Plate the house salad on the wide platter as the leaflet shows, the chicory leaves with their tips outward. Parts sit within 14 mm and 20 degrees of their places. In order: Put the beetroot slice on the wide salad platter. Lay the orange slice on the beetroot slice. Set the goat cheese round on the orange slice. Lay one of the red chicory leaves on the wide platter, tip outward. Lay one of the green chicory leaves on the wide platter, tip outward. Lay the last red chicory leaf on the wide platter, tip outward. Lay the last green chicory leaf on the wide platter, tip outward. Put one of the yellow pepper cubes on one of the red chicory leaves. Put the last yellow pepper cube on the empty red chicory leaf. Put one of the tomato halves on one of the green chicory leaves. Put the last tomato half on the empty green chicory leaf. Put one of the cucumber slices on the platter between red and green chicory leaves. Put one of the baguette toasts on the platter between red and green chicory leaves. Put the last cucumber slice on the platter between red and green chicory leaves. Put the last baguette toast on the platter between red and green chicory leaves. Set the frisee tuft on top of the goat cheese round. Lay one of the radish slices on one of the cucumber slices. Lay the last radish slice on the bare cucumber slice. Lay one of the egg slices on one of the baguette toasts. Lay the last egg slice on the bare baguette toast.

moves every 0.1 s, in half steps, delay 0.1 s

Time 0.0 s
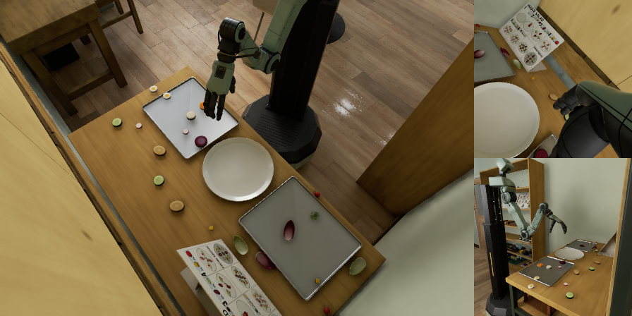C561 R487731436500600500458500409115t519487648i527625649m505626650r484626645e530743503

hold
Rm500498500
Ri497500500m500477498r500488501
Ri495500500m501448482r500451492
Ri493500499m502435455r502430465
Rm502453450r503440438
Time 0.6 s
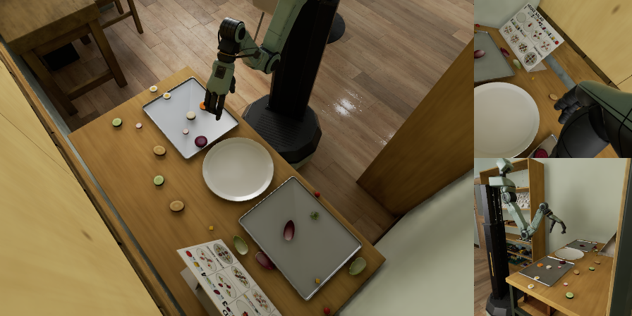C561 R487731436500600500458500409099t519487648i524624649m506586640r483593643e530743503

Rm502479464r504472444
Rm501495485r501494469
Rm500498492
Ri500501500m500500494
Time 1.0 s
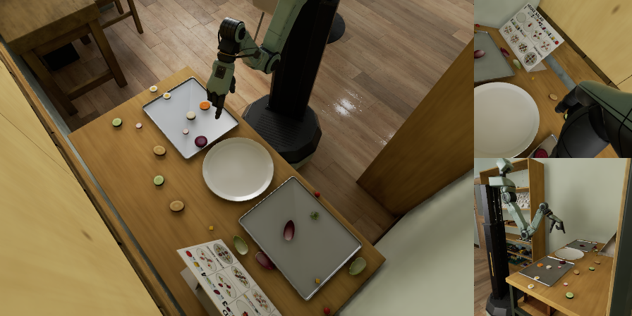C561 R487731436500600500458500409081t520487647i520621650m508552595r487549581e530743503

R486520498500504500500t500503501i500497500
R464552497500510500500t500507501i500494500
R448580497500514500500t500510501i500491500
R438592496500516500500t500511500i500490500
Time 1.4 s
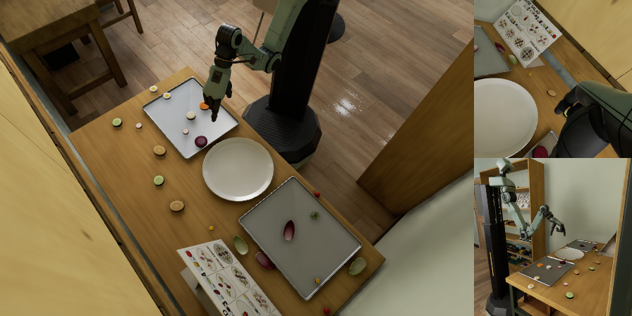C561 R482739436500600500454500411073t520492649i520616650m508552590r486548580e531744506

R434598496500516502500t500510500i500490500
R434596496498518502500t500510500i500495500
R438592496498518502500t500505500i500495500
R442588497500516502500t500505500
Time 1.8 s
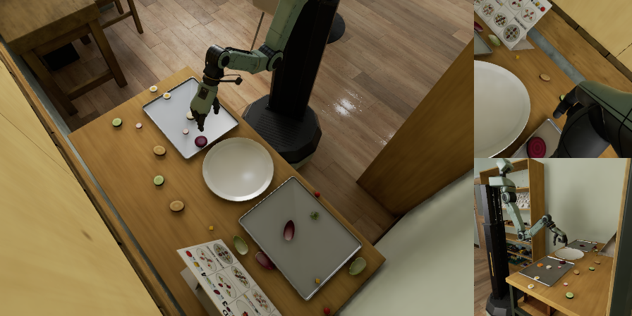C561 R466762435501600500442501419054t520506649i520605650m508552590r486548580e534747512

R448578497500514502500t500504500
R456564498498512504500i500497500r500500499
R472540498498508504500t500507500i500493500m500500497r500500497
R490518501t499500500i499500500m501500500r500500499
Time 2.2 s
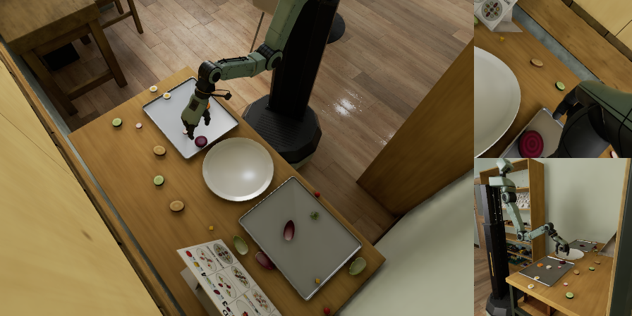C561 R457776434501600500436501424049t520509649i520601650m508552590r486548580e533747513

Rt499500500m500500501r500500501
R500500500t500498500
Ri500501500
hold
R500506498
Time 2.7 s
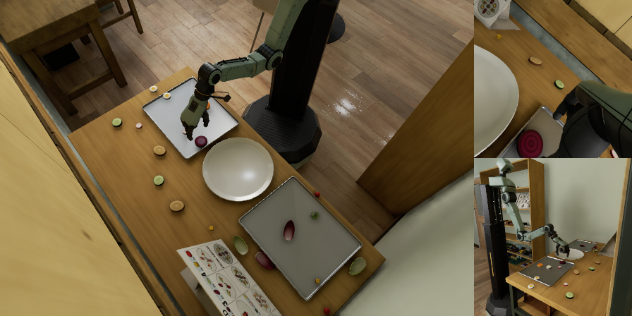C561 R456777434500600500435500424048t519510649i519602650m508552590r486548580e533747514

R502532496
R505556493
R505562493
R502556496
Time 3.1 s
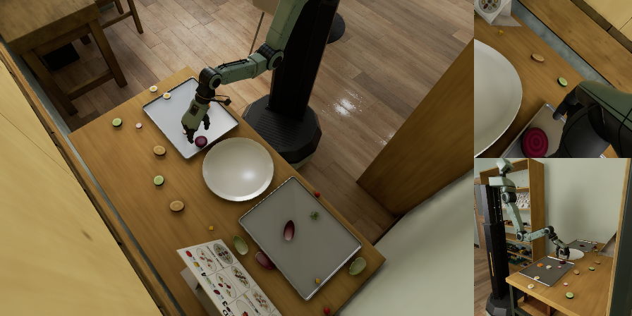C561 R457783433500600500435500424048t520510649i519602650m508552590r486548580e535748514

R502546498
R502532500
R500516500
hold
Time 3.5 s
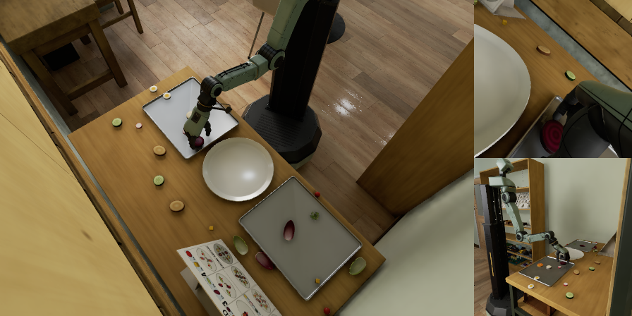C561 R457794433500600500435500424048t520510649i519602650m508552590r486548580e536749515

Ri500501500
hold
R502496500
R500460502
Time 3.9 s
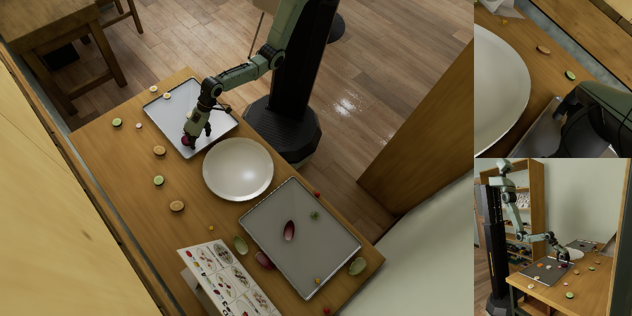C561 R457793433500600500435500424048t520510649i519602650m508552590r486548580e536749516

R498422502
R493414505
R491432509
R491462505
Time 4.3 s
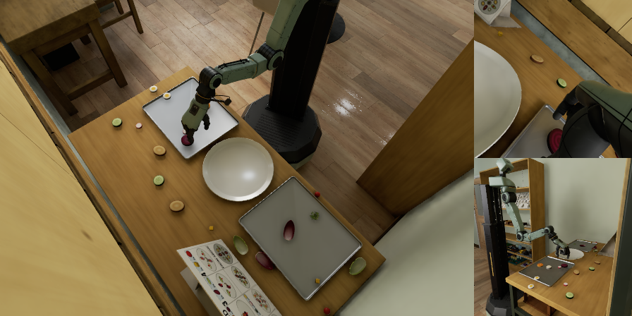C561 R456778434500600500435499424049t520510649i519602650m508552590r486548580e534747514

hold
hold
hold
R467498504500488500500
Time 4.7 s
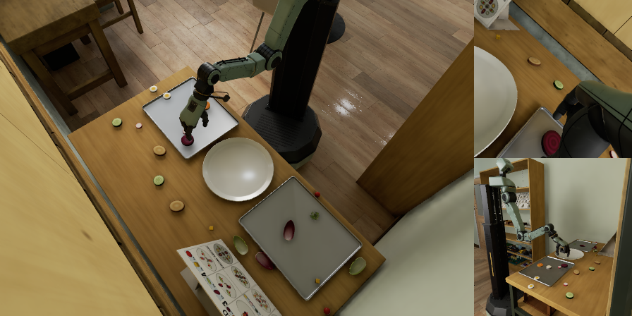C561 R455776434500600500435500424049t520510649i519602650m508552590r486548580e533747513

R434498508500478500500
R424498508500478500500
R436500508500480500500
R465498504
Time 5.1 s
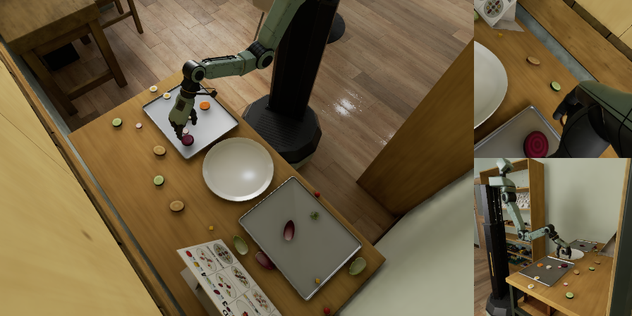C561 R441776436500600500448500415049t520510649i519602650m508552590r486548580e521742511

hold
hold
hold
R504532499500500500500
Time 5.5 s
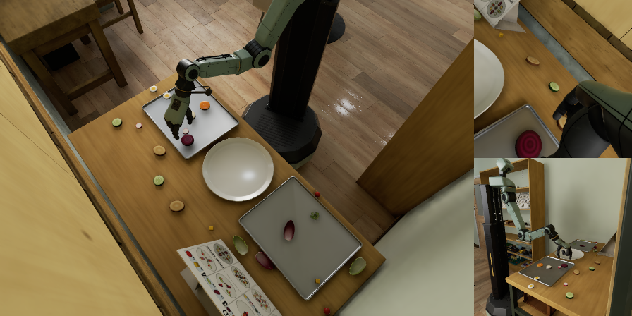C561 R440776436500600500449500414049t520510649i519602650m508552590r486548580e520741511

R509562495
R511570495
R506558497
R502548498
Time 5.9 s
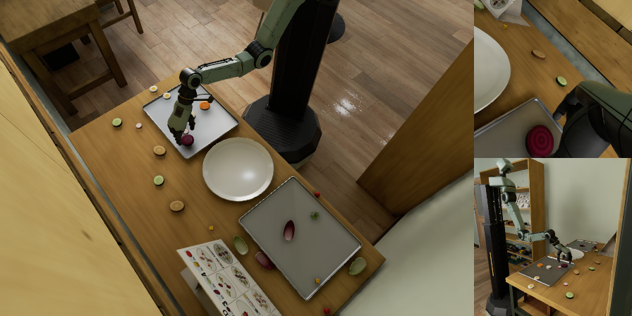C561 R442789435500600500449500414049t520510649i519602650m508552590r486548580e523743512

R502536500
R502520500
hold
hold
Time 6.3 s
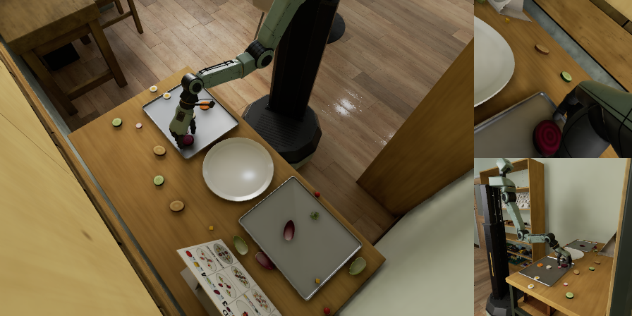C561 R442794435500600500449500414048t520510649i519602650m508552590r486548580e523743512

R500502500t500503500i500496500
R500500500t500505500i500495500
hold
Rt500505500i500495500
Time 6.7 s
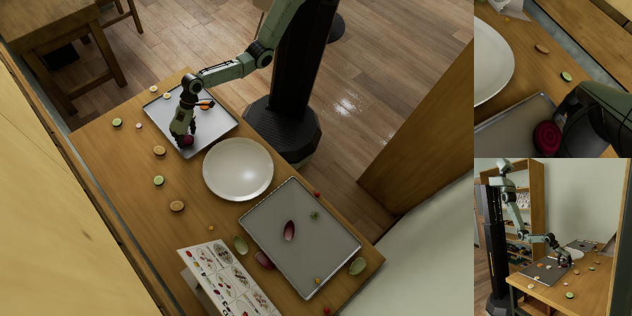C561 R442794435500600500449500414045t520513649i519600650m508552590r486548580e523743512

Rt500504500i501495500
Rt500504500i501495500
R500500500t500504500i500495500
Rt500504500i500495500
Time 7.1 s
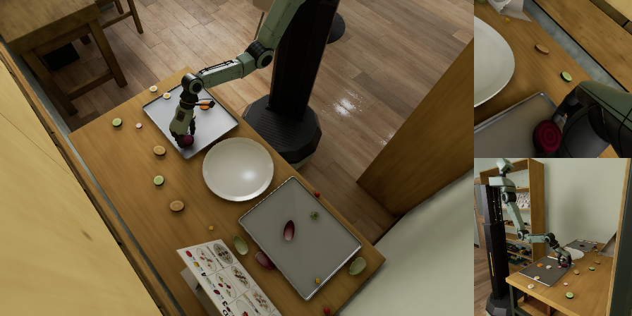C561 R442793435500600500449500414038t520517649i519597650m508552590r486548580e523743512

Rt500504500i500495500
Rt500504500i500495500
R500496500t500499500i500499500
R500474500t500503500i500496500m500500499r500500499
R500450500t501507499i501492499m500500496r500500497
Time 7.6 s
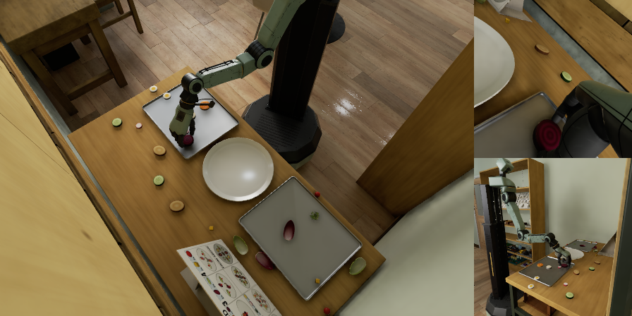C561 R442793435500600500449500414034t519520649i519593650m508552590r486548580e523743512

R500436500t501511499i502490499r500500496
R500436500i501491499m500500496
R500460500t500511499i501489499m500500496r500500497
R500486500m500500496r500500497
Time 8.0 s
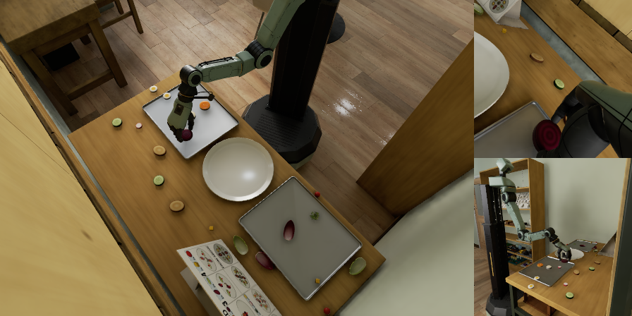C561 R442781435500600500449500414032t520521649i520592650m508553586r486548576e522742511

Rm500500496r500500497
Rt501511498m500500496r500501497
R506500497m500500496r500501497
R535498478
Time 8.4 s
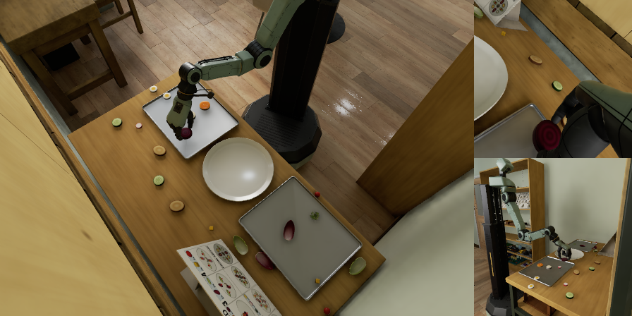C561 R442779435500600500449500414032t519521649i519592650m508553581r486549573e522742511

R568498458500502500500m500501497r500501497
R592498443500504500500
R605498437500504500500
R609496435500504500500m500501499r500501498
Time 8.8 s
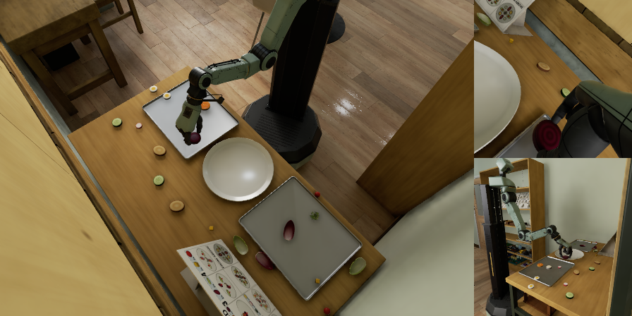C561 R454779427500600500448500415033t520521649i519592650m508553577r486550569e529744509

R609496435500504500500
R609496435500504500500
R607498435500504498500
R601510438500504498500
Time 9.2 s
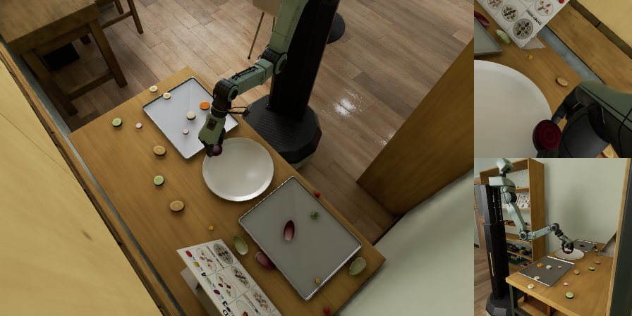C561 R478778412499600500445500417033t520521649i519592650m508554576r486551567e539747506

R590524445
R563546464498502500500
R535560480
R513556494
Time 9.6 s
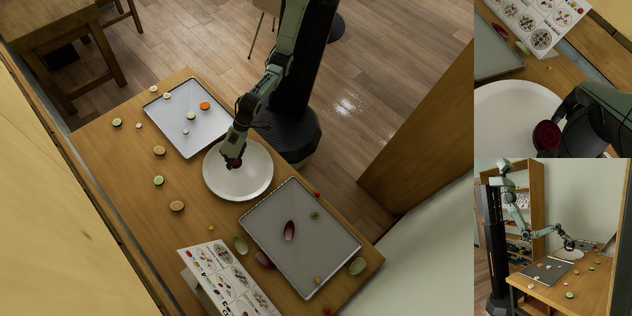C561 R497783400500600500443500418033t520521649i519592650m508554576r486551567e546747503

R502542498
R498524502
hold
R500500500
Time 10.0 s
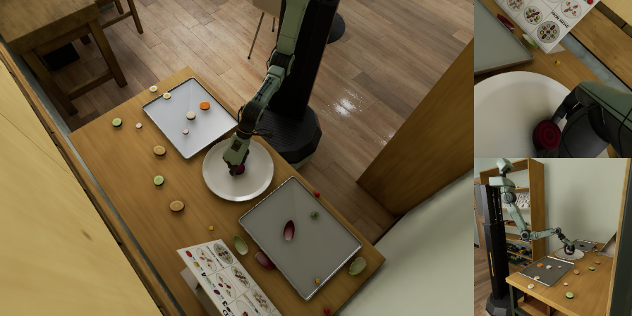C561 R499793399500600500442500418033t520521649i519592650m508554576r486551567e547748504

hold
Rt500508499i501492499
R500498500t500503500i500497500
Rt500499500i500501500
R500498500
Rt500499500i500501500
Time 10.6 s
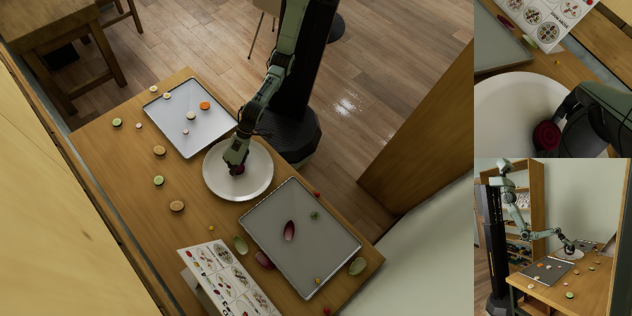C561 R499793399500600500442500418035t520520649i519593650m508554576r486551567e547748504

Rt500499500i500501500
Rt500497500i500503500
Rt500494500i500506500m500499504r500499504
Rt500493500i500506500m500498508r500498507
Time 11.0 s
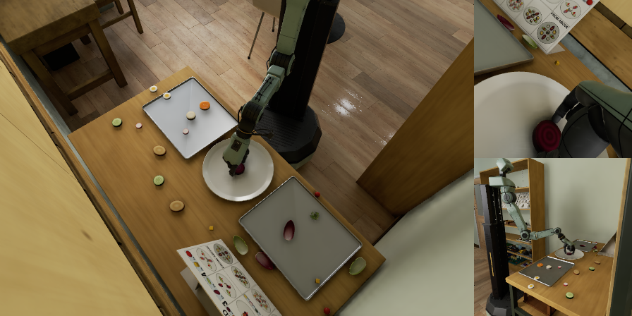C561 R499793399500600500442500418038t519518649i519595650m508554576r486551567e547748504

R500494502m500498509r500498509
R498462504m500499508r500499507
R492428513500502500500m500500506r500499505
R476424543
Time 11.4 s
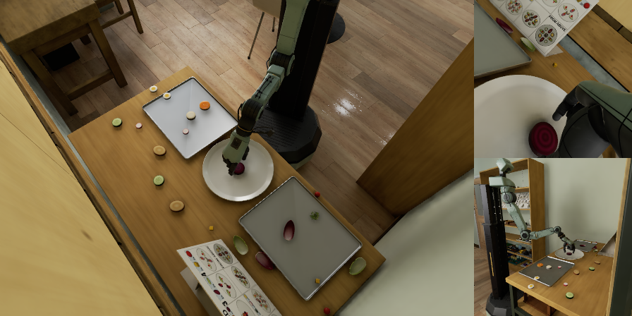C561 R498787399500600499442499418046t520512649i519600650m508552586r486549577e547748504

R462440576502502500500r500500502
R452468595502504500500m500500501
R446490604
R444500608502502498500
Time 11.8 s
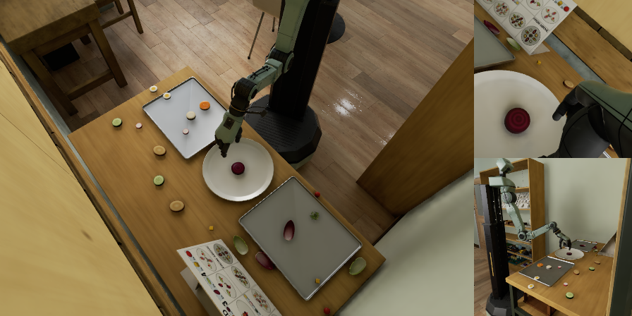C561 R490776416499600499440499420046t520511649i519600650m508552589r486549579e546750511

R446502608502504498500
R446502608
R444502608502504500500
R444500608
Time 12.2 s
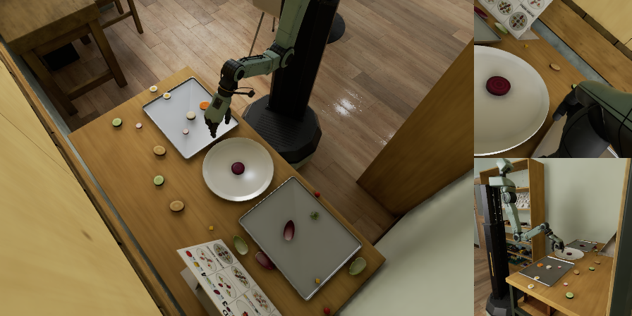C561 R479776440500600499439499421046t520511649i519600650m508552589r486549580e548753523

R446502606502502500500
R446502606502504500500
R446500606
R449500598502504500500
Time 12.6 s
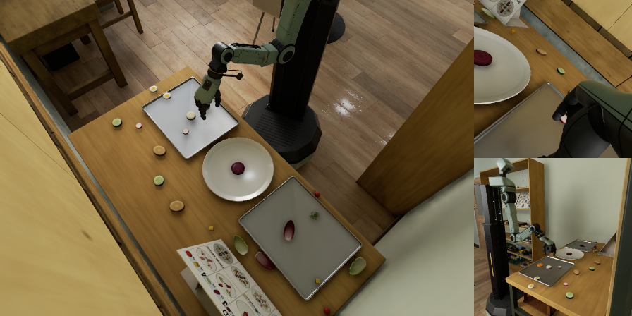C561 R467776464500600499437499422046t520511649i519600650m508552589r486549580e550754531

R454502591
R460502578
R468500560502502500500
R482500534
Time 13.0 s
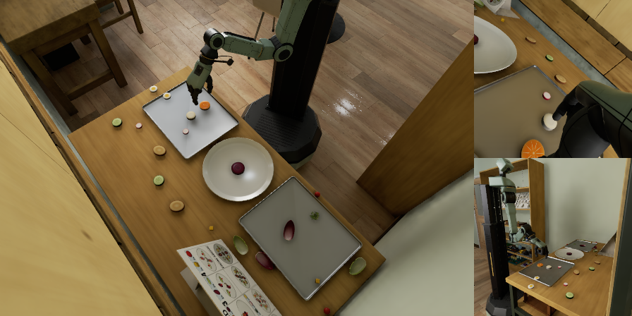C561 R458776483500600499436499423046t520511649i519600650m508552589r486549580e548754534

R495500511
hold
hold
R507530495t500502500i500499500
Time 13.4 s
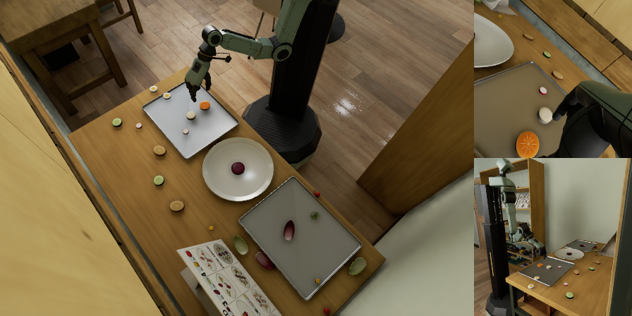C561 R457776486500600500435500424046t520511649i519600650m508552589r486549580e547754535

R511558491t500504500i500498500
R511566491t500507500i501494500m500500497r500500497
R507558493t500501500i500500499m500501500r500499500
R504548497t500498500i500501500m500500501r500500501
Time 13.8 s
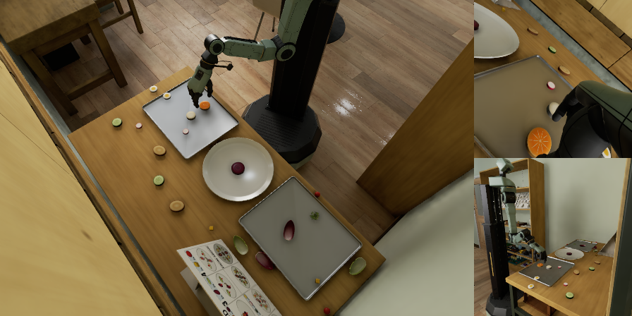C561 R458787484500600500435500424039t520516649i520597650m508552588r486549578e551755536

R502534500
R502518500i500501500
hold
hold
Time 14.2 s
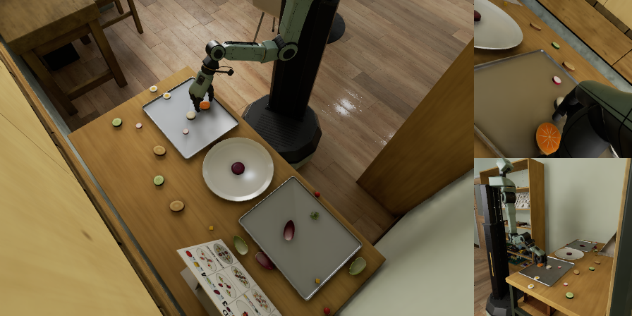C561 R459794484500600500435500424043t520513649i519599650m508552590r486549580e554755537

Rt500504500i500496500
R500500500t500505500i500495500
hold
Rt500505500i500495500
Rt500504500i500495500
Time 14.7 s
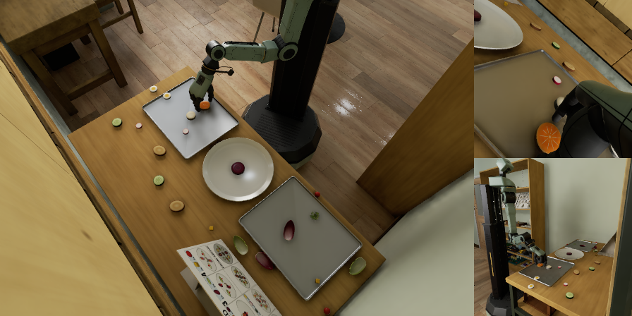C561 R459793484500600500435500424038t519517649i519596650m508552590r486549580e554755537

Rt500504500i500495500
Rt500504500i500495500
Rt500504500i500495500
Rt500504500i500495500
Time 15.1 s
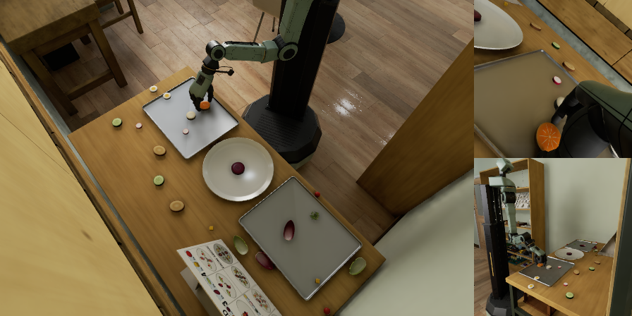C561 R459793484500600500435500424033t519520649i519592650m508552590r486549580e554755537

Rt500504500i500495500
R500496500t500500499i500498500
R500476500t501504499i501496499m500500499r500500499
R500450500t501508499i501492499m500500497r500500497
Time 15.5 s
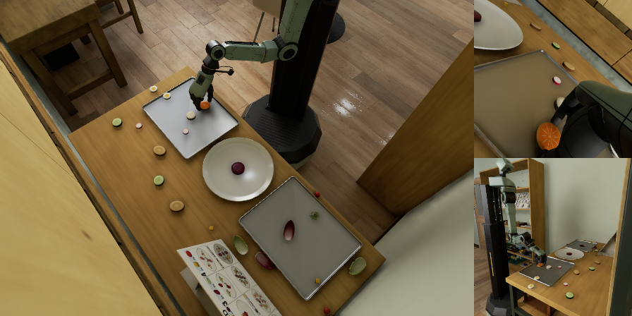C561 R459793484500600500435500424030t519522649i519589650m508552590r486549580e554755537

R500436500t501511499i501490499m500500496r500500496
R500436500m500500496
R500460500t500511498i501489498m500500496r500500497
Rm500500496r500500497
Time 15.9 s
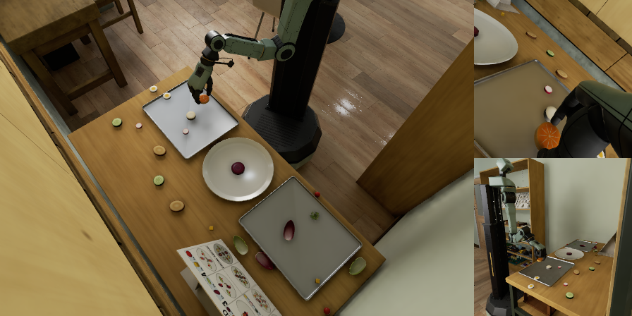C561 R459779484499600500435499424028t520523649i519588650m508552584r486549576e550754535

Rm500500496r500500497
Rt501511498m500500496r500501497
R503498494m500500496r500501497
R517498464
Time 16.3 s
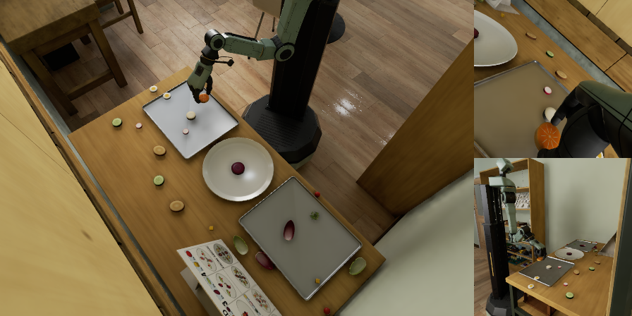C561 R459779484500600500435500424028t519523648i519587650m508552580r486549572e550754535

R533498432500498500500m500501497r500501497
R546498407500496500500
R552496394500496500500
R554496390m500501499r500501498
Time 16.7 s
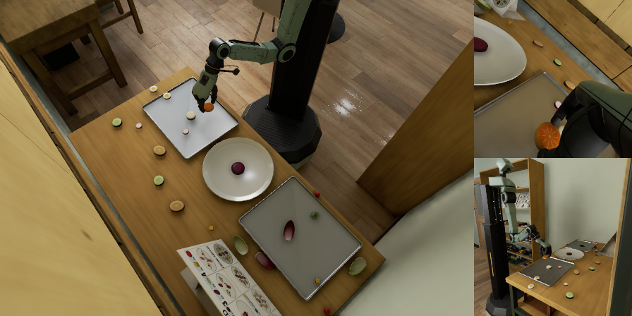C561 R466779467500600500437500423028t519523648i519588650m508553577r486550569e551754533

R554496390498498500500
R554498390498496500500
R554496390498496500500
R556496390498496500500
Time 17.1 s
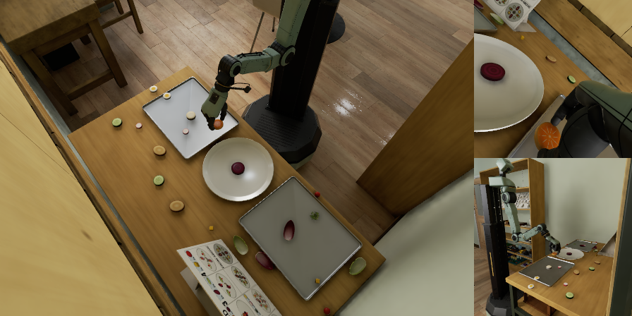C561 R478778443500600501438501421028t519523648i519587650m508554576r486551567e549754526

R554496390498496500500
R554498390498496500500
R554498392498496500500
R551504398498496500500
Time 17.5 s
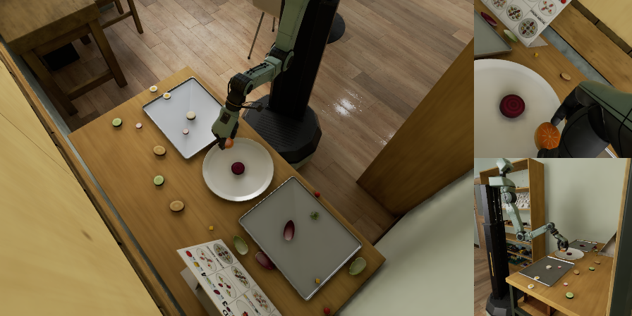C561 R490778418500600501441501420028t519523648i519587650m508554576r486551567e547751515

R546516407
R533534432498498500500
R519548458
R508550481
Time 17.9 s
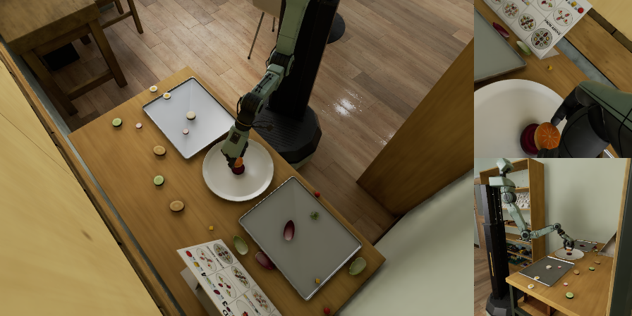C561 R498783400500600501442501418028t519524648i519587650m508554576r486551567e546747503

R501540496
R498522504
hold
hold
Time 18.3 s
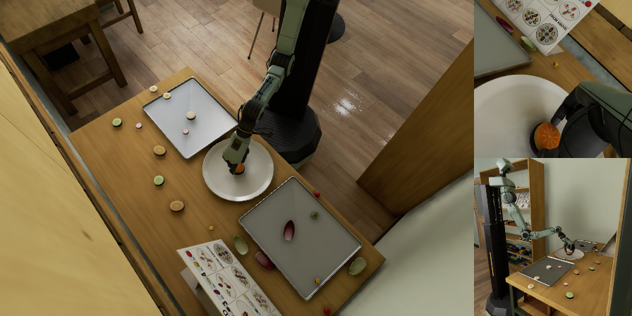C561 R499790399500600500442500418028t519524648i519587650m508554576r486551567e547747503

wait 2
Rt500506499i501494499
R500498500t500501500i500500501
Rt500499500i500501500
hold
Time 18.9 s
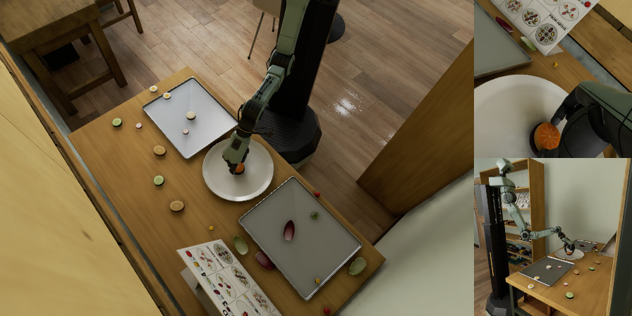C561 R499790399500600500442500418029t519523648i519588650m508554576r486551567e547747503

Rt500499500i500500499
Rt500499500i500501500
Rt500495500i500505500m500500501r500500501
Rt500492500i500509500m500499506r500498506
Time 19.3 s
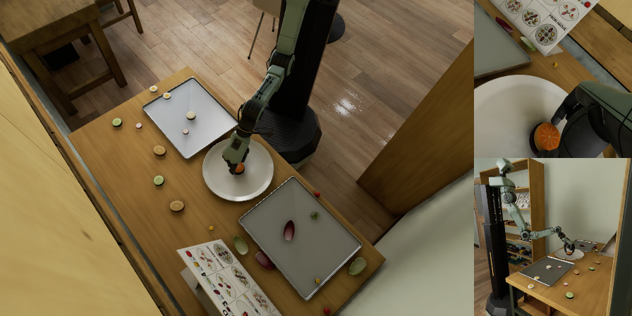C561 R499790399500600500442500418031t519522648i519589650m508554576r486551567e547747503

R500494500t500494500i500507500m500498509r500499506
R493464507m500498509r500499506
R484432518500502500500m500500507r500499506
R460434547m500500505r500499506
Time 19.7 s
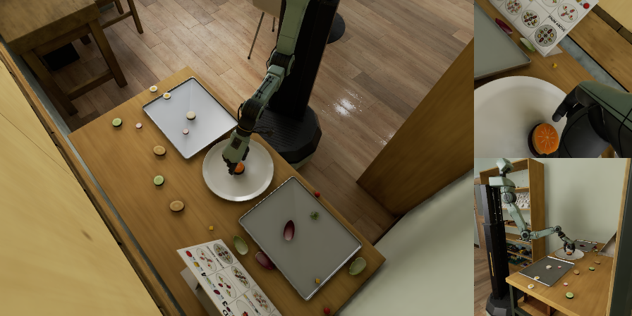C561 R498786399500600500442500418041t519515648i519597650m508552584r486550573e547747503

R436456576500502500500r500499504
R424480593502504498500
R419494596502504498500r500500501
R419502598502504500500
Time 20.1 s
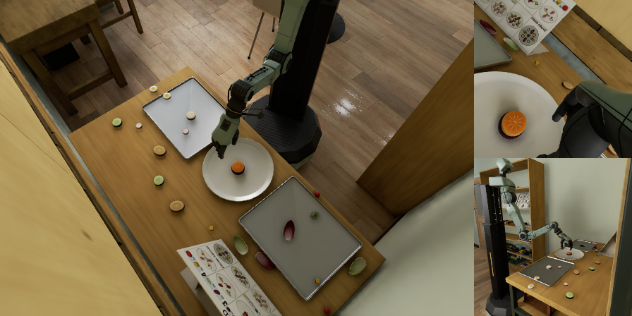C561 R486776414500600500440500420041t519515648i519598650m508552589r486549579e544749509

R419502596502504500500
R419500596502504500500
R419500596
R419502596502504500500
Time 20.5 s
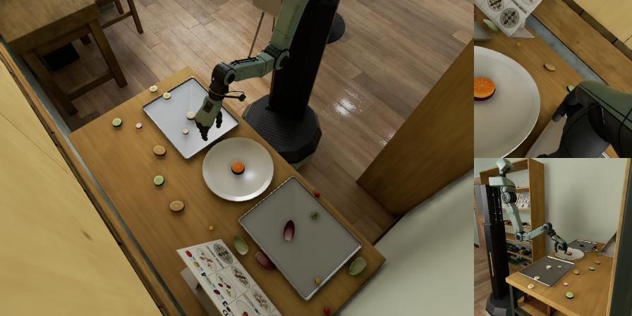C561 R469776436500600500438500421041t519515648i519598650m508552589r486549580e541751518

R419500594
R424500591500504500500
R431500584
R440500573502502502500
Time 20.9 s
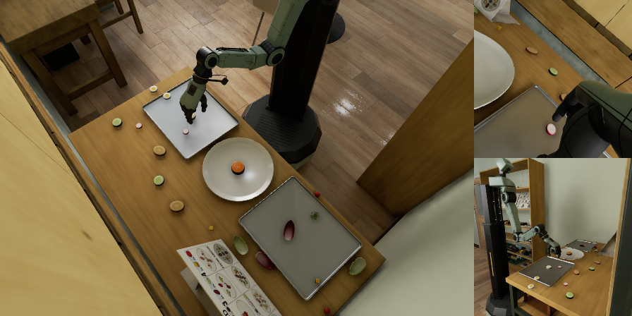C561 R450776459501600499436500423041t519515648i519598650m508552589r486549580e535750525

R450498558502502502500
R472500533502502500500
R493500511
R500500500
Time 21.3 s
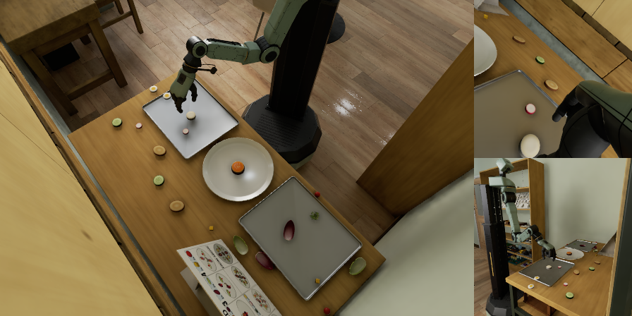C561 R442776470500600500436500424041t519515648i519598650m508552589r486549580e531749527

hold
R502504498t500502500i500499500
R504526497t500503500i500497500
R509554493t501507500i501493500m500500498r500500498
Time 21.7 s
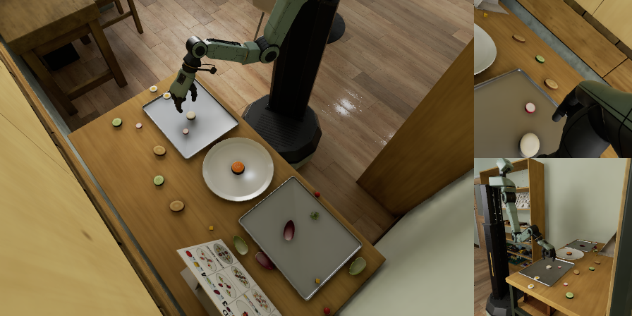C561 R442776470500600500435500424041t519515648i519597650m508552589r486549580e532749527

R509564493t501500500i500499500m500501500r500499500
R504558497t500499500i500501500
R502548498r500500501
R502536498m500500501
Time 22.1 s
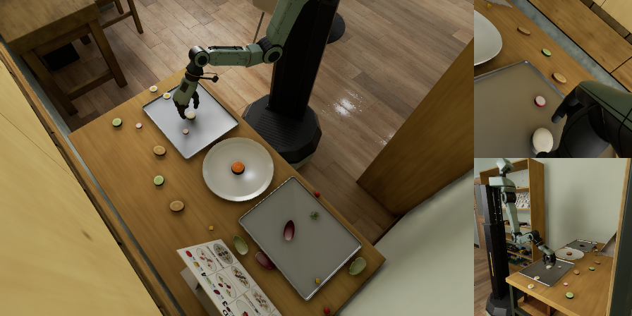C561 R443789469501600500435501424037t520518648i519594650m508553589r486548579e535751528

R502520500
hold
hold
R500502500
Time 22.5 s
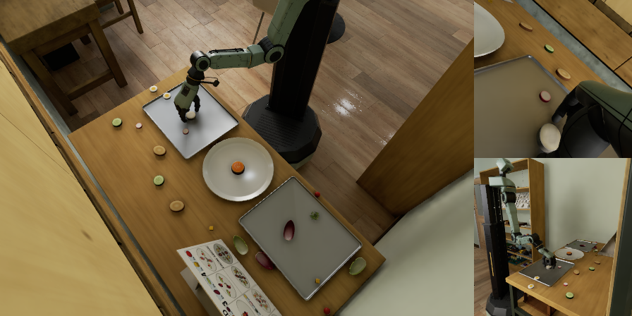C561 R443793468500600500435500424038t519517649i519595650m508553590r486548580e537751528

Rt500502500i500499500
Rt500505500i500495500
R500500500
Rt500504500i500495500
Rt500504500i500495500
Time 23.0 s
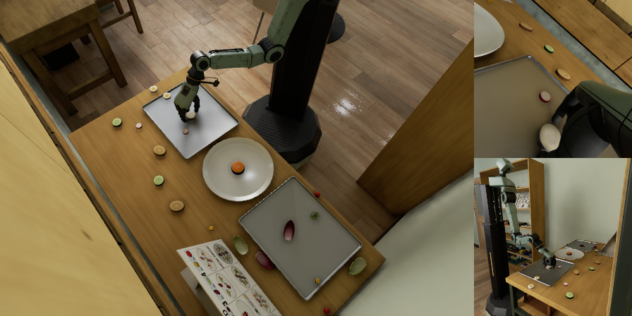C561 R443793468500600500435500424033t519521649i519593650m508553590r486548580e537751528

Ri500495500
Rt500503500i500494500
Rt500503500i500494500
Rt500504500i500494500
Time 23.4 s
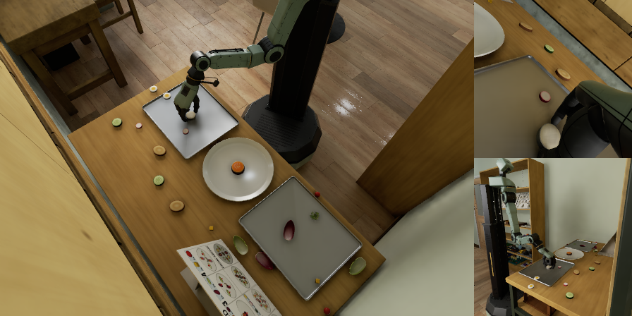C561 R443793468500600500435500424028t519524649i519590650m508553590r486548580e537751528

Ri501493500
Rt500504500i501493499
R502498500t501500500i501496499
R502478500t501504499i501493498m500500499r500500499
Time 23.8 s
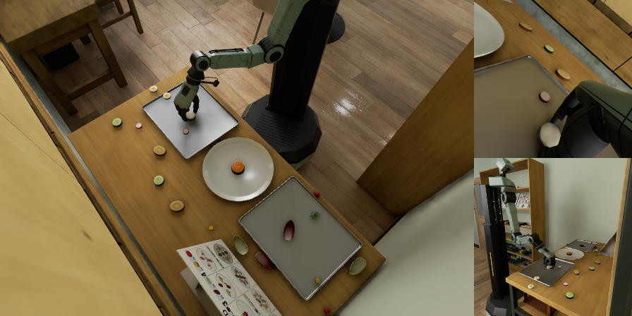C561 R443793468500600500435500424024t519527649i519587651m508553590r486548580e537751528

R500452500t501509498i501491498m500499496r500500496
R498436500t501512498i501490499
R498434500i501491499m500500496r500500496
R498456500m500500496r500500497
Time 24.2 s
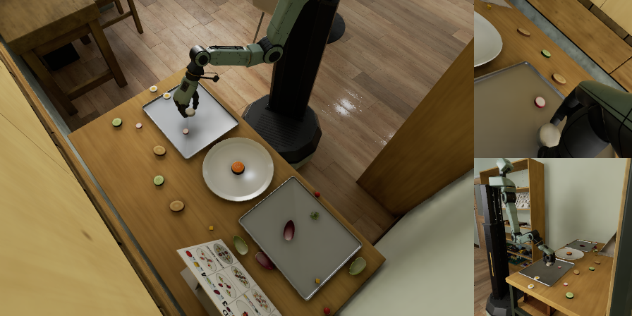C561 R443785468500600500435500424023t520527648i520585650m508552586r486549576e535751528

R500486500t500510498i501490498m500500496r500500497
Rm500500496r500501497
hold
R502500496m500500496r500501497
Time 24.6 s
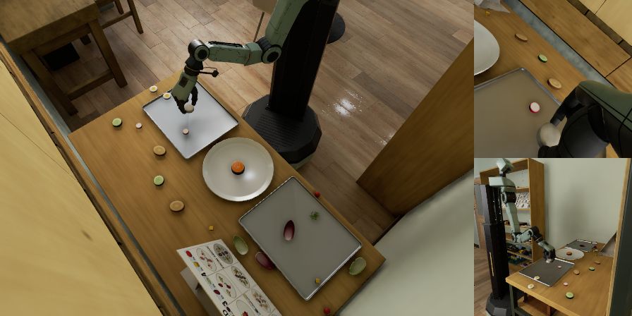C561 R443779468500600500435500424022t519527648i520585650m508552582r486549573e533750527

R521498475
R543498447t501510498m500501497r500501497
R560498427500498500500
R571498416500496500500
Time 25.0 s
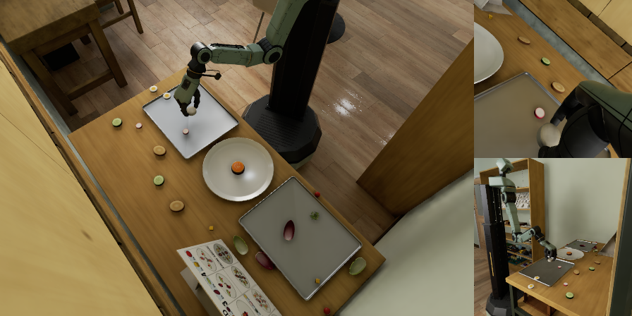C561 R448779463500600500435500424022t519527648i520585650m508552578r486550569e536750525

R574498411500496500500m500501499r500501499
R574496411500496500500
R574496413498496500500
R574496411498496500500
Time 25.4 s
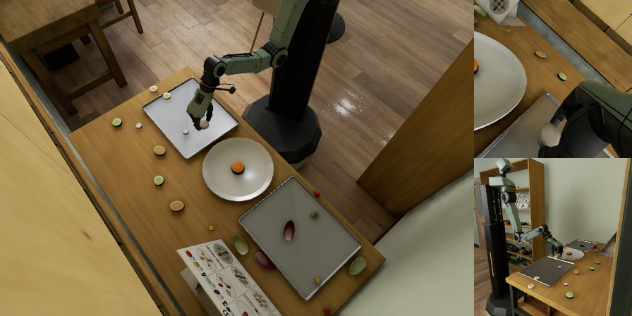C561 R463778443500600501437501422023t519527648i520585650m508554576r486551568e540751521

R574498411498496500500
R574498411498496500500
R574498413
R572496412498496500500
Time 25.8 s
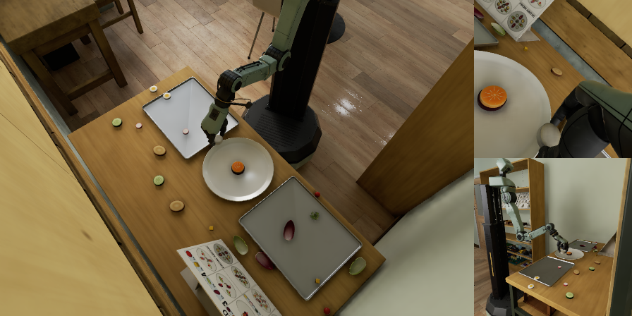C561 R479778423500600501440500420023t519527648i520585650m508554576r486551568e543750514

R569502416
R562508425500496500500
R550522442
R534536458
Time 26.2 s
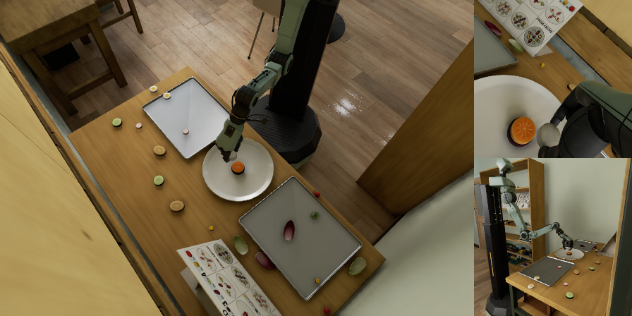C561 R495779403499600501442500419023t519527648i520585650m508554576r486551568e546747503

R517540480
R507534495
R500522502
hold
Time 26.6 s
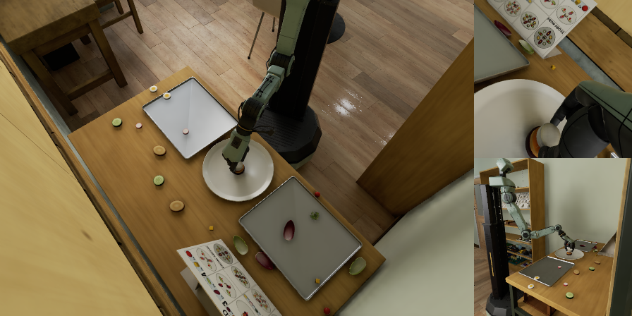C561 R499786398500600501442501419023t519527648i520585650m508554576r486551568e547747502

Rt502510498
hold
Rt502508499i501492499
R500498500t500503500i500497500
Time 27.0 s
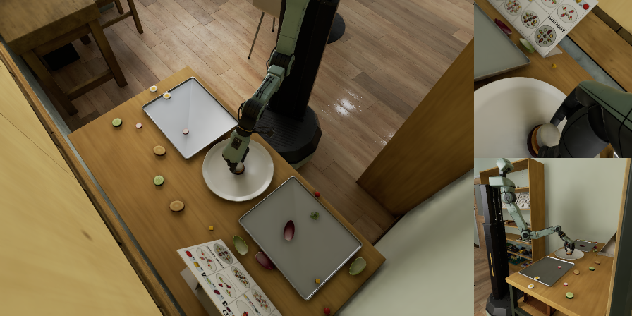C561 R499787399500600500442500419023t520527648i520585650m508554576r486551568e547747503

Rt499500500i500501500
R500498500t499499500
Ri500501500
Rt500499500
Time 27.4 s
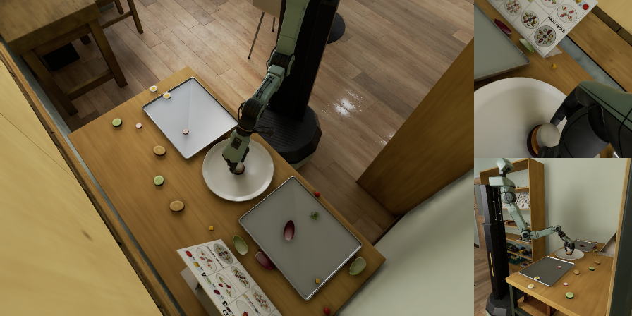C561 R499787399500600500442500419025t519526649i519587650m508554576r486551568e547747503

Rt500497500i500502500
Rt500494500i500506500m500499503r500499503
Rt500493500m500499508r500499506
Rt500495500m500498509r500499506
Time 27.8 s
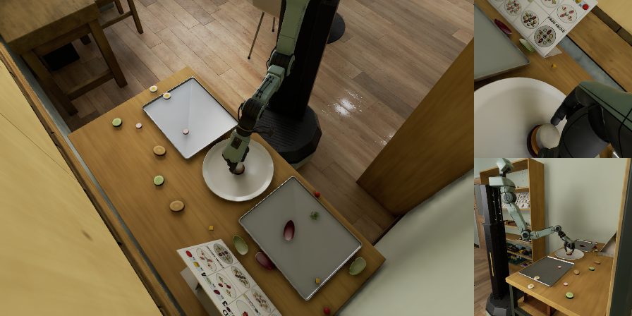C561 R499787399500600500442500419029t519523649i519589650m508554577r486551568e547747503

Rt500498500m500499508r500499507
R500496500m500500506r500499506
R500470500r500498505
R500444500
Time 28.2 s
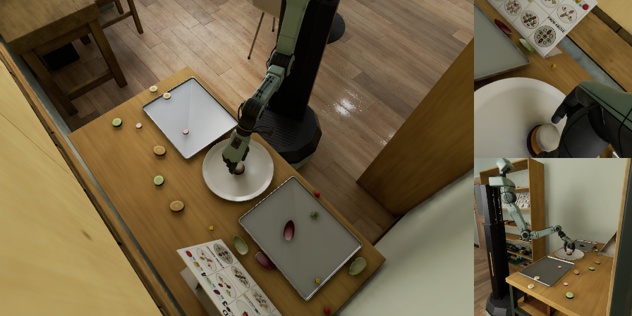C561 R499786399500600500442500419035t519519649i519593650m508552588r486549578e547747502

R500456500
R500482500
hold
hold
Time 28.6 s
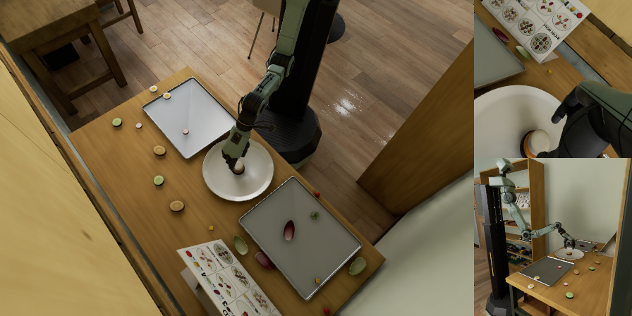C561 R499779399500600500442500419035t519519649i519593650m508552589r486548580e546746501

hold
R500492500e500492500
R500476500e500476500
R500460500e500462500
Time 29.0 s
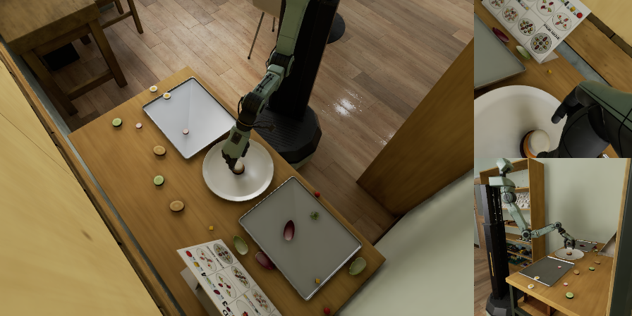C561 R499778399500600500442500419035t519519649i519593650m508552589r486548580e546746501

R500452500e500458500
R500450500e498458498
R500456500e500460500
R500468500e502462502
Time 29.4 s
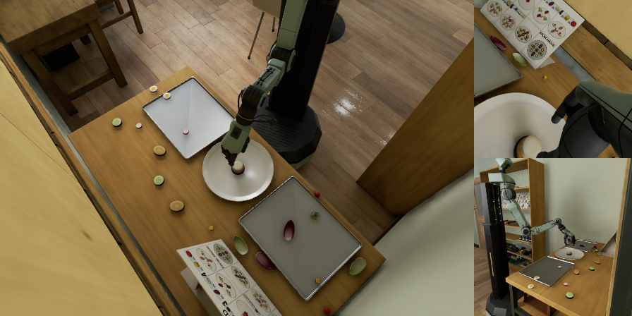C561 R499766399500600500442500419035t519519649i519593650m508552589r486548580e546735500

R500484500e501472504
hold
hold
hold
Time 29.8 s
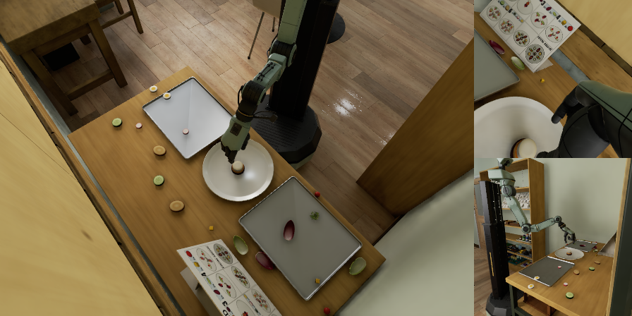C561 R499764399500600500442500419035t519519649i519593650m508552589r486548580e546731501

R500498500
hold
B500500504
B500500513
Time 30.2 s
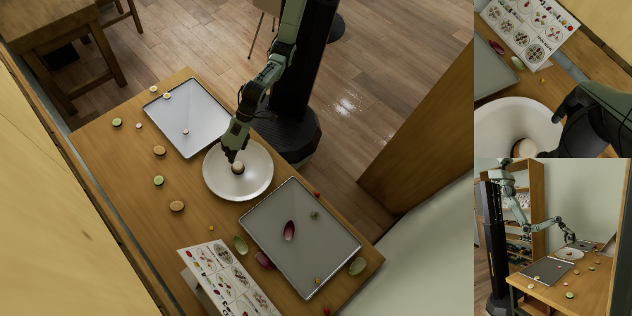C561 R499764399500600500442500419035t519519649i519593650m508552589r486548580e546731501

B500500526
R504500499 B500500537
B500500546
B500500552
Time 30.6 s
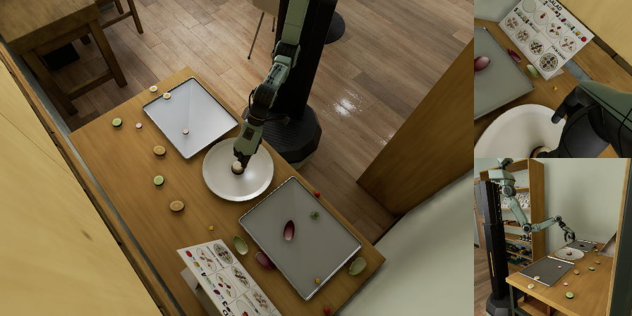C561 R513764393500600500449500414035t519519649i519593651m508552589r486548580e550731499

B500500557
B500500560
R502500500 B500500560
B500500556
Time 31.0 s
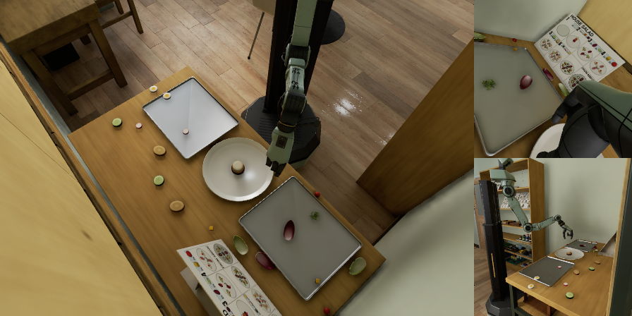C561 R544764385500600500465500406035t519519649i519593650m508552589r486548580e561731496

B500500550
R498498500 B500500543
B500500533
B500500522
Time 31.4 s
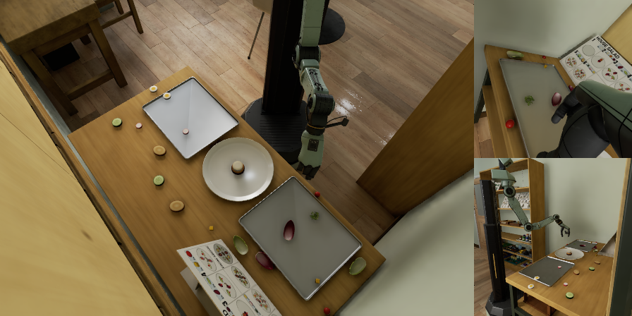C561 R569763383499600500479500402035t519519649i519593650m508552589r486548580e571731495

R498500500 B500500510
R496500501 B503500501
B511500497
B520500496
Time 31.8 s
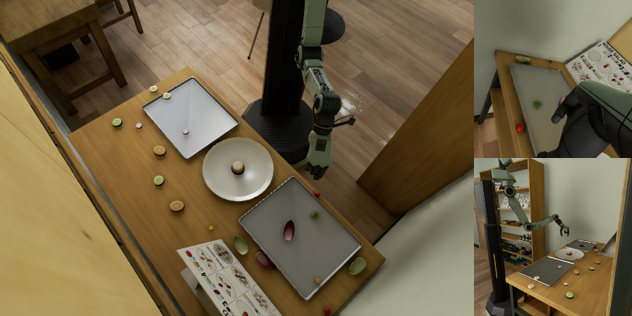C561 R574763382499600500482500402035t519519649i519593651m508552589r486548580e573731495

B529500495
B537500494
B544500493
B550500491
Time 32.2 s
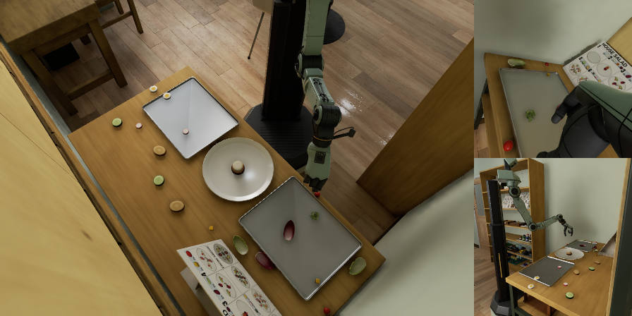C561 R571763368500600500481500402035t519519649i519593651m508552589r486548580e572731483

B554499490
B558499490
B559499492
B560500492
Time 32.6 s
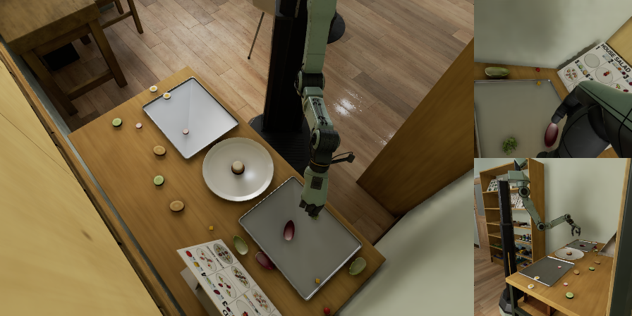C561 R565763344500600500478500403035t519519649i519593651m508552589r486548580e570731460

R500500500 B560500492
B557499490
B553499490
B548500494
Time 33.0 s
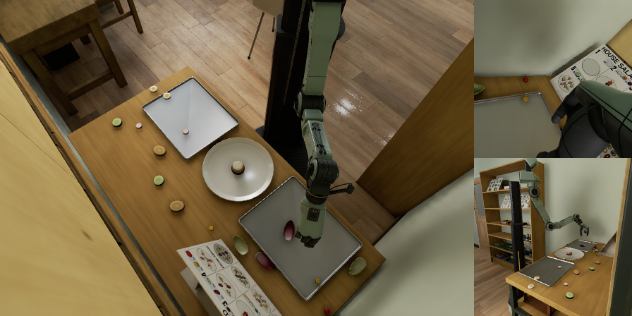C561 R558764315500600500474500403035t519519649i519593651m508552589r486548580e566731428

B543500495
B535500494
B527500495
B518500497
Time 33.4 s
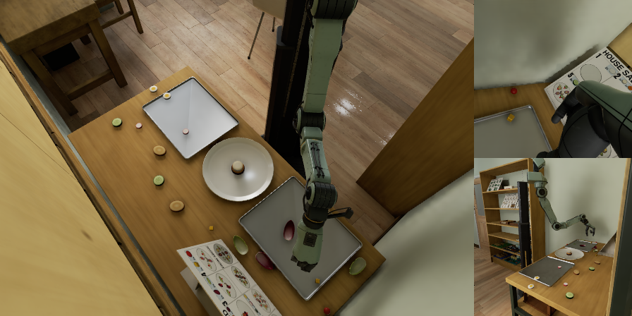C561 R555764300500600501473500404035t519519649i519593651m508552589r486548580e565731414

B509500498
hold
hold
hold
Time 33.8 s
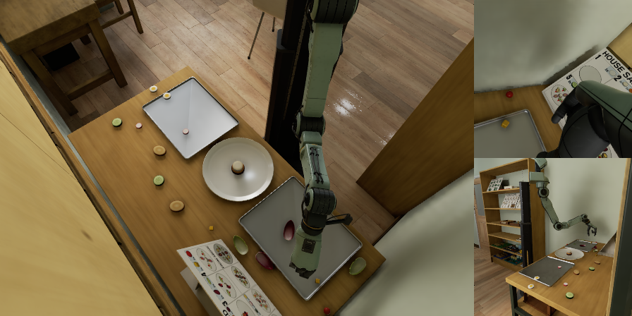C561 R554764297500600500473500404035t519519649i519593651m508552589r486548580e564731409

hold
R496502499500496500500i500498499
R476510501500478500500t500504500i500495499
R455518504500460500500t500508500i500492500
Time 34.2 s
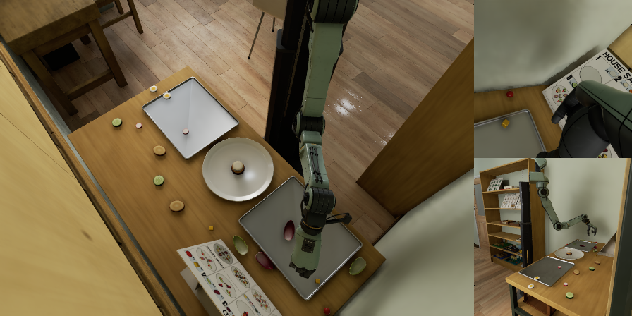C561 R552764297499600500480500402034t519519649i519591650m508552589r486548580e562731410

R443522507500450498500t500510500i500490500
R439522506500446498500t500507500i500494500
R439524504500444500500t500504499i500496499r500500499
R441524505500444500500t500499500i500498500r500501500
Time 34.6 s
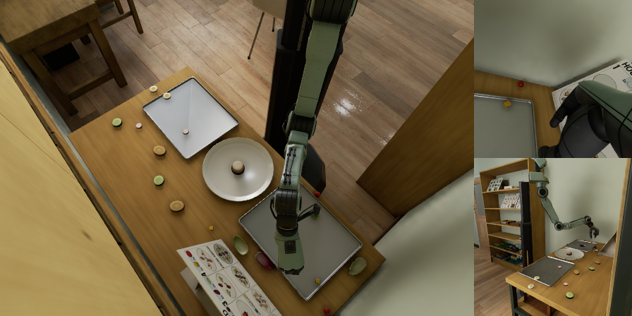C561 R541769299500600501515501401021t519528649i520583650m508552589r486548580e556730409

R441522506498446498500t500502500i500497500
R441522506500446498500t500503500r500500501
R445522505500450500500t500504500
R453518504500458500500i500497499r500500499
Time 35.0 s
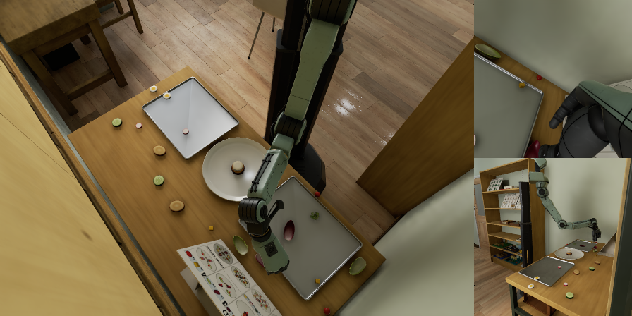C561 R528774300500600500554500416017t520530648i520580650m508552589r486549580e545724402

R467512504500470500500t500499500i500500501r501500500
R486504502500486500500t500499500i500501500r501500500
Rt500504499i500497499m500500499r500500499
Rt500499500i500499500m500500501r499500500
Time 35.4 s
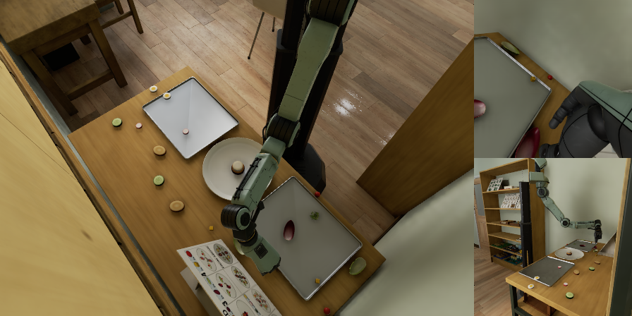C561 R522776301500600500568500427016t519531648i520580650m508552589r487548580e537718396

Rt500503500i500496500m499500500
R502514500t501505499i501494499m500500497r500500497
R505540505500498500500t500501500i500501500m500500501r500500501
R509558507500496500500m500500501r500500501
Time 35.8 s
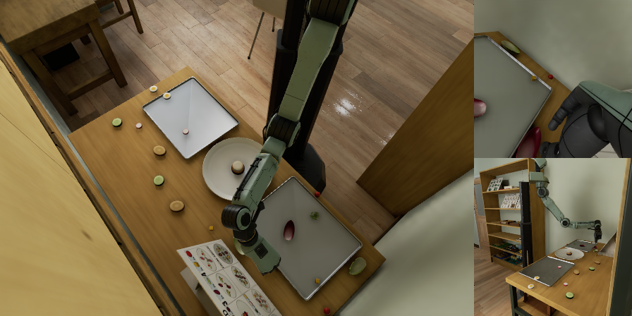C561 R523780301500600500569500427009t520536648i521575649m508552587r487548578e538718396

R509560505i499505501
R506550503500498500500
R502538502
R500524500
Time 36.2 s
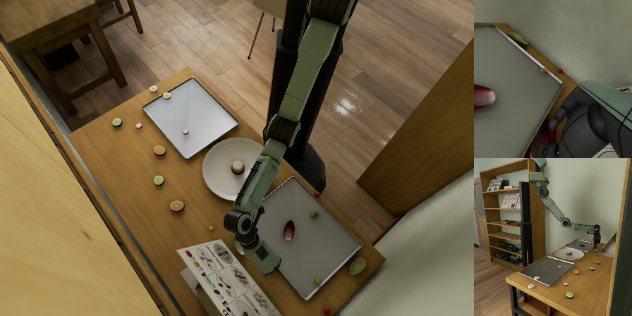C561 R524791302501600501570500428014t520533648i520579650m508552589r486548580e538718395

hold
hold
R500500502
hold
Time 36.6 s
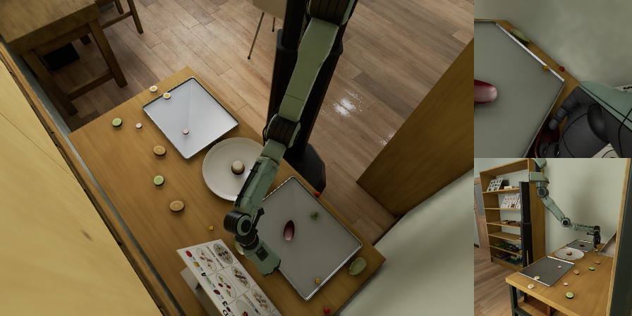C561 R524793302500600500570500428014t520533648i520579650m508552589r486548580e537718395

hold
R496500499500518500500
R492500499500538500500
R494500501500546502500
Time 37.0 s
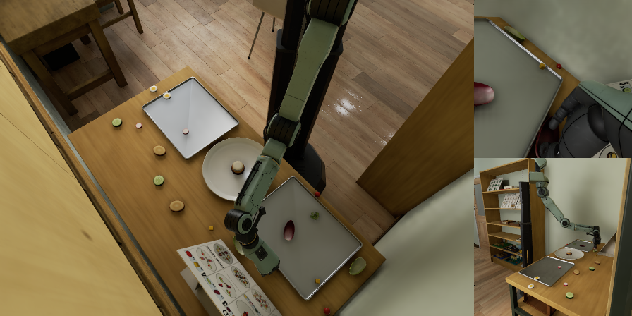C561 R523793302501600500563500422014t520533648i520579650m508552589r486548580e538719396

R494498501500546502500
R492500501500546500500
R490500499500546500500
R492502501500546502500
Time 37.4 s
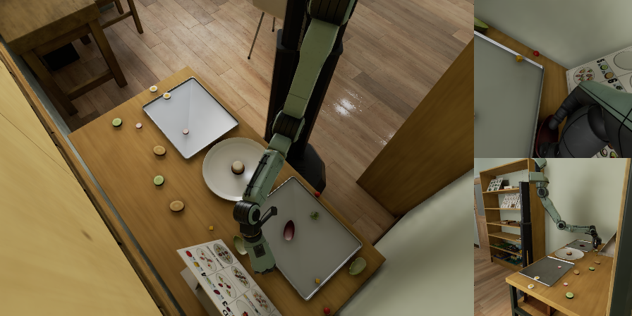C561 R521793302501600501531500405014t520533648i520579650m508552589r486548580e544726405

R492500501498548502500
R492500501498548502500
R492500501500546502500
R492500501500544502500
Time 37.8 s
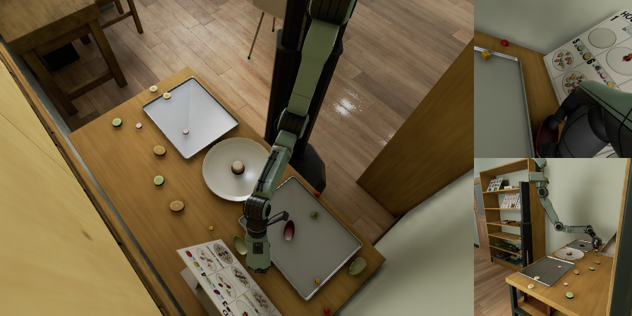C561 R519793303500600500495500400014t520533648i520579650m508552589r486548580e549730411

R494502499500538500500
R496500499500522500500
hold
hold
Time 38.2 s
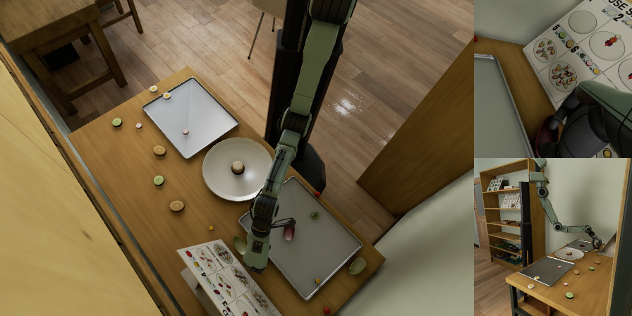C561 R518793303500600500473500404014t520533648i520579650m508552589r486548580e552732413

hold
R500478500500514500500t500496500i499504500
R500458500500530500500t500492501i499508500
R500460500500542502500t500490501i499510500
R500476500502552502500t500489500i500511500
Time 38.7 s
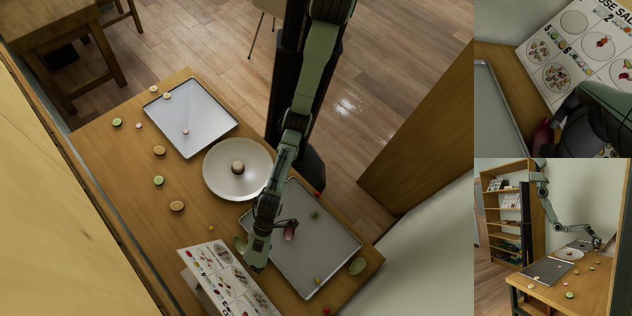C561 R518788303501600500463500407019t519530648i520583650m508552589r486548580e553732414

R500484500502558500500t500492500i500508500
R500484500500560500500
R500482500500564500500
R502480500502568500500
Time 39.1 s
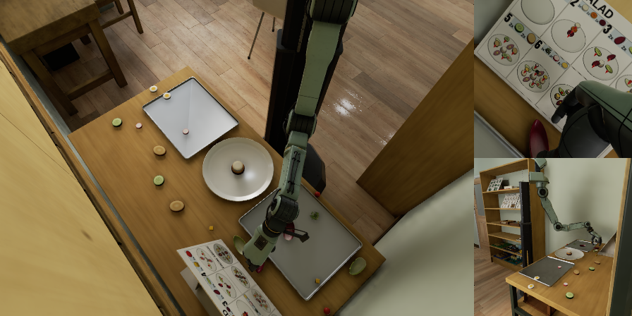C561 R518784303500600499428500431035t519519649i520594650m508552589r486548580e557731411

R502480500502570500500
R500480500502570502500
R500480502502568502500
R501482504502564500500
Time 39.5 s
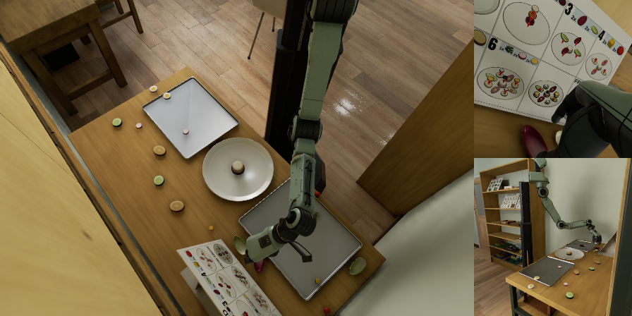C561 R518780303500600499403500477036t519519649i520594650m508552589r486548580e559726400

R501486506502558500500
R503490506504548501500
R503494506504534499500
R501496504502516498500
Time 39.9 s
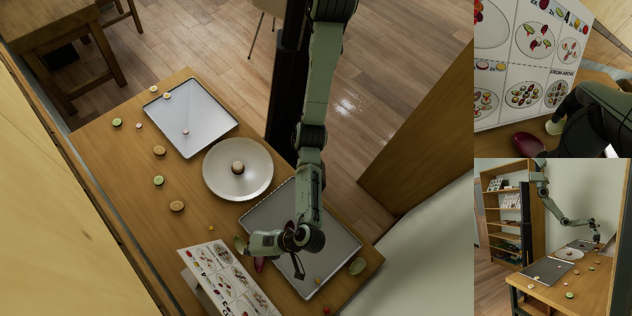C561 R518776304499600499402500520036t519519649i520594650m508552589r486548580e560718388

hold
hold
hold
R499530490500490500500
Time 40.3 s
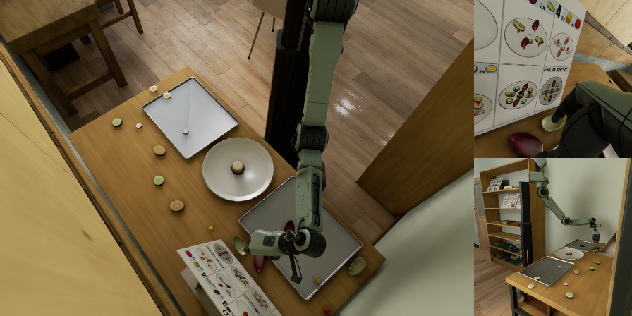C561 R519776305500600500404500527036t519519649i520594650m508552589r486548580e559716386

R498558482500480500500
R498566484500478500500
R498558488498482500500
R499546494498490500500
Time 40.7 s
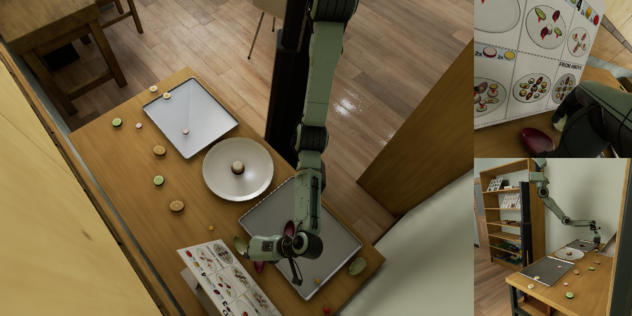C561 R518786302500600501401500516036t519519649i520594650m508552589r486548580e559715386

R500534498
R500518500
hold
hold
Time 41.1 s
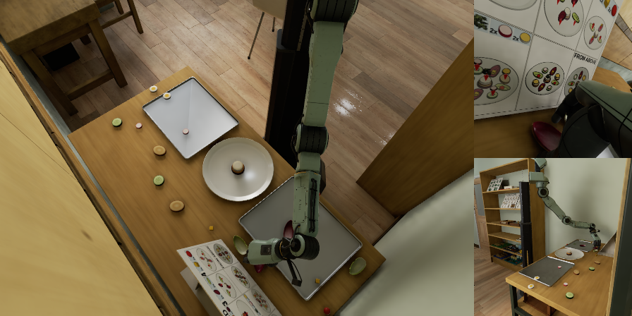C561 R518794301500600500401500511036t519519649i520594650m508552589r486548580e559715385

hold
R500502500t500506500i500496500
R500504500t500507500i500495500
Ri500495500
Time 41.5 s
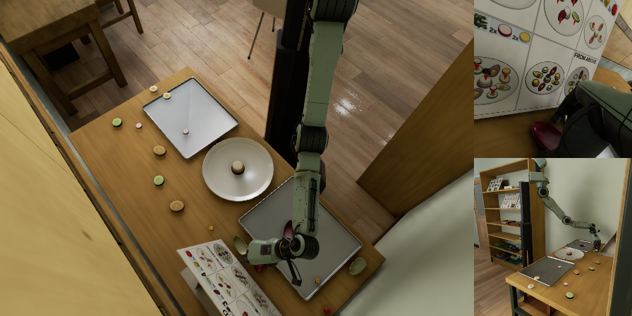C561 R518794301500600500401500512032t519521649i520592650m508552589r486548580e559715385

Rt500505500i500495500
Rt500504500i500495500
Rt500504500i500495500
Rt500504500i500495500
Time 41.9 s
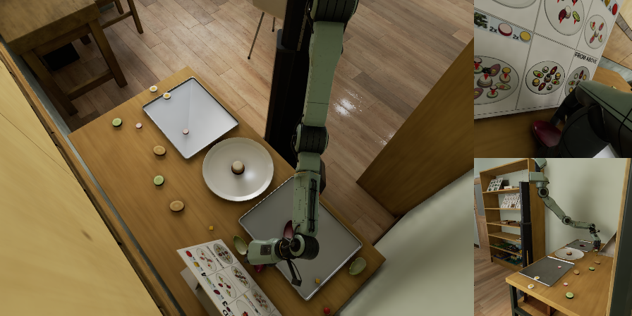C561 R518794301500600500401500512023t520527649i520586650m508552589r486548580e559715385

Rt500505500i500494500
Rt500503499i500496499
Rt501506498i501493498m500500498r500500498
R500496500t501510497i501490497m500500496r500500496
R500474500
R500448500m500500496r500500496
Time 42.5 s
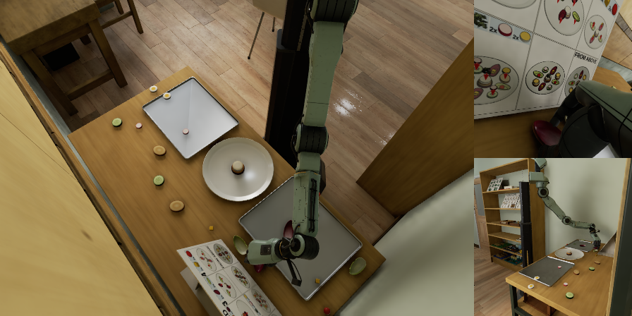C561 R518794301500600500401500512020t520529648i520583650m508552587r486549578e559715385

R500434500m500500496r500500497
R500434500m500500496r500500497
R500460500m500500496r500501497
hold
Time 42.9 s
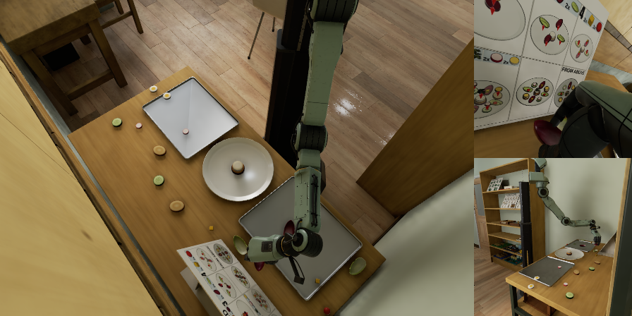C561 R518781301500600499401500511019t520530648i520583650m508552582r486549573e559717388

R500500500m500500496r500501497
hold
R497500506500502500500m500501497r500501497
R485498536500510500500
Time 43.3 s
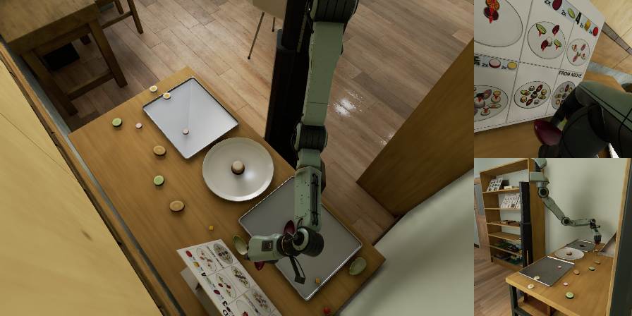C561 R518779301500600500401500511019t520530648i520583650m508553578r486550570e559717387

R469498569500518500500
R458498593500524500500m500501499r500501499
R452498609502528500500
R449498614502530500500
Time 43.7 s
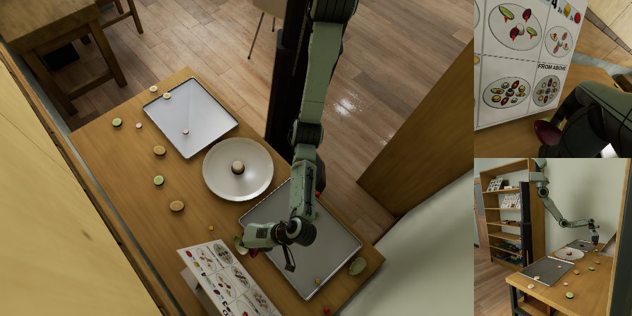C561 R513779314500600499403500523020t520530648i520583650m508554576r486551568e558724397

R451498613502530500500
R451498613502530500500
R449498612502532500500
R449498612502532500500
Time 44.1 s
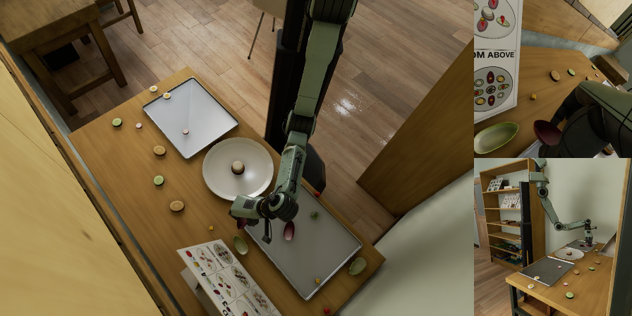C561 R502778339500600499410501544020t520530648i520583649m508554576r486551567e555731412

R449498612502530500500
R449498612502530500500
R451500613502530500500
R454512605504530502500
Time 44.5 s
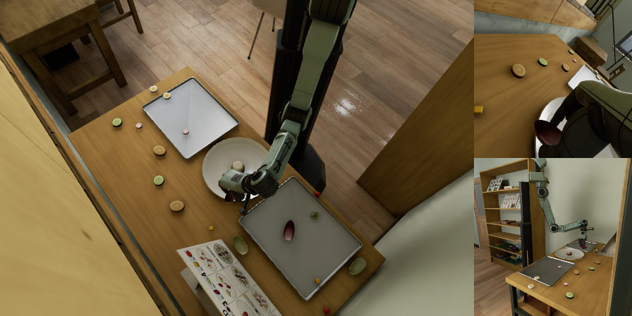C561 R492777364501600499423501564020t520530648i520583649m508554576r486551567e554736425

R460526594504526502500
R471544565502516500500
R483556536502508500500
R494554515
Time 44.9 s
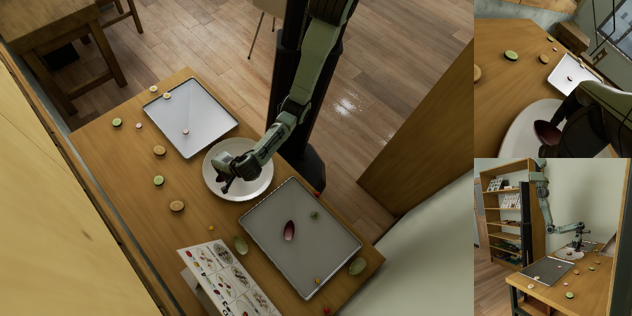C561 R484783384501600499435501576020t520530648i520583649m508554576r486551567e555738434

R498540504
R500520500
R500506500
hold
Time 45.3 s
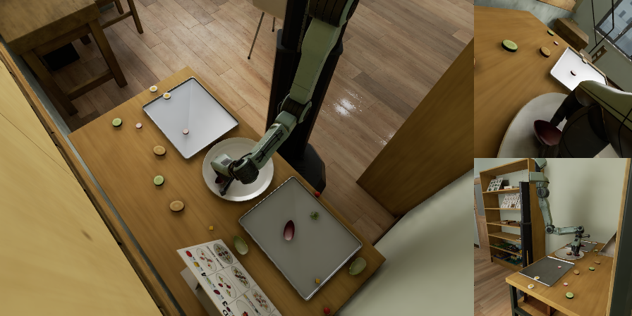C561 R483792386500600500436500577020t520530648i520583649m508554576r486551567e555738435

hold
R500498500t500507499i501493499
R500496500t500502500i500498500
Rt500499500i500501500
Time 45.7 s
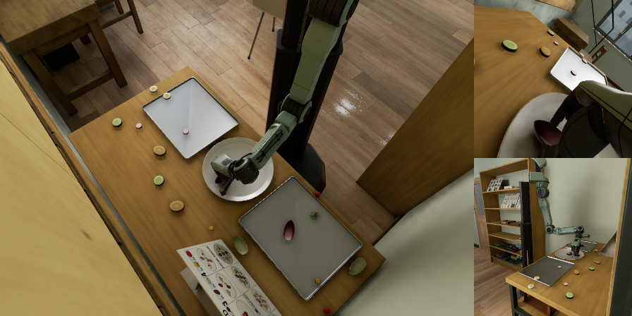C561 R483792386500600500436500577021t520529648i520584650m508554576r486551567e555738435

hold
Rt500499500i500501500
hold
Rt500497500i500503500
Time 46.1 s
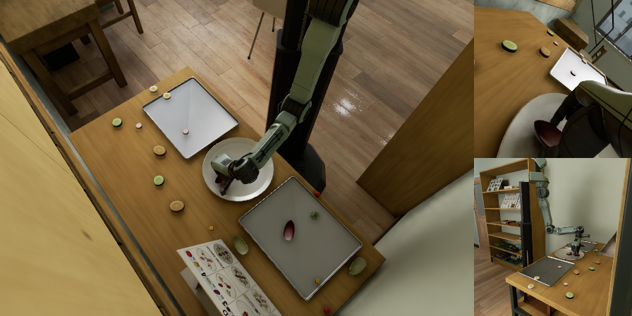C561 R483791386500600500436500577023t519528648i520585650m508554576r486551567e555738435

Rt500493500i500507500m500499504r500499503
R500496500t500493500m500498508r500497507
R500472500i500504500m500498509r500497508
R500448500m500499508r500498508
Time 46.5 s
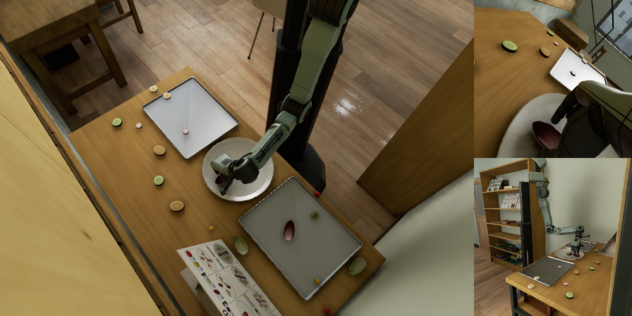C561 R483789386500600500437500577032t519521649i520592650m508552583r486549574e555738435

R500442500t500499500m500500506r500500505
R500448500r500500503
R500470500m500501502r500500502
hold
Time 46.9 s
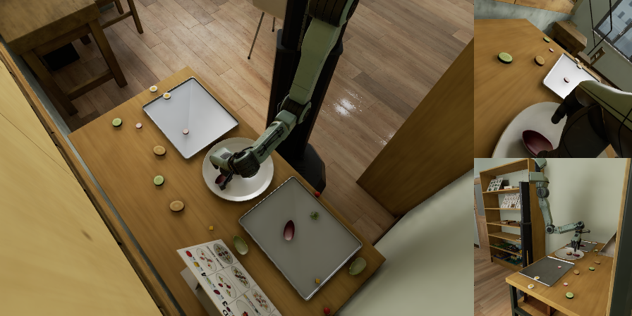C561 R483778386500600500436500577033t519520649i520592650m508552588r486548579e554738434

R500500500m500500501
hold
R502500496500496500500t500502500i500499500
R505500480500476500500t500505500i500495500
R509500463500454500500t500508500i500492500
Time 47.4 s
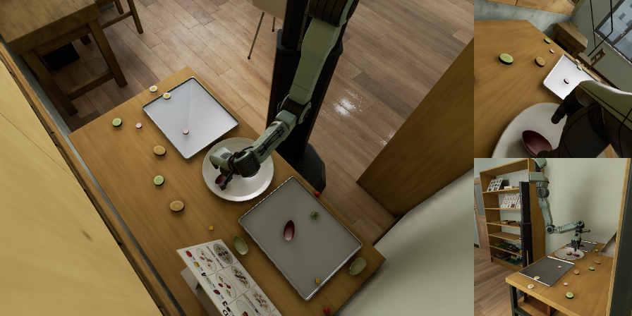C561 R483778385500600500434500575032t519521649i520592650m508552590r486548580e554738434

R512498451500440500500t500511500i500490500
R515498447500432500500t500502500i500498500
R515498445498430500500t501505499i501494499m500500498r500501498
R515498443498430500500t500499500i500498500m500501500r500501500
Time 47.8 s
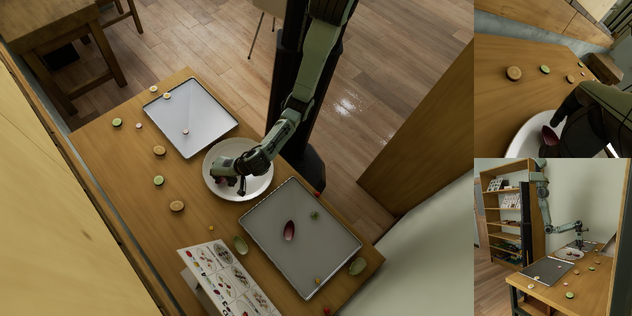C561 R485778374500600501407500537020t519529649i520584650m508552589r486548580e558739438

R515498445498430500500t500503500i500496500m500500501
R515496443498432502500t500499500i500501500m500500501r500500501
R515498443498432500500t500504499i500496499m500500499r500500499
R515498445496430499500t500500501i500499500m499500500r500499500
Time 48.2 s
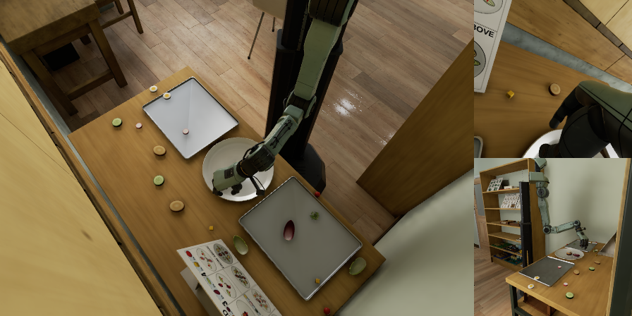C561 R489778360500600502402500479017t520531648i520581649m508552589r486549579e561740442

R513498445496430499500t500499500i500501500
R513498445498430500500t500503500i500498500m500500499r500500499
R513496443498428500500t500501500i500501501m500500501r500500501
R513498443498428500500t500501500i499500500
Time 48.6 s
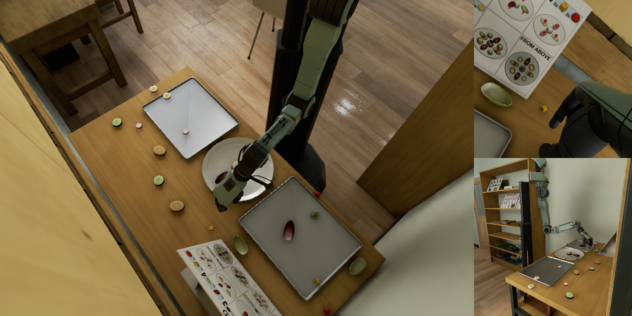C561 R491777350499600501423500437015t520532648i521580649m508552589r486548579e560739441

R513498443498430498500t500505499i500496499m500500499r500500499
R515496445498432498500t499500500i500499500m500501500r501500500
R513496445498432498500t500499500r501500500
R515498443498430498500m500500501r500500501
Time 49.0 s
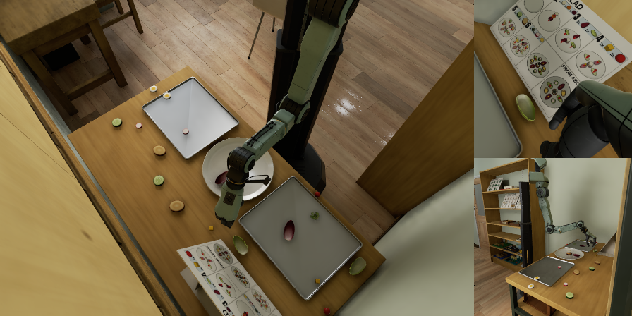C561 R494777337499600501465501406012t519535648i521579650m508553589r487548579e553738434

R513496443498430498500
R513496445498430498500
R513496449498434498500
R514498453498440498500
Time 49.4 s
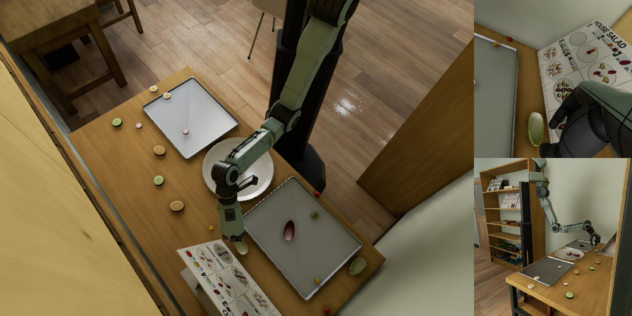C561 R497776325499600501518501402015t520533648i521580650m508552589r487548580e542732421

R511498459498450498500
R508496467500460498500
R504496482500476500500
hold
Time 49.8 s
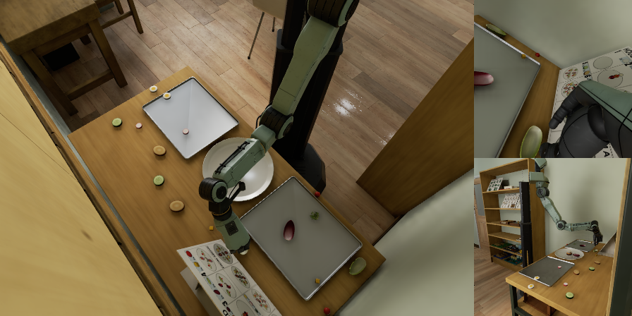C561 R499776317500600501550501414015t520532648i521580650m508552589r487548580e533724409

hold
hold
R506530503
R510558503500498498500
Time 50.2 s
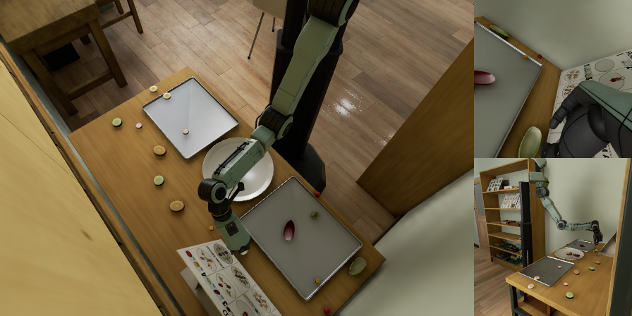C561 R499776317499600500552500414015t520532648i521580650m508552589r487548580e532723408

R509566505500496500500
R504554502
R504544502498498500500
R502530500
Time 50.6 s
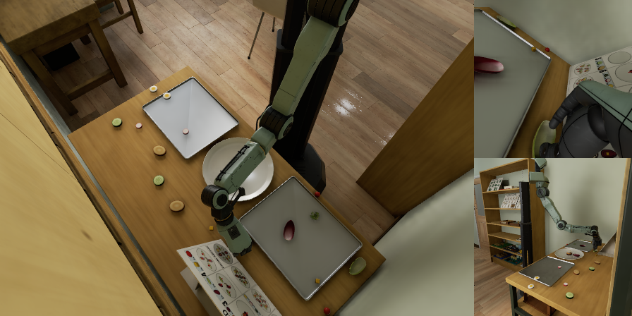C561 R501790318500600500553500415015t520532648i521580650m508552589r487548580e533724408

R500516500
hold
hold
hold
R499500504500520500500
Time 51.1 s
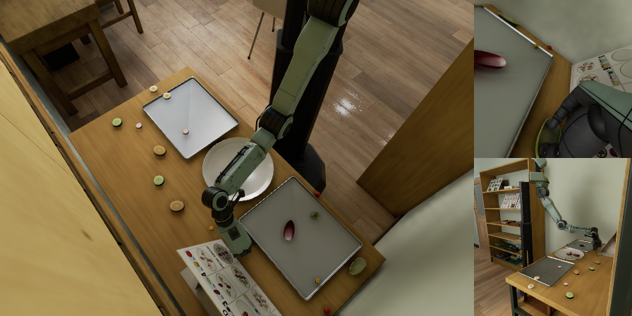C561 R501793318500600500554500416015t520533648i521580650m508552589r487548580e532724408

R499500508500538500500
R503500510500544500500
R503498508500546500500
R501500508500546500500
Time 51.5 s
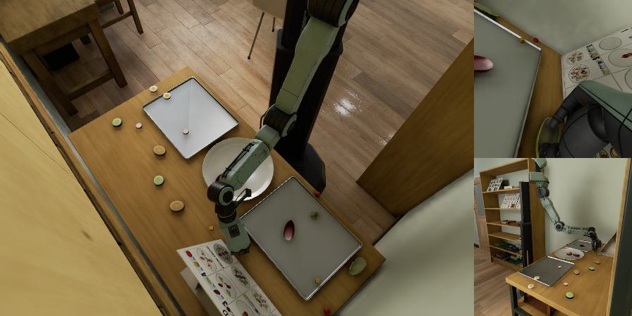C561 R501793319501600500529500404015t520533648i521580650m508552589r487548580e540730416

R501502508500546502500
R501502508500548502500
R501500508500548500500
R501500508500546500500
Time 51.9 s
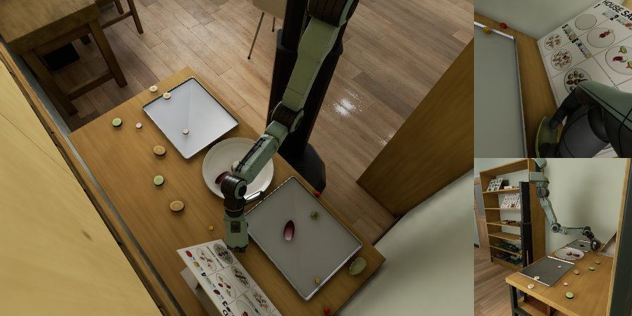C561 R501793321500600500497500400015t520533648i521580650m508552589r487548580e546733422

R501500508500546502500
R501500508500544502500
R501500508500538500500
R499500504500524500500
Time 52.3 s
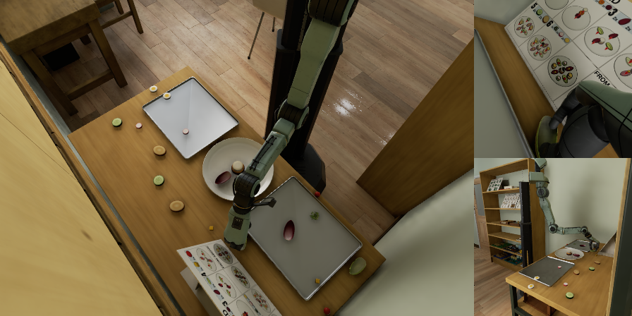C561 R501793323500600500463500407015t520533648i521580650m508552589r487548580e552736427

hold
hold
hold
R502478500503488504500t500496501i499505500
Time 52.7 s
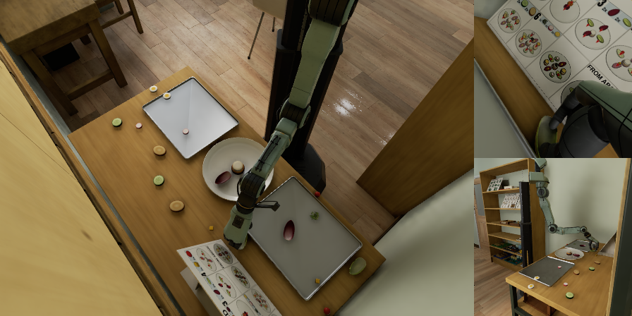C561 R501793323500600499453500412014t520533648i521580650m508552589r487548580e553736427

R502456500505476509500t500493501i499509500
R504456501504460513500t500490500i499511500
R506470501504446517500t500489500i499510500
R506476503503440521500t500491500i500507500
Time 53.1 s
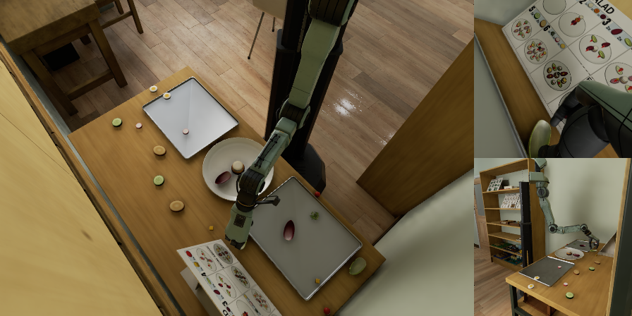C561 R502786323494600502470500405025t519526649i520588650m508552589r487548580e552736427

R508476503501440520500t500495500
R509476507499440520500
R509478509497440520500
R510480513493438519500
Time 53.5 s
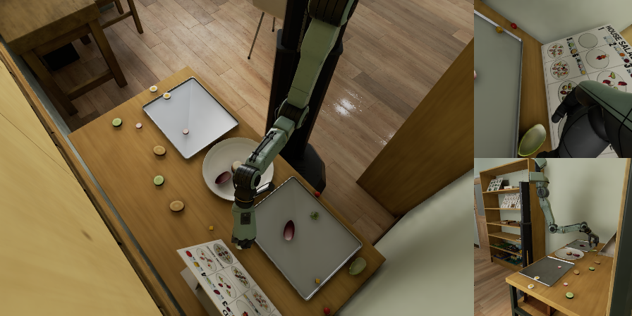C561 R503780324478597496515500401036t519518649i520594650m508552589r487548580e551736427

R510482517492438517500
R512490520490442515500
R511496522490450513500
R512500520491458511500
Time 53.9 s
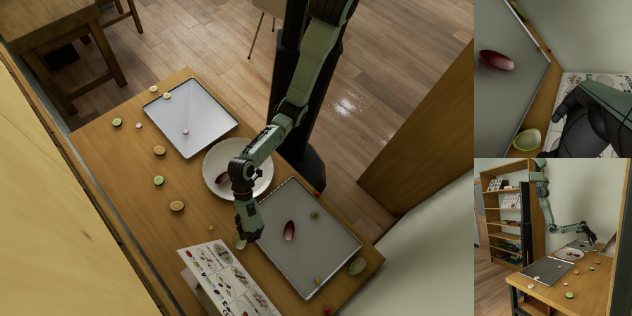C561 R505776326469593478558500419036t519518649i520594650m508552589r487548580e551736430

R508500515493466507500
R505502509498480504500
R500502502
hold
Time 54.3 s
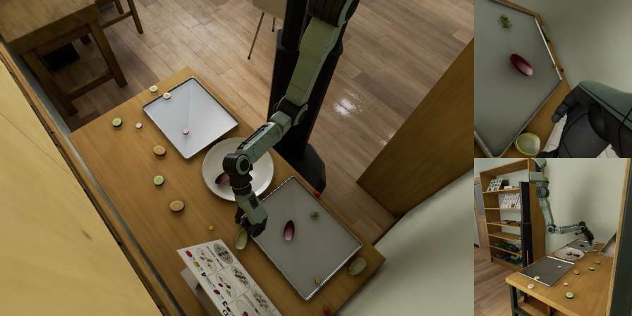C561 R507776329471589465577500436036t519518649i520594650m508552589r487548580e550737431

R500500500500500500500
hold
hold
R492526487500486498500
R483554476500472498500
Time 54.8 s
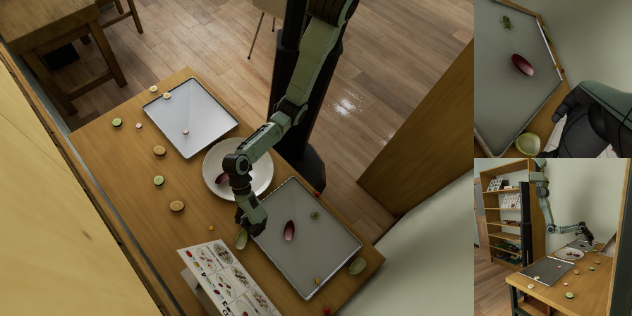C561 R507777329471589465578500437036t519518649i520595650m508552589r487548580e550737431

R481564475500472500500
R486560482500478500500
R495546493500488500500
R500532500
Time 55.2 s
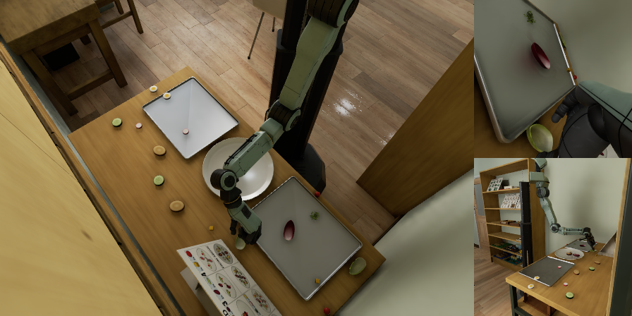C561 R503790324479589460588500453036t519518649i520595650m508552589r487548580e542733423

R500518500
R500506500
hold
hold
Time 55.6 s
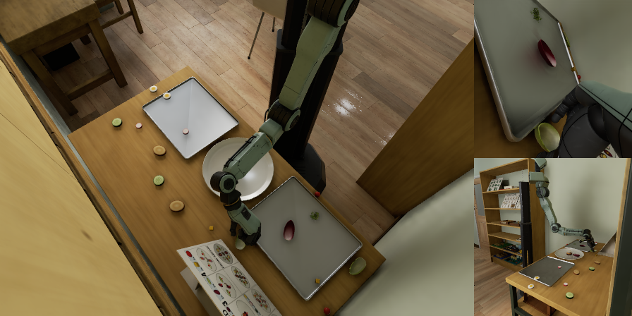C561 R503794324479589460588500453036t519518649i520595650m508552589r487548580e542733422

Rt500505500i500496500
R500500500t500507500i500495500
R500502500i500495500
Rt500504500i500495500
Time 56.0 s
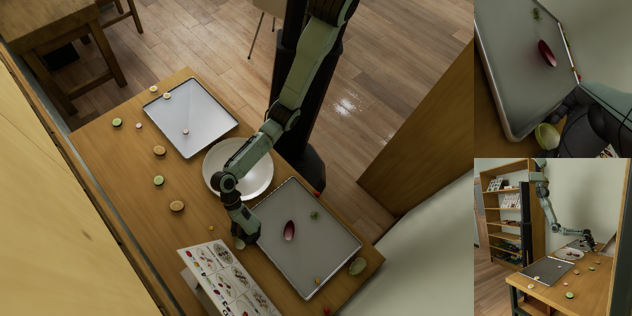C561 R503794324479589460588500453030t519523649i520591650m508552589r487548580e542733422

Rt500504500i500495500
Ri500495500
Rt500504500i500494500
Rt500504500i500494500
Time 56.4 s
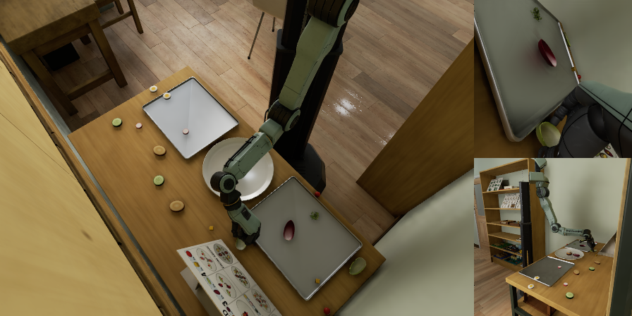C561 R503794324479589460588500453023t519527649i520586650m508552589r487548580e542733422

Rt500501499i500498499
Rt500505499i500495499m500500499r500500499
R500496500t501509498i501491498m500500496r500500496
R500472500
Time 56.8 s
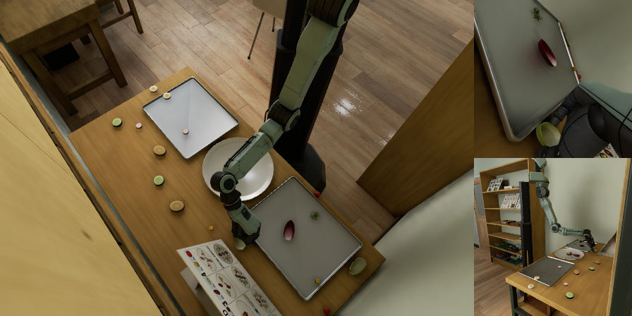C561 R503794324479589460588500453022t520528649i520584650m508552589r487548579e542733422

R500448500t500510498i501490498m500500496r500500496
R500436500t500510498m500500496r500500497
R500436500i501490498m500500496r500500497
R500460500m500500496r500500497
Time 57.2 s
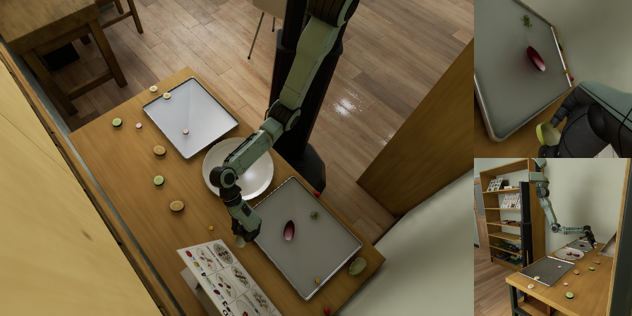C561 R503783324479589460588500453020t520529648i520583650m508553583r487548574e542733423

Rm500500496r500501497
hold
Rm500500497r500501497
R502500502500502500500
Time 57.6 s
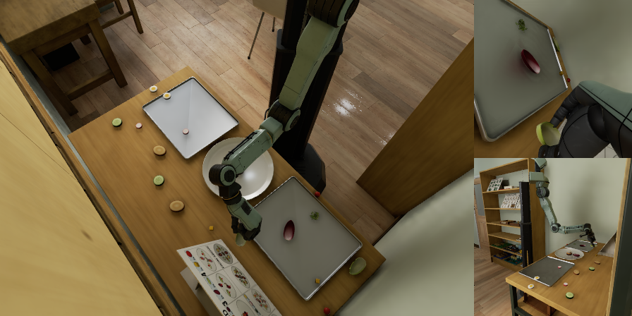C561 R503779324479589460588500453020t520529648i520583650m508553578r487549570e542733422

R504498517500520500500m500501498r500501498
R510498536500540500500
R514498550500554500500m500501499r500502499
R515496554500560500500
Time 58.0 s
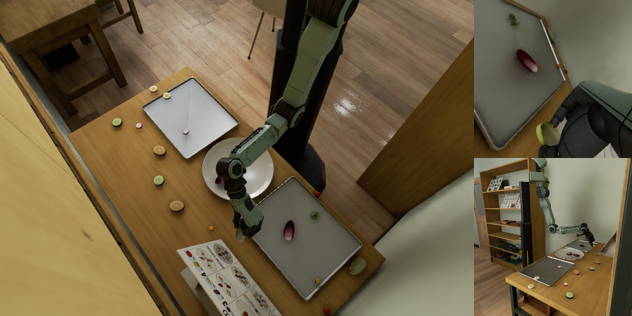C561 R505779331469589467573500432021t520529648i520583650m508554576r487551568e551737433

R513498554500564502500
R511500552500564502500
R510498548500560502500
R508498545500556502500
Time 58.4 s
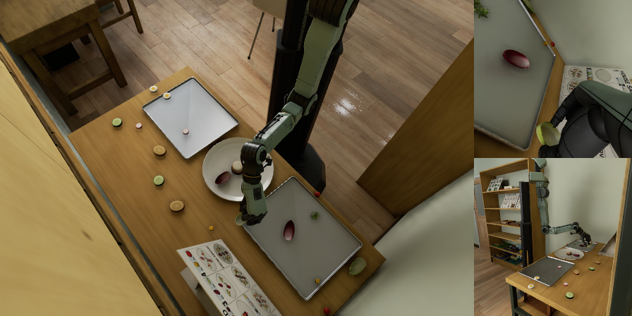C561 R507779342459589483538500408021t520529648i520583650m508554576r487552568e562740445

R509500543500554500500
R509500543500552500500
R509498543500552502500
R506500545502554502500
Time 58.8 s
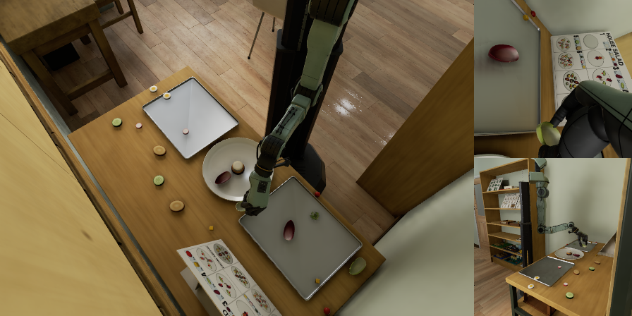C561 R509778353455590501498500400021t520529648i520583650m508554576r487552568e569740456

R506498545502554500500
R504498545500556500500
R506500549502560502500
R506502551502562500500
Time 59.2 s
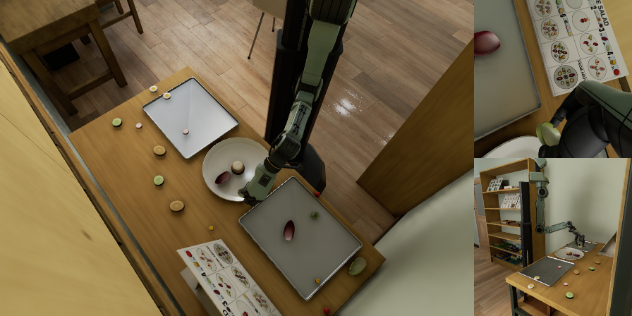C561 R510778364460590519457499410021t520529648i520583650m508554576r487552568e571740462

R503504553502564500500
R504512551502564500500
R504520547504560499500
R503536539504544499500
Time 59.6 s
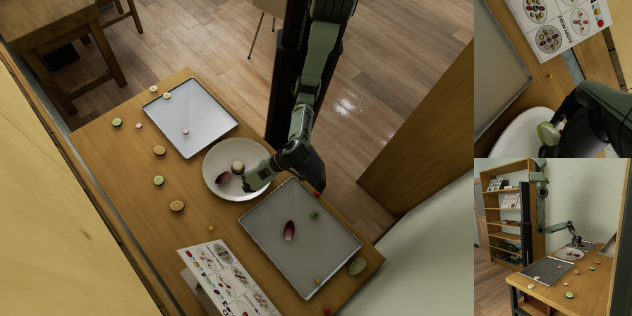C561 R512779376472590535420499439021t520529648i520583650m508554576r487552568e569740461

R502552531502524500500
R503556521502510500500
R503546508
R502528500
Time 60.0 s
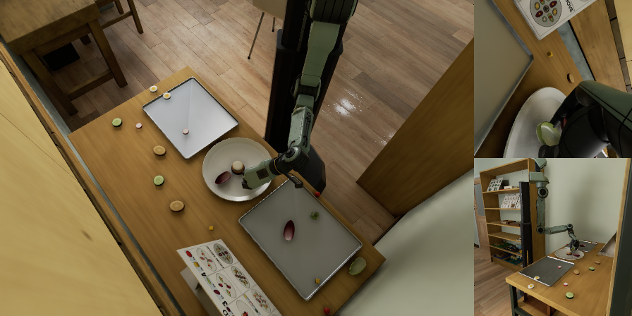C561 R513790382479589540411499454021t520529648i520583650m508554576r487552568e569740460

hold
R500502500
hold
Rt500509499
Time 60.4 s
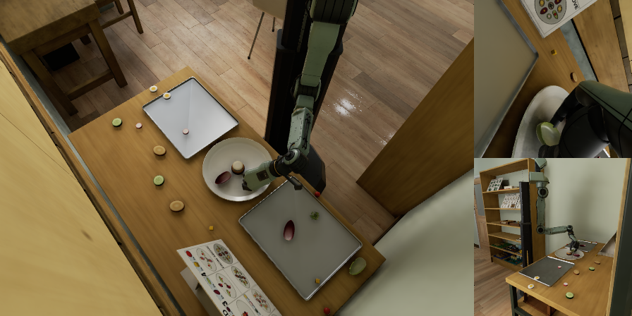C561 R513792382479589540411500454021t520529648i520583650m508554576r487552568e569740460

R500498500t500504499i501496499
Rt500500499i500501500
R500498498t500499500
R500498500
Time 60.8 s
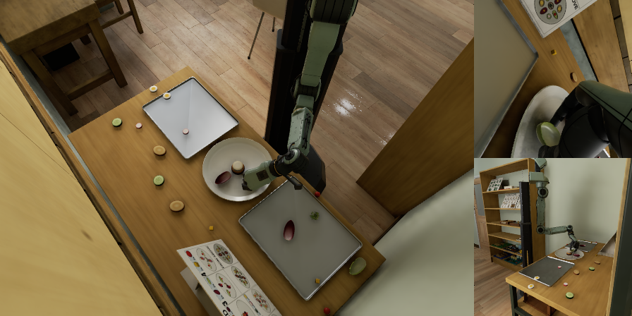C561 R513792382479589540411500454022t519528648i520585650m508554576r487552568e569740460

Rt500499500i500501500
Rt500498500i500502500
Rt500494500i499507500m500499502r500499502
Rt500493500i500507500m500499507r500498506
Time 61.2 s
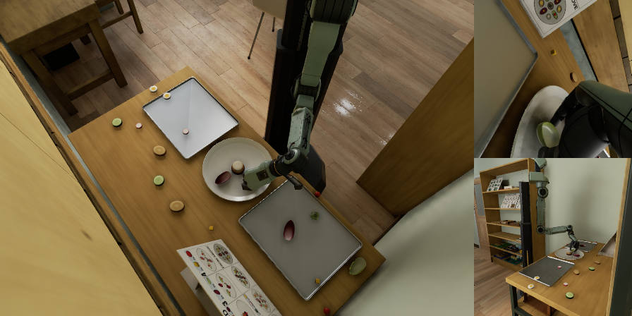C561 R513792382479589540411500453025t519526648i520586650m508554576r487552568e569740460

R500498500r500497508
R502472496m500500507r500498508
R507436491m500500507r500499506
R525426465
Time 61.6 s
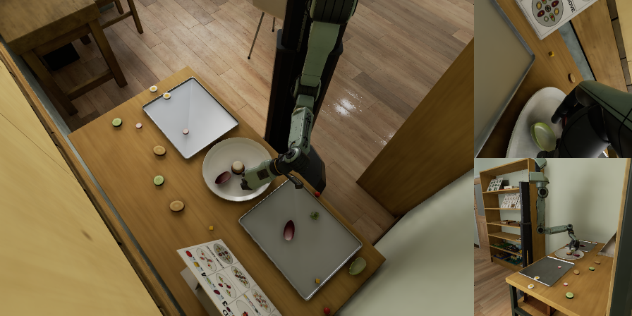C561 R513787381479589540411500453034t519520648i520593650m508553584r487549577e569740460

R549440436m500500504
R558464429502486498500r500500501
R553486436501466496500
R544498453497448496500
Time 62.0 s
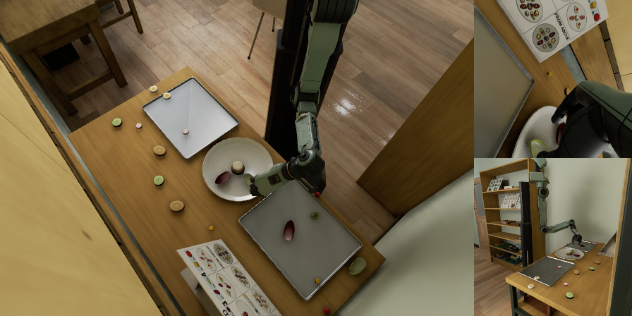C561 R524776367474589537418500443034t519519648i520593650m508552589r487548580e567740450

R536500468495436495500
R532500474495432493500
R528500471495432493500
R528500469495432493500
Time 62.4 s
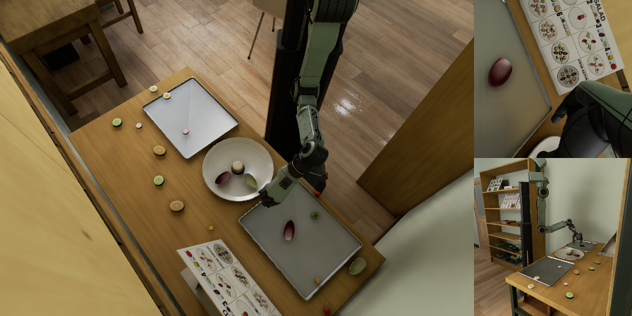C561 R530776360465591521449501414034t519519648i520593650m508552590r487548580e567740458

R528500471497434492500
R525500475497436492500
R523500475497438492500
R521502477499440494500
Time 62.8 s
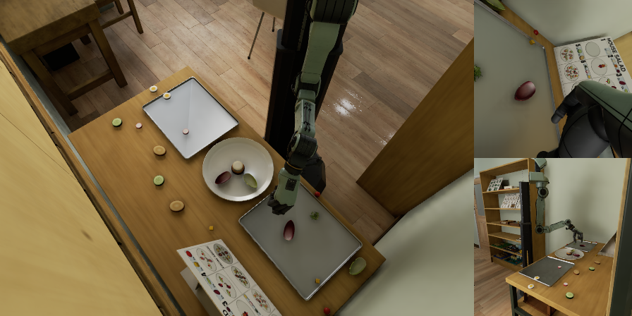C561 R535776353463593502496501400034t519519648i520593650m508552590r487548580e569740464

R519502476499440494500
R519500474501440492500
R520498472501438492500
R522500471503434492500
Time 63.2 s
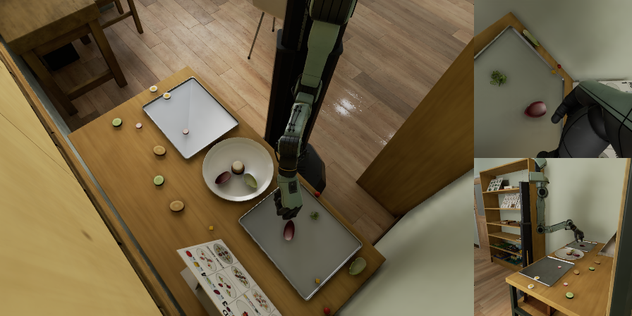C561 R540776347470594487541501409034t519519648i520593650m508552590r487548580e570740459

R522500469505432493500
R522500467505432495500
R520500468505436495500
R520500470507440495500
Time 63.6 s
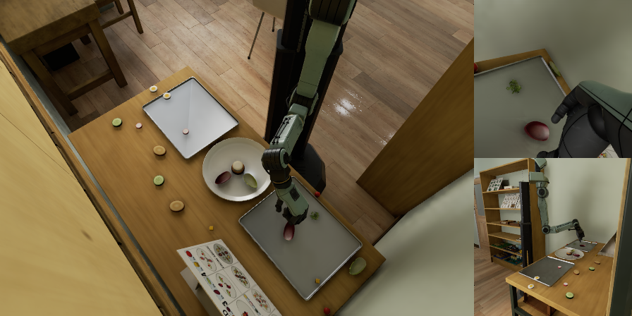C561 R546776339482596477580501440034t519519648i520593650m508552590r487548580e564740445

R517500474507448495500
R515500478504456497500
R508498487502472498500
R502498496502488498500
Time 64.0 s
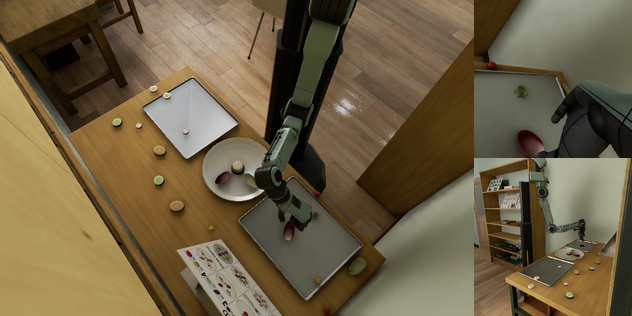C561 R549776334493597476597500475034t519519648i520593650m508552590r487548580e556737427

hold
hold
R499528496500498500500
R495556489500494500500
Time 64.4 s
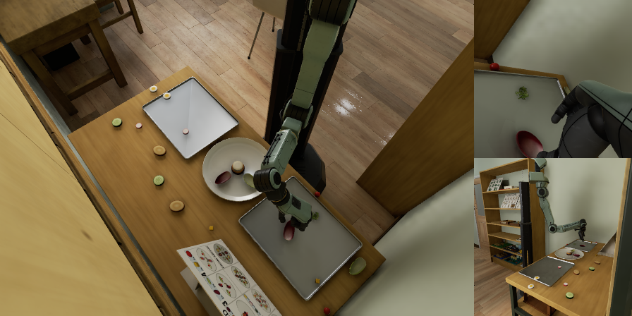C561 R549776334494597476597500476034t519519648i520593650m508552590r487548580e556736426

R497562492500494500500
R499554494500496500500
R500542498
R500530500
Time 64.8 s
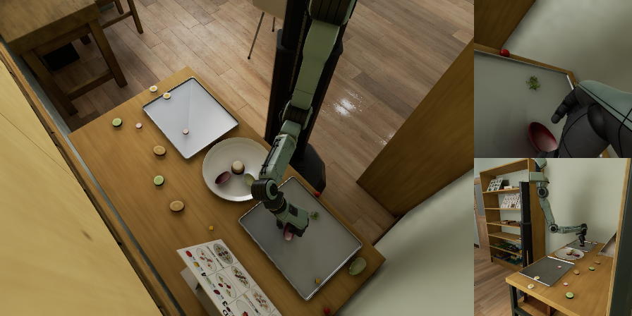C561 R549789332496597477598500480034t519519648i520593650m508552590r487548580e555736425

R500516502
hold
hold
hold
R500502500t500501501i500498500
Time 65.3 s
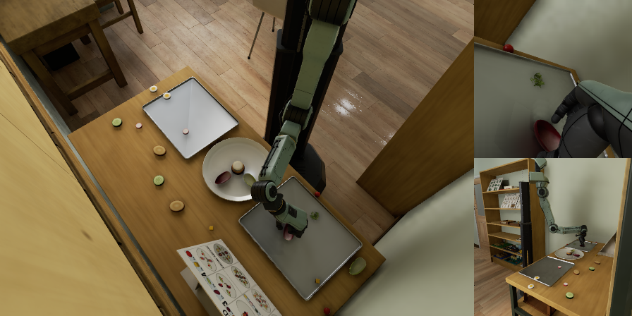C561 R549792332495597477598500480034t519519648i520593650m508552590r487548580e555736425

Rt500505501i500495500
Rt500505500i500495500
Rt500505500i500495500
Rt500505500i500495500
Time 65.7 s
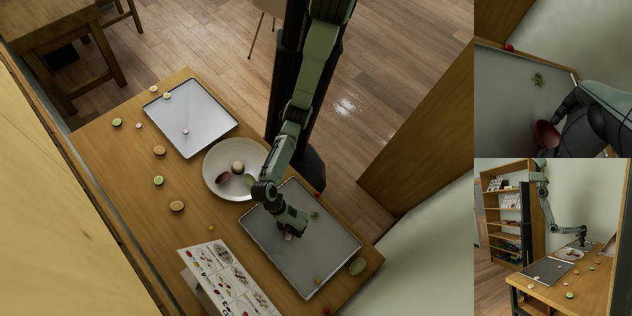C561 R549793332495597477598500480028t519524649i520589650m508552590r487548580e555736425

Rt500504500i500494500
Rt500504500i500494500
Rt500505500i500494500
Rt500503499i500497499
Rt501507498i501493498m500500497r500500498
R500496500t501511497i502490497m500499496r500500496
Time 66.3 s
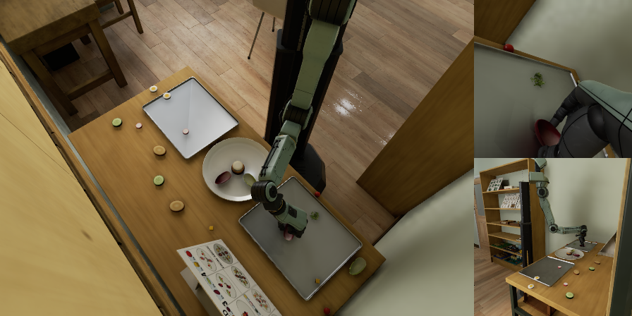C561 R549793332495597477598500480021t519527649i520583650m508552589r487548580e555736425

R500476500
R500454500m500500496r500500496
R500440500i501490498m500500496r500500497
R500440500m500500496r500500497
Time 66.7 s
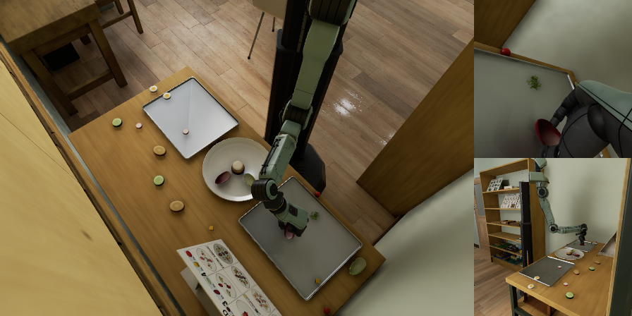C561 R549787332495597476598500480020t520529648i521582650m508552585r487549576e555736425

R500464500m500500496r500501497
R500488498
R500500498500498500500m500500496r500501497
hold
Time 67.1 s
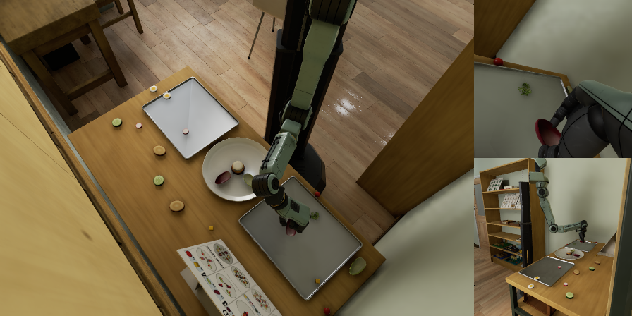C561 R549779332495597476598500480020t520529648i520583650m508552580r487549572e555736424

Rm500501497r500501497
R497500506500502500500
R485498534500510500500
R471498567500518500500m500501499r500501499
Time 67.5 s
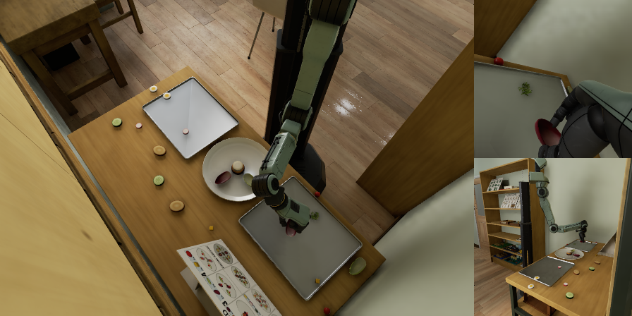C561 R549779332495597476598500480020t520529648i520583650m508553576r487550568e555736425

R462498592500522500500
R458498604500524500500
R456498607500526500500
R454500607502528500500
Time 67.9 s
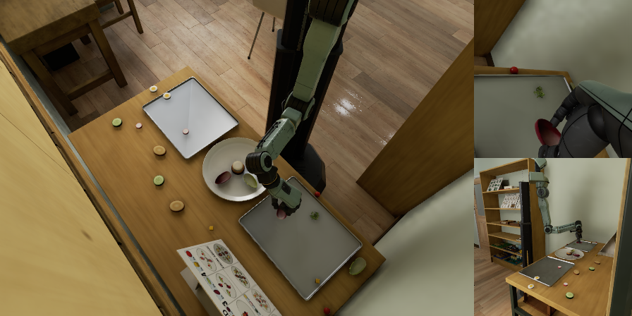C561 R541778351492597477594499465021t520529648i520583650m508554576r487551568e560740441

R454500607502528500500
R456498607502526502500
R459498602504524502500
R459500596504524501500
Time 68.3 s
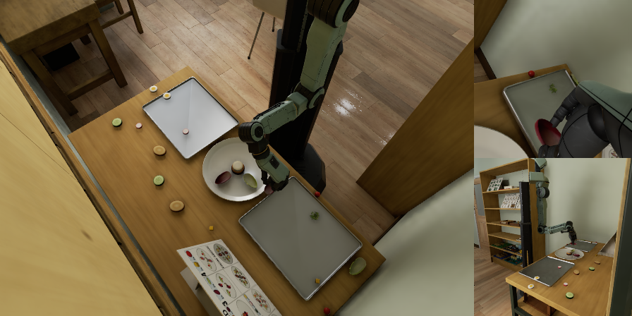C561 R531778375488597478584499446021t520529648i520583650m508554576r487551568e572740456

R460500590504524501500
R461500588504522502500
R463504586504522502500
R465516584504522501500
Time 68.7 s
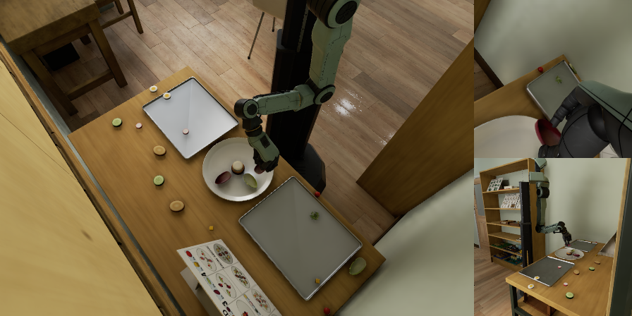C561 R523777395484597481574499432021t520529648i520583650m508554576r487551568e582739459

R468532575504520501500
R477548554504512502500
R486556528504504502500
R495550511
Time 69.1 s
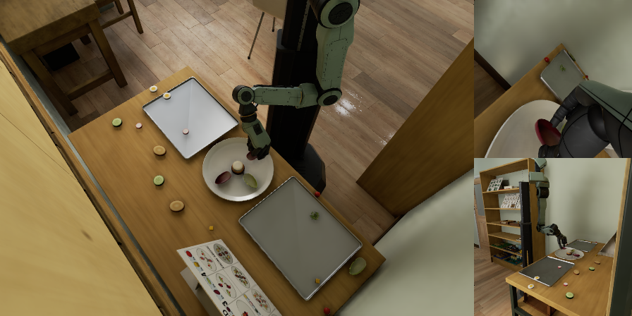C561 R517784411482597483564499423021t520529648i520583650m508554576r487551568e588738456

R498538504
R500520502
hold
hold
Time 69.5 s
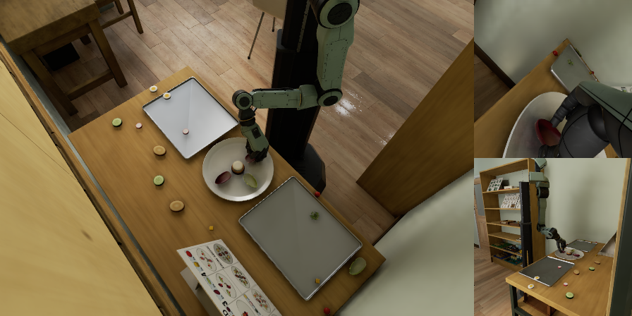C561 R516792413482597485564500423020t520529648i520583650m508554576r487551568e588738455

hold
Rt501507499i501493499
R500498500t500502500i500498500
Rt500499500i500501500
hold
Rt500499500i500501500
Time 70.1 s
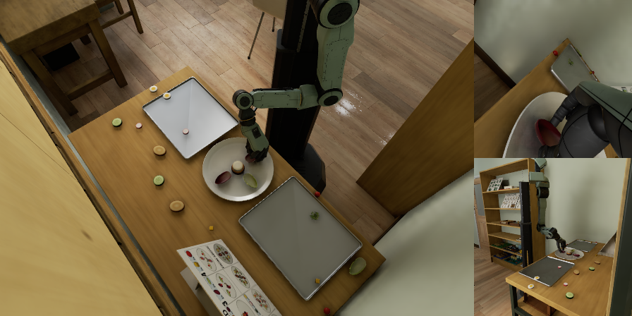C561 R516792413481597485564500423022t519528648i520584650m508554576r487551568e588738455

Rt500499500
Rt500497500i500503500
Rt500493500i500507500m500499505r500498504
R500494500m500498508r500499506
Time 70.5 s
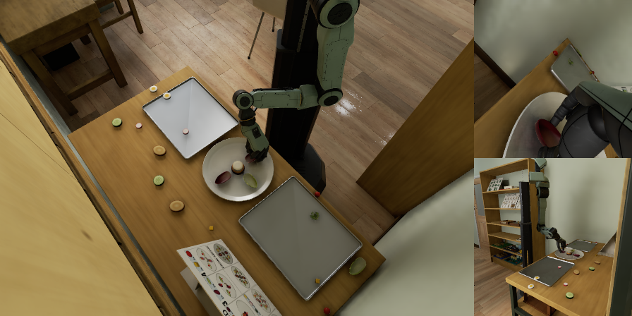C561 R516792413481597485564500423025t519526648i520585650m508554576r487551568e588738455

R500472500m500499510r500499506
R500450500i499502500m500500507r500499507
R500442500m500500506r500499506
R500448500r500499505
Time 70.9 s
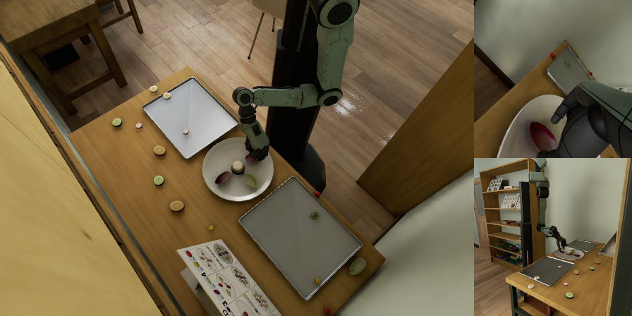C561 R516786413481597485564500423033t519520648i520592650m508552586r487550575e588738455

R498470500
hold
R500500498
hold
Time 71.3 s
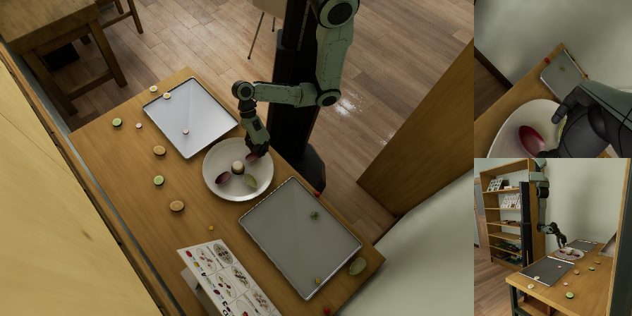C561 R516779413481597485564500423033t519520648i519592650m508552589r487549580e586738455

R500498500
R500492500e500492500
R500478500e500478500
R500464500e500464500
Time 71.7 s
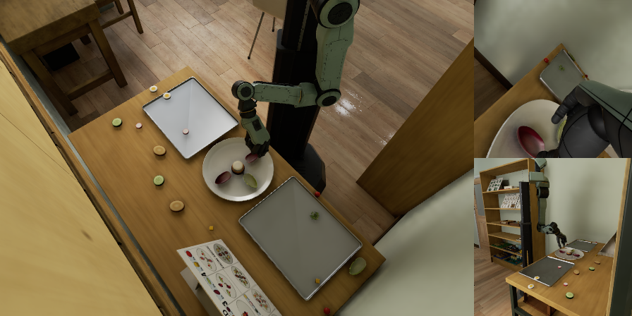C561 R516778413481597485564500423033t519520648i519592650m508552589r487549580e586738455

R500454500e500458500
R500448500e498458500
R500452500e500460500
R500460500e500460500
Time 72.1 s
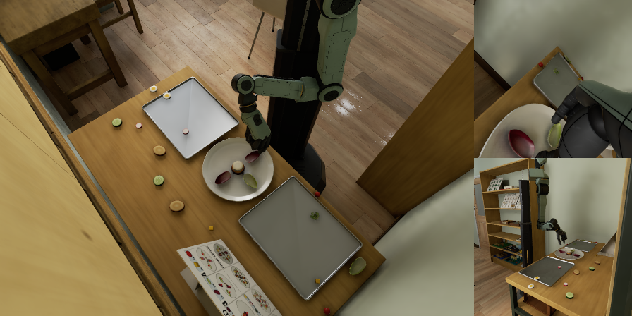C561 R516768413481597485564500423033t519520648i519592650m508552589r487549580e586729455

R500462500e500460500
R500460500e500460500
R502460500e502460500
R502460500e502460500
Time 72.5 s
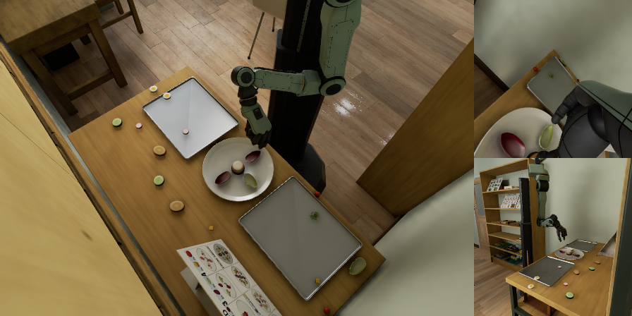C561 R516759413481597485564500423033t519520648i519592650m508552589r487549580e586720455

R500464500e500460500
R500474500e502460500
R500488500e502474500
hold
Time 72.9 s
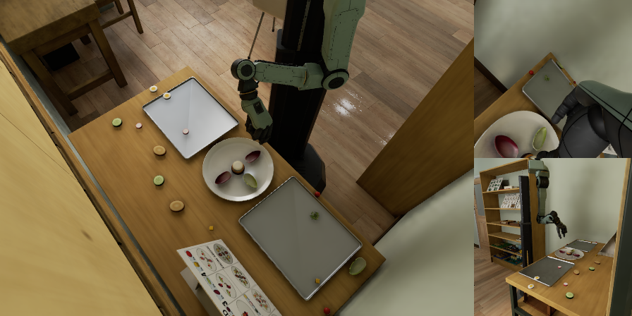C561 R516751413481597485564500423033t519520648i519592650m508552589r487549580e587710455

hold
hold
hold
hold
B500500503
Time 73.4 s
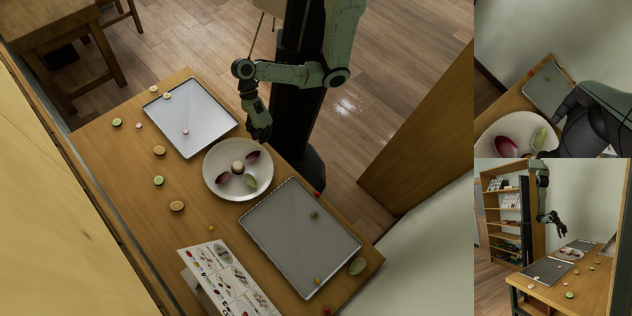C561 R516751413481597485564500423033t519520648i519592650m508552589r487549580e587711455

B500500508
B500500515
R500500500 B500500522
B500500528
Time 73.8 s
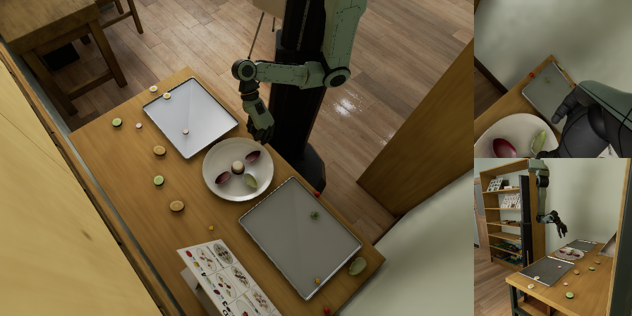C561 R518751411482597484566500425033t519520648i519592650m508552589r487549580e587711456

B500500534
B500500539
B500500544
B500500549
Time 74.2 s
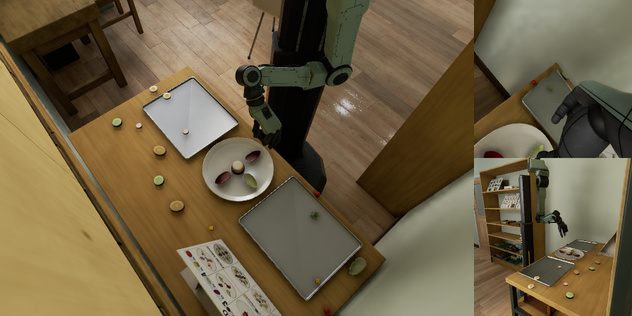C561 R525751406484597482574500433033t519520648i519592650m508552589r487549580e588711457

B500500553
B500500557
R502500500 B500500561
B500500563
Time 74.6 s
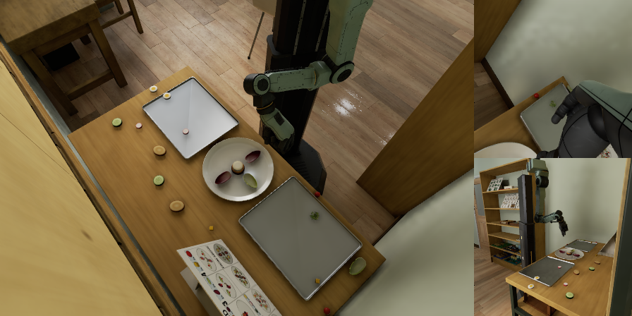C561 R537751399487597480584500446033t519520648i519592650m508552589r487549580e591711461

B500500565
B500500567
B500500568
B500500568
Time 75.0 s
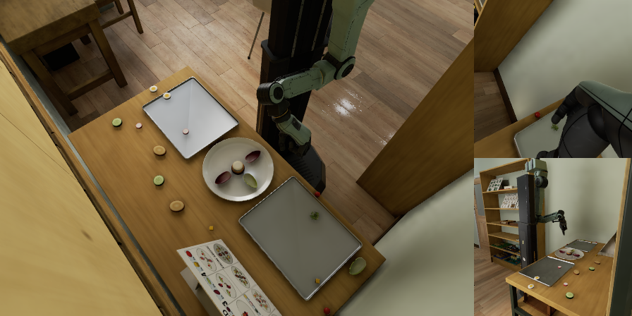C561 R554751394492597477594500466033t519520648i519592650m508552589r487549580e593711467

B500500568
B500500567
B500500566
B500500563
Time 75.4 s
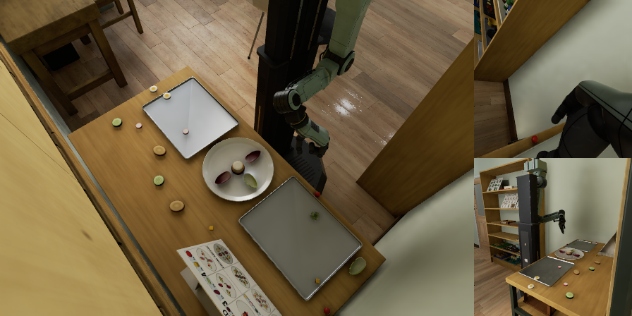C561 R571751393497597476599500487033t519520648i519592650m508552589r487549580e593711472

B500500560
B500500557
B500500554
B500500550
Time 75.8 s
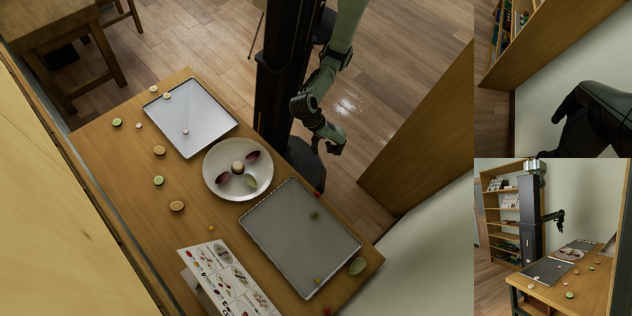C561 R583751394500597476600500502033t519520648i519592650m508552589r487549580e593711475

B500500545
B500500539
B500500533
B500500528
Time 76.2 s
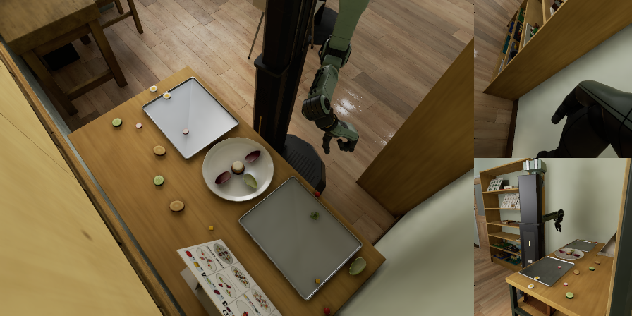C561 R593751397504597476599500516033t519520648i519592650m508552589r487549580e592711479

B500500522
B500500515
R498500498 B500500509
hold
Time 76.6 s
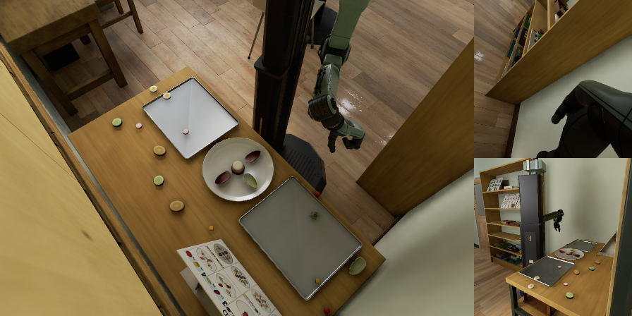C561 R598751398505597476598500522033t519520648i519592650m508552589r487549580e592711480

B500500501
B500500502
B500500504
B500500505
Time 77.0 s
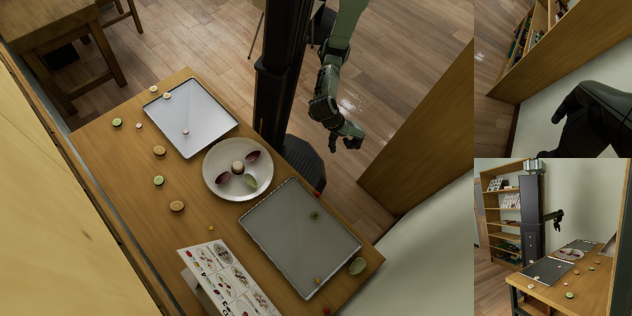C561 R598751398505597477597500522033t519520648i519592650m508552589r487549580e592711480

B500500507
B500500509
B500500510
B500500511
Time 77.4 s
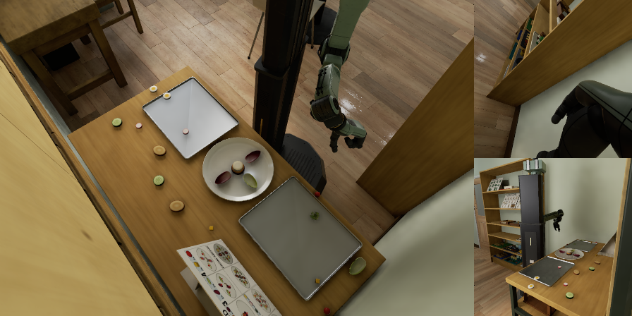C561 R600751399506597477597500525033t519520648i519592650m508552589r487549580e592711481

B500500512
B500500513
B500500514
B500500515
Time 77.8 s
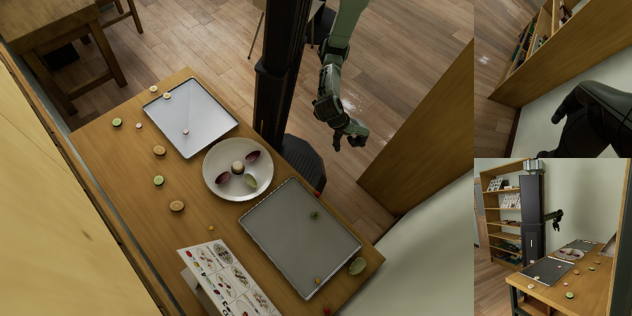C561 R603751400507597477596500528033t519520648i519592650m508552589r487549580e591711481

B500500515
B500500516
B500500517
B500500517
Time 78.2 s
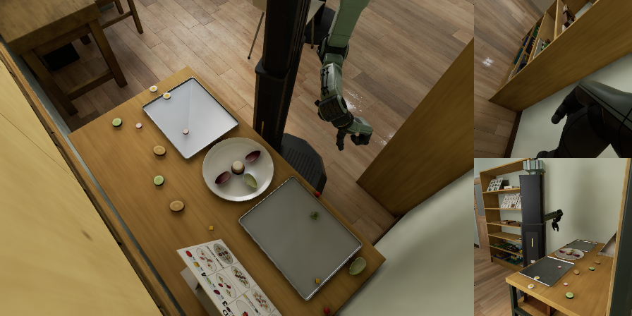C561 R606751402508597477594500534033t519520648i519592650m508552589r487549580e591711483

B500500517
B500500518
B500500518
B500500517
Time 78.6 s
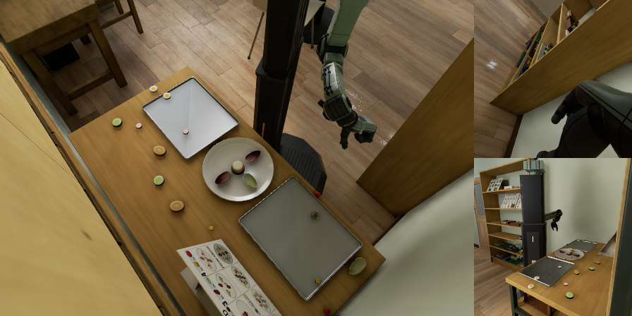C561 R610751404509597478593500538033t519520648i519592650m508552589r487549580e590711484

B500500517
B500500516
B500500516
B500500515
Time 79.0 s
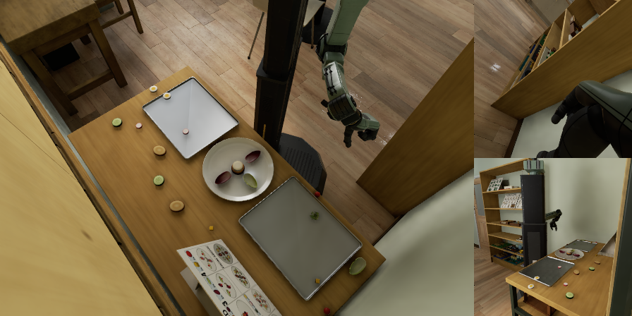C561 R613751406510597478590500543033t519520648i519592650m508552589r487549580e590711485

B500500515
B500500513
B500500512
B500500511
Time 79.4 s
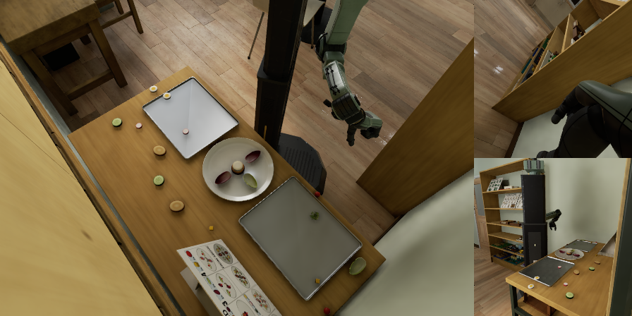C561 R616751408511597479588500547033t519520648i519592650m508552589r487549580e589711486

B500500511
B500500509
B500500507
B500500506
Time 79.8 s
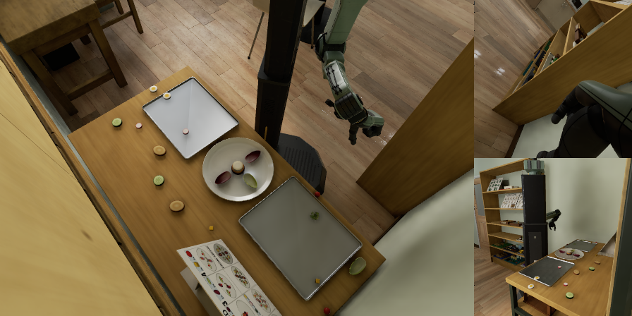C561 R618751410512597479587500549033t519520648i519592650m508552589r487549580e589711486

B500500505
hold
B500500501
hold
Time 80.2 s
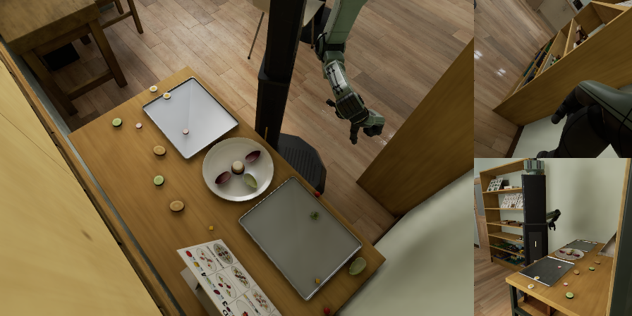C561 R619751410512597479587500550033t519520648i519592650m508552589r487549580e588711487

hold
hold
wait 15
B501500498
B502500494
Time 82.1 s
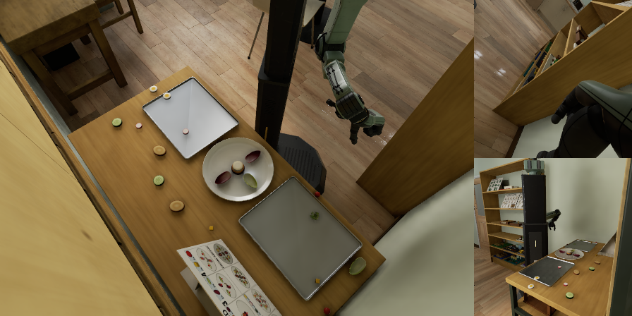C561 R619751410512597479586500550033t519520648i519592650m508552589r487549580e588711487

B504500489
B506500483
B508500476
B510500471
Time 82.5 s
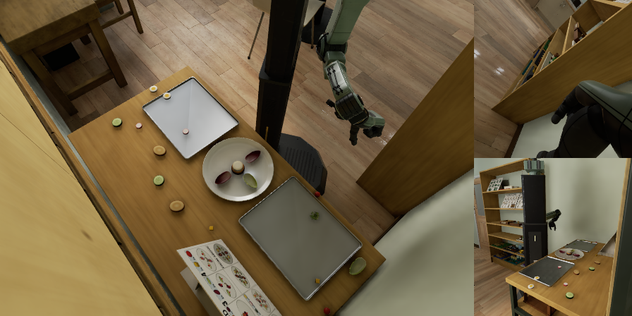C561 R618751408511597479588500547033t519520648i519592650m508552589r487549580e590711486

B512500466
B514500461
B516499456
R500500498 B518499452
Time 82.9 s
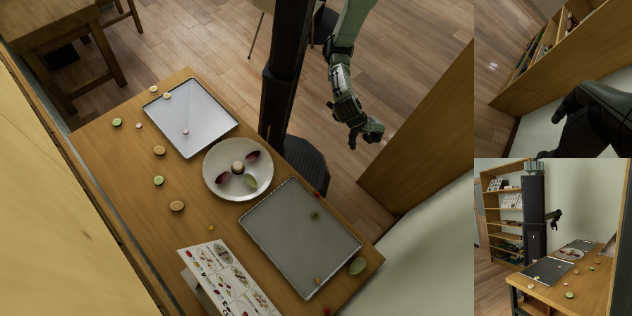C561 R616751402509597478592500538033t519520648i519592650m508552589r487549580e597711482

B519499449
B520499445
B521499441
B522499438
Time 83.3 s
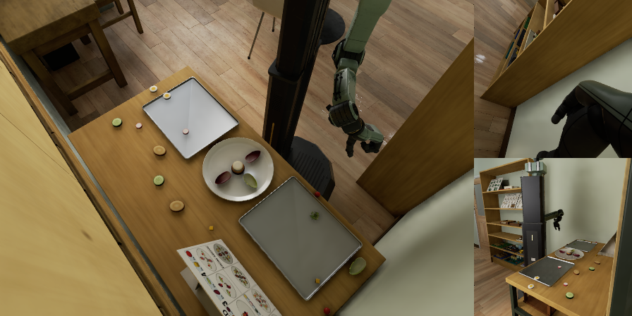C561 R613751393505597477597500523033t519520648i519592650m508552589r487549580e606711474

B523499436
B524498434
B525498432
R498500500 B525498433
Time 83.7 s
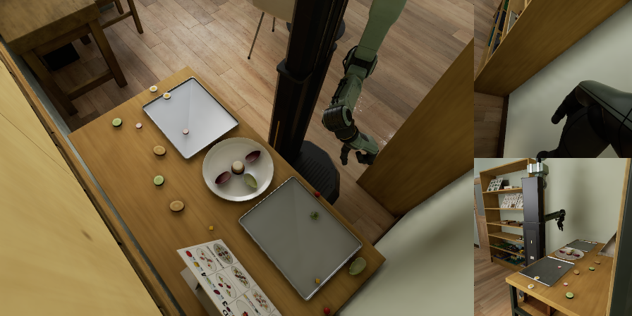C561 R605751381500597476600500501033t519520648i519592650m508552589r487549580e617711461

B525498433
B525498432
R500500500 B525498432
B524498433
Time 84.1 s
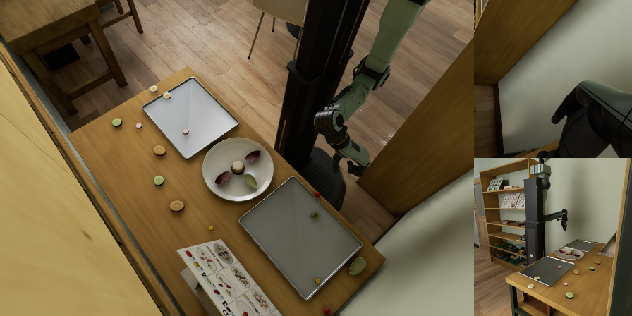C561 R596751373496597476598500482033t519520648i519592650m508552589r487549580e623711450

B524498435
B523498437
B522498439
B522498442
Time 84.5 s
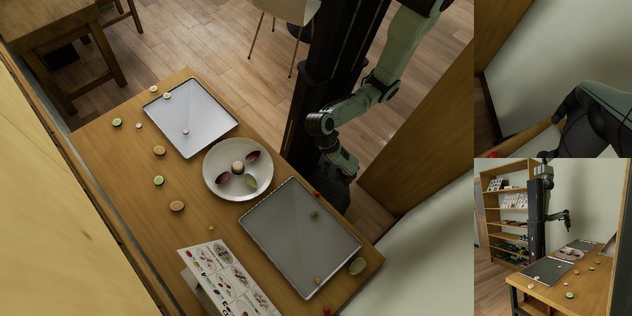C561 R585751365491597478593500463033t519520648i519592650m508552589r487549580e627711436

B521499445
B519499449
B517499451
B516499455
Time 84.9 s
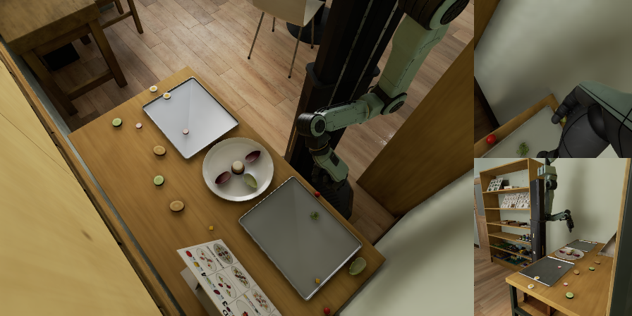C561 R574751360487597480584500446033t519520648i519592650m508552589r487549580e629711421

B514499460
B512499465
B510499470
R502500500 B509499475
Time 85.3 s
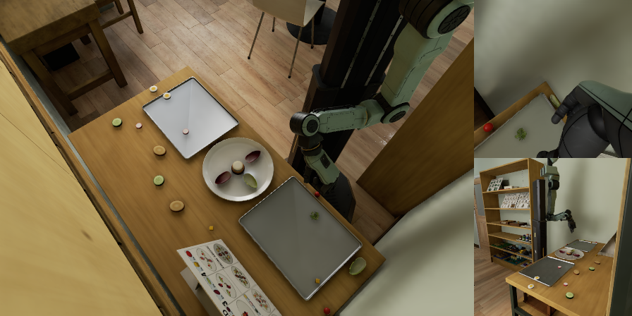C561 R568751359485597481578500437033t519520648i519592650m508552589r487549580e628711414

B507499481
B505499487
B502499492
B501499494
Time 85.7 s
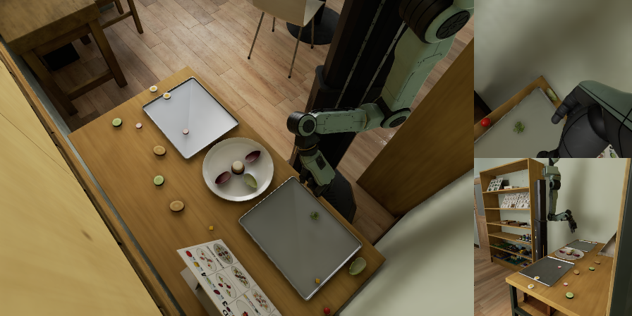C561 R564751358484597482574500433033t519520648i519592650m508552589r487549580e628711410

B500499486
B500499472
B500499459
R498500500 B500499455
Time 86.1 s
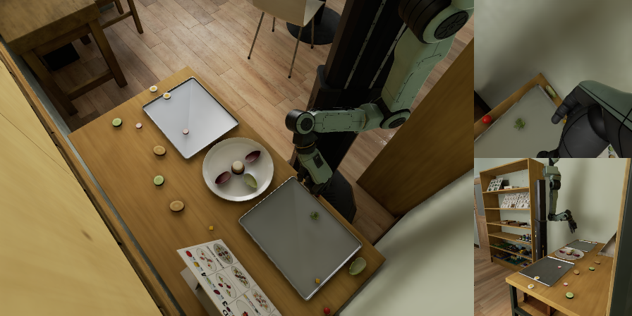C561 R561751360483597483571500429033t519520648i519592650m508552589r487549580e627711409

B500499459
B500499471
B499499487
R502500498
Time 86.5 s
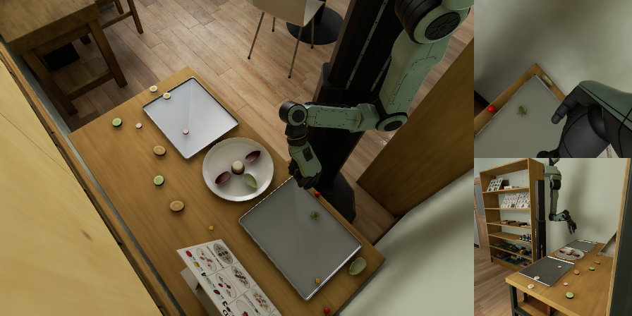C561 R554751366481597485562500421033t519520648i519592650m508552589r487549580e625711407

hold
hold
hold
R522510473502482498500t500503500i500496500 B500500500
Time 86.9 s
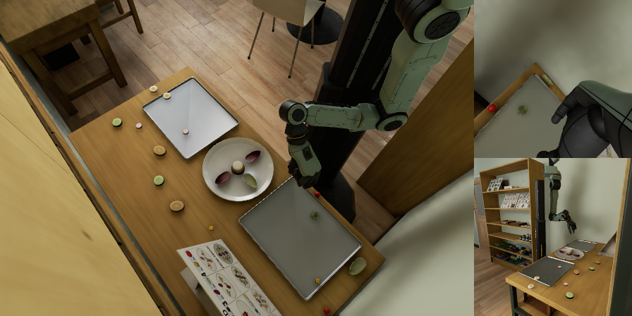C561 R554751366481597485561500421033t519520648i519592650m508552589r487549580e625711407

R543520447504464497500t500507500i500493500
R550522438505458495500t500510500i501490500
R550520438503458494500t500510500i500494500
R550522438502458496500t500503500i501494500
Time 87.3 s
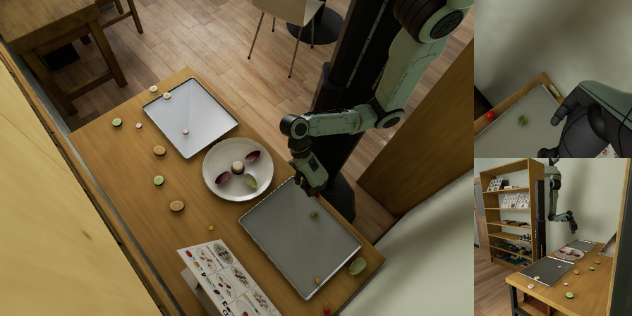C561 R561755357486598485577501436024t519526649i519586650m508552589r487549580e622711410

R550522438504458497500t500502500
R551522436504458497500t500499500
R553522434505456495500t500499500
R553522432505456495500t500502500
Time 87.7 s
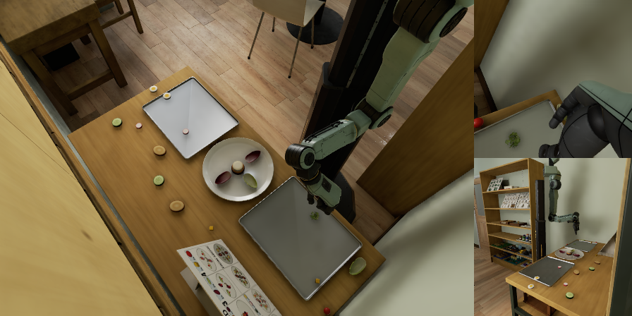C561 R572760343493599486593502463017t519530649i520581650m508552589r487549580e613712410

R553522432504456497500t500503499i500496499
R558524429504454497500t500502500i500499500
R560526425504452499500t500501500i500498500
R563526421506450499500t500504499i500496499m500500499r500500499
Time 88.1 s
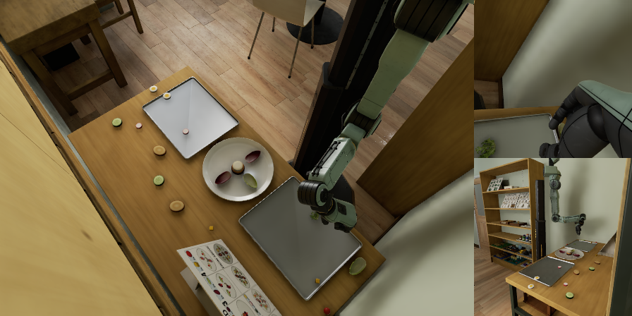C561 R584765328499599490600501497014t519532648i521578650m508552589r487549580e603712400

R565526420506448499500t500501500i500501500m500501501r500499500
R565526420506448499500r500500501
R560524425506452501500r500500501
R557522431504456502500
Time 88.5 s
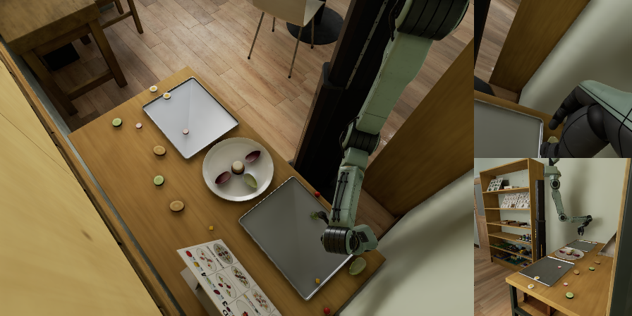C561 R598771311501600496594500535013t519533648i521579650m508553590r487548580e597709379

R552518440502460502500
R541514451502466500500
R522508471502480500500
R507502491
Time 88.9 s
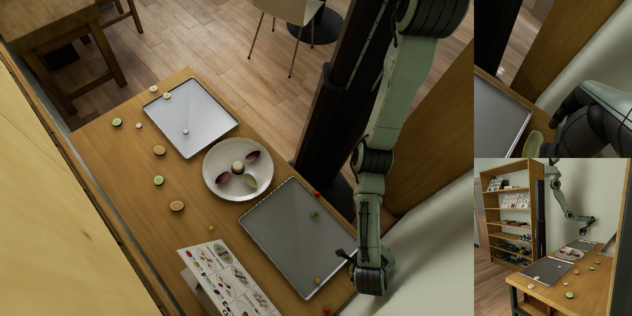C561 R609776297500600500578500562015t519533648i521580650m508553590r487548580e599701357

R500502498500500500500
hold
R500500498
hold
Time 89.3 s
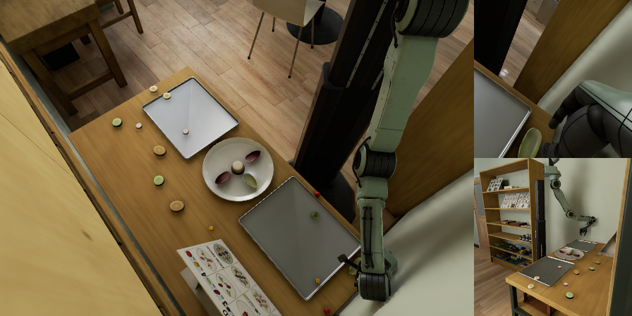C561 R609776297500600501577499564015t519533648i521580650m508553590r487548580e599700356

hold
R495518505487500488500
R491536511473500476500
R488544515467500472500
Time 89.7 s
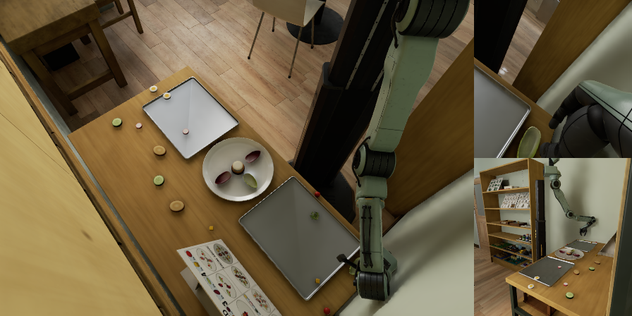C561 R609778297504600497577499564015t519533648i521580650m508553590r487548580e599701358

R488544513467500474500
R491544509473500478500
R495542505480500483500
R498536502489500493500
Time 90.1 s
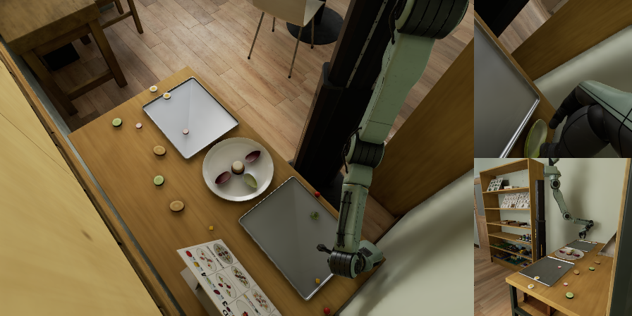C561 R608787298523594474577499564015t519533648i521580650m508553590r487548580e596706369

R500528500
R500516500
hold
hold
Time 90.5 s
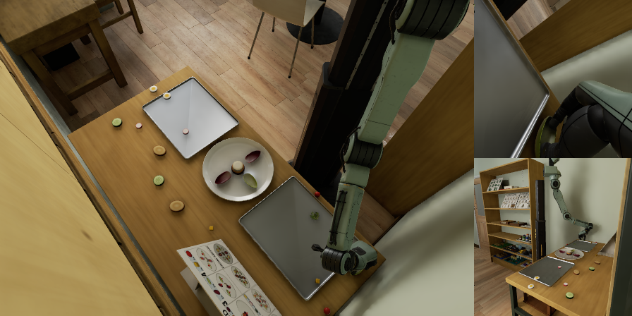C561 R608793298526591469577500564015t519533648i521580650m508553590r487548580e595705368

R502500502500518500500
R504500502500538500500
R506498503500548500500
R506498503498550500500
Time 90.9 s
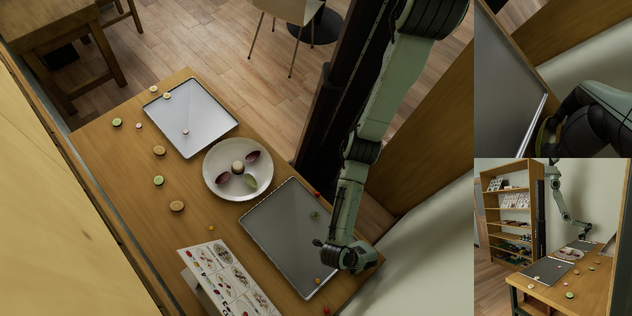C561 R608793298521592466585500553015t519533648i521580650m508553590r487548580e596707374

R504500501498550500500
R504500499498548500500
R506500499498548500500
R506500501498550500500
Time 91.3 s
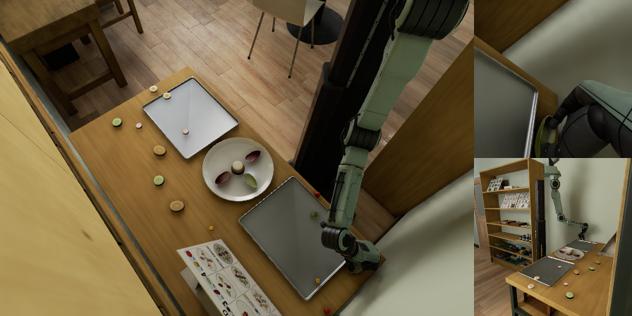C561 R608793298507592461598500518015t519533648i521580650m508553590r487548580e600711388

R506500501498548500500
R506500501498542500500
R502500500498524500500
hold
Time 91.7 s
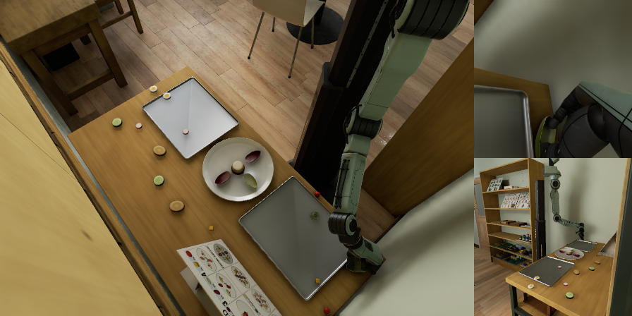C561 R609793298493592461598500482015t519533648i521580650m508553590r487548580e605712400

hold
R500500500500500500500
hold
R502500500
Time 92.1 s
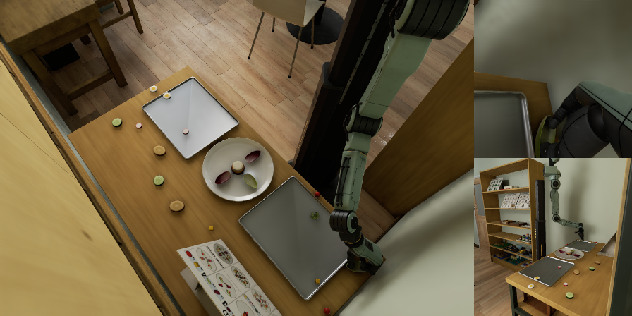C561 R609793298491591460598500479015t519533648i521580650m508553590r487548580e605712401

hold
hold
R493458507t500496500i499504500
R488420513502504498500t500492500i499507500
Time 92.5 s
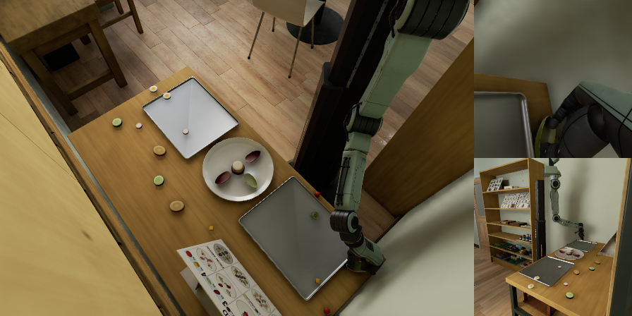C561 R609793298491591460598500479015t519533648i521580650m508553590r487548580e605712401

R489434511513524496500t500490500i499510500
R491468505525546493500t500489500i499511500
R492484499530556488500
R490488497530558484500i500504500
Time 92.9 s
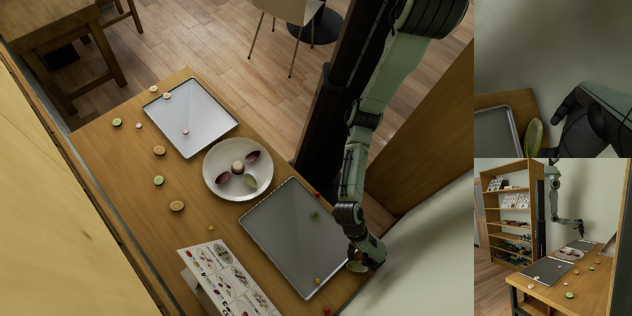C561 R607781301488595471592500462030t519523648i520590650m508553590r487548580e606712406

R488490496529560481500
R486488496525562477500
R484490498524564473500
R480492497520564470500
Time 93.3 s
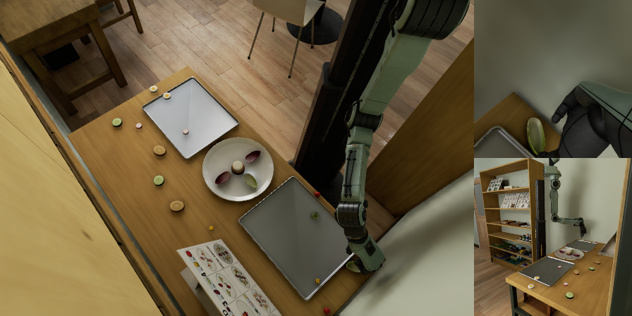C561 R604778301496600496566500425036t519519648i520594650m508553590r487548580e606712405

R481494493516562470500
R481496493512562467500
R480496495508562467500
R482498496504560468500
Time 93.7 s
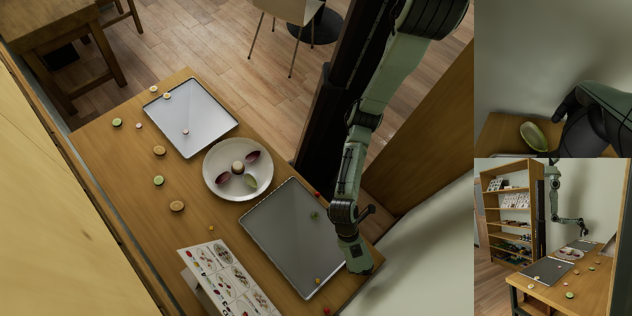C561 R601777300525597504517500401036t519519648i520594650m508553590r487548580e607712407

R486500498500552472500
R488502498497542477500
R494500499498526486500
R498500500
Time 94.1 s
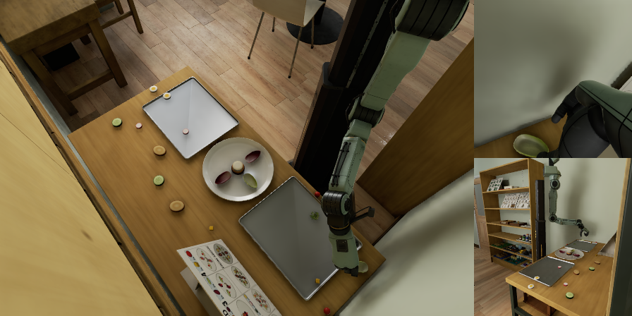C561 R599776299543590493483500401036t519519648i520594650m508553590r487548580e609712411

hold
hold
R514512498504502517500
R529522498506504529500
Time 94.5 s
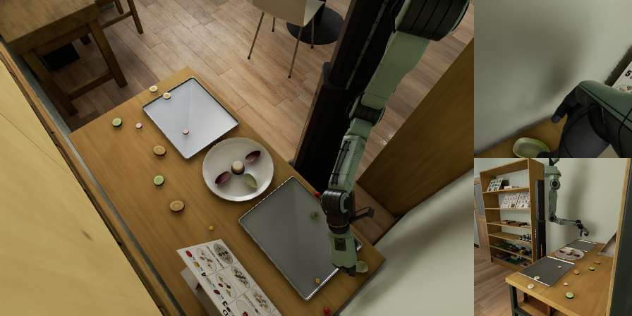C561 R598777299543590491479500402036t519519648i520594650m508553590r487548580e609712413

R535524496506506533500
R533522496506506533500
R531522496508504533500
R527526495506504531500
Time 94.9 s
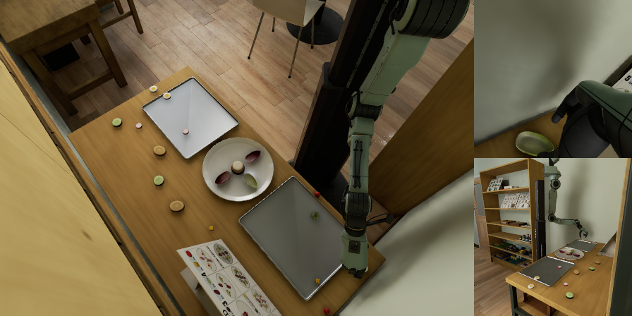C561 R604782299522597495475501403036t519519648i520594650m508553590r487548580e608712415

R525534493507504527500
R523540495505504523500
R514538498502502512500
R506532501
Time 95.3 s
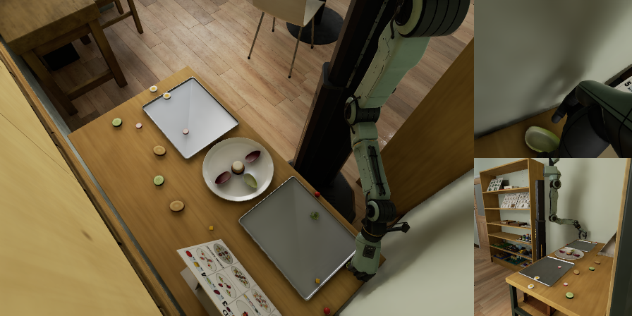C561 R609790297500600500471500404036t519519648i520594650m508553590r487548580e605712410

R500518502500500500500
hold
R500500500
hold
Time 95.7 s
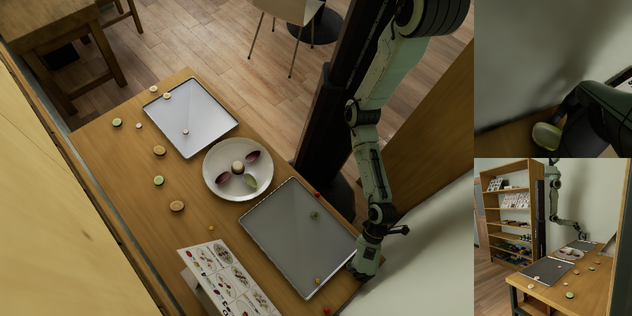C561 R609794298500600500471500404036t519519648i520594650m508553590r487548580e605712410

Rt500503500i500498500
Rt500506500i500495500
R500502500i500495500
Ri500495500
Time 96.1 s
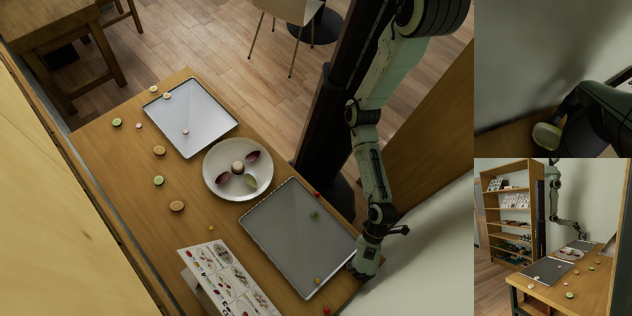C561 R609794297500600500471500404032t519521648i520592650m508553590r487548580e605712410

Rt500503500i500494500
Rt500503500
Rt500503500i500494500
Rt500503500i500494500
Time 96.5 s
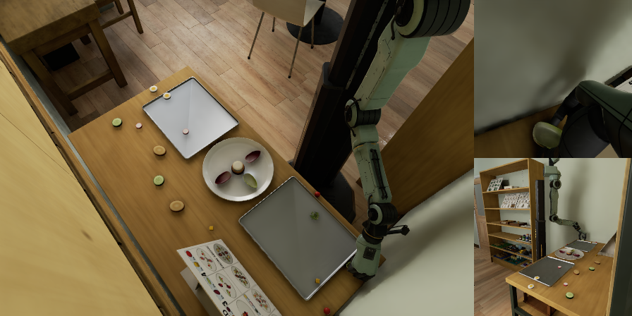C561 R609794297500600500471500404025t519526648i520585650m508553590r487548580e605712410

Rt500501500i500497499
Rt501505499i501495498m500499498r500500498
Rt501509499i501492498m500499496r500500496
R500494500t501510498i501491498
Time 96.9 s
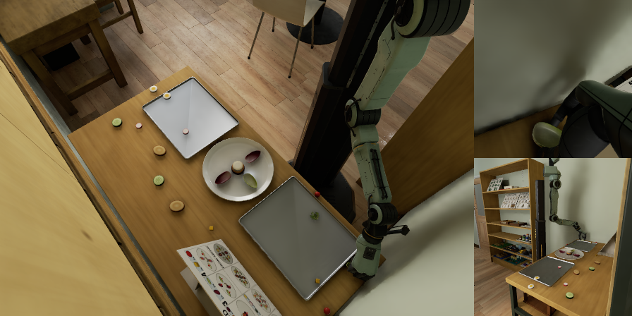C561 R609794297500600500471500404023t520526649i520583650m508553589r487548579e605712410

R500470500t500510498m500500496r500500496
R500446500t500510498i501490498m500500496r500500497
R500434500m500500496r500500497
R500438500m500500496r500500497
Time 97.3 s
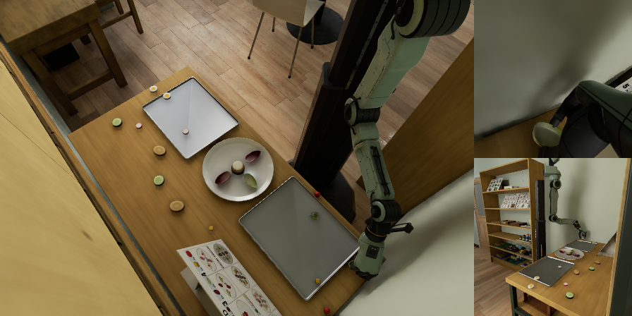C561 R609786297500600500471500404021t520527648i520582650m508552584r487548574e605712411

R500464500
R500490500m500500496r500501497
hold
Rm500500497r500501497
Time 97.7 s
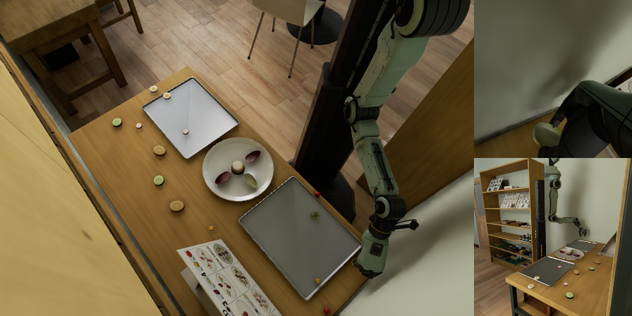C561 R609779297500600500471500404021t520527648i520582650m509552579r487549570e605712413

R492500501m500501498r500501498
R458500511
R425498521m500502498r500502499
R408498526
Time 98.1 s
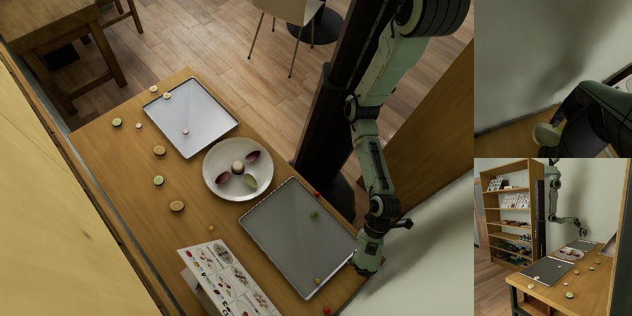C561 R603779299500600500472500404022t520527648i520582650m509553577r487550568e605712414

R402498526
R400500525
R400500525
R400498525
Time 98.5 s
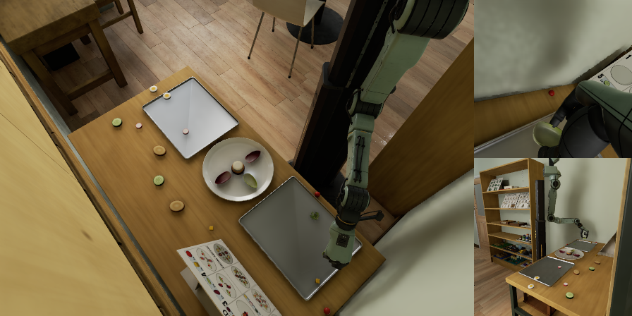C561 R582779305501600500472500404022t519527648i520582650m509555575r487552568e609712418

R398498525
R396500527
R391500528
R387498530
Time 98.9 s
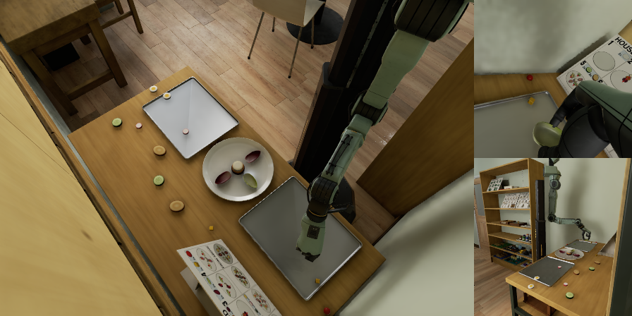C561 R559779312501600499472500404022t519527648i520582650m509555575r487552568e612712413

R385498530
R383498531
R384498538
R387498548
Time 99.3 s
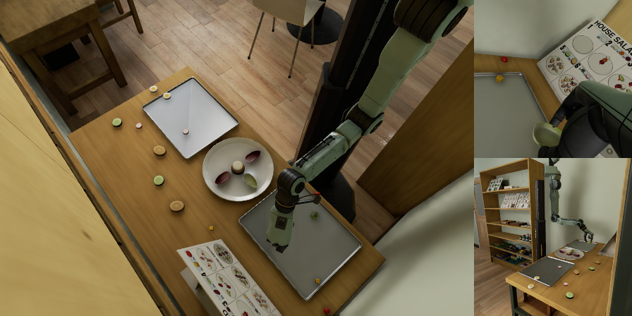C561 R534778319500600499472499404022t519527648i520582650m509555575r487552568e606712404

R403498568502506502500
R418498586502514502500
R439498601502532502500
R451498611502550500500
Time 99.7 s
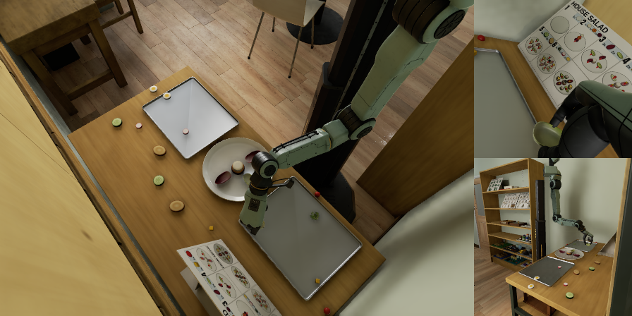C561 R513778336500600499464499407022t519527648i520582650m509555575r487552568e598712401

R459498616502556500500
R461500616504556501500
R459500616504558501500
R457498615502558502500
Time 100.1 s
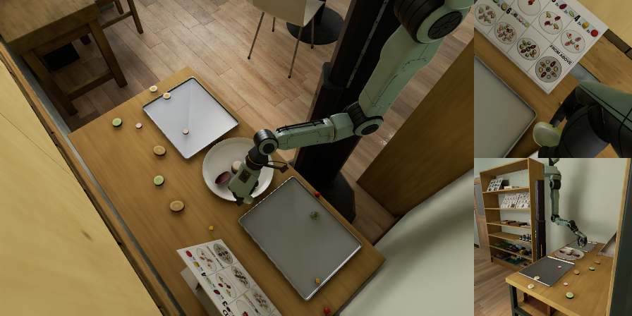C561 R503777365500600499426500433022t519527648i520582650m509555575r487552568e606712404

R457500615502546502500
R457498615504530501500
R459498616504516501500
R457500615
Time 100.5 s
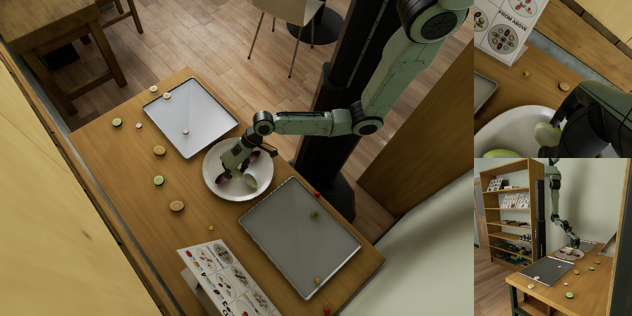C561 R496777387500600499412499452022t519527648i520582650m509555575r487552568e606712404

R460512608
R463524598
R475542569
R485556538
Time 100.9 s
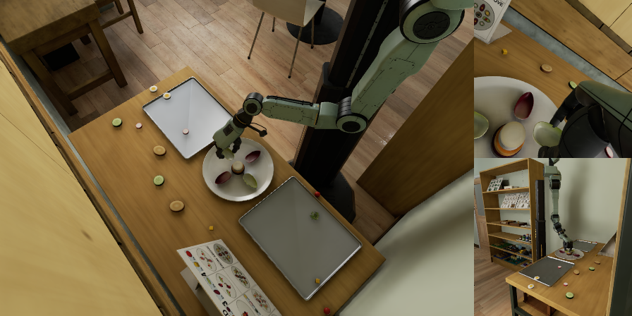C561 R488781410499600499412499453022t519527648i520582650m509555575r487552568e596712407

R496554516
R499542504
R500524498
hold
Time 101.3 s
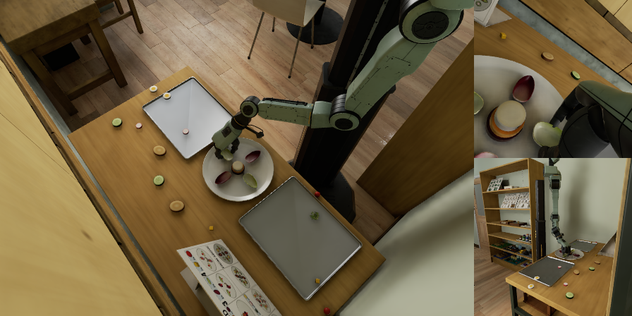C561 R486792414500600500412500453022t519527648i520582650m509555575r487552568e591711409

hold
R502498500t501508499i501492499
R500496500t500503500i500497500
R500496500t500499500i500501500
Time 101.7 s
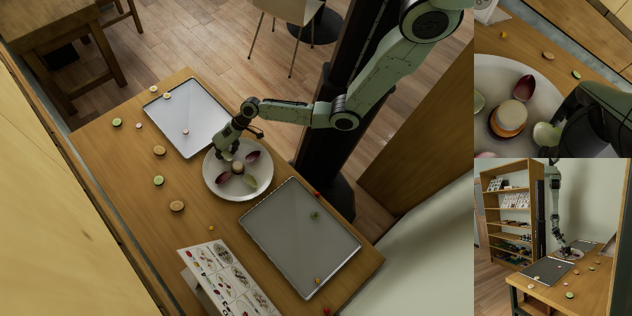C561 R487791414500600500411500454023t519527649i520583650m509555575r487552568e591711409

hold
Rt500499500
Rt500499500i500501500
Rt500497500i500503500
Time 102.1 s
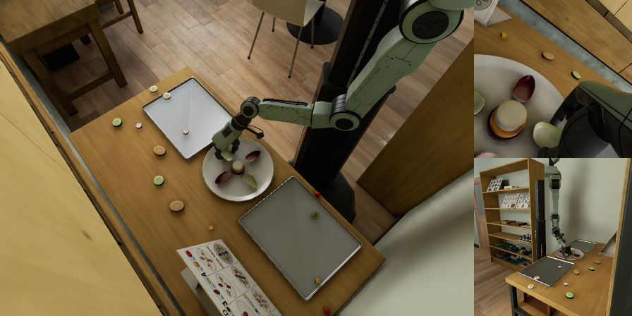C561 R487791414500600500411500454025t519525649i520584650m509555575r487552568e591711409

Rt500494500i500508500m500499503r500499503
Rt500494500m500498508r500498507
Rt500496500i500505500m500498510r500497508
Ri500502500m499499509r500498507
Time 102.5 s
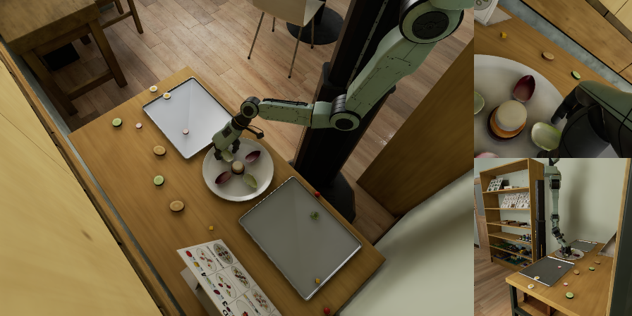C561 R487791414500600500411500454033t519520649i520592650m509553581r487550573e591711409

R500496500m499500506r500499505
R499466496500504500500m500500504
R498432486500506500500r500500502
R494428455500510500500
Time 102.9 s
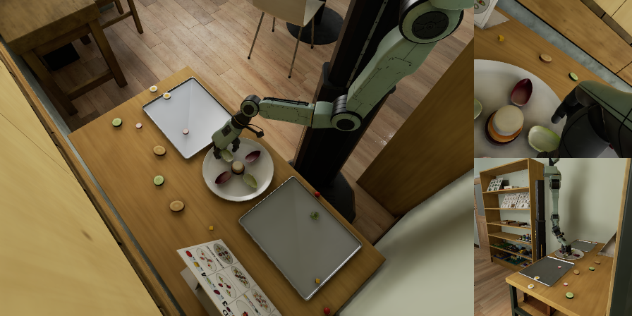C561 R486786413499600500411499455035t519519649i520593650m508552589r487548579e592711408

R488444422500516498500
R485470399500518498500
R482488391500518500500
R480498387498516502500
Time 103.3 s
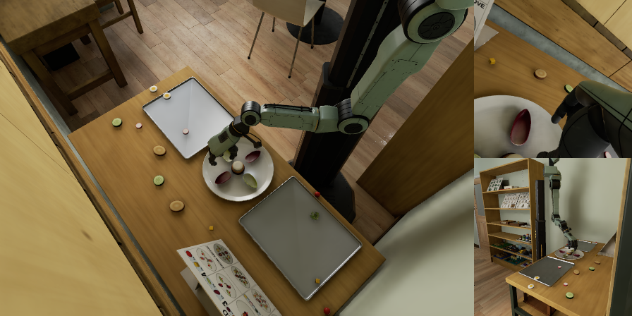C561 R483776395500600501406501466035t519519649i520593650m508552589r487548579e595712405

R480500387498516502500
R482500389498518500500
R482500389498518500500
R482500389500518502500
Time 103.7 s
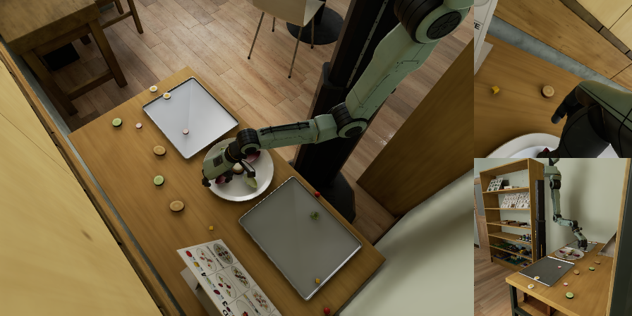C561 R478776368500600500402500481035t519519649i520593650m508552589r487548579e589711400

R482500389500518502500
R481498395498516500500
R484498405498514500500
R486498420498512502500
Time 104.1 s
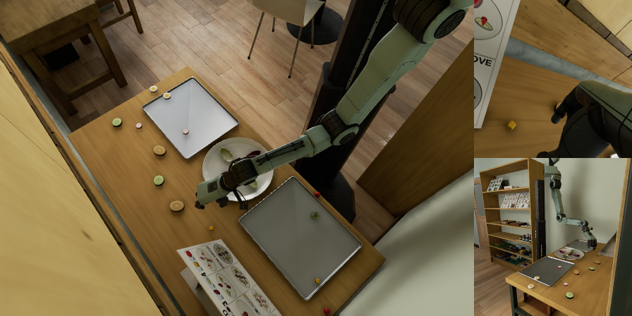C561 R474776347500600501400500492035t519519649i520593650m508552589r487548580e581709393

R490498434498510502500
R495500461500506500500
hold
R500498500
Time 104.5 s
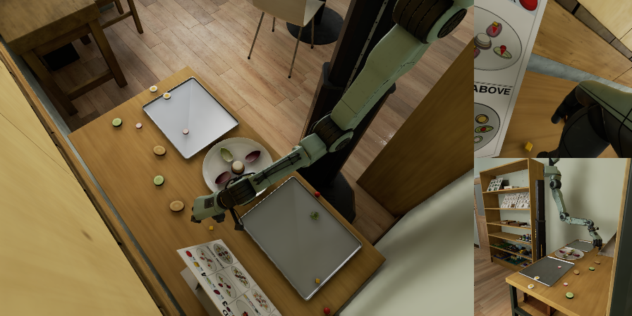C561 R472776335500600501400500499035t519519649i520593650m508552589r487548580e574706385

hold
hold
hold
R503532494498502500500t501503500i500497500
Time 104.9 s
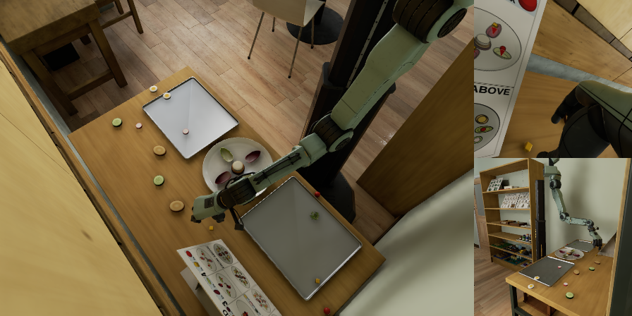C561 R472776335500600501400500498035t519519649i520593650m508552589r487548580e574706385

R503562490498504500500t501507500i500494500
R503568492t500510500i500491500
R503560494500502500500t500502500i500497500
R502548496t500503499i500496499m500500499r500500499
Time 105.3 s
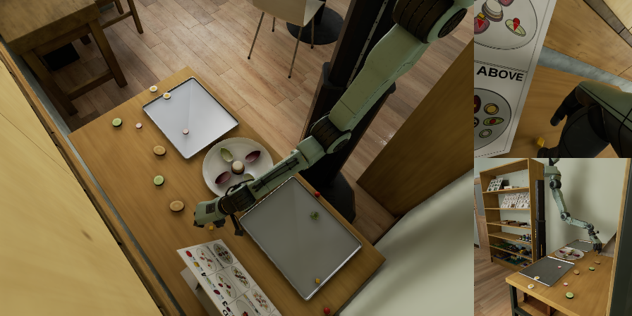C561 R472788334500600500400500500024t520526649i520586650m508552589r487548580e572704383

R502536498t500499500i500499500m499500500r500500501
R500518500t500503500i500496500
Rt500503501r500500501
Rt500504500i500497500
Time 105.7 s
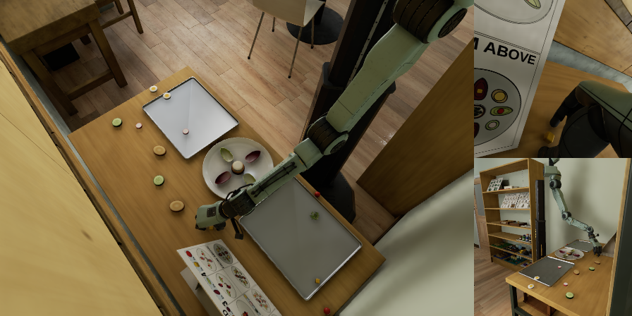C561 R472794334500600500400500501022t520527648i520583650m508552589r487548580e569703381

Rt499500500i500499500
Rt500504499i500495499m500501499r500500498
Rt500503500i500498500m500501501r500500499
R500502500t500504500i500496500
Rt500503501i500497501r500500501
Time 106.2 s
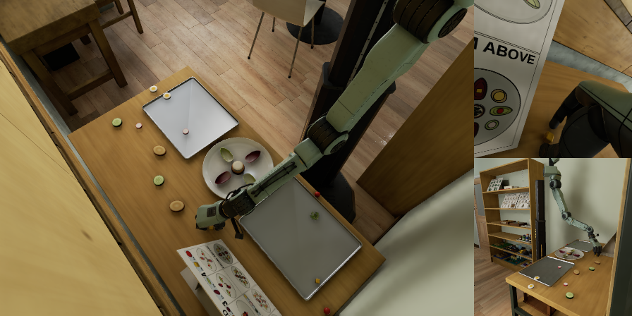C561 R472794334500600500400500501015t520532648i520580650m508553589r487548579e569703381

Rt500504500i501496500
Rt500504500i501495500
Rt500505500i501494500
Rt500504500
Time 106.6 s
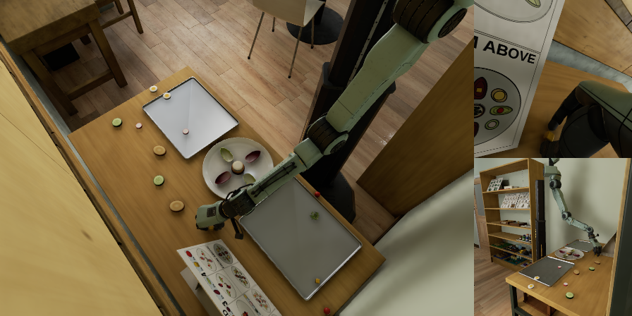C561 R472794334500600500400500501009t520536649i521575650m508553590r487548580e569703381

Rt500504500i500495500
Rt499505500i500495500
Rt499500500i500498500
R500496500t500504498i500496498m500500499r500500499
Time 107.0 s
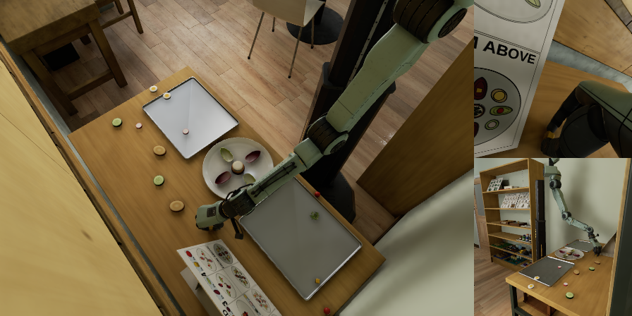C561 R472794334500600500400500501003t519540649i521571651m508553590r487548580e569703381

R502474500t501508497i501492497m500500496r500500497
R500448500t502511497i502490497r500500496
R500432500m500500496
R500430500m500500496r500500497
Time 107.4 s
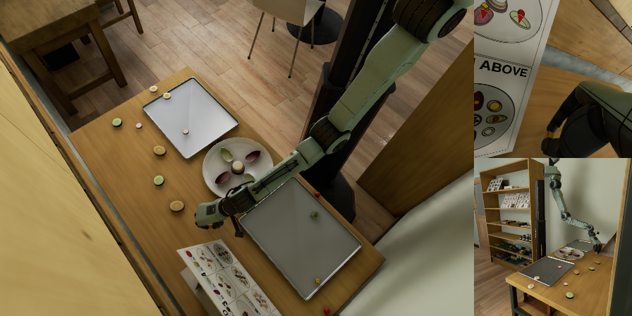C561 R472787334500600500400500501002t520540648i522570650m508553586r487549577e571704382

R502458500r500500497
R500486500m500500496r500500497
Rm500500496r500500497
Rr500501497
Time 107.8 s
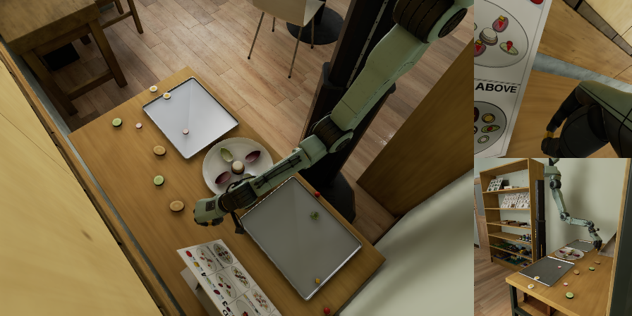C561 R472779334500600500400500501002t520540648i522570650m508553582r487549573e574705384

R501500506500498500500m501500497r500501497
R507498537500486500500m501500497r500501497
R515498571500472500500
R517498585500468500500m500501497r500501498
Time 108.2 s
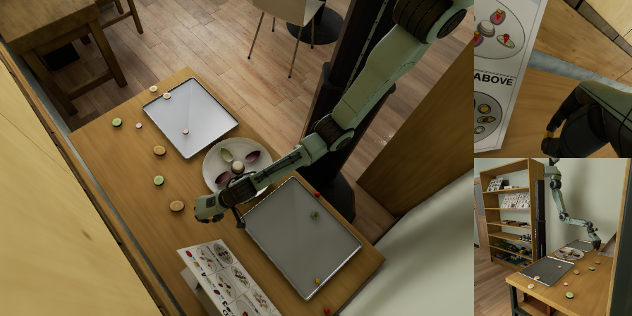C561 R474779339500600500400500493002t520541648i522570650m509553578r487550569e576706386

R515496587500468500500
R516498583500468500500
R516498581500468500500r500501499
R516498581500468500500
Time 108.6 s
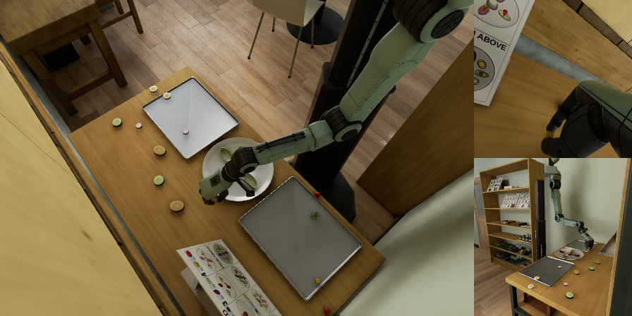C561 R478778358500600500405500469003t520541648i522570650m509554575r487551568e585710397

R514498582500468500500
R515506585500466500500
R515514585500464500500
R515528574502470498500
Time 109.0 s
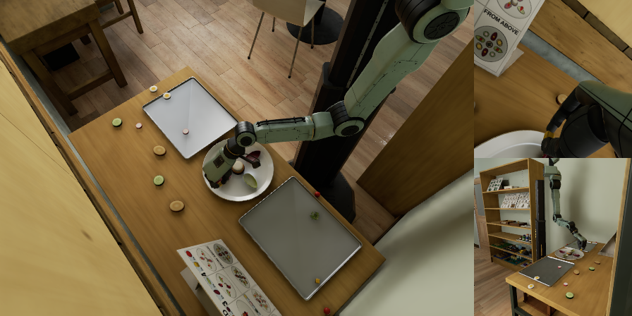C561 R482779378499600499418499443003t520541648i522570650m508554575r487551567e589711404

R509546554502484498500
R506556531502494498500
R502550512
R500532502
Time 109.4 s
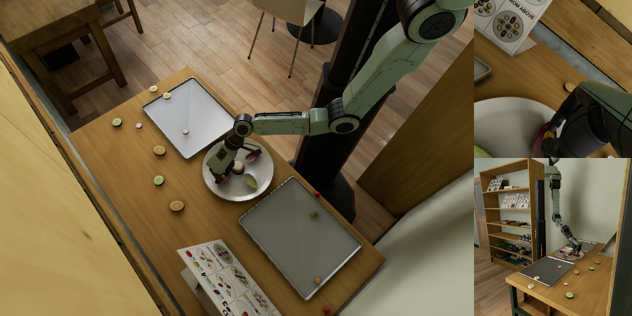C561 R484790386500600500423500436003t520541648i522570650m508554575r487551567e587711405

R502514500
hold
hold
R500500498
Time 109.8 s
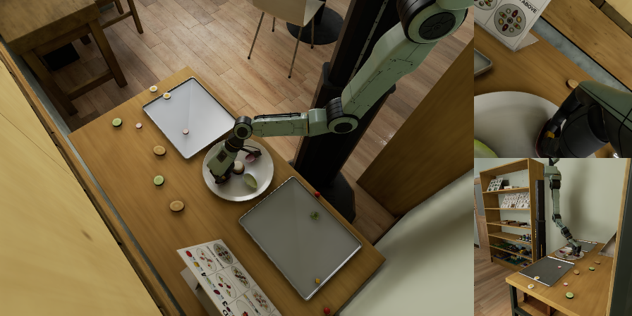C561 R484792386500600500423500437003t520541648i522570650m508554575r487551567e586711405

Rt501505498i500495498
R500498500t500501500i500499500
Rt500499500i500501500
hold
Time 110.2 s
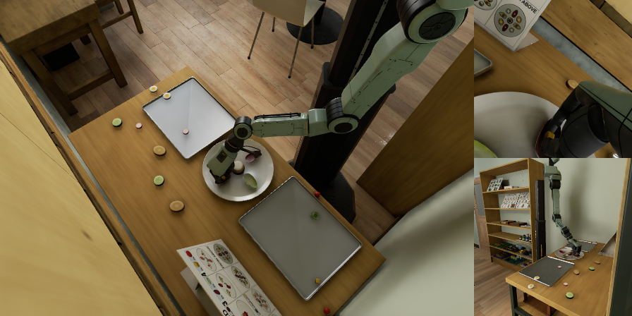C561 R484791386500600500423500437004t520540648i522571651m509554575r487551567e586711405

Rt500499500i500501500
Rt500499500i500501500
Rt500495500i499505500
Ri499506500m500499506r500498505
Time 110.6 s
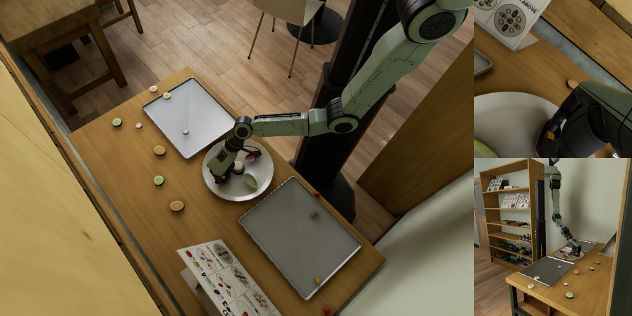C561 R484791386500600500423500437006t519538649i522572651m508554575r487551567e586711405

Rt500497500m500499505r500498506
R502488498t500501500i499501500m500499509r500500508
R507450493500498500500t500498500i499503499m499501505r500499507
R519422478500496502500t500494500i499505499m499502505r500499506
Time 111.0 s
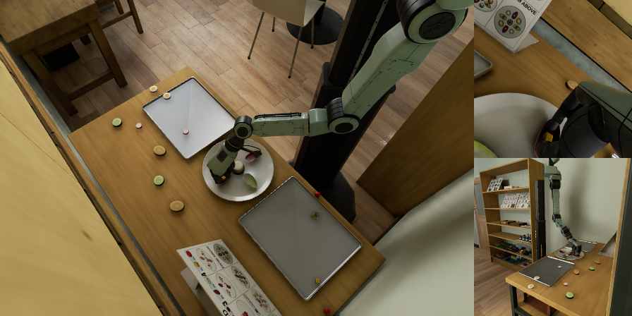C561 R484789386500600500423500436011t519535649i521577651m509553583r487550574e587711405

R545432449500496500500t500495500m500500503
R568458422500494498500m500500502
R580480409500494500500m500499502r500500501
R583496406498494500500
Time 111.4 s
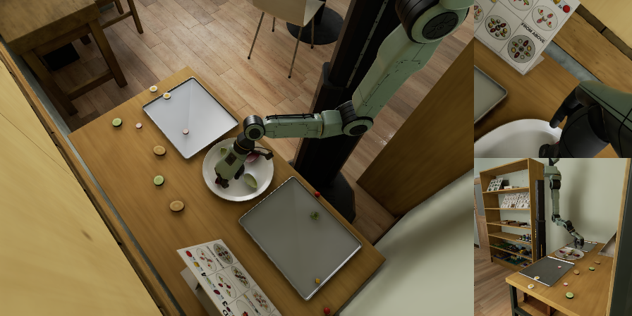C561 R497776370499600501425500433019t519530649i520582650m508554587r487549579e602712404

R583502406498492498500m500499502
R582500408498492500500
R582500410498494500500
R580500409498494500500m500500501
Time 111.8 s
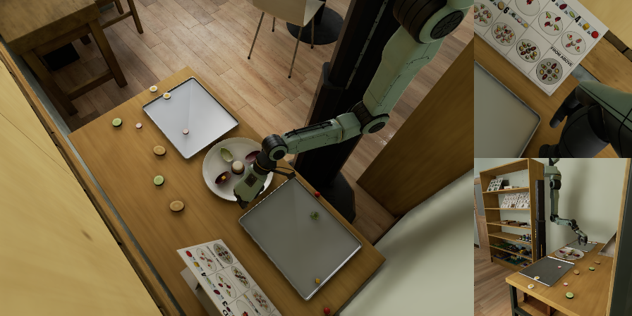C561 R512776352499600501429500430019t519530649i520582650m508553589r487549580e610712406

R578500411498494500500
R576500413498494498500
R575500415496494498500
R576500413496494499500
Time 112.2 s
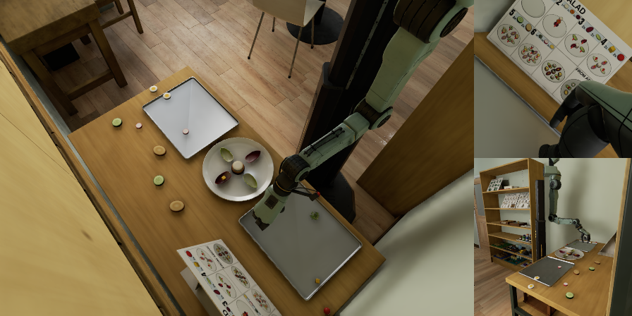C561 R529776333499600501432501427019t519530649i520583650m508553589r487549580e614712410

R578502413498494500500
R578500409498494498500
R580500409498494498500
R582500408498492498500
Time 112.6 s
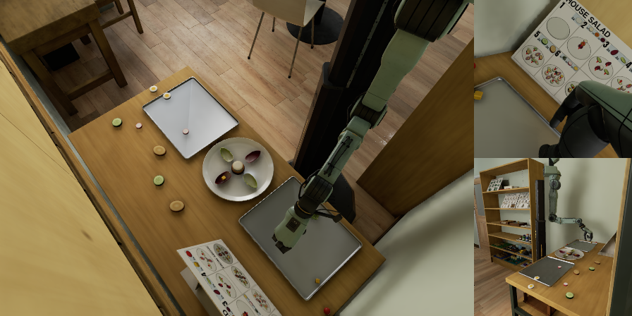C561 R548776311499600501435500424019t519530649i520583650m508553590r487549580e609712410

R580500407498492498500
R576500413498494498500
R566500424498496498500
R555500436498496500500
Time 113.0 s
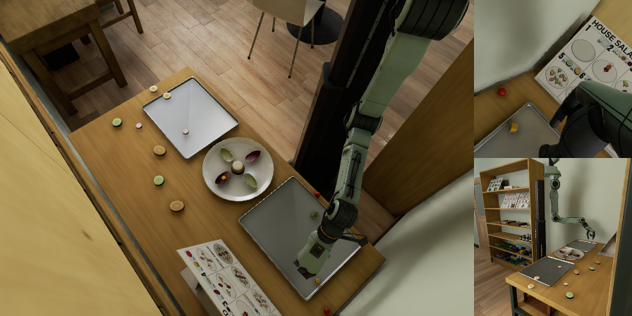C561 R562776294499600501438500421019t519530649i520583650m508553590r487549580e605712403

R538498458
R516498484498498498500
R502500498
hold
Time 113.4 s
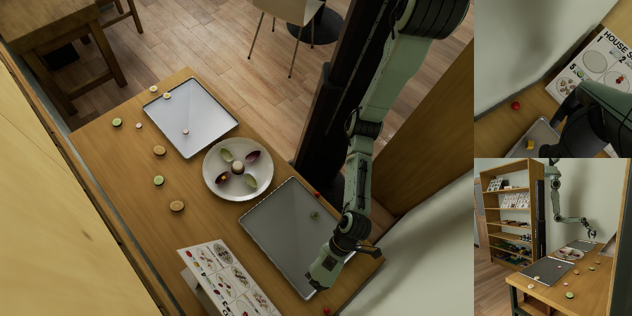C561 R569776286499600500439500420019t519530649i520583650m508553590r487549580e604712396

hold
R502518496500498500500
R507544493500494500500
R509558495500494500500
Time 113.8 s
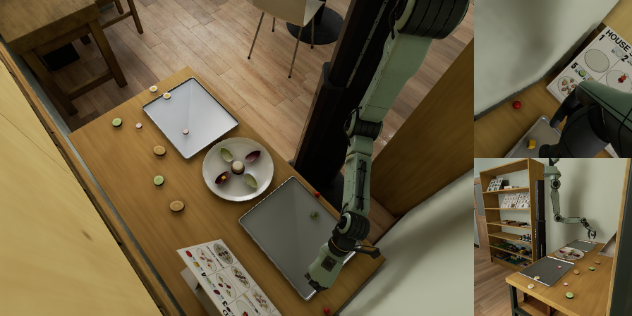C561 R569779286500600500440500420019t519530649i520583650m508553590r487549580e604712396

R506558497500496500500
R502548498500496500500
R500536500
R500522500
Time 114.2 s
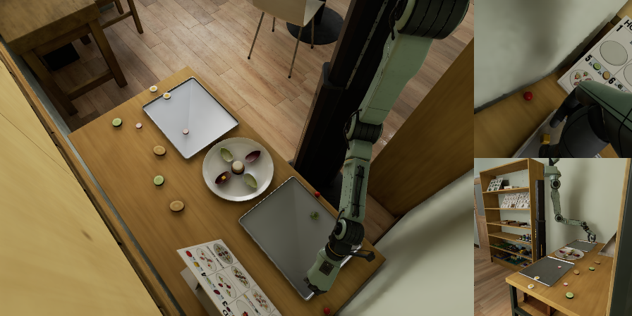C561 R570792285500600500443500418019t519530649i520583650m508553590r487549580e603712393

R500510500
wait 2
Rt500502500i500499500
R500502500t500505500i500496500
hold
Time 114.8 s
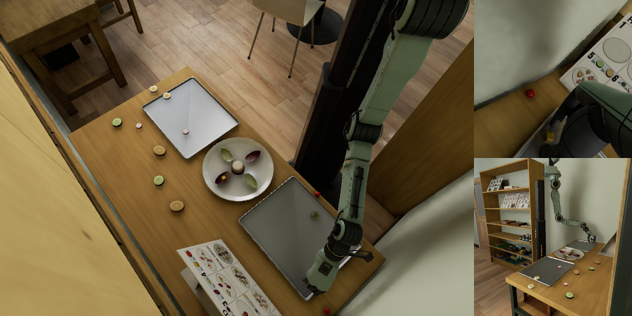C561 R570793285500600500443500418018t519531649i520582650m508553590r487549580e603712393

Rt500504500i500496500
Rt500504500i500496500
Rt500504500i500496500
Rt500504500i500496500
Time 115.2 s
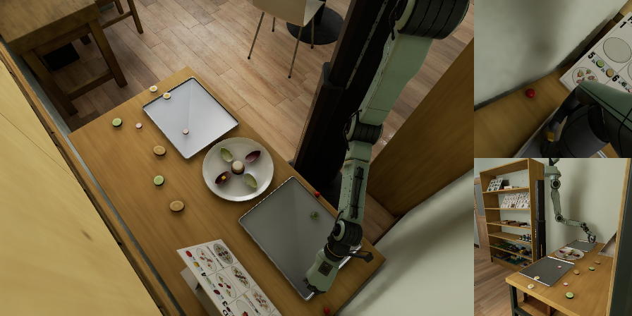C561 R570793285500600500443500418010t519536649i521577650m508553590r487549580e603712393

Rt500504500i501496500
Rt500504500i501496500
Rt500504500i501496500
R500496500t500501500i500499500
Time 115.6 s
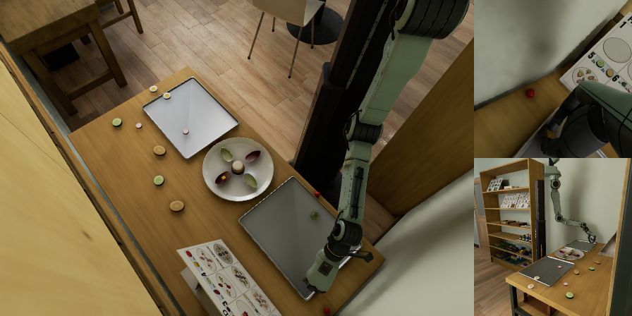C561 R570793285500600500443500418004t520540649i521573650m508553590r487549580e603712393

R500474500t500504499i500496499m500500499r500500499
R500450500t501508497i501492497m500499496r500500496
R500438500t500509497i501490497
R502438502m500500496r500500496
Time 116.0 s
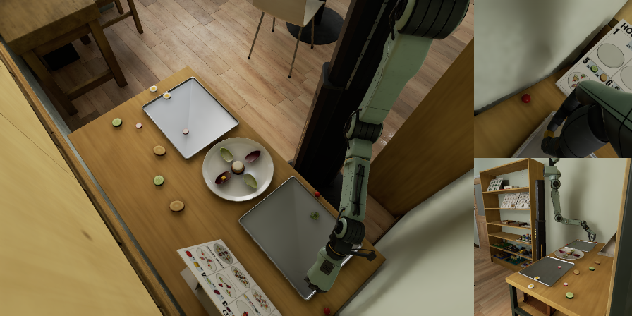C561 R570786285500600500443500418002t520542648i521572650m508552587r487549577e603712394

R502462500t500509497i501491497m500500496r500500497
R500488498m500500496r500500497
Rm500500496r500500497
Rm500500496r500501497
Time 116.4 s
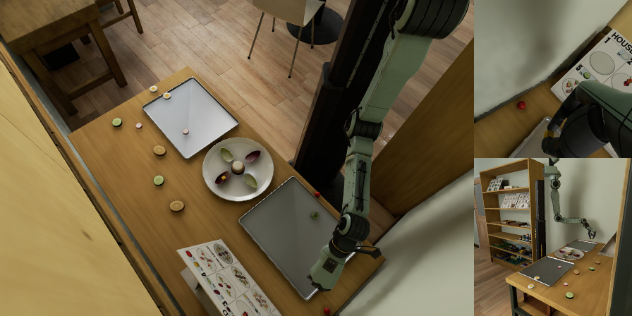C561 R570779285500600500443500418001t520542648i521572650m508552582r487549573e604712396

R495500507
R477500535m500500496r500501497
R457500567
R440498591
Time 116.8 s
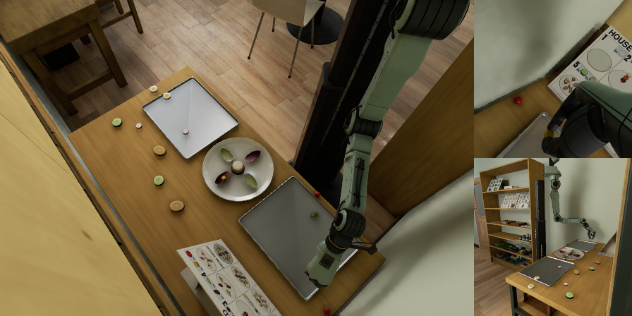C561 R567779290500600500443500418001t520542648i521572650m508553578r487550570e604712398

R432498602t500509498m500501498r500501498
R434500602
R437500599
R438500593502502500500
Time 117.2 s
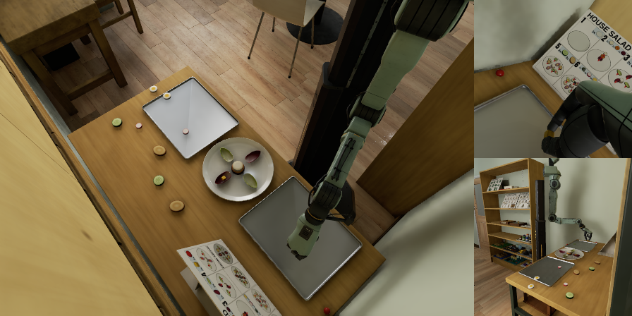C561 R553779312500600499444500417002t520542648i521572650m508554576r487551567e610712412

R440500589502504500500
R442500591502508502500
R442500593502514502500
R445500596502516500500
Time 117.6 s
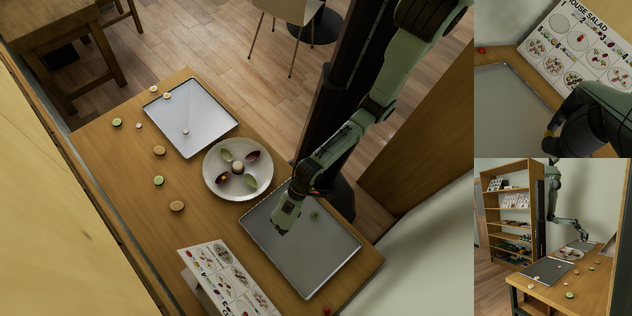C561 R540778333500600499440500420002t520542648i521572650m508554575r487551567e618711416

R451498597502516500500
R457500597502518500500
R461500598504518501500
R467500599504516501500
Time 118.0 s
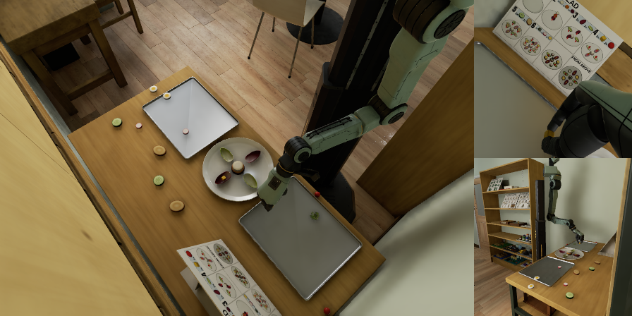C561 R530778354501600499430500428002t520542648i521572650m508554575r487551567e626710413

R469500597502516500500
R469500597502516500500
R469500599504516501500
R469500599504516501500
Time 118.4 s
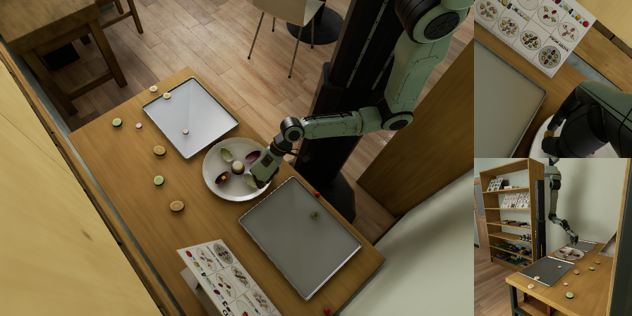C561 R524778376500600498422499437002t520542648i521572650m508554575r487551567e630710407

R467500601504516501500
R467502603502516500500
R468512605502516498500
R470528595504516499500
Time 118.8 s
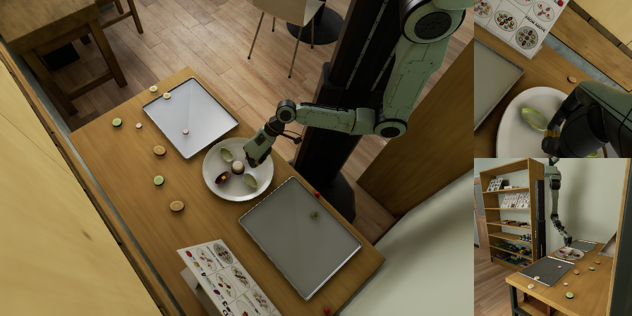C561 R518778399500600498415499447002t520542648i521572650m508554575r487551567e625711400

R479550568504510499500
R487558539
R494552515502502500500
R499538504
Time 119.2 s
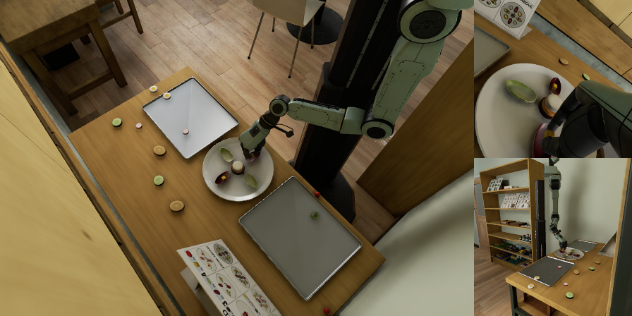C561 R514788412500600499412500452002t520542648i521572650m508554575r487551567e617712400

R500518500
hold
hold
R500498500t500508498i501492498r500501500
Rt500503499i500497499
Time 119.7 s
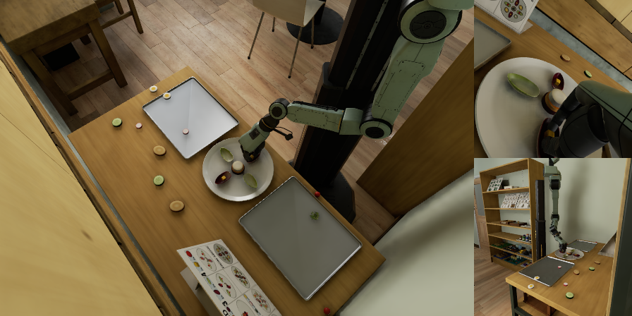C561 R514792412500600500412500452002t520542648i521572650m508554575r487551567e616712400

R500498500t500499500i500501500r500499500
Rr500499500
Rt500499500
Rt500499500i500501500
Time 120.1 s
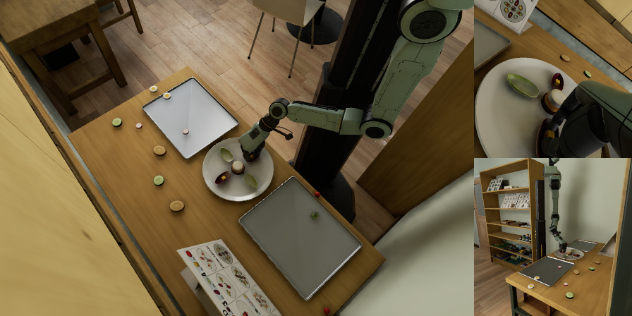C561 R514791412500600500412500452004t520541649i521573650m508554575r487551567e616712400

Rt500498500i499502500
Rt500494500i499505500m500500502r500499502
Rm500499506r500499506
Rm500499509r500497508
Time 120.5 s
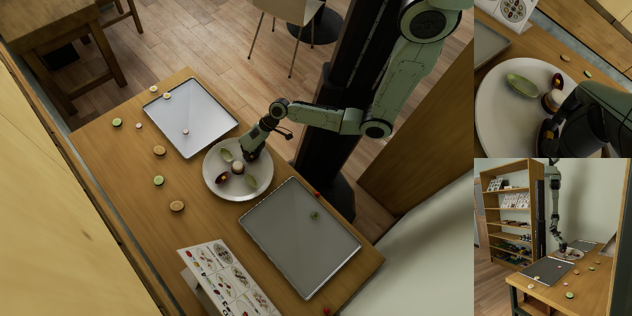C561 R514792412500600500412500452008t519538649i521576650m508554576r487550568e616712400

R500496500m500500506r500498507
R500472500m500500503r500499506
R500448500m499500503r500501504
R500442500r500501503
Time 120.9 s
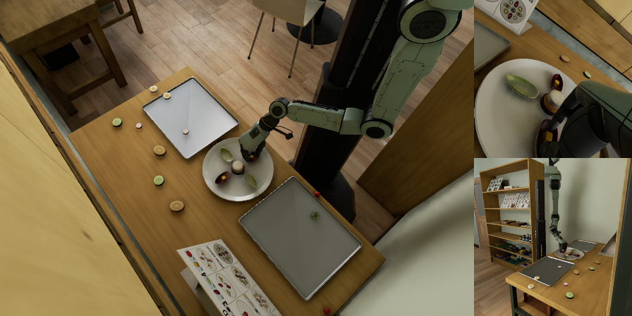C561 R514789412500600500412500452013t519534649i520579650m508553584r487548577e616712400

R502452500m500500503
R500472500m500500503
R500490500
Rm500500503
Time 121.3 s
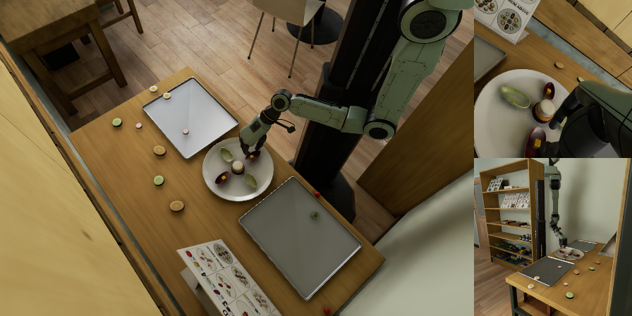C561 R514779412500600500412500452012t519534649i520579650m508552588r487549579e618712399

hold
hold
Rt500495501i499507501
Rt500481503i499521503
Rt500467502i499532502
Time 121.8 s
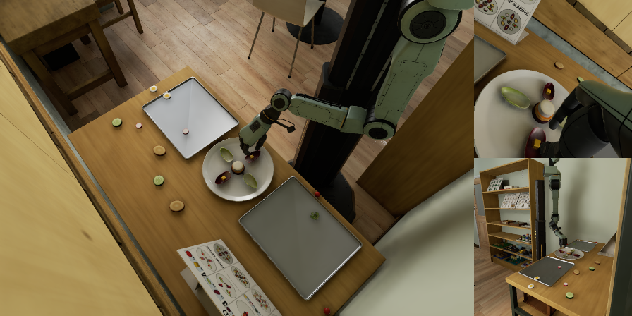C561 R514779412500600500412500452014t519533649i520580650m508552590r487549579e618712399

Rt501464499i500533498
Rt500470496i500526495
hold
hold
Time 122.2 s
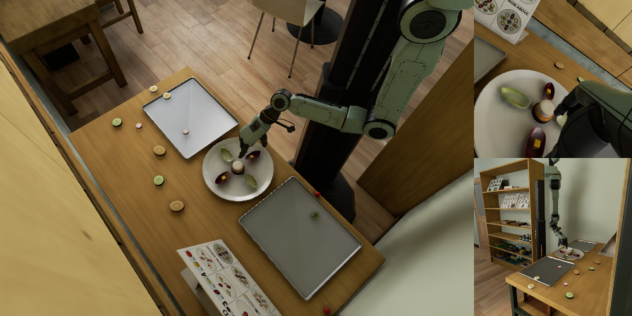C561 R514779412500600500412500452070t520495650i519616651m508552590r487549579e618712399

hold
R530502484506478503500t500501501i500497501
R563502466509456507500t500505501i500493501
R582502456511444509500t500508501i500490501
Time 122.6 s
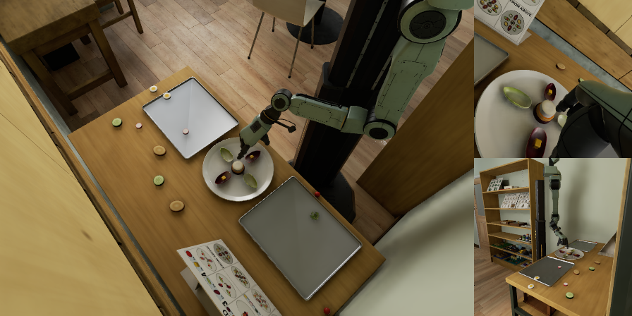C561 R519779409498600503418500443080t519487648i519621650m508552590r487549579e623711398

R590502455511438511500t500511501i500490500
R593504453508436513500t500510501i500490500
R591504453508436513500t500507500i500490500
R591504453506436515500t500505498i500490495
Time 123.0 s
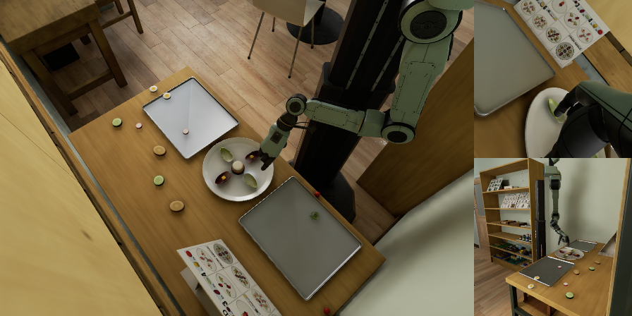C561 R535779400488599507447500415063t519499650i519609650m508552590r487549579e632708394

R593504453504436515500t500507499i500490490
R595504454500436514500t500509499i501491485
R595504454498434516500t500508497i502491485
R592504455498436516500t501510490i503491490
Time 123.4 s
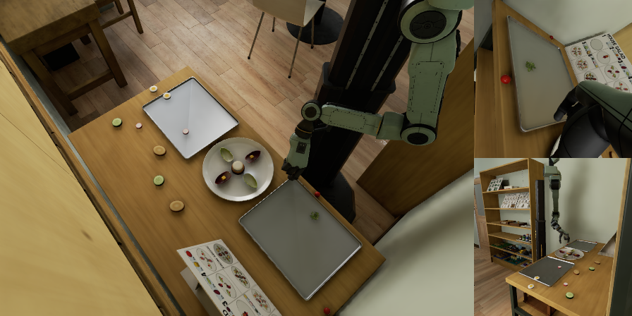C561 R557780388471596500500500400045t519509648i520593637m508552590r487549579e647702388

R592504455496438514500t502511483i501496496
R588504459494440513500t502510483i500497499
R579504464493446511500t501509490i500498500
R567502468493452509500t499499502i500497499m500500499
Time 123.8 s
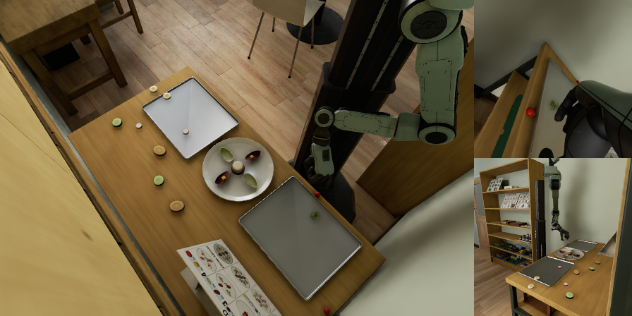C561 R574780379464592485540500408029t521521633i522587631m508552590r487549579e655698387

R552502474495462507500t500500504i501495499m500500497r500500498
R530502486498478504500t501499498i500499500m499500500r500500501
Rt501503495i500501500m500500501r500500501
Rt501503496
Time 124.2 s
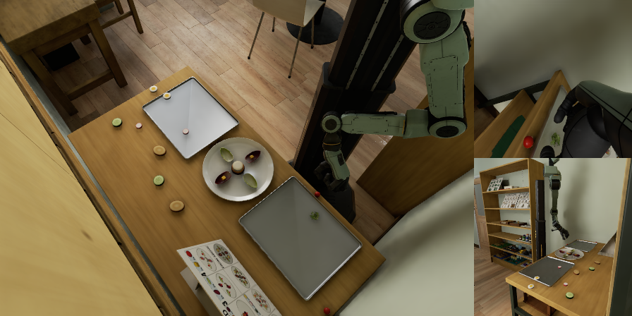C561 R585780372464589472564501423025t522523633i523583630m508552588r487549579e660696391

Rt500503499i500501500
Rt500501500i500499500r500500499
Rt500503499i500497499m500500497r500500497
R496506498502500496500t500501500i500501500m499500500r500499500
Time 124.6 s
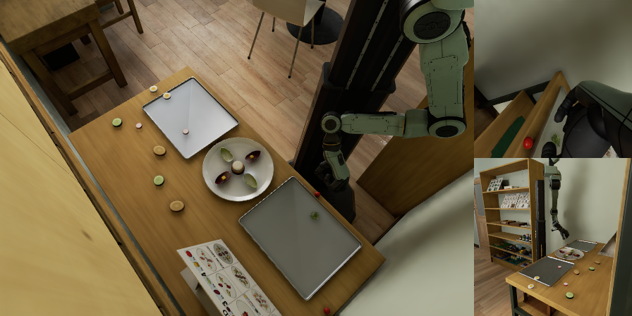C561 R585781372465589471564500423023t522527629i523585630m508552590r487549580e660696391

R491518493505500491500m500500501r500500501
R487526488510500487500
R485528488510500487500
R483530488510500487500
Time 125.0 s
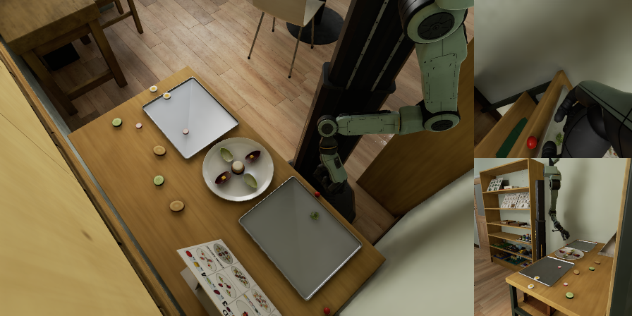C561 R584784371470592475564500423022t522528629i523585630m508552590r487548580e657698401

R484542486512500487500
R486552484512500485500
R489548489507500491500
R494536497
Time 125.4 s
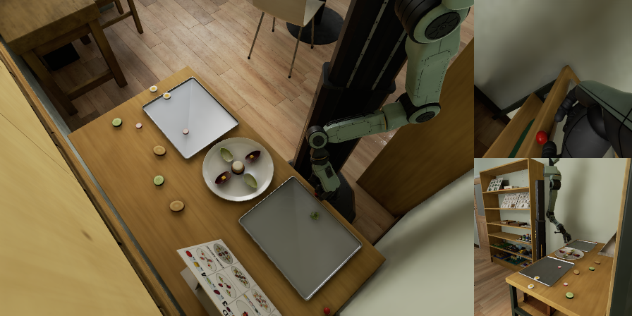C561 R581794369480597484564500423022t522528629i523585630m508552590r487549580e647704411

R500520500
hold
hold
hold
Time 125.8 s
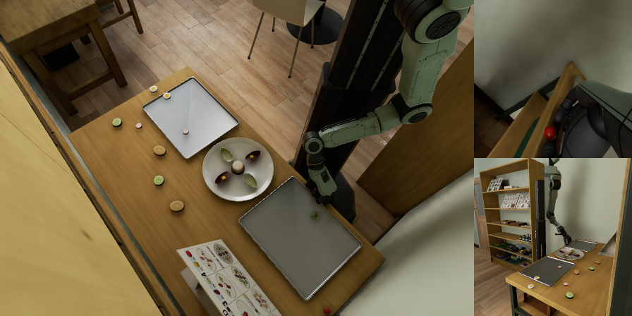C561 R580799368481597484564500423022t522528629i523585630m508552590r487549580e644705411

Rt500502500i500499500
R500502500t500505500i500496501
hold
Ri500495500
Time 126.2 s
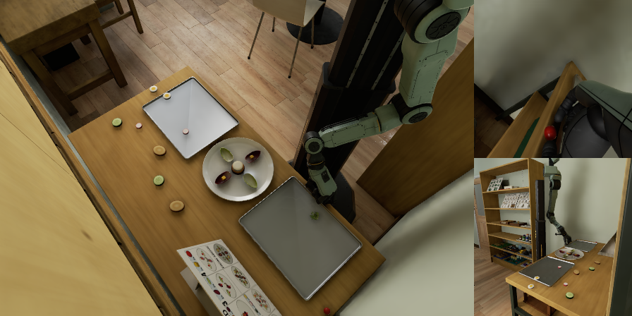C561 R580799368481597484564500423018t522530629i523583631m508552590r487549580e643705411

Ri501495500
Rt500501500i501495500
Rt500502500i501495500
Rt500503500i500495500
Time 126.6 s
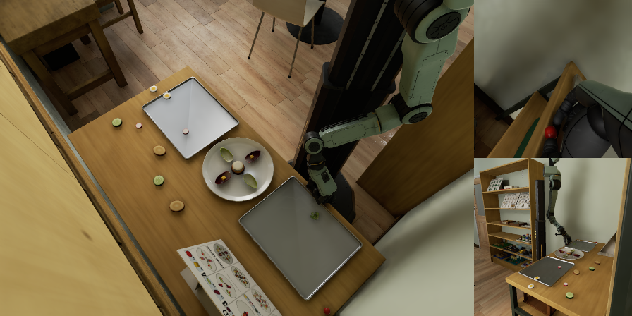C561 R580799368481597484564500423013t522533629i523578631m508552590r487549580e643705411

Rt500503500i500495500
Rt500503500i500495500
Rt500503500i501495500
Rt500499499i500499499
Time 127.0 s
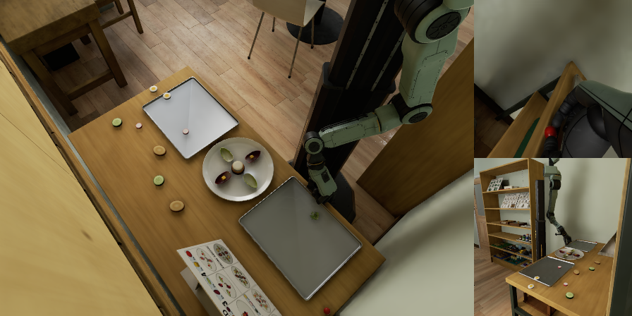C561 R580799368481597484564500423007t522536629i524572631m508552590r487549580e643705411

R500496500t500501498i500497498m500500498r500500498
R500474500t500503498m500499496r500500496
R500448500i500497499
R500434500i501496499m500500496r500500496
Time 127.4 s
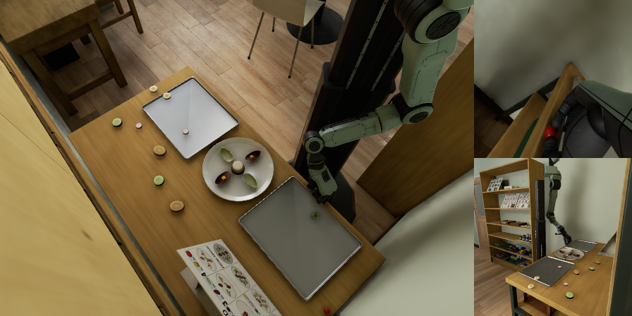C561 R580797368481597484564500423007t522536628i524571631m508552588r487549578e645705411

R500434500i501496498m500500496r500500497
R500458500m500500496r500500497
R498486500m500500496r500500497
hold
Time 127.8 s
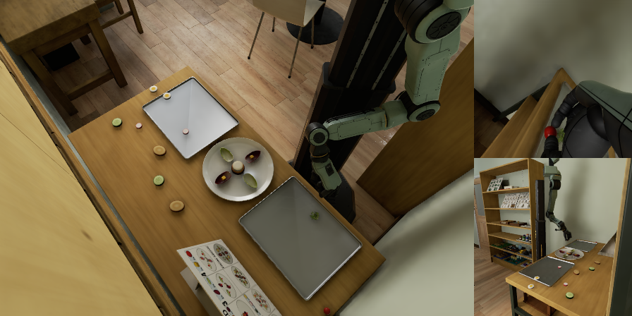C561 R580784368481597484564500423006t522536629i524572631m508552582r487549573e649703412

Rm500501497r500501497
R496500501500504500500
R473498507500520500500
R444498511500538500500m500501498r500501499
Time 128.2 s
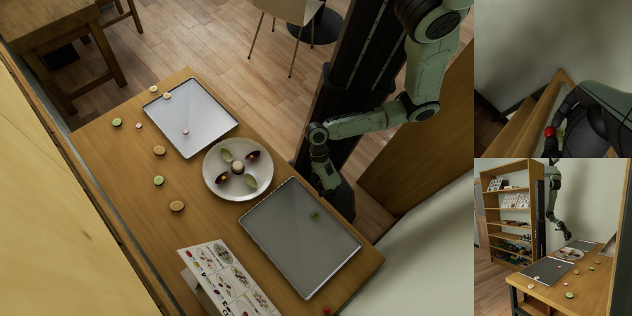C561 R580784368481597485563500422007t522536629i524572631m508553579r487550570e648703411

R422498514500550500500
R411498515500556500500
R409498517502560500500
R411498519502562500500
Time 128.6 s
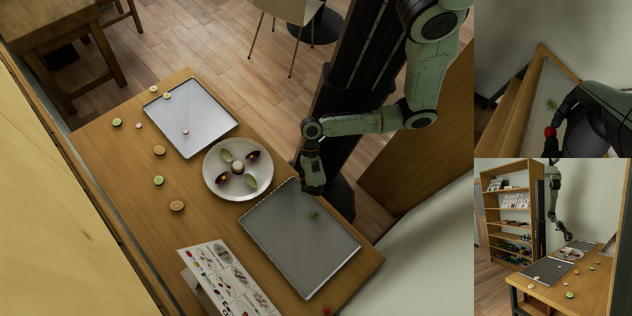C561 R564783372478597492532499405007t522537629i524572631m508554577r487550569e645705404

R411496519500562502500
R411496517500560502500
R409496517502562502500
R409498517502562502500
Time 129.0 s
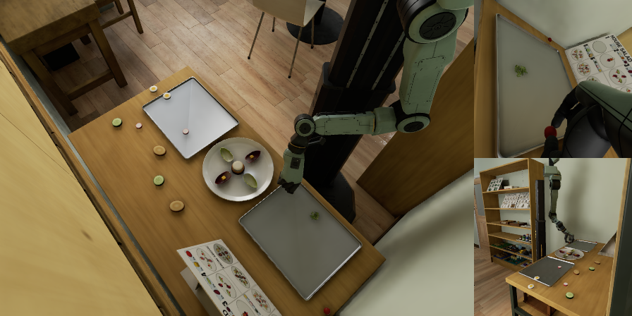C561 R542783377478597504480500402007t522537629i524572631m508554577r487551569e639707404

R413496517502558502500
R419496516502556502500
R424502514501552504500
R430508513501550504500
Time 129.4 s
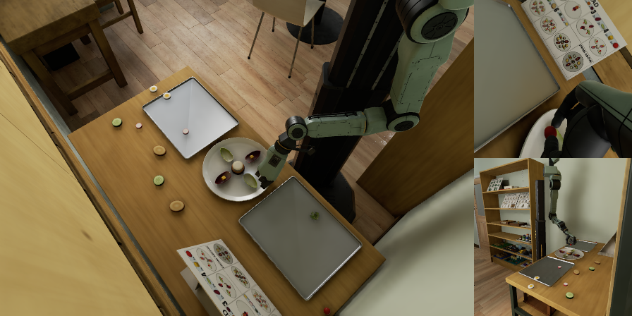C561 R525783382482597513444501417007t522537629i524572631m508554577r487551569e633709405

R440520510500538502500
R451536508500518502500
R467546504502506502500
R488544502
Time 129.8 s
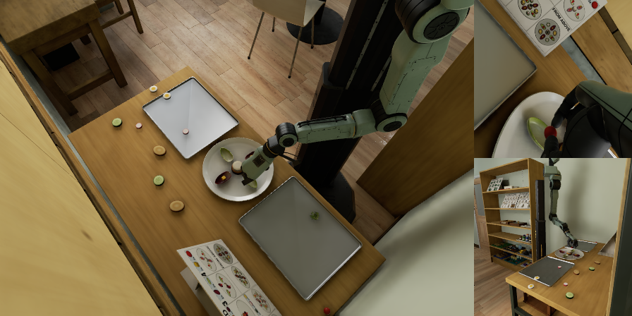C561 R512788385486597518423500436007t522537629i524572631m508554577r487551569e624711406

R500530500
R502512498
hold
hold
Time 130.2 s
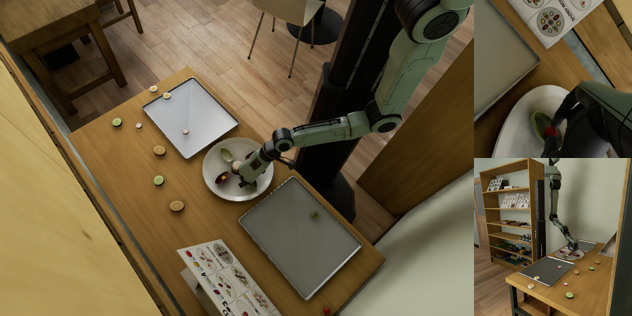C561 R510794385485597519423500436007t522537629i524572631m508554577r487551569e621711406

R500502500
R500500500t500501499i500498499
Rt500500501i500500501
R500498500t500499500i500501500
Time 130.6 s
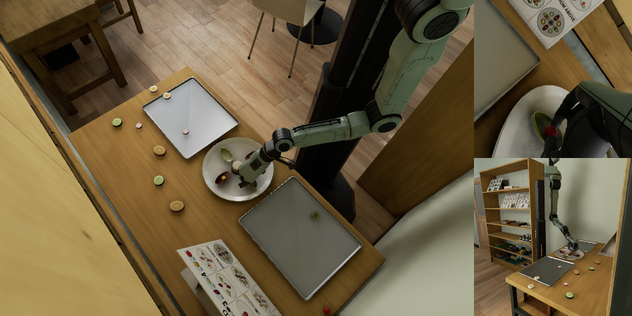C561 R510794385485597519423500436007t522537629i524572631m508554577r487551569e621711406

hold
Rt500498500i500503500m500500501r500500501
Rt500496500i499506500m500499504r500499503
Rt500493501i499509499m500499507r500498506
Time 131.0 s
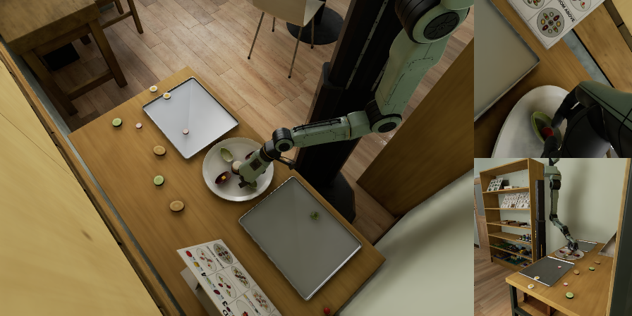C561 R510794385485597519423500436009t522535629i524573631m508554577r487551569e621711406

Rt500493500i499509499m500499508r500499506
Rt500496500m500500507r500499506
Rt500500499m500500505r500500504
R503484494498500498500r500500503
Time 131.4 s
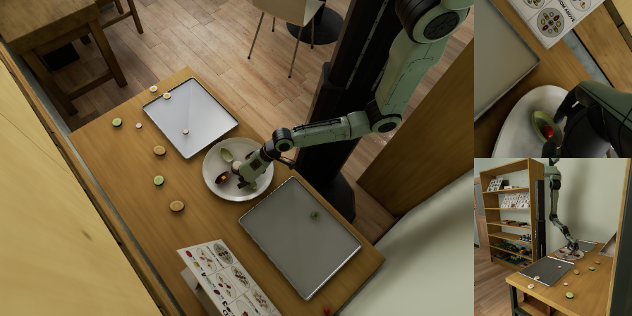C561 R510794385485597519423500436021t522528629i523583630m508552587r487549577e621711406

R508448485496500498500t500501500r500500502
R519432464493498495500
R537450430489496491500m500500501
R549472403488496486500
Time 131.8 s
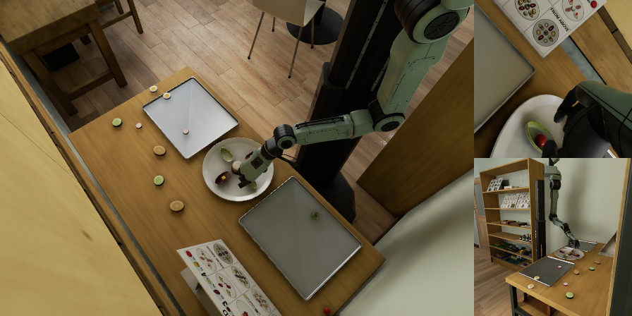C561 R512785381487598516423500436020t522529629i523584630m508552589r487549580e624711407

R552490394486494486500
R554500392484494486500
R554502392484496486500
R554502392484496486500
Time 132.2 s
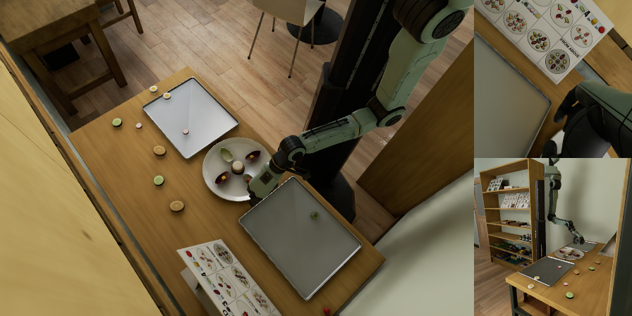C561 R525781355497600505426501433020t522529629i523584630m508552590r487548580e622711413

R556502390484494486500
R556500390484494486500
R554500392484496484500
R554502392484496484500
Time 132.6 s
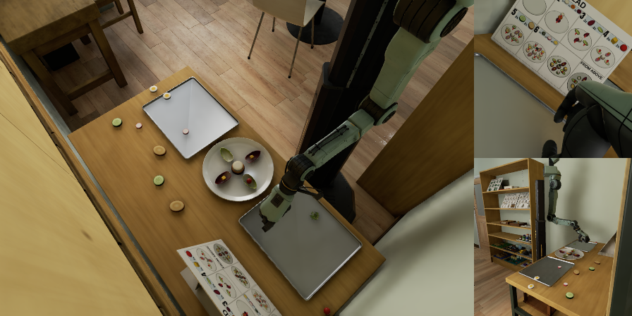C561 R535781334505600496428500430020t522529629i523584630m508552590r487548580e618711414

R554500390484494484500
R554500390484494484500
R554500390484496484500
R556500390484496484500
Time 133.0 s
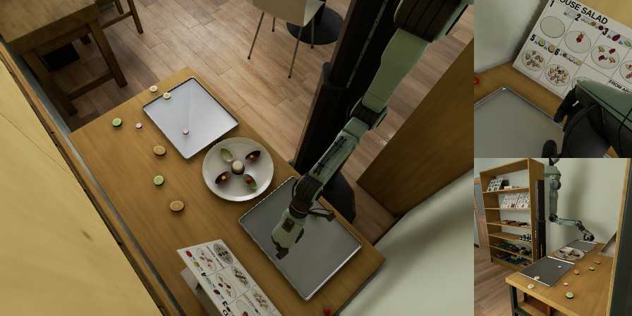C561 R549781306517597485431501428020t522529629i523584630m508552590r487548580e607712406

R554500392486496486500
R552500394486496486500
R551500400486496486500
R546500411488496486500
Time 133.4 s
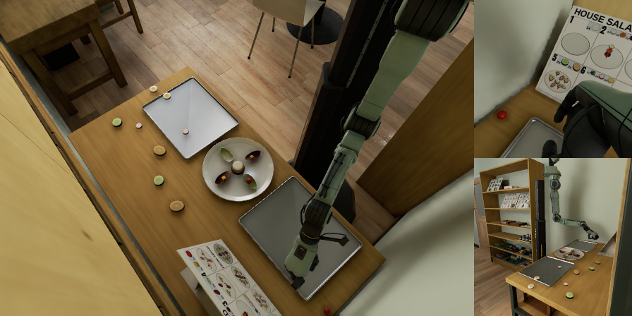C561 R561781282528593476433500425020t522529629i523584630m508552590r487548580e601712394

R538500426489496489500
R527500447493498491500
R511500475
R501498492
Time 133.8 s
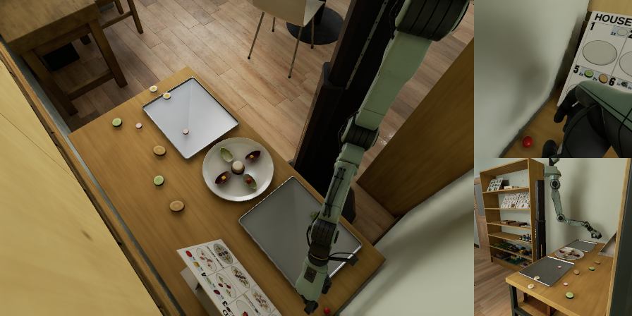C561 R568782269534590472435501424020t522529629i523584630m508552590r487548580e598711387

R500500500498500500500
hold
hold
R520526484
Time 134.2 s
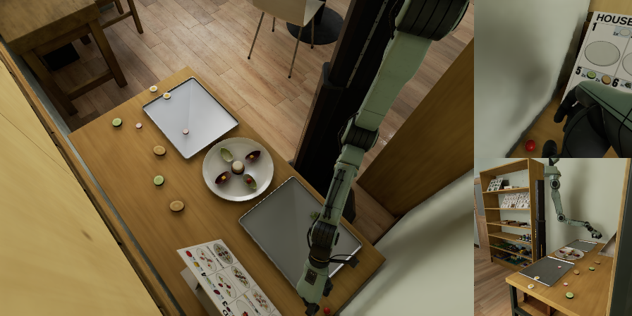C561 R568781268535589471435500424020t522529629i523584630m508552590r487548580e598711386

R538552469
R539562467
R532560474
R518552486
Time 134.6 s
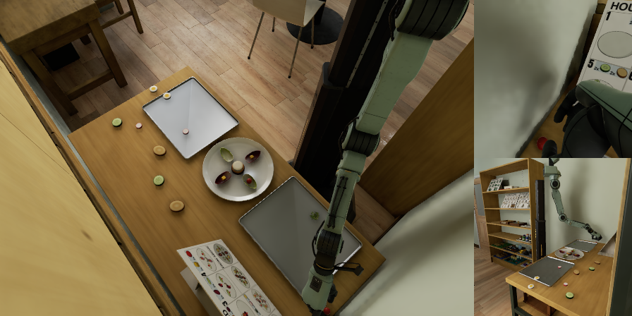C561 R574790263535589471435501424020t522529629i523584630m508552590r487549580e597709380

R507538495
R502522500
hold
hold
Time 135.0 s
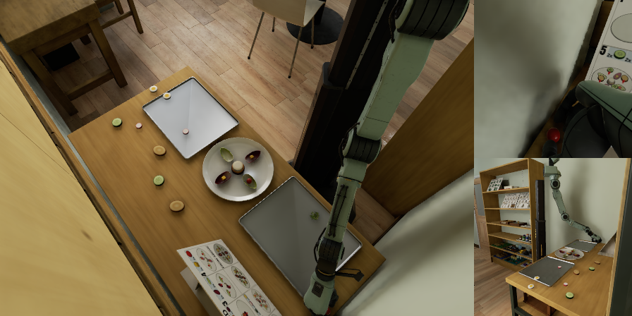C561 R576799261535589471435500424020t522529629i523584630m508552590r487548580e596707374

hold
Rt500502500i500499500
R500502500t500505500i500495501
hold
Ri500495500
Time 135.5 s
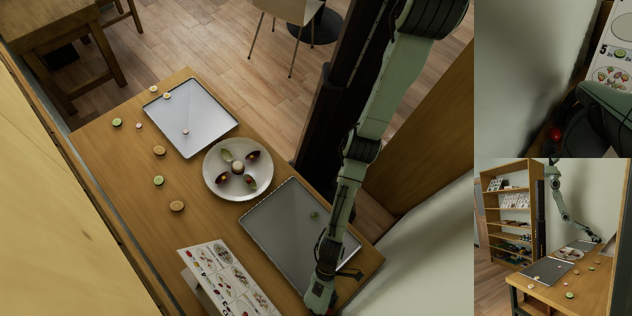C561 R576800261535589471435500424016t522532629i523581631m508552590r487549580e596707374

Ri501494500
Rt500501500i501494500
Rt500502500i501495500
Rt500503500i501495500
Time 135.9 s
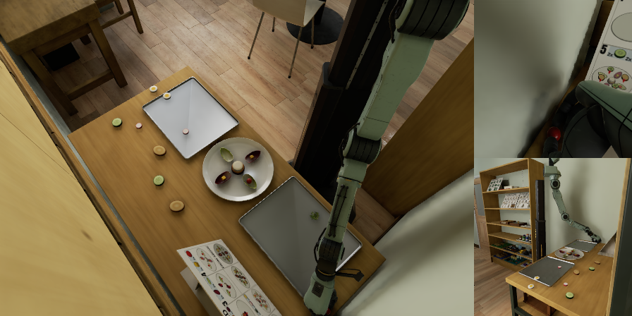C561 R576799261535589471435500424009t522535629i524574631m508552590r487548580e596707374

Rt500504500i500495500
Rt500499499i500499499
Rt500502498i500497498m500500498r500500499
Rt501503497i501496497m500499496r500500496
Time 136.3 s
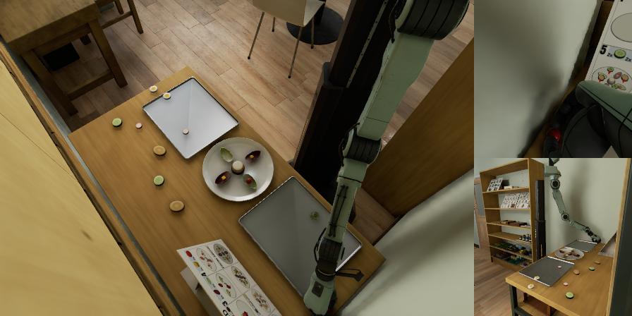C561 R576799261535589471435500424008t522535629i524572631m508552590r487548580e596707374

R500496500i501497498
R500472500t500504499i501496498m500500496r500500496
R500448500t499503499i501495498m500500496r500500497
R500432500m500500496r500500497
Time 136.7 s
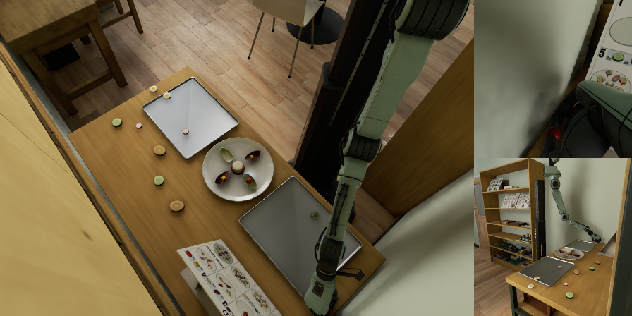C561 R576795261535589471435500424007t523536629i524572631m508552585r487549575e596708376

R500432500m500500496r500500497
R500458500m500500496r500501497
R500488500
Rm500501498r500501498
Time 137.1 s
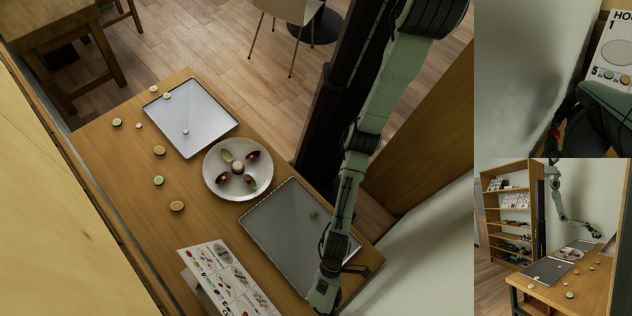C561 R576784261535589471435500424007t523536629i524572631m508552580r487549571e598710381

hold
R498500504r500501498
R480498534
R459498565500502500500
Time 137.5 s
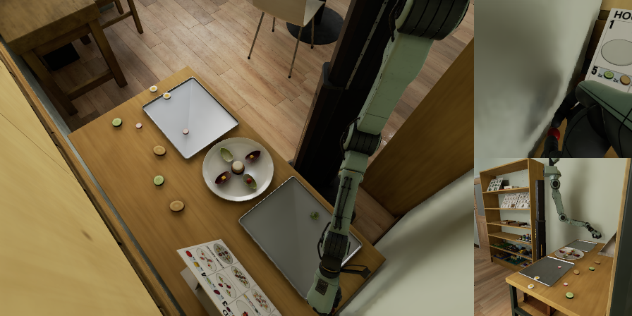C561 R575784262535589471435500424007t523536629i524572631m508553578r487550569e598710381

R446500590498504500500
R439500601498504500500
R436500607500504500500
R436500605
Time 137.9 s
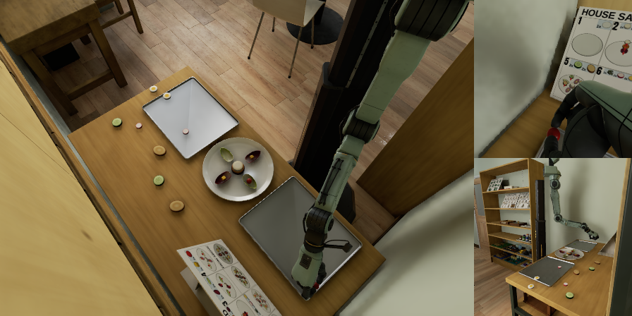C561 R563784282534589469433500426007t523536629i524572631m508553578r487551569e601712395

R436502605502504500500
R436502605
R436500603502504500500
R437500601
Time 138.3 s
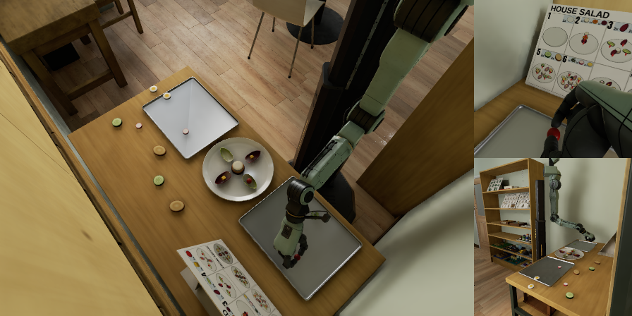C561 R548783308533589468431500428007t523536629i524572631m508553578r487551569e609712407

R439502599502502500500
R441502597502504500500
R441500595
R441500595502502500500
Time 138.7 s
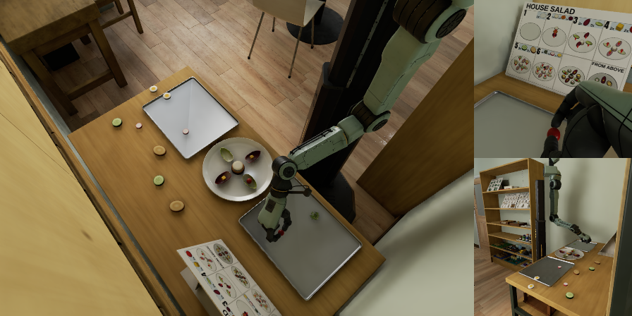C561 R537783327532589467429500429007t522536629i524572631m508553578r487551569e611712407

R439502597502504500500
R437502599
R436500603502502500500
R434500604502504500500
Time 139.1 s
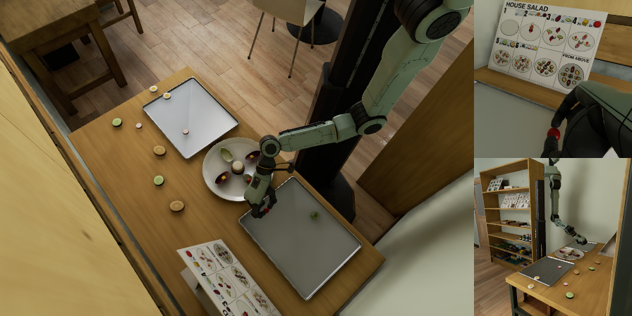C561 R523783352531589465427499431007t522536629i524572631m508553578r487551569e606712404

R434500606
R434500606504502499500
R434500606504502499500
R434500606504504501500
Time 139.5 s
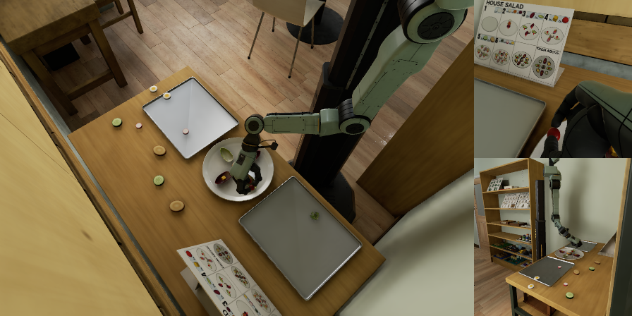C561 R511783373530589465426499433007t522536629i524572631m508553578r487551569e597712405

R434500606
R434498606502502498500
R434500604502502498500
R437508601502504500500
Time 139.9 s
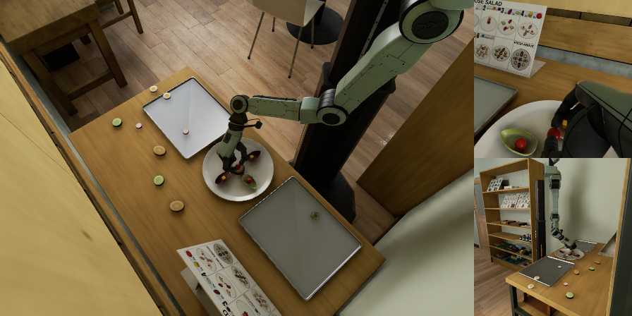C561 R495783399530588464424499435007t522536629i524572631m508553578r487551569e575707415

R449518582
R467528554
R480536532504500501500
R490538519
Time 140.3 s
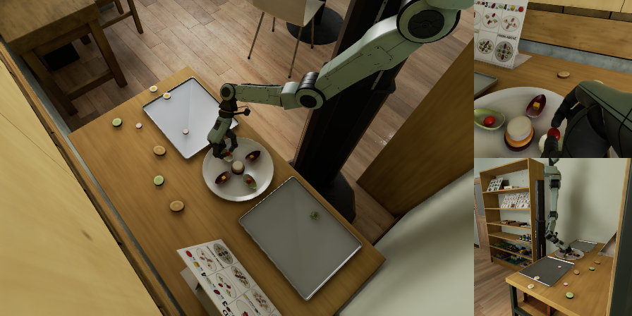C561 R488788412529588463423499436007t522536629i524572631m508553578r487551569e562701424

R495536507
R498526502
R498512500
R500504500
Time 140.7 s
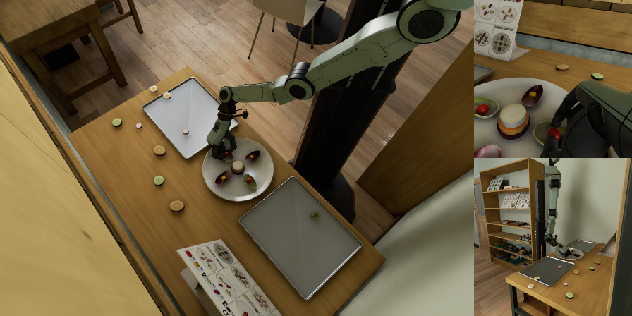C561 R487794413529589464423500436007t524536629i524572631m508553578r487551569e553694428

hold
hold
Rt499501500i500498499
R502502500t499500500i500501500
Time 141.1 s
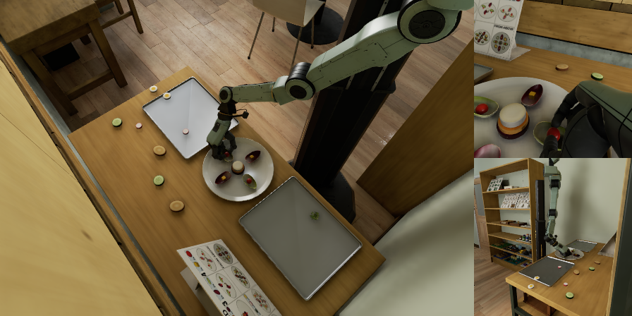C561 R487794413529589465423500436007t524536629i524572631m508553578r487551569e553695428

Rt500499500
Ri500501500
R500500498t500498500i500502500
Rt500497500i500503500
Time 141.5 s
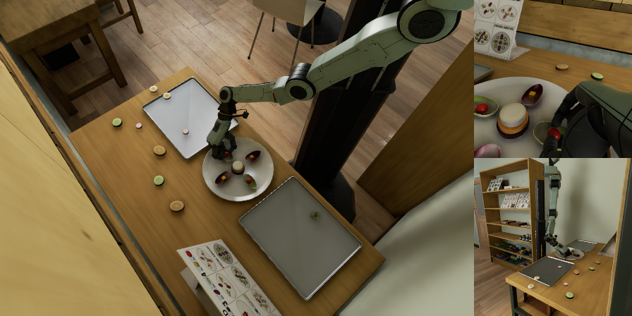C561 R487794414529589465423500436008t524536628i525573631m508553578r487551569e554695428

Rt500493501i499507500m500500501r500500501
R502500500t499491502i498510500m500499506r500498505
Ri498509500m500500507r500499506
Rt498495500i498507500m500500507r500499507
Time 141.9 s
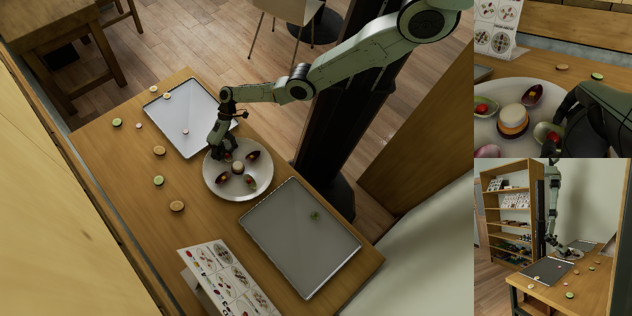C561 R487794413529589465423500436019t524528629i523581630m508552582r487549572e554695428

R500496500t498499499m500500505r500499506
R498478500t499502499i500501500m500500504
R500460500t500503500i500498500r500500503
R502452498t500503500
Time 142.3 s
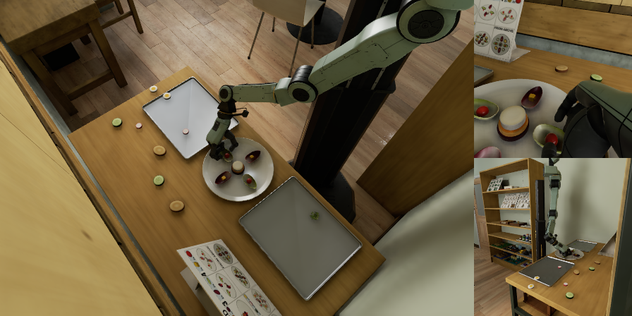C561 R486791414529589465423500436023t522527629i522586631m508552588r487548579e556697427

R502448498
R500446500
R500466500
R500490500
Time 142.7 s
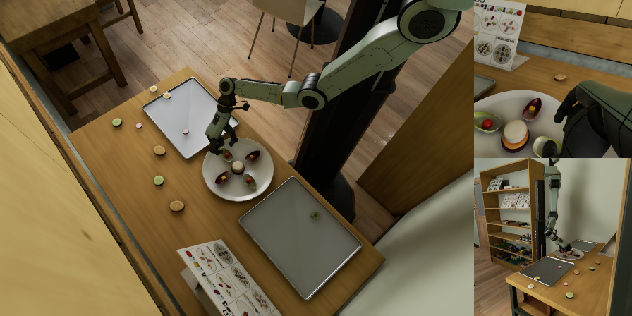C561 R487780414528589465423500436020t522529629i522584631m508552589r487549580e564702423

hold
hold
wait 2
Rt501498504i499504506
Rt500487515i497517516
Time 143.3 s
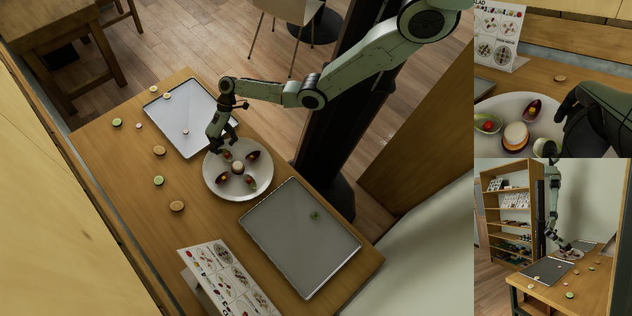C561 R487780413529589465423500436020t522529629i523584631m508552589r487549580e564702423

Rt502473520i497531518
Rt499469515i499531511
Rt498471504i500523502
Rt497484498
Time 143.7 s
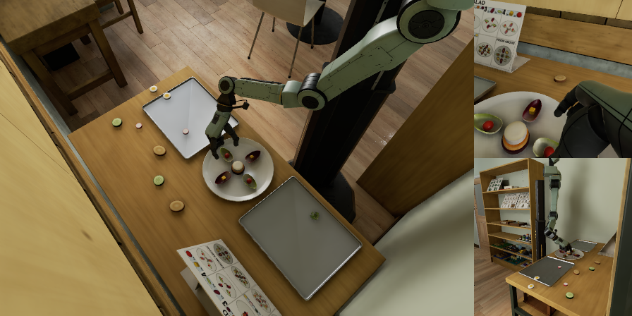C561 R487780413529589465423500436061t523504650i519615650m508552589r487549580e564702423

Rt498492498
hold
hold
B499500503
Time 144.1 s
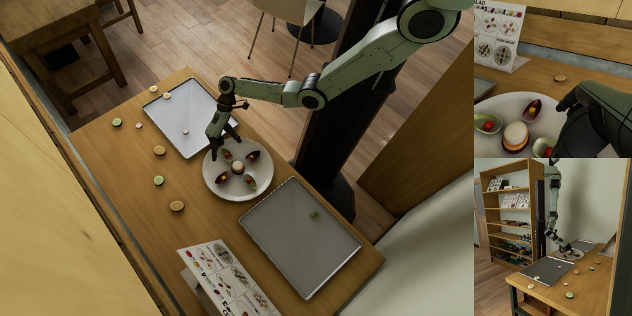C561 R487780413529589465423500436082t520487648i519624649m508552589r487549580e564702423

B498500510
B497500519
B496500526
B494500533
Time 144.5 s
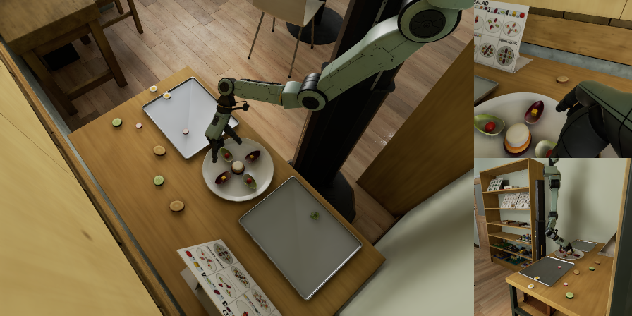C561 R487780411530589466425500434082t520487648i519624649m508552589r487549580e564702423

R500500498 B493500540
B492500546
B491500552
B490500556
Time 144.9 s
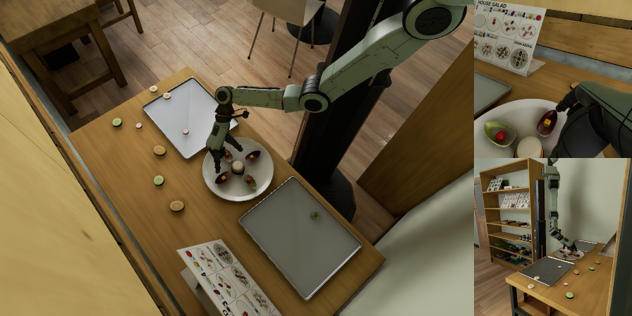C561 R490780398534589470435500424082t520487648i519624649m508552589r487549580e565702420

B490499560
B489499563
R502498498 B488499565
B488499566
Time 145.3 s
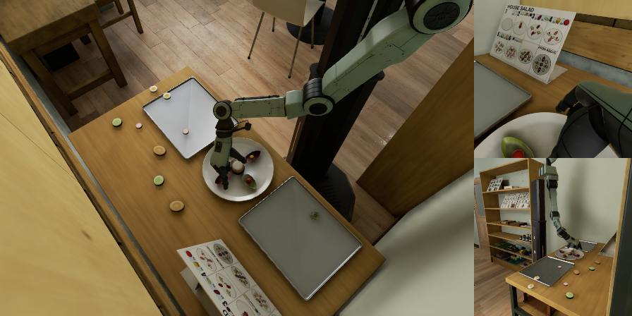C561 R498780381539589477450500413082t520487648i519624649m508552589r487549580e567702416

R500500500 B489499567
B489499566
B488499564
B489499561
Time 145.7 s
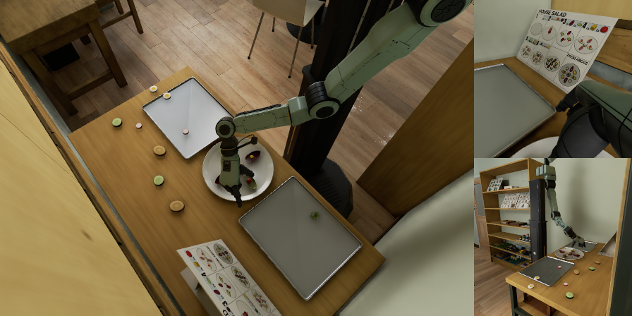C561 R507780366543589485466500406082t520487648i519624649m508552589r487549580e569702414

B490499558
B490499554
B491499549
B493500543
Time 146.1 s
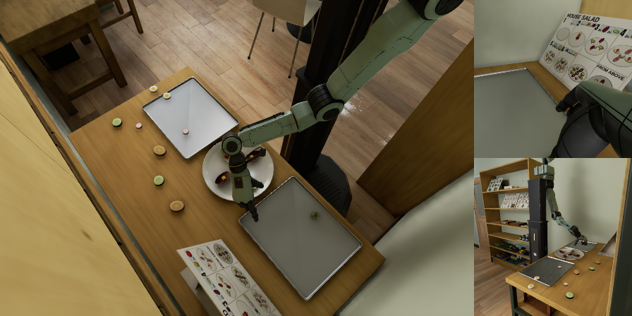C561 R520780353545589493484500401082t520487648i519624649m508552589r487549580e571702412

B494500537
R500500502 B494500531
B496500524
B497500516
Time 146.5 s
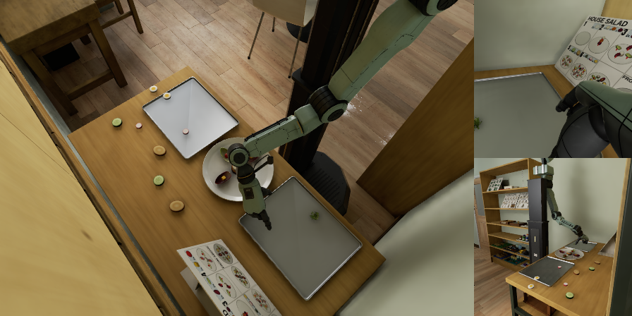C561 R529780346546589498496500400082t520487648i519624649m508552589r487549580e573702411

R498500500 B499500508
B498500501
B494500496
B487500491
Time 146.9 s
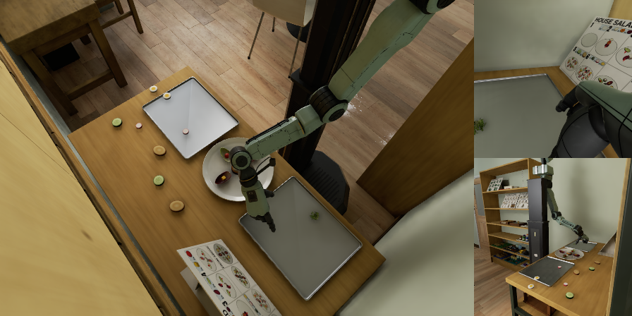C561 R531780345546589499499500400082t520487648i519624649m508552589r487549580e573702410

B480500487
B473500483
B468500480
B463501477
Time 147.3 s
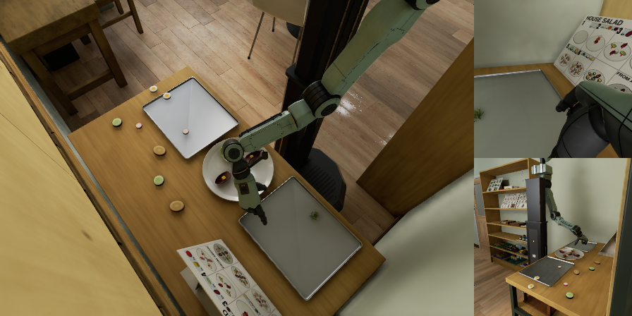C561 R520780356545589498495500400082t520487648i519624649m508552589r487549580e564702421

B457501473
B452501472
R498498504 B448501470
B445502467
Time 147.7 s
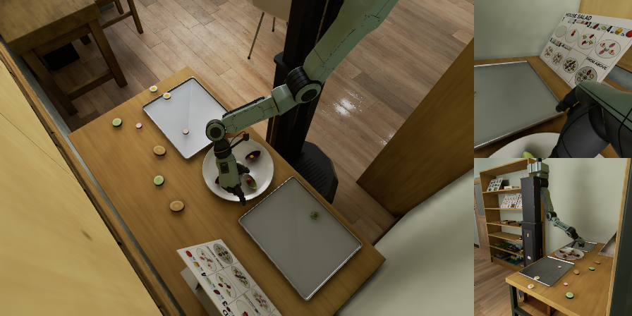C561 R503780374545589494488500401082t520487648i519624649m508552589r487549580e553702434

B442502464
B439502465
B437502464
B436502462
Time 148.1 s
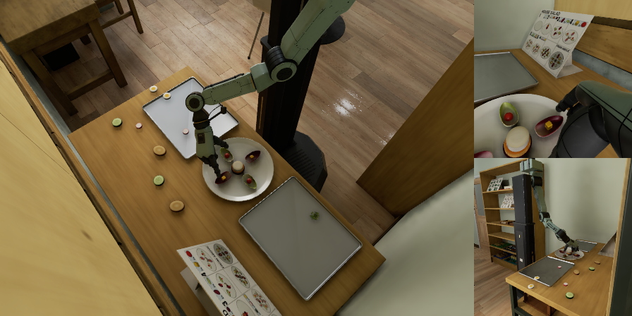C561 R479780404544589489477500403082t520487648i519624649m508552589r487549580e535702459

B436502462
B437502463
B438502463
B439502464
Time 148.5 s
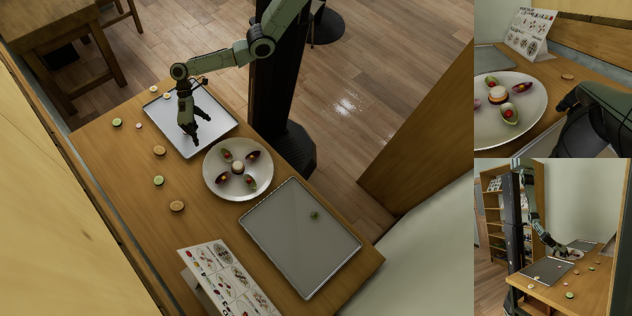C561 R457780441543589484466500406082t520487648i519624649m508552589r487549580e519702488

B442502466
B445502468
B449502470
B453502473
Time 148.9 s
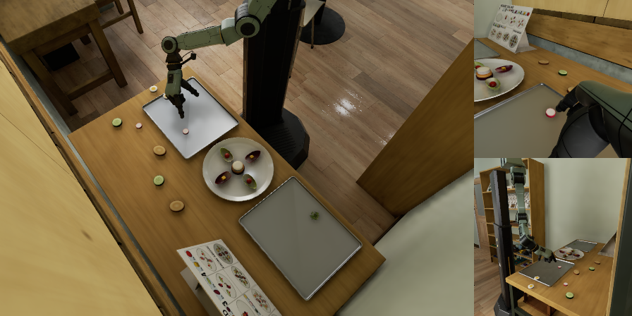C561 R441780476541589480456500410082t520487648i519624649m508552589r487549580e508702517

B458501476
B463501480
B469501482
R502500496 B474501485
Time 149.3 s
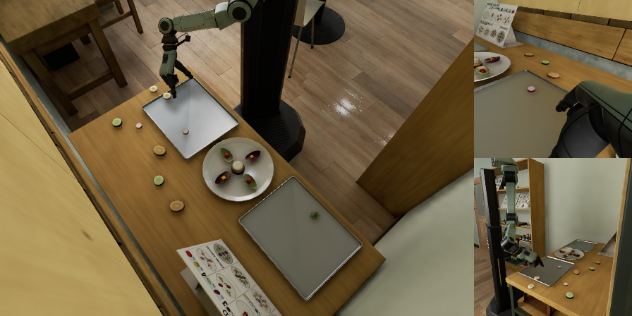C561 R431780506539589476448500414082t520487648i519624649m508552589r487549580e500702542

B481501490
B488501494
B494501497
B500500496
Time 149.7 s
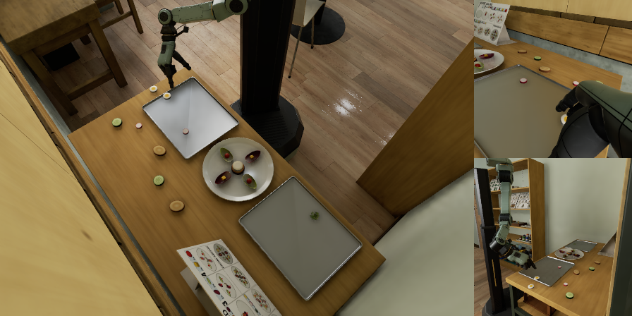C561 R428780516538589475446500416082t520487648i519624649m508552589r487549580e499702549

B505500490
B509500481
B514500473
R500500502 B518500465
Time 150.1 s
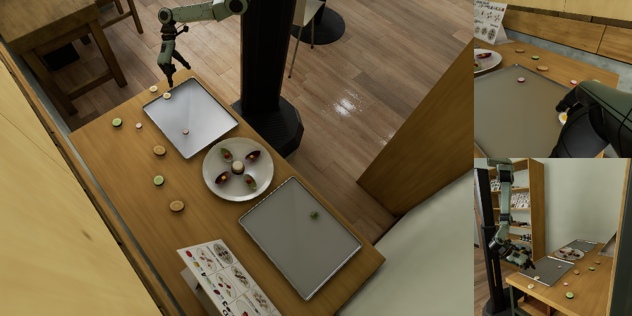C561 R428780517538589474444500417082t520487648i519624649m508552589r487549580e499702548

B521500458
B525499451
B528499445
R500500500500502500500 B530499441
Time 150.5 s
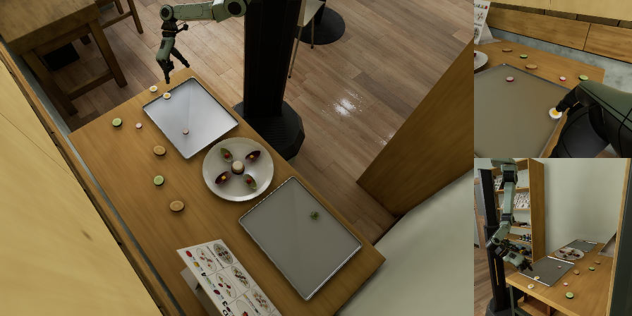C561 R424780523534589469433500426082t520487648i519624649m508552589r487549580e499702542

B532498437
B534498433
B535498432
R498500500 B536498431
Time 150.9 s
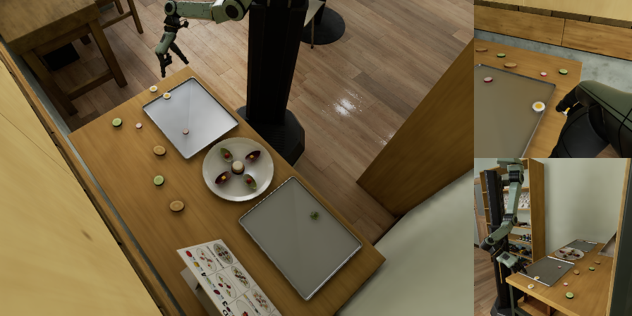C561 R420780531527589463420500440082t520487648i519624649m508552589r487549580e498702536

B535498432
B534498433
B533498435
B532498438
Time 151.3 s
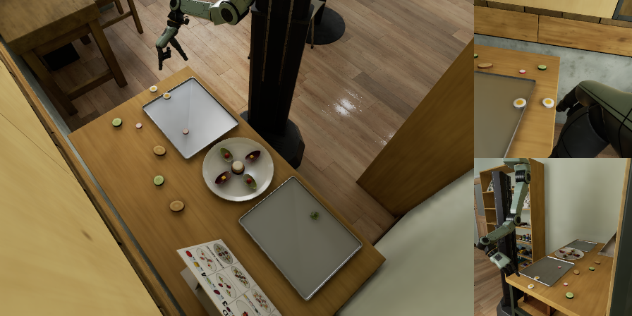C561 R417780541519589459409500458082t520487648i519624649m508552589r487549580e495702530

B530498443
B527498449
B523498456
B520499464
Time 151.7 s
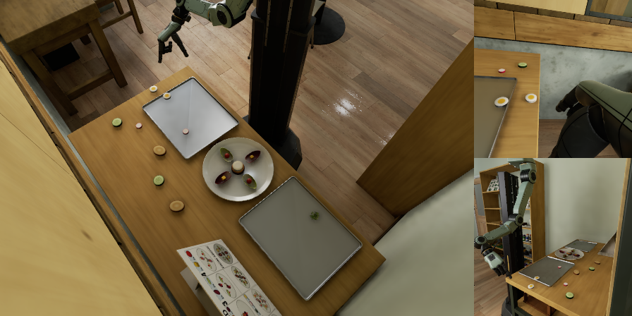C561 R417780548513589456404500472082t520487648i519624649m508552589r487549580e492702527

B516499472
R500500498 B512499478
B507499486
R500500500500498500500 B503499495
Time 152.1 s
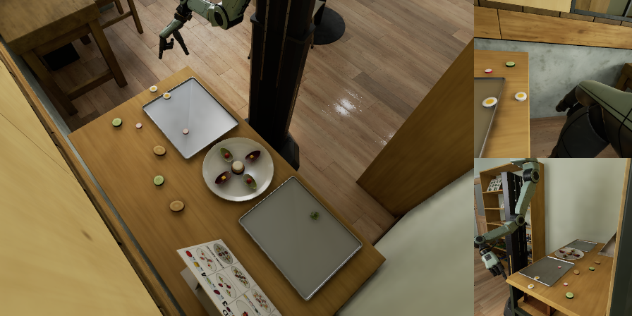C561 R417780553508589455402500481082t520487648i519624649m508552589r487549580e490702524

hold
hold
hold
R500500498
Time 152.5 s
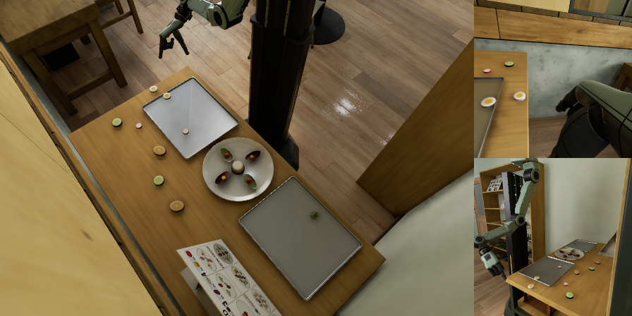C561 R417780553508589455402500481082t520487648i519624649m508552589r487549580e489702524

hold
hold
hold
B500500500
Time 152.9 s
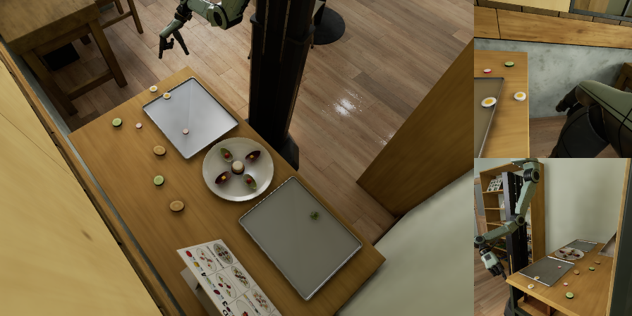C561 R417780553508589455402500481082t520487648i519624649m508552589r487549580e490702524

hold
hold
hold
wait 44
R478498465506500501500t499507501i500497501
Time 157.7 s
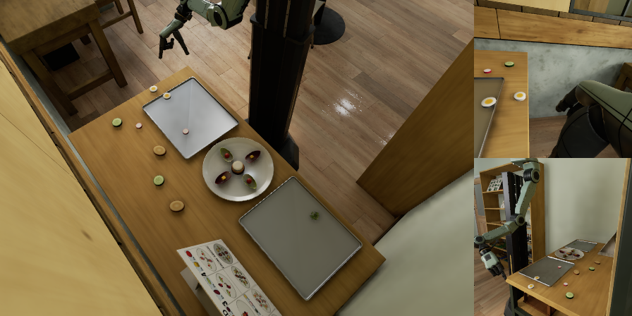C561 R417780553508589455402500481082t520487648i519624649m508552589r487549580e490702524

R455496428510500501500t500510501i500494501
R444496404514500504500t500512501i500491501
R439494397516502504500t500511500i500490500
R437494395514502504500t500511500i500490500
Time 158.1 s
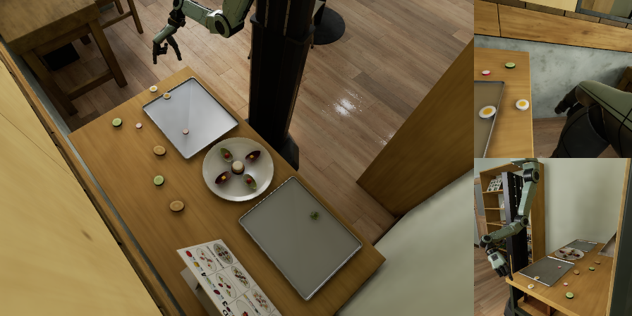C561 R409779541508592461402500481069t520497649i519617650m508552589r487549580e491706514

R437494397514502504500t500511500i500490500
R435496397513502506500t500511500i500490500
R435496397513500506500t500510500i500489500
R437494397513500506500t500503500i500496500
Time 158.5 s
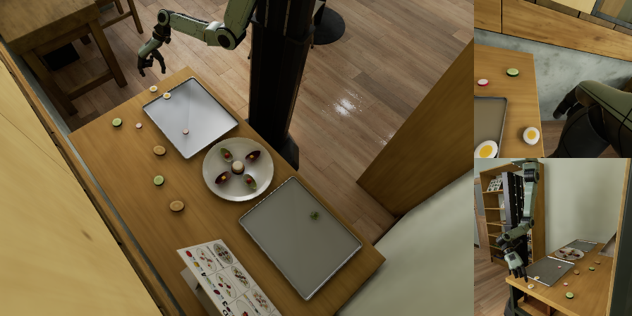C561 R394778519506596472402501482049t520510649i520604650m508552589r487549580e492708502

R435494397513502506500t500503500i500496500
R435494395514502504500i500498500
R435494395516500504500t500506500i501493500m500500498r500500497
R435494397515500506500t500501500i500498500m500500501r500499500
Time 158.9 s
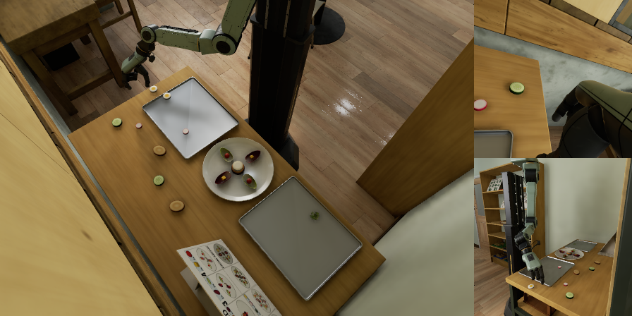C561 R379778497504598482402501483040t520516649i520597650m508552589r487549580e488708495

R437496397513502506500r500500501
R438494401513502506500
R443494410512500504500i500501500
R451496423510500503500
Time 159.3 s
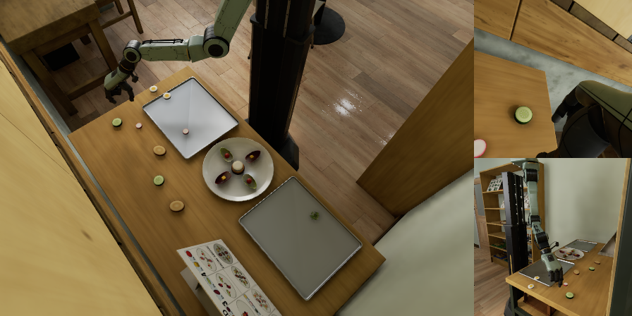C561 R365777475502600494401501483038t520517649i520595650m508552590r487549580e478705488

R463496439510500503500
R480496465
R493498489
hold
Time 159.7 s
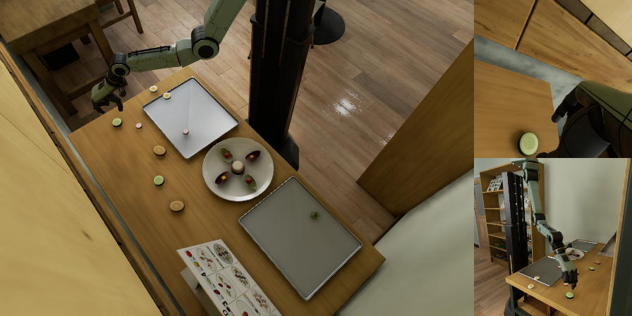C561 R356776462501600500401501483038t520517649i520595650m508552590r487549580e469700482

hold
hold
hold
R501532496
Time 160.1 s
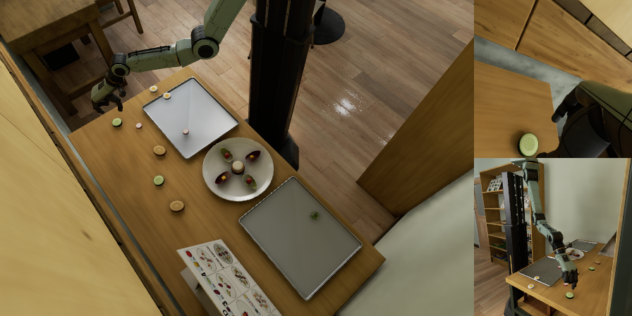C561 R356776462500600500401500483038t520517649i520595650m508552590r487549580e469700482

R501562490
R501570490
R499562494500502502500
R502552496
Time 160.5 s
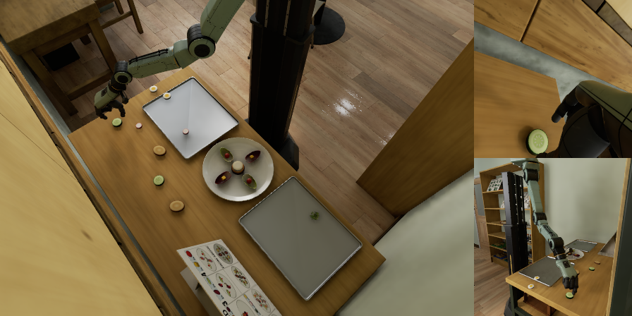C561 R356788461501600500401501483038t520517649i520595650m508552590r487549580e463697481

R502536498
R502518498
hold
hold
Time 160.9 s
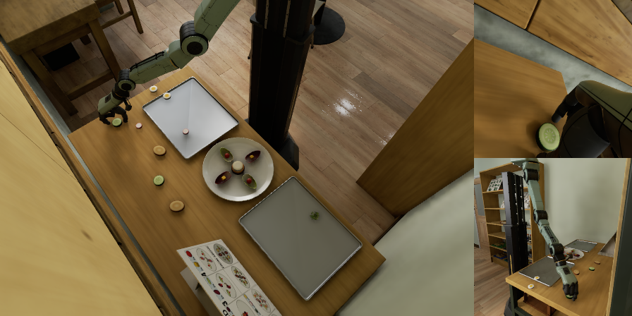C561 R356795461500600500401500484038t520517649i520595650m508552590r487549580e459694480

R500502500
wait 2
R500500500t500502500i500498500
Rt500505500i500495500
hold
Rt500505500i500495500
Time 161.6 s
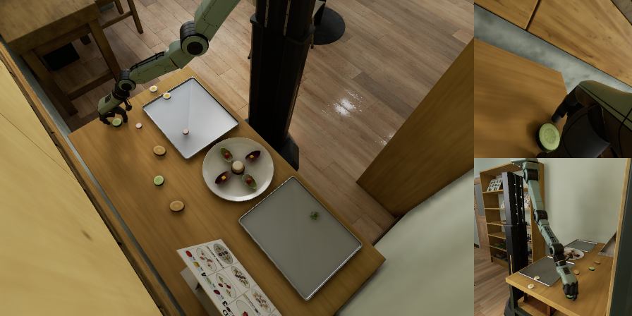C561 R356795460500600500401500484036t520518649i520594650m508552590r487549580e459694480

Rt500504500i500495500
Rt500504500i500494500
Rt500504500i500494500
Rt500504500i500494500
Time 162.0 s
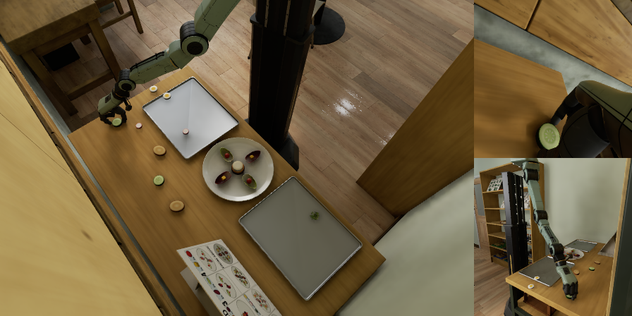C561 R356795460500600500401500484028t520523649i520588650m508552590r487549580e459694480

Rt500501500i500498500
Rt500504499i501494499m500500498r500500498
R502496500t500508498i501491498m500499496r500500496
R500476500t501510498i502489498
R498450500m500500496r500500496
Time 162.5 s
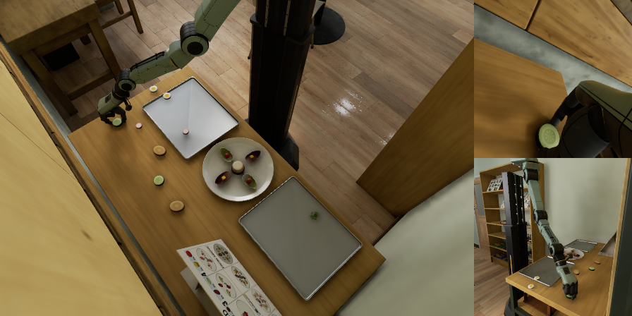C561 R357794461500600500401500484025t519525649i520585650m508552588r487549578e460695480

R500434500t501511498i501490498m500500496r500500497
R502430500m500500496r500500497
R500450500m500500496r500500497
hold
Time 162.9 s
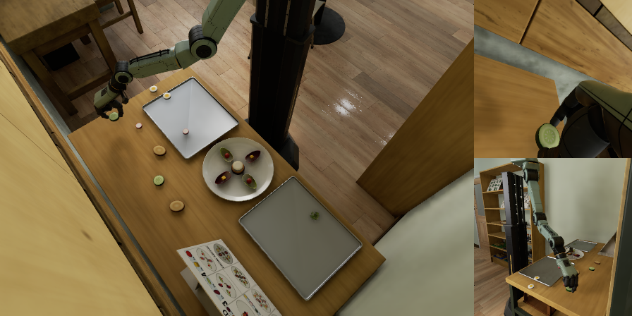C561 R357781461499600500401499484024t519525648i520585650m508552583r487549574e468700481

Rm500500496r500501497
hold
R502498498500498500500m500501497r500501497
R530498484500492500500
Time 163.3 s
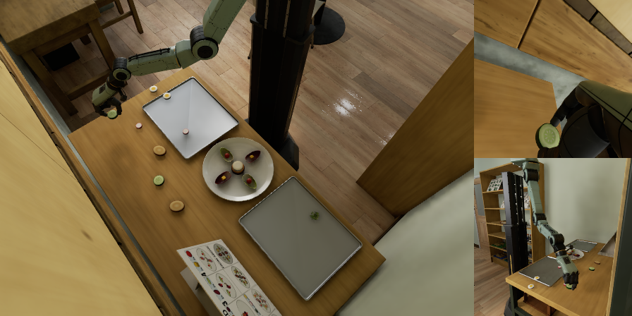C561 R356779461500600500401500484024t519525648i520585650m508552578r487550570e468700481

R563498464500486500500m500501498r500501498
R589500449500480500500
R604498443500476500500
R611500438500474500500
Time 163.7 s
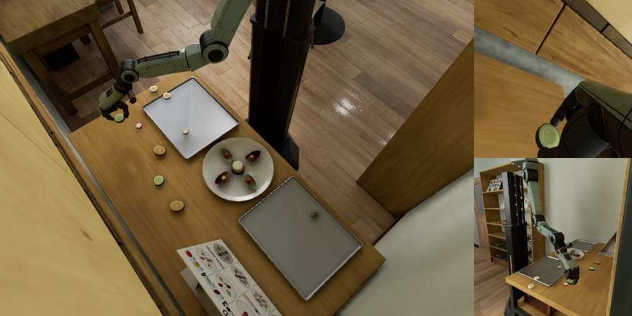C561 R368779454500600500403500474025t519525648i520585650m508553576r487551568e479705481

R609500437498476498500
R609500439498476498500
R609500437498474498500
R609500437500474498500
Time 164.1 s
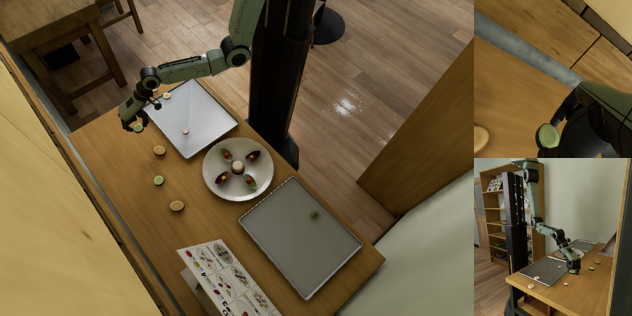C561 R395778438499600500411499455025t520525648i520585650m508553576r487551568e503711483

R609498437500474498500
R609500437498474498500
R609500437498474498500
R611500438498474498500
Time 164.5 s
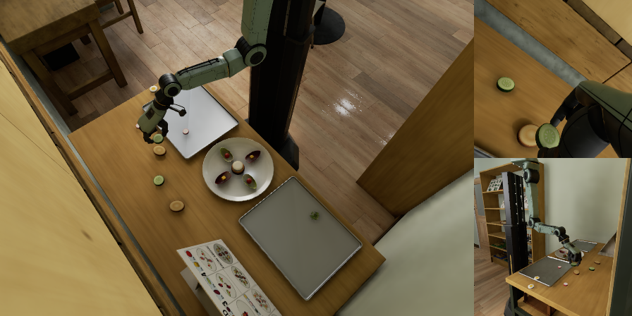C561 R416778425499600501420500440025t520525648i520585650m508553576r487551568e513712486

R611498438498474498500
R609498437498474498500
R609500437498474498500
R609500437498474498500
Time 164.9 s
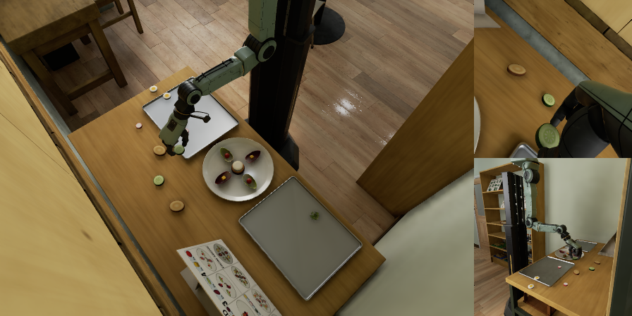C561 R440778411499600501433500426025t520525648i520585650m508553576r487551568e522712492

R609498437498474498500
R609498437498474498500
R611500438498474498500
R611500436498474498500
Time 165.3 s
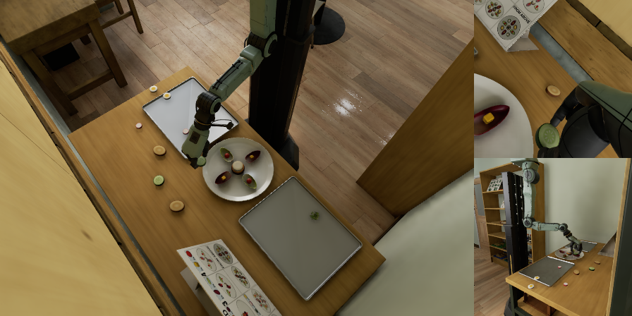C561 R463777397499600501448500414025t520525648i520585650m508553576r487551568e523712496

R609500435498474498500
R602510441499476496500
R596524446499476496500
R570542459498482498500
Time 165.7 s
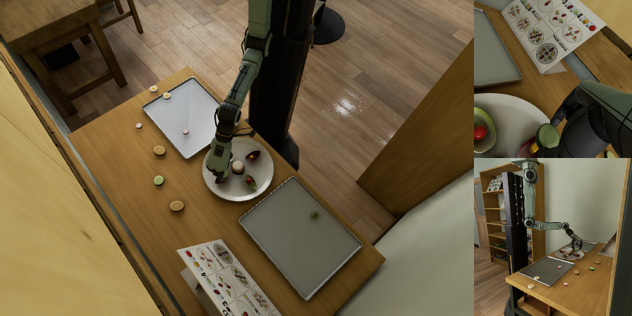C561 R487778384499600501465501406025t520525648i520585650m508553576r487551568e519712494

R542558475498492498500
R518556488
R506546497
R500528500
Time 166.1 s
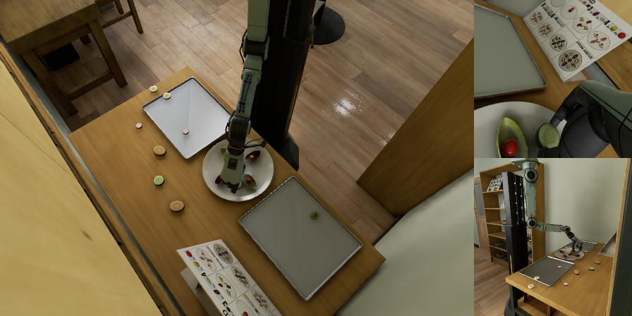C561 R497789377499600501473501404025t520525648i520585650m508553576r487551568e517712489

hold
hold
R500498500t501509499i501491499m500501500r500501499
Rt500504500i500496500
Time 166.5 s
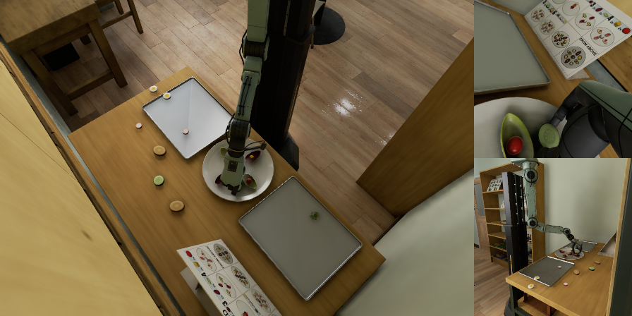C561 R497793377500600500473500404025t520525648i520585650m508553576r487551568e517712489

R500498500t500499500i500501500m500499500r500499500
Rm500499500r500499501
Rt500499500
Ri500501500
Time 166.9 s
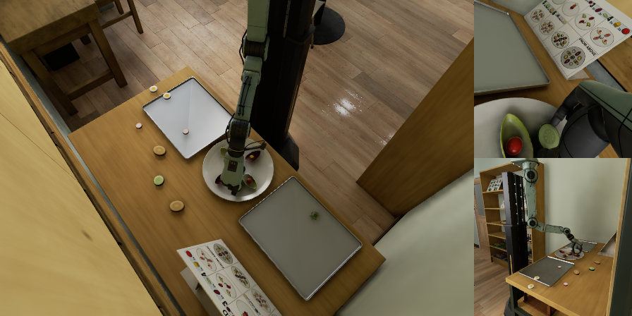C561 R497792377500600500473500404027t519523649i519587650m508553576r487551568e517712489

Rt500498500i500502500
Rt500495500i500507500m500500503r500499502
R500494500t500499500i500502500m500500507r500499506
R496464498500498500500t500497500i500503500m500499510r500498507
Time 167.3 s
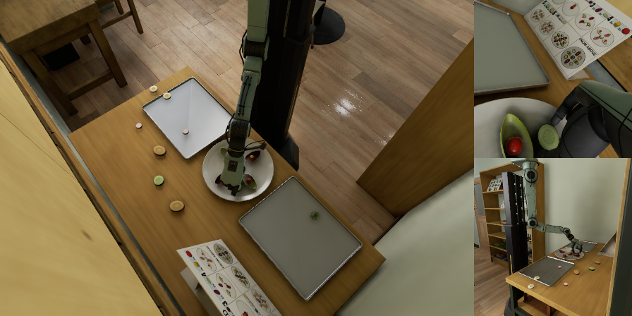C561 R497792377500600500473500404033t519520649i519591650m508553579r487550570e517712489

R489434495500494500500t500495500i500504500m500499508r500499507
R459426487500492500500t500495500i500505500m499500506r500499506
R428438477500490500500i500504500m499501504
R408464466500488500500
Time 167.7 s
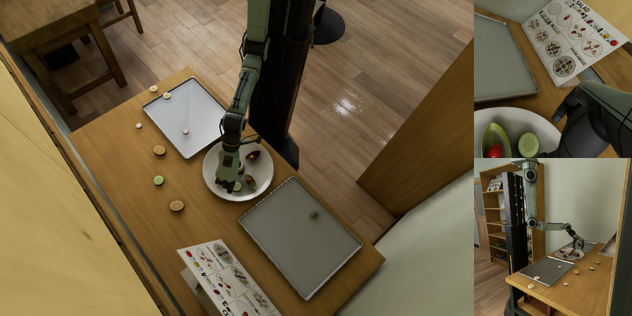C561 R491779375500600500478500403038t519516649i519595650m508552588r487548578e517712489

R396488460500488500500
R392498462502488500500
R394500464502488500500
R396500464500488500500
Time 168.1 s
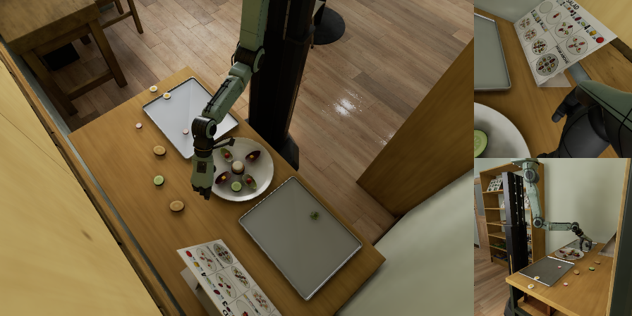C561 R468776367500600500487500401040t519516649i519596650m507553589r487548579e510711475

R396498464500488502500
R404498465500490502500
R411498468500492502500
R425498474500492502500
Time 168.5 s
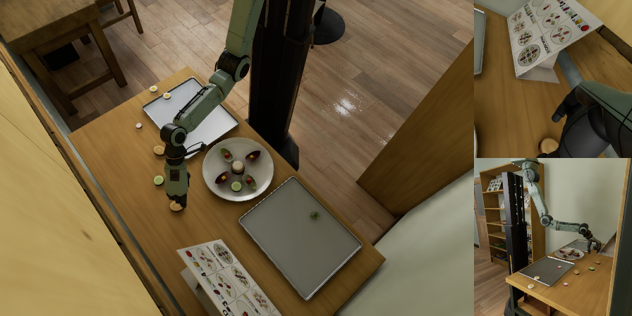C561 R444776359500600500497500400040t519516649i519596650m507553589r487548579e492704456

R440498480500494502500
R467498490
R490498497498500500500
hold
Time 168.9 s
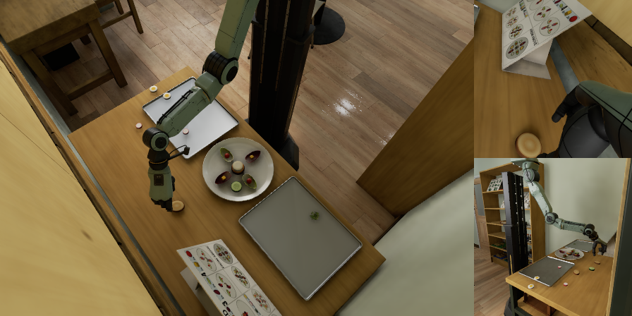C561 R435776357500600500500500400040t519516649i519596650m507553589r487548579e485700451

hold
R506532501500494502500
R510564499502490500500
R510572499500492500500
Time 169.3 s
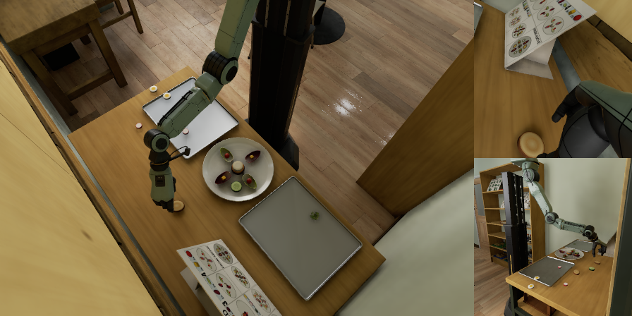C561 R436781357500600500503500400040t519516649i519596650m507553589r487548579e484700450

R506562499500494502500
R504550502500496500500
R502534500
R500518502
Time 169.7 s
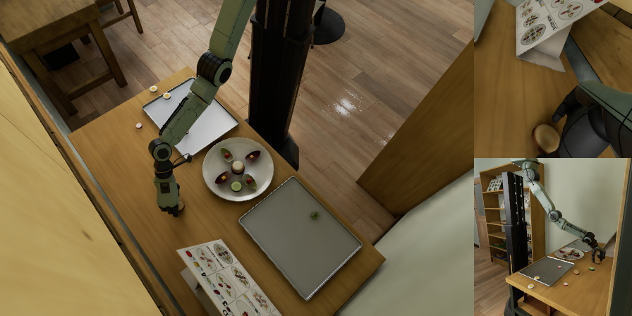C561 R437794357500600500507500400040t519516649i519596650m507553589r487548579e478694443

hold
hold
hold
Rt500503500i500498500
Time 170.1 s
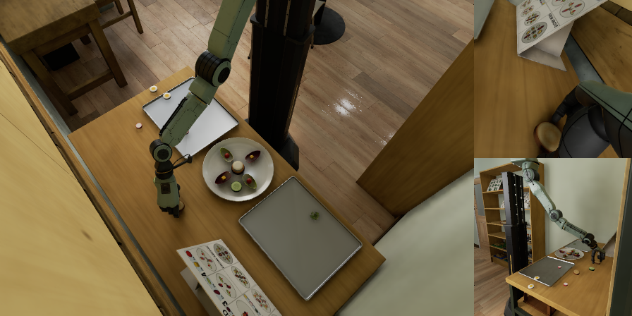C561 R437795357500600500507500400040t519516649i519597650m507553589r487548579e478694443

R500500498t500506500i500495500
hold
R500500500t500505500i500495500
Rt500504500i500494500
Ri500494500
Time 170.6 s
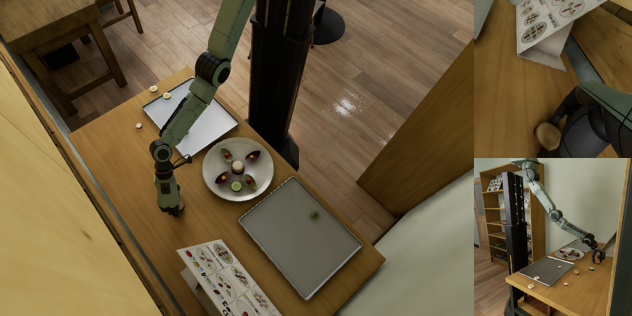C561 R437795357500600500507500400033t519521649i519593650m507553589r487548579e478694443

Rt500503500i500494500
Rt500504500i500494500
Ri500493500
Rt500501499i500496499
R500498500t501505499i501493498m500500499r500500499
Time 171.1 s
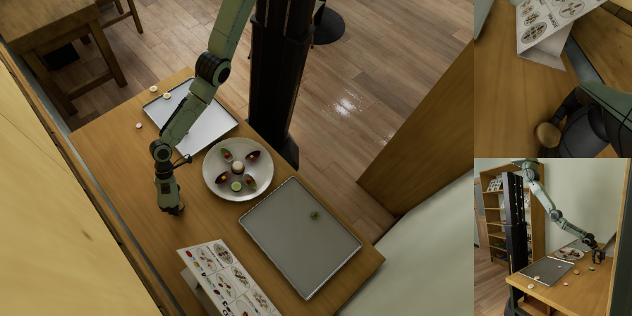C561 R437794357500600500507500400026t519525649i519588651m508553589r487548579e478694443

R500478500t501509498i501490498m500500496r500500496
R500452500t501511498i501490498
R502436500t501511498m500500496r500500496
R500430500m500500496r500500497
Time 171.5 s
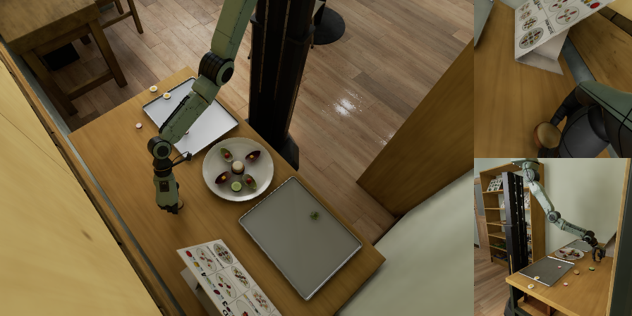C561 R437786357500600500507500400025t519525648i520586650m508553585r487548575e483698448

R500448500r500500497
Rm500500496r500501497
Rm500500496r500501497
hold
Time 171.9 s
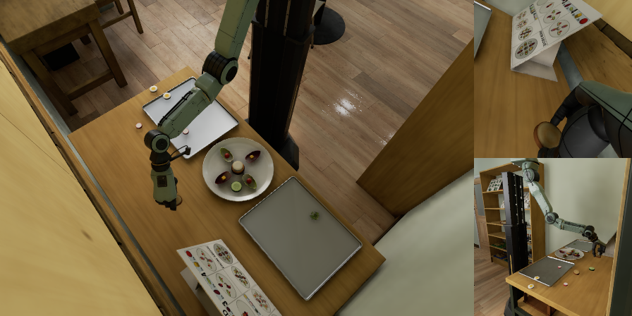C561 R437779357500600500507500400025t519525648i519586650m508553580r487549571e484699450

R500498500m500500497r500501497
R514498516500484500500m500501497
R533498539500464500500
R547498554500450500500r499502499
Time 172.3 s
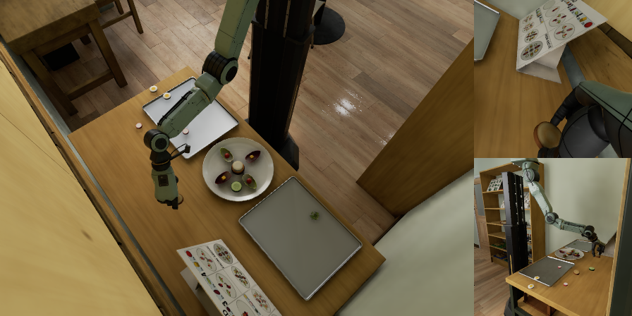C561 R440779359500600500515500401026t519525648i519586650m508553577r487550569e484700450

R556496566500442500500
R560496570500438498500
R562498570502436498500
R562498570502434498500
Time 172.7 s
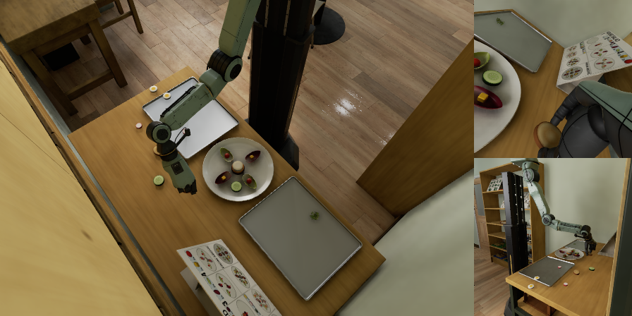C561 R452778373499600499556500417026t519525648i519586650m508554576r486552568e488703457

R562498570502434498500
R562498570502436498500
R562500570502438498500
R558508566502438498500
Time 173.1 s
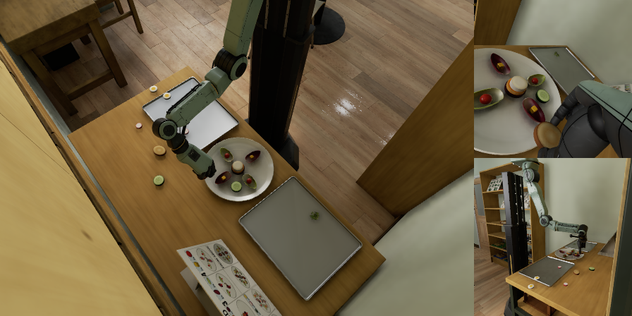C561 R466778388499600499588501453026t519525648i519586650m508554576r486552568e493706461

R553522561504440499500
R540540548504456499500
R526558532502478498500
R514558516502492498500
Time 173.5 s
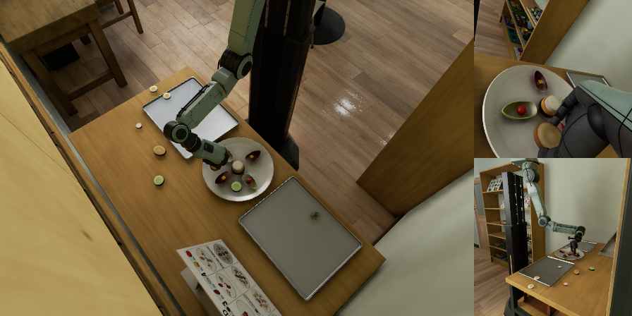C561 R476784400499600499599501489026t519525648i519586650m508554576r486552568e498708464

R503546504
R500526500
hold
hold
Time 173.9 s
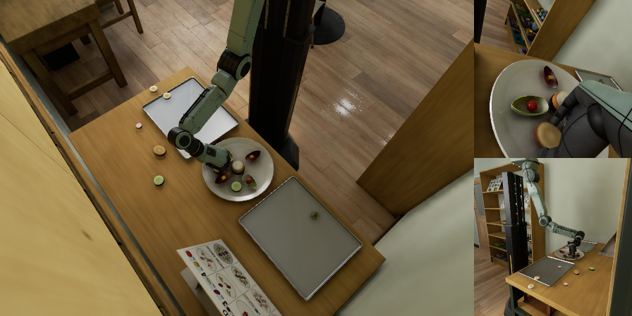C561 R477793401500600500600500491026t519525648i519586650m508554576r486552568e497707462

hold
Rt500509499i501491499
R500498500t500504500i501496500
Rt500499500i500501500
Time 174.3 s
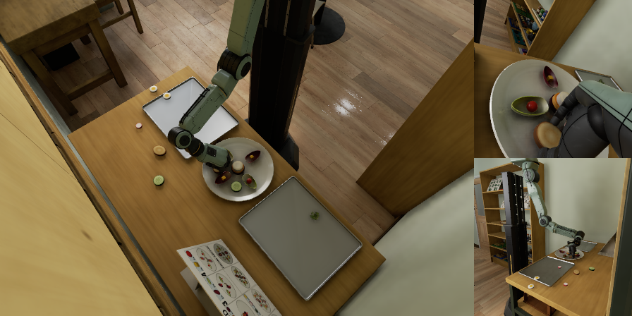C561 R477792401500600500600500490026t519525648i519586650m508554576r486552568e497707462

hold
hold
Rt500499500i500501500
Rt500498500i500502500
Rt500494500i500507500m500499502r500499502
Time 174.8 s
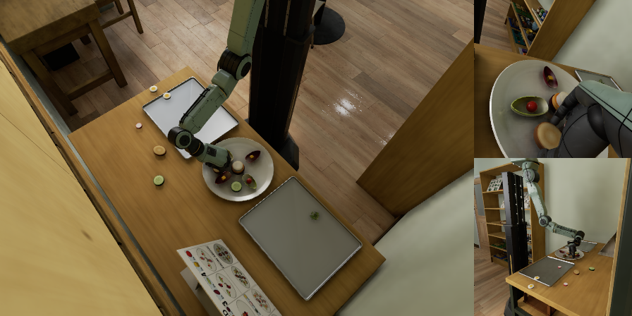C561 R478792401500600500600500490029t519523648i519588650m508554576r486552568e497707463

R498494500m500499507r500498506
R496462498500510500500r501497508
R486432496500522500500m500500507r501498508
R459428491500538500500m500500507r500499506
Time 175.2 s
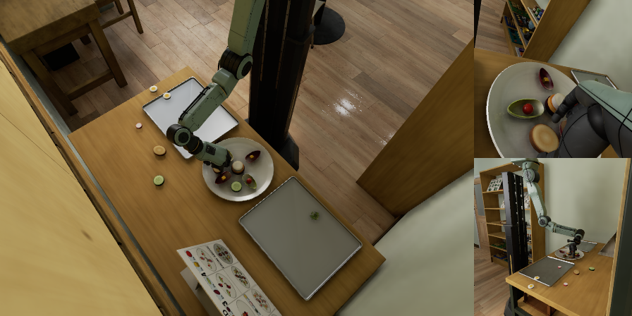C561 R476784401500600500598500483037t519518648i519595650m508553583r487549576e499708466

R426440480500552500500
R403466473500558500500m500500504r500500502
R393488468500560500500
R389498468500560500500
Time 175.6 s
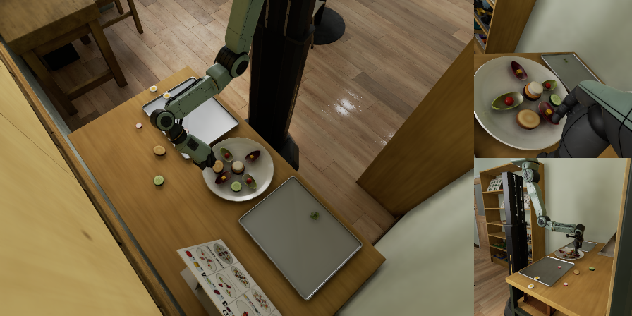C561 R460776397500600500586500449037t519517648i519595650m508553589r486549579e494708466

R389500470500558500500
R389500472500558502500
R391498472499558504500
R399498473499556504500
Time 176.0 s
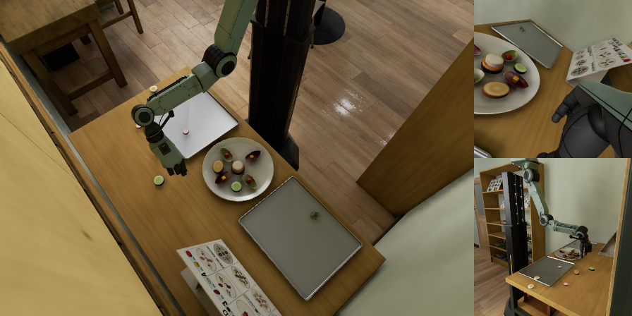C561 R435776391501600501555500416037t519517648i519595650m508553589r487549580e483703463

R407500474498550502500
R420500478498542502500
R436500482499534504500
R465500489499520504500
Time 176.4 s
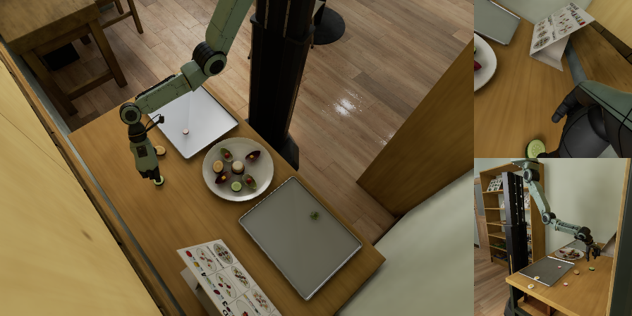C561 R416776386501600500523500403037t519517648i519595650m508553589r487549580e474699460

hold
R500500500
hold
R502506500
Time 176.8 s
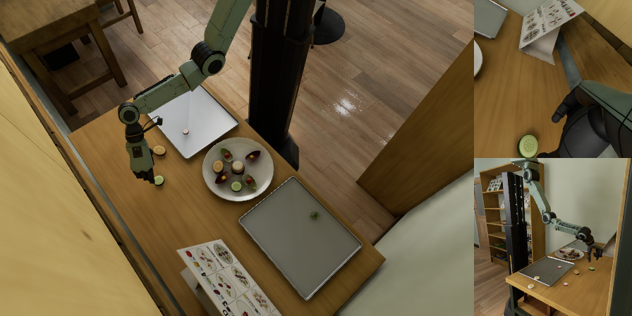C561 R413776385500600500517500401037t519517648i519595650m508553589r487549580e473698459

R506532501
R510560501
R508568501
R506562501
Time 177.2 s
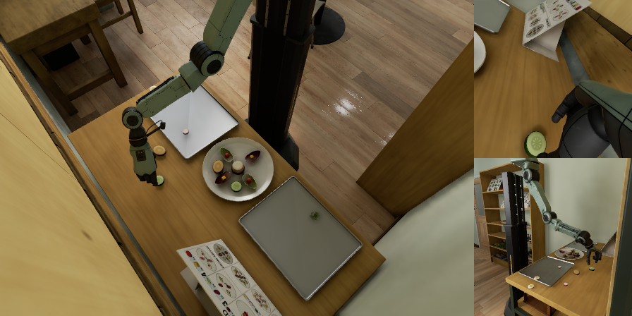C561 R415785385500600500517500401037t519517648i519595650m508553589r487549580e472697458

R504550501
R502536500
R500518502
hold
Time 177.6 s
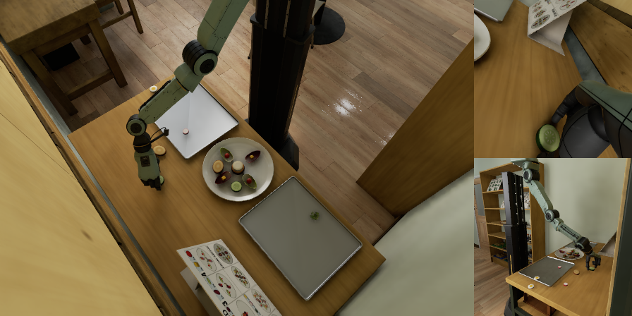C561 R415795385500600500517500401037t519517648i519595650m508553590r487549580e467693455

hold
hold
Rt500502500i500498500
R500500498t500505500i500495500
hold
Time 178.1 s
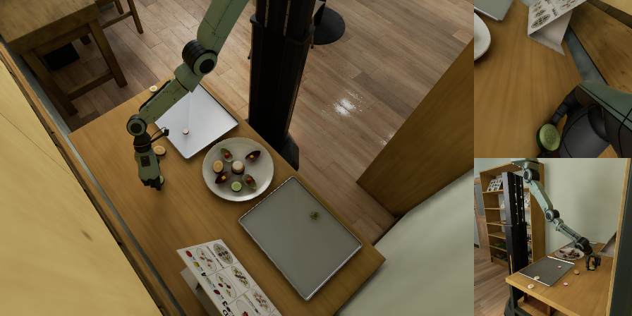C561 R415795385500600500517500401037t519518648i519595650m508553590r487549580e466693455

R500500500t500504500i500495500
Rt500504500i500495500
Ri500495500
Rt500503500i500495500
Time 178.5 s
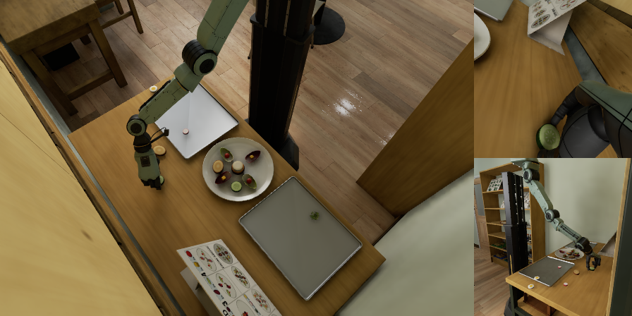C561 R415795385500600500517500401028t519523648i520589650m508552589r487549580e466693455

Rt500504500i500495500
R500500500i500494500
Rt501501500i500497500
R500496500t501504499i501494499m500500498r500500499
R500478500t501508499i501491498m500500496r500500496
R500456500t500510498i501490498
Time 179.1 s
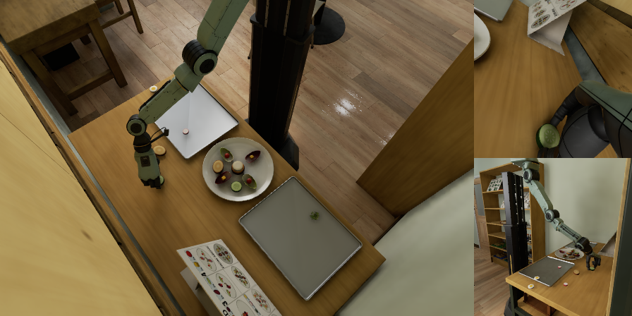C561 R415794385500600500517500401025t519525649i520586650m508552589r487549579e467693455

R500440500t500512498i501489498m500500496r500500496
R502430500m500500496r500500497
R502446500t501511498m500500496r500500497
R500476500m500500496r500500497
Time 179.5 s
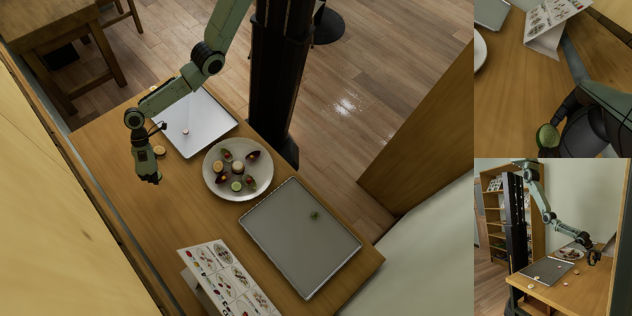C561 R415780385499600499517500401024t519526648i520585650m508553583r487549574e475699460

Rm500500496r500501497
hold
Rm500500497r500501497
R523500509500490500500
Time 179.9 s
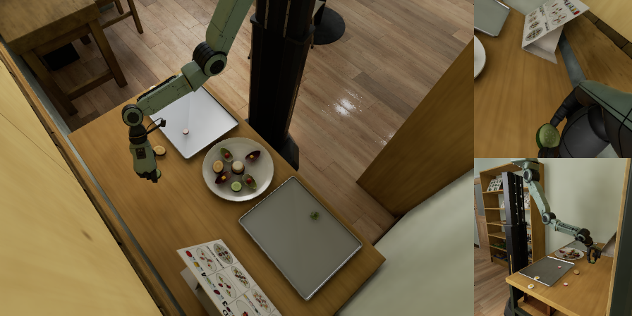C561 R415779385500600500517500401024t519526648i520585650m508553579r487550571e474699460

R559498526500476500500m500501498r500501498
R590498540500462500500
R607498546500454500500m500501499r500502499
R613498549502450498500
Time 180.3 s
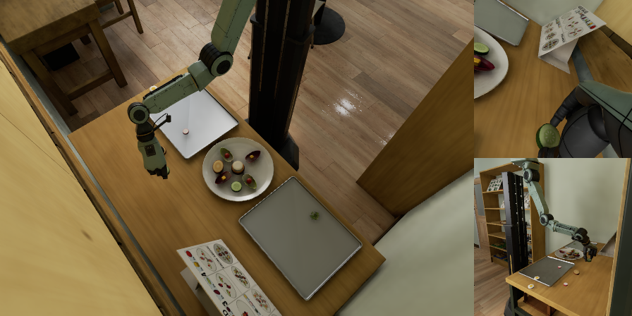C561 R426779390499600500533500406024t519526648i520585650m508553576r487551568e482703464

R615500549502450498500
R615500549500448498500
R614500551502448498500
R614498551502448498500
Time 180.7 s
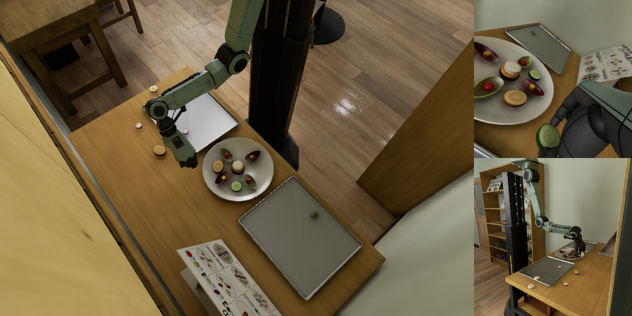C561 R452778400499600499566500425024t519526648i520585650m508554576r487552568e496709472

R616498551502448496500
R617498549502450496500
R617500549502450496500
R609508548500450498500
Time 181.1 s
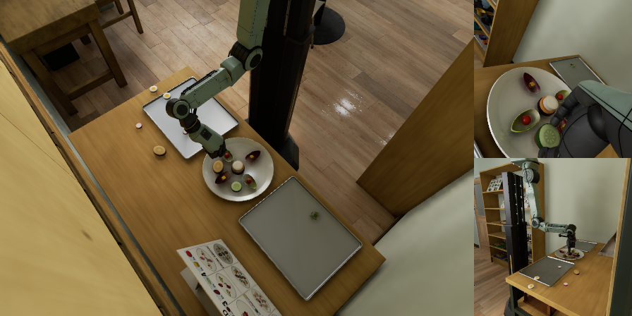C561 R477777411499600500590501455024t519526648i520585650m508554576r487552568e509712480

R601522545500452498500
R578540534502464496500
R548558522502482496500
R521560509500494498500
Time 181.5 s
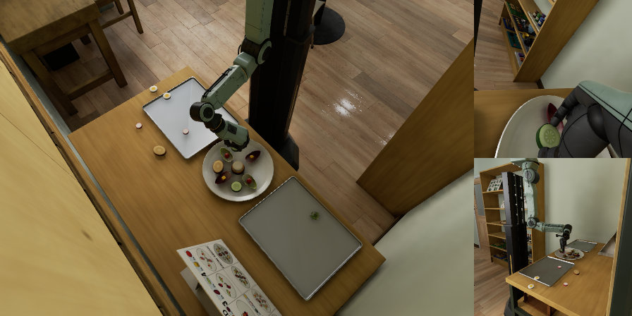C561 R500784420499600500599501489024t519526648i520585650m508554576r487552568e517712488

R506548503
R502528500
R502510502
hold
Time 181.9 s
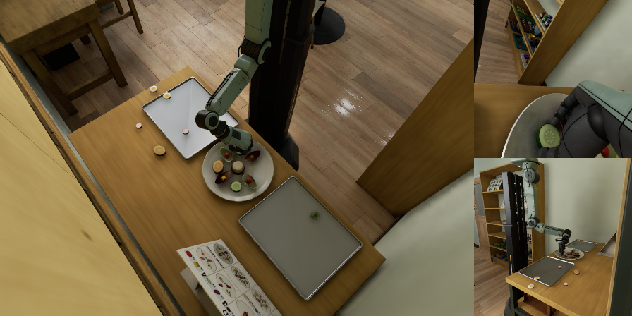C561 R502793421500600501600500490024t519526648i520585650m508554576r487552568e517712487

R500500500
Ri501490498
Rt501505499i501495499
R500498500t500499500i500500501
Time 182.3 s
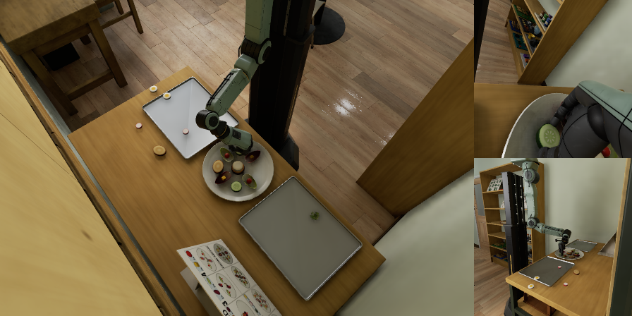C561 R502793421500600500600500490025t519526648i520585650m508554576r487552568e517712487

R500498500i500501500
Rt500499500
Ri500501499
Rt500499500i500501500
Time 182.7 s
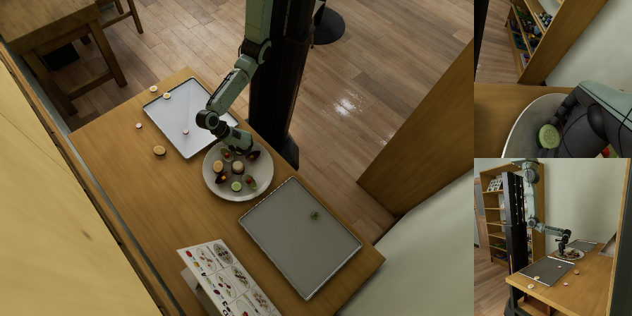C561 R502793421500600500600500490027t519524648i520587650m508554576r487552568e517712487

Rt500495500i500506500m500500501r500499501
Rt500493500i500507500m500499506r500498505
Rt501500500i500502500m500500507r500499506
R496474499500508500500t501500500i500501500m500500507r500499506
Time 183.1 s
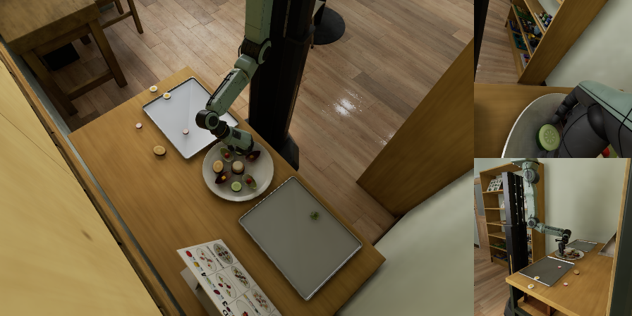C561 R502793421500600500600500490035t519519649i519593650m508553579r487550571e517712487

R488432498500522500500t500497500i500503500m500500507r500499506
R464422501500538500500t500495500m500499506r500498505
R429440501500554500500r500499504
R403462502500564500500m500500502
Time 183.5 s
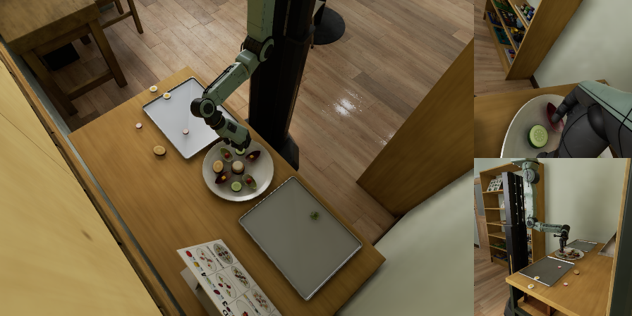C561 R493778421500600500593500464038t519517649i519595650m508553588r487549578e520712491

R385482499500568500500i500501500m500500501
R377496498502568500500
R373500500502570502500
R371500500502572502500
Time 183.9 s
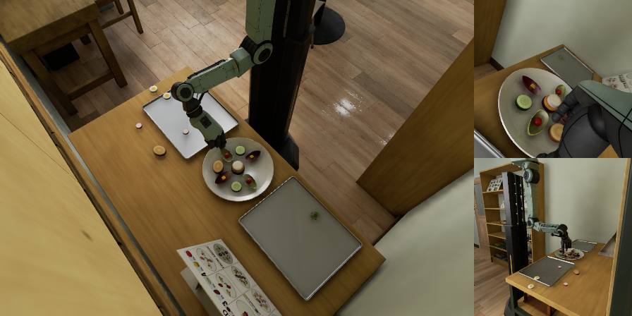C561 R471776421501600500568499426039t519516649i519596650m508553589r487549579e518712488

R371500502502572502500
R369500501501574504500
R369500501499574504500
R371500500499572504500
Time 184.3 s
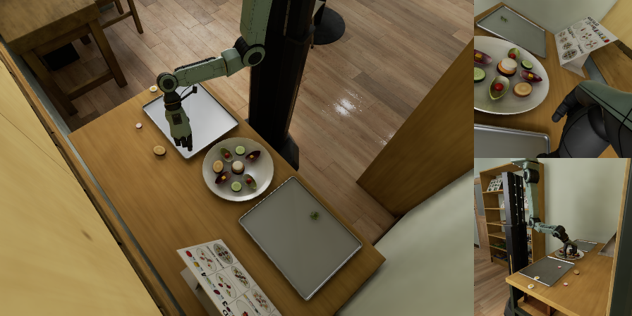C561 R442776422501600500519500402039t519516649i519596650m508553589r487549579e511712485

R377500500502568502500
R387498502502562502500
R405498502499552504500
R427500501499540504500
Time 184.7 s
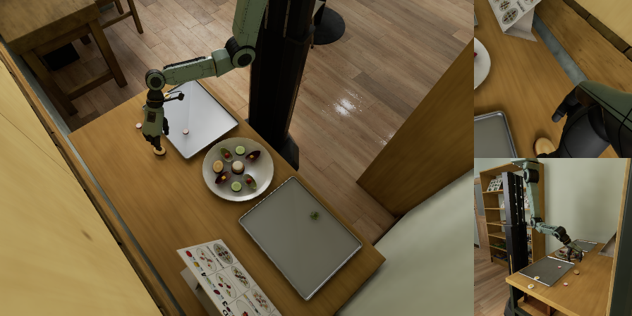C561 R417776422502600500471501404039t519516649i519596650m508553589r487549579e502711482

R462500499499522504500
hold
hold
R500500502
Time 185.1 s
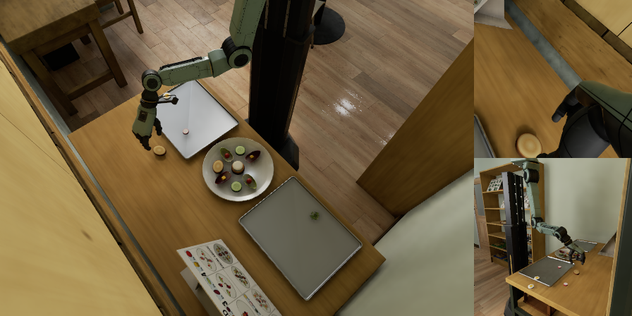C561 R410776422500600500458500409039t519516649i519596650m508553589r487549579e498711481

R500510500
R504538499
R508562497
R508568497
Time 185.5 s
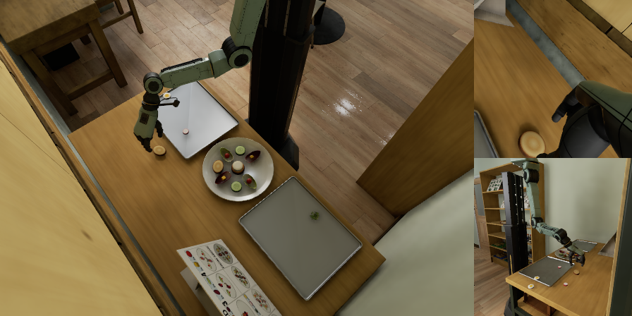C561 R410782422500600500458500409039t519516649i519596650m508553589r487549579e498711481

R506560497
R502546498
R500532500
R500516502
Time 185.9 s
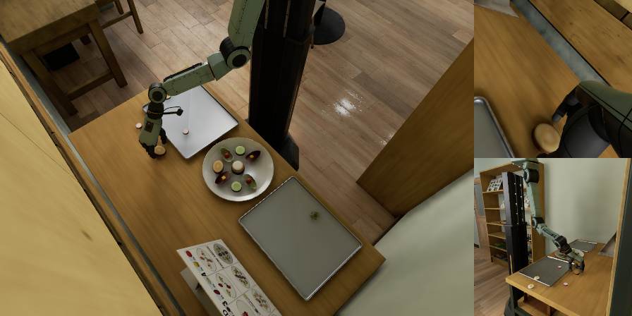C561 R411794422500600500458500409039t519516649i519596650m508553589r487549579e496710480

R502504502502498500500
hold
R500502500500500500500
hold
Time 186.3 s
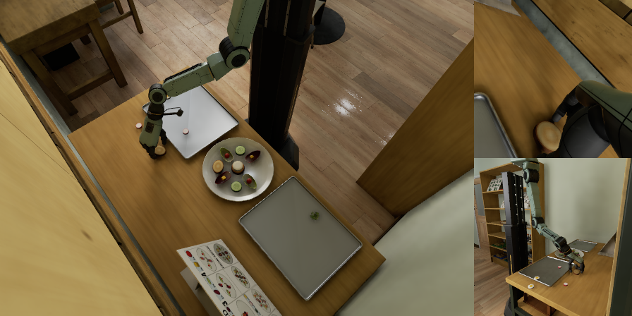C561 R411795422500600500459500409040t519516649i519597650m508553589r487549579e496710480

hold
R502500500t500503500i500497500
Rt500505500i500495500
Rt500505500
Rt500504500i500495500
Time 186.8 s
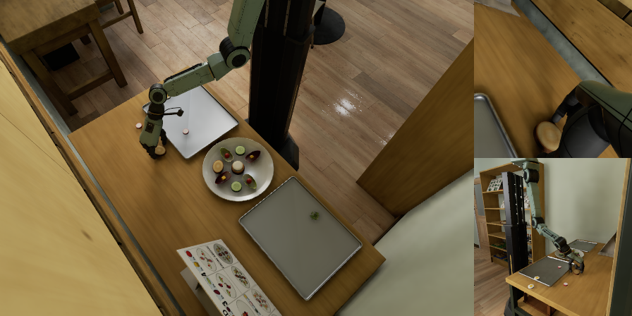C561 R412795422500600500458500409037t519518649i519595650m508553589r487549579e496710480

R500500500t500504500i500495500
Ri500495500
Rt500503500i500495500
Rt500503500i500495500
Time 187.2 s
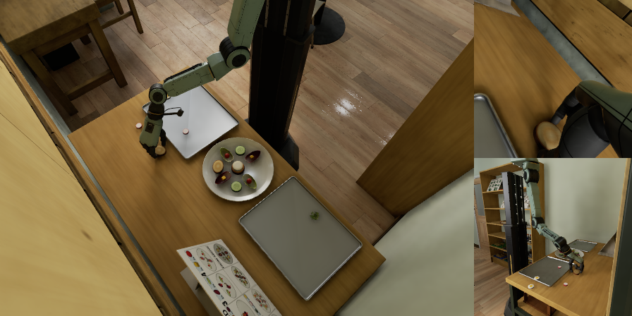C561 R412795422500600500458500409029t519523649i519589650m508552589r487549579e496710480

Rt500504500i500494500
Rt501500500i500498500
R500496500t501504499i501495499m500500499r500500499
R500474500t501508499i502491498m500500496r500500496
R500446500t500510498i501490498
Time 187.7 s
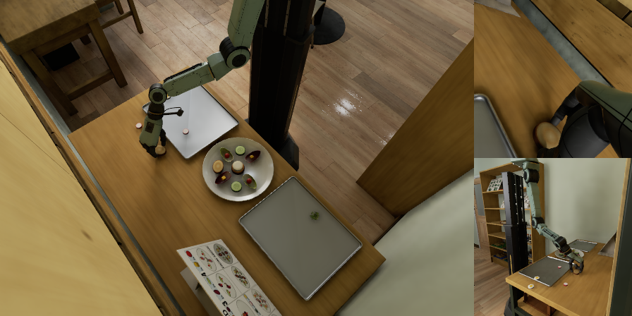C561 R412794422500600500458500409026t520524649i520587650m508552589r487549579e496710480

R500430500m500500496r500500496
R500430500t500511498i501490498m500500496r500500497
R500458500m500500496r500500497
Rm500500496r500501497
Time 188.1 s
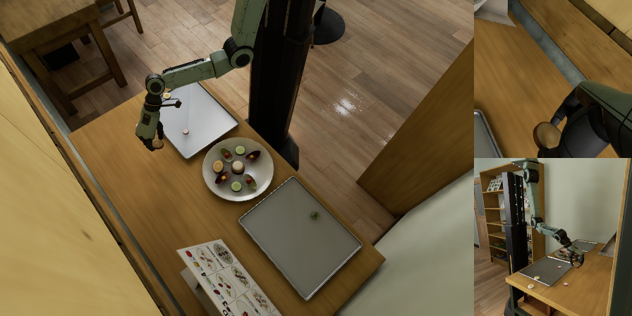C561 R412779422499600500458500409025t519525648i520586650m508553583r487549574e500711481

R498500498
Rm500500496r500501497
hold
Rm500501497r500501497
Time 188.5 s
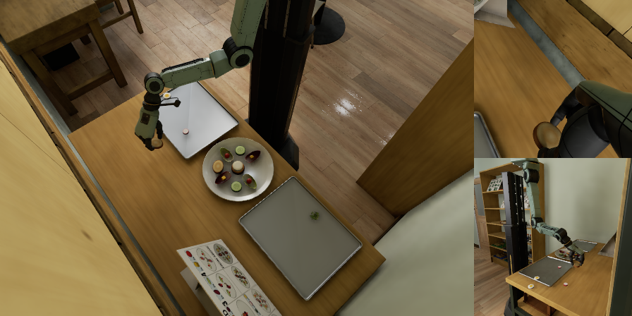C561 R411779422500600500458500409025t519525648i520586650m508553579r487550570e499711481

R519500494500506500500
R551500480500518500500
R577498470500526500500
R589498465500528502500
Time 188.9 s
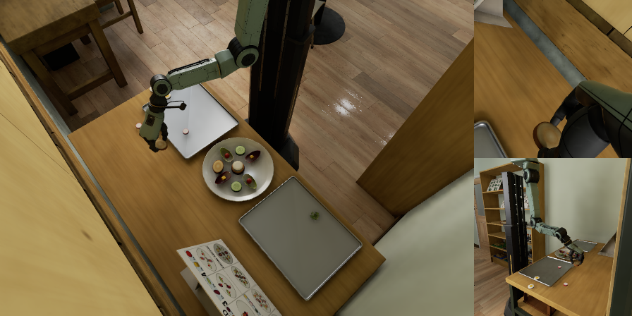C561 R419779419500600500450500413026t519525648i520586650m508554577r487551568e505712482

R589498465500528502500
R581498468500528500500
R575498469498526500500
R573500469498524500500
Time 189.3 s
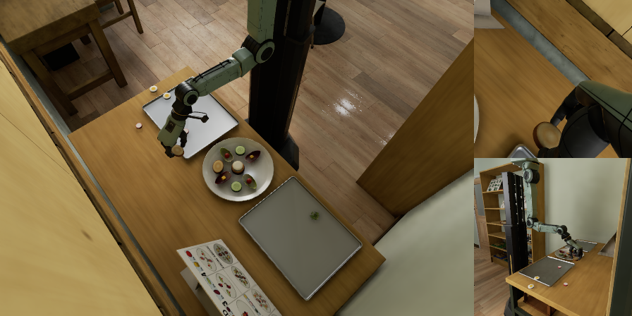C561 R439778410499600501431500427026t519525648i520586650m508554577r487551568e521712492

R572500471498524498500
R574500473500524498500
R574500473500526500500
R576500475498526500500
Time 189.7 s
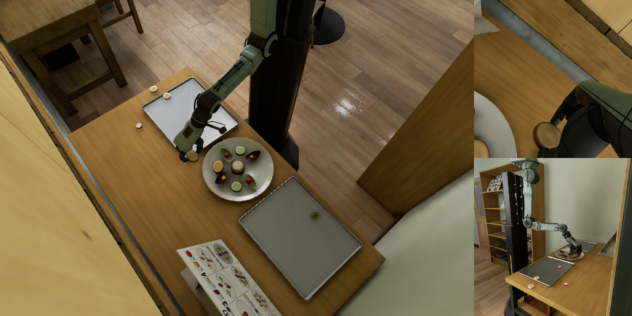C561 R453778405499600501420500440026t519525648i520586650m508554577r487551568e523712496

R577498480498524498500
R579498484500524498500
R582500488500526498500
R584500491500528498500
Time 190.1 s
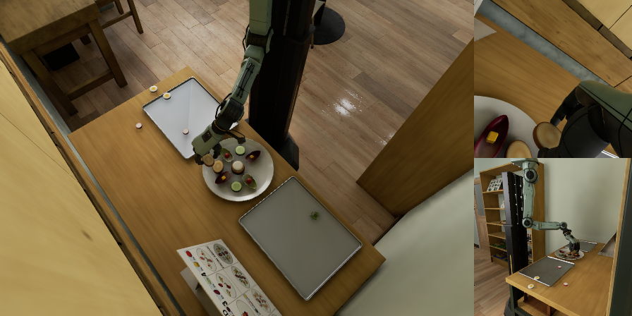C561 R471778400498600500410499456026t519525648i520586650m508554577r487551568e521712499

R586500493501528496500
R589500495501528496500
R593500496501528496500
R601500497501532496500t502511499m500501499r500501499
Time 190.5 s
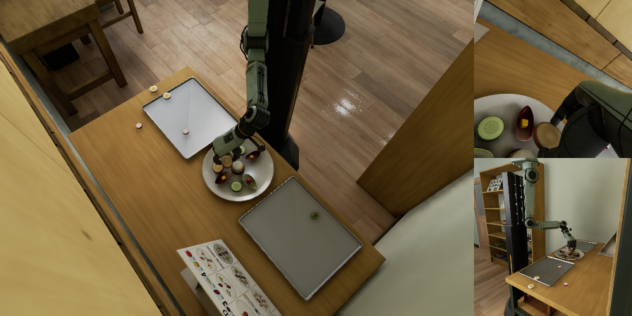C561 R490778399498600500403498477026t519525648i520586650m508554577r487551568e517712497

R609502496502534496500
R607514496502534496500
R599528497502532496500
R573544497502524496500
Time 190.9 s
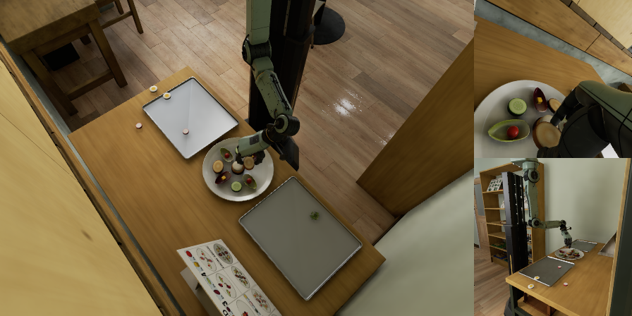C561 R513779397498600499400498502026t520525649i520586650m508555576r487552567e518712485

R540558499
R516556500
R504544501502500496500
R500526500
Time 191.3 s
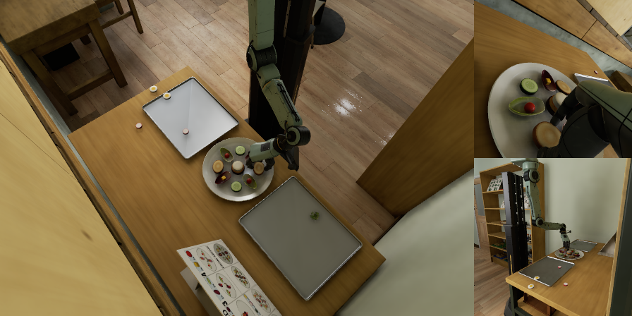C561 R521791397499600500400499509026t520525649i520586650m508555576r487552567e522712476

hold
R500502500500500498500
hold
Rt500509498i501491499
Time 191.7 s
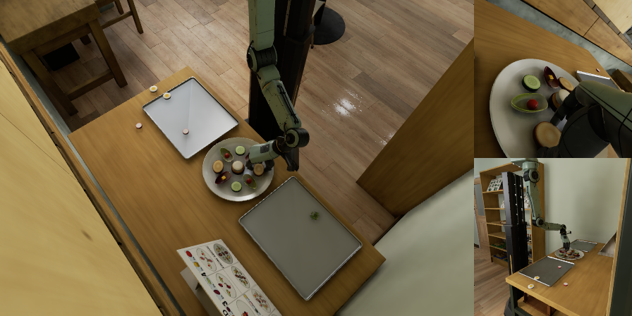C561 R521793397500600500400500510026t520525649i520586650m508555576r487552567e522712475

Rt500504499i500496499
R500500500t500499500i500500499
Ri500501500
Rt500499500
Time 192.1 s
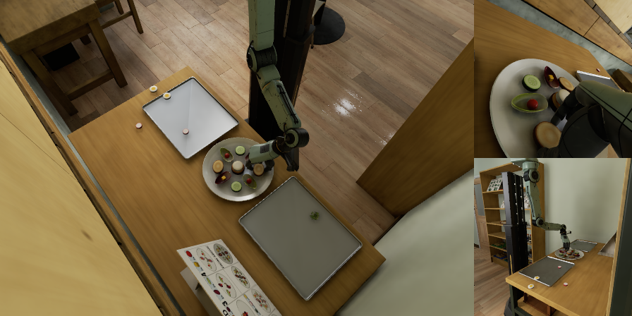C561 R521793397500600500400500509028t520524649i519587649m508555576r487552567e522712475

Rt500499500i500501500
Rt500498500i500501500
Rt500493500i500506500m500499502r500499502
Rt500491500i500506500m500499506r500498506
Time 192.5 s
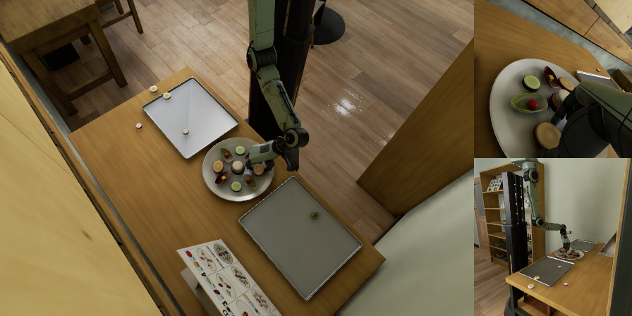C561 R521793397500600500400500509030t520523649i519589650m508555576r487552567e522712475

Rt500491500m500500507
R502500500t499492500m500500507r500499507
R502480500t499492500m500500507r500499506
R502452500m500499506r500499506
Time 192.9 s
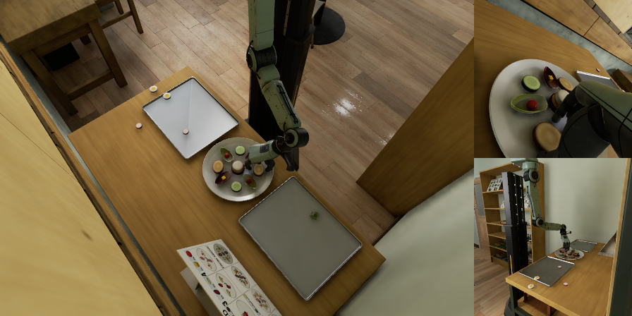C561 R521792397500600500400500510038t520517648i519595650m508554584r487550575e522712475

R500438500t500500501m500499504
R500442502t500504500
R500462500m500500501
R500484500
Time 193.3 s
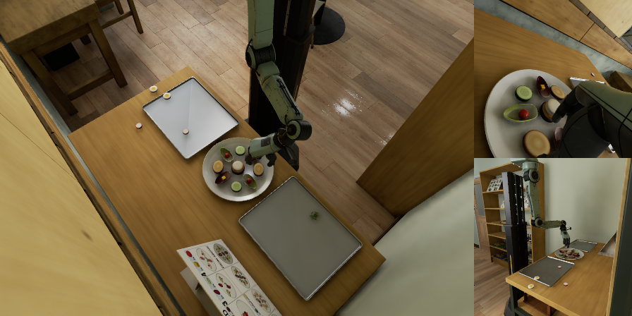C561 R521780397500600500400500509039t519515649i519595650m508553589r487549579e521712478

hold
hold
hold
Rt500499501i500503501
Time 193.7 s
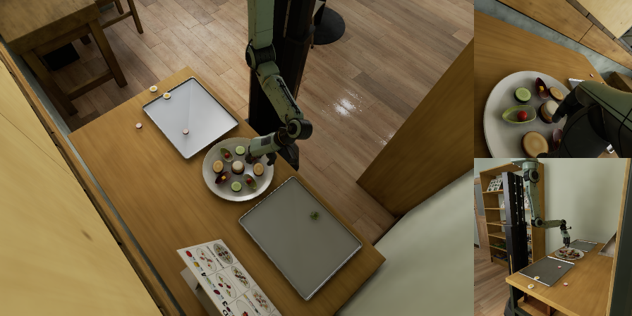C561 R521779397500600500400500509038t519517649i519595650m508553589r487549579e521712478

Rt500491502i500511502
Rt500481501i500520501
Rt501477499i501520499
Rt500479497i500519497
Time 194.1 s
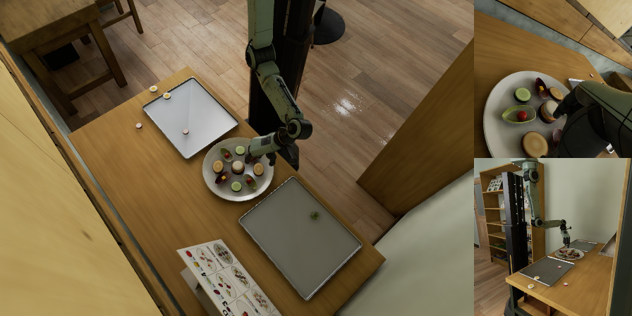C561 R521779397500600500400500509059t519504650i519611651m508553589r487549579e521712478

hold
hold
hold
R530502470500476500500t500504501i500495501
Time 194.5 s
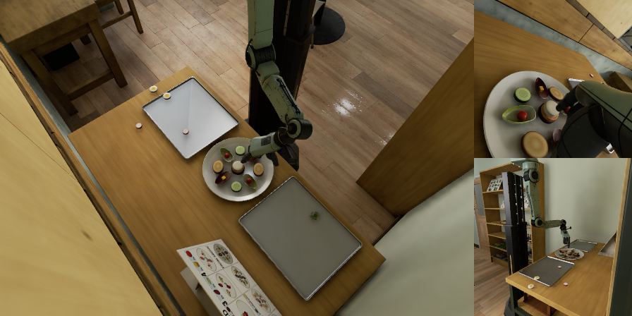C561 R521779397500600500400500509083t519487647i519625648m508553589r487549579e521712478

R562504439500450500500t500509501i500491501
R581504422500438500500t500511501i500489501
R587504416500432500500t500511500i500490500
R590504415500430500500t500511500i500490500
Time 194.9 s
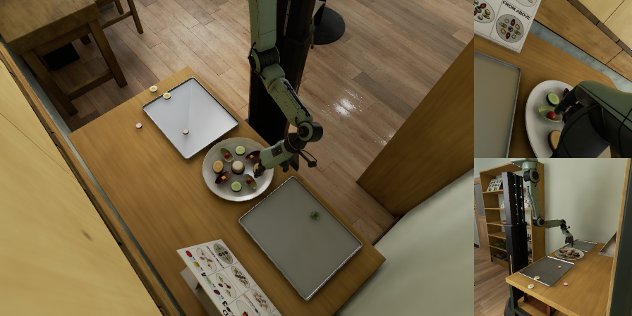C561 R534780384499600501404500473067t519497649i519614650m508553589r487549579e524711473

R588502414498430498500t500511500i500489500
R590502415498430498500t500510498i500489495
R590504415498430498500t501510492i501489490
R585504418498434498500t502511484i502490485
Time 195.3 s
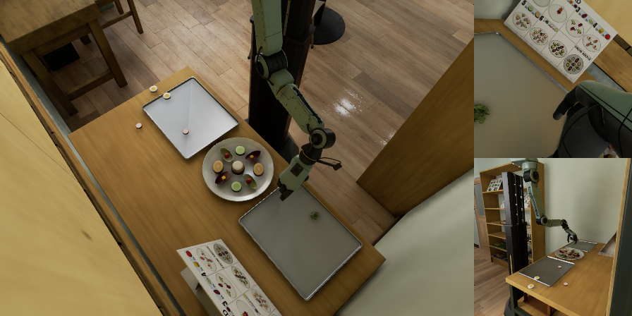C561 R556781362499600502436500423043t520513646i520597645m508553589r487549579e532708461

R578502425499438496500t502510482i501496491
R567500436497446496500t501504490i501497492
R553500450496458498500t500503495
R530500472498476498500t500501498i501497496
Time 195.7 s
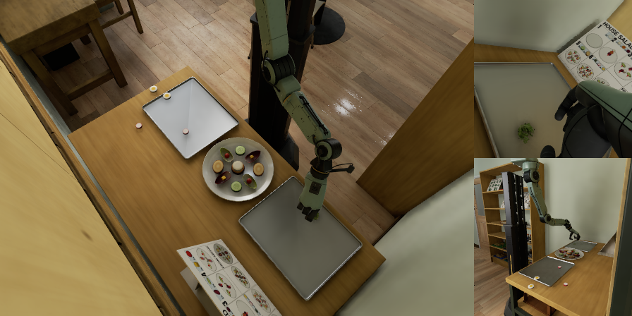C561 R569782349499600501468501405031t522522631i521591633m508553589r487549579e535705453

Rt501501498
Rt500500499i500499499
hold
R500504500
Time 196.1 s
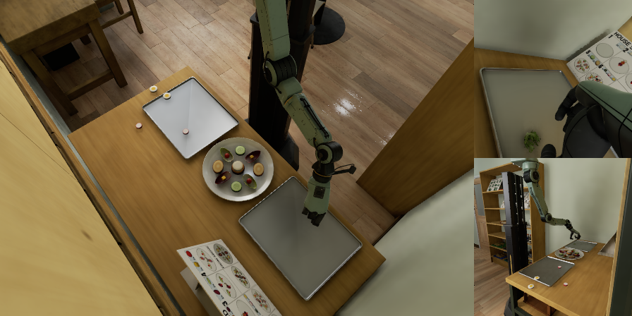C561 R572782346500600501475500403029t522523628i522589631m508553589r487549579e536703451

R506530499
R510556497
R510562497
R506556499498500500500
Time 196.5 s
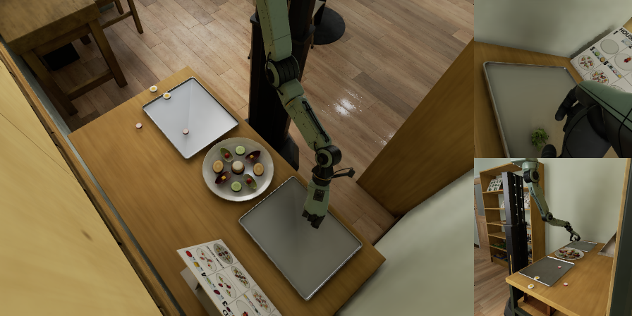C561 R573791346500600501475501403029t522523628i522589630m508553589r487549579e539701446

R502546500
R500532500
R500516500
hold
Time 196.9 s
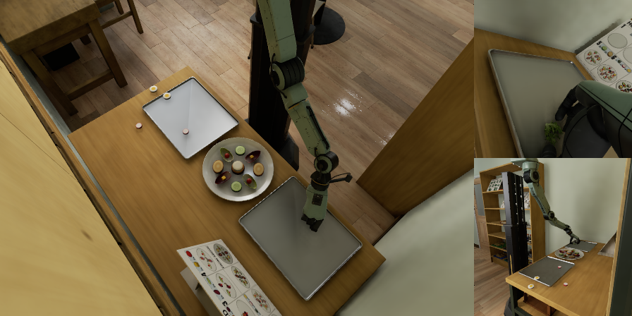C561 R574799346500600500474500403029t522523628i522589630m508553589r487549579e542698442

hold
Rt500501500i500499500
R500500502t501504500i501495500
hold
Rt501505500i501495500
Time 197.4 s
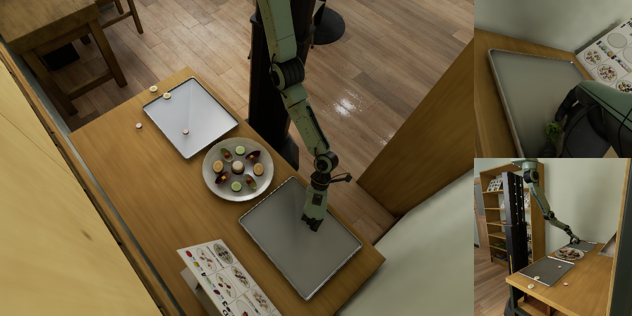C561 R574799346500600500474500403025t522525629i522586630m508553589r487549579e542698442

Rt500504500i500496500
Ri500496500
Rt500502500i500496500
Rt500502500i501496500
Rt500499500i500499500
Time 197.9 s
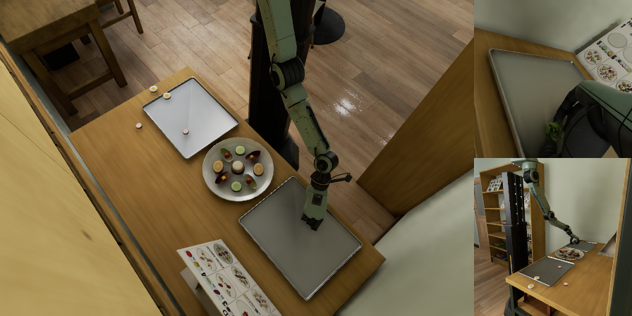C561 R574799346500600500474500403018t522530629i523581630m508553589r487549579e542698442

Rt500501499i500498499m500500498r500500498
Rt500502499m500500496r500500496
Rt500504499i500497499
R498496498m500500496r500500497
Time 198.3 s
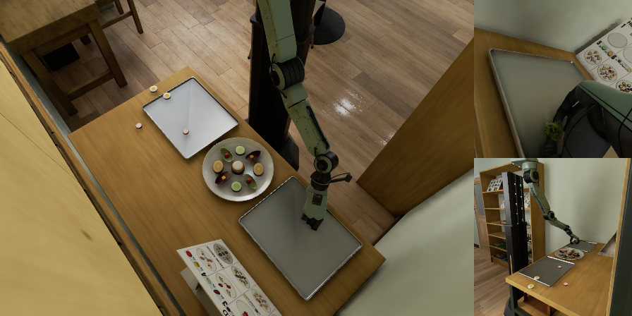C561 R574799346500600500474500403017t522530628i523580630m508553587r487549577e542698442

R498474500i500496499m500500496r500500497
R500450500t500503499m500500496r500500497
R502436500m500500496r500500497
R500436502m500500496r500501497
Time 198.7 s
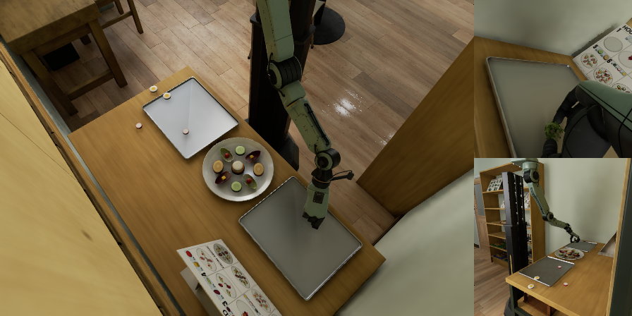C561 R574789346500600499474499403016t522531629i523580630m508553581r487549572e539702447

R500460502
hold
R500500498r500501498
hold
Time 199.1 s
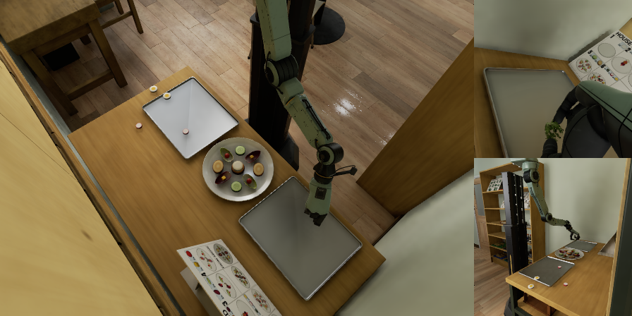C561 R574784346500600500475500403016t522532629i523580630m508553578r487550570e538703449

hold
hold
R469498520500488500500
R438498540500476500500
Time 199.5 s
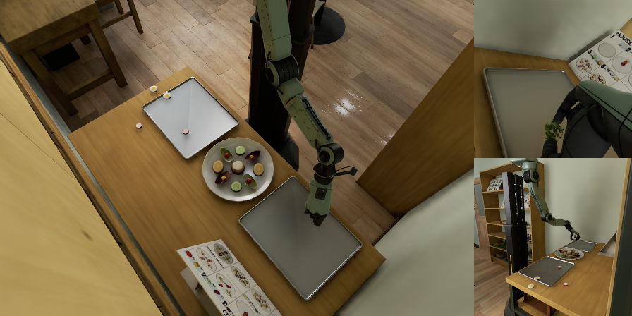C561 R573784346500600500476500403016t522532629i523580630m508553578r487551569e538703449

R416498556500470500500
R409494561500466500500
R412496559500466500500
R419498552500468500500
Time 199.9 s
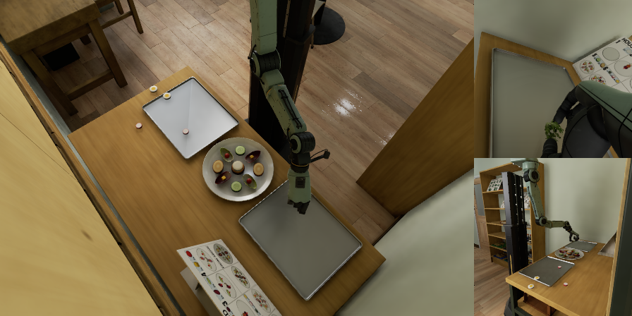C561 R555783359500600500499500400016t522532629i523580630m508553578r487551569e525710467

R423500551500470500500
R423498551500470500500
R421496552502470500500
R423496553502472500500
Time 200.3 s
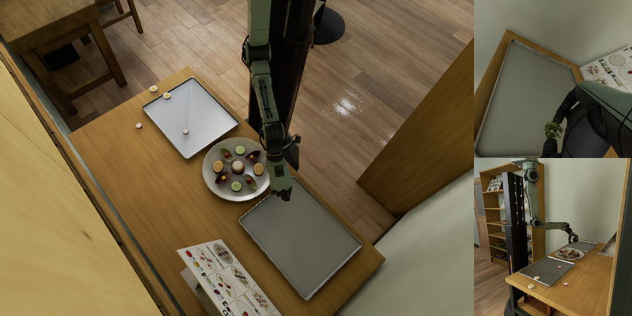C561 R538783370500600500523500403016t522532629i523580630m508553578r487551569e518712482

R425498551500472500500
R425500549500472500500
R423498551502470500500
R420498554502468502500
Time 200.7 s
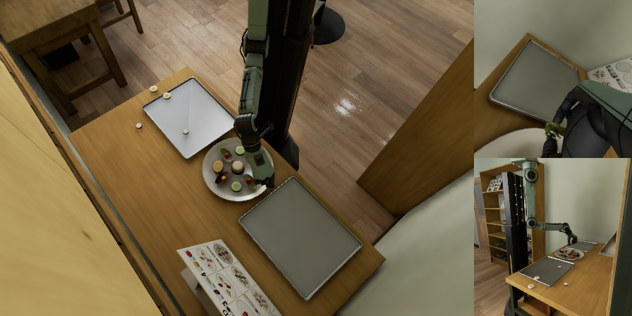C561 R522782382501600499543499410016t522532629i523580630m508553578r487551569e517712491

R416500554502468502500
R418504554504470501500
R430514545504480501500
R445526535
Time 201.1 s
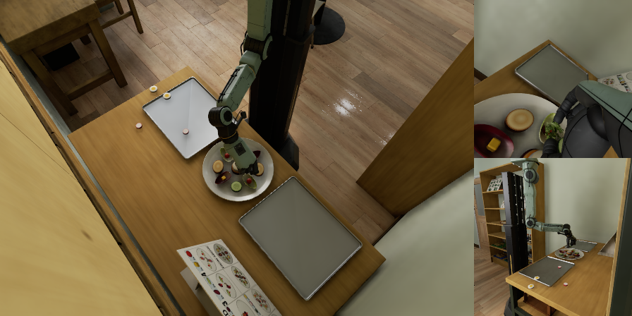C561 R503783395501600499563498423016t522532629i523580630m508553578r487551569e519712491

R467532522
R487534508
R498524502
hold
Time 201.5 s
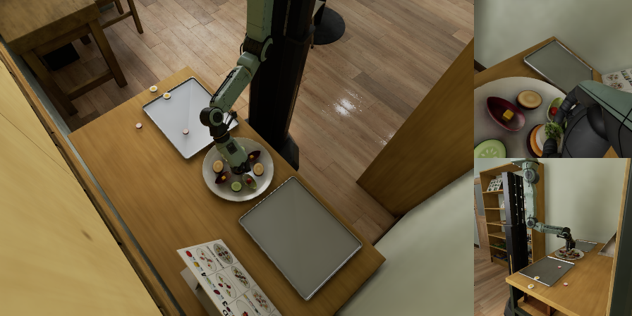C561 R499789398501600500564499423016t522532629i523580630m508553578r487551569e518712490

hold
hold
R500498502t500501499i500497499
Rt500501500i500499500
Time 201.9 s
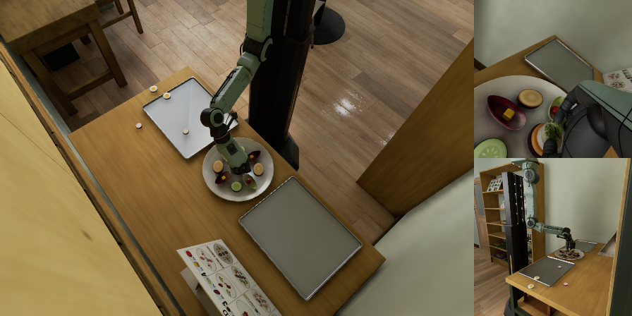C561 R499789398500600500564500423016t522532629i523580630m508553578r487551569e518712490

R500498500t500499500i500501500
hold
Rt500498500i500501500
Ri500501500
Rt500494501i499505500
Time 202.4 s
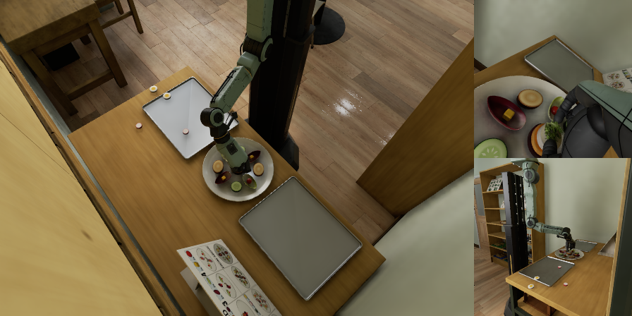C561 R499789398500600500564500423018t522530629i523582630m508553578r487551569e518712490

Rt500493500i499508500m500499505r500499505
R496496501i499506500m500500507r500499506
R485468510m500500507r500499507
R467444524m500500506r500499506
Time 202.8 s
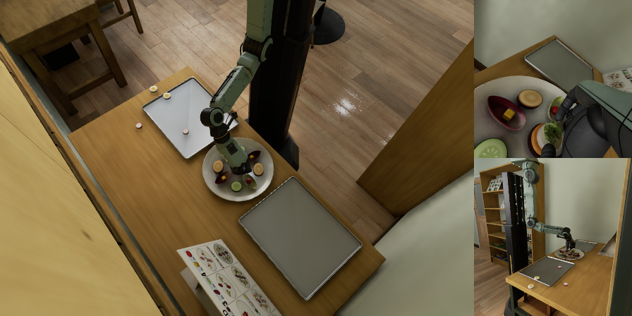C561 R499788398500600500564500423028t522523629i522589631m508552583r487550573e518712490

R440456545m500500504
R416480560m500500503r500499503
R405496566
R401502568
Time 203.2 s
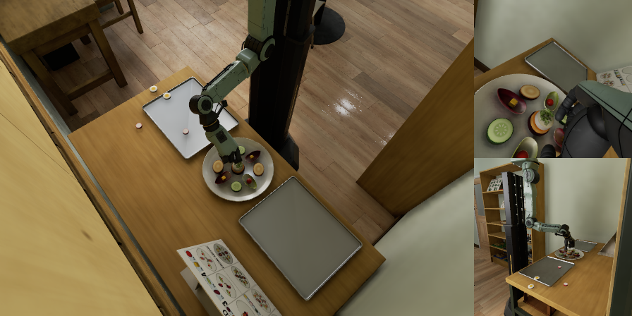C561 R487780408501600499563499423029t522523629i522589631m508552589r487548579e520712491

R400504570
R400504572
R400504572
R400504572
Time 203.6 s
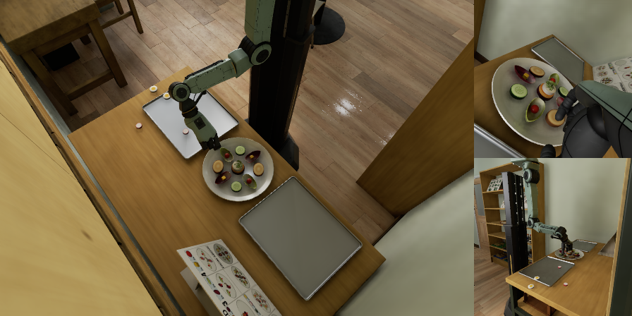C561 R465780423501600499563498423029t522523629i522589631m508552589r487548579e515712487

R405504568
R411502561
R425502553
R440502545
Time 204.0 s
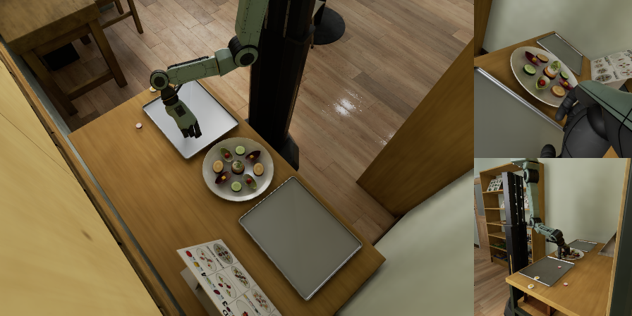C561 R443781440501600499563498423029t522523629i522589631m508552589r487548579e500711483

R464500526
R487500508
hold
hold
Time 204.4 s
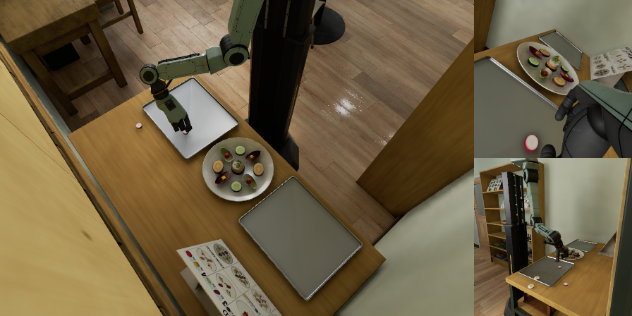C561 R437781445501600500564499423029t522523629i522589631m508552589r487548579e496710483

R504528502t499501500i500499500
R507558507i500498499
R507564507t500503500i501496499m500500498r500501498
R503556504t500500501i500499500m499500500r500500501
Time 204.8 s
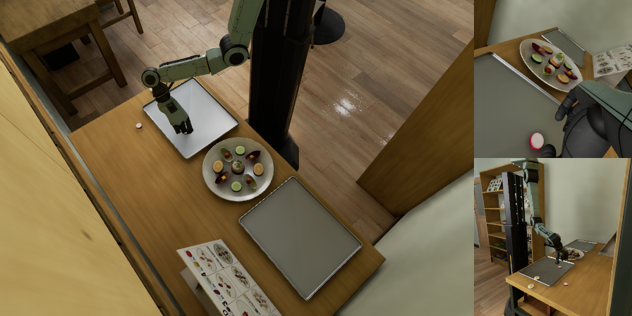C561 R438788446501600500564500423028t522523629i522588630m508552589r487548579e495710483

R502546502t500501500m500500501r500500501
R502534500
R500516500i500501500
R500504500
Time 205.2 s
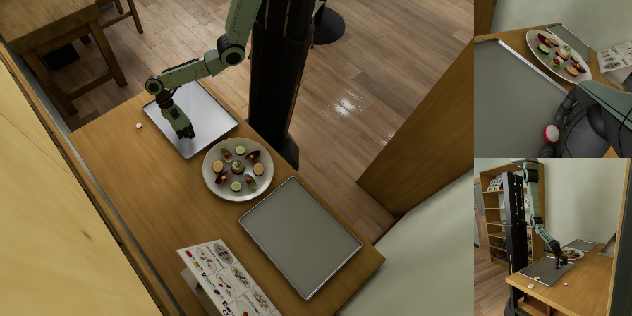C561 R438798446501600500564500423026t522525629i522587630m508552590r487548580e492709483

hold
hold
R500500500t500504500i500497501
Rt500505500i500496501
R500500500i500495501
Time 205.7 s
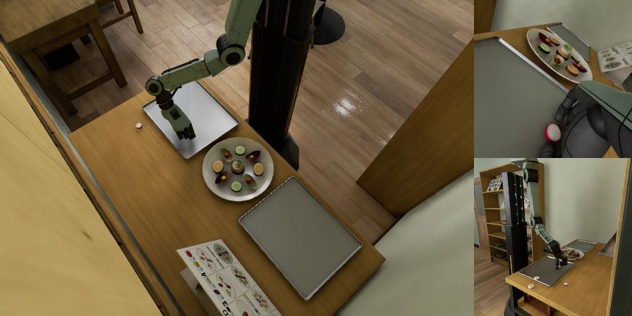C561 R438799446500600500564500423025t522525629i522587630m508552590r487548580e492709483

R500500500t501503500i501495500
Ri501495500
Rt501502500i501495500
Rt500502500i501495500
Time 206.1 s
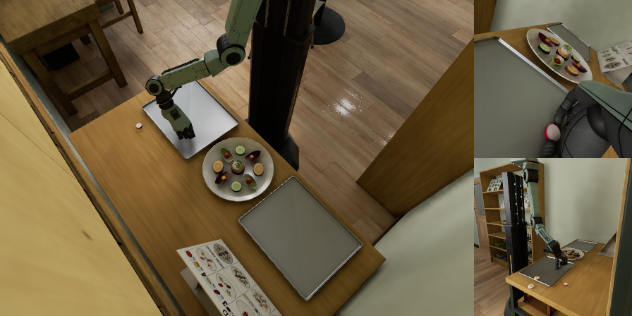C561 R438799446500600500564500423018t522530629i523582631m508552590r487548580e493709483

Rt499503500i500495500
Rt499503500i500495500
Rt500500499i500499500
Rt500500499i500498499m500500499r500500499
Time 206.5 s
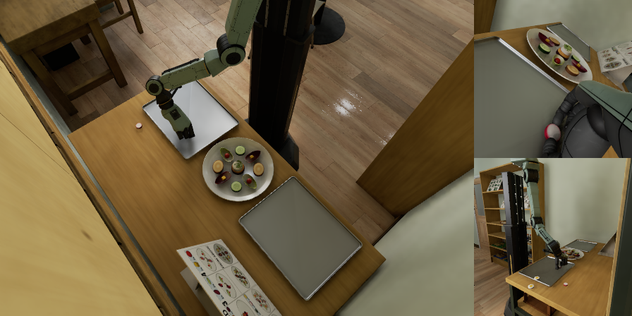C561 R438799446500600500564500423013t522533629i523577631m508552590r487548580e493709483

Rt501502498i501497498m500499496r500500496
R500496500
R500474500t501504499i501496499m500500496r500500496
R500450500t500503499m500500496r500500497
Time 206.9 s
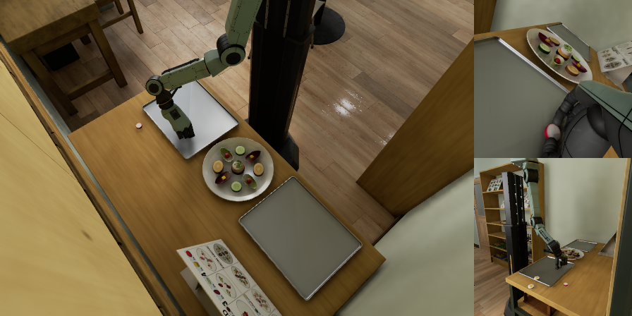C561 R438798446500600500564500423011t523534628i524576630m508552586r487548576e494710483

R500436500m500500496r500500497
R502438500m500500496r500500497
R500460500m500500496r500501497
hold
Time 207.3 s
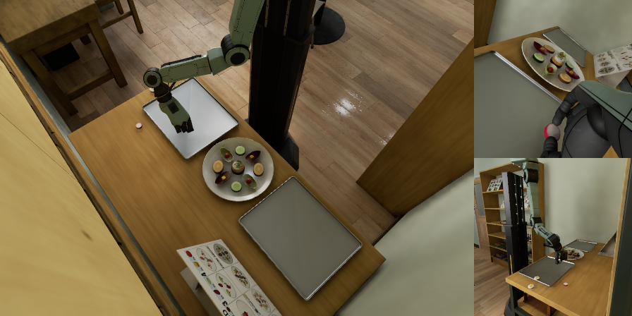C561 R438786446500600500564500423011t523534629i524576631m508552582r487548573e497710484

Rm500501498r500501498
hold
R505498495500502500500m500501499r500501498
R526498471500514500500
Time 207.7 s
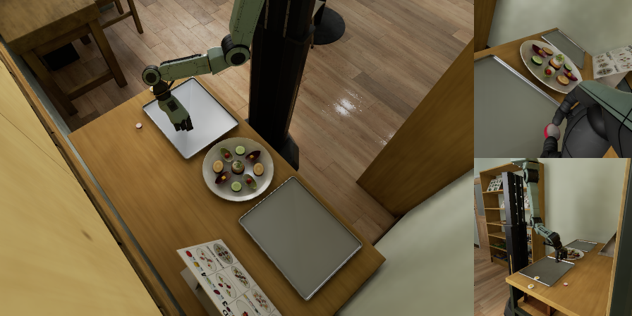C561 R438784446500600500564500423011t523534629i524576631m508553579r487550570e497710484

R550498444500528500500
R566496424500536500500
R575494415500540502500
R578494413498542502500
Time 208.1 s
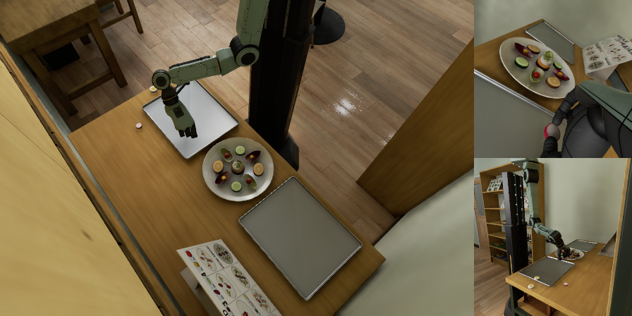C561 R447784435500600501549501413011t523534629i524576631m508553578r487550569e508712485

R575494417496542499500
R568494424496540499500
R562496429496536501500
R559496433496532501500
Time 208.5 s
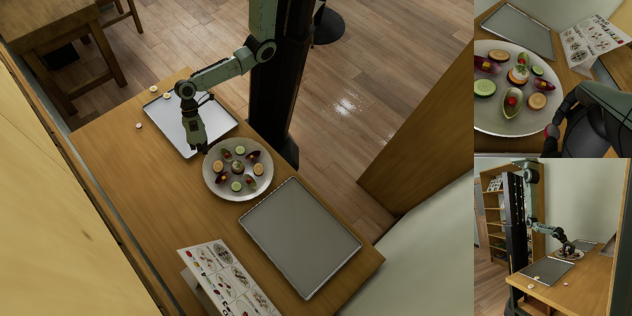C561 R463782417500600502519502402011t523535629i524576631m508553578r487550569e522712491

R557496437496530499500
R554496438496530499500
R552496440496530499500
R552496444496528499500
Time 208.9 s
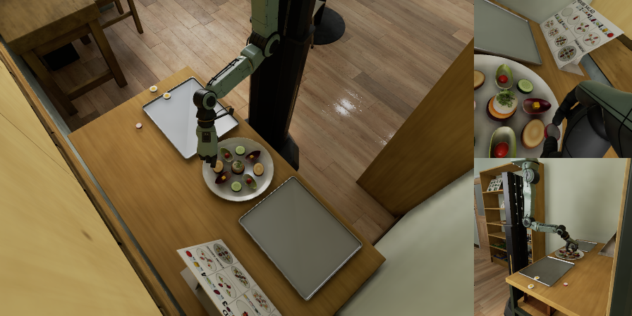C561 R475782402500600501496501400011t523535629i524576631m508553578r487550569e525712497

R549496446498526500500
R547496446498526500500
R547502446498526500500t499501499i500495497
R547512448498528500500
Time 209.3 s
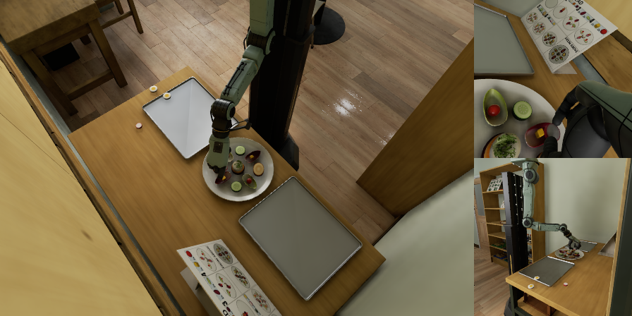C561 R485781390500600501475501403011t523535629i524576631m508553578r487550569e521712498

R547518448498526500500
R538536458498518500500
R524552473
R512552487500502500500
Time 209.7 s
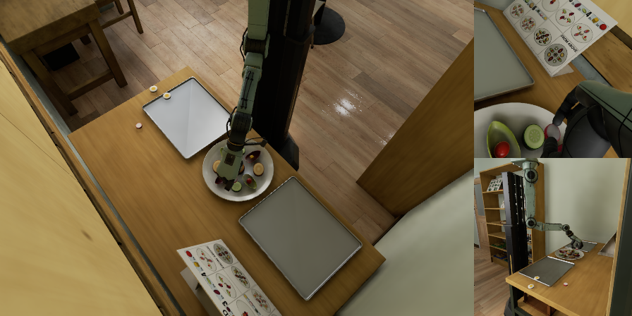C561 R495786379500600500458500409012t523534629i524576630m508553578r487550569e518712491

R502540498
R500522502
R500508502
hold
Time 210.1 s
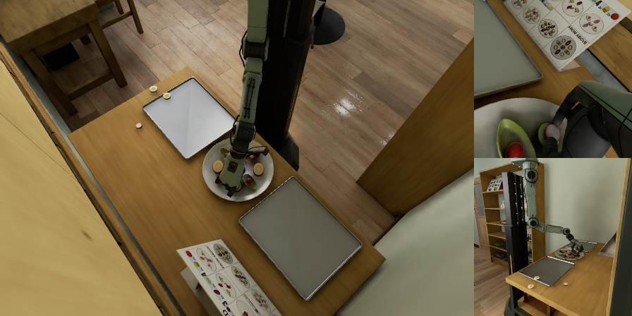C561 R496795377500600501457500410012t522534629i524576630m508553578r487550569e517712488

hold
Rt500501499i500498499
R500498500t500501500i500499500
Rt500499500i500501500
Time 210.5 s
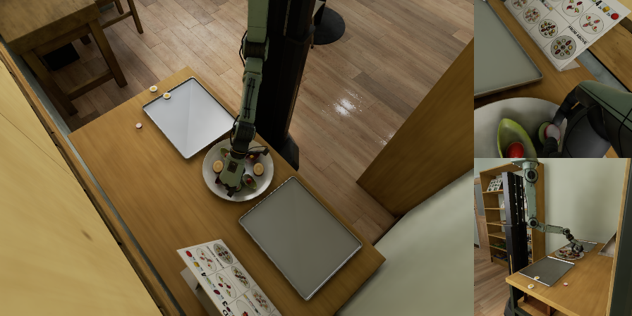C561 R496795377500600500457500410012t522534629i524576630m508553578r487550569e517712488

hold
Rt500498500i500502500
Rt500498500i500502500m500500501r500500501
Rt500495500i499506500m500499505r500499505
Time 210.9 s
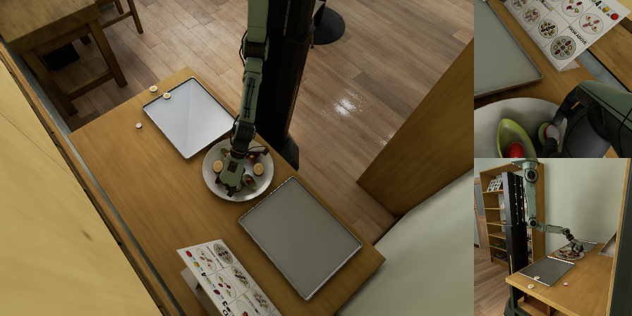C561 R496794377500600500457500410013t522533629i524577630m508553578r487550569e517712488

Rt500493500i499508500m500500507r500499507
R498494502t500495500m500500507r500499507
R494460503t500498500m500500506r500499505
R485428510r500499504
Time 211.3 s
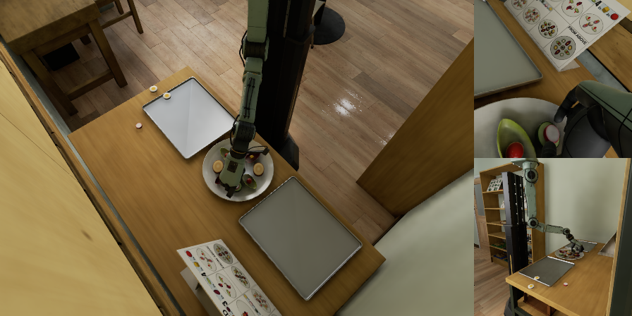C561 R496794377500600500457500410024t522526629i523585630m508553585r487549576e517712488

R454428530500498500500m500500503
R423448551
R410474559500498500500
R410494559
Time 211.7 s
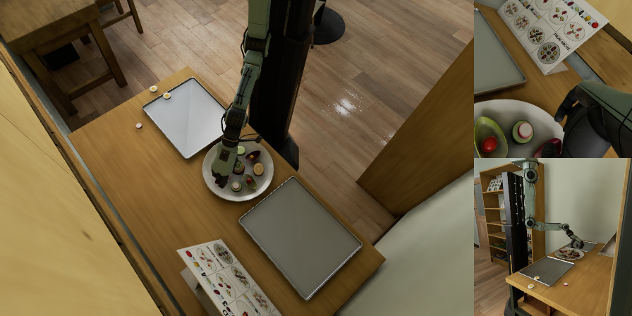C561 R486780384500600500458500409024t522526629i522586630m508552589r487548579e519712495

R410502559
R410502559502498500500
R410502557
R410502559
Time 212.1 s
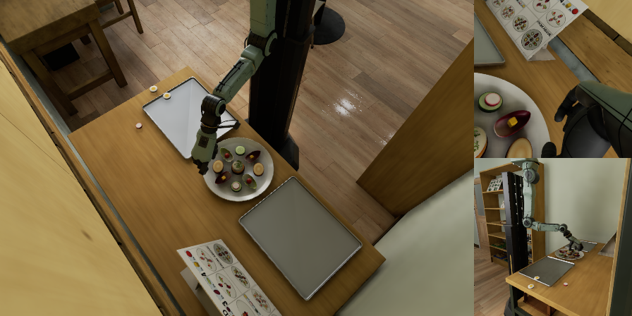C561 R467779397501600500460500409024t522526629i522586630m508553590r487548580e523712497

R408502559500500502500
R406502560502498502500
R403502564
R399502566502498502500
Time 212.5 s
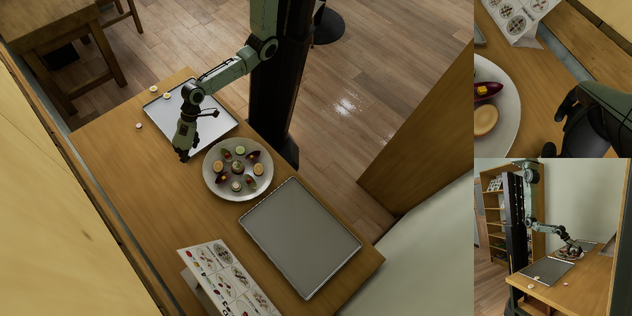C561 R447780410501600499461500408024t522526629i522586630m508553590r487548580e523712492

R399504566
R397502567502498500500
R397502567
R397502567
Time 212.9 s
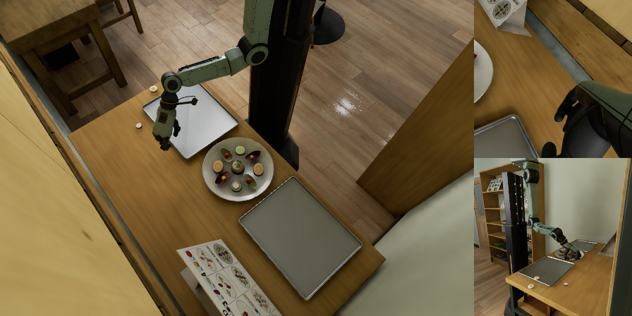C561 R426780425500600499462499407024t522526629i522586630m508553590r487548580e512712486

R397502567502498500500
R397500565
R399500566504498502500
R405500562
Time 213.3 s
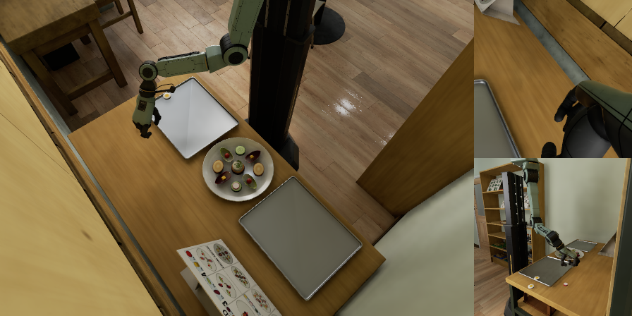C561 R400781442501600499464499407024t522526629i522586630m508553590r487548580e488708484

R412500557
R425500549502498500500
R441498539
R467498522
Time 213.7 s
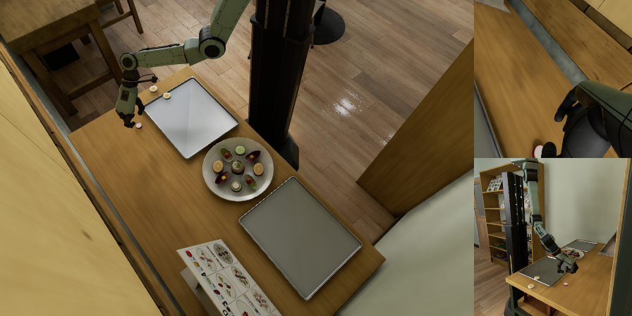C561 R384781454500600500465500406024t522526629i522586630m508553590r487548580e473702486

hold
hold
hold
hold
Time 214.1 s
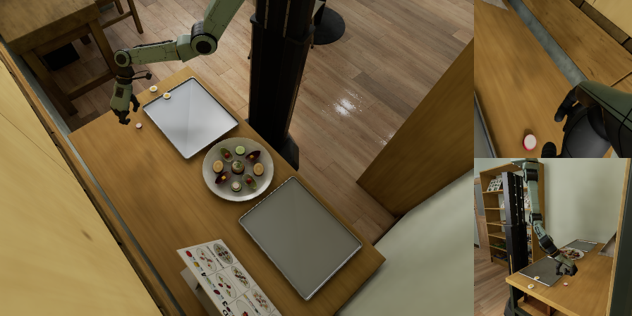C561 R380781457500600500465500406024t522526629i522586630m508553590r487548580e468700487

hold
R504532499
R508564497
R510572497
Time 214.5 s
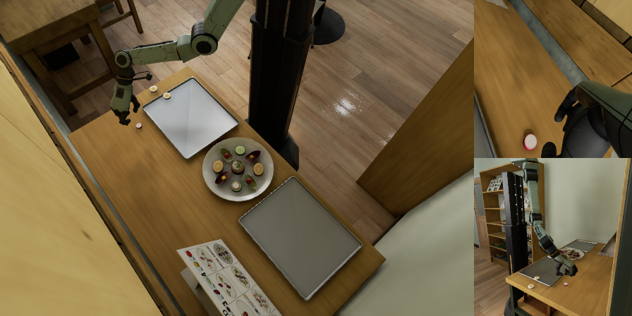C561 R380784457500600500465500406024t522526629i522586630m508553590r487548580e468700487

R506562497
R504550499
R500536500
R500518500
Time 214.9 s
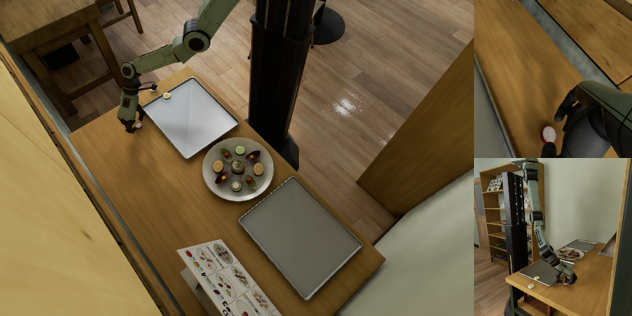C561 R382799456500600500465501406024t522526629i522586630m508553590r487548580e459694487

hold
R502502500
hold
Rt500502500i500499501
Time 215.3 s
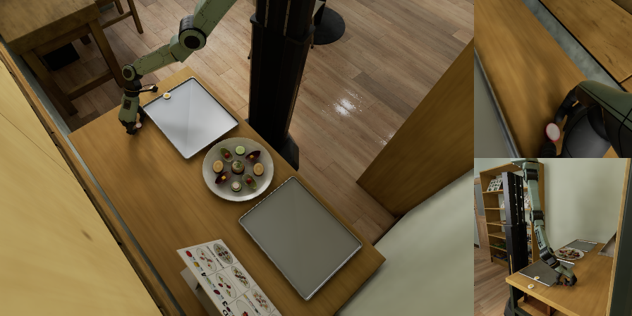C561 R382800456500600500465500406024t522526629i523586630m508553590r487548580e458694487

R502500500t500505500i500496501
Rt500505500
R502500500500500500500t500504500i501495500
Ri501495500
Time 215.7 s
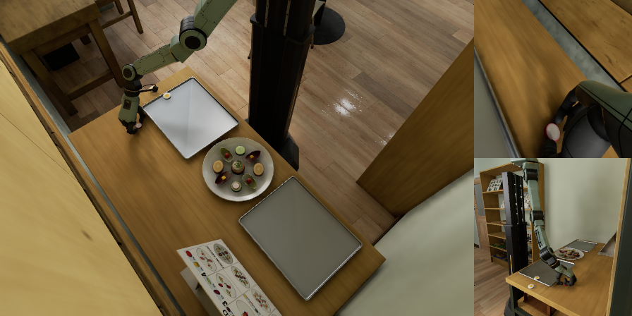C561 R382800456500600500465500406018t522531629i523582630m508553590r487548580e459694487

Rt500502500i501495500
Rt500502500i500495500
Rt500503500i500495500
Rt500500499i500499499
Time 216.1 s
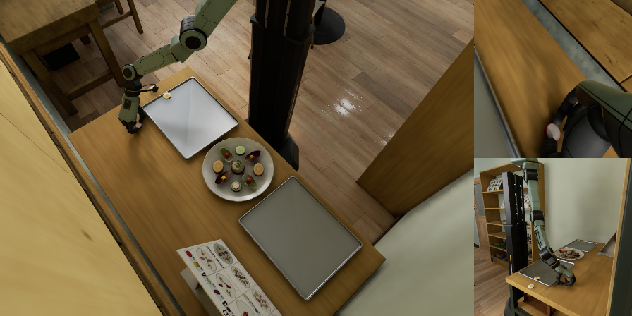C561 R382800456500600500465500406013t522533629i523577631m508553590r487548580e459694487

Rt500502498i500498498m500500496r500500497
Rr500500496
Rt500504499i500496499m500500496
Rm500500496r500500496
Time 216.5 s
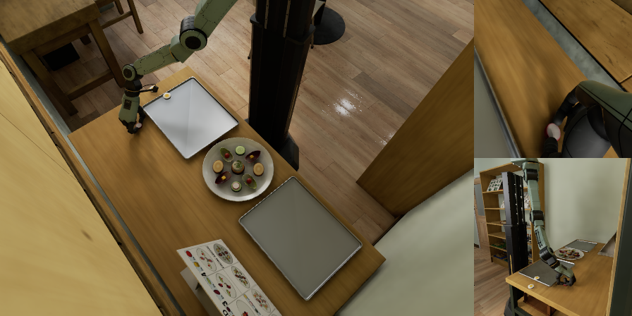C561 R382800456500600500465500406012t522534628i524577630m508553586r487548576e459694487

R500496500m500500496
R500480500m500500496r500500497
R500462500m500500496r500501497
R502448500
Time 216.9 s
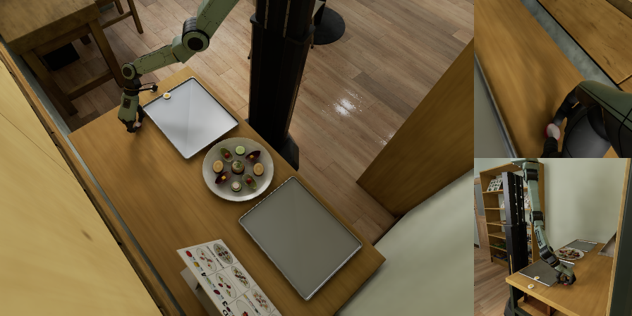C561 R382796456500600500465500406011t522534629i523576630m508553581r487549572e463697487

R502436500i501496499m500501497r500501498
R500438500r500501498
R500466500
hold
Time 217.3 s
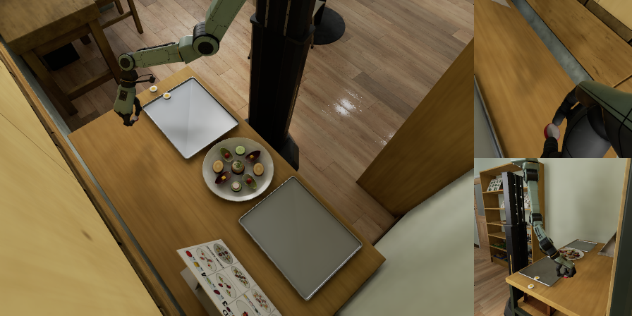C561 R382784456499600500465500406012t522534629i524576631m508554578r487550569e470701487

hold
hold
R538498489500482500500
R580496476500464500500
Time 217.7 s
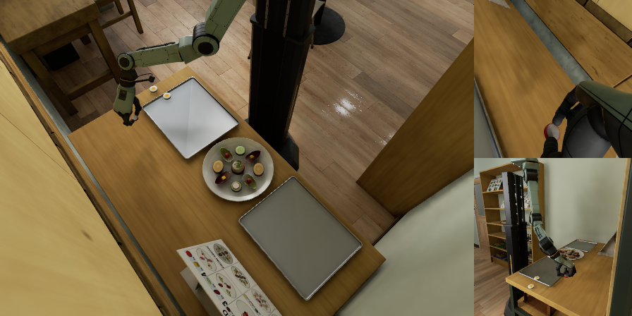C561 R385784455500600500470500405012t522534629i524576631m508554578r487550569e471702487

R609496468500454500500
R619496465500450500500
R624498463498446498500
R623498465499444496500
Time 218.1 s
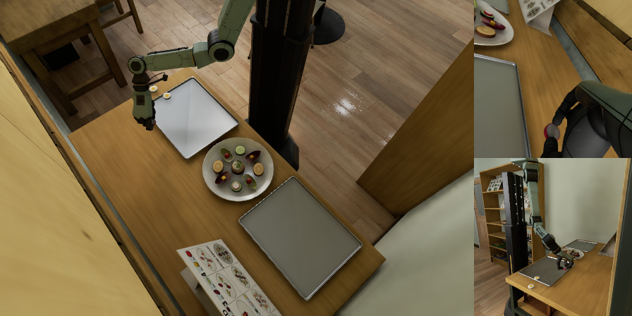C561 R406783448499600500502500400012t522534629i524576631m508554578r487550569e483707485

R623496465500444498500
R623496465500444498500
R626496464501444496500
R626496464499444496500
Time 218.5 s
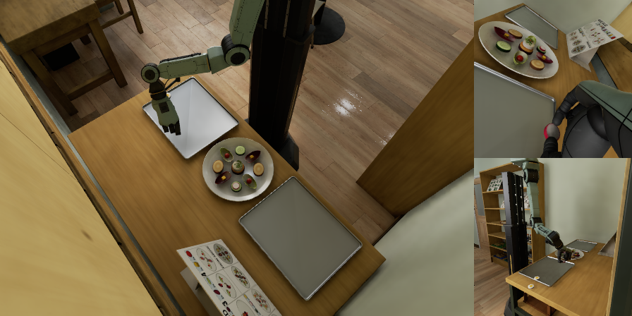C561 R433782440499600500543501409012t522534629i524576631m508554578r487550569e497710484

R625496466498446498500
R625496466500446498500
R625496466500446498500
R623496467499446496500
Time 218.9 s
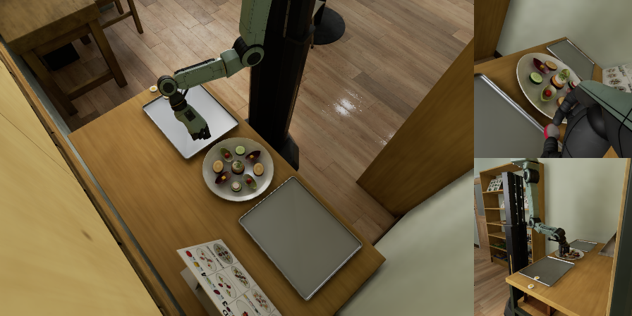C561 R463781431498600501579502438012t522534629i524576631m508554578r487550569e512712485

R617498469499448496500
R609498472498452498500
R602502473498454498500
R600512475499454496500
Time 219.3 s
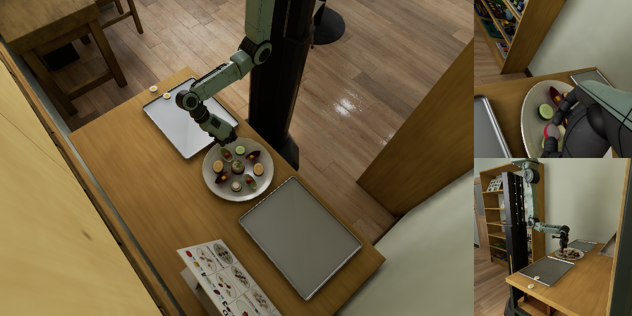C561 R485781425498600500594502467012t522534629i524576631m508554578r487550569e517712487

R588530477499462496500
R559550483499478496500
R531556492498492498500
R512550498498498498500t501503499i501495498r499501500
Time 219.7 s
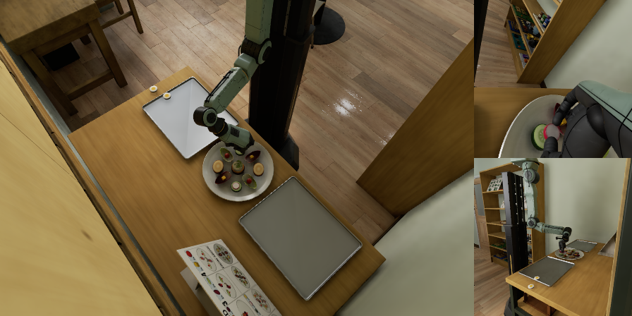C561 R500789420499600501599501490012t522534629i524576631m508554578r487550569e517712487

R502534498
R500514500
hold
hold
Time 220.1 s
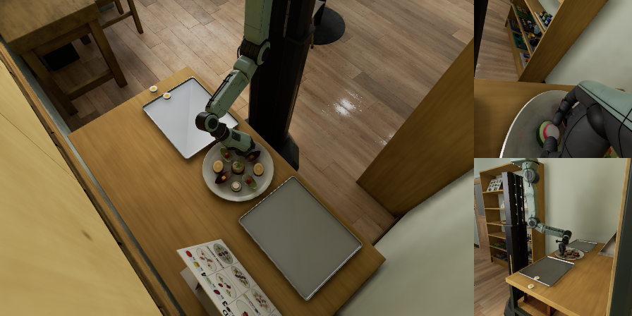C561 R501795420500600500600500490011t523534629i524576631m508554578r486551569e516712486

R500500500t500502499i500496498
R500498500t500501500i500498500
Rt500499500i500501500
R500498500
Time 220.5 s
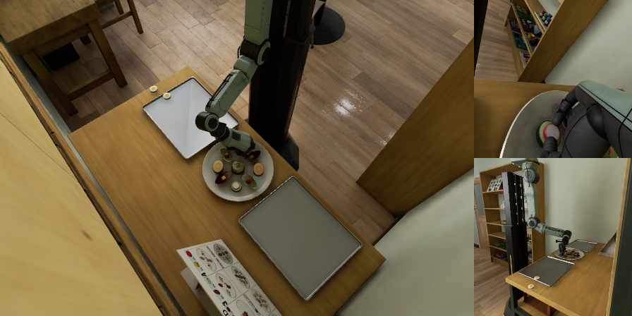C561 R501794420500600500600500490012t523534629i524576631m508554578r486551569e516712486

Rt500499500i500502500
Rt500498500
Rt500496500i499505500m500499505r500499504
Rt500492501i499508499m500499508r500499506
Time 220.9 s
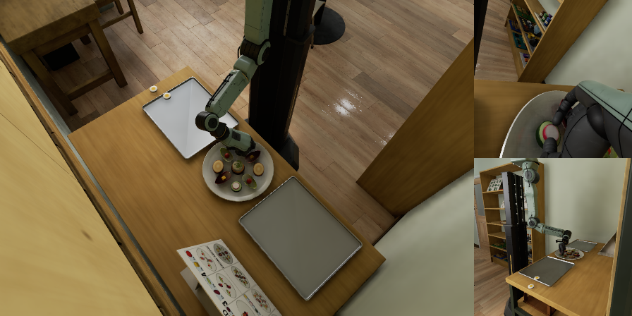C561 R501794420500600500600500490014t523532629i524578631m508554578r486551569e516712486

R500492500500502500500t499500500i499502500m500499509r500499507
R493458505500514500500t499499500i499502500m500500506r501499506
R484428512500528500500t499497499i499504500m500500504r501499504
R466438530500538500500t499493501i499507500
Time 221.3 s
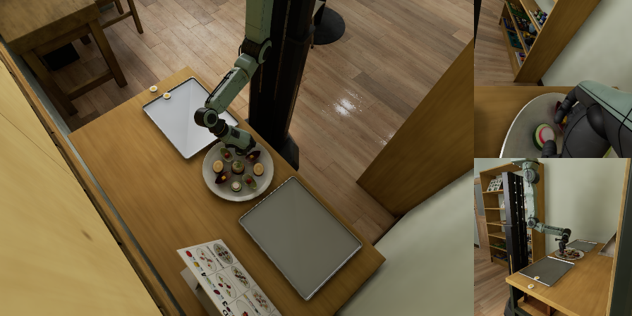C561 R500788420500600499599500483020t522529629i523583631m508552588r486549578e517712488

R446460545500544500500t500495500r500499501
R437474552502546500500
R435488554502546500500t500500499r500500501
R435500554502544500500
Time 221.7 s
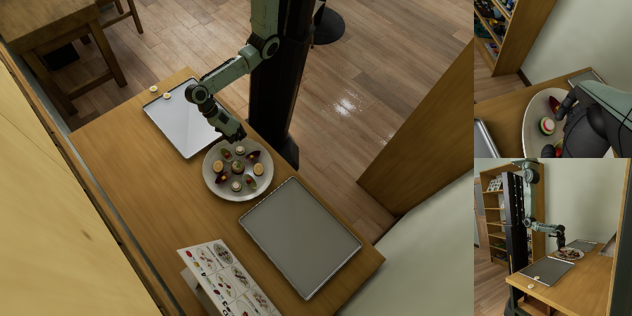C561 R489779430501600499588499452029t522523629i522589631m508552589r487548579e525712494

R435502554502544502500
R435502554504544502500
R434504556504546502500
R432504558502548502500
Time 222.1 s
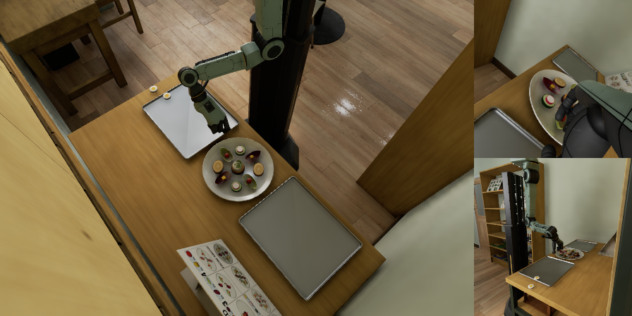C561 R475779442501600499566499425029t522523629i522589631m508552589r487549580e529712493

R430504560502548500500
R426502561504548501500
R421502564504552502500
R416504572504558502500
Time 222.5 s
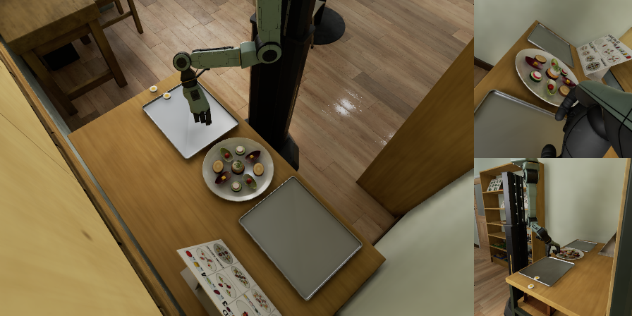C561 R459780456501600499535498406029t522523629i522589631m508552589r487549580e529712489

R409504577502564500500
R405504583502566500500
R400502586504568502500
R400502586504570501500
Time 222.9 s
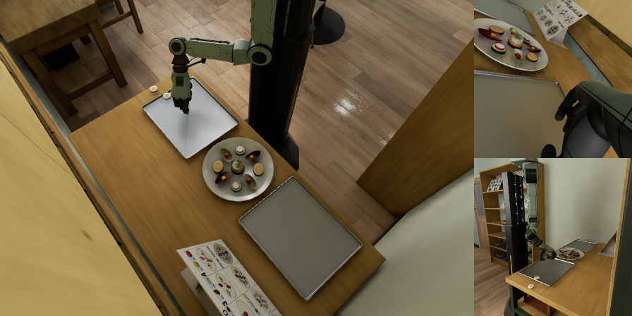C561 R440780473501600498487498401029t522523629i522589631m508552589r487549580e522712487

R400504586504570501500
R405504583504566502500
R414502576504560502500
R427500565502552502500
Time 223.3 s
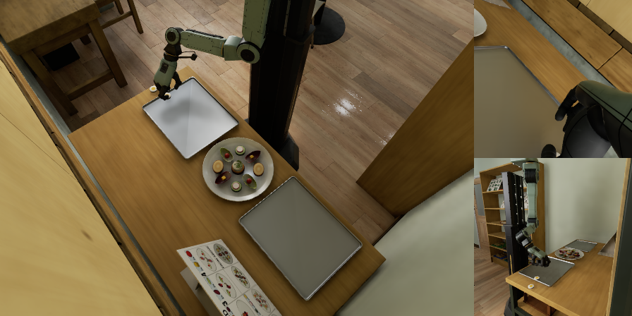C561 R419781492501600499440500420029t522523629i522589631m508552589r487549580e513712489

R443500551502540502500
R470502528504522502500
hold
R500500500
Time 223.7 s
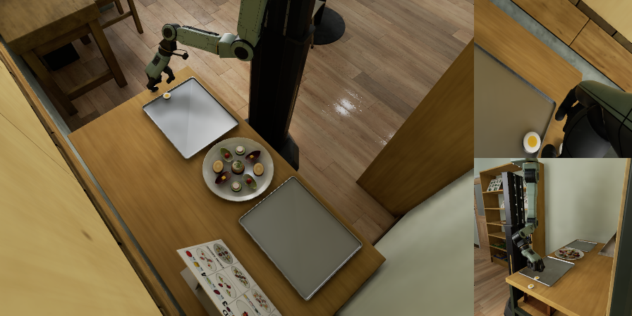C561 R409781501500600499423500436029t522523629i522589631m508552589r487549580e508712492

hold
R500506498500500500500
R503534494
R505558493
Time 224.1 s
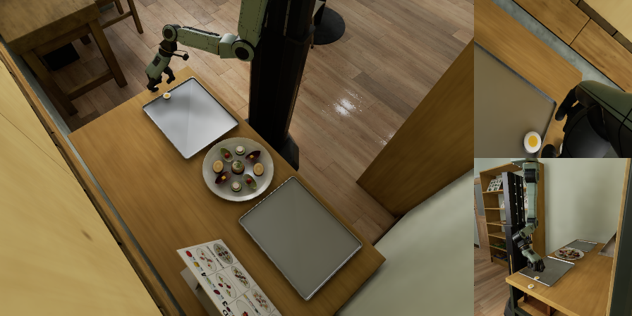C561 R409783501500600500423500436029t522523629i522589631m508552589r487549580e508712491

R507564493
R504556497
R502544498
R500532500
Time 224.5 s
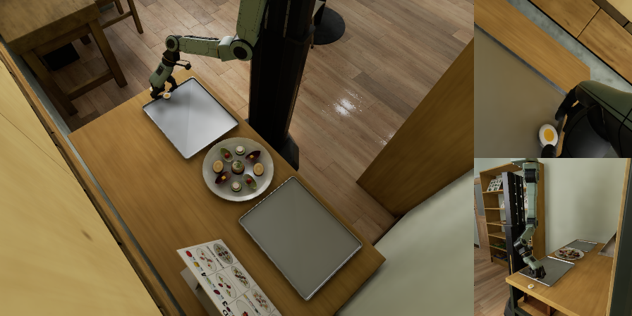C561 R410796499500600500423500436029t522523629i522589631m508552589r487549580e506712492

R502516500
R502504500
hold
hold
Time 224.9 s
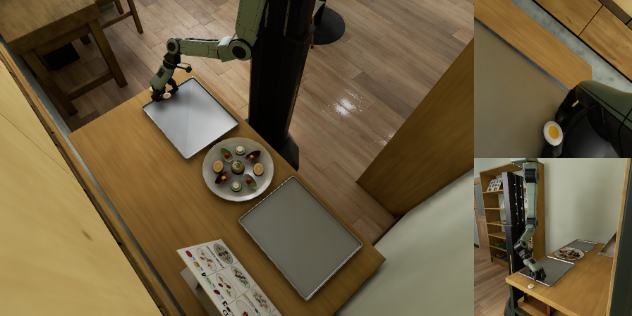C561 R410799499500600500423500436029t522523629i522589630m508552589r487549580e505712492

R502502500t500501500i500498500
R502500500t501504500i501495500
hold
Rt500505500i500495500
Rt500504500i500495501
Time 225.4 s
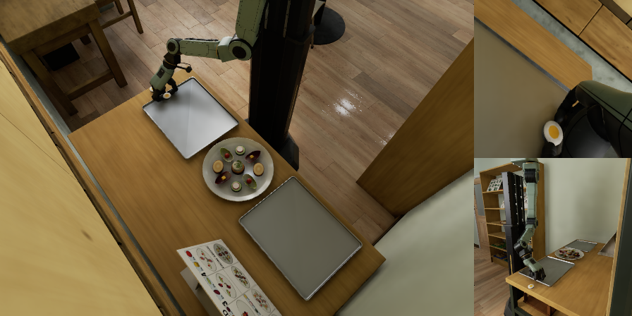C561 R410799499500600500423500436023t522527629i523585630m508552589r487549580e505712492

hold
Rt500501500i500498500
Rt500499499i500498499r500500499
Rt500501499i500497498m500500496r500500496
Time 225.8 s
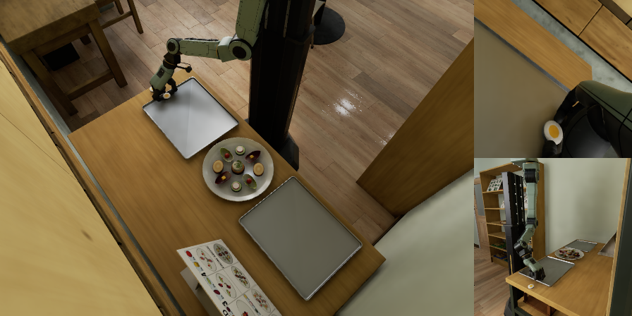C561 R410798499500600500423500436020t522529629i523582631m508552589r487549580e505712492

R500500500
Rt501504499i501496499m500500496r500500496
Rm500500496r500500497
R500496500t500503499m500500496r500500497
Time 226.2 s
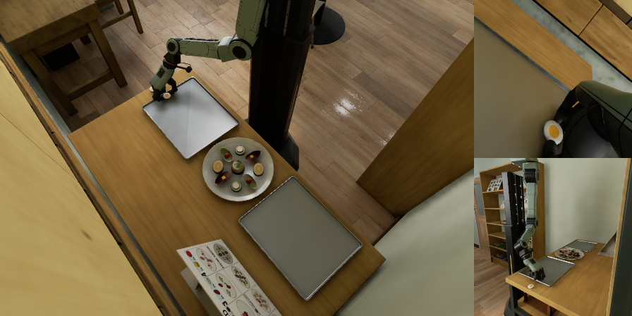C561 R411799499500600500423500436019t523529629i523581630m508552585r487549575e505712492

R500474500m500500496r500500497
R500450500i500496499m500500496r500501497
R500436500
R500436500
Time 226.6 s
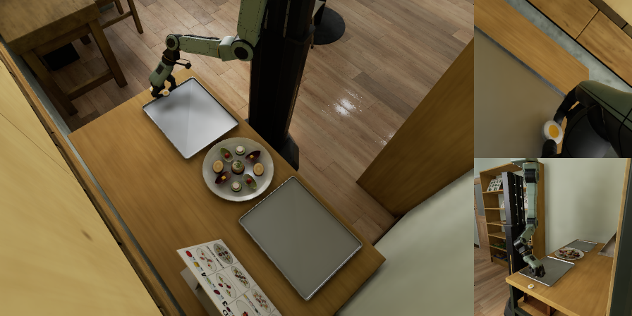C561 R410791499500600500423500436018t523530629i523581630m508553579r487549571e507712492

R500462500m500501499r499501498
R500488500
hold
hold
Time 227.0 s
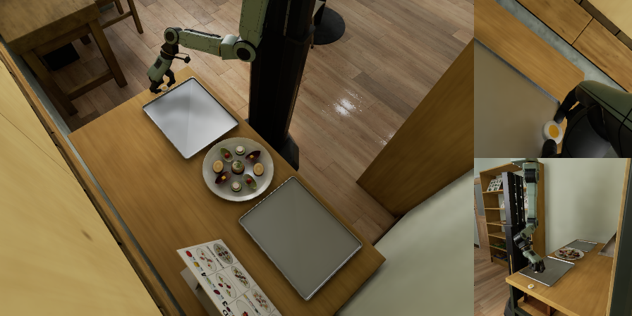C561 R411784499500600500423500436018t523530629i523581631m508553578r486550569e509712491

R509498461500510500500
R520496422500522500500
R526498405500526500500
R526496405500526502500
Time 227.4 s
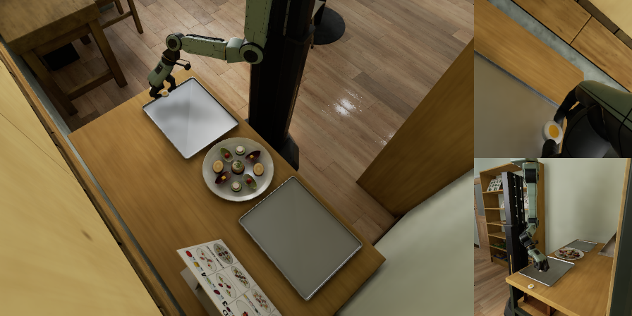C561 R413784489501600500416501445018t523530629i523581631m508553578r486551569e515712488

R524496408500524502500
R521498416500522502500
R520498422498520500500
R522498424498520500500
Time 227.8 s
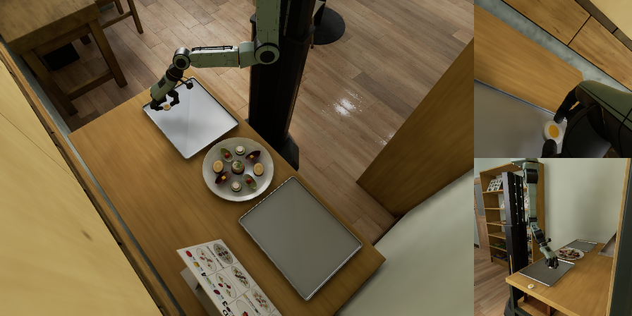C561 R418783467501600501407501463018t523530629i523581631m508553578r486551569e529712488

R520496426498520502500
R522498426498520502500
R521498428498520500500
R527496431498520500500
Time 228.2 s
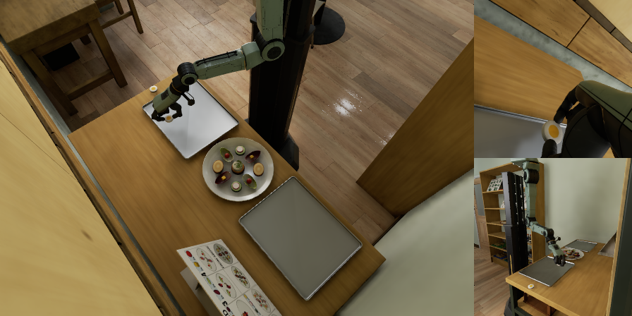C561 R423783451500600501403500478018t523530629i523581631m508553578r486551569e530712493

R535496432498520500500
R541498433498522500500
R546498437498522500500
R558498443498520498500
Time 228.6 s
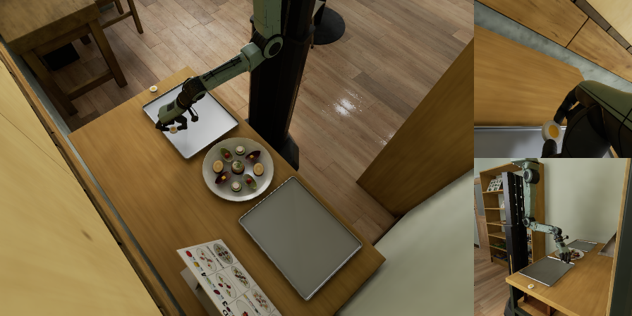C561 R429782438499600500400499492018t523530629i523581631m508553578r486551569e528712495

R565498446498520498500
R567496448500522498500
R571498451500524498500
R573498451498524498500
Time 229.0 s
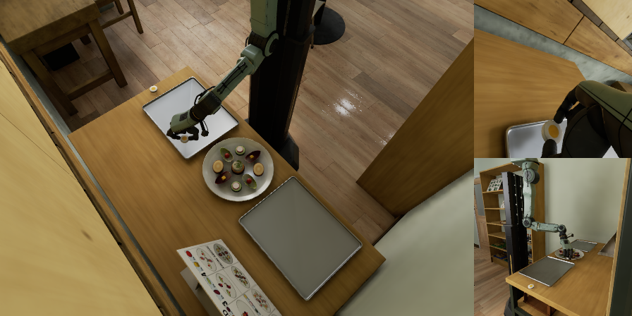C561 R444781426499600500400499509018t523530629i523581631m508553578r486551569e524712497

R577498449499524496500
R582498446501524496500
R586502442501526496500
R591512439501530496500
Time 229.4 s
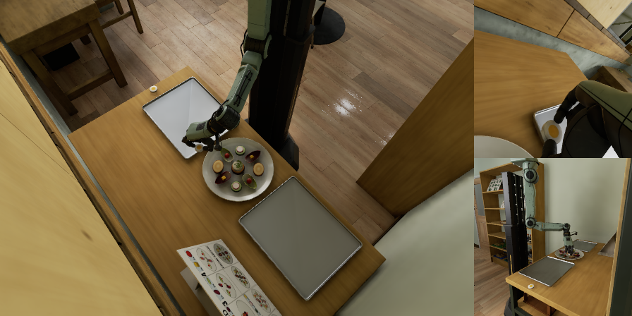C561 R461780414498600500404498527018t523530629i523581631m508553578r486551569e519712492

R584526442501528496500
R560544459501516494500
R533558478501506494500
R513554492
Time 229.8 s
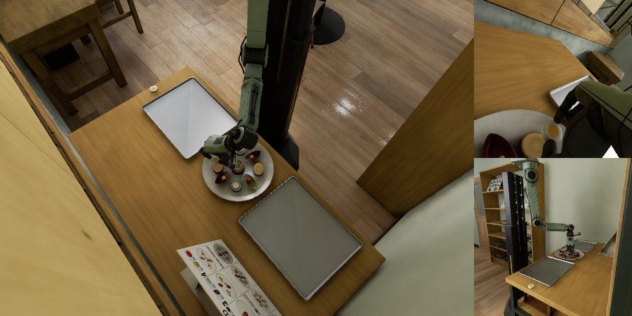C561 R476788403498600500409499542018t523530629i523581631m508553578r486551569e516712478

R504538499
R500518502
hold
R500500500
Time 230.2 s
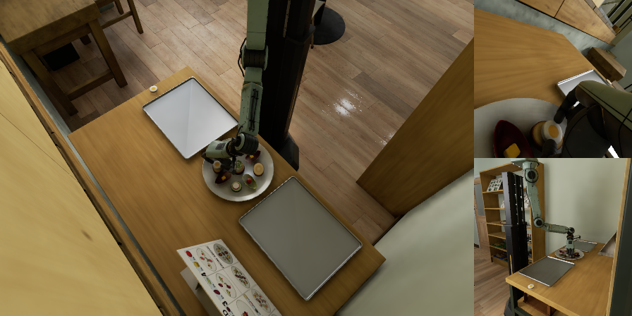C561 R477795402500600500410500543018t523530629i523581631m508553578r486551569e516712475

hold
Rt500501500i501497499
R500498500i500499500
Rt500499500i500501500
R500498500
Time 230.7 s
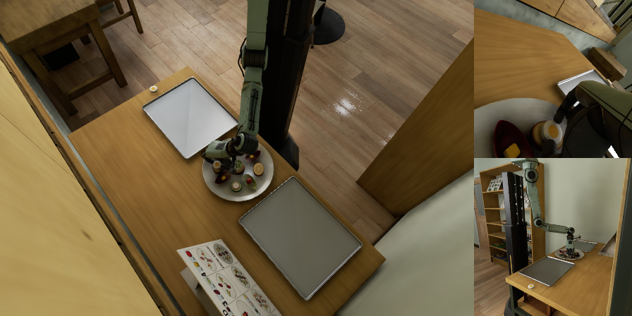C561 R477794402500600500410500543019t523530629i523581631m508553578r486551569e515712475

Rt500499500i500501500
Rt500498500i500501500
Rt500495501i499504500
Rt500494500i499507499m500499504r500499504
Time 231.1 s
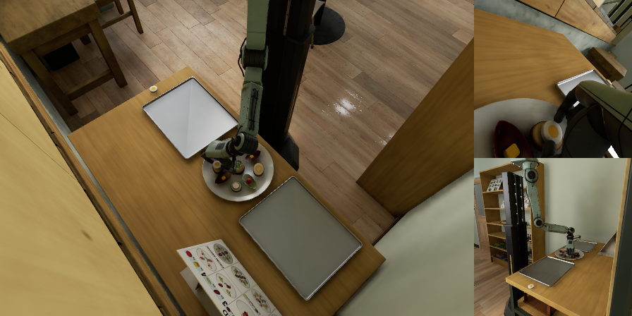C561 R477794402500600500410500543021t523529629i523583631m508553578r486551569e515712475

Rm500500507r500499506
R500488502i500503500m500499509r501498508
R495452505m500500507r501499506
R481428520r500499504
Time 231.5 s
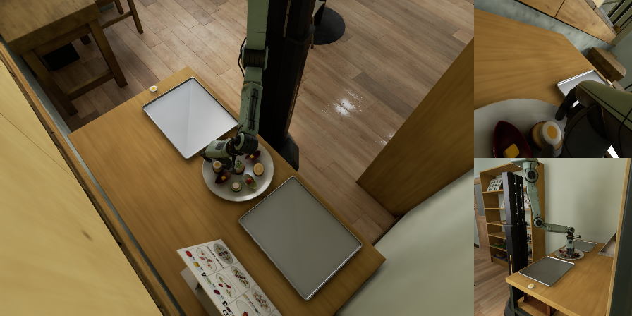C561 R477793402500600500410500543030t522523629i522590630m508553585r486549575e516712475

R452434544m500500502r500500502
R429456569
R415480582t499500500r500500501
R410498585
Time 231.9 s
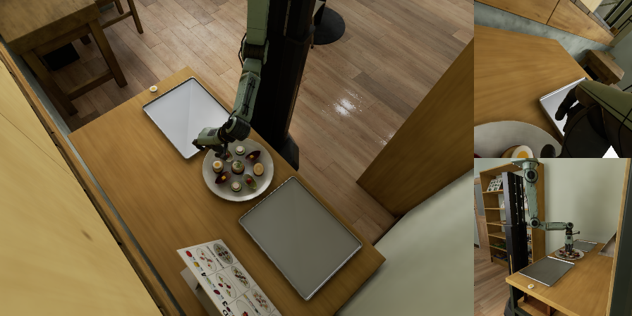C561 R468780412501600500410501543029t523523629i522590631m508552589r487548579e516712486

R413504584
R417502582
R421502579501498504500
R424502573501494504500
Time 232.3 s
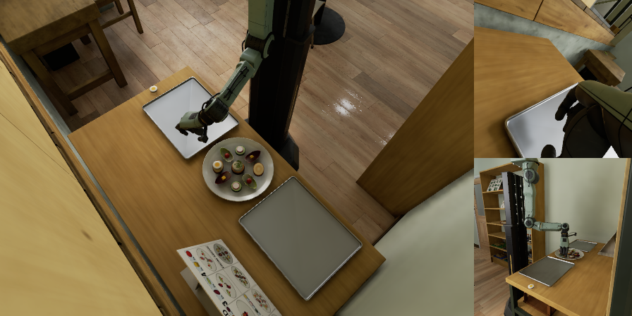C561 R449780430502600500409502542029t522523629i522590631m508552589r486548580e521712495

R428502571499490504500
R431502570499488504500
R435502570501488504500
R440502575502488502500
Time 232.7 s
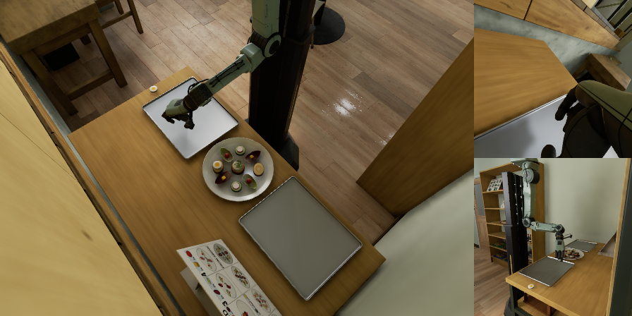C561 R432780448501600499406502535029t522523629i522590631m508552589r486548580e528712496

R444502577502488502500
R446502578501490504500
R450502578501490504500
R451502580502488502500
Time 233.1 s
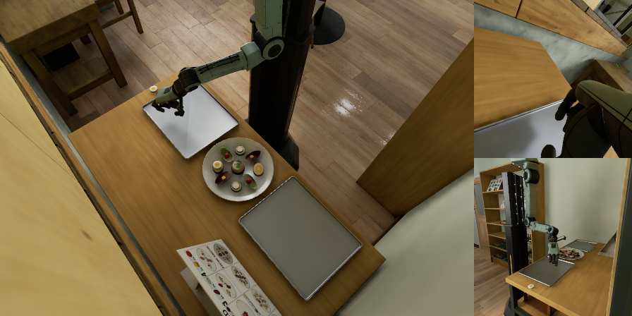C561 R421780463501600499404501528029t522523629i522590631m508552589r486548580e529712493

R451502582502488502500
R451502584502488502500
R448500588502488502500
R446502594502486502500
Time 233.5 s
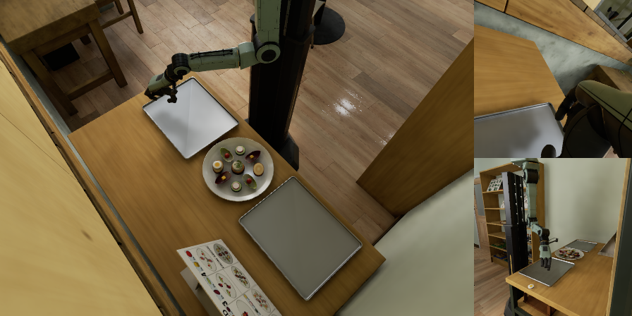C561 R411781481501600499402501518029t522523629i522590631m508552589r486548580e526712489

R443502596502486502500
R446500594502486500500
R448500590502488500500
R456500577502490500500
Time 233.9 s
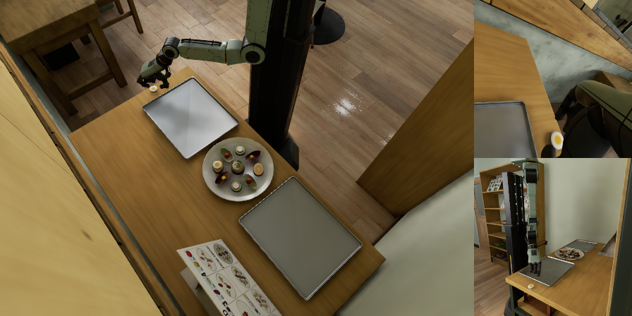C561 R399781502500600499400501507029t522523629i522590631m508552589r486548580e513712488

R466500560502492500500
R482500532
hold
hold
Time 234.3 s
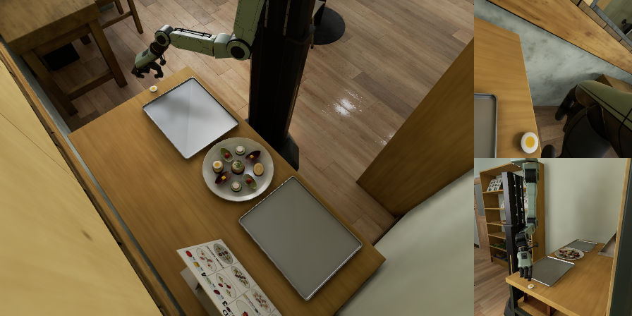C561 R392781515501600500400501501029t522523629i522590631m508552589r486548580e503711492

R500498498500500502500
hold
R500508500
R501536494
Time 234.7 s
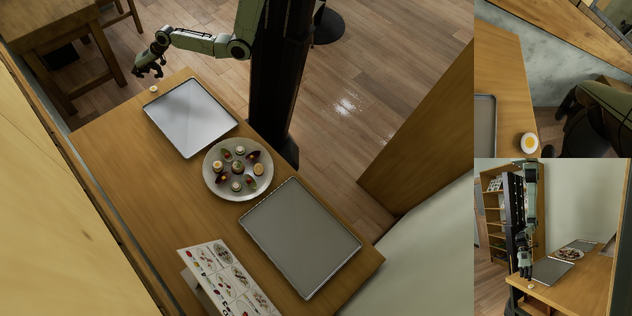C561 R392781515500600500400500501029t522523629i522590631m508552589r486548580e503711492

R502560488
R502568488
R501562490
R503550494
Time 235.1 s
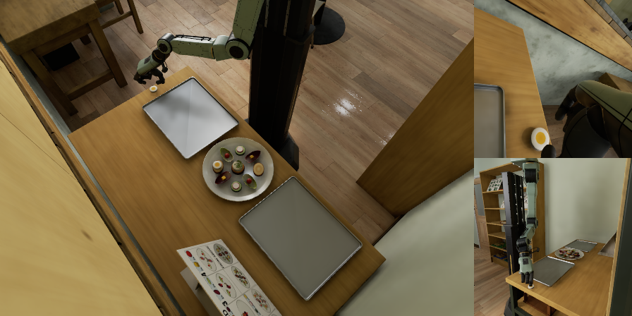C561 R392792513500600500400500501029t522523629i522590631m508552589r486548580e501711493

R500534498
R500516500
hold
hold
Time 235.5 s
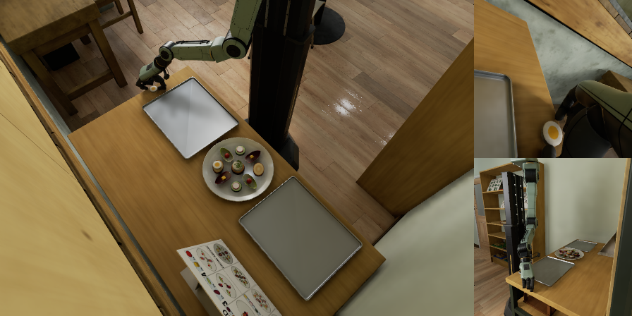C561 R392800512500600500400500501029t522523629i522589630m508552589r486548580e499711493

hold
Rt500502500i500498500
R502500500t500504499i500495500
hold
Rt500504500i500495500
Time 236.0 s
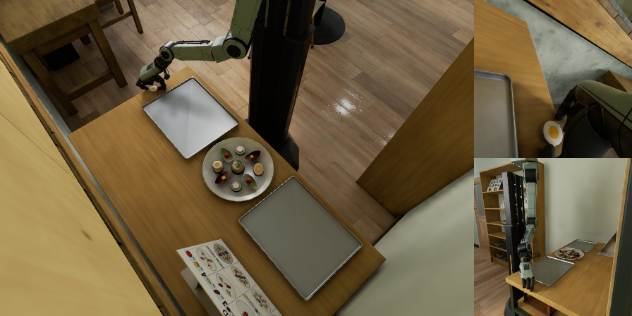C561 R392800512499600500400499501027t522524629i522588630m508552589r486548580e499711493

Rt500504500i500495500
hold
Rt501503500i501495500
Rt501500500i500499500r500500499
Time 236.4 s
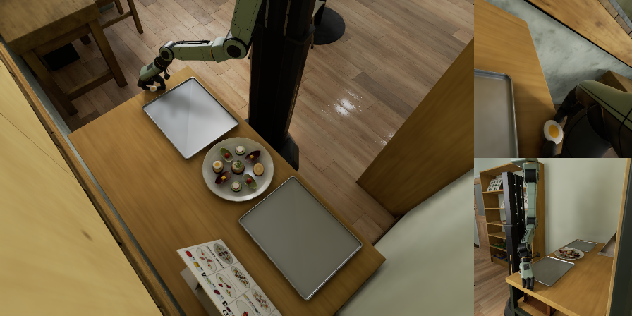C561 R392800512500600500400500501020t522529629i523582630m508552589r486548580e499711493

Rt501501499i501498499m500500497r500500497
Rt500502499m500500496r500500496
Rt500504499i501496499
Rm500500496r500500497
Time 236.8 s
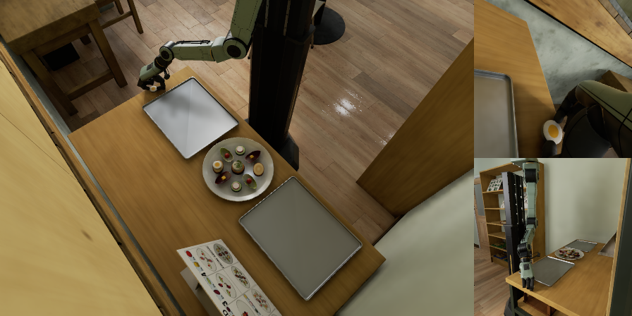C561 R393800512500600500400500501019t522529628i523581630m508552586r486548576e499711493

R500494500m500500496r500500497
R500472500i500496499m500500496r500500497
R498446500m500500496r500501497
R500430500
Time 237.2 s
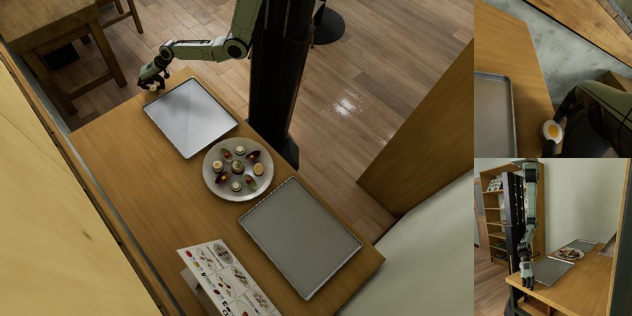C561 R393797512500600500400500501018t522530629i523581631m508552582r486548573e500711493

R500432500m500501497r500501498
R500458500
Rr500501498
hold
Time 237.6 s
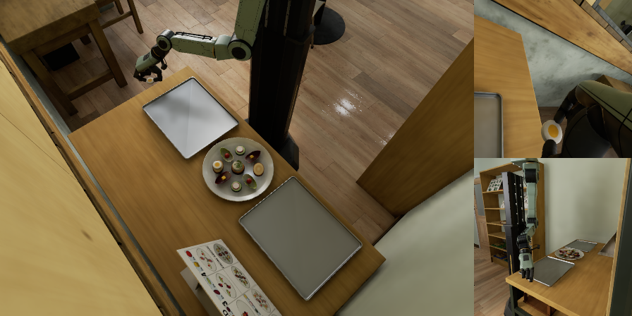C561 R393784512499600500400499501018t522530629i523581631m508553578r486550571e504712492

hold
R513498461
R528498421500498500500
R540500396500494500500
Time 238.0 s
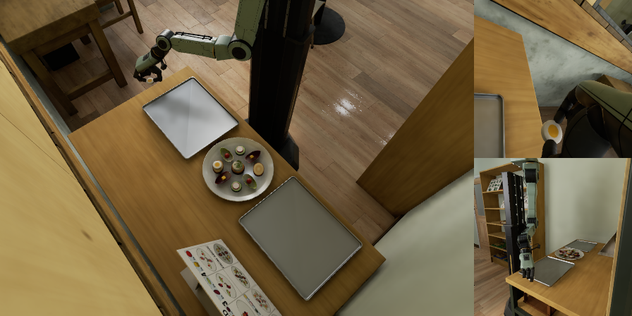C561 R393784509500600500400500501018t522530629i523581631m508553578r486550569e505712491

R541500384500492500500
R541500382500492500500
R539500382498492500500
R542500380498492500500
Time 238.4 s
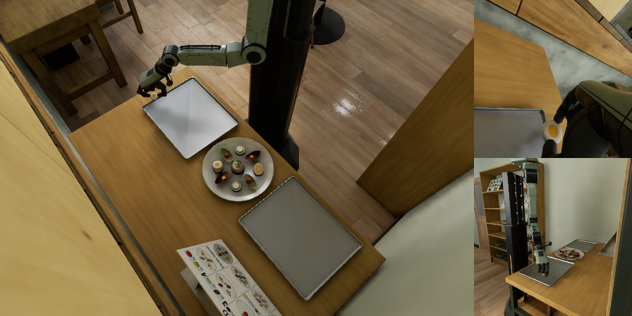C561 R401784485500600501400500496018t522530629i523581631m508553578r486550569e516712488

R544500381498492498500
R542498380498492500500
R542500380498490500500
R542500380496490498500
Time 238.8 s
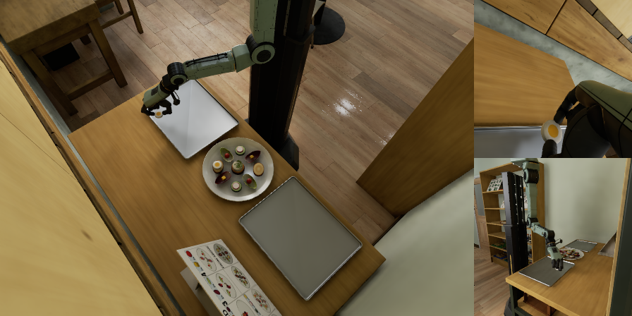C561 R410784458500600501400500491018t522530629i523581631m508553578r486550569e521712489

R542500380496492498500
R545500383498492500500
R555500388498492500500
R575498405498490498500
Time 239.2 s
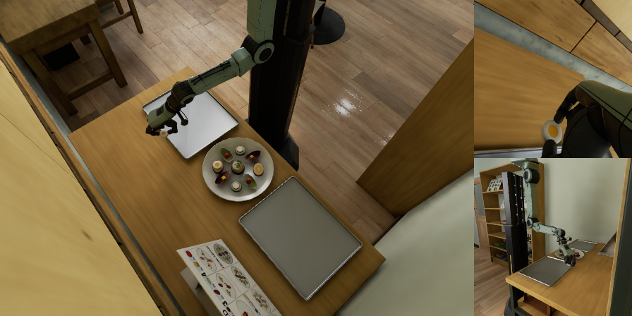C561 R419784432499600501401500484018t522530629i523581631m508553578r486550569e519712489

R596498426498490498500
R613500452496492498500
R621500469498492498500
R616500479498494498500
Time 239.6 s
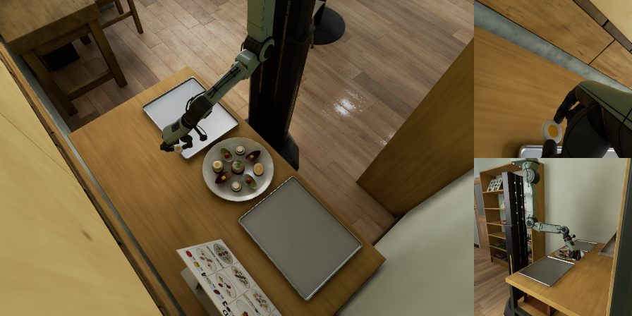C561 R439783415499600501402499478018t522530629i523581631m508553578r486550569e521712492

R609500480499496496500
R605502481
R601502481
R601502483
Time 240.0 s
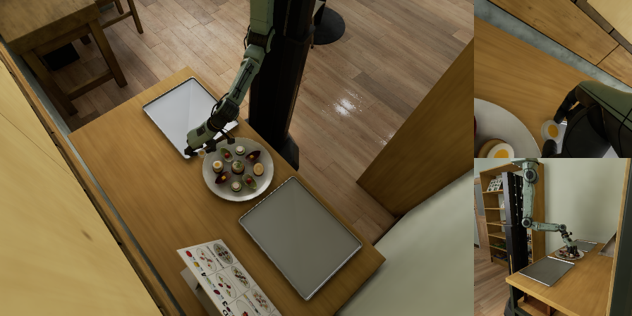C561 R463783410499600500403499475018t522530629i523581631m508553578r486550569e522711501

R601500483
R599500482
R599502480
R601502481
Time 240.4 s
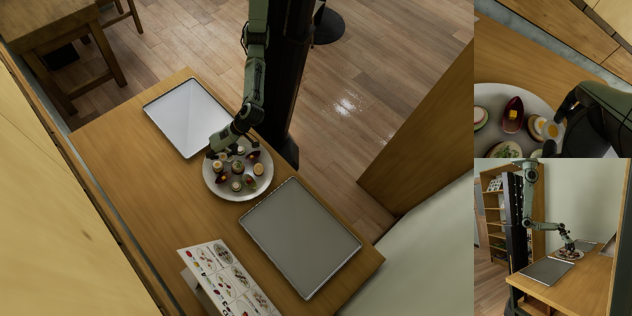C561 R486783405499600499403499475018t522530629i523581631m508553578r486550569e517711502

R605502481
R609506480
R601518481
R578536486
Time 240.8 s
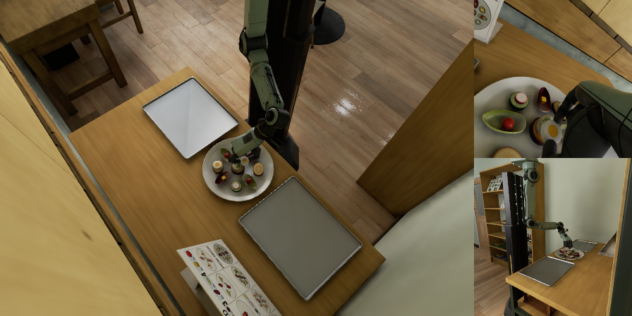C561 R508783401499600499403499475018t522530629i523581631m508553578r486550569e515712495

R550548490
R523546495
R506534499
R500518502
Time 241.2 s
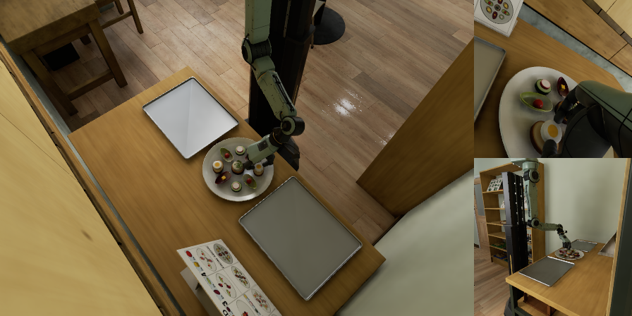C561 R521793398500600500403500475018t522530629i523581631m508553578r486550569e517712486

hold
R500500500500498500500t499502499i501495498r500501500
hold
R500500500500500500500
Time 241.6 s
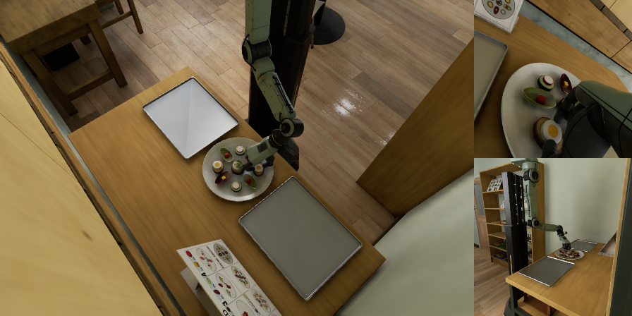C561 R521794398500600500403500474018t522530629i523581630m508553578r486551569e517712486

R500498500t500501499i501497499
R500496500t501500500i500499500
R500496500i500501500
Rt500499500
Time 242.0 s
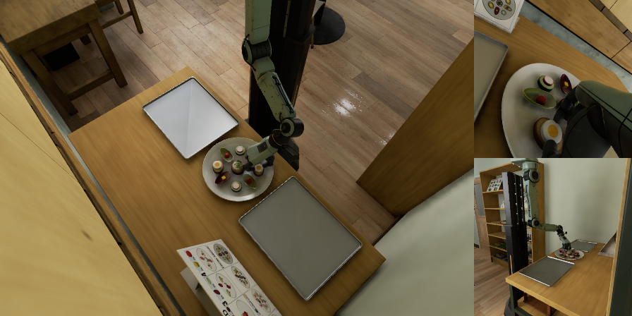C561 R521794398500600500403500475019t522530629i523582631m508553578r486551569e517712487

Rt500498500i500501500
Ri500501500
Rt499495500i499504500
Rt499494500i499507500m500499505r500498504
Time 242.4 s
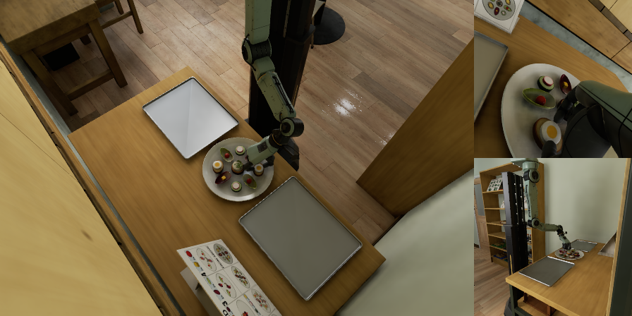C561 R521794398500600500403500475021t522528629i523583631m508553578r486551569e517712487

Rt500496500m500500507r500499506
R500486500m500500507r500499507
R500454502500496500500m500500507r500499506
R504428513500488500500
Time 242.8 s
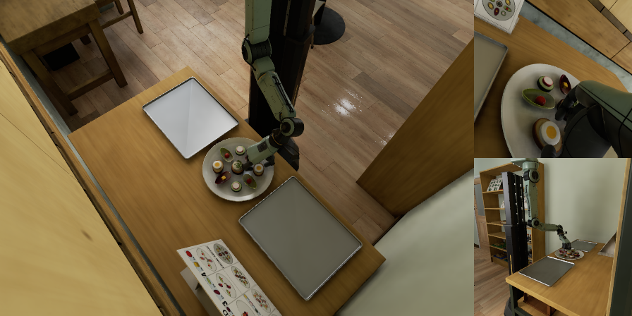C561 R521793398500600500403500475030t522523629i522590631m508553584r486550575e517712487

R512420532500474500500r500499503
R518424551500464500500
R525440574500460500500m500500501
R531454589500458500500
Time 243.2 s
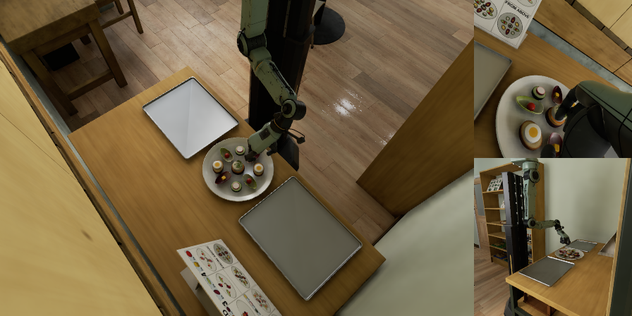C561 R523776404500600500409500458029t522523629i522590631m508553589r486548579e512712499

R533464591502458500500
R533470587502460500500
R530476580502464498500
R529478574502466498500
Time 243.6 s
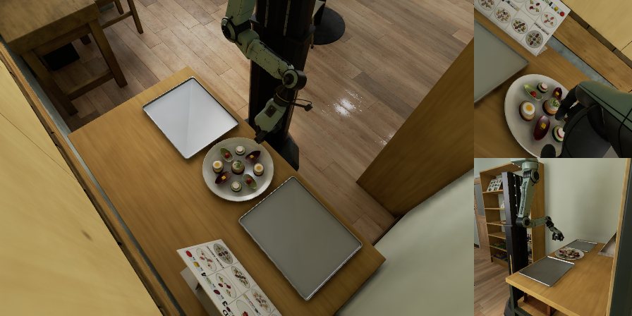C561 R530767423499600499426499432029t522523629i522590631m508553590r486548580e495707513

R524480564502470498500
R519484553502476498500
R512492532502486498500
R506498513
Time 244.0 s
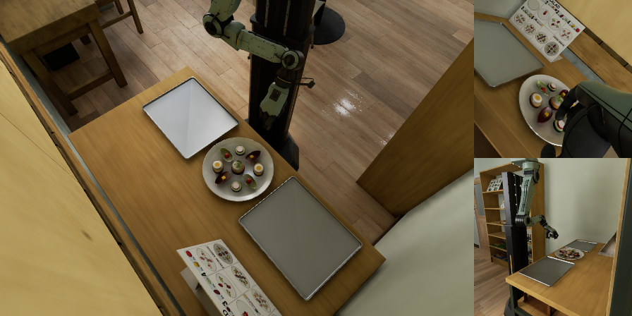C561 R536762437499600499443499418029t522523629i522590631m508553590r486548580e479702513

hold
hold
hold
hold
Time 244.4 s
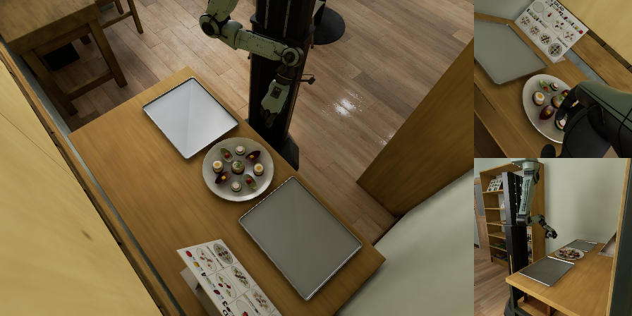C561 R537762439500600500445500417029t522523629i522590631m508553590r486548580e477701512

hold
hold
hold
hold
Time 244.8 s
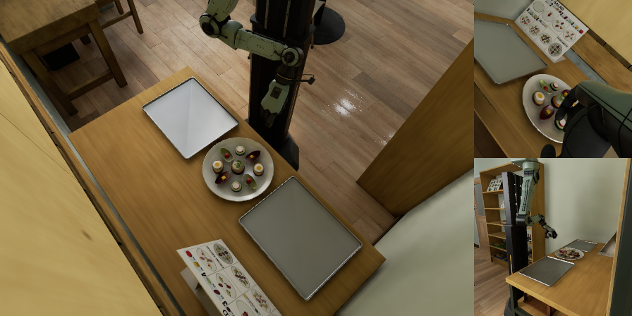C561 R537762439500600500445500417029t522523629i522590631m508553590r486548580e477701512

hold
hold
hold
hold
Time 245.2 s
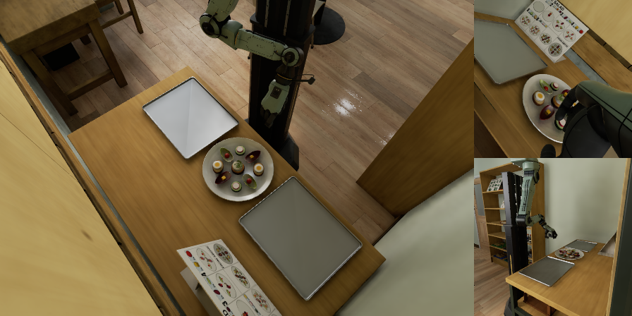C561 R537762439500600500445500417029t522523629i522590631m508553590r486548580e477701512

done
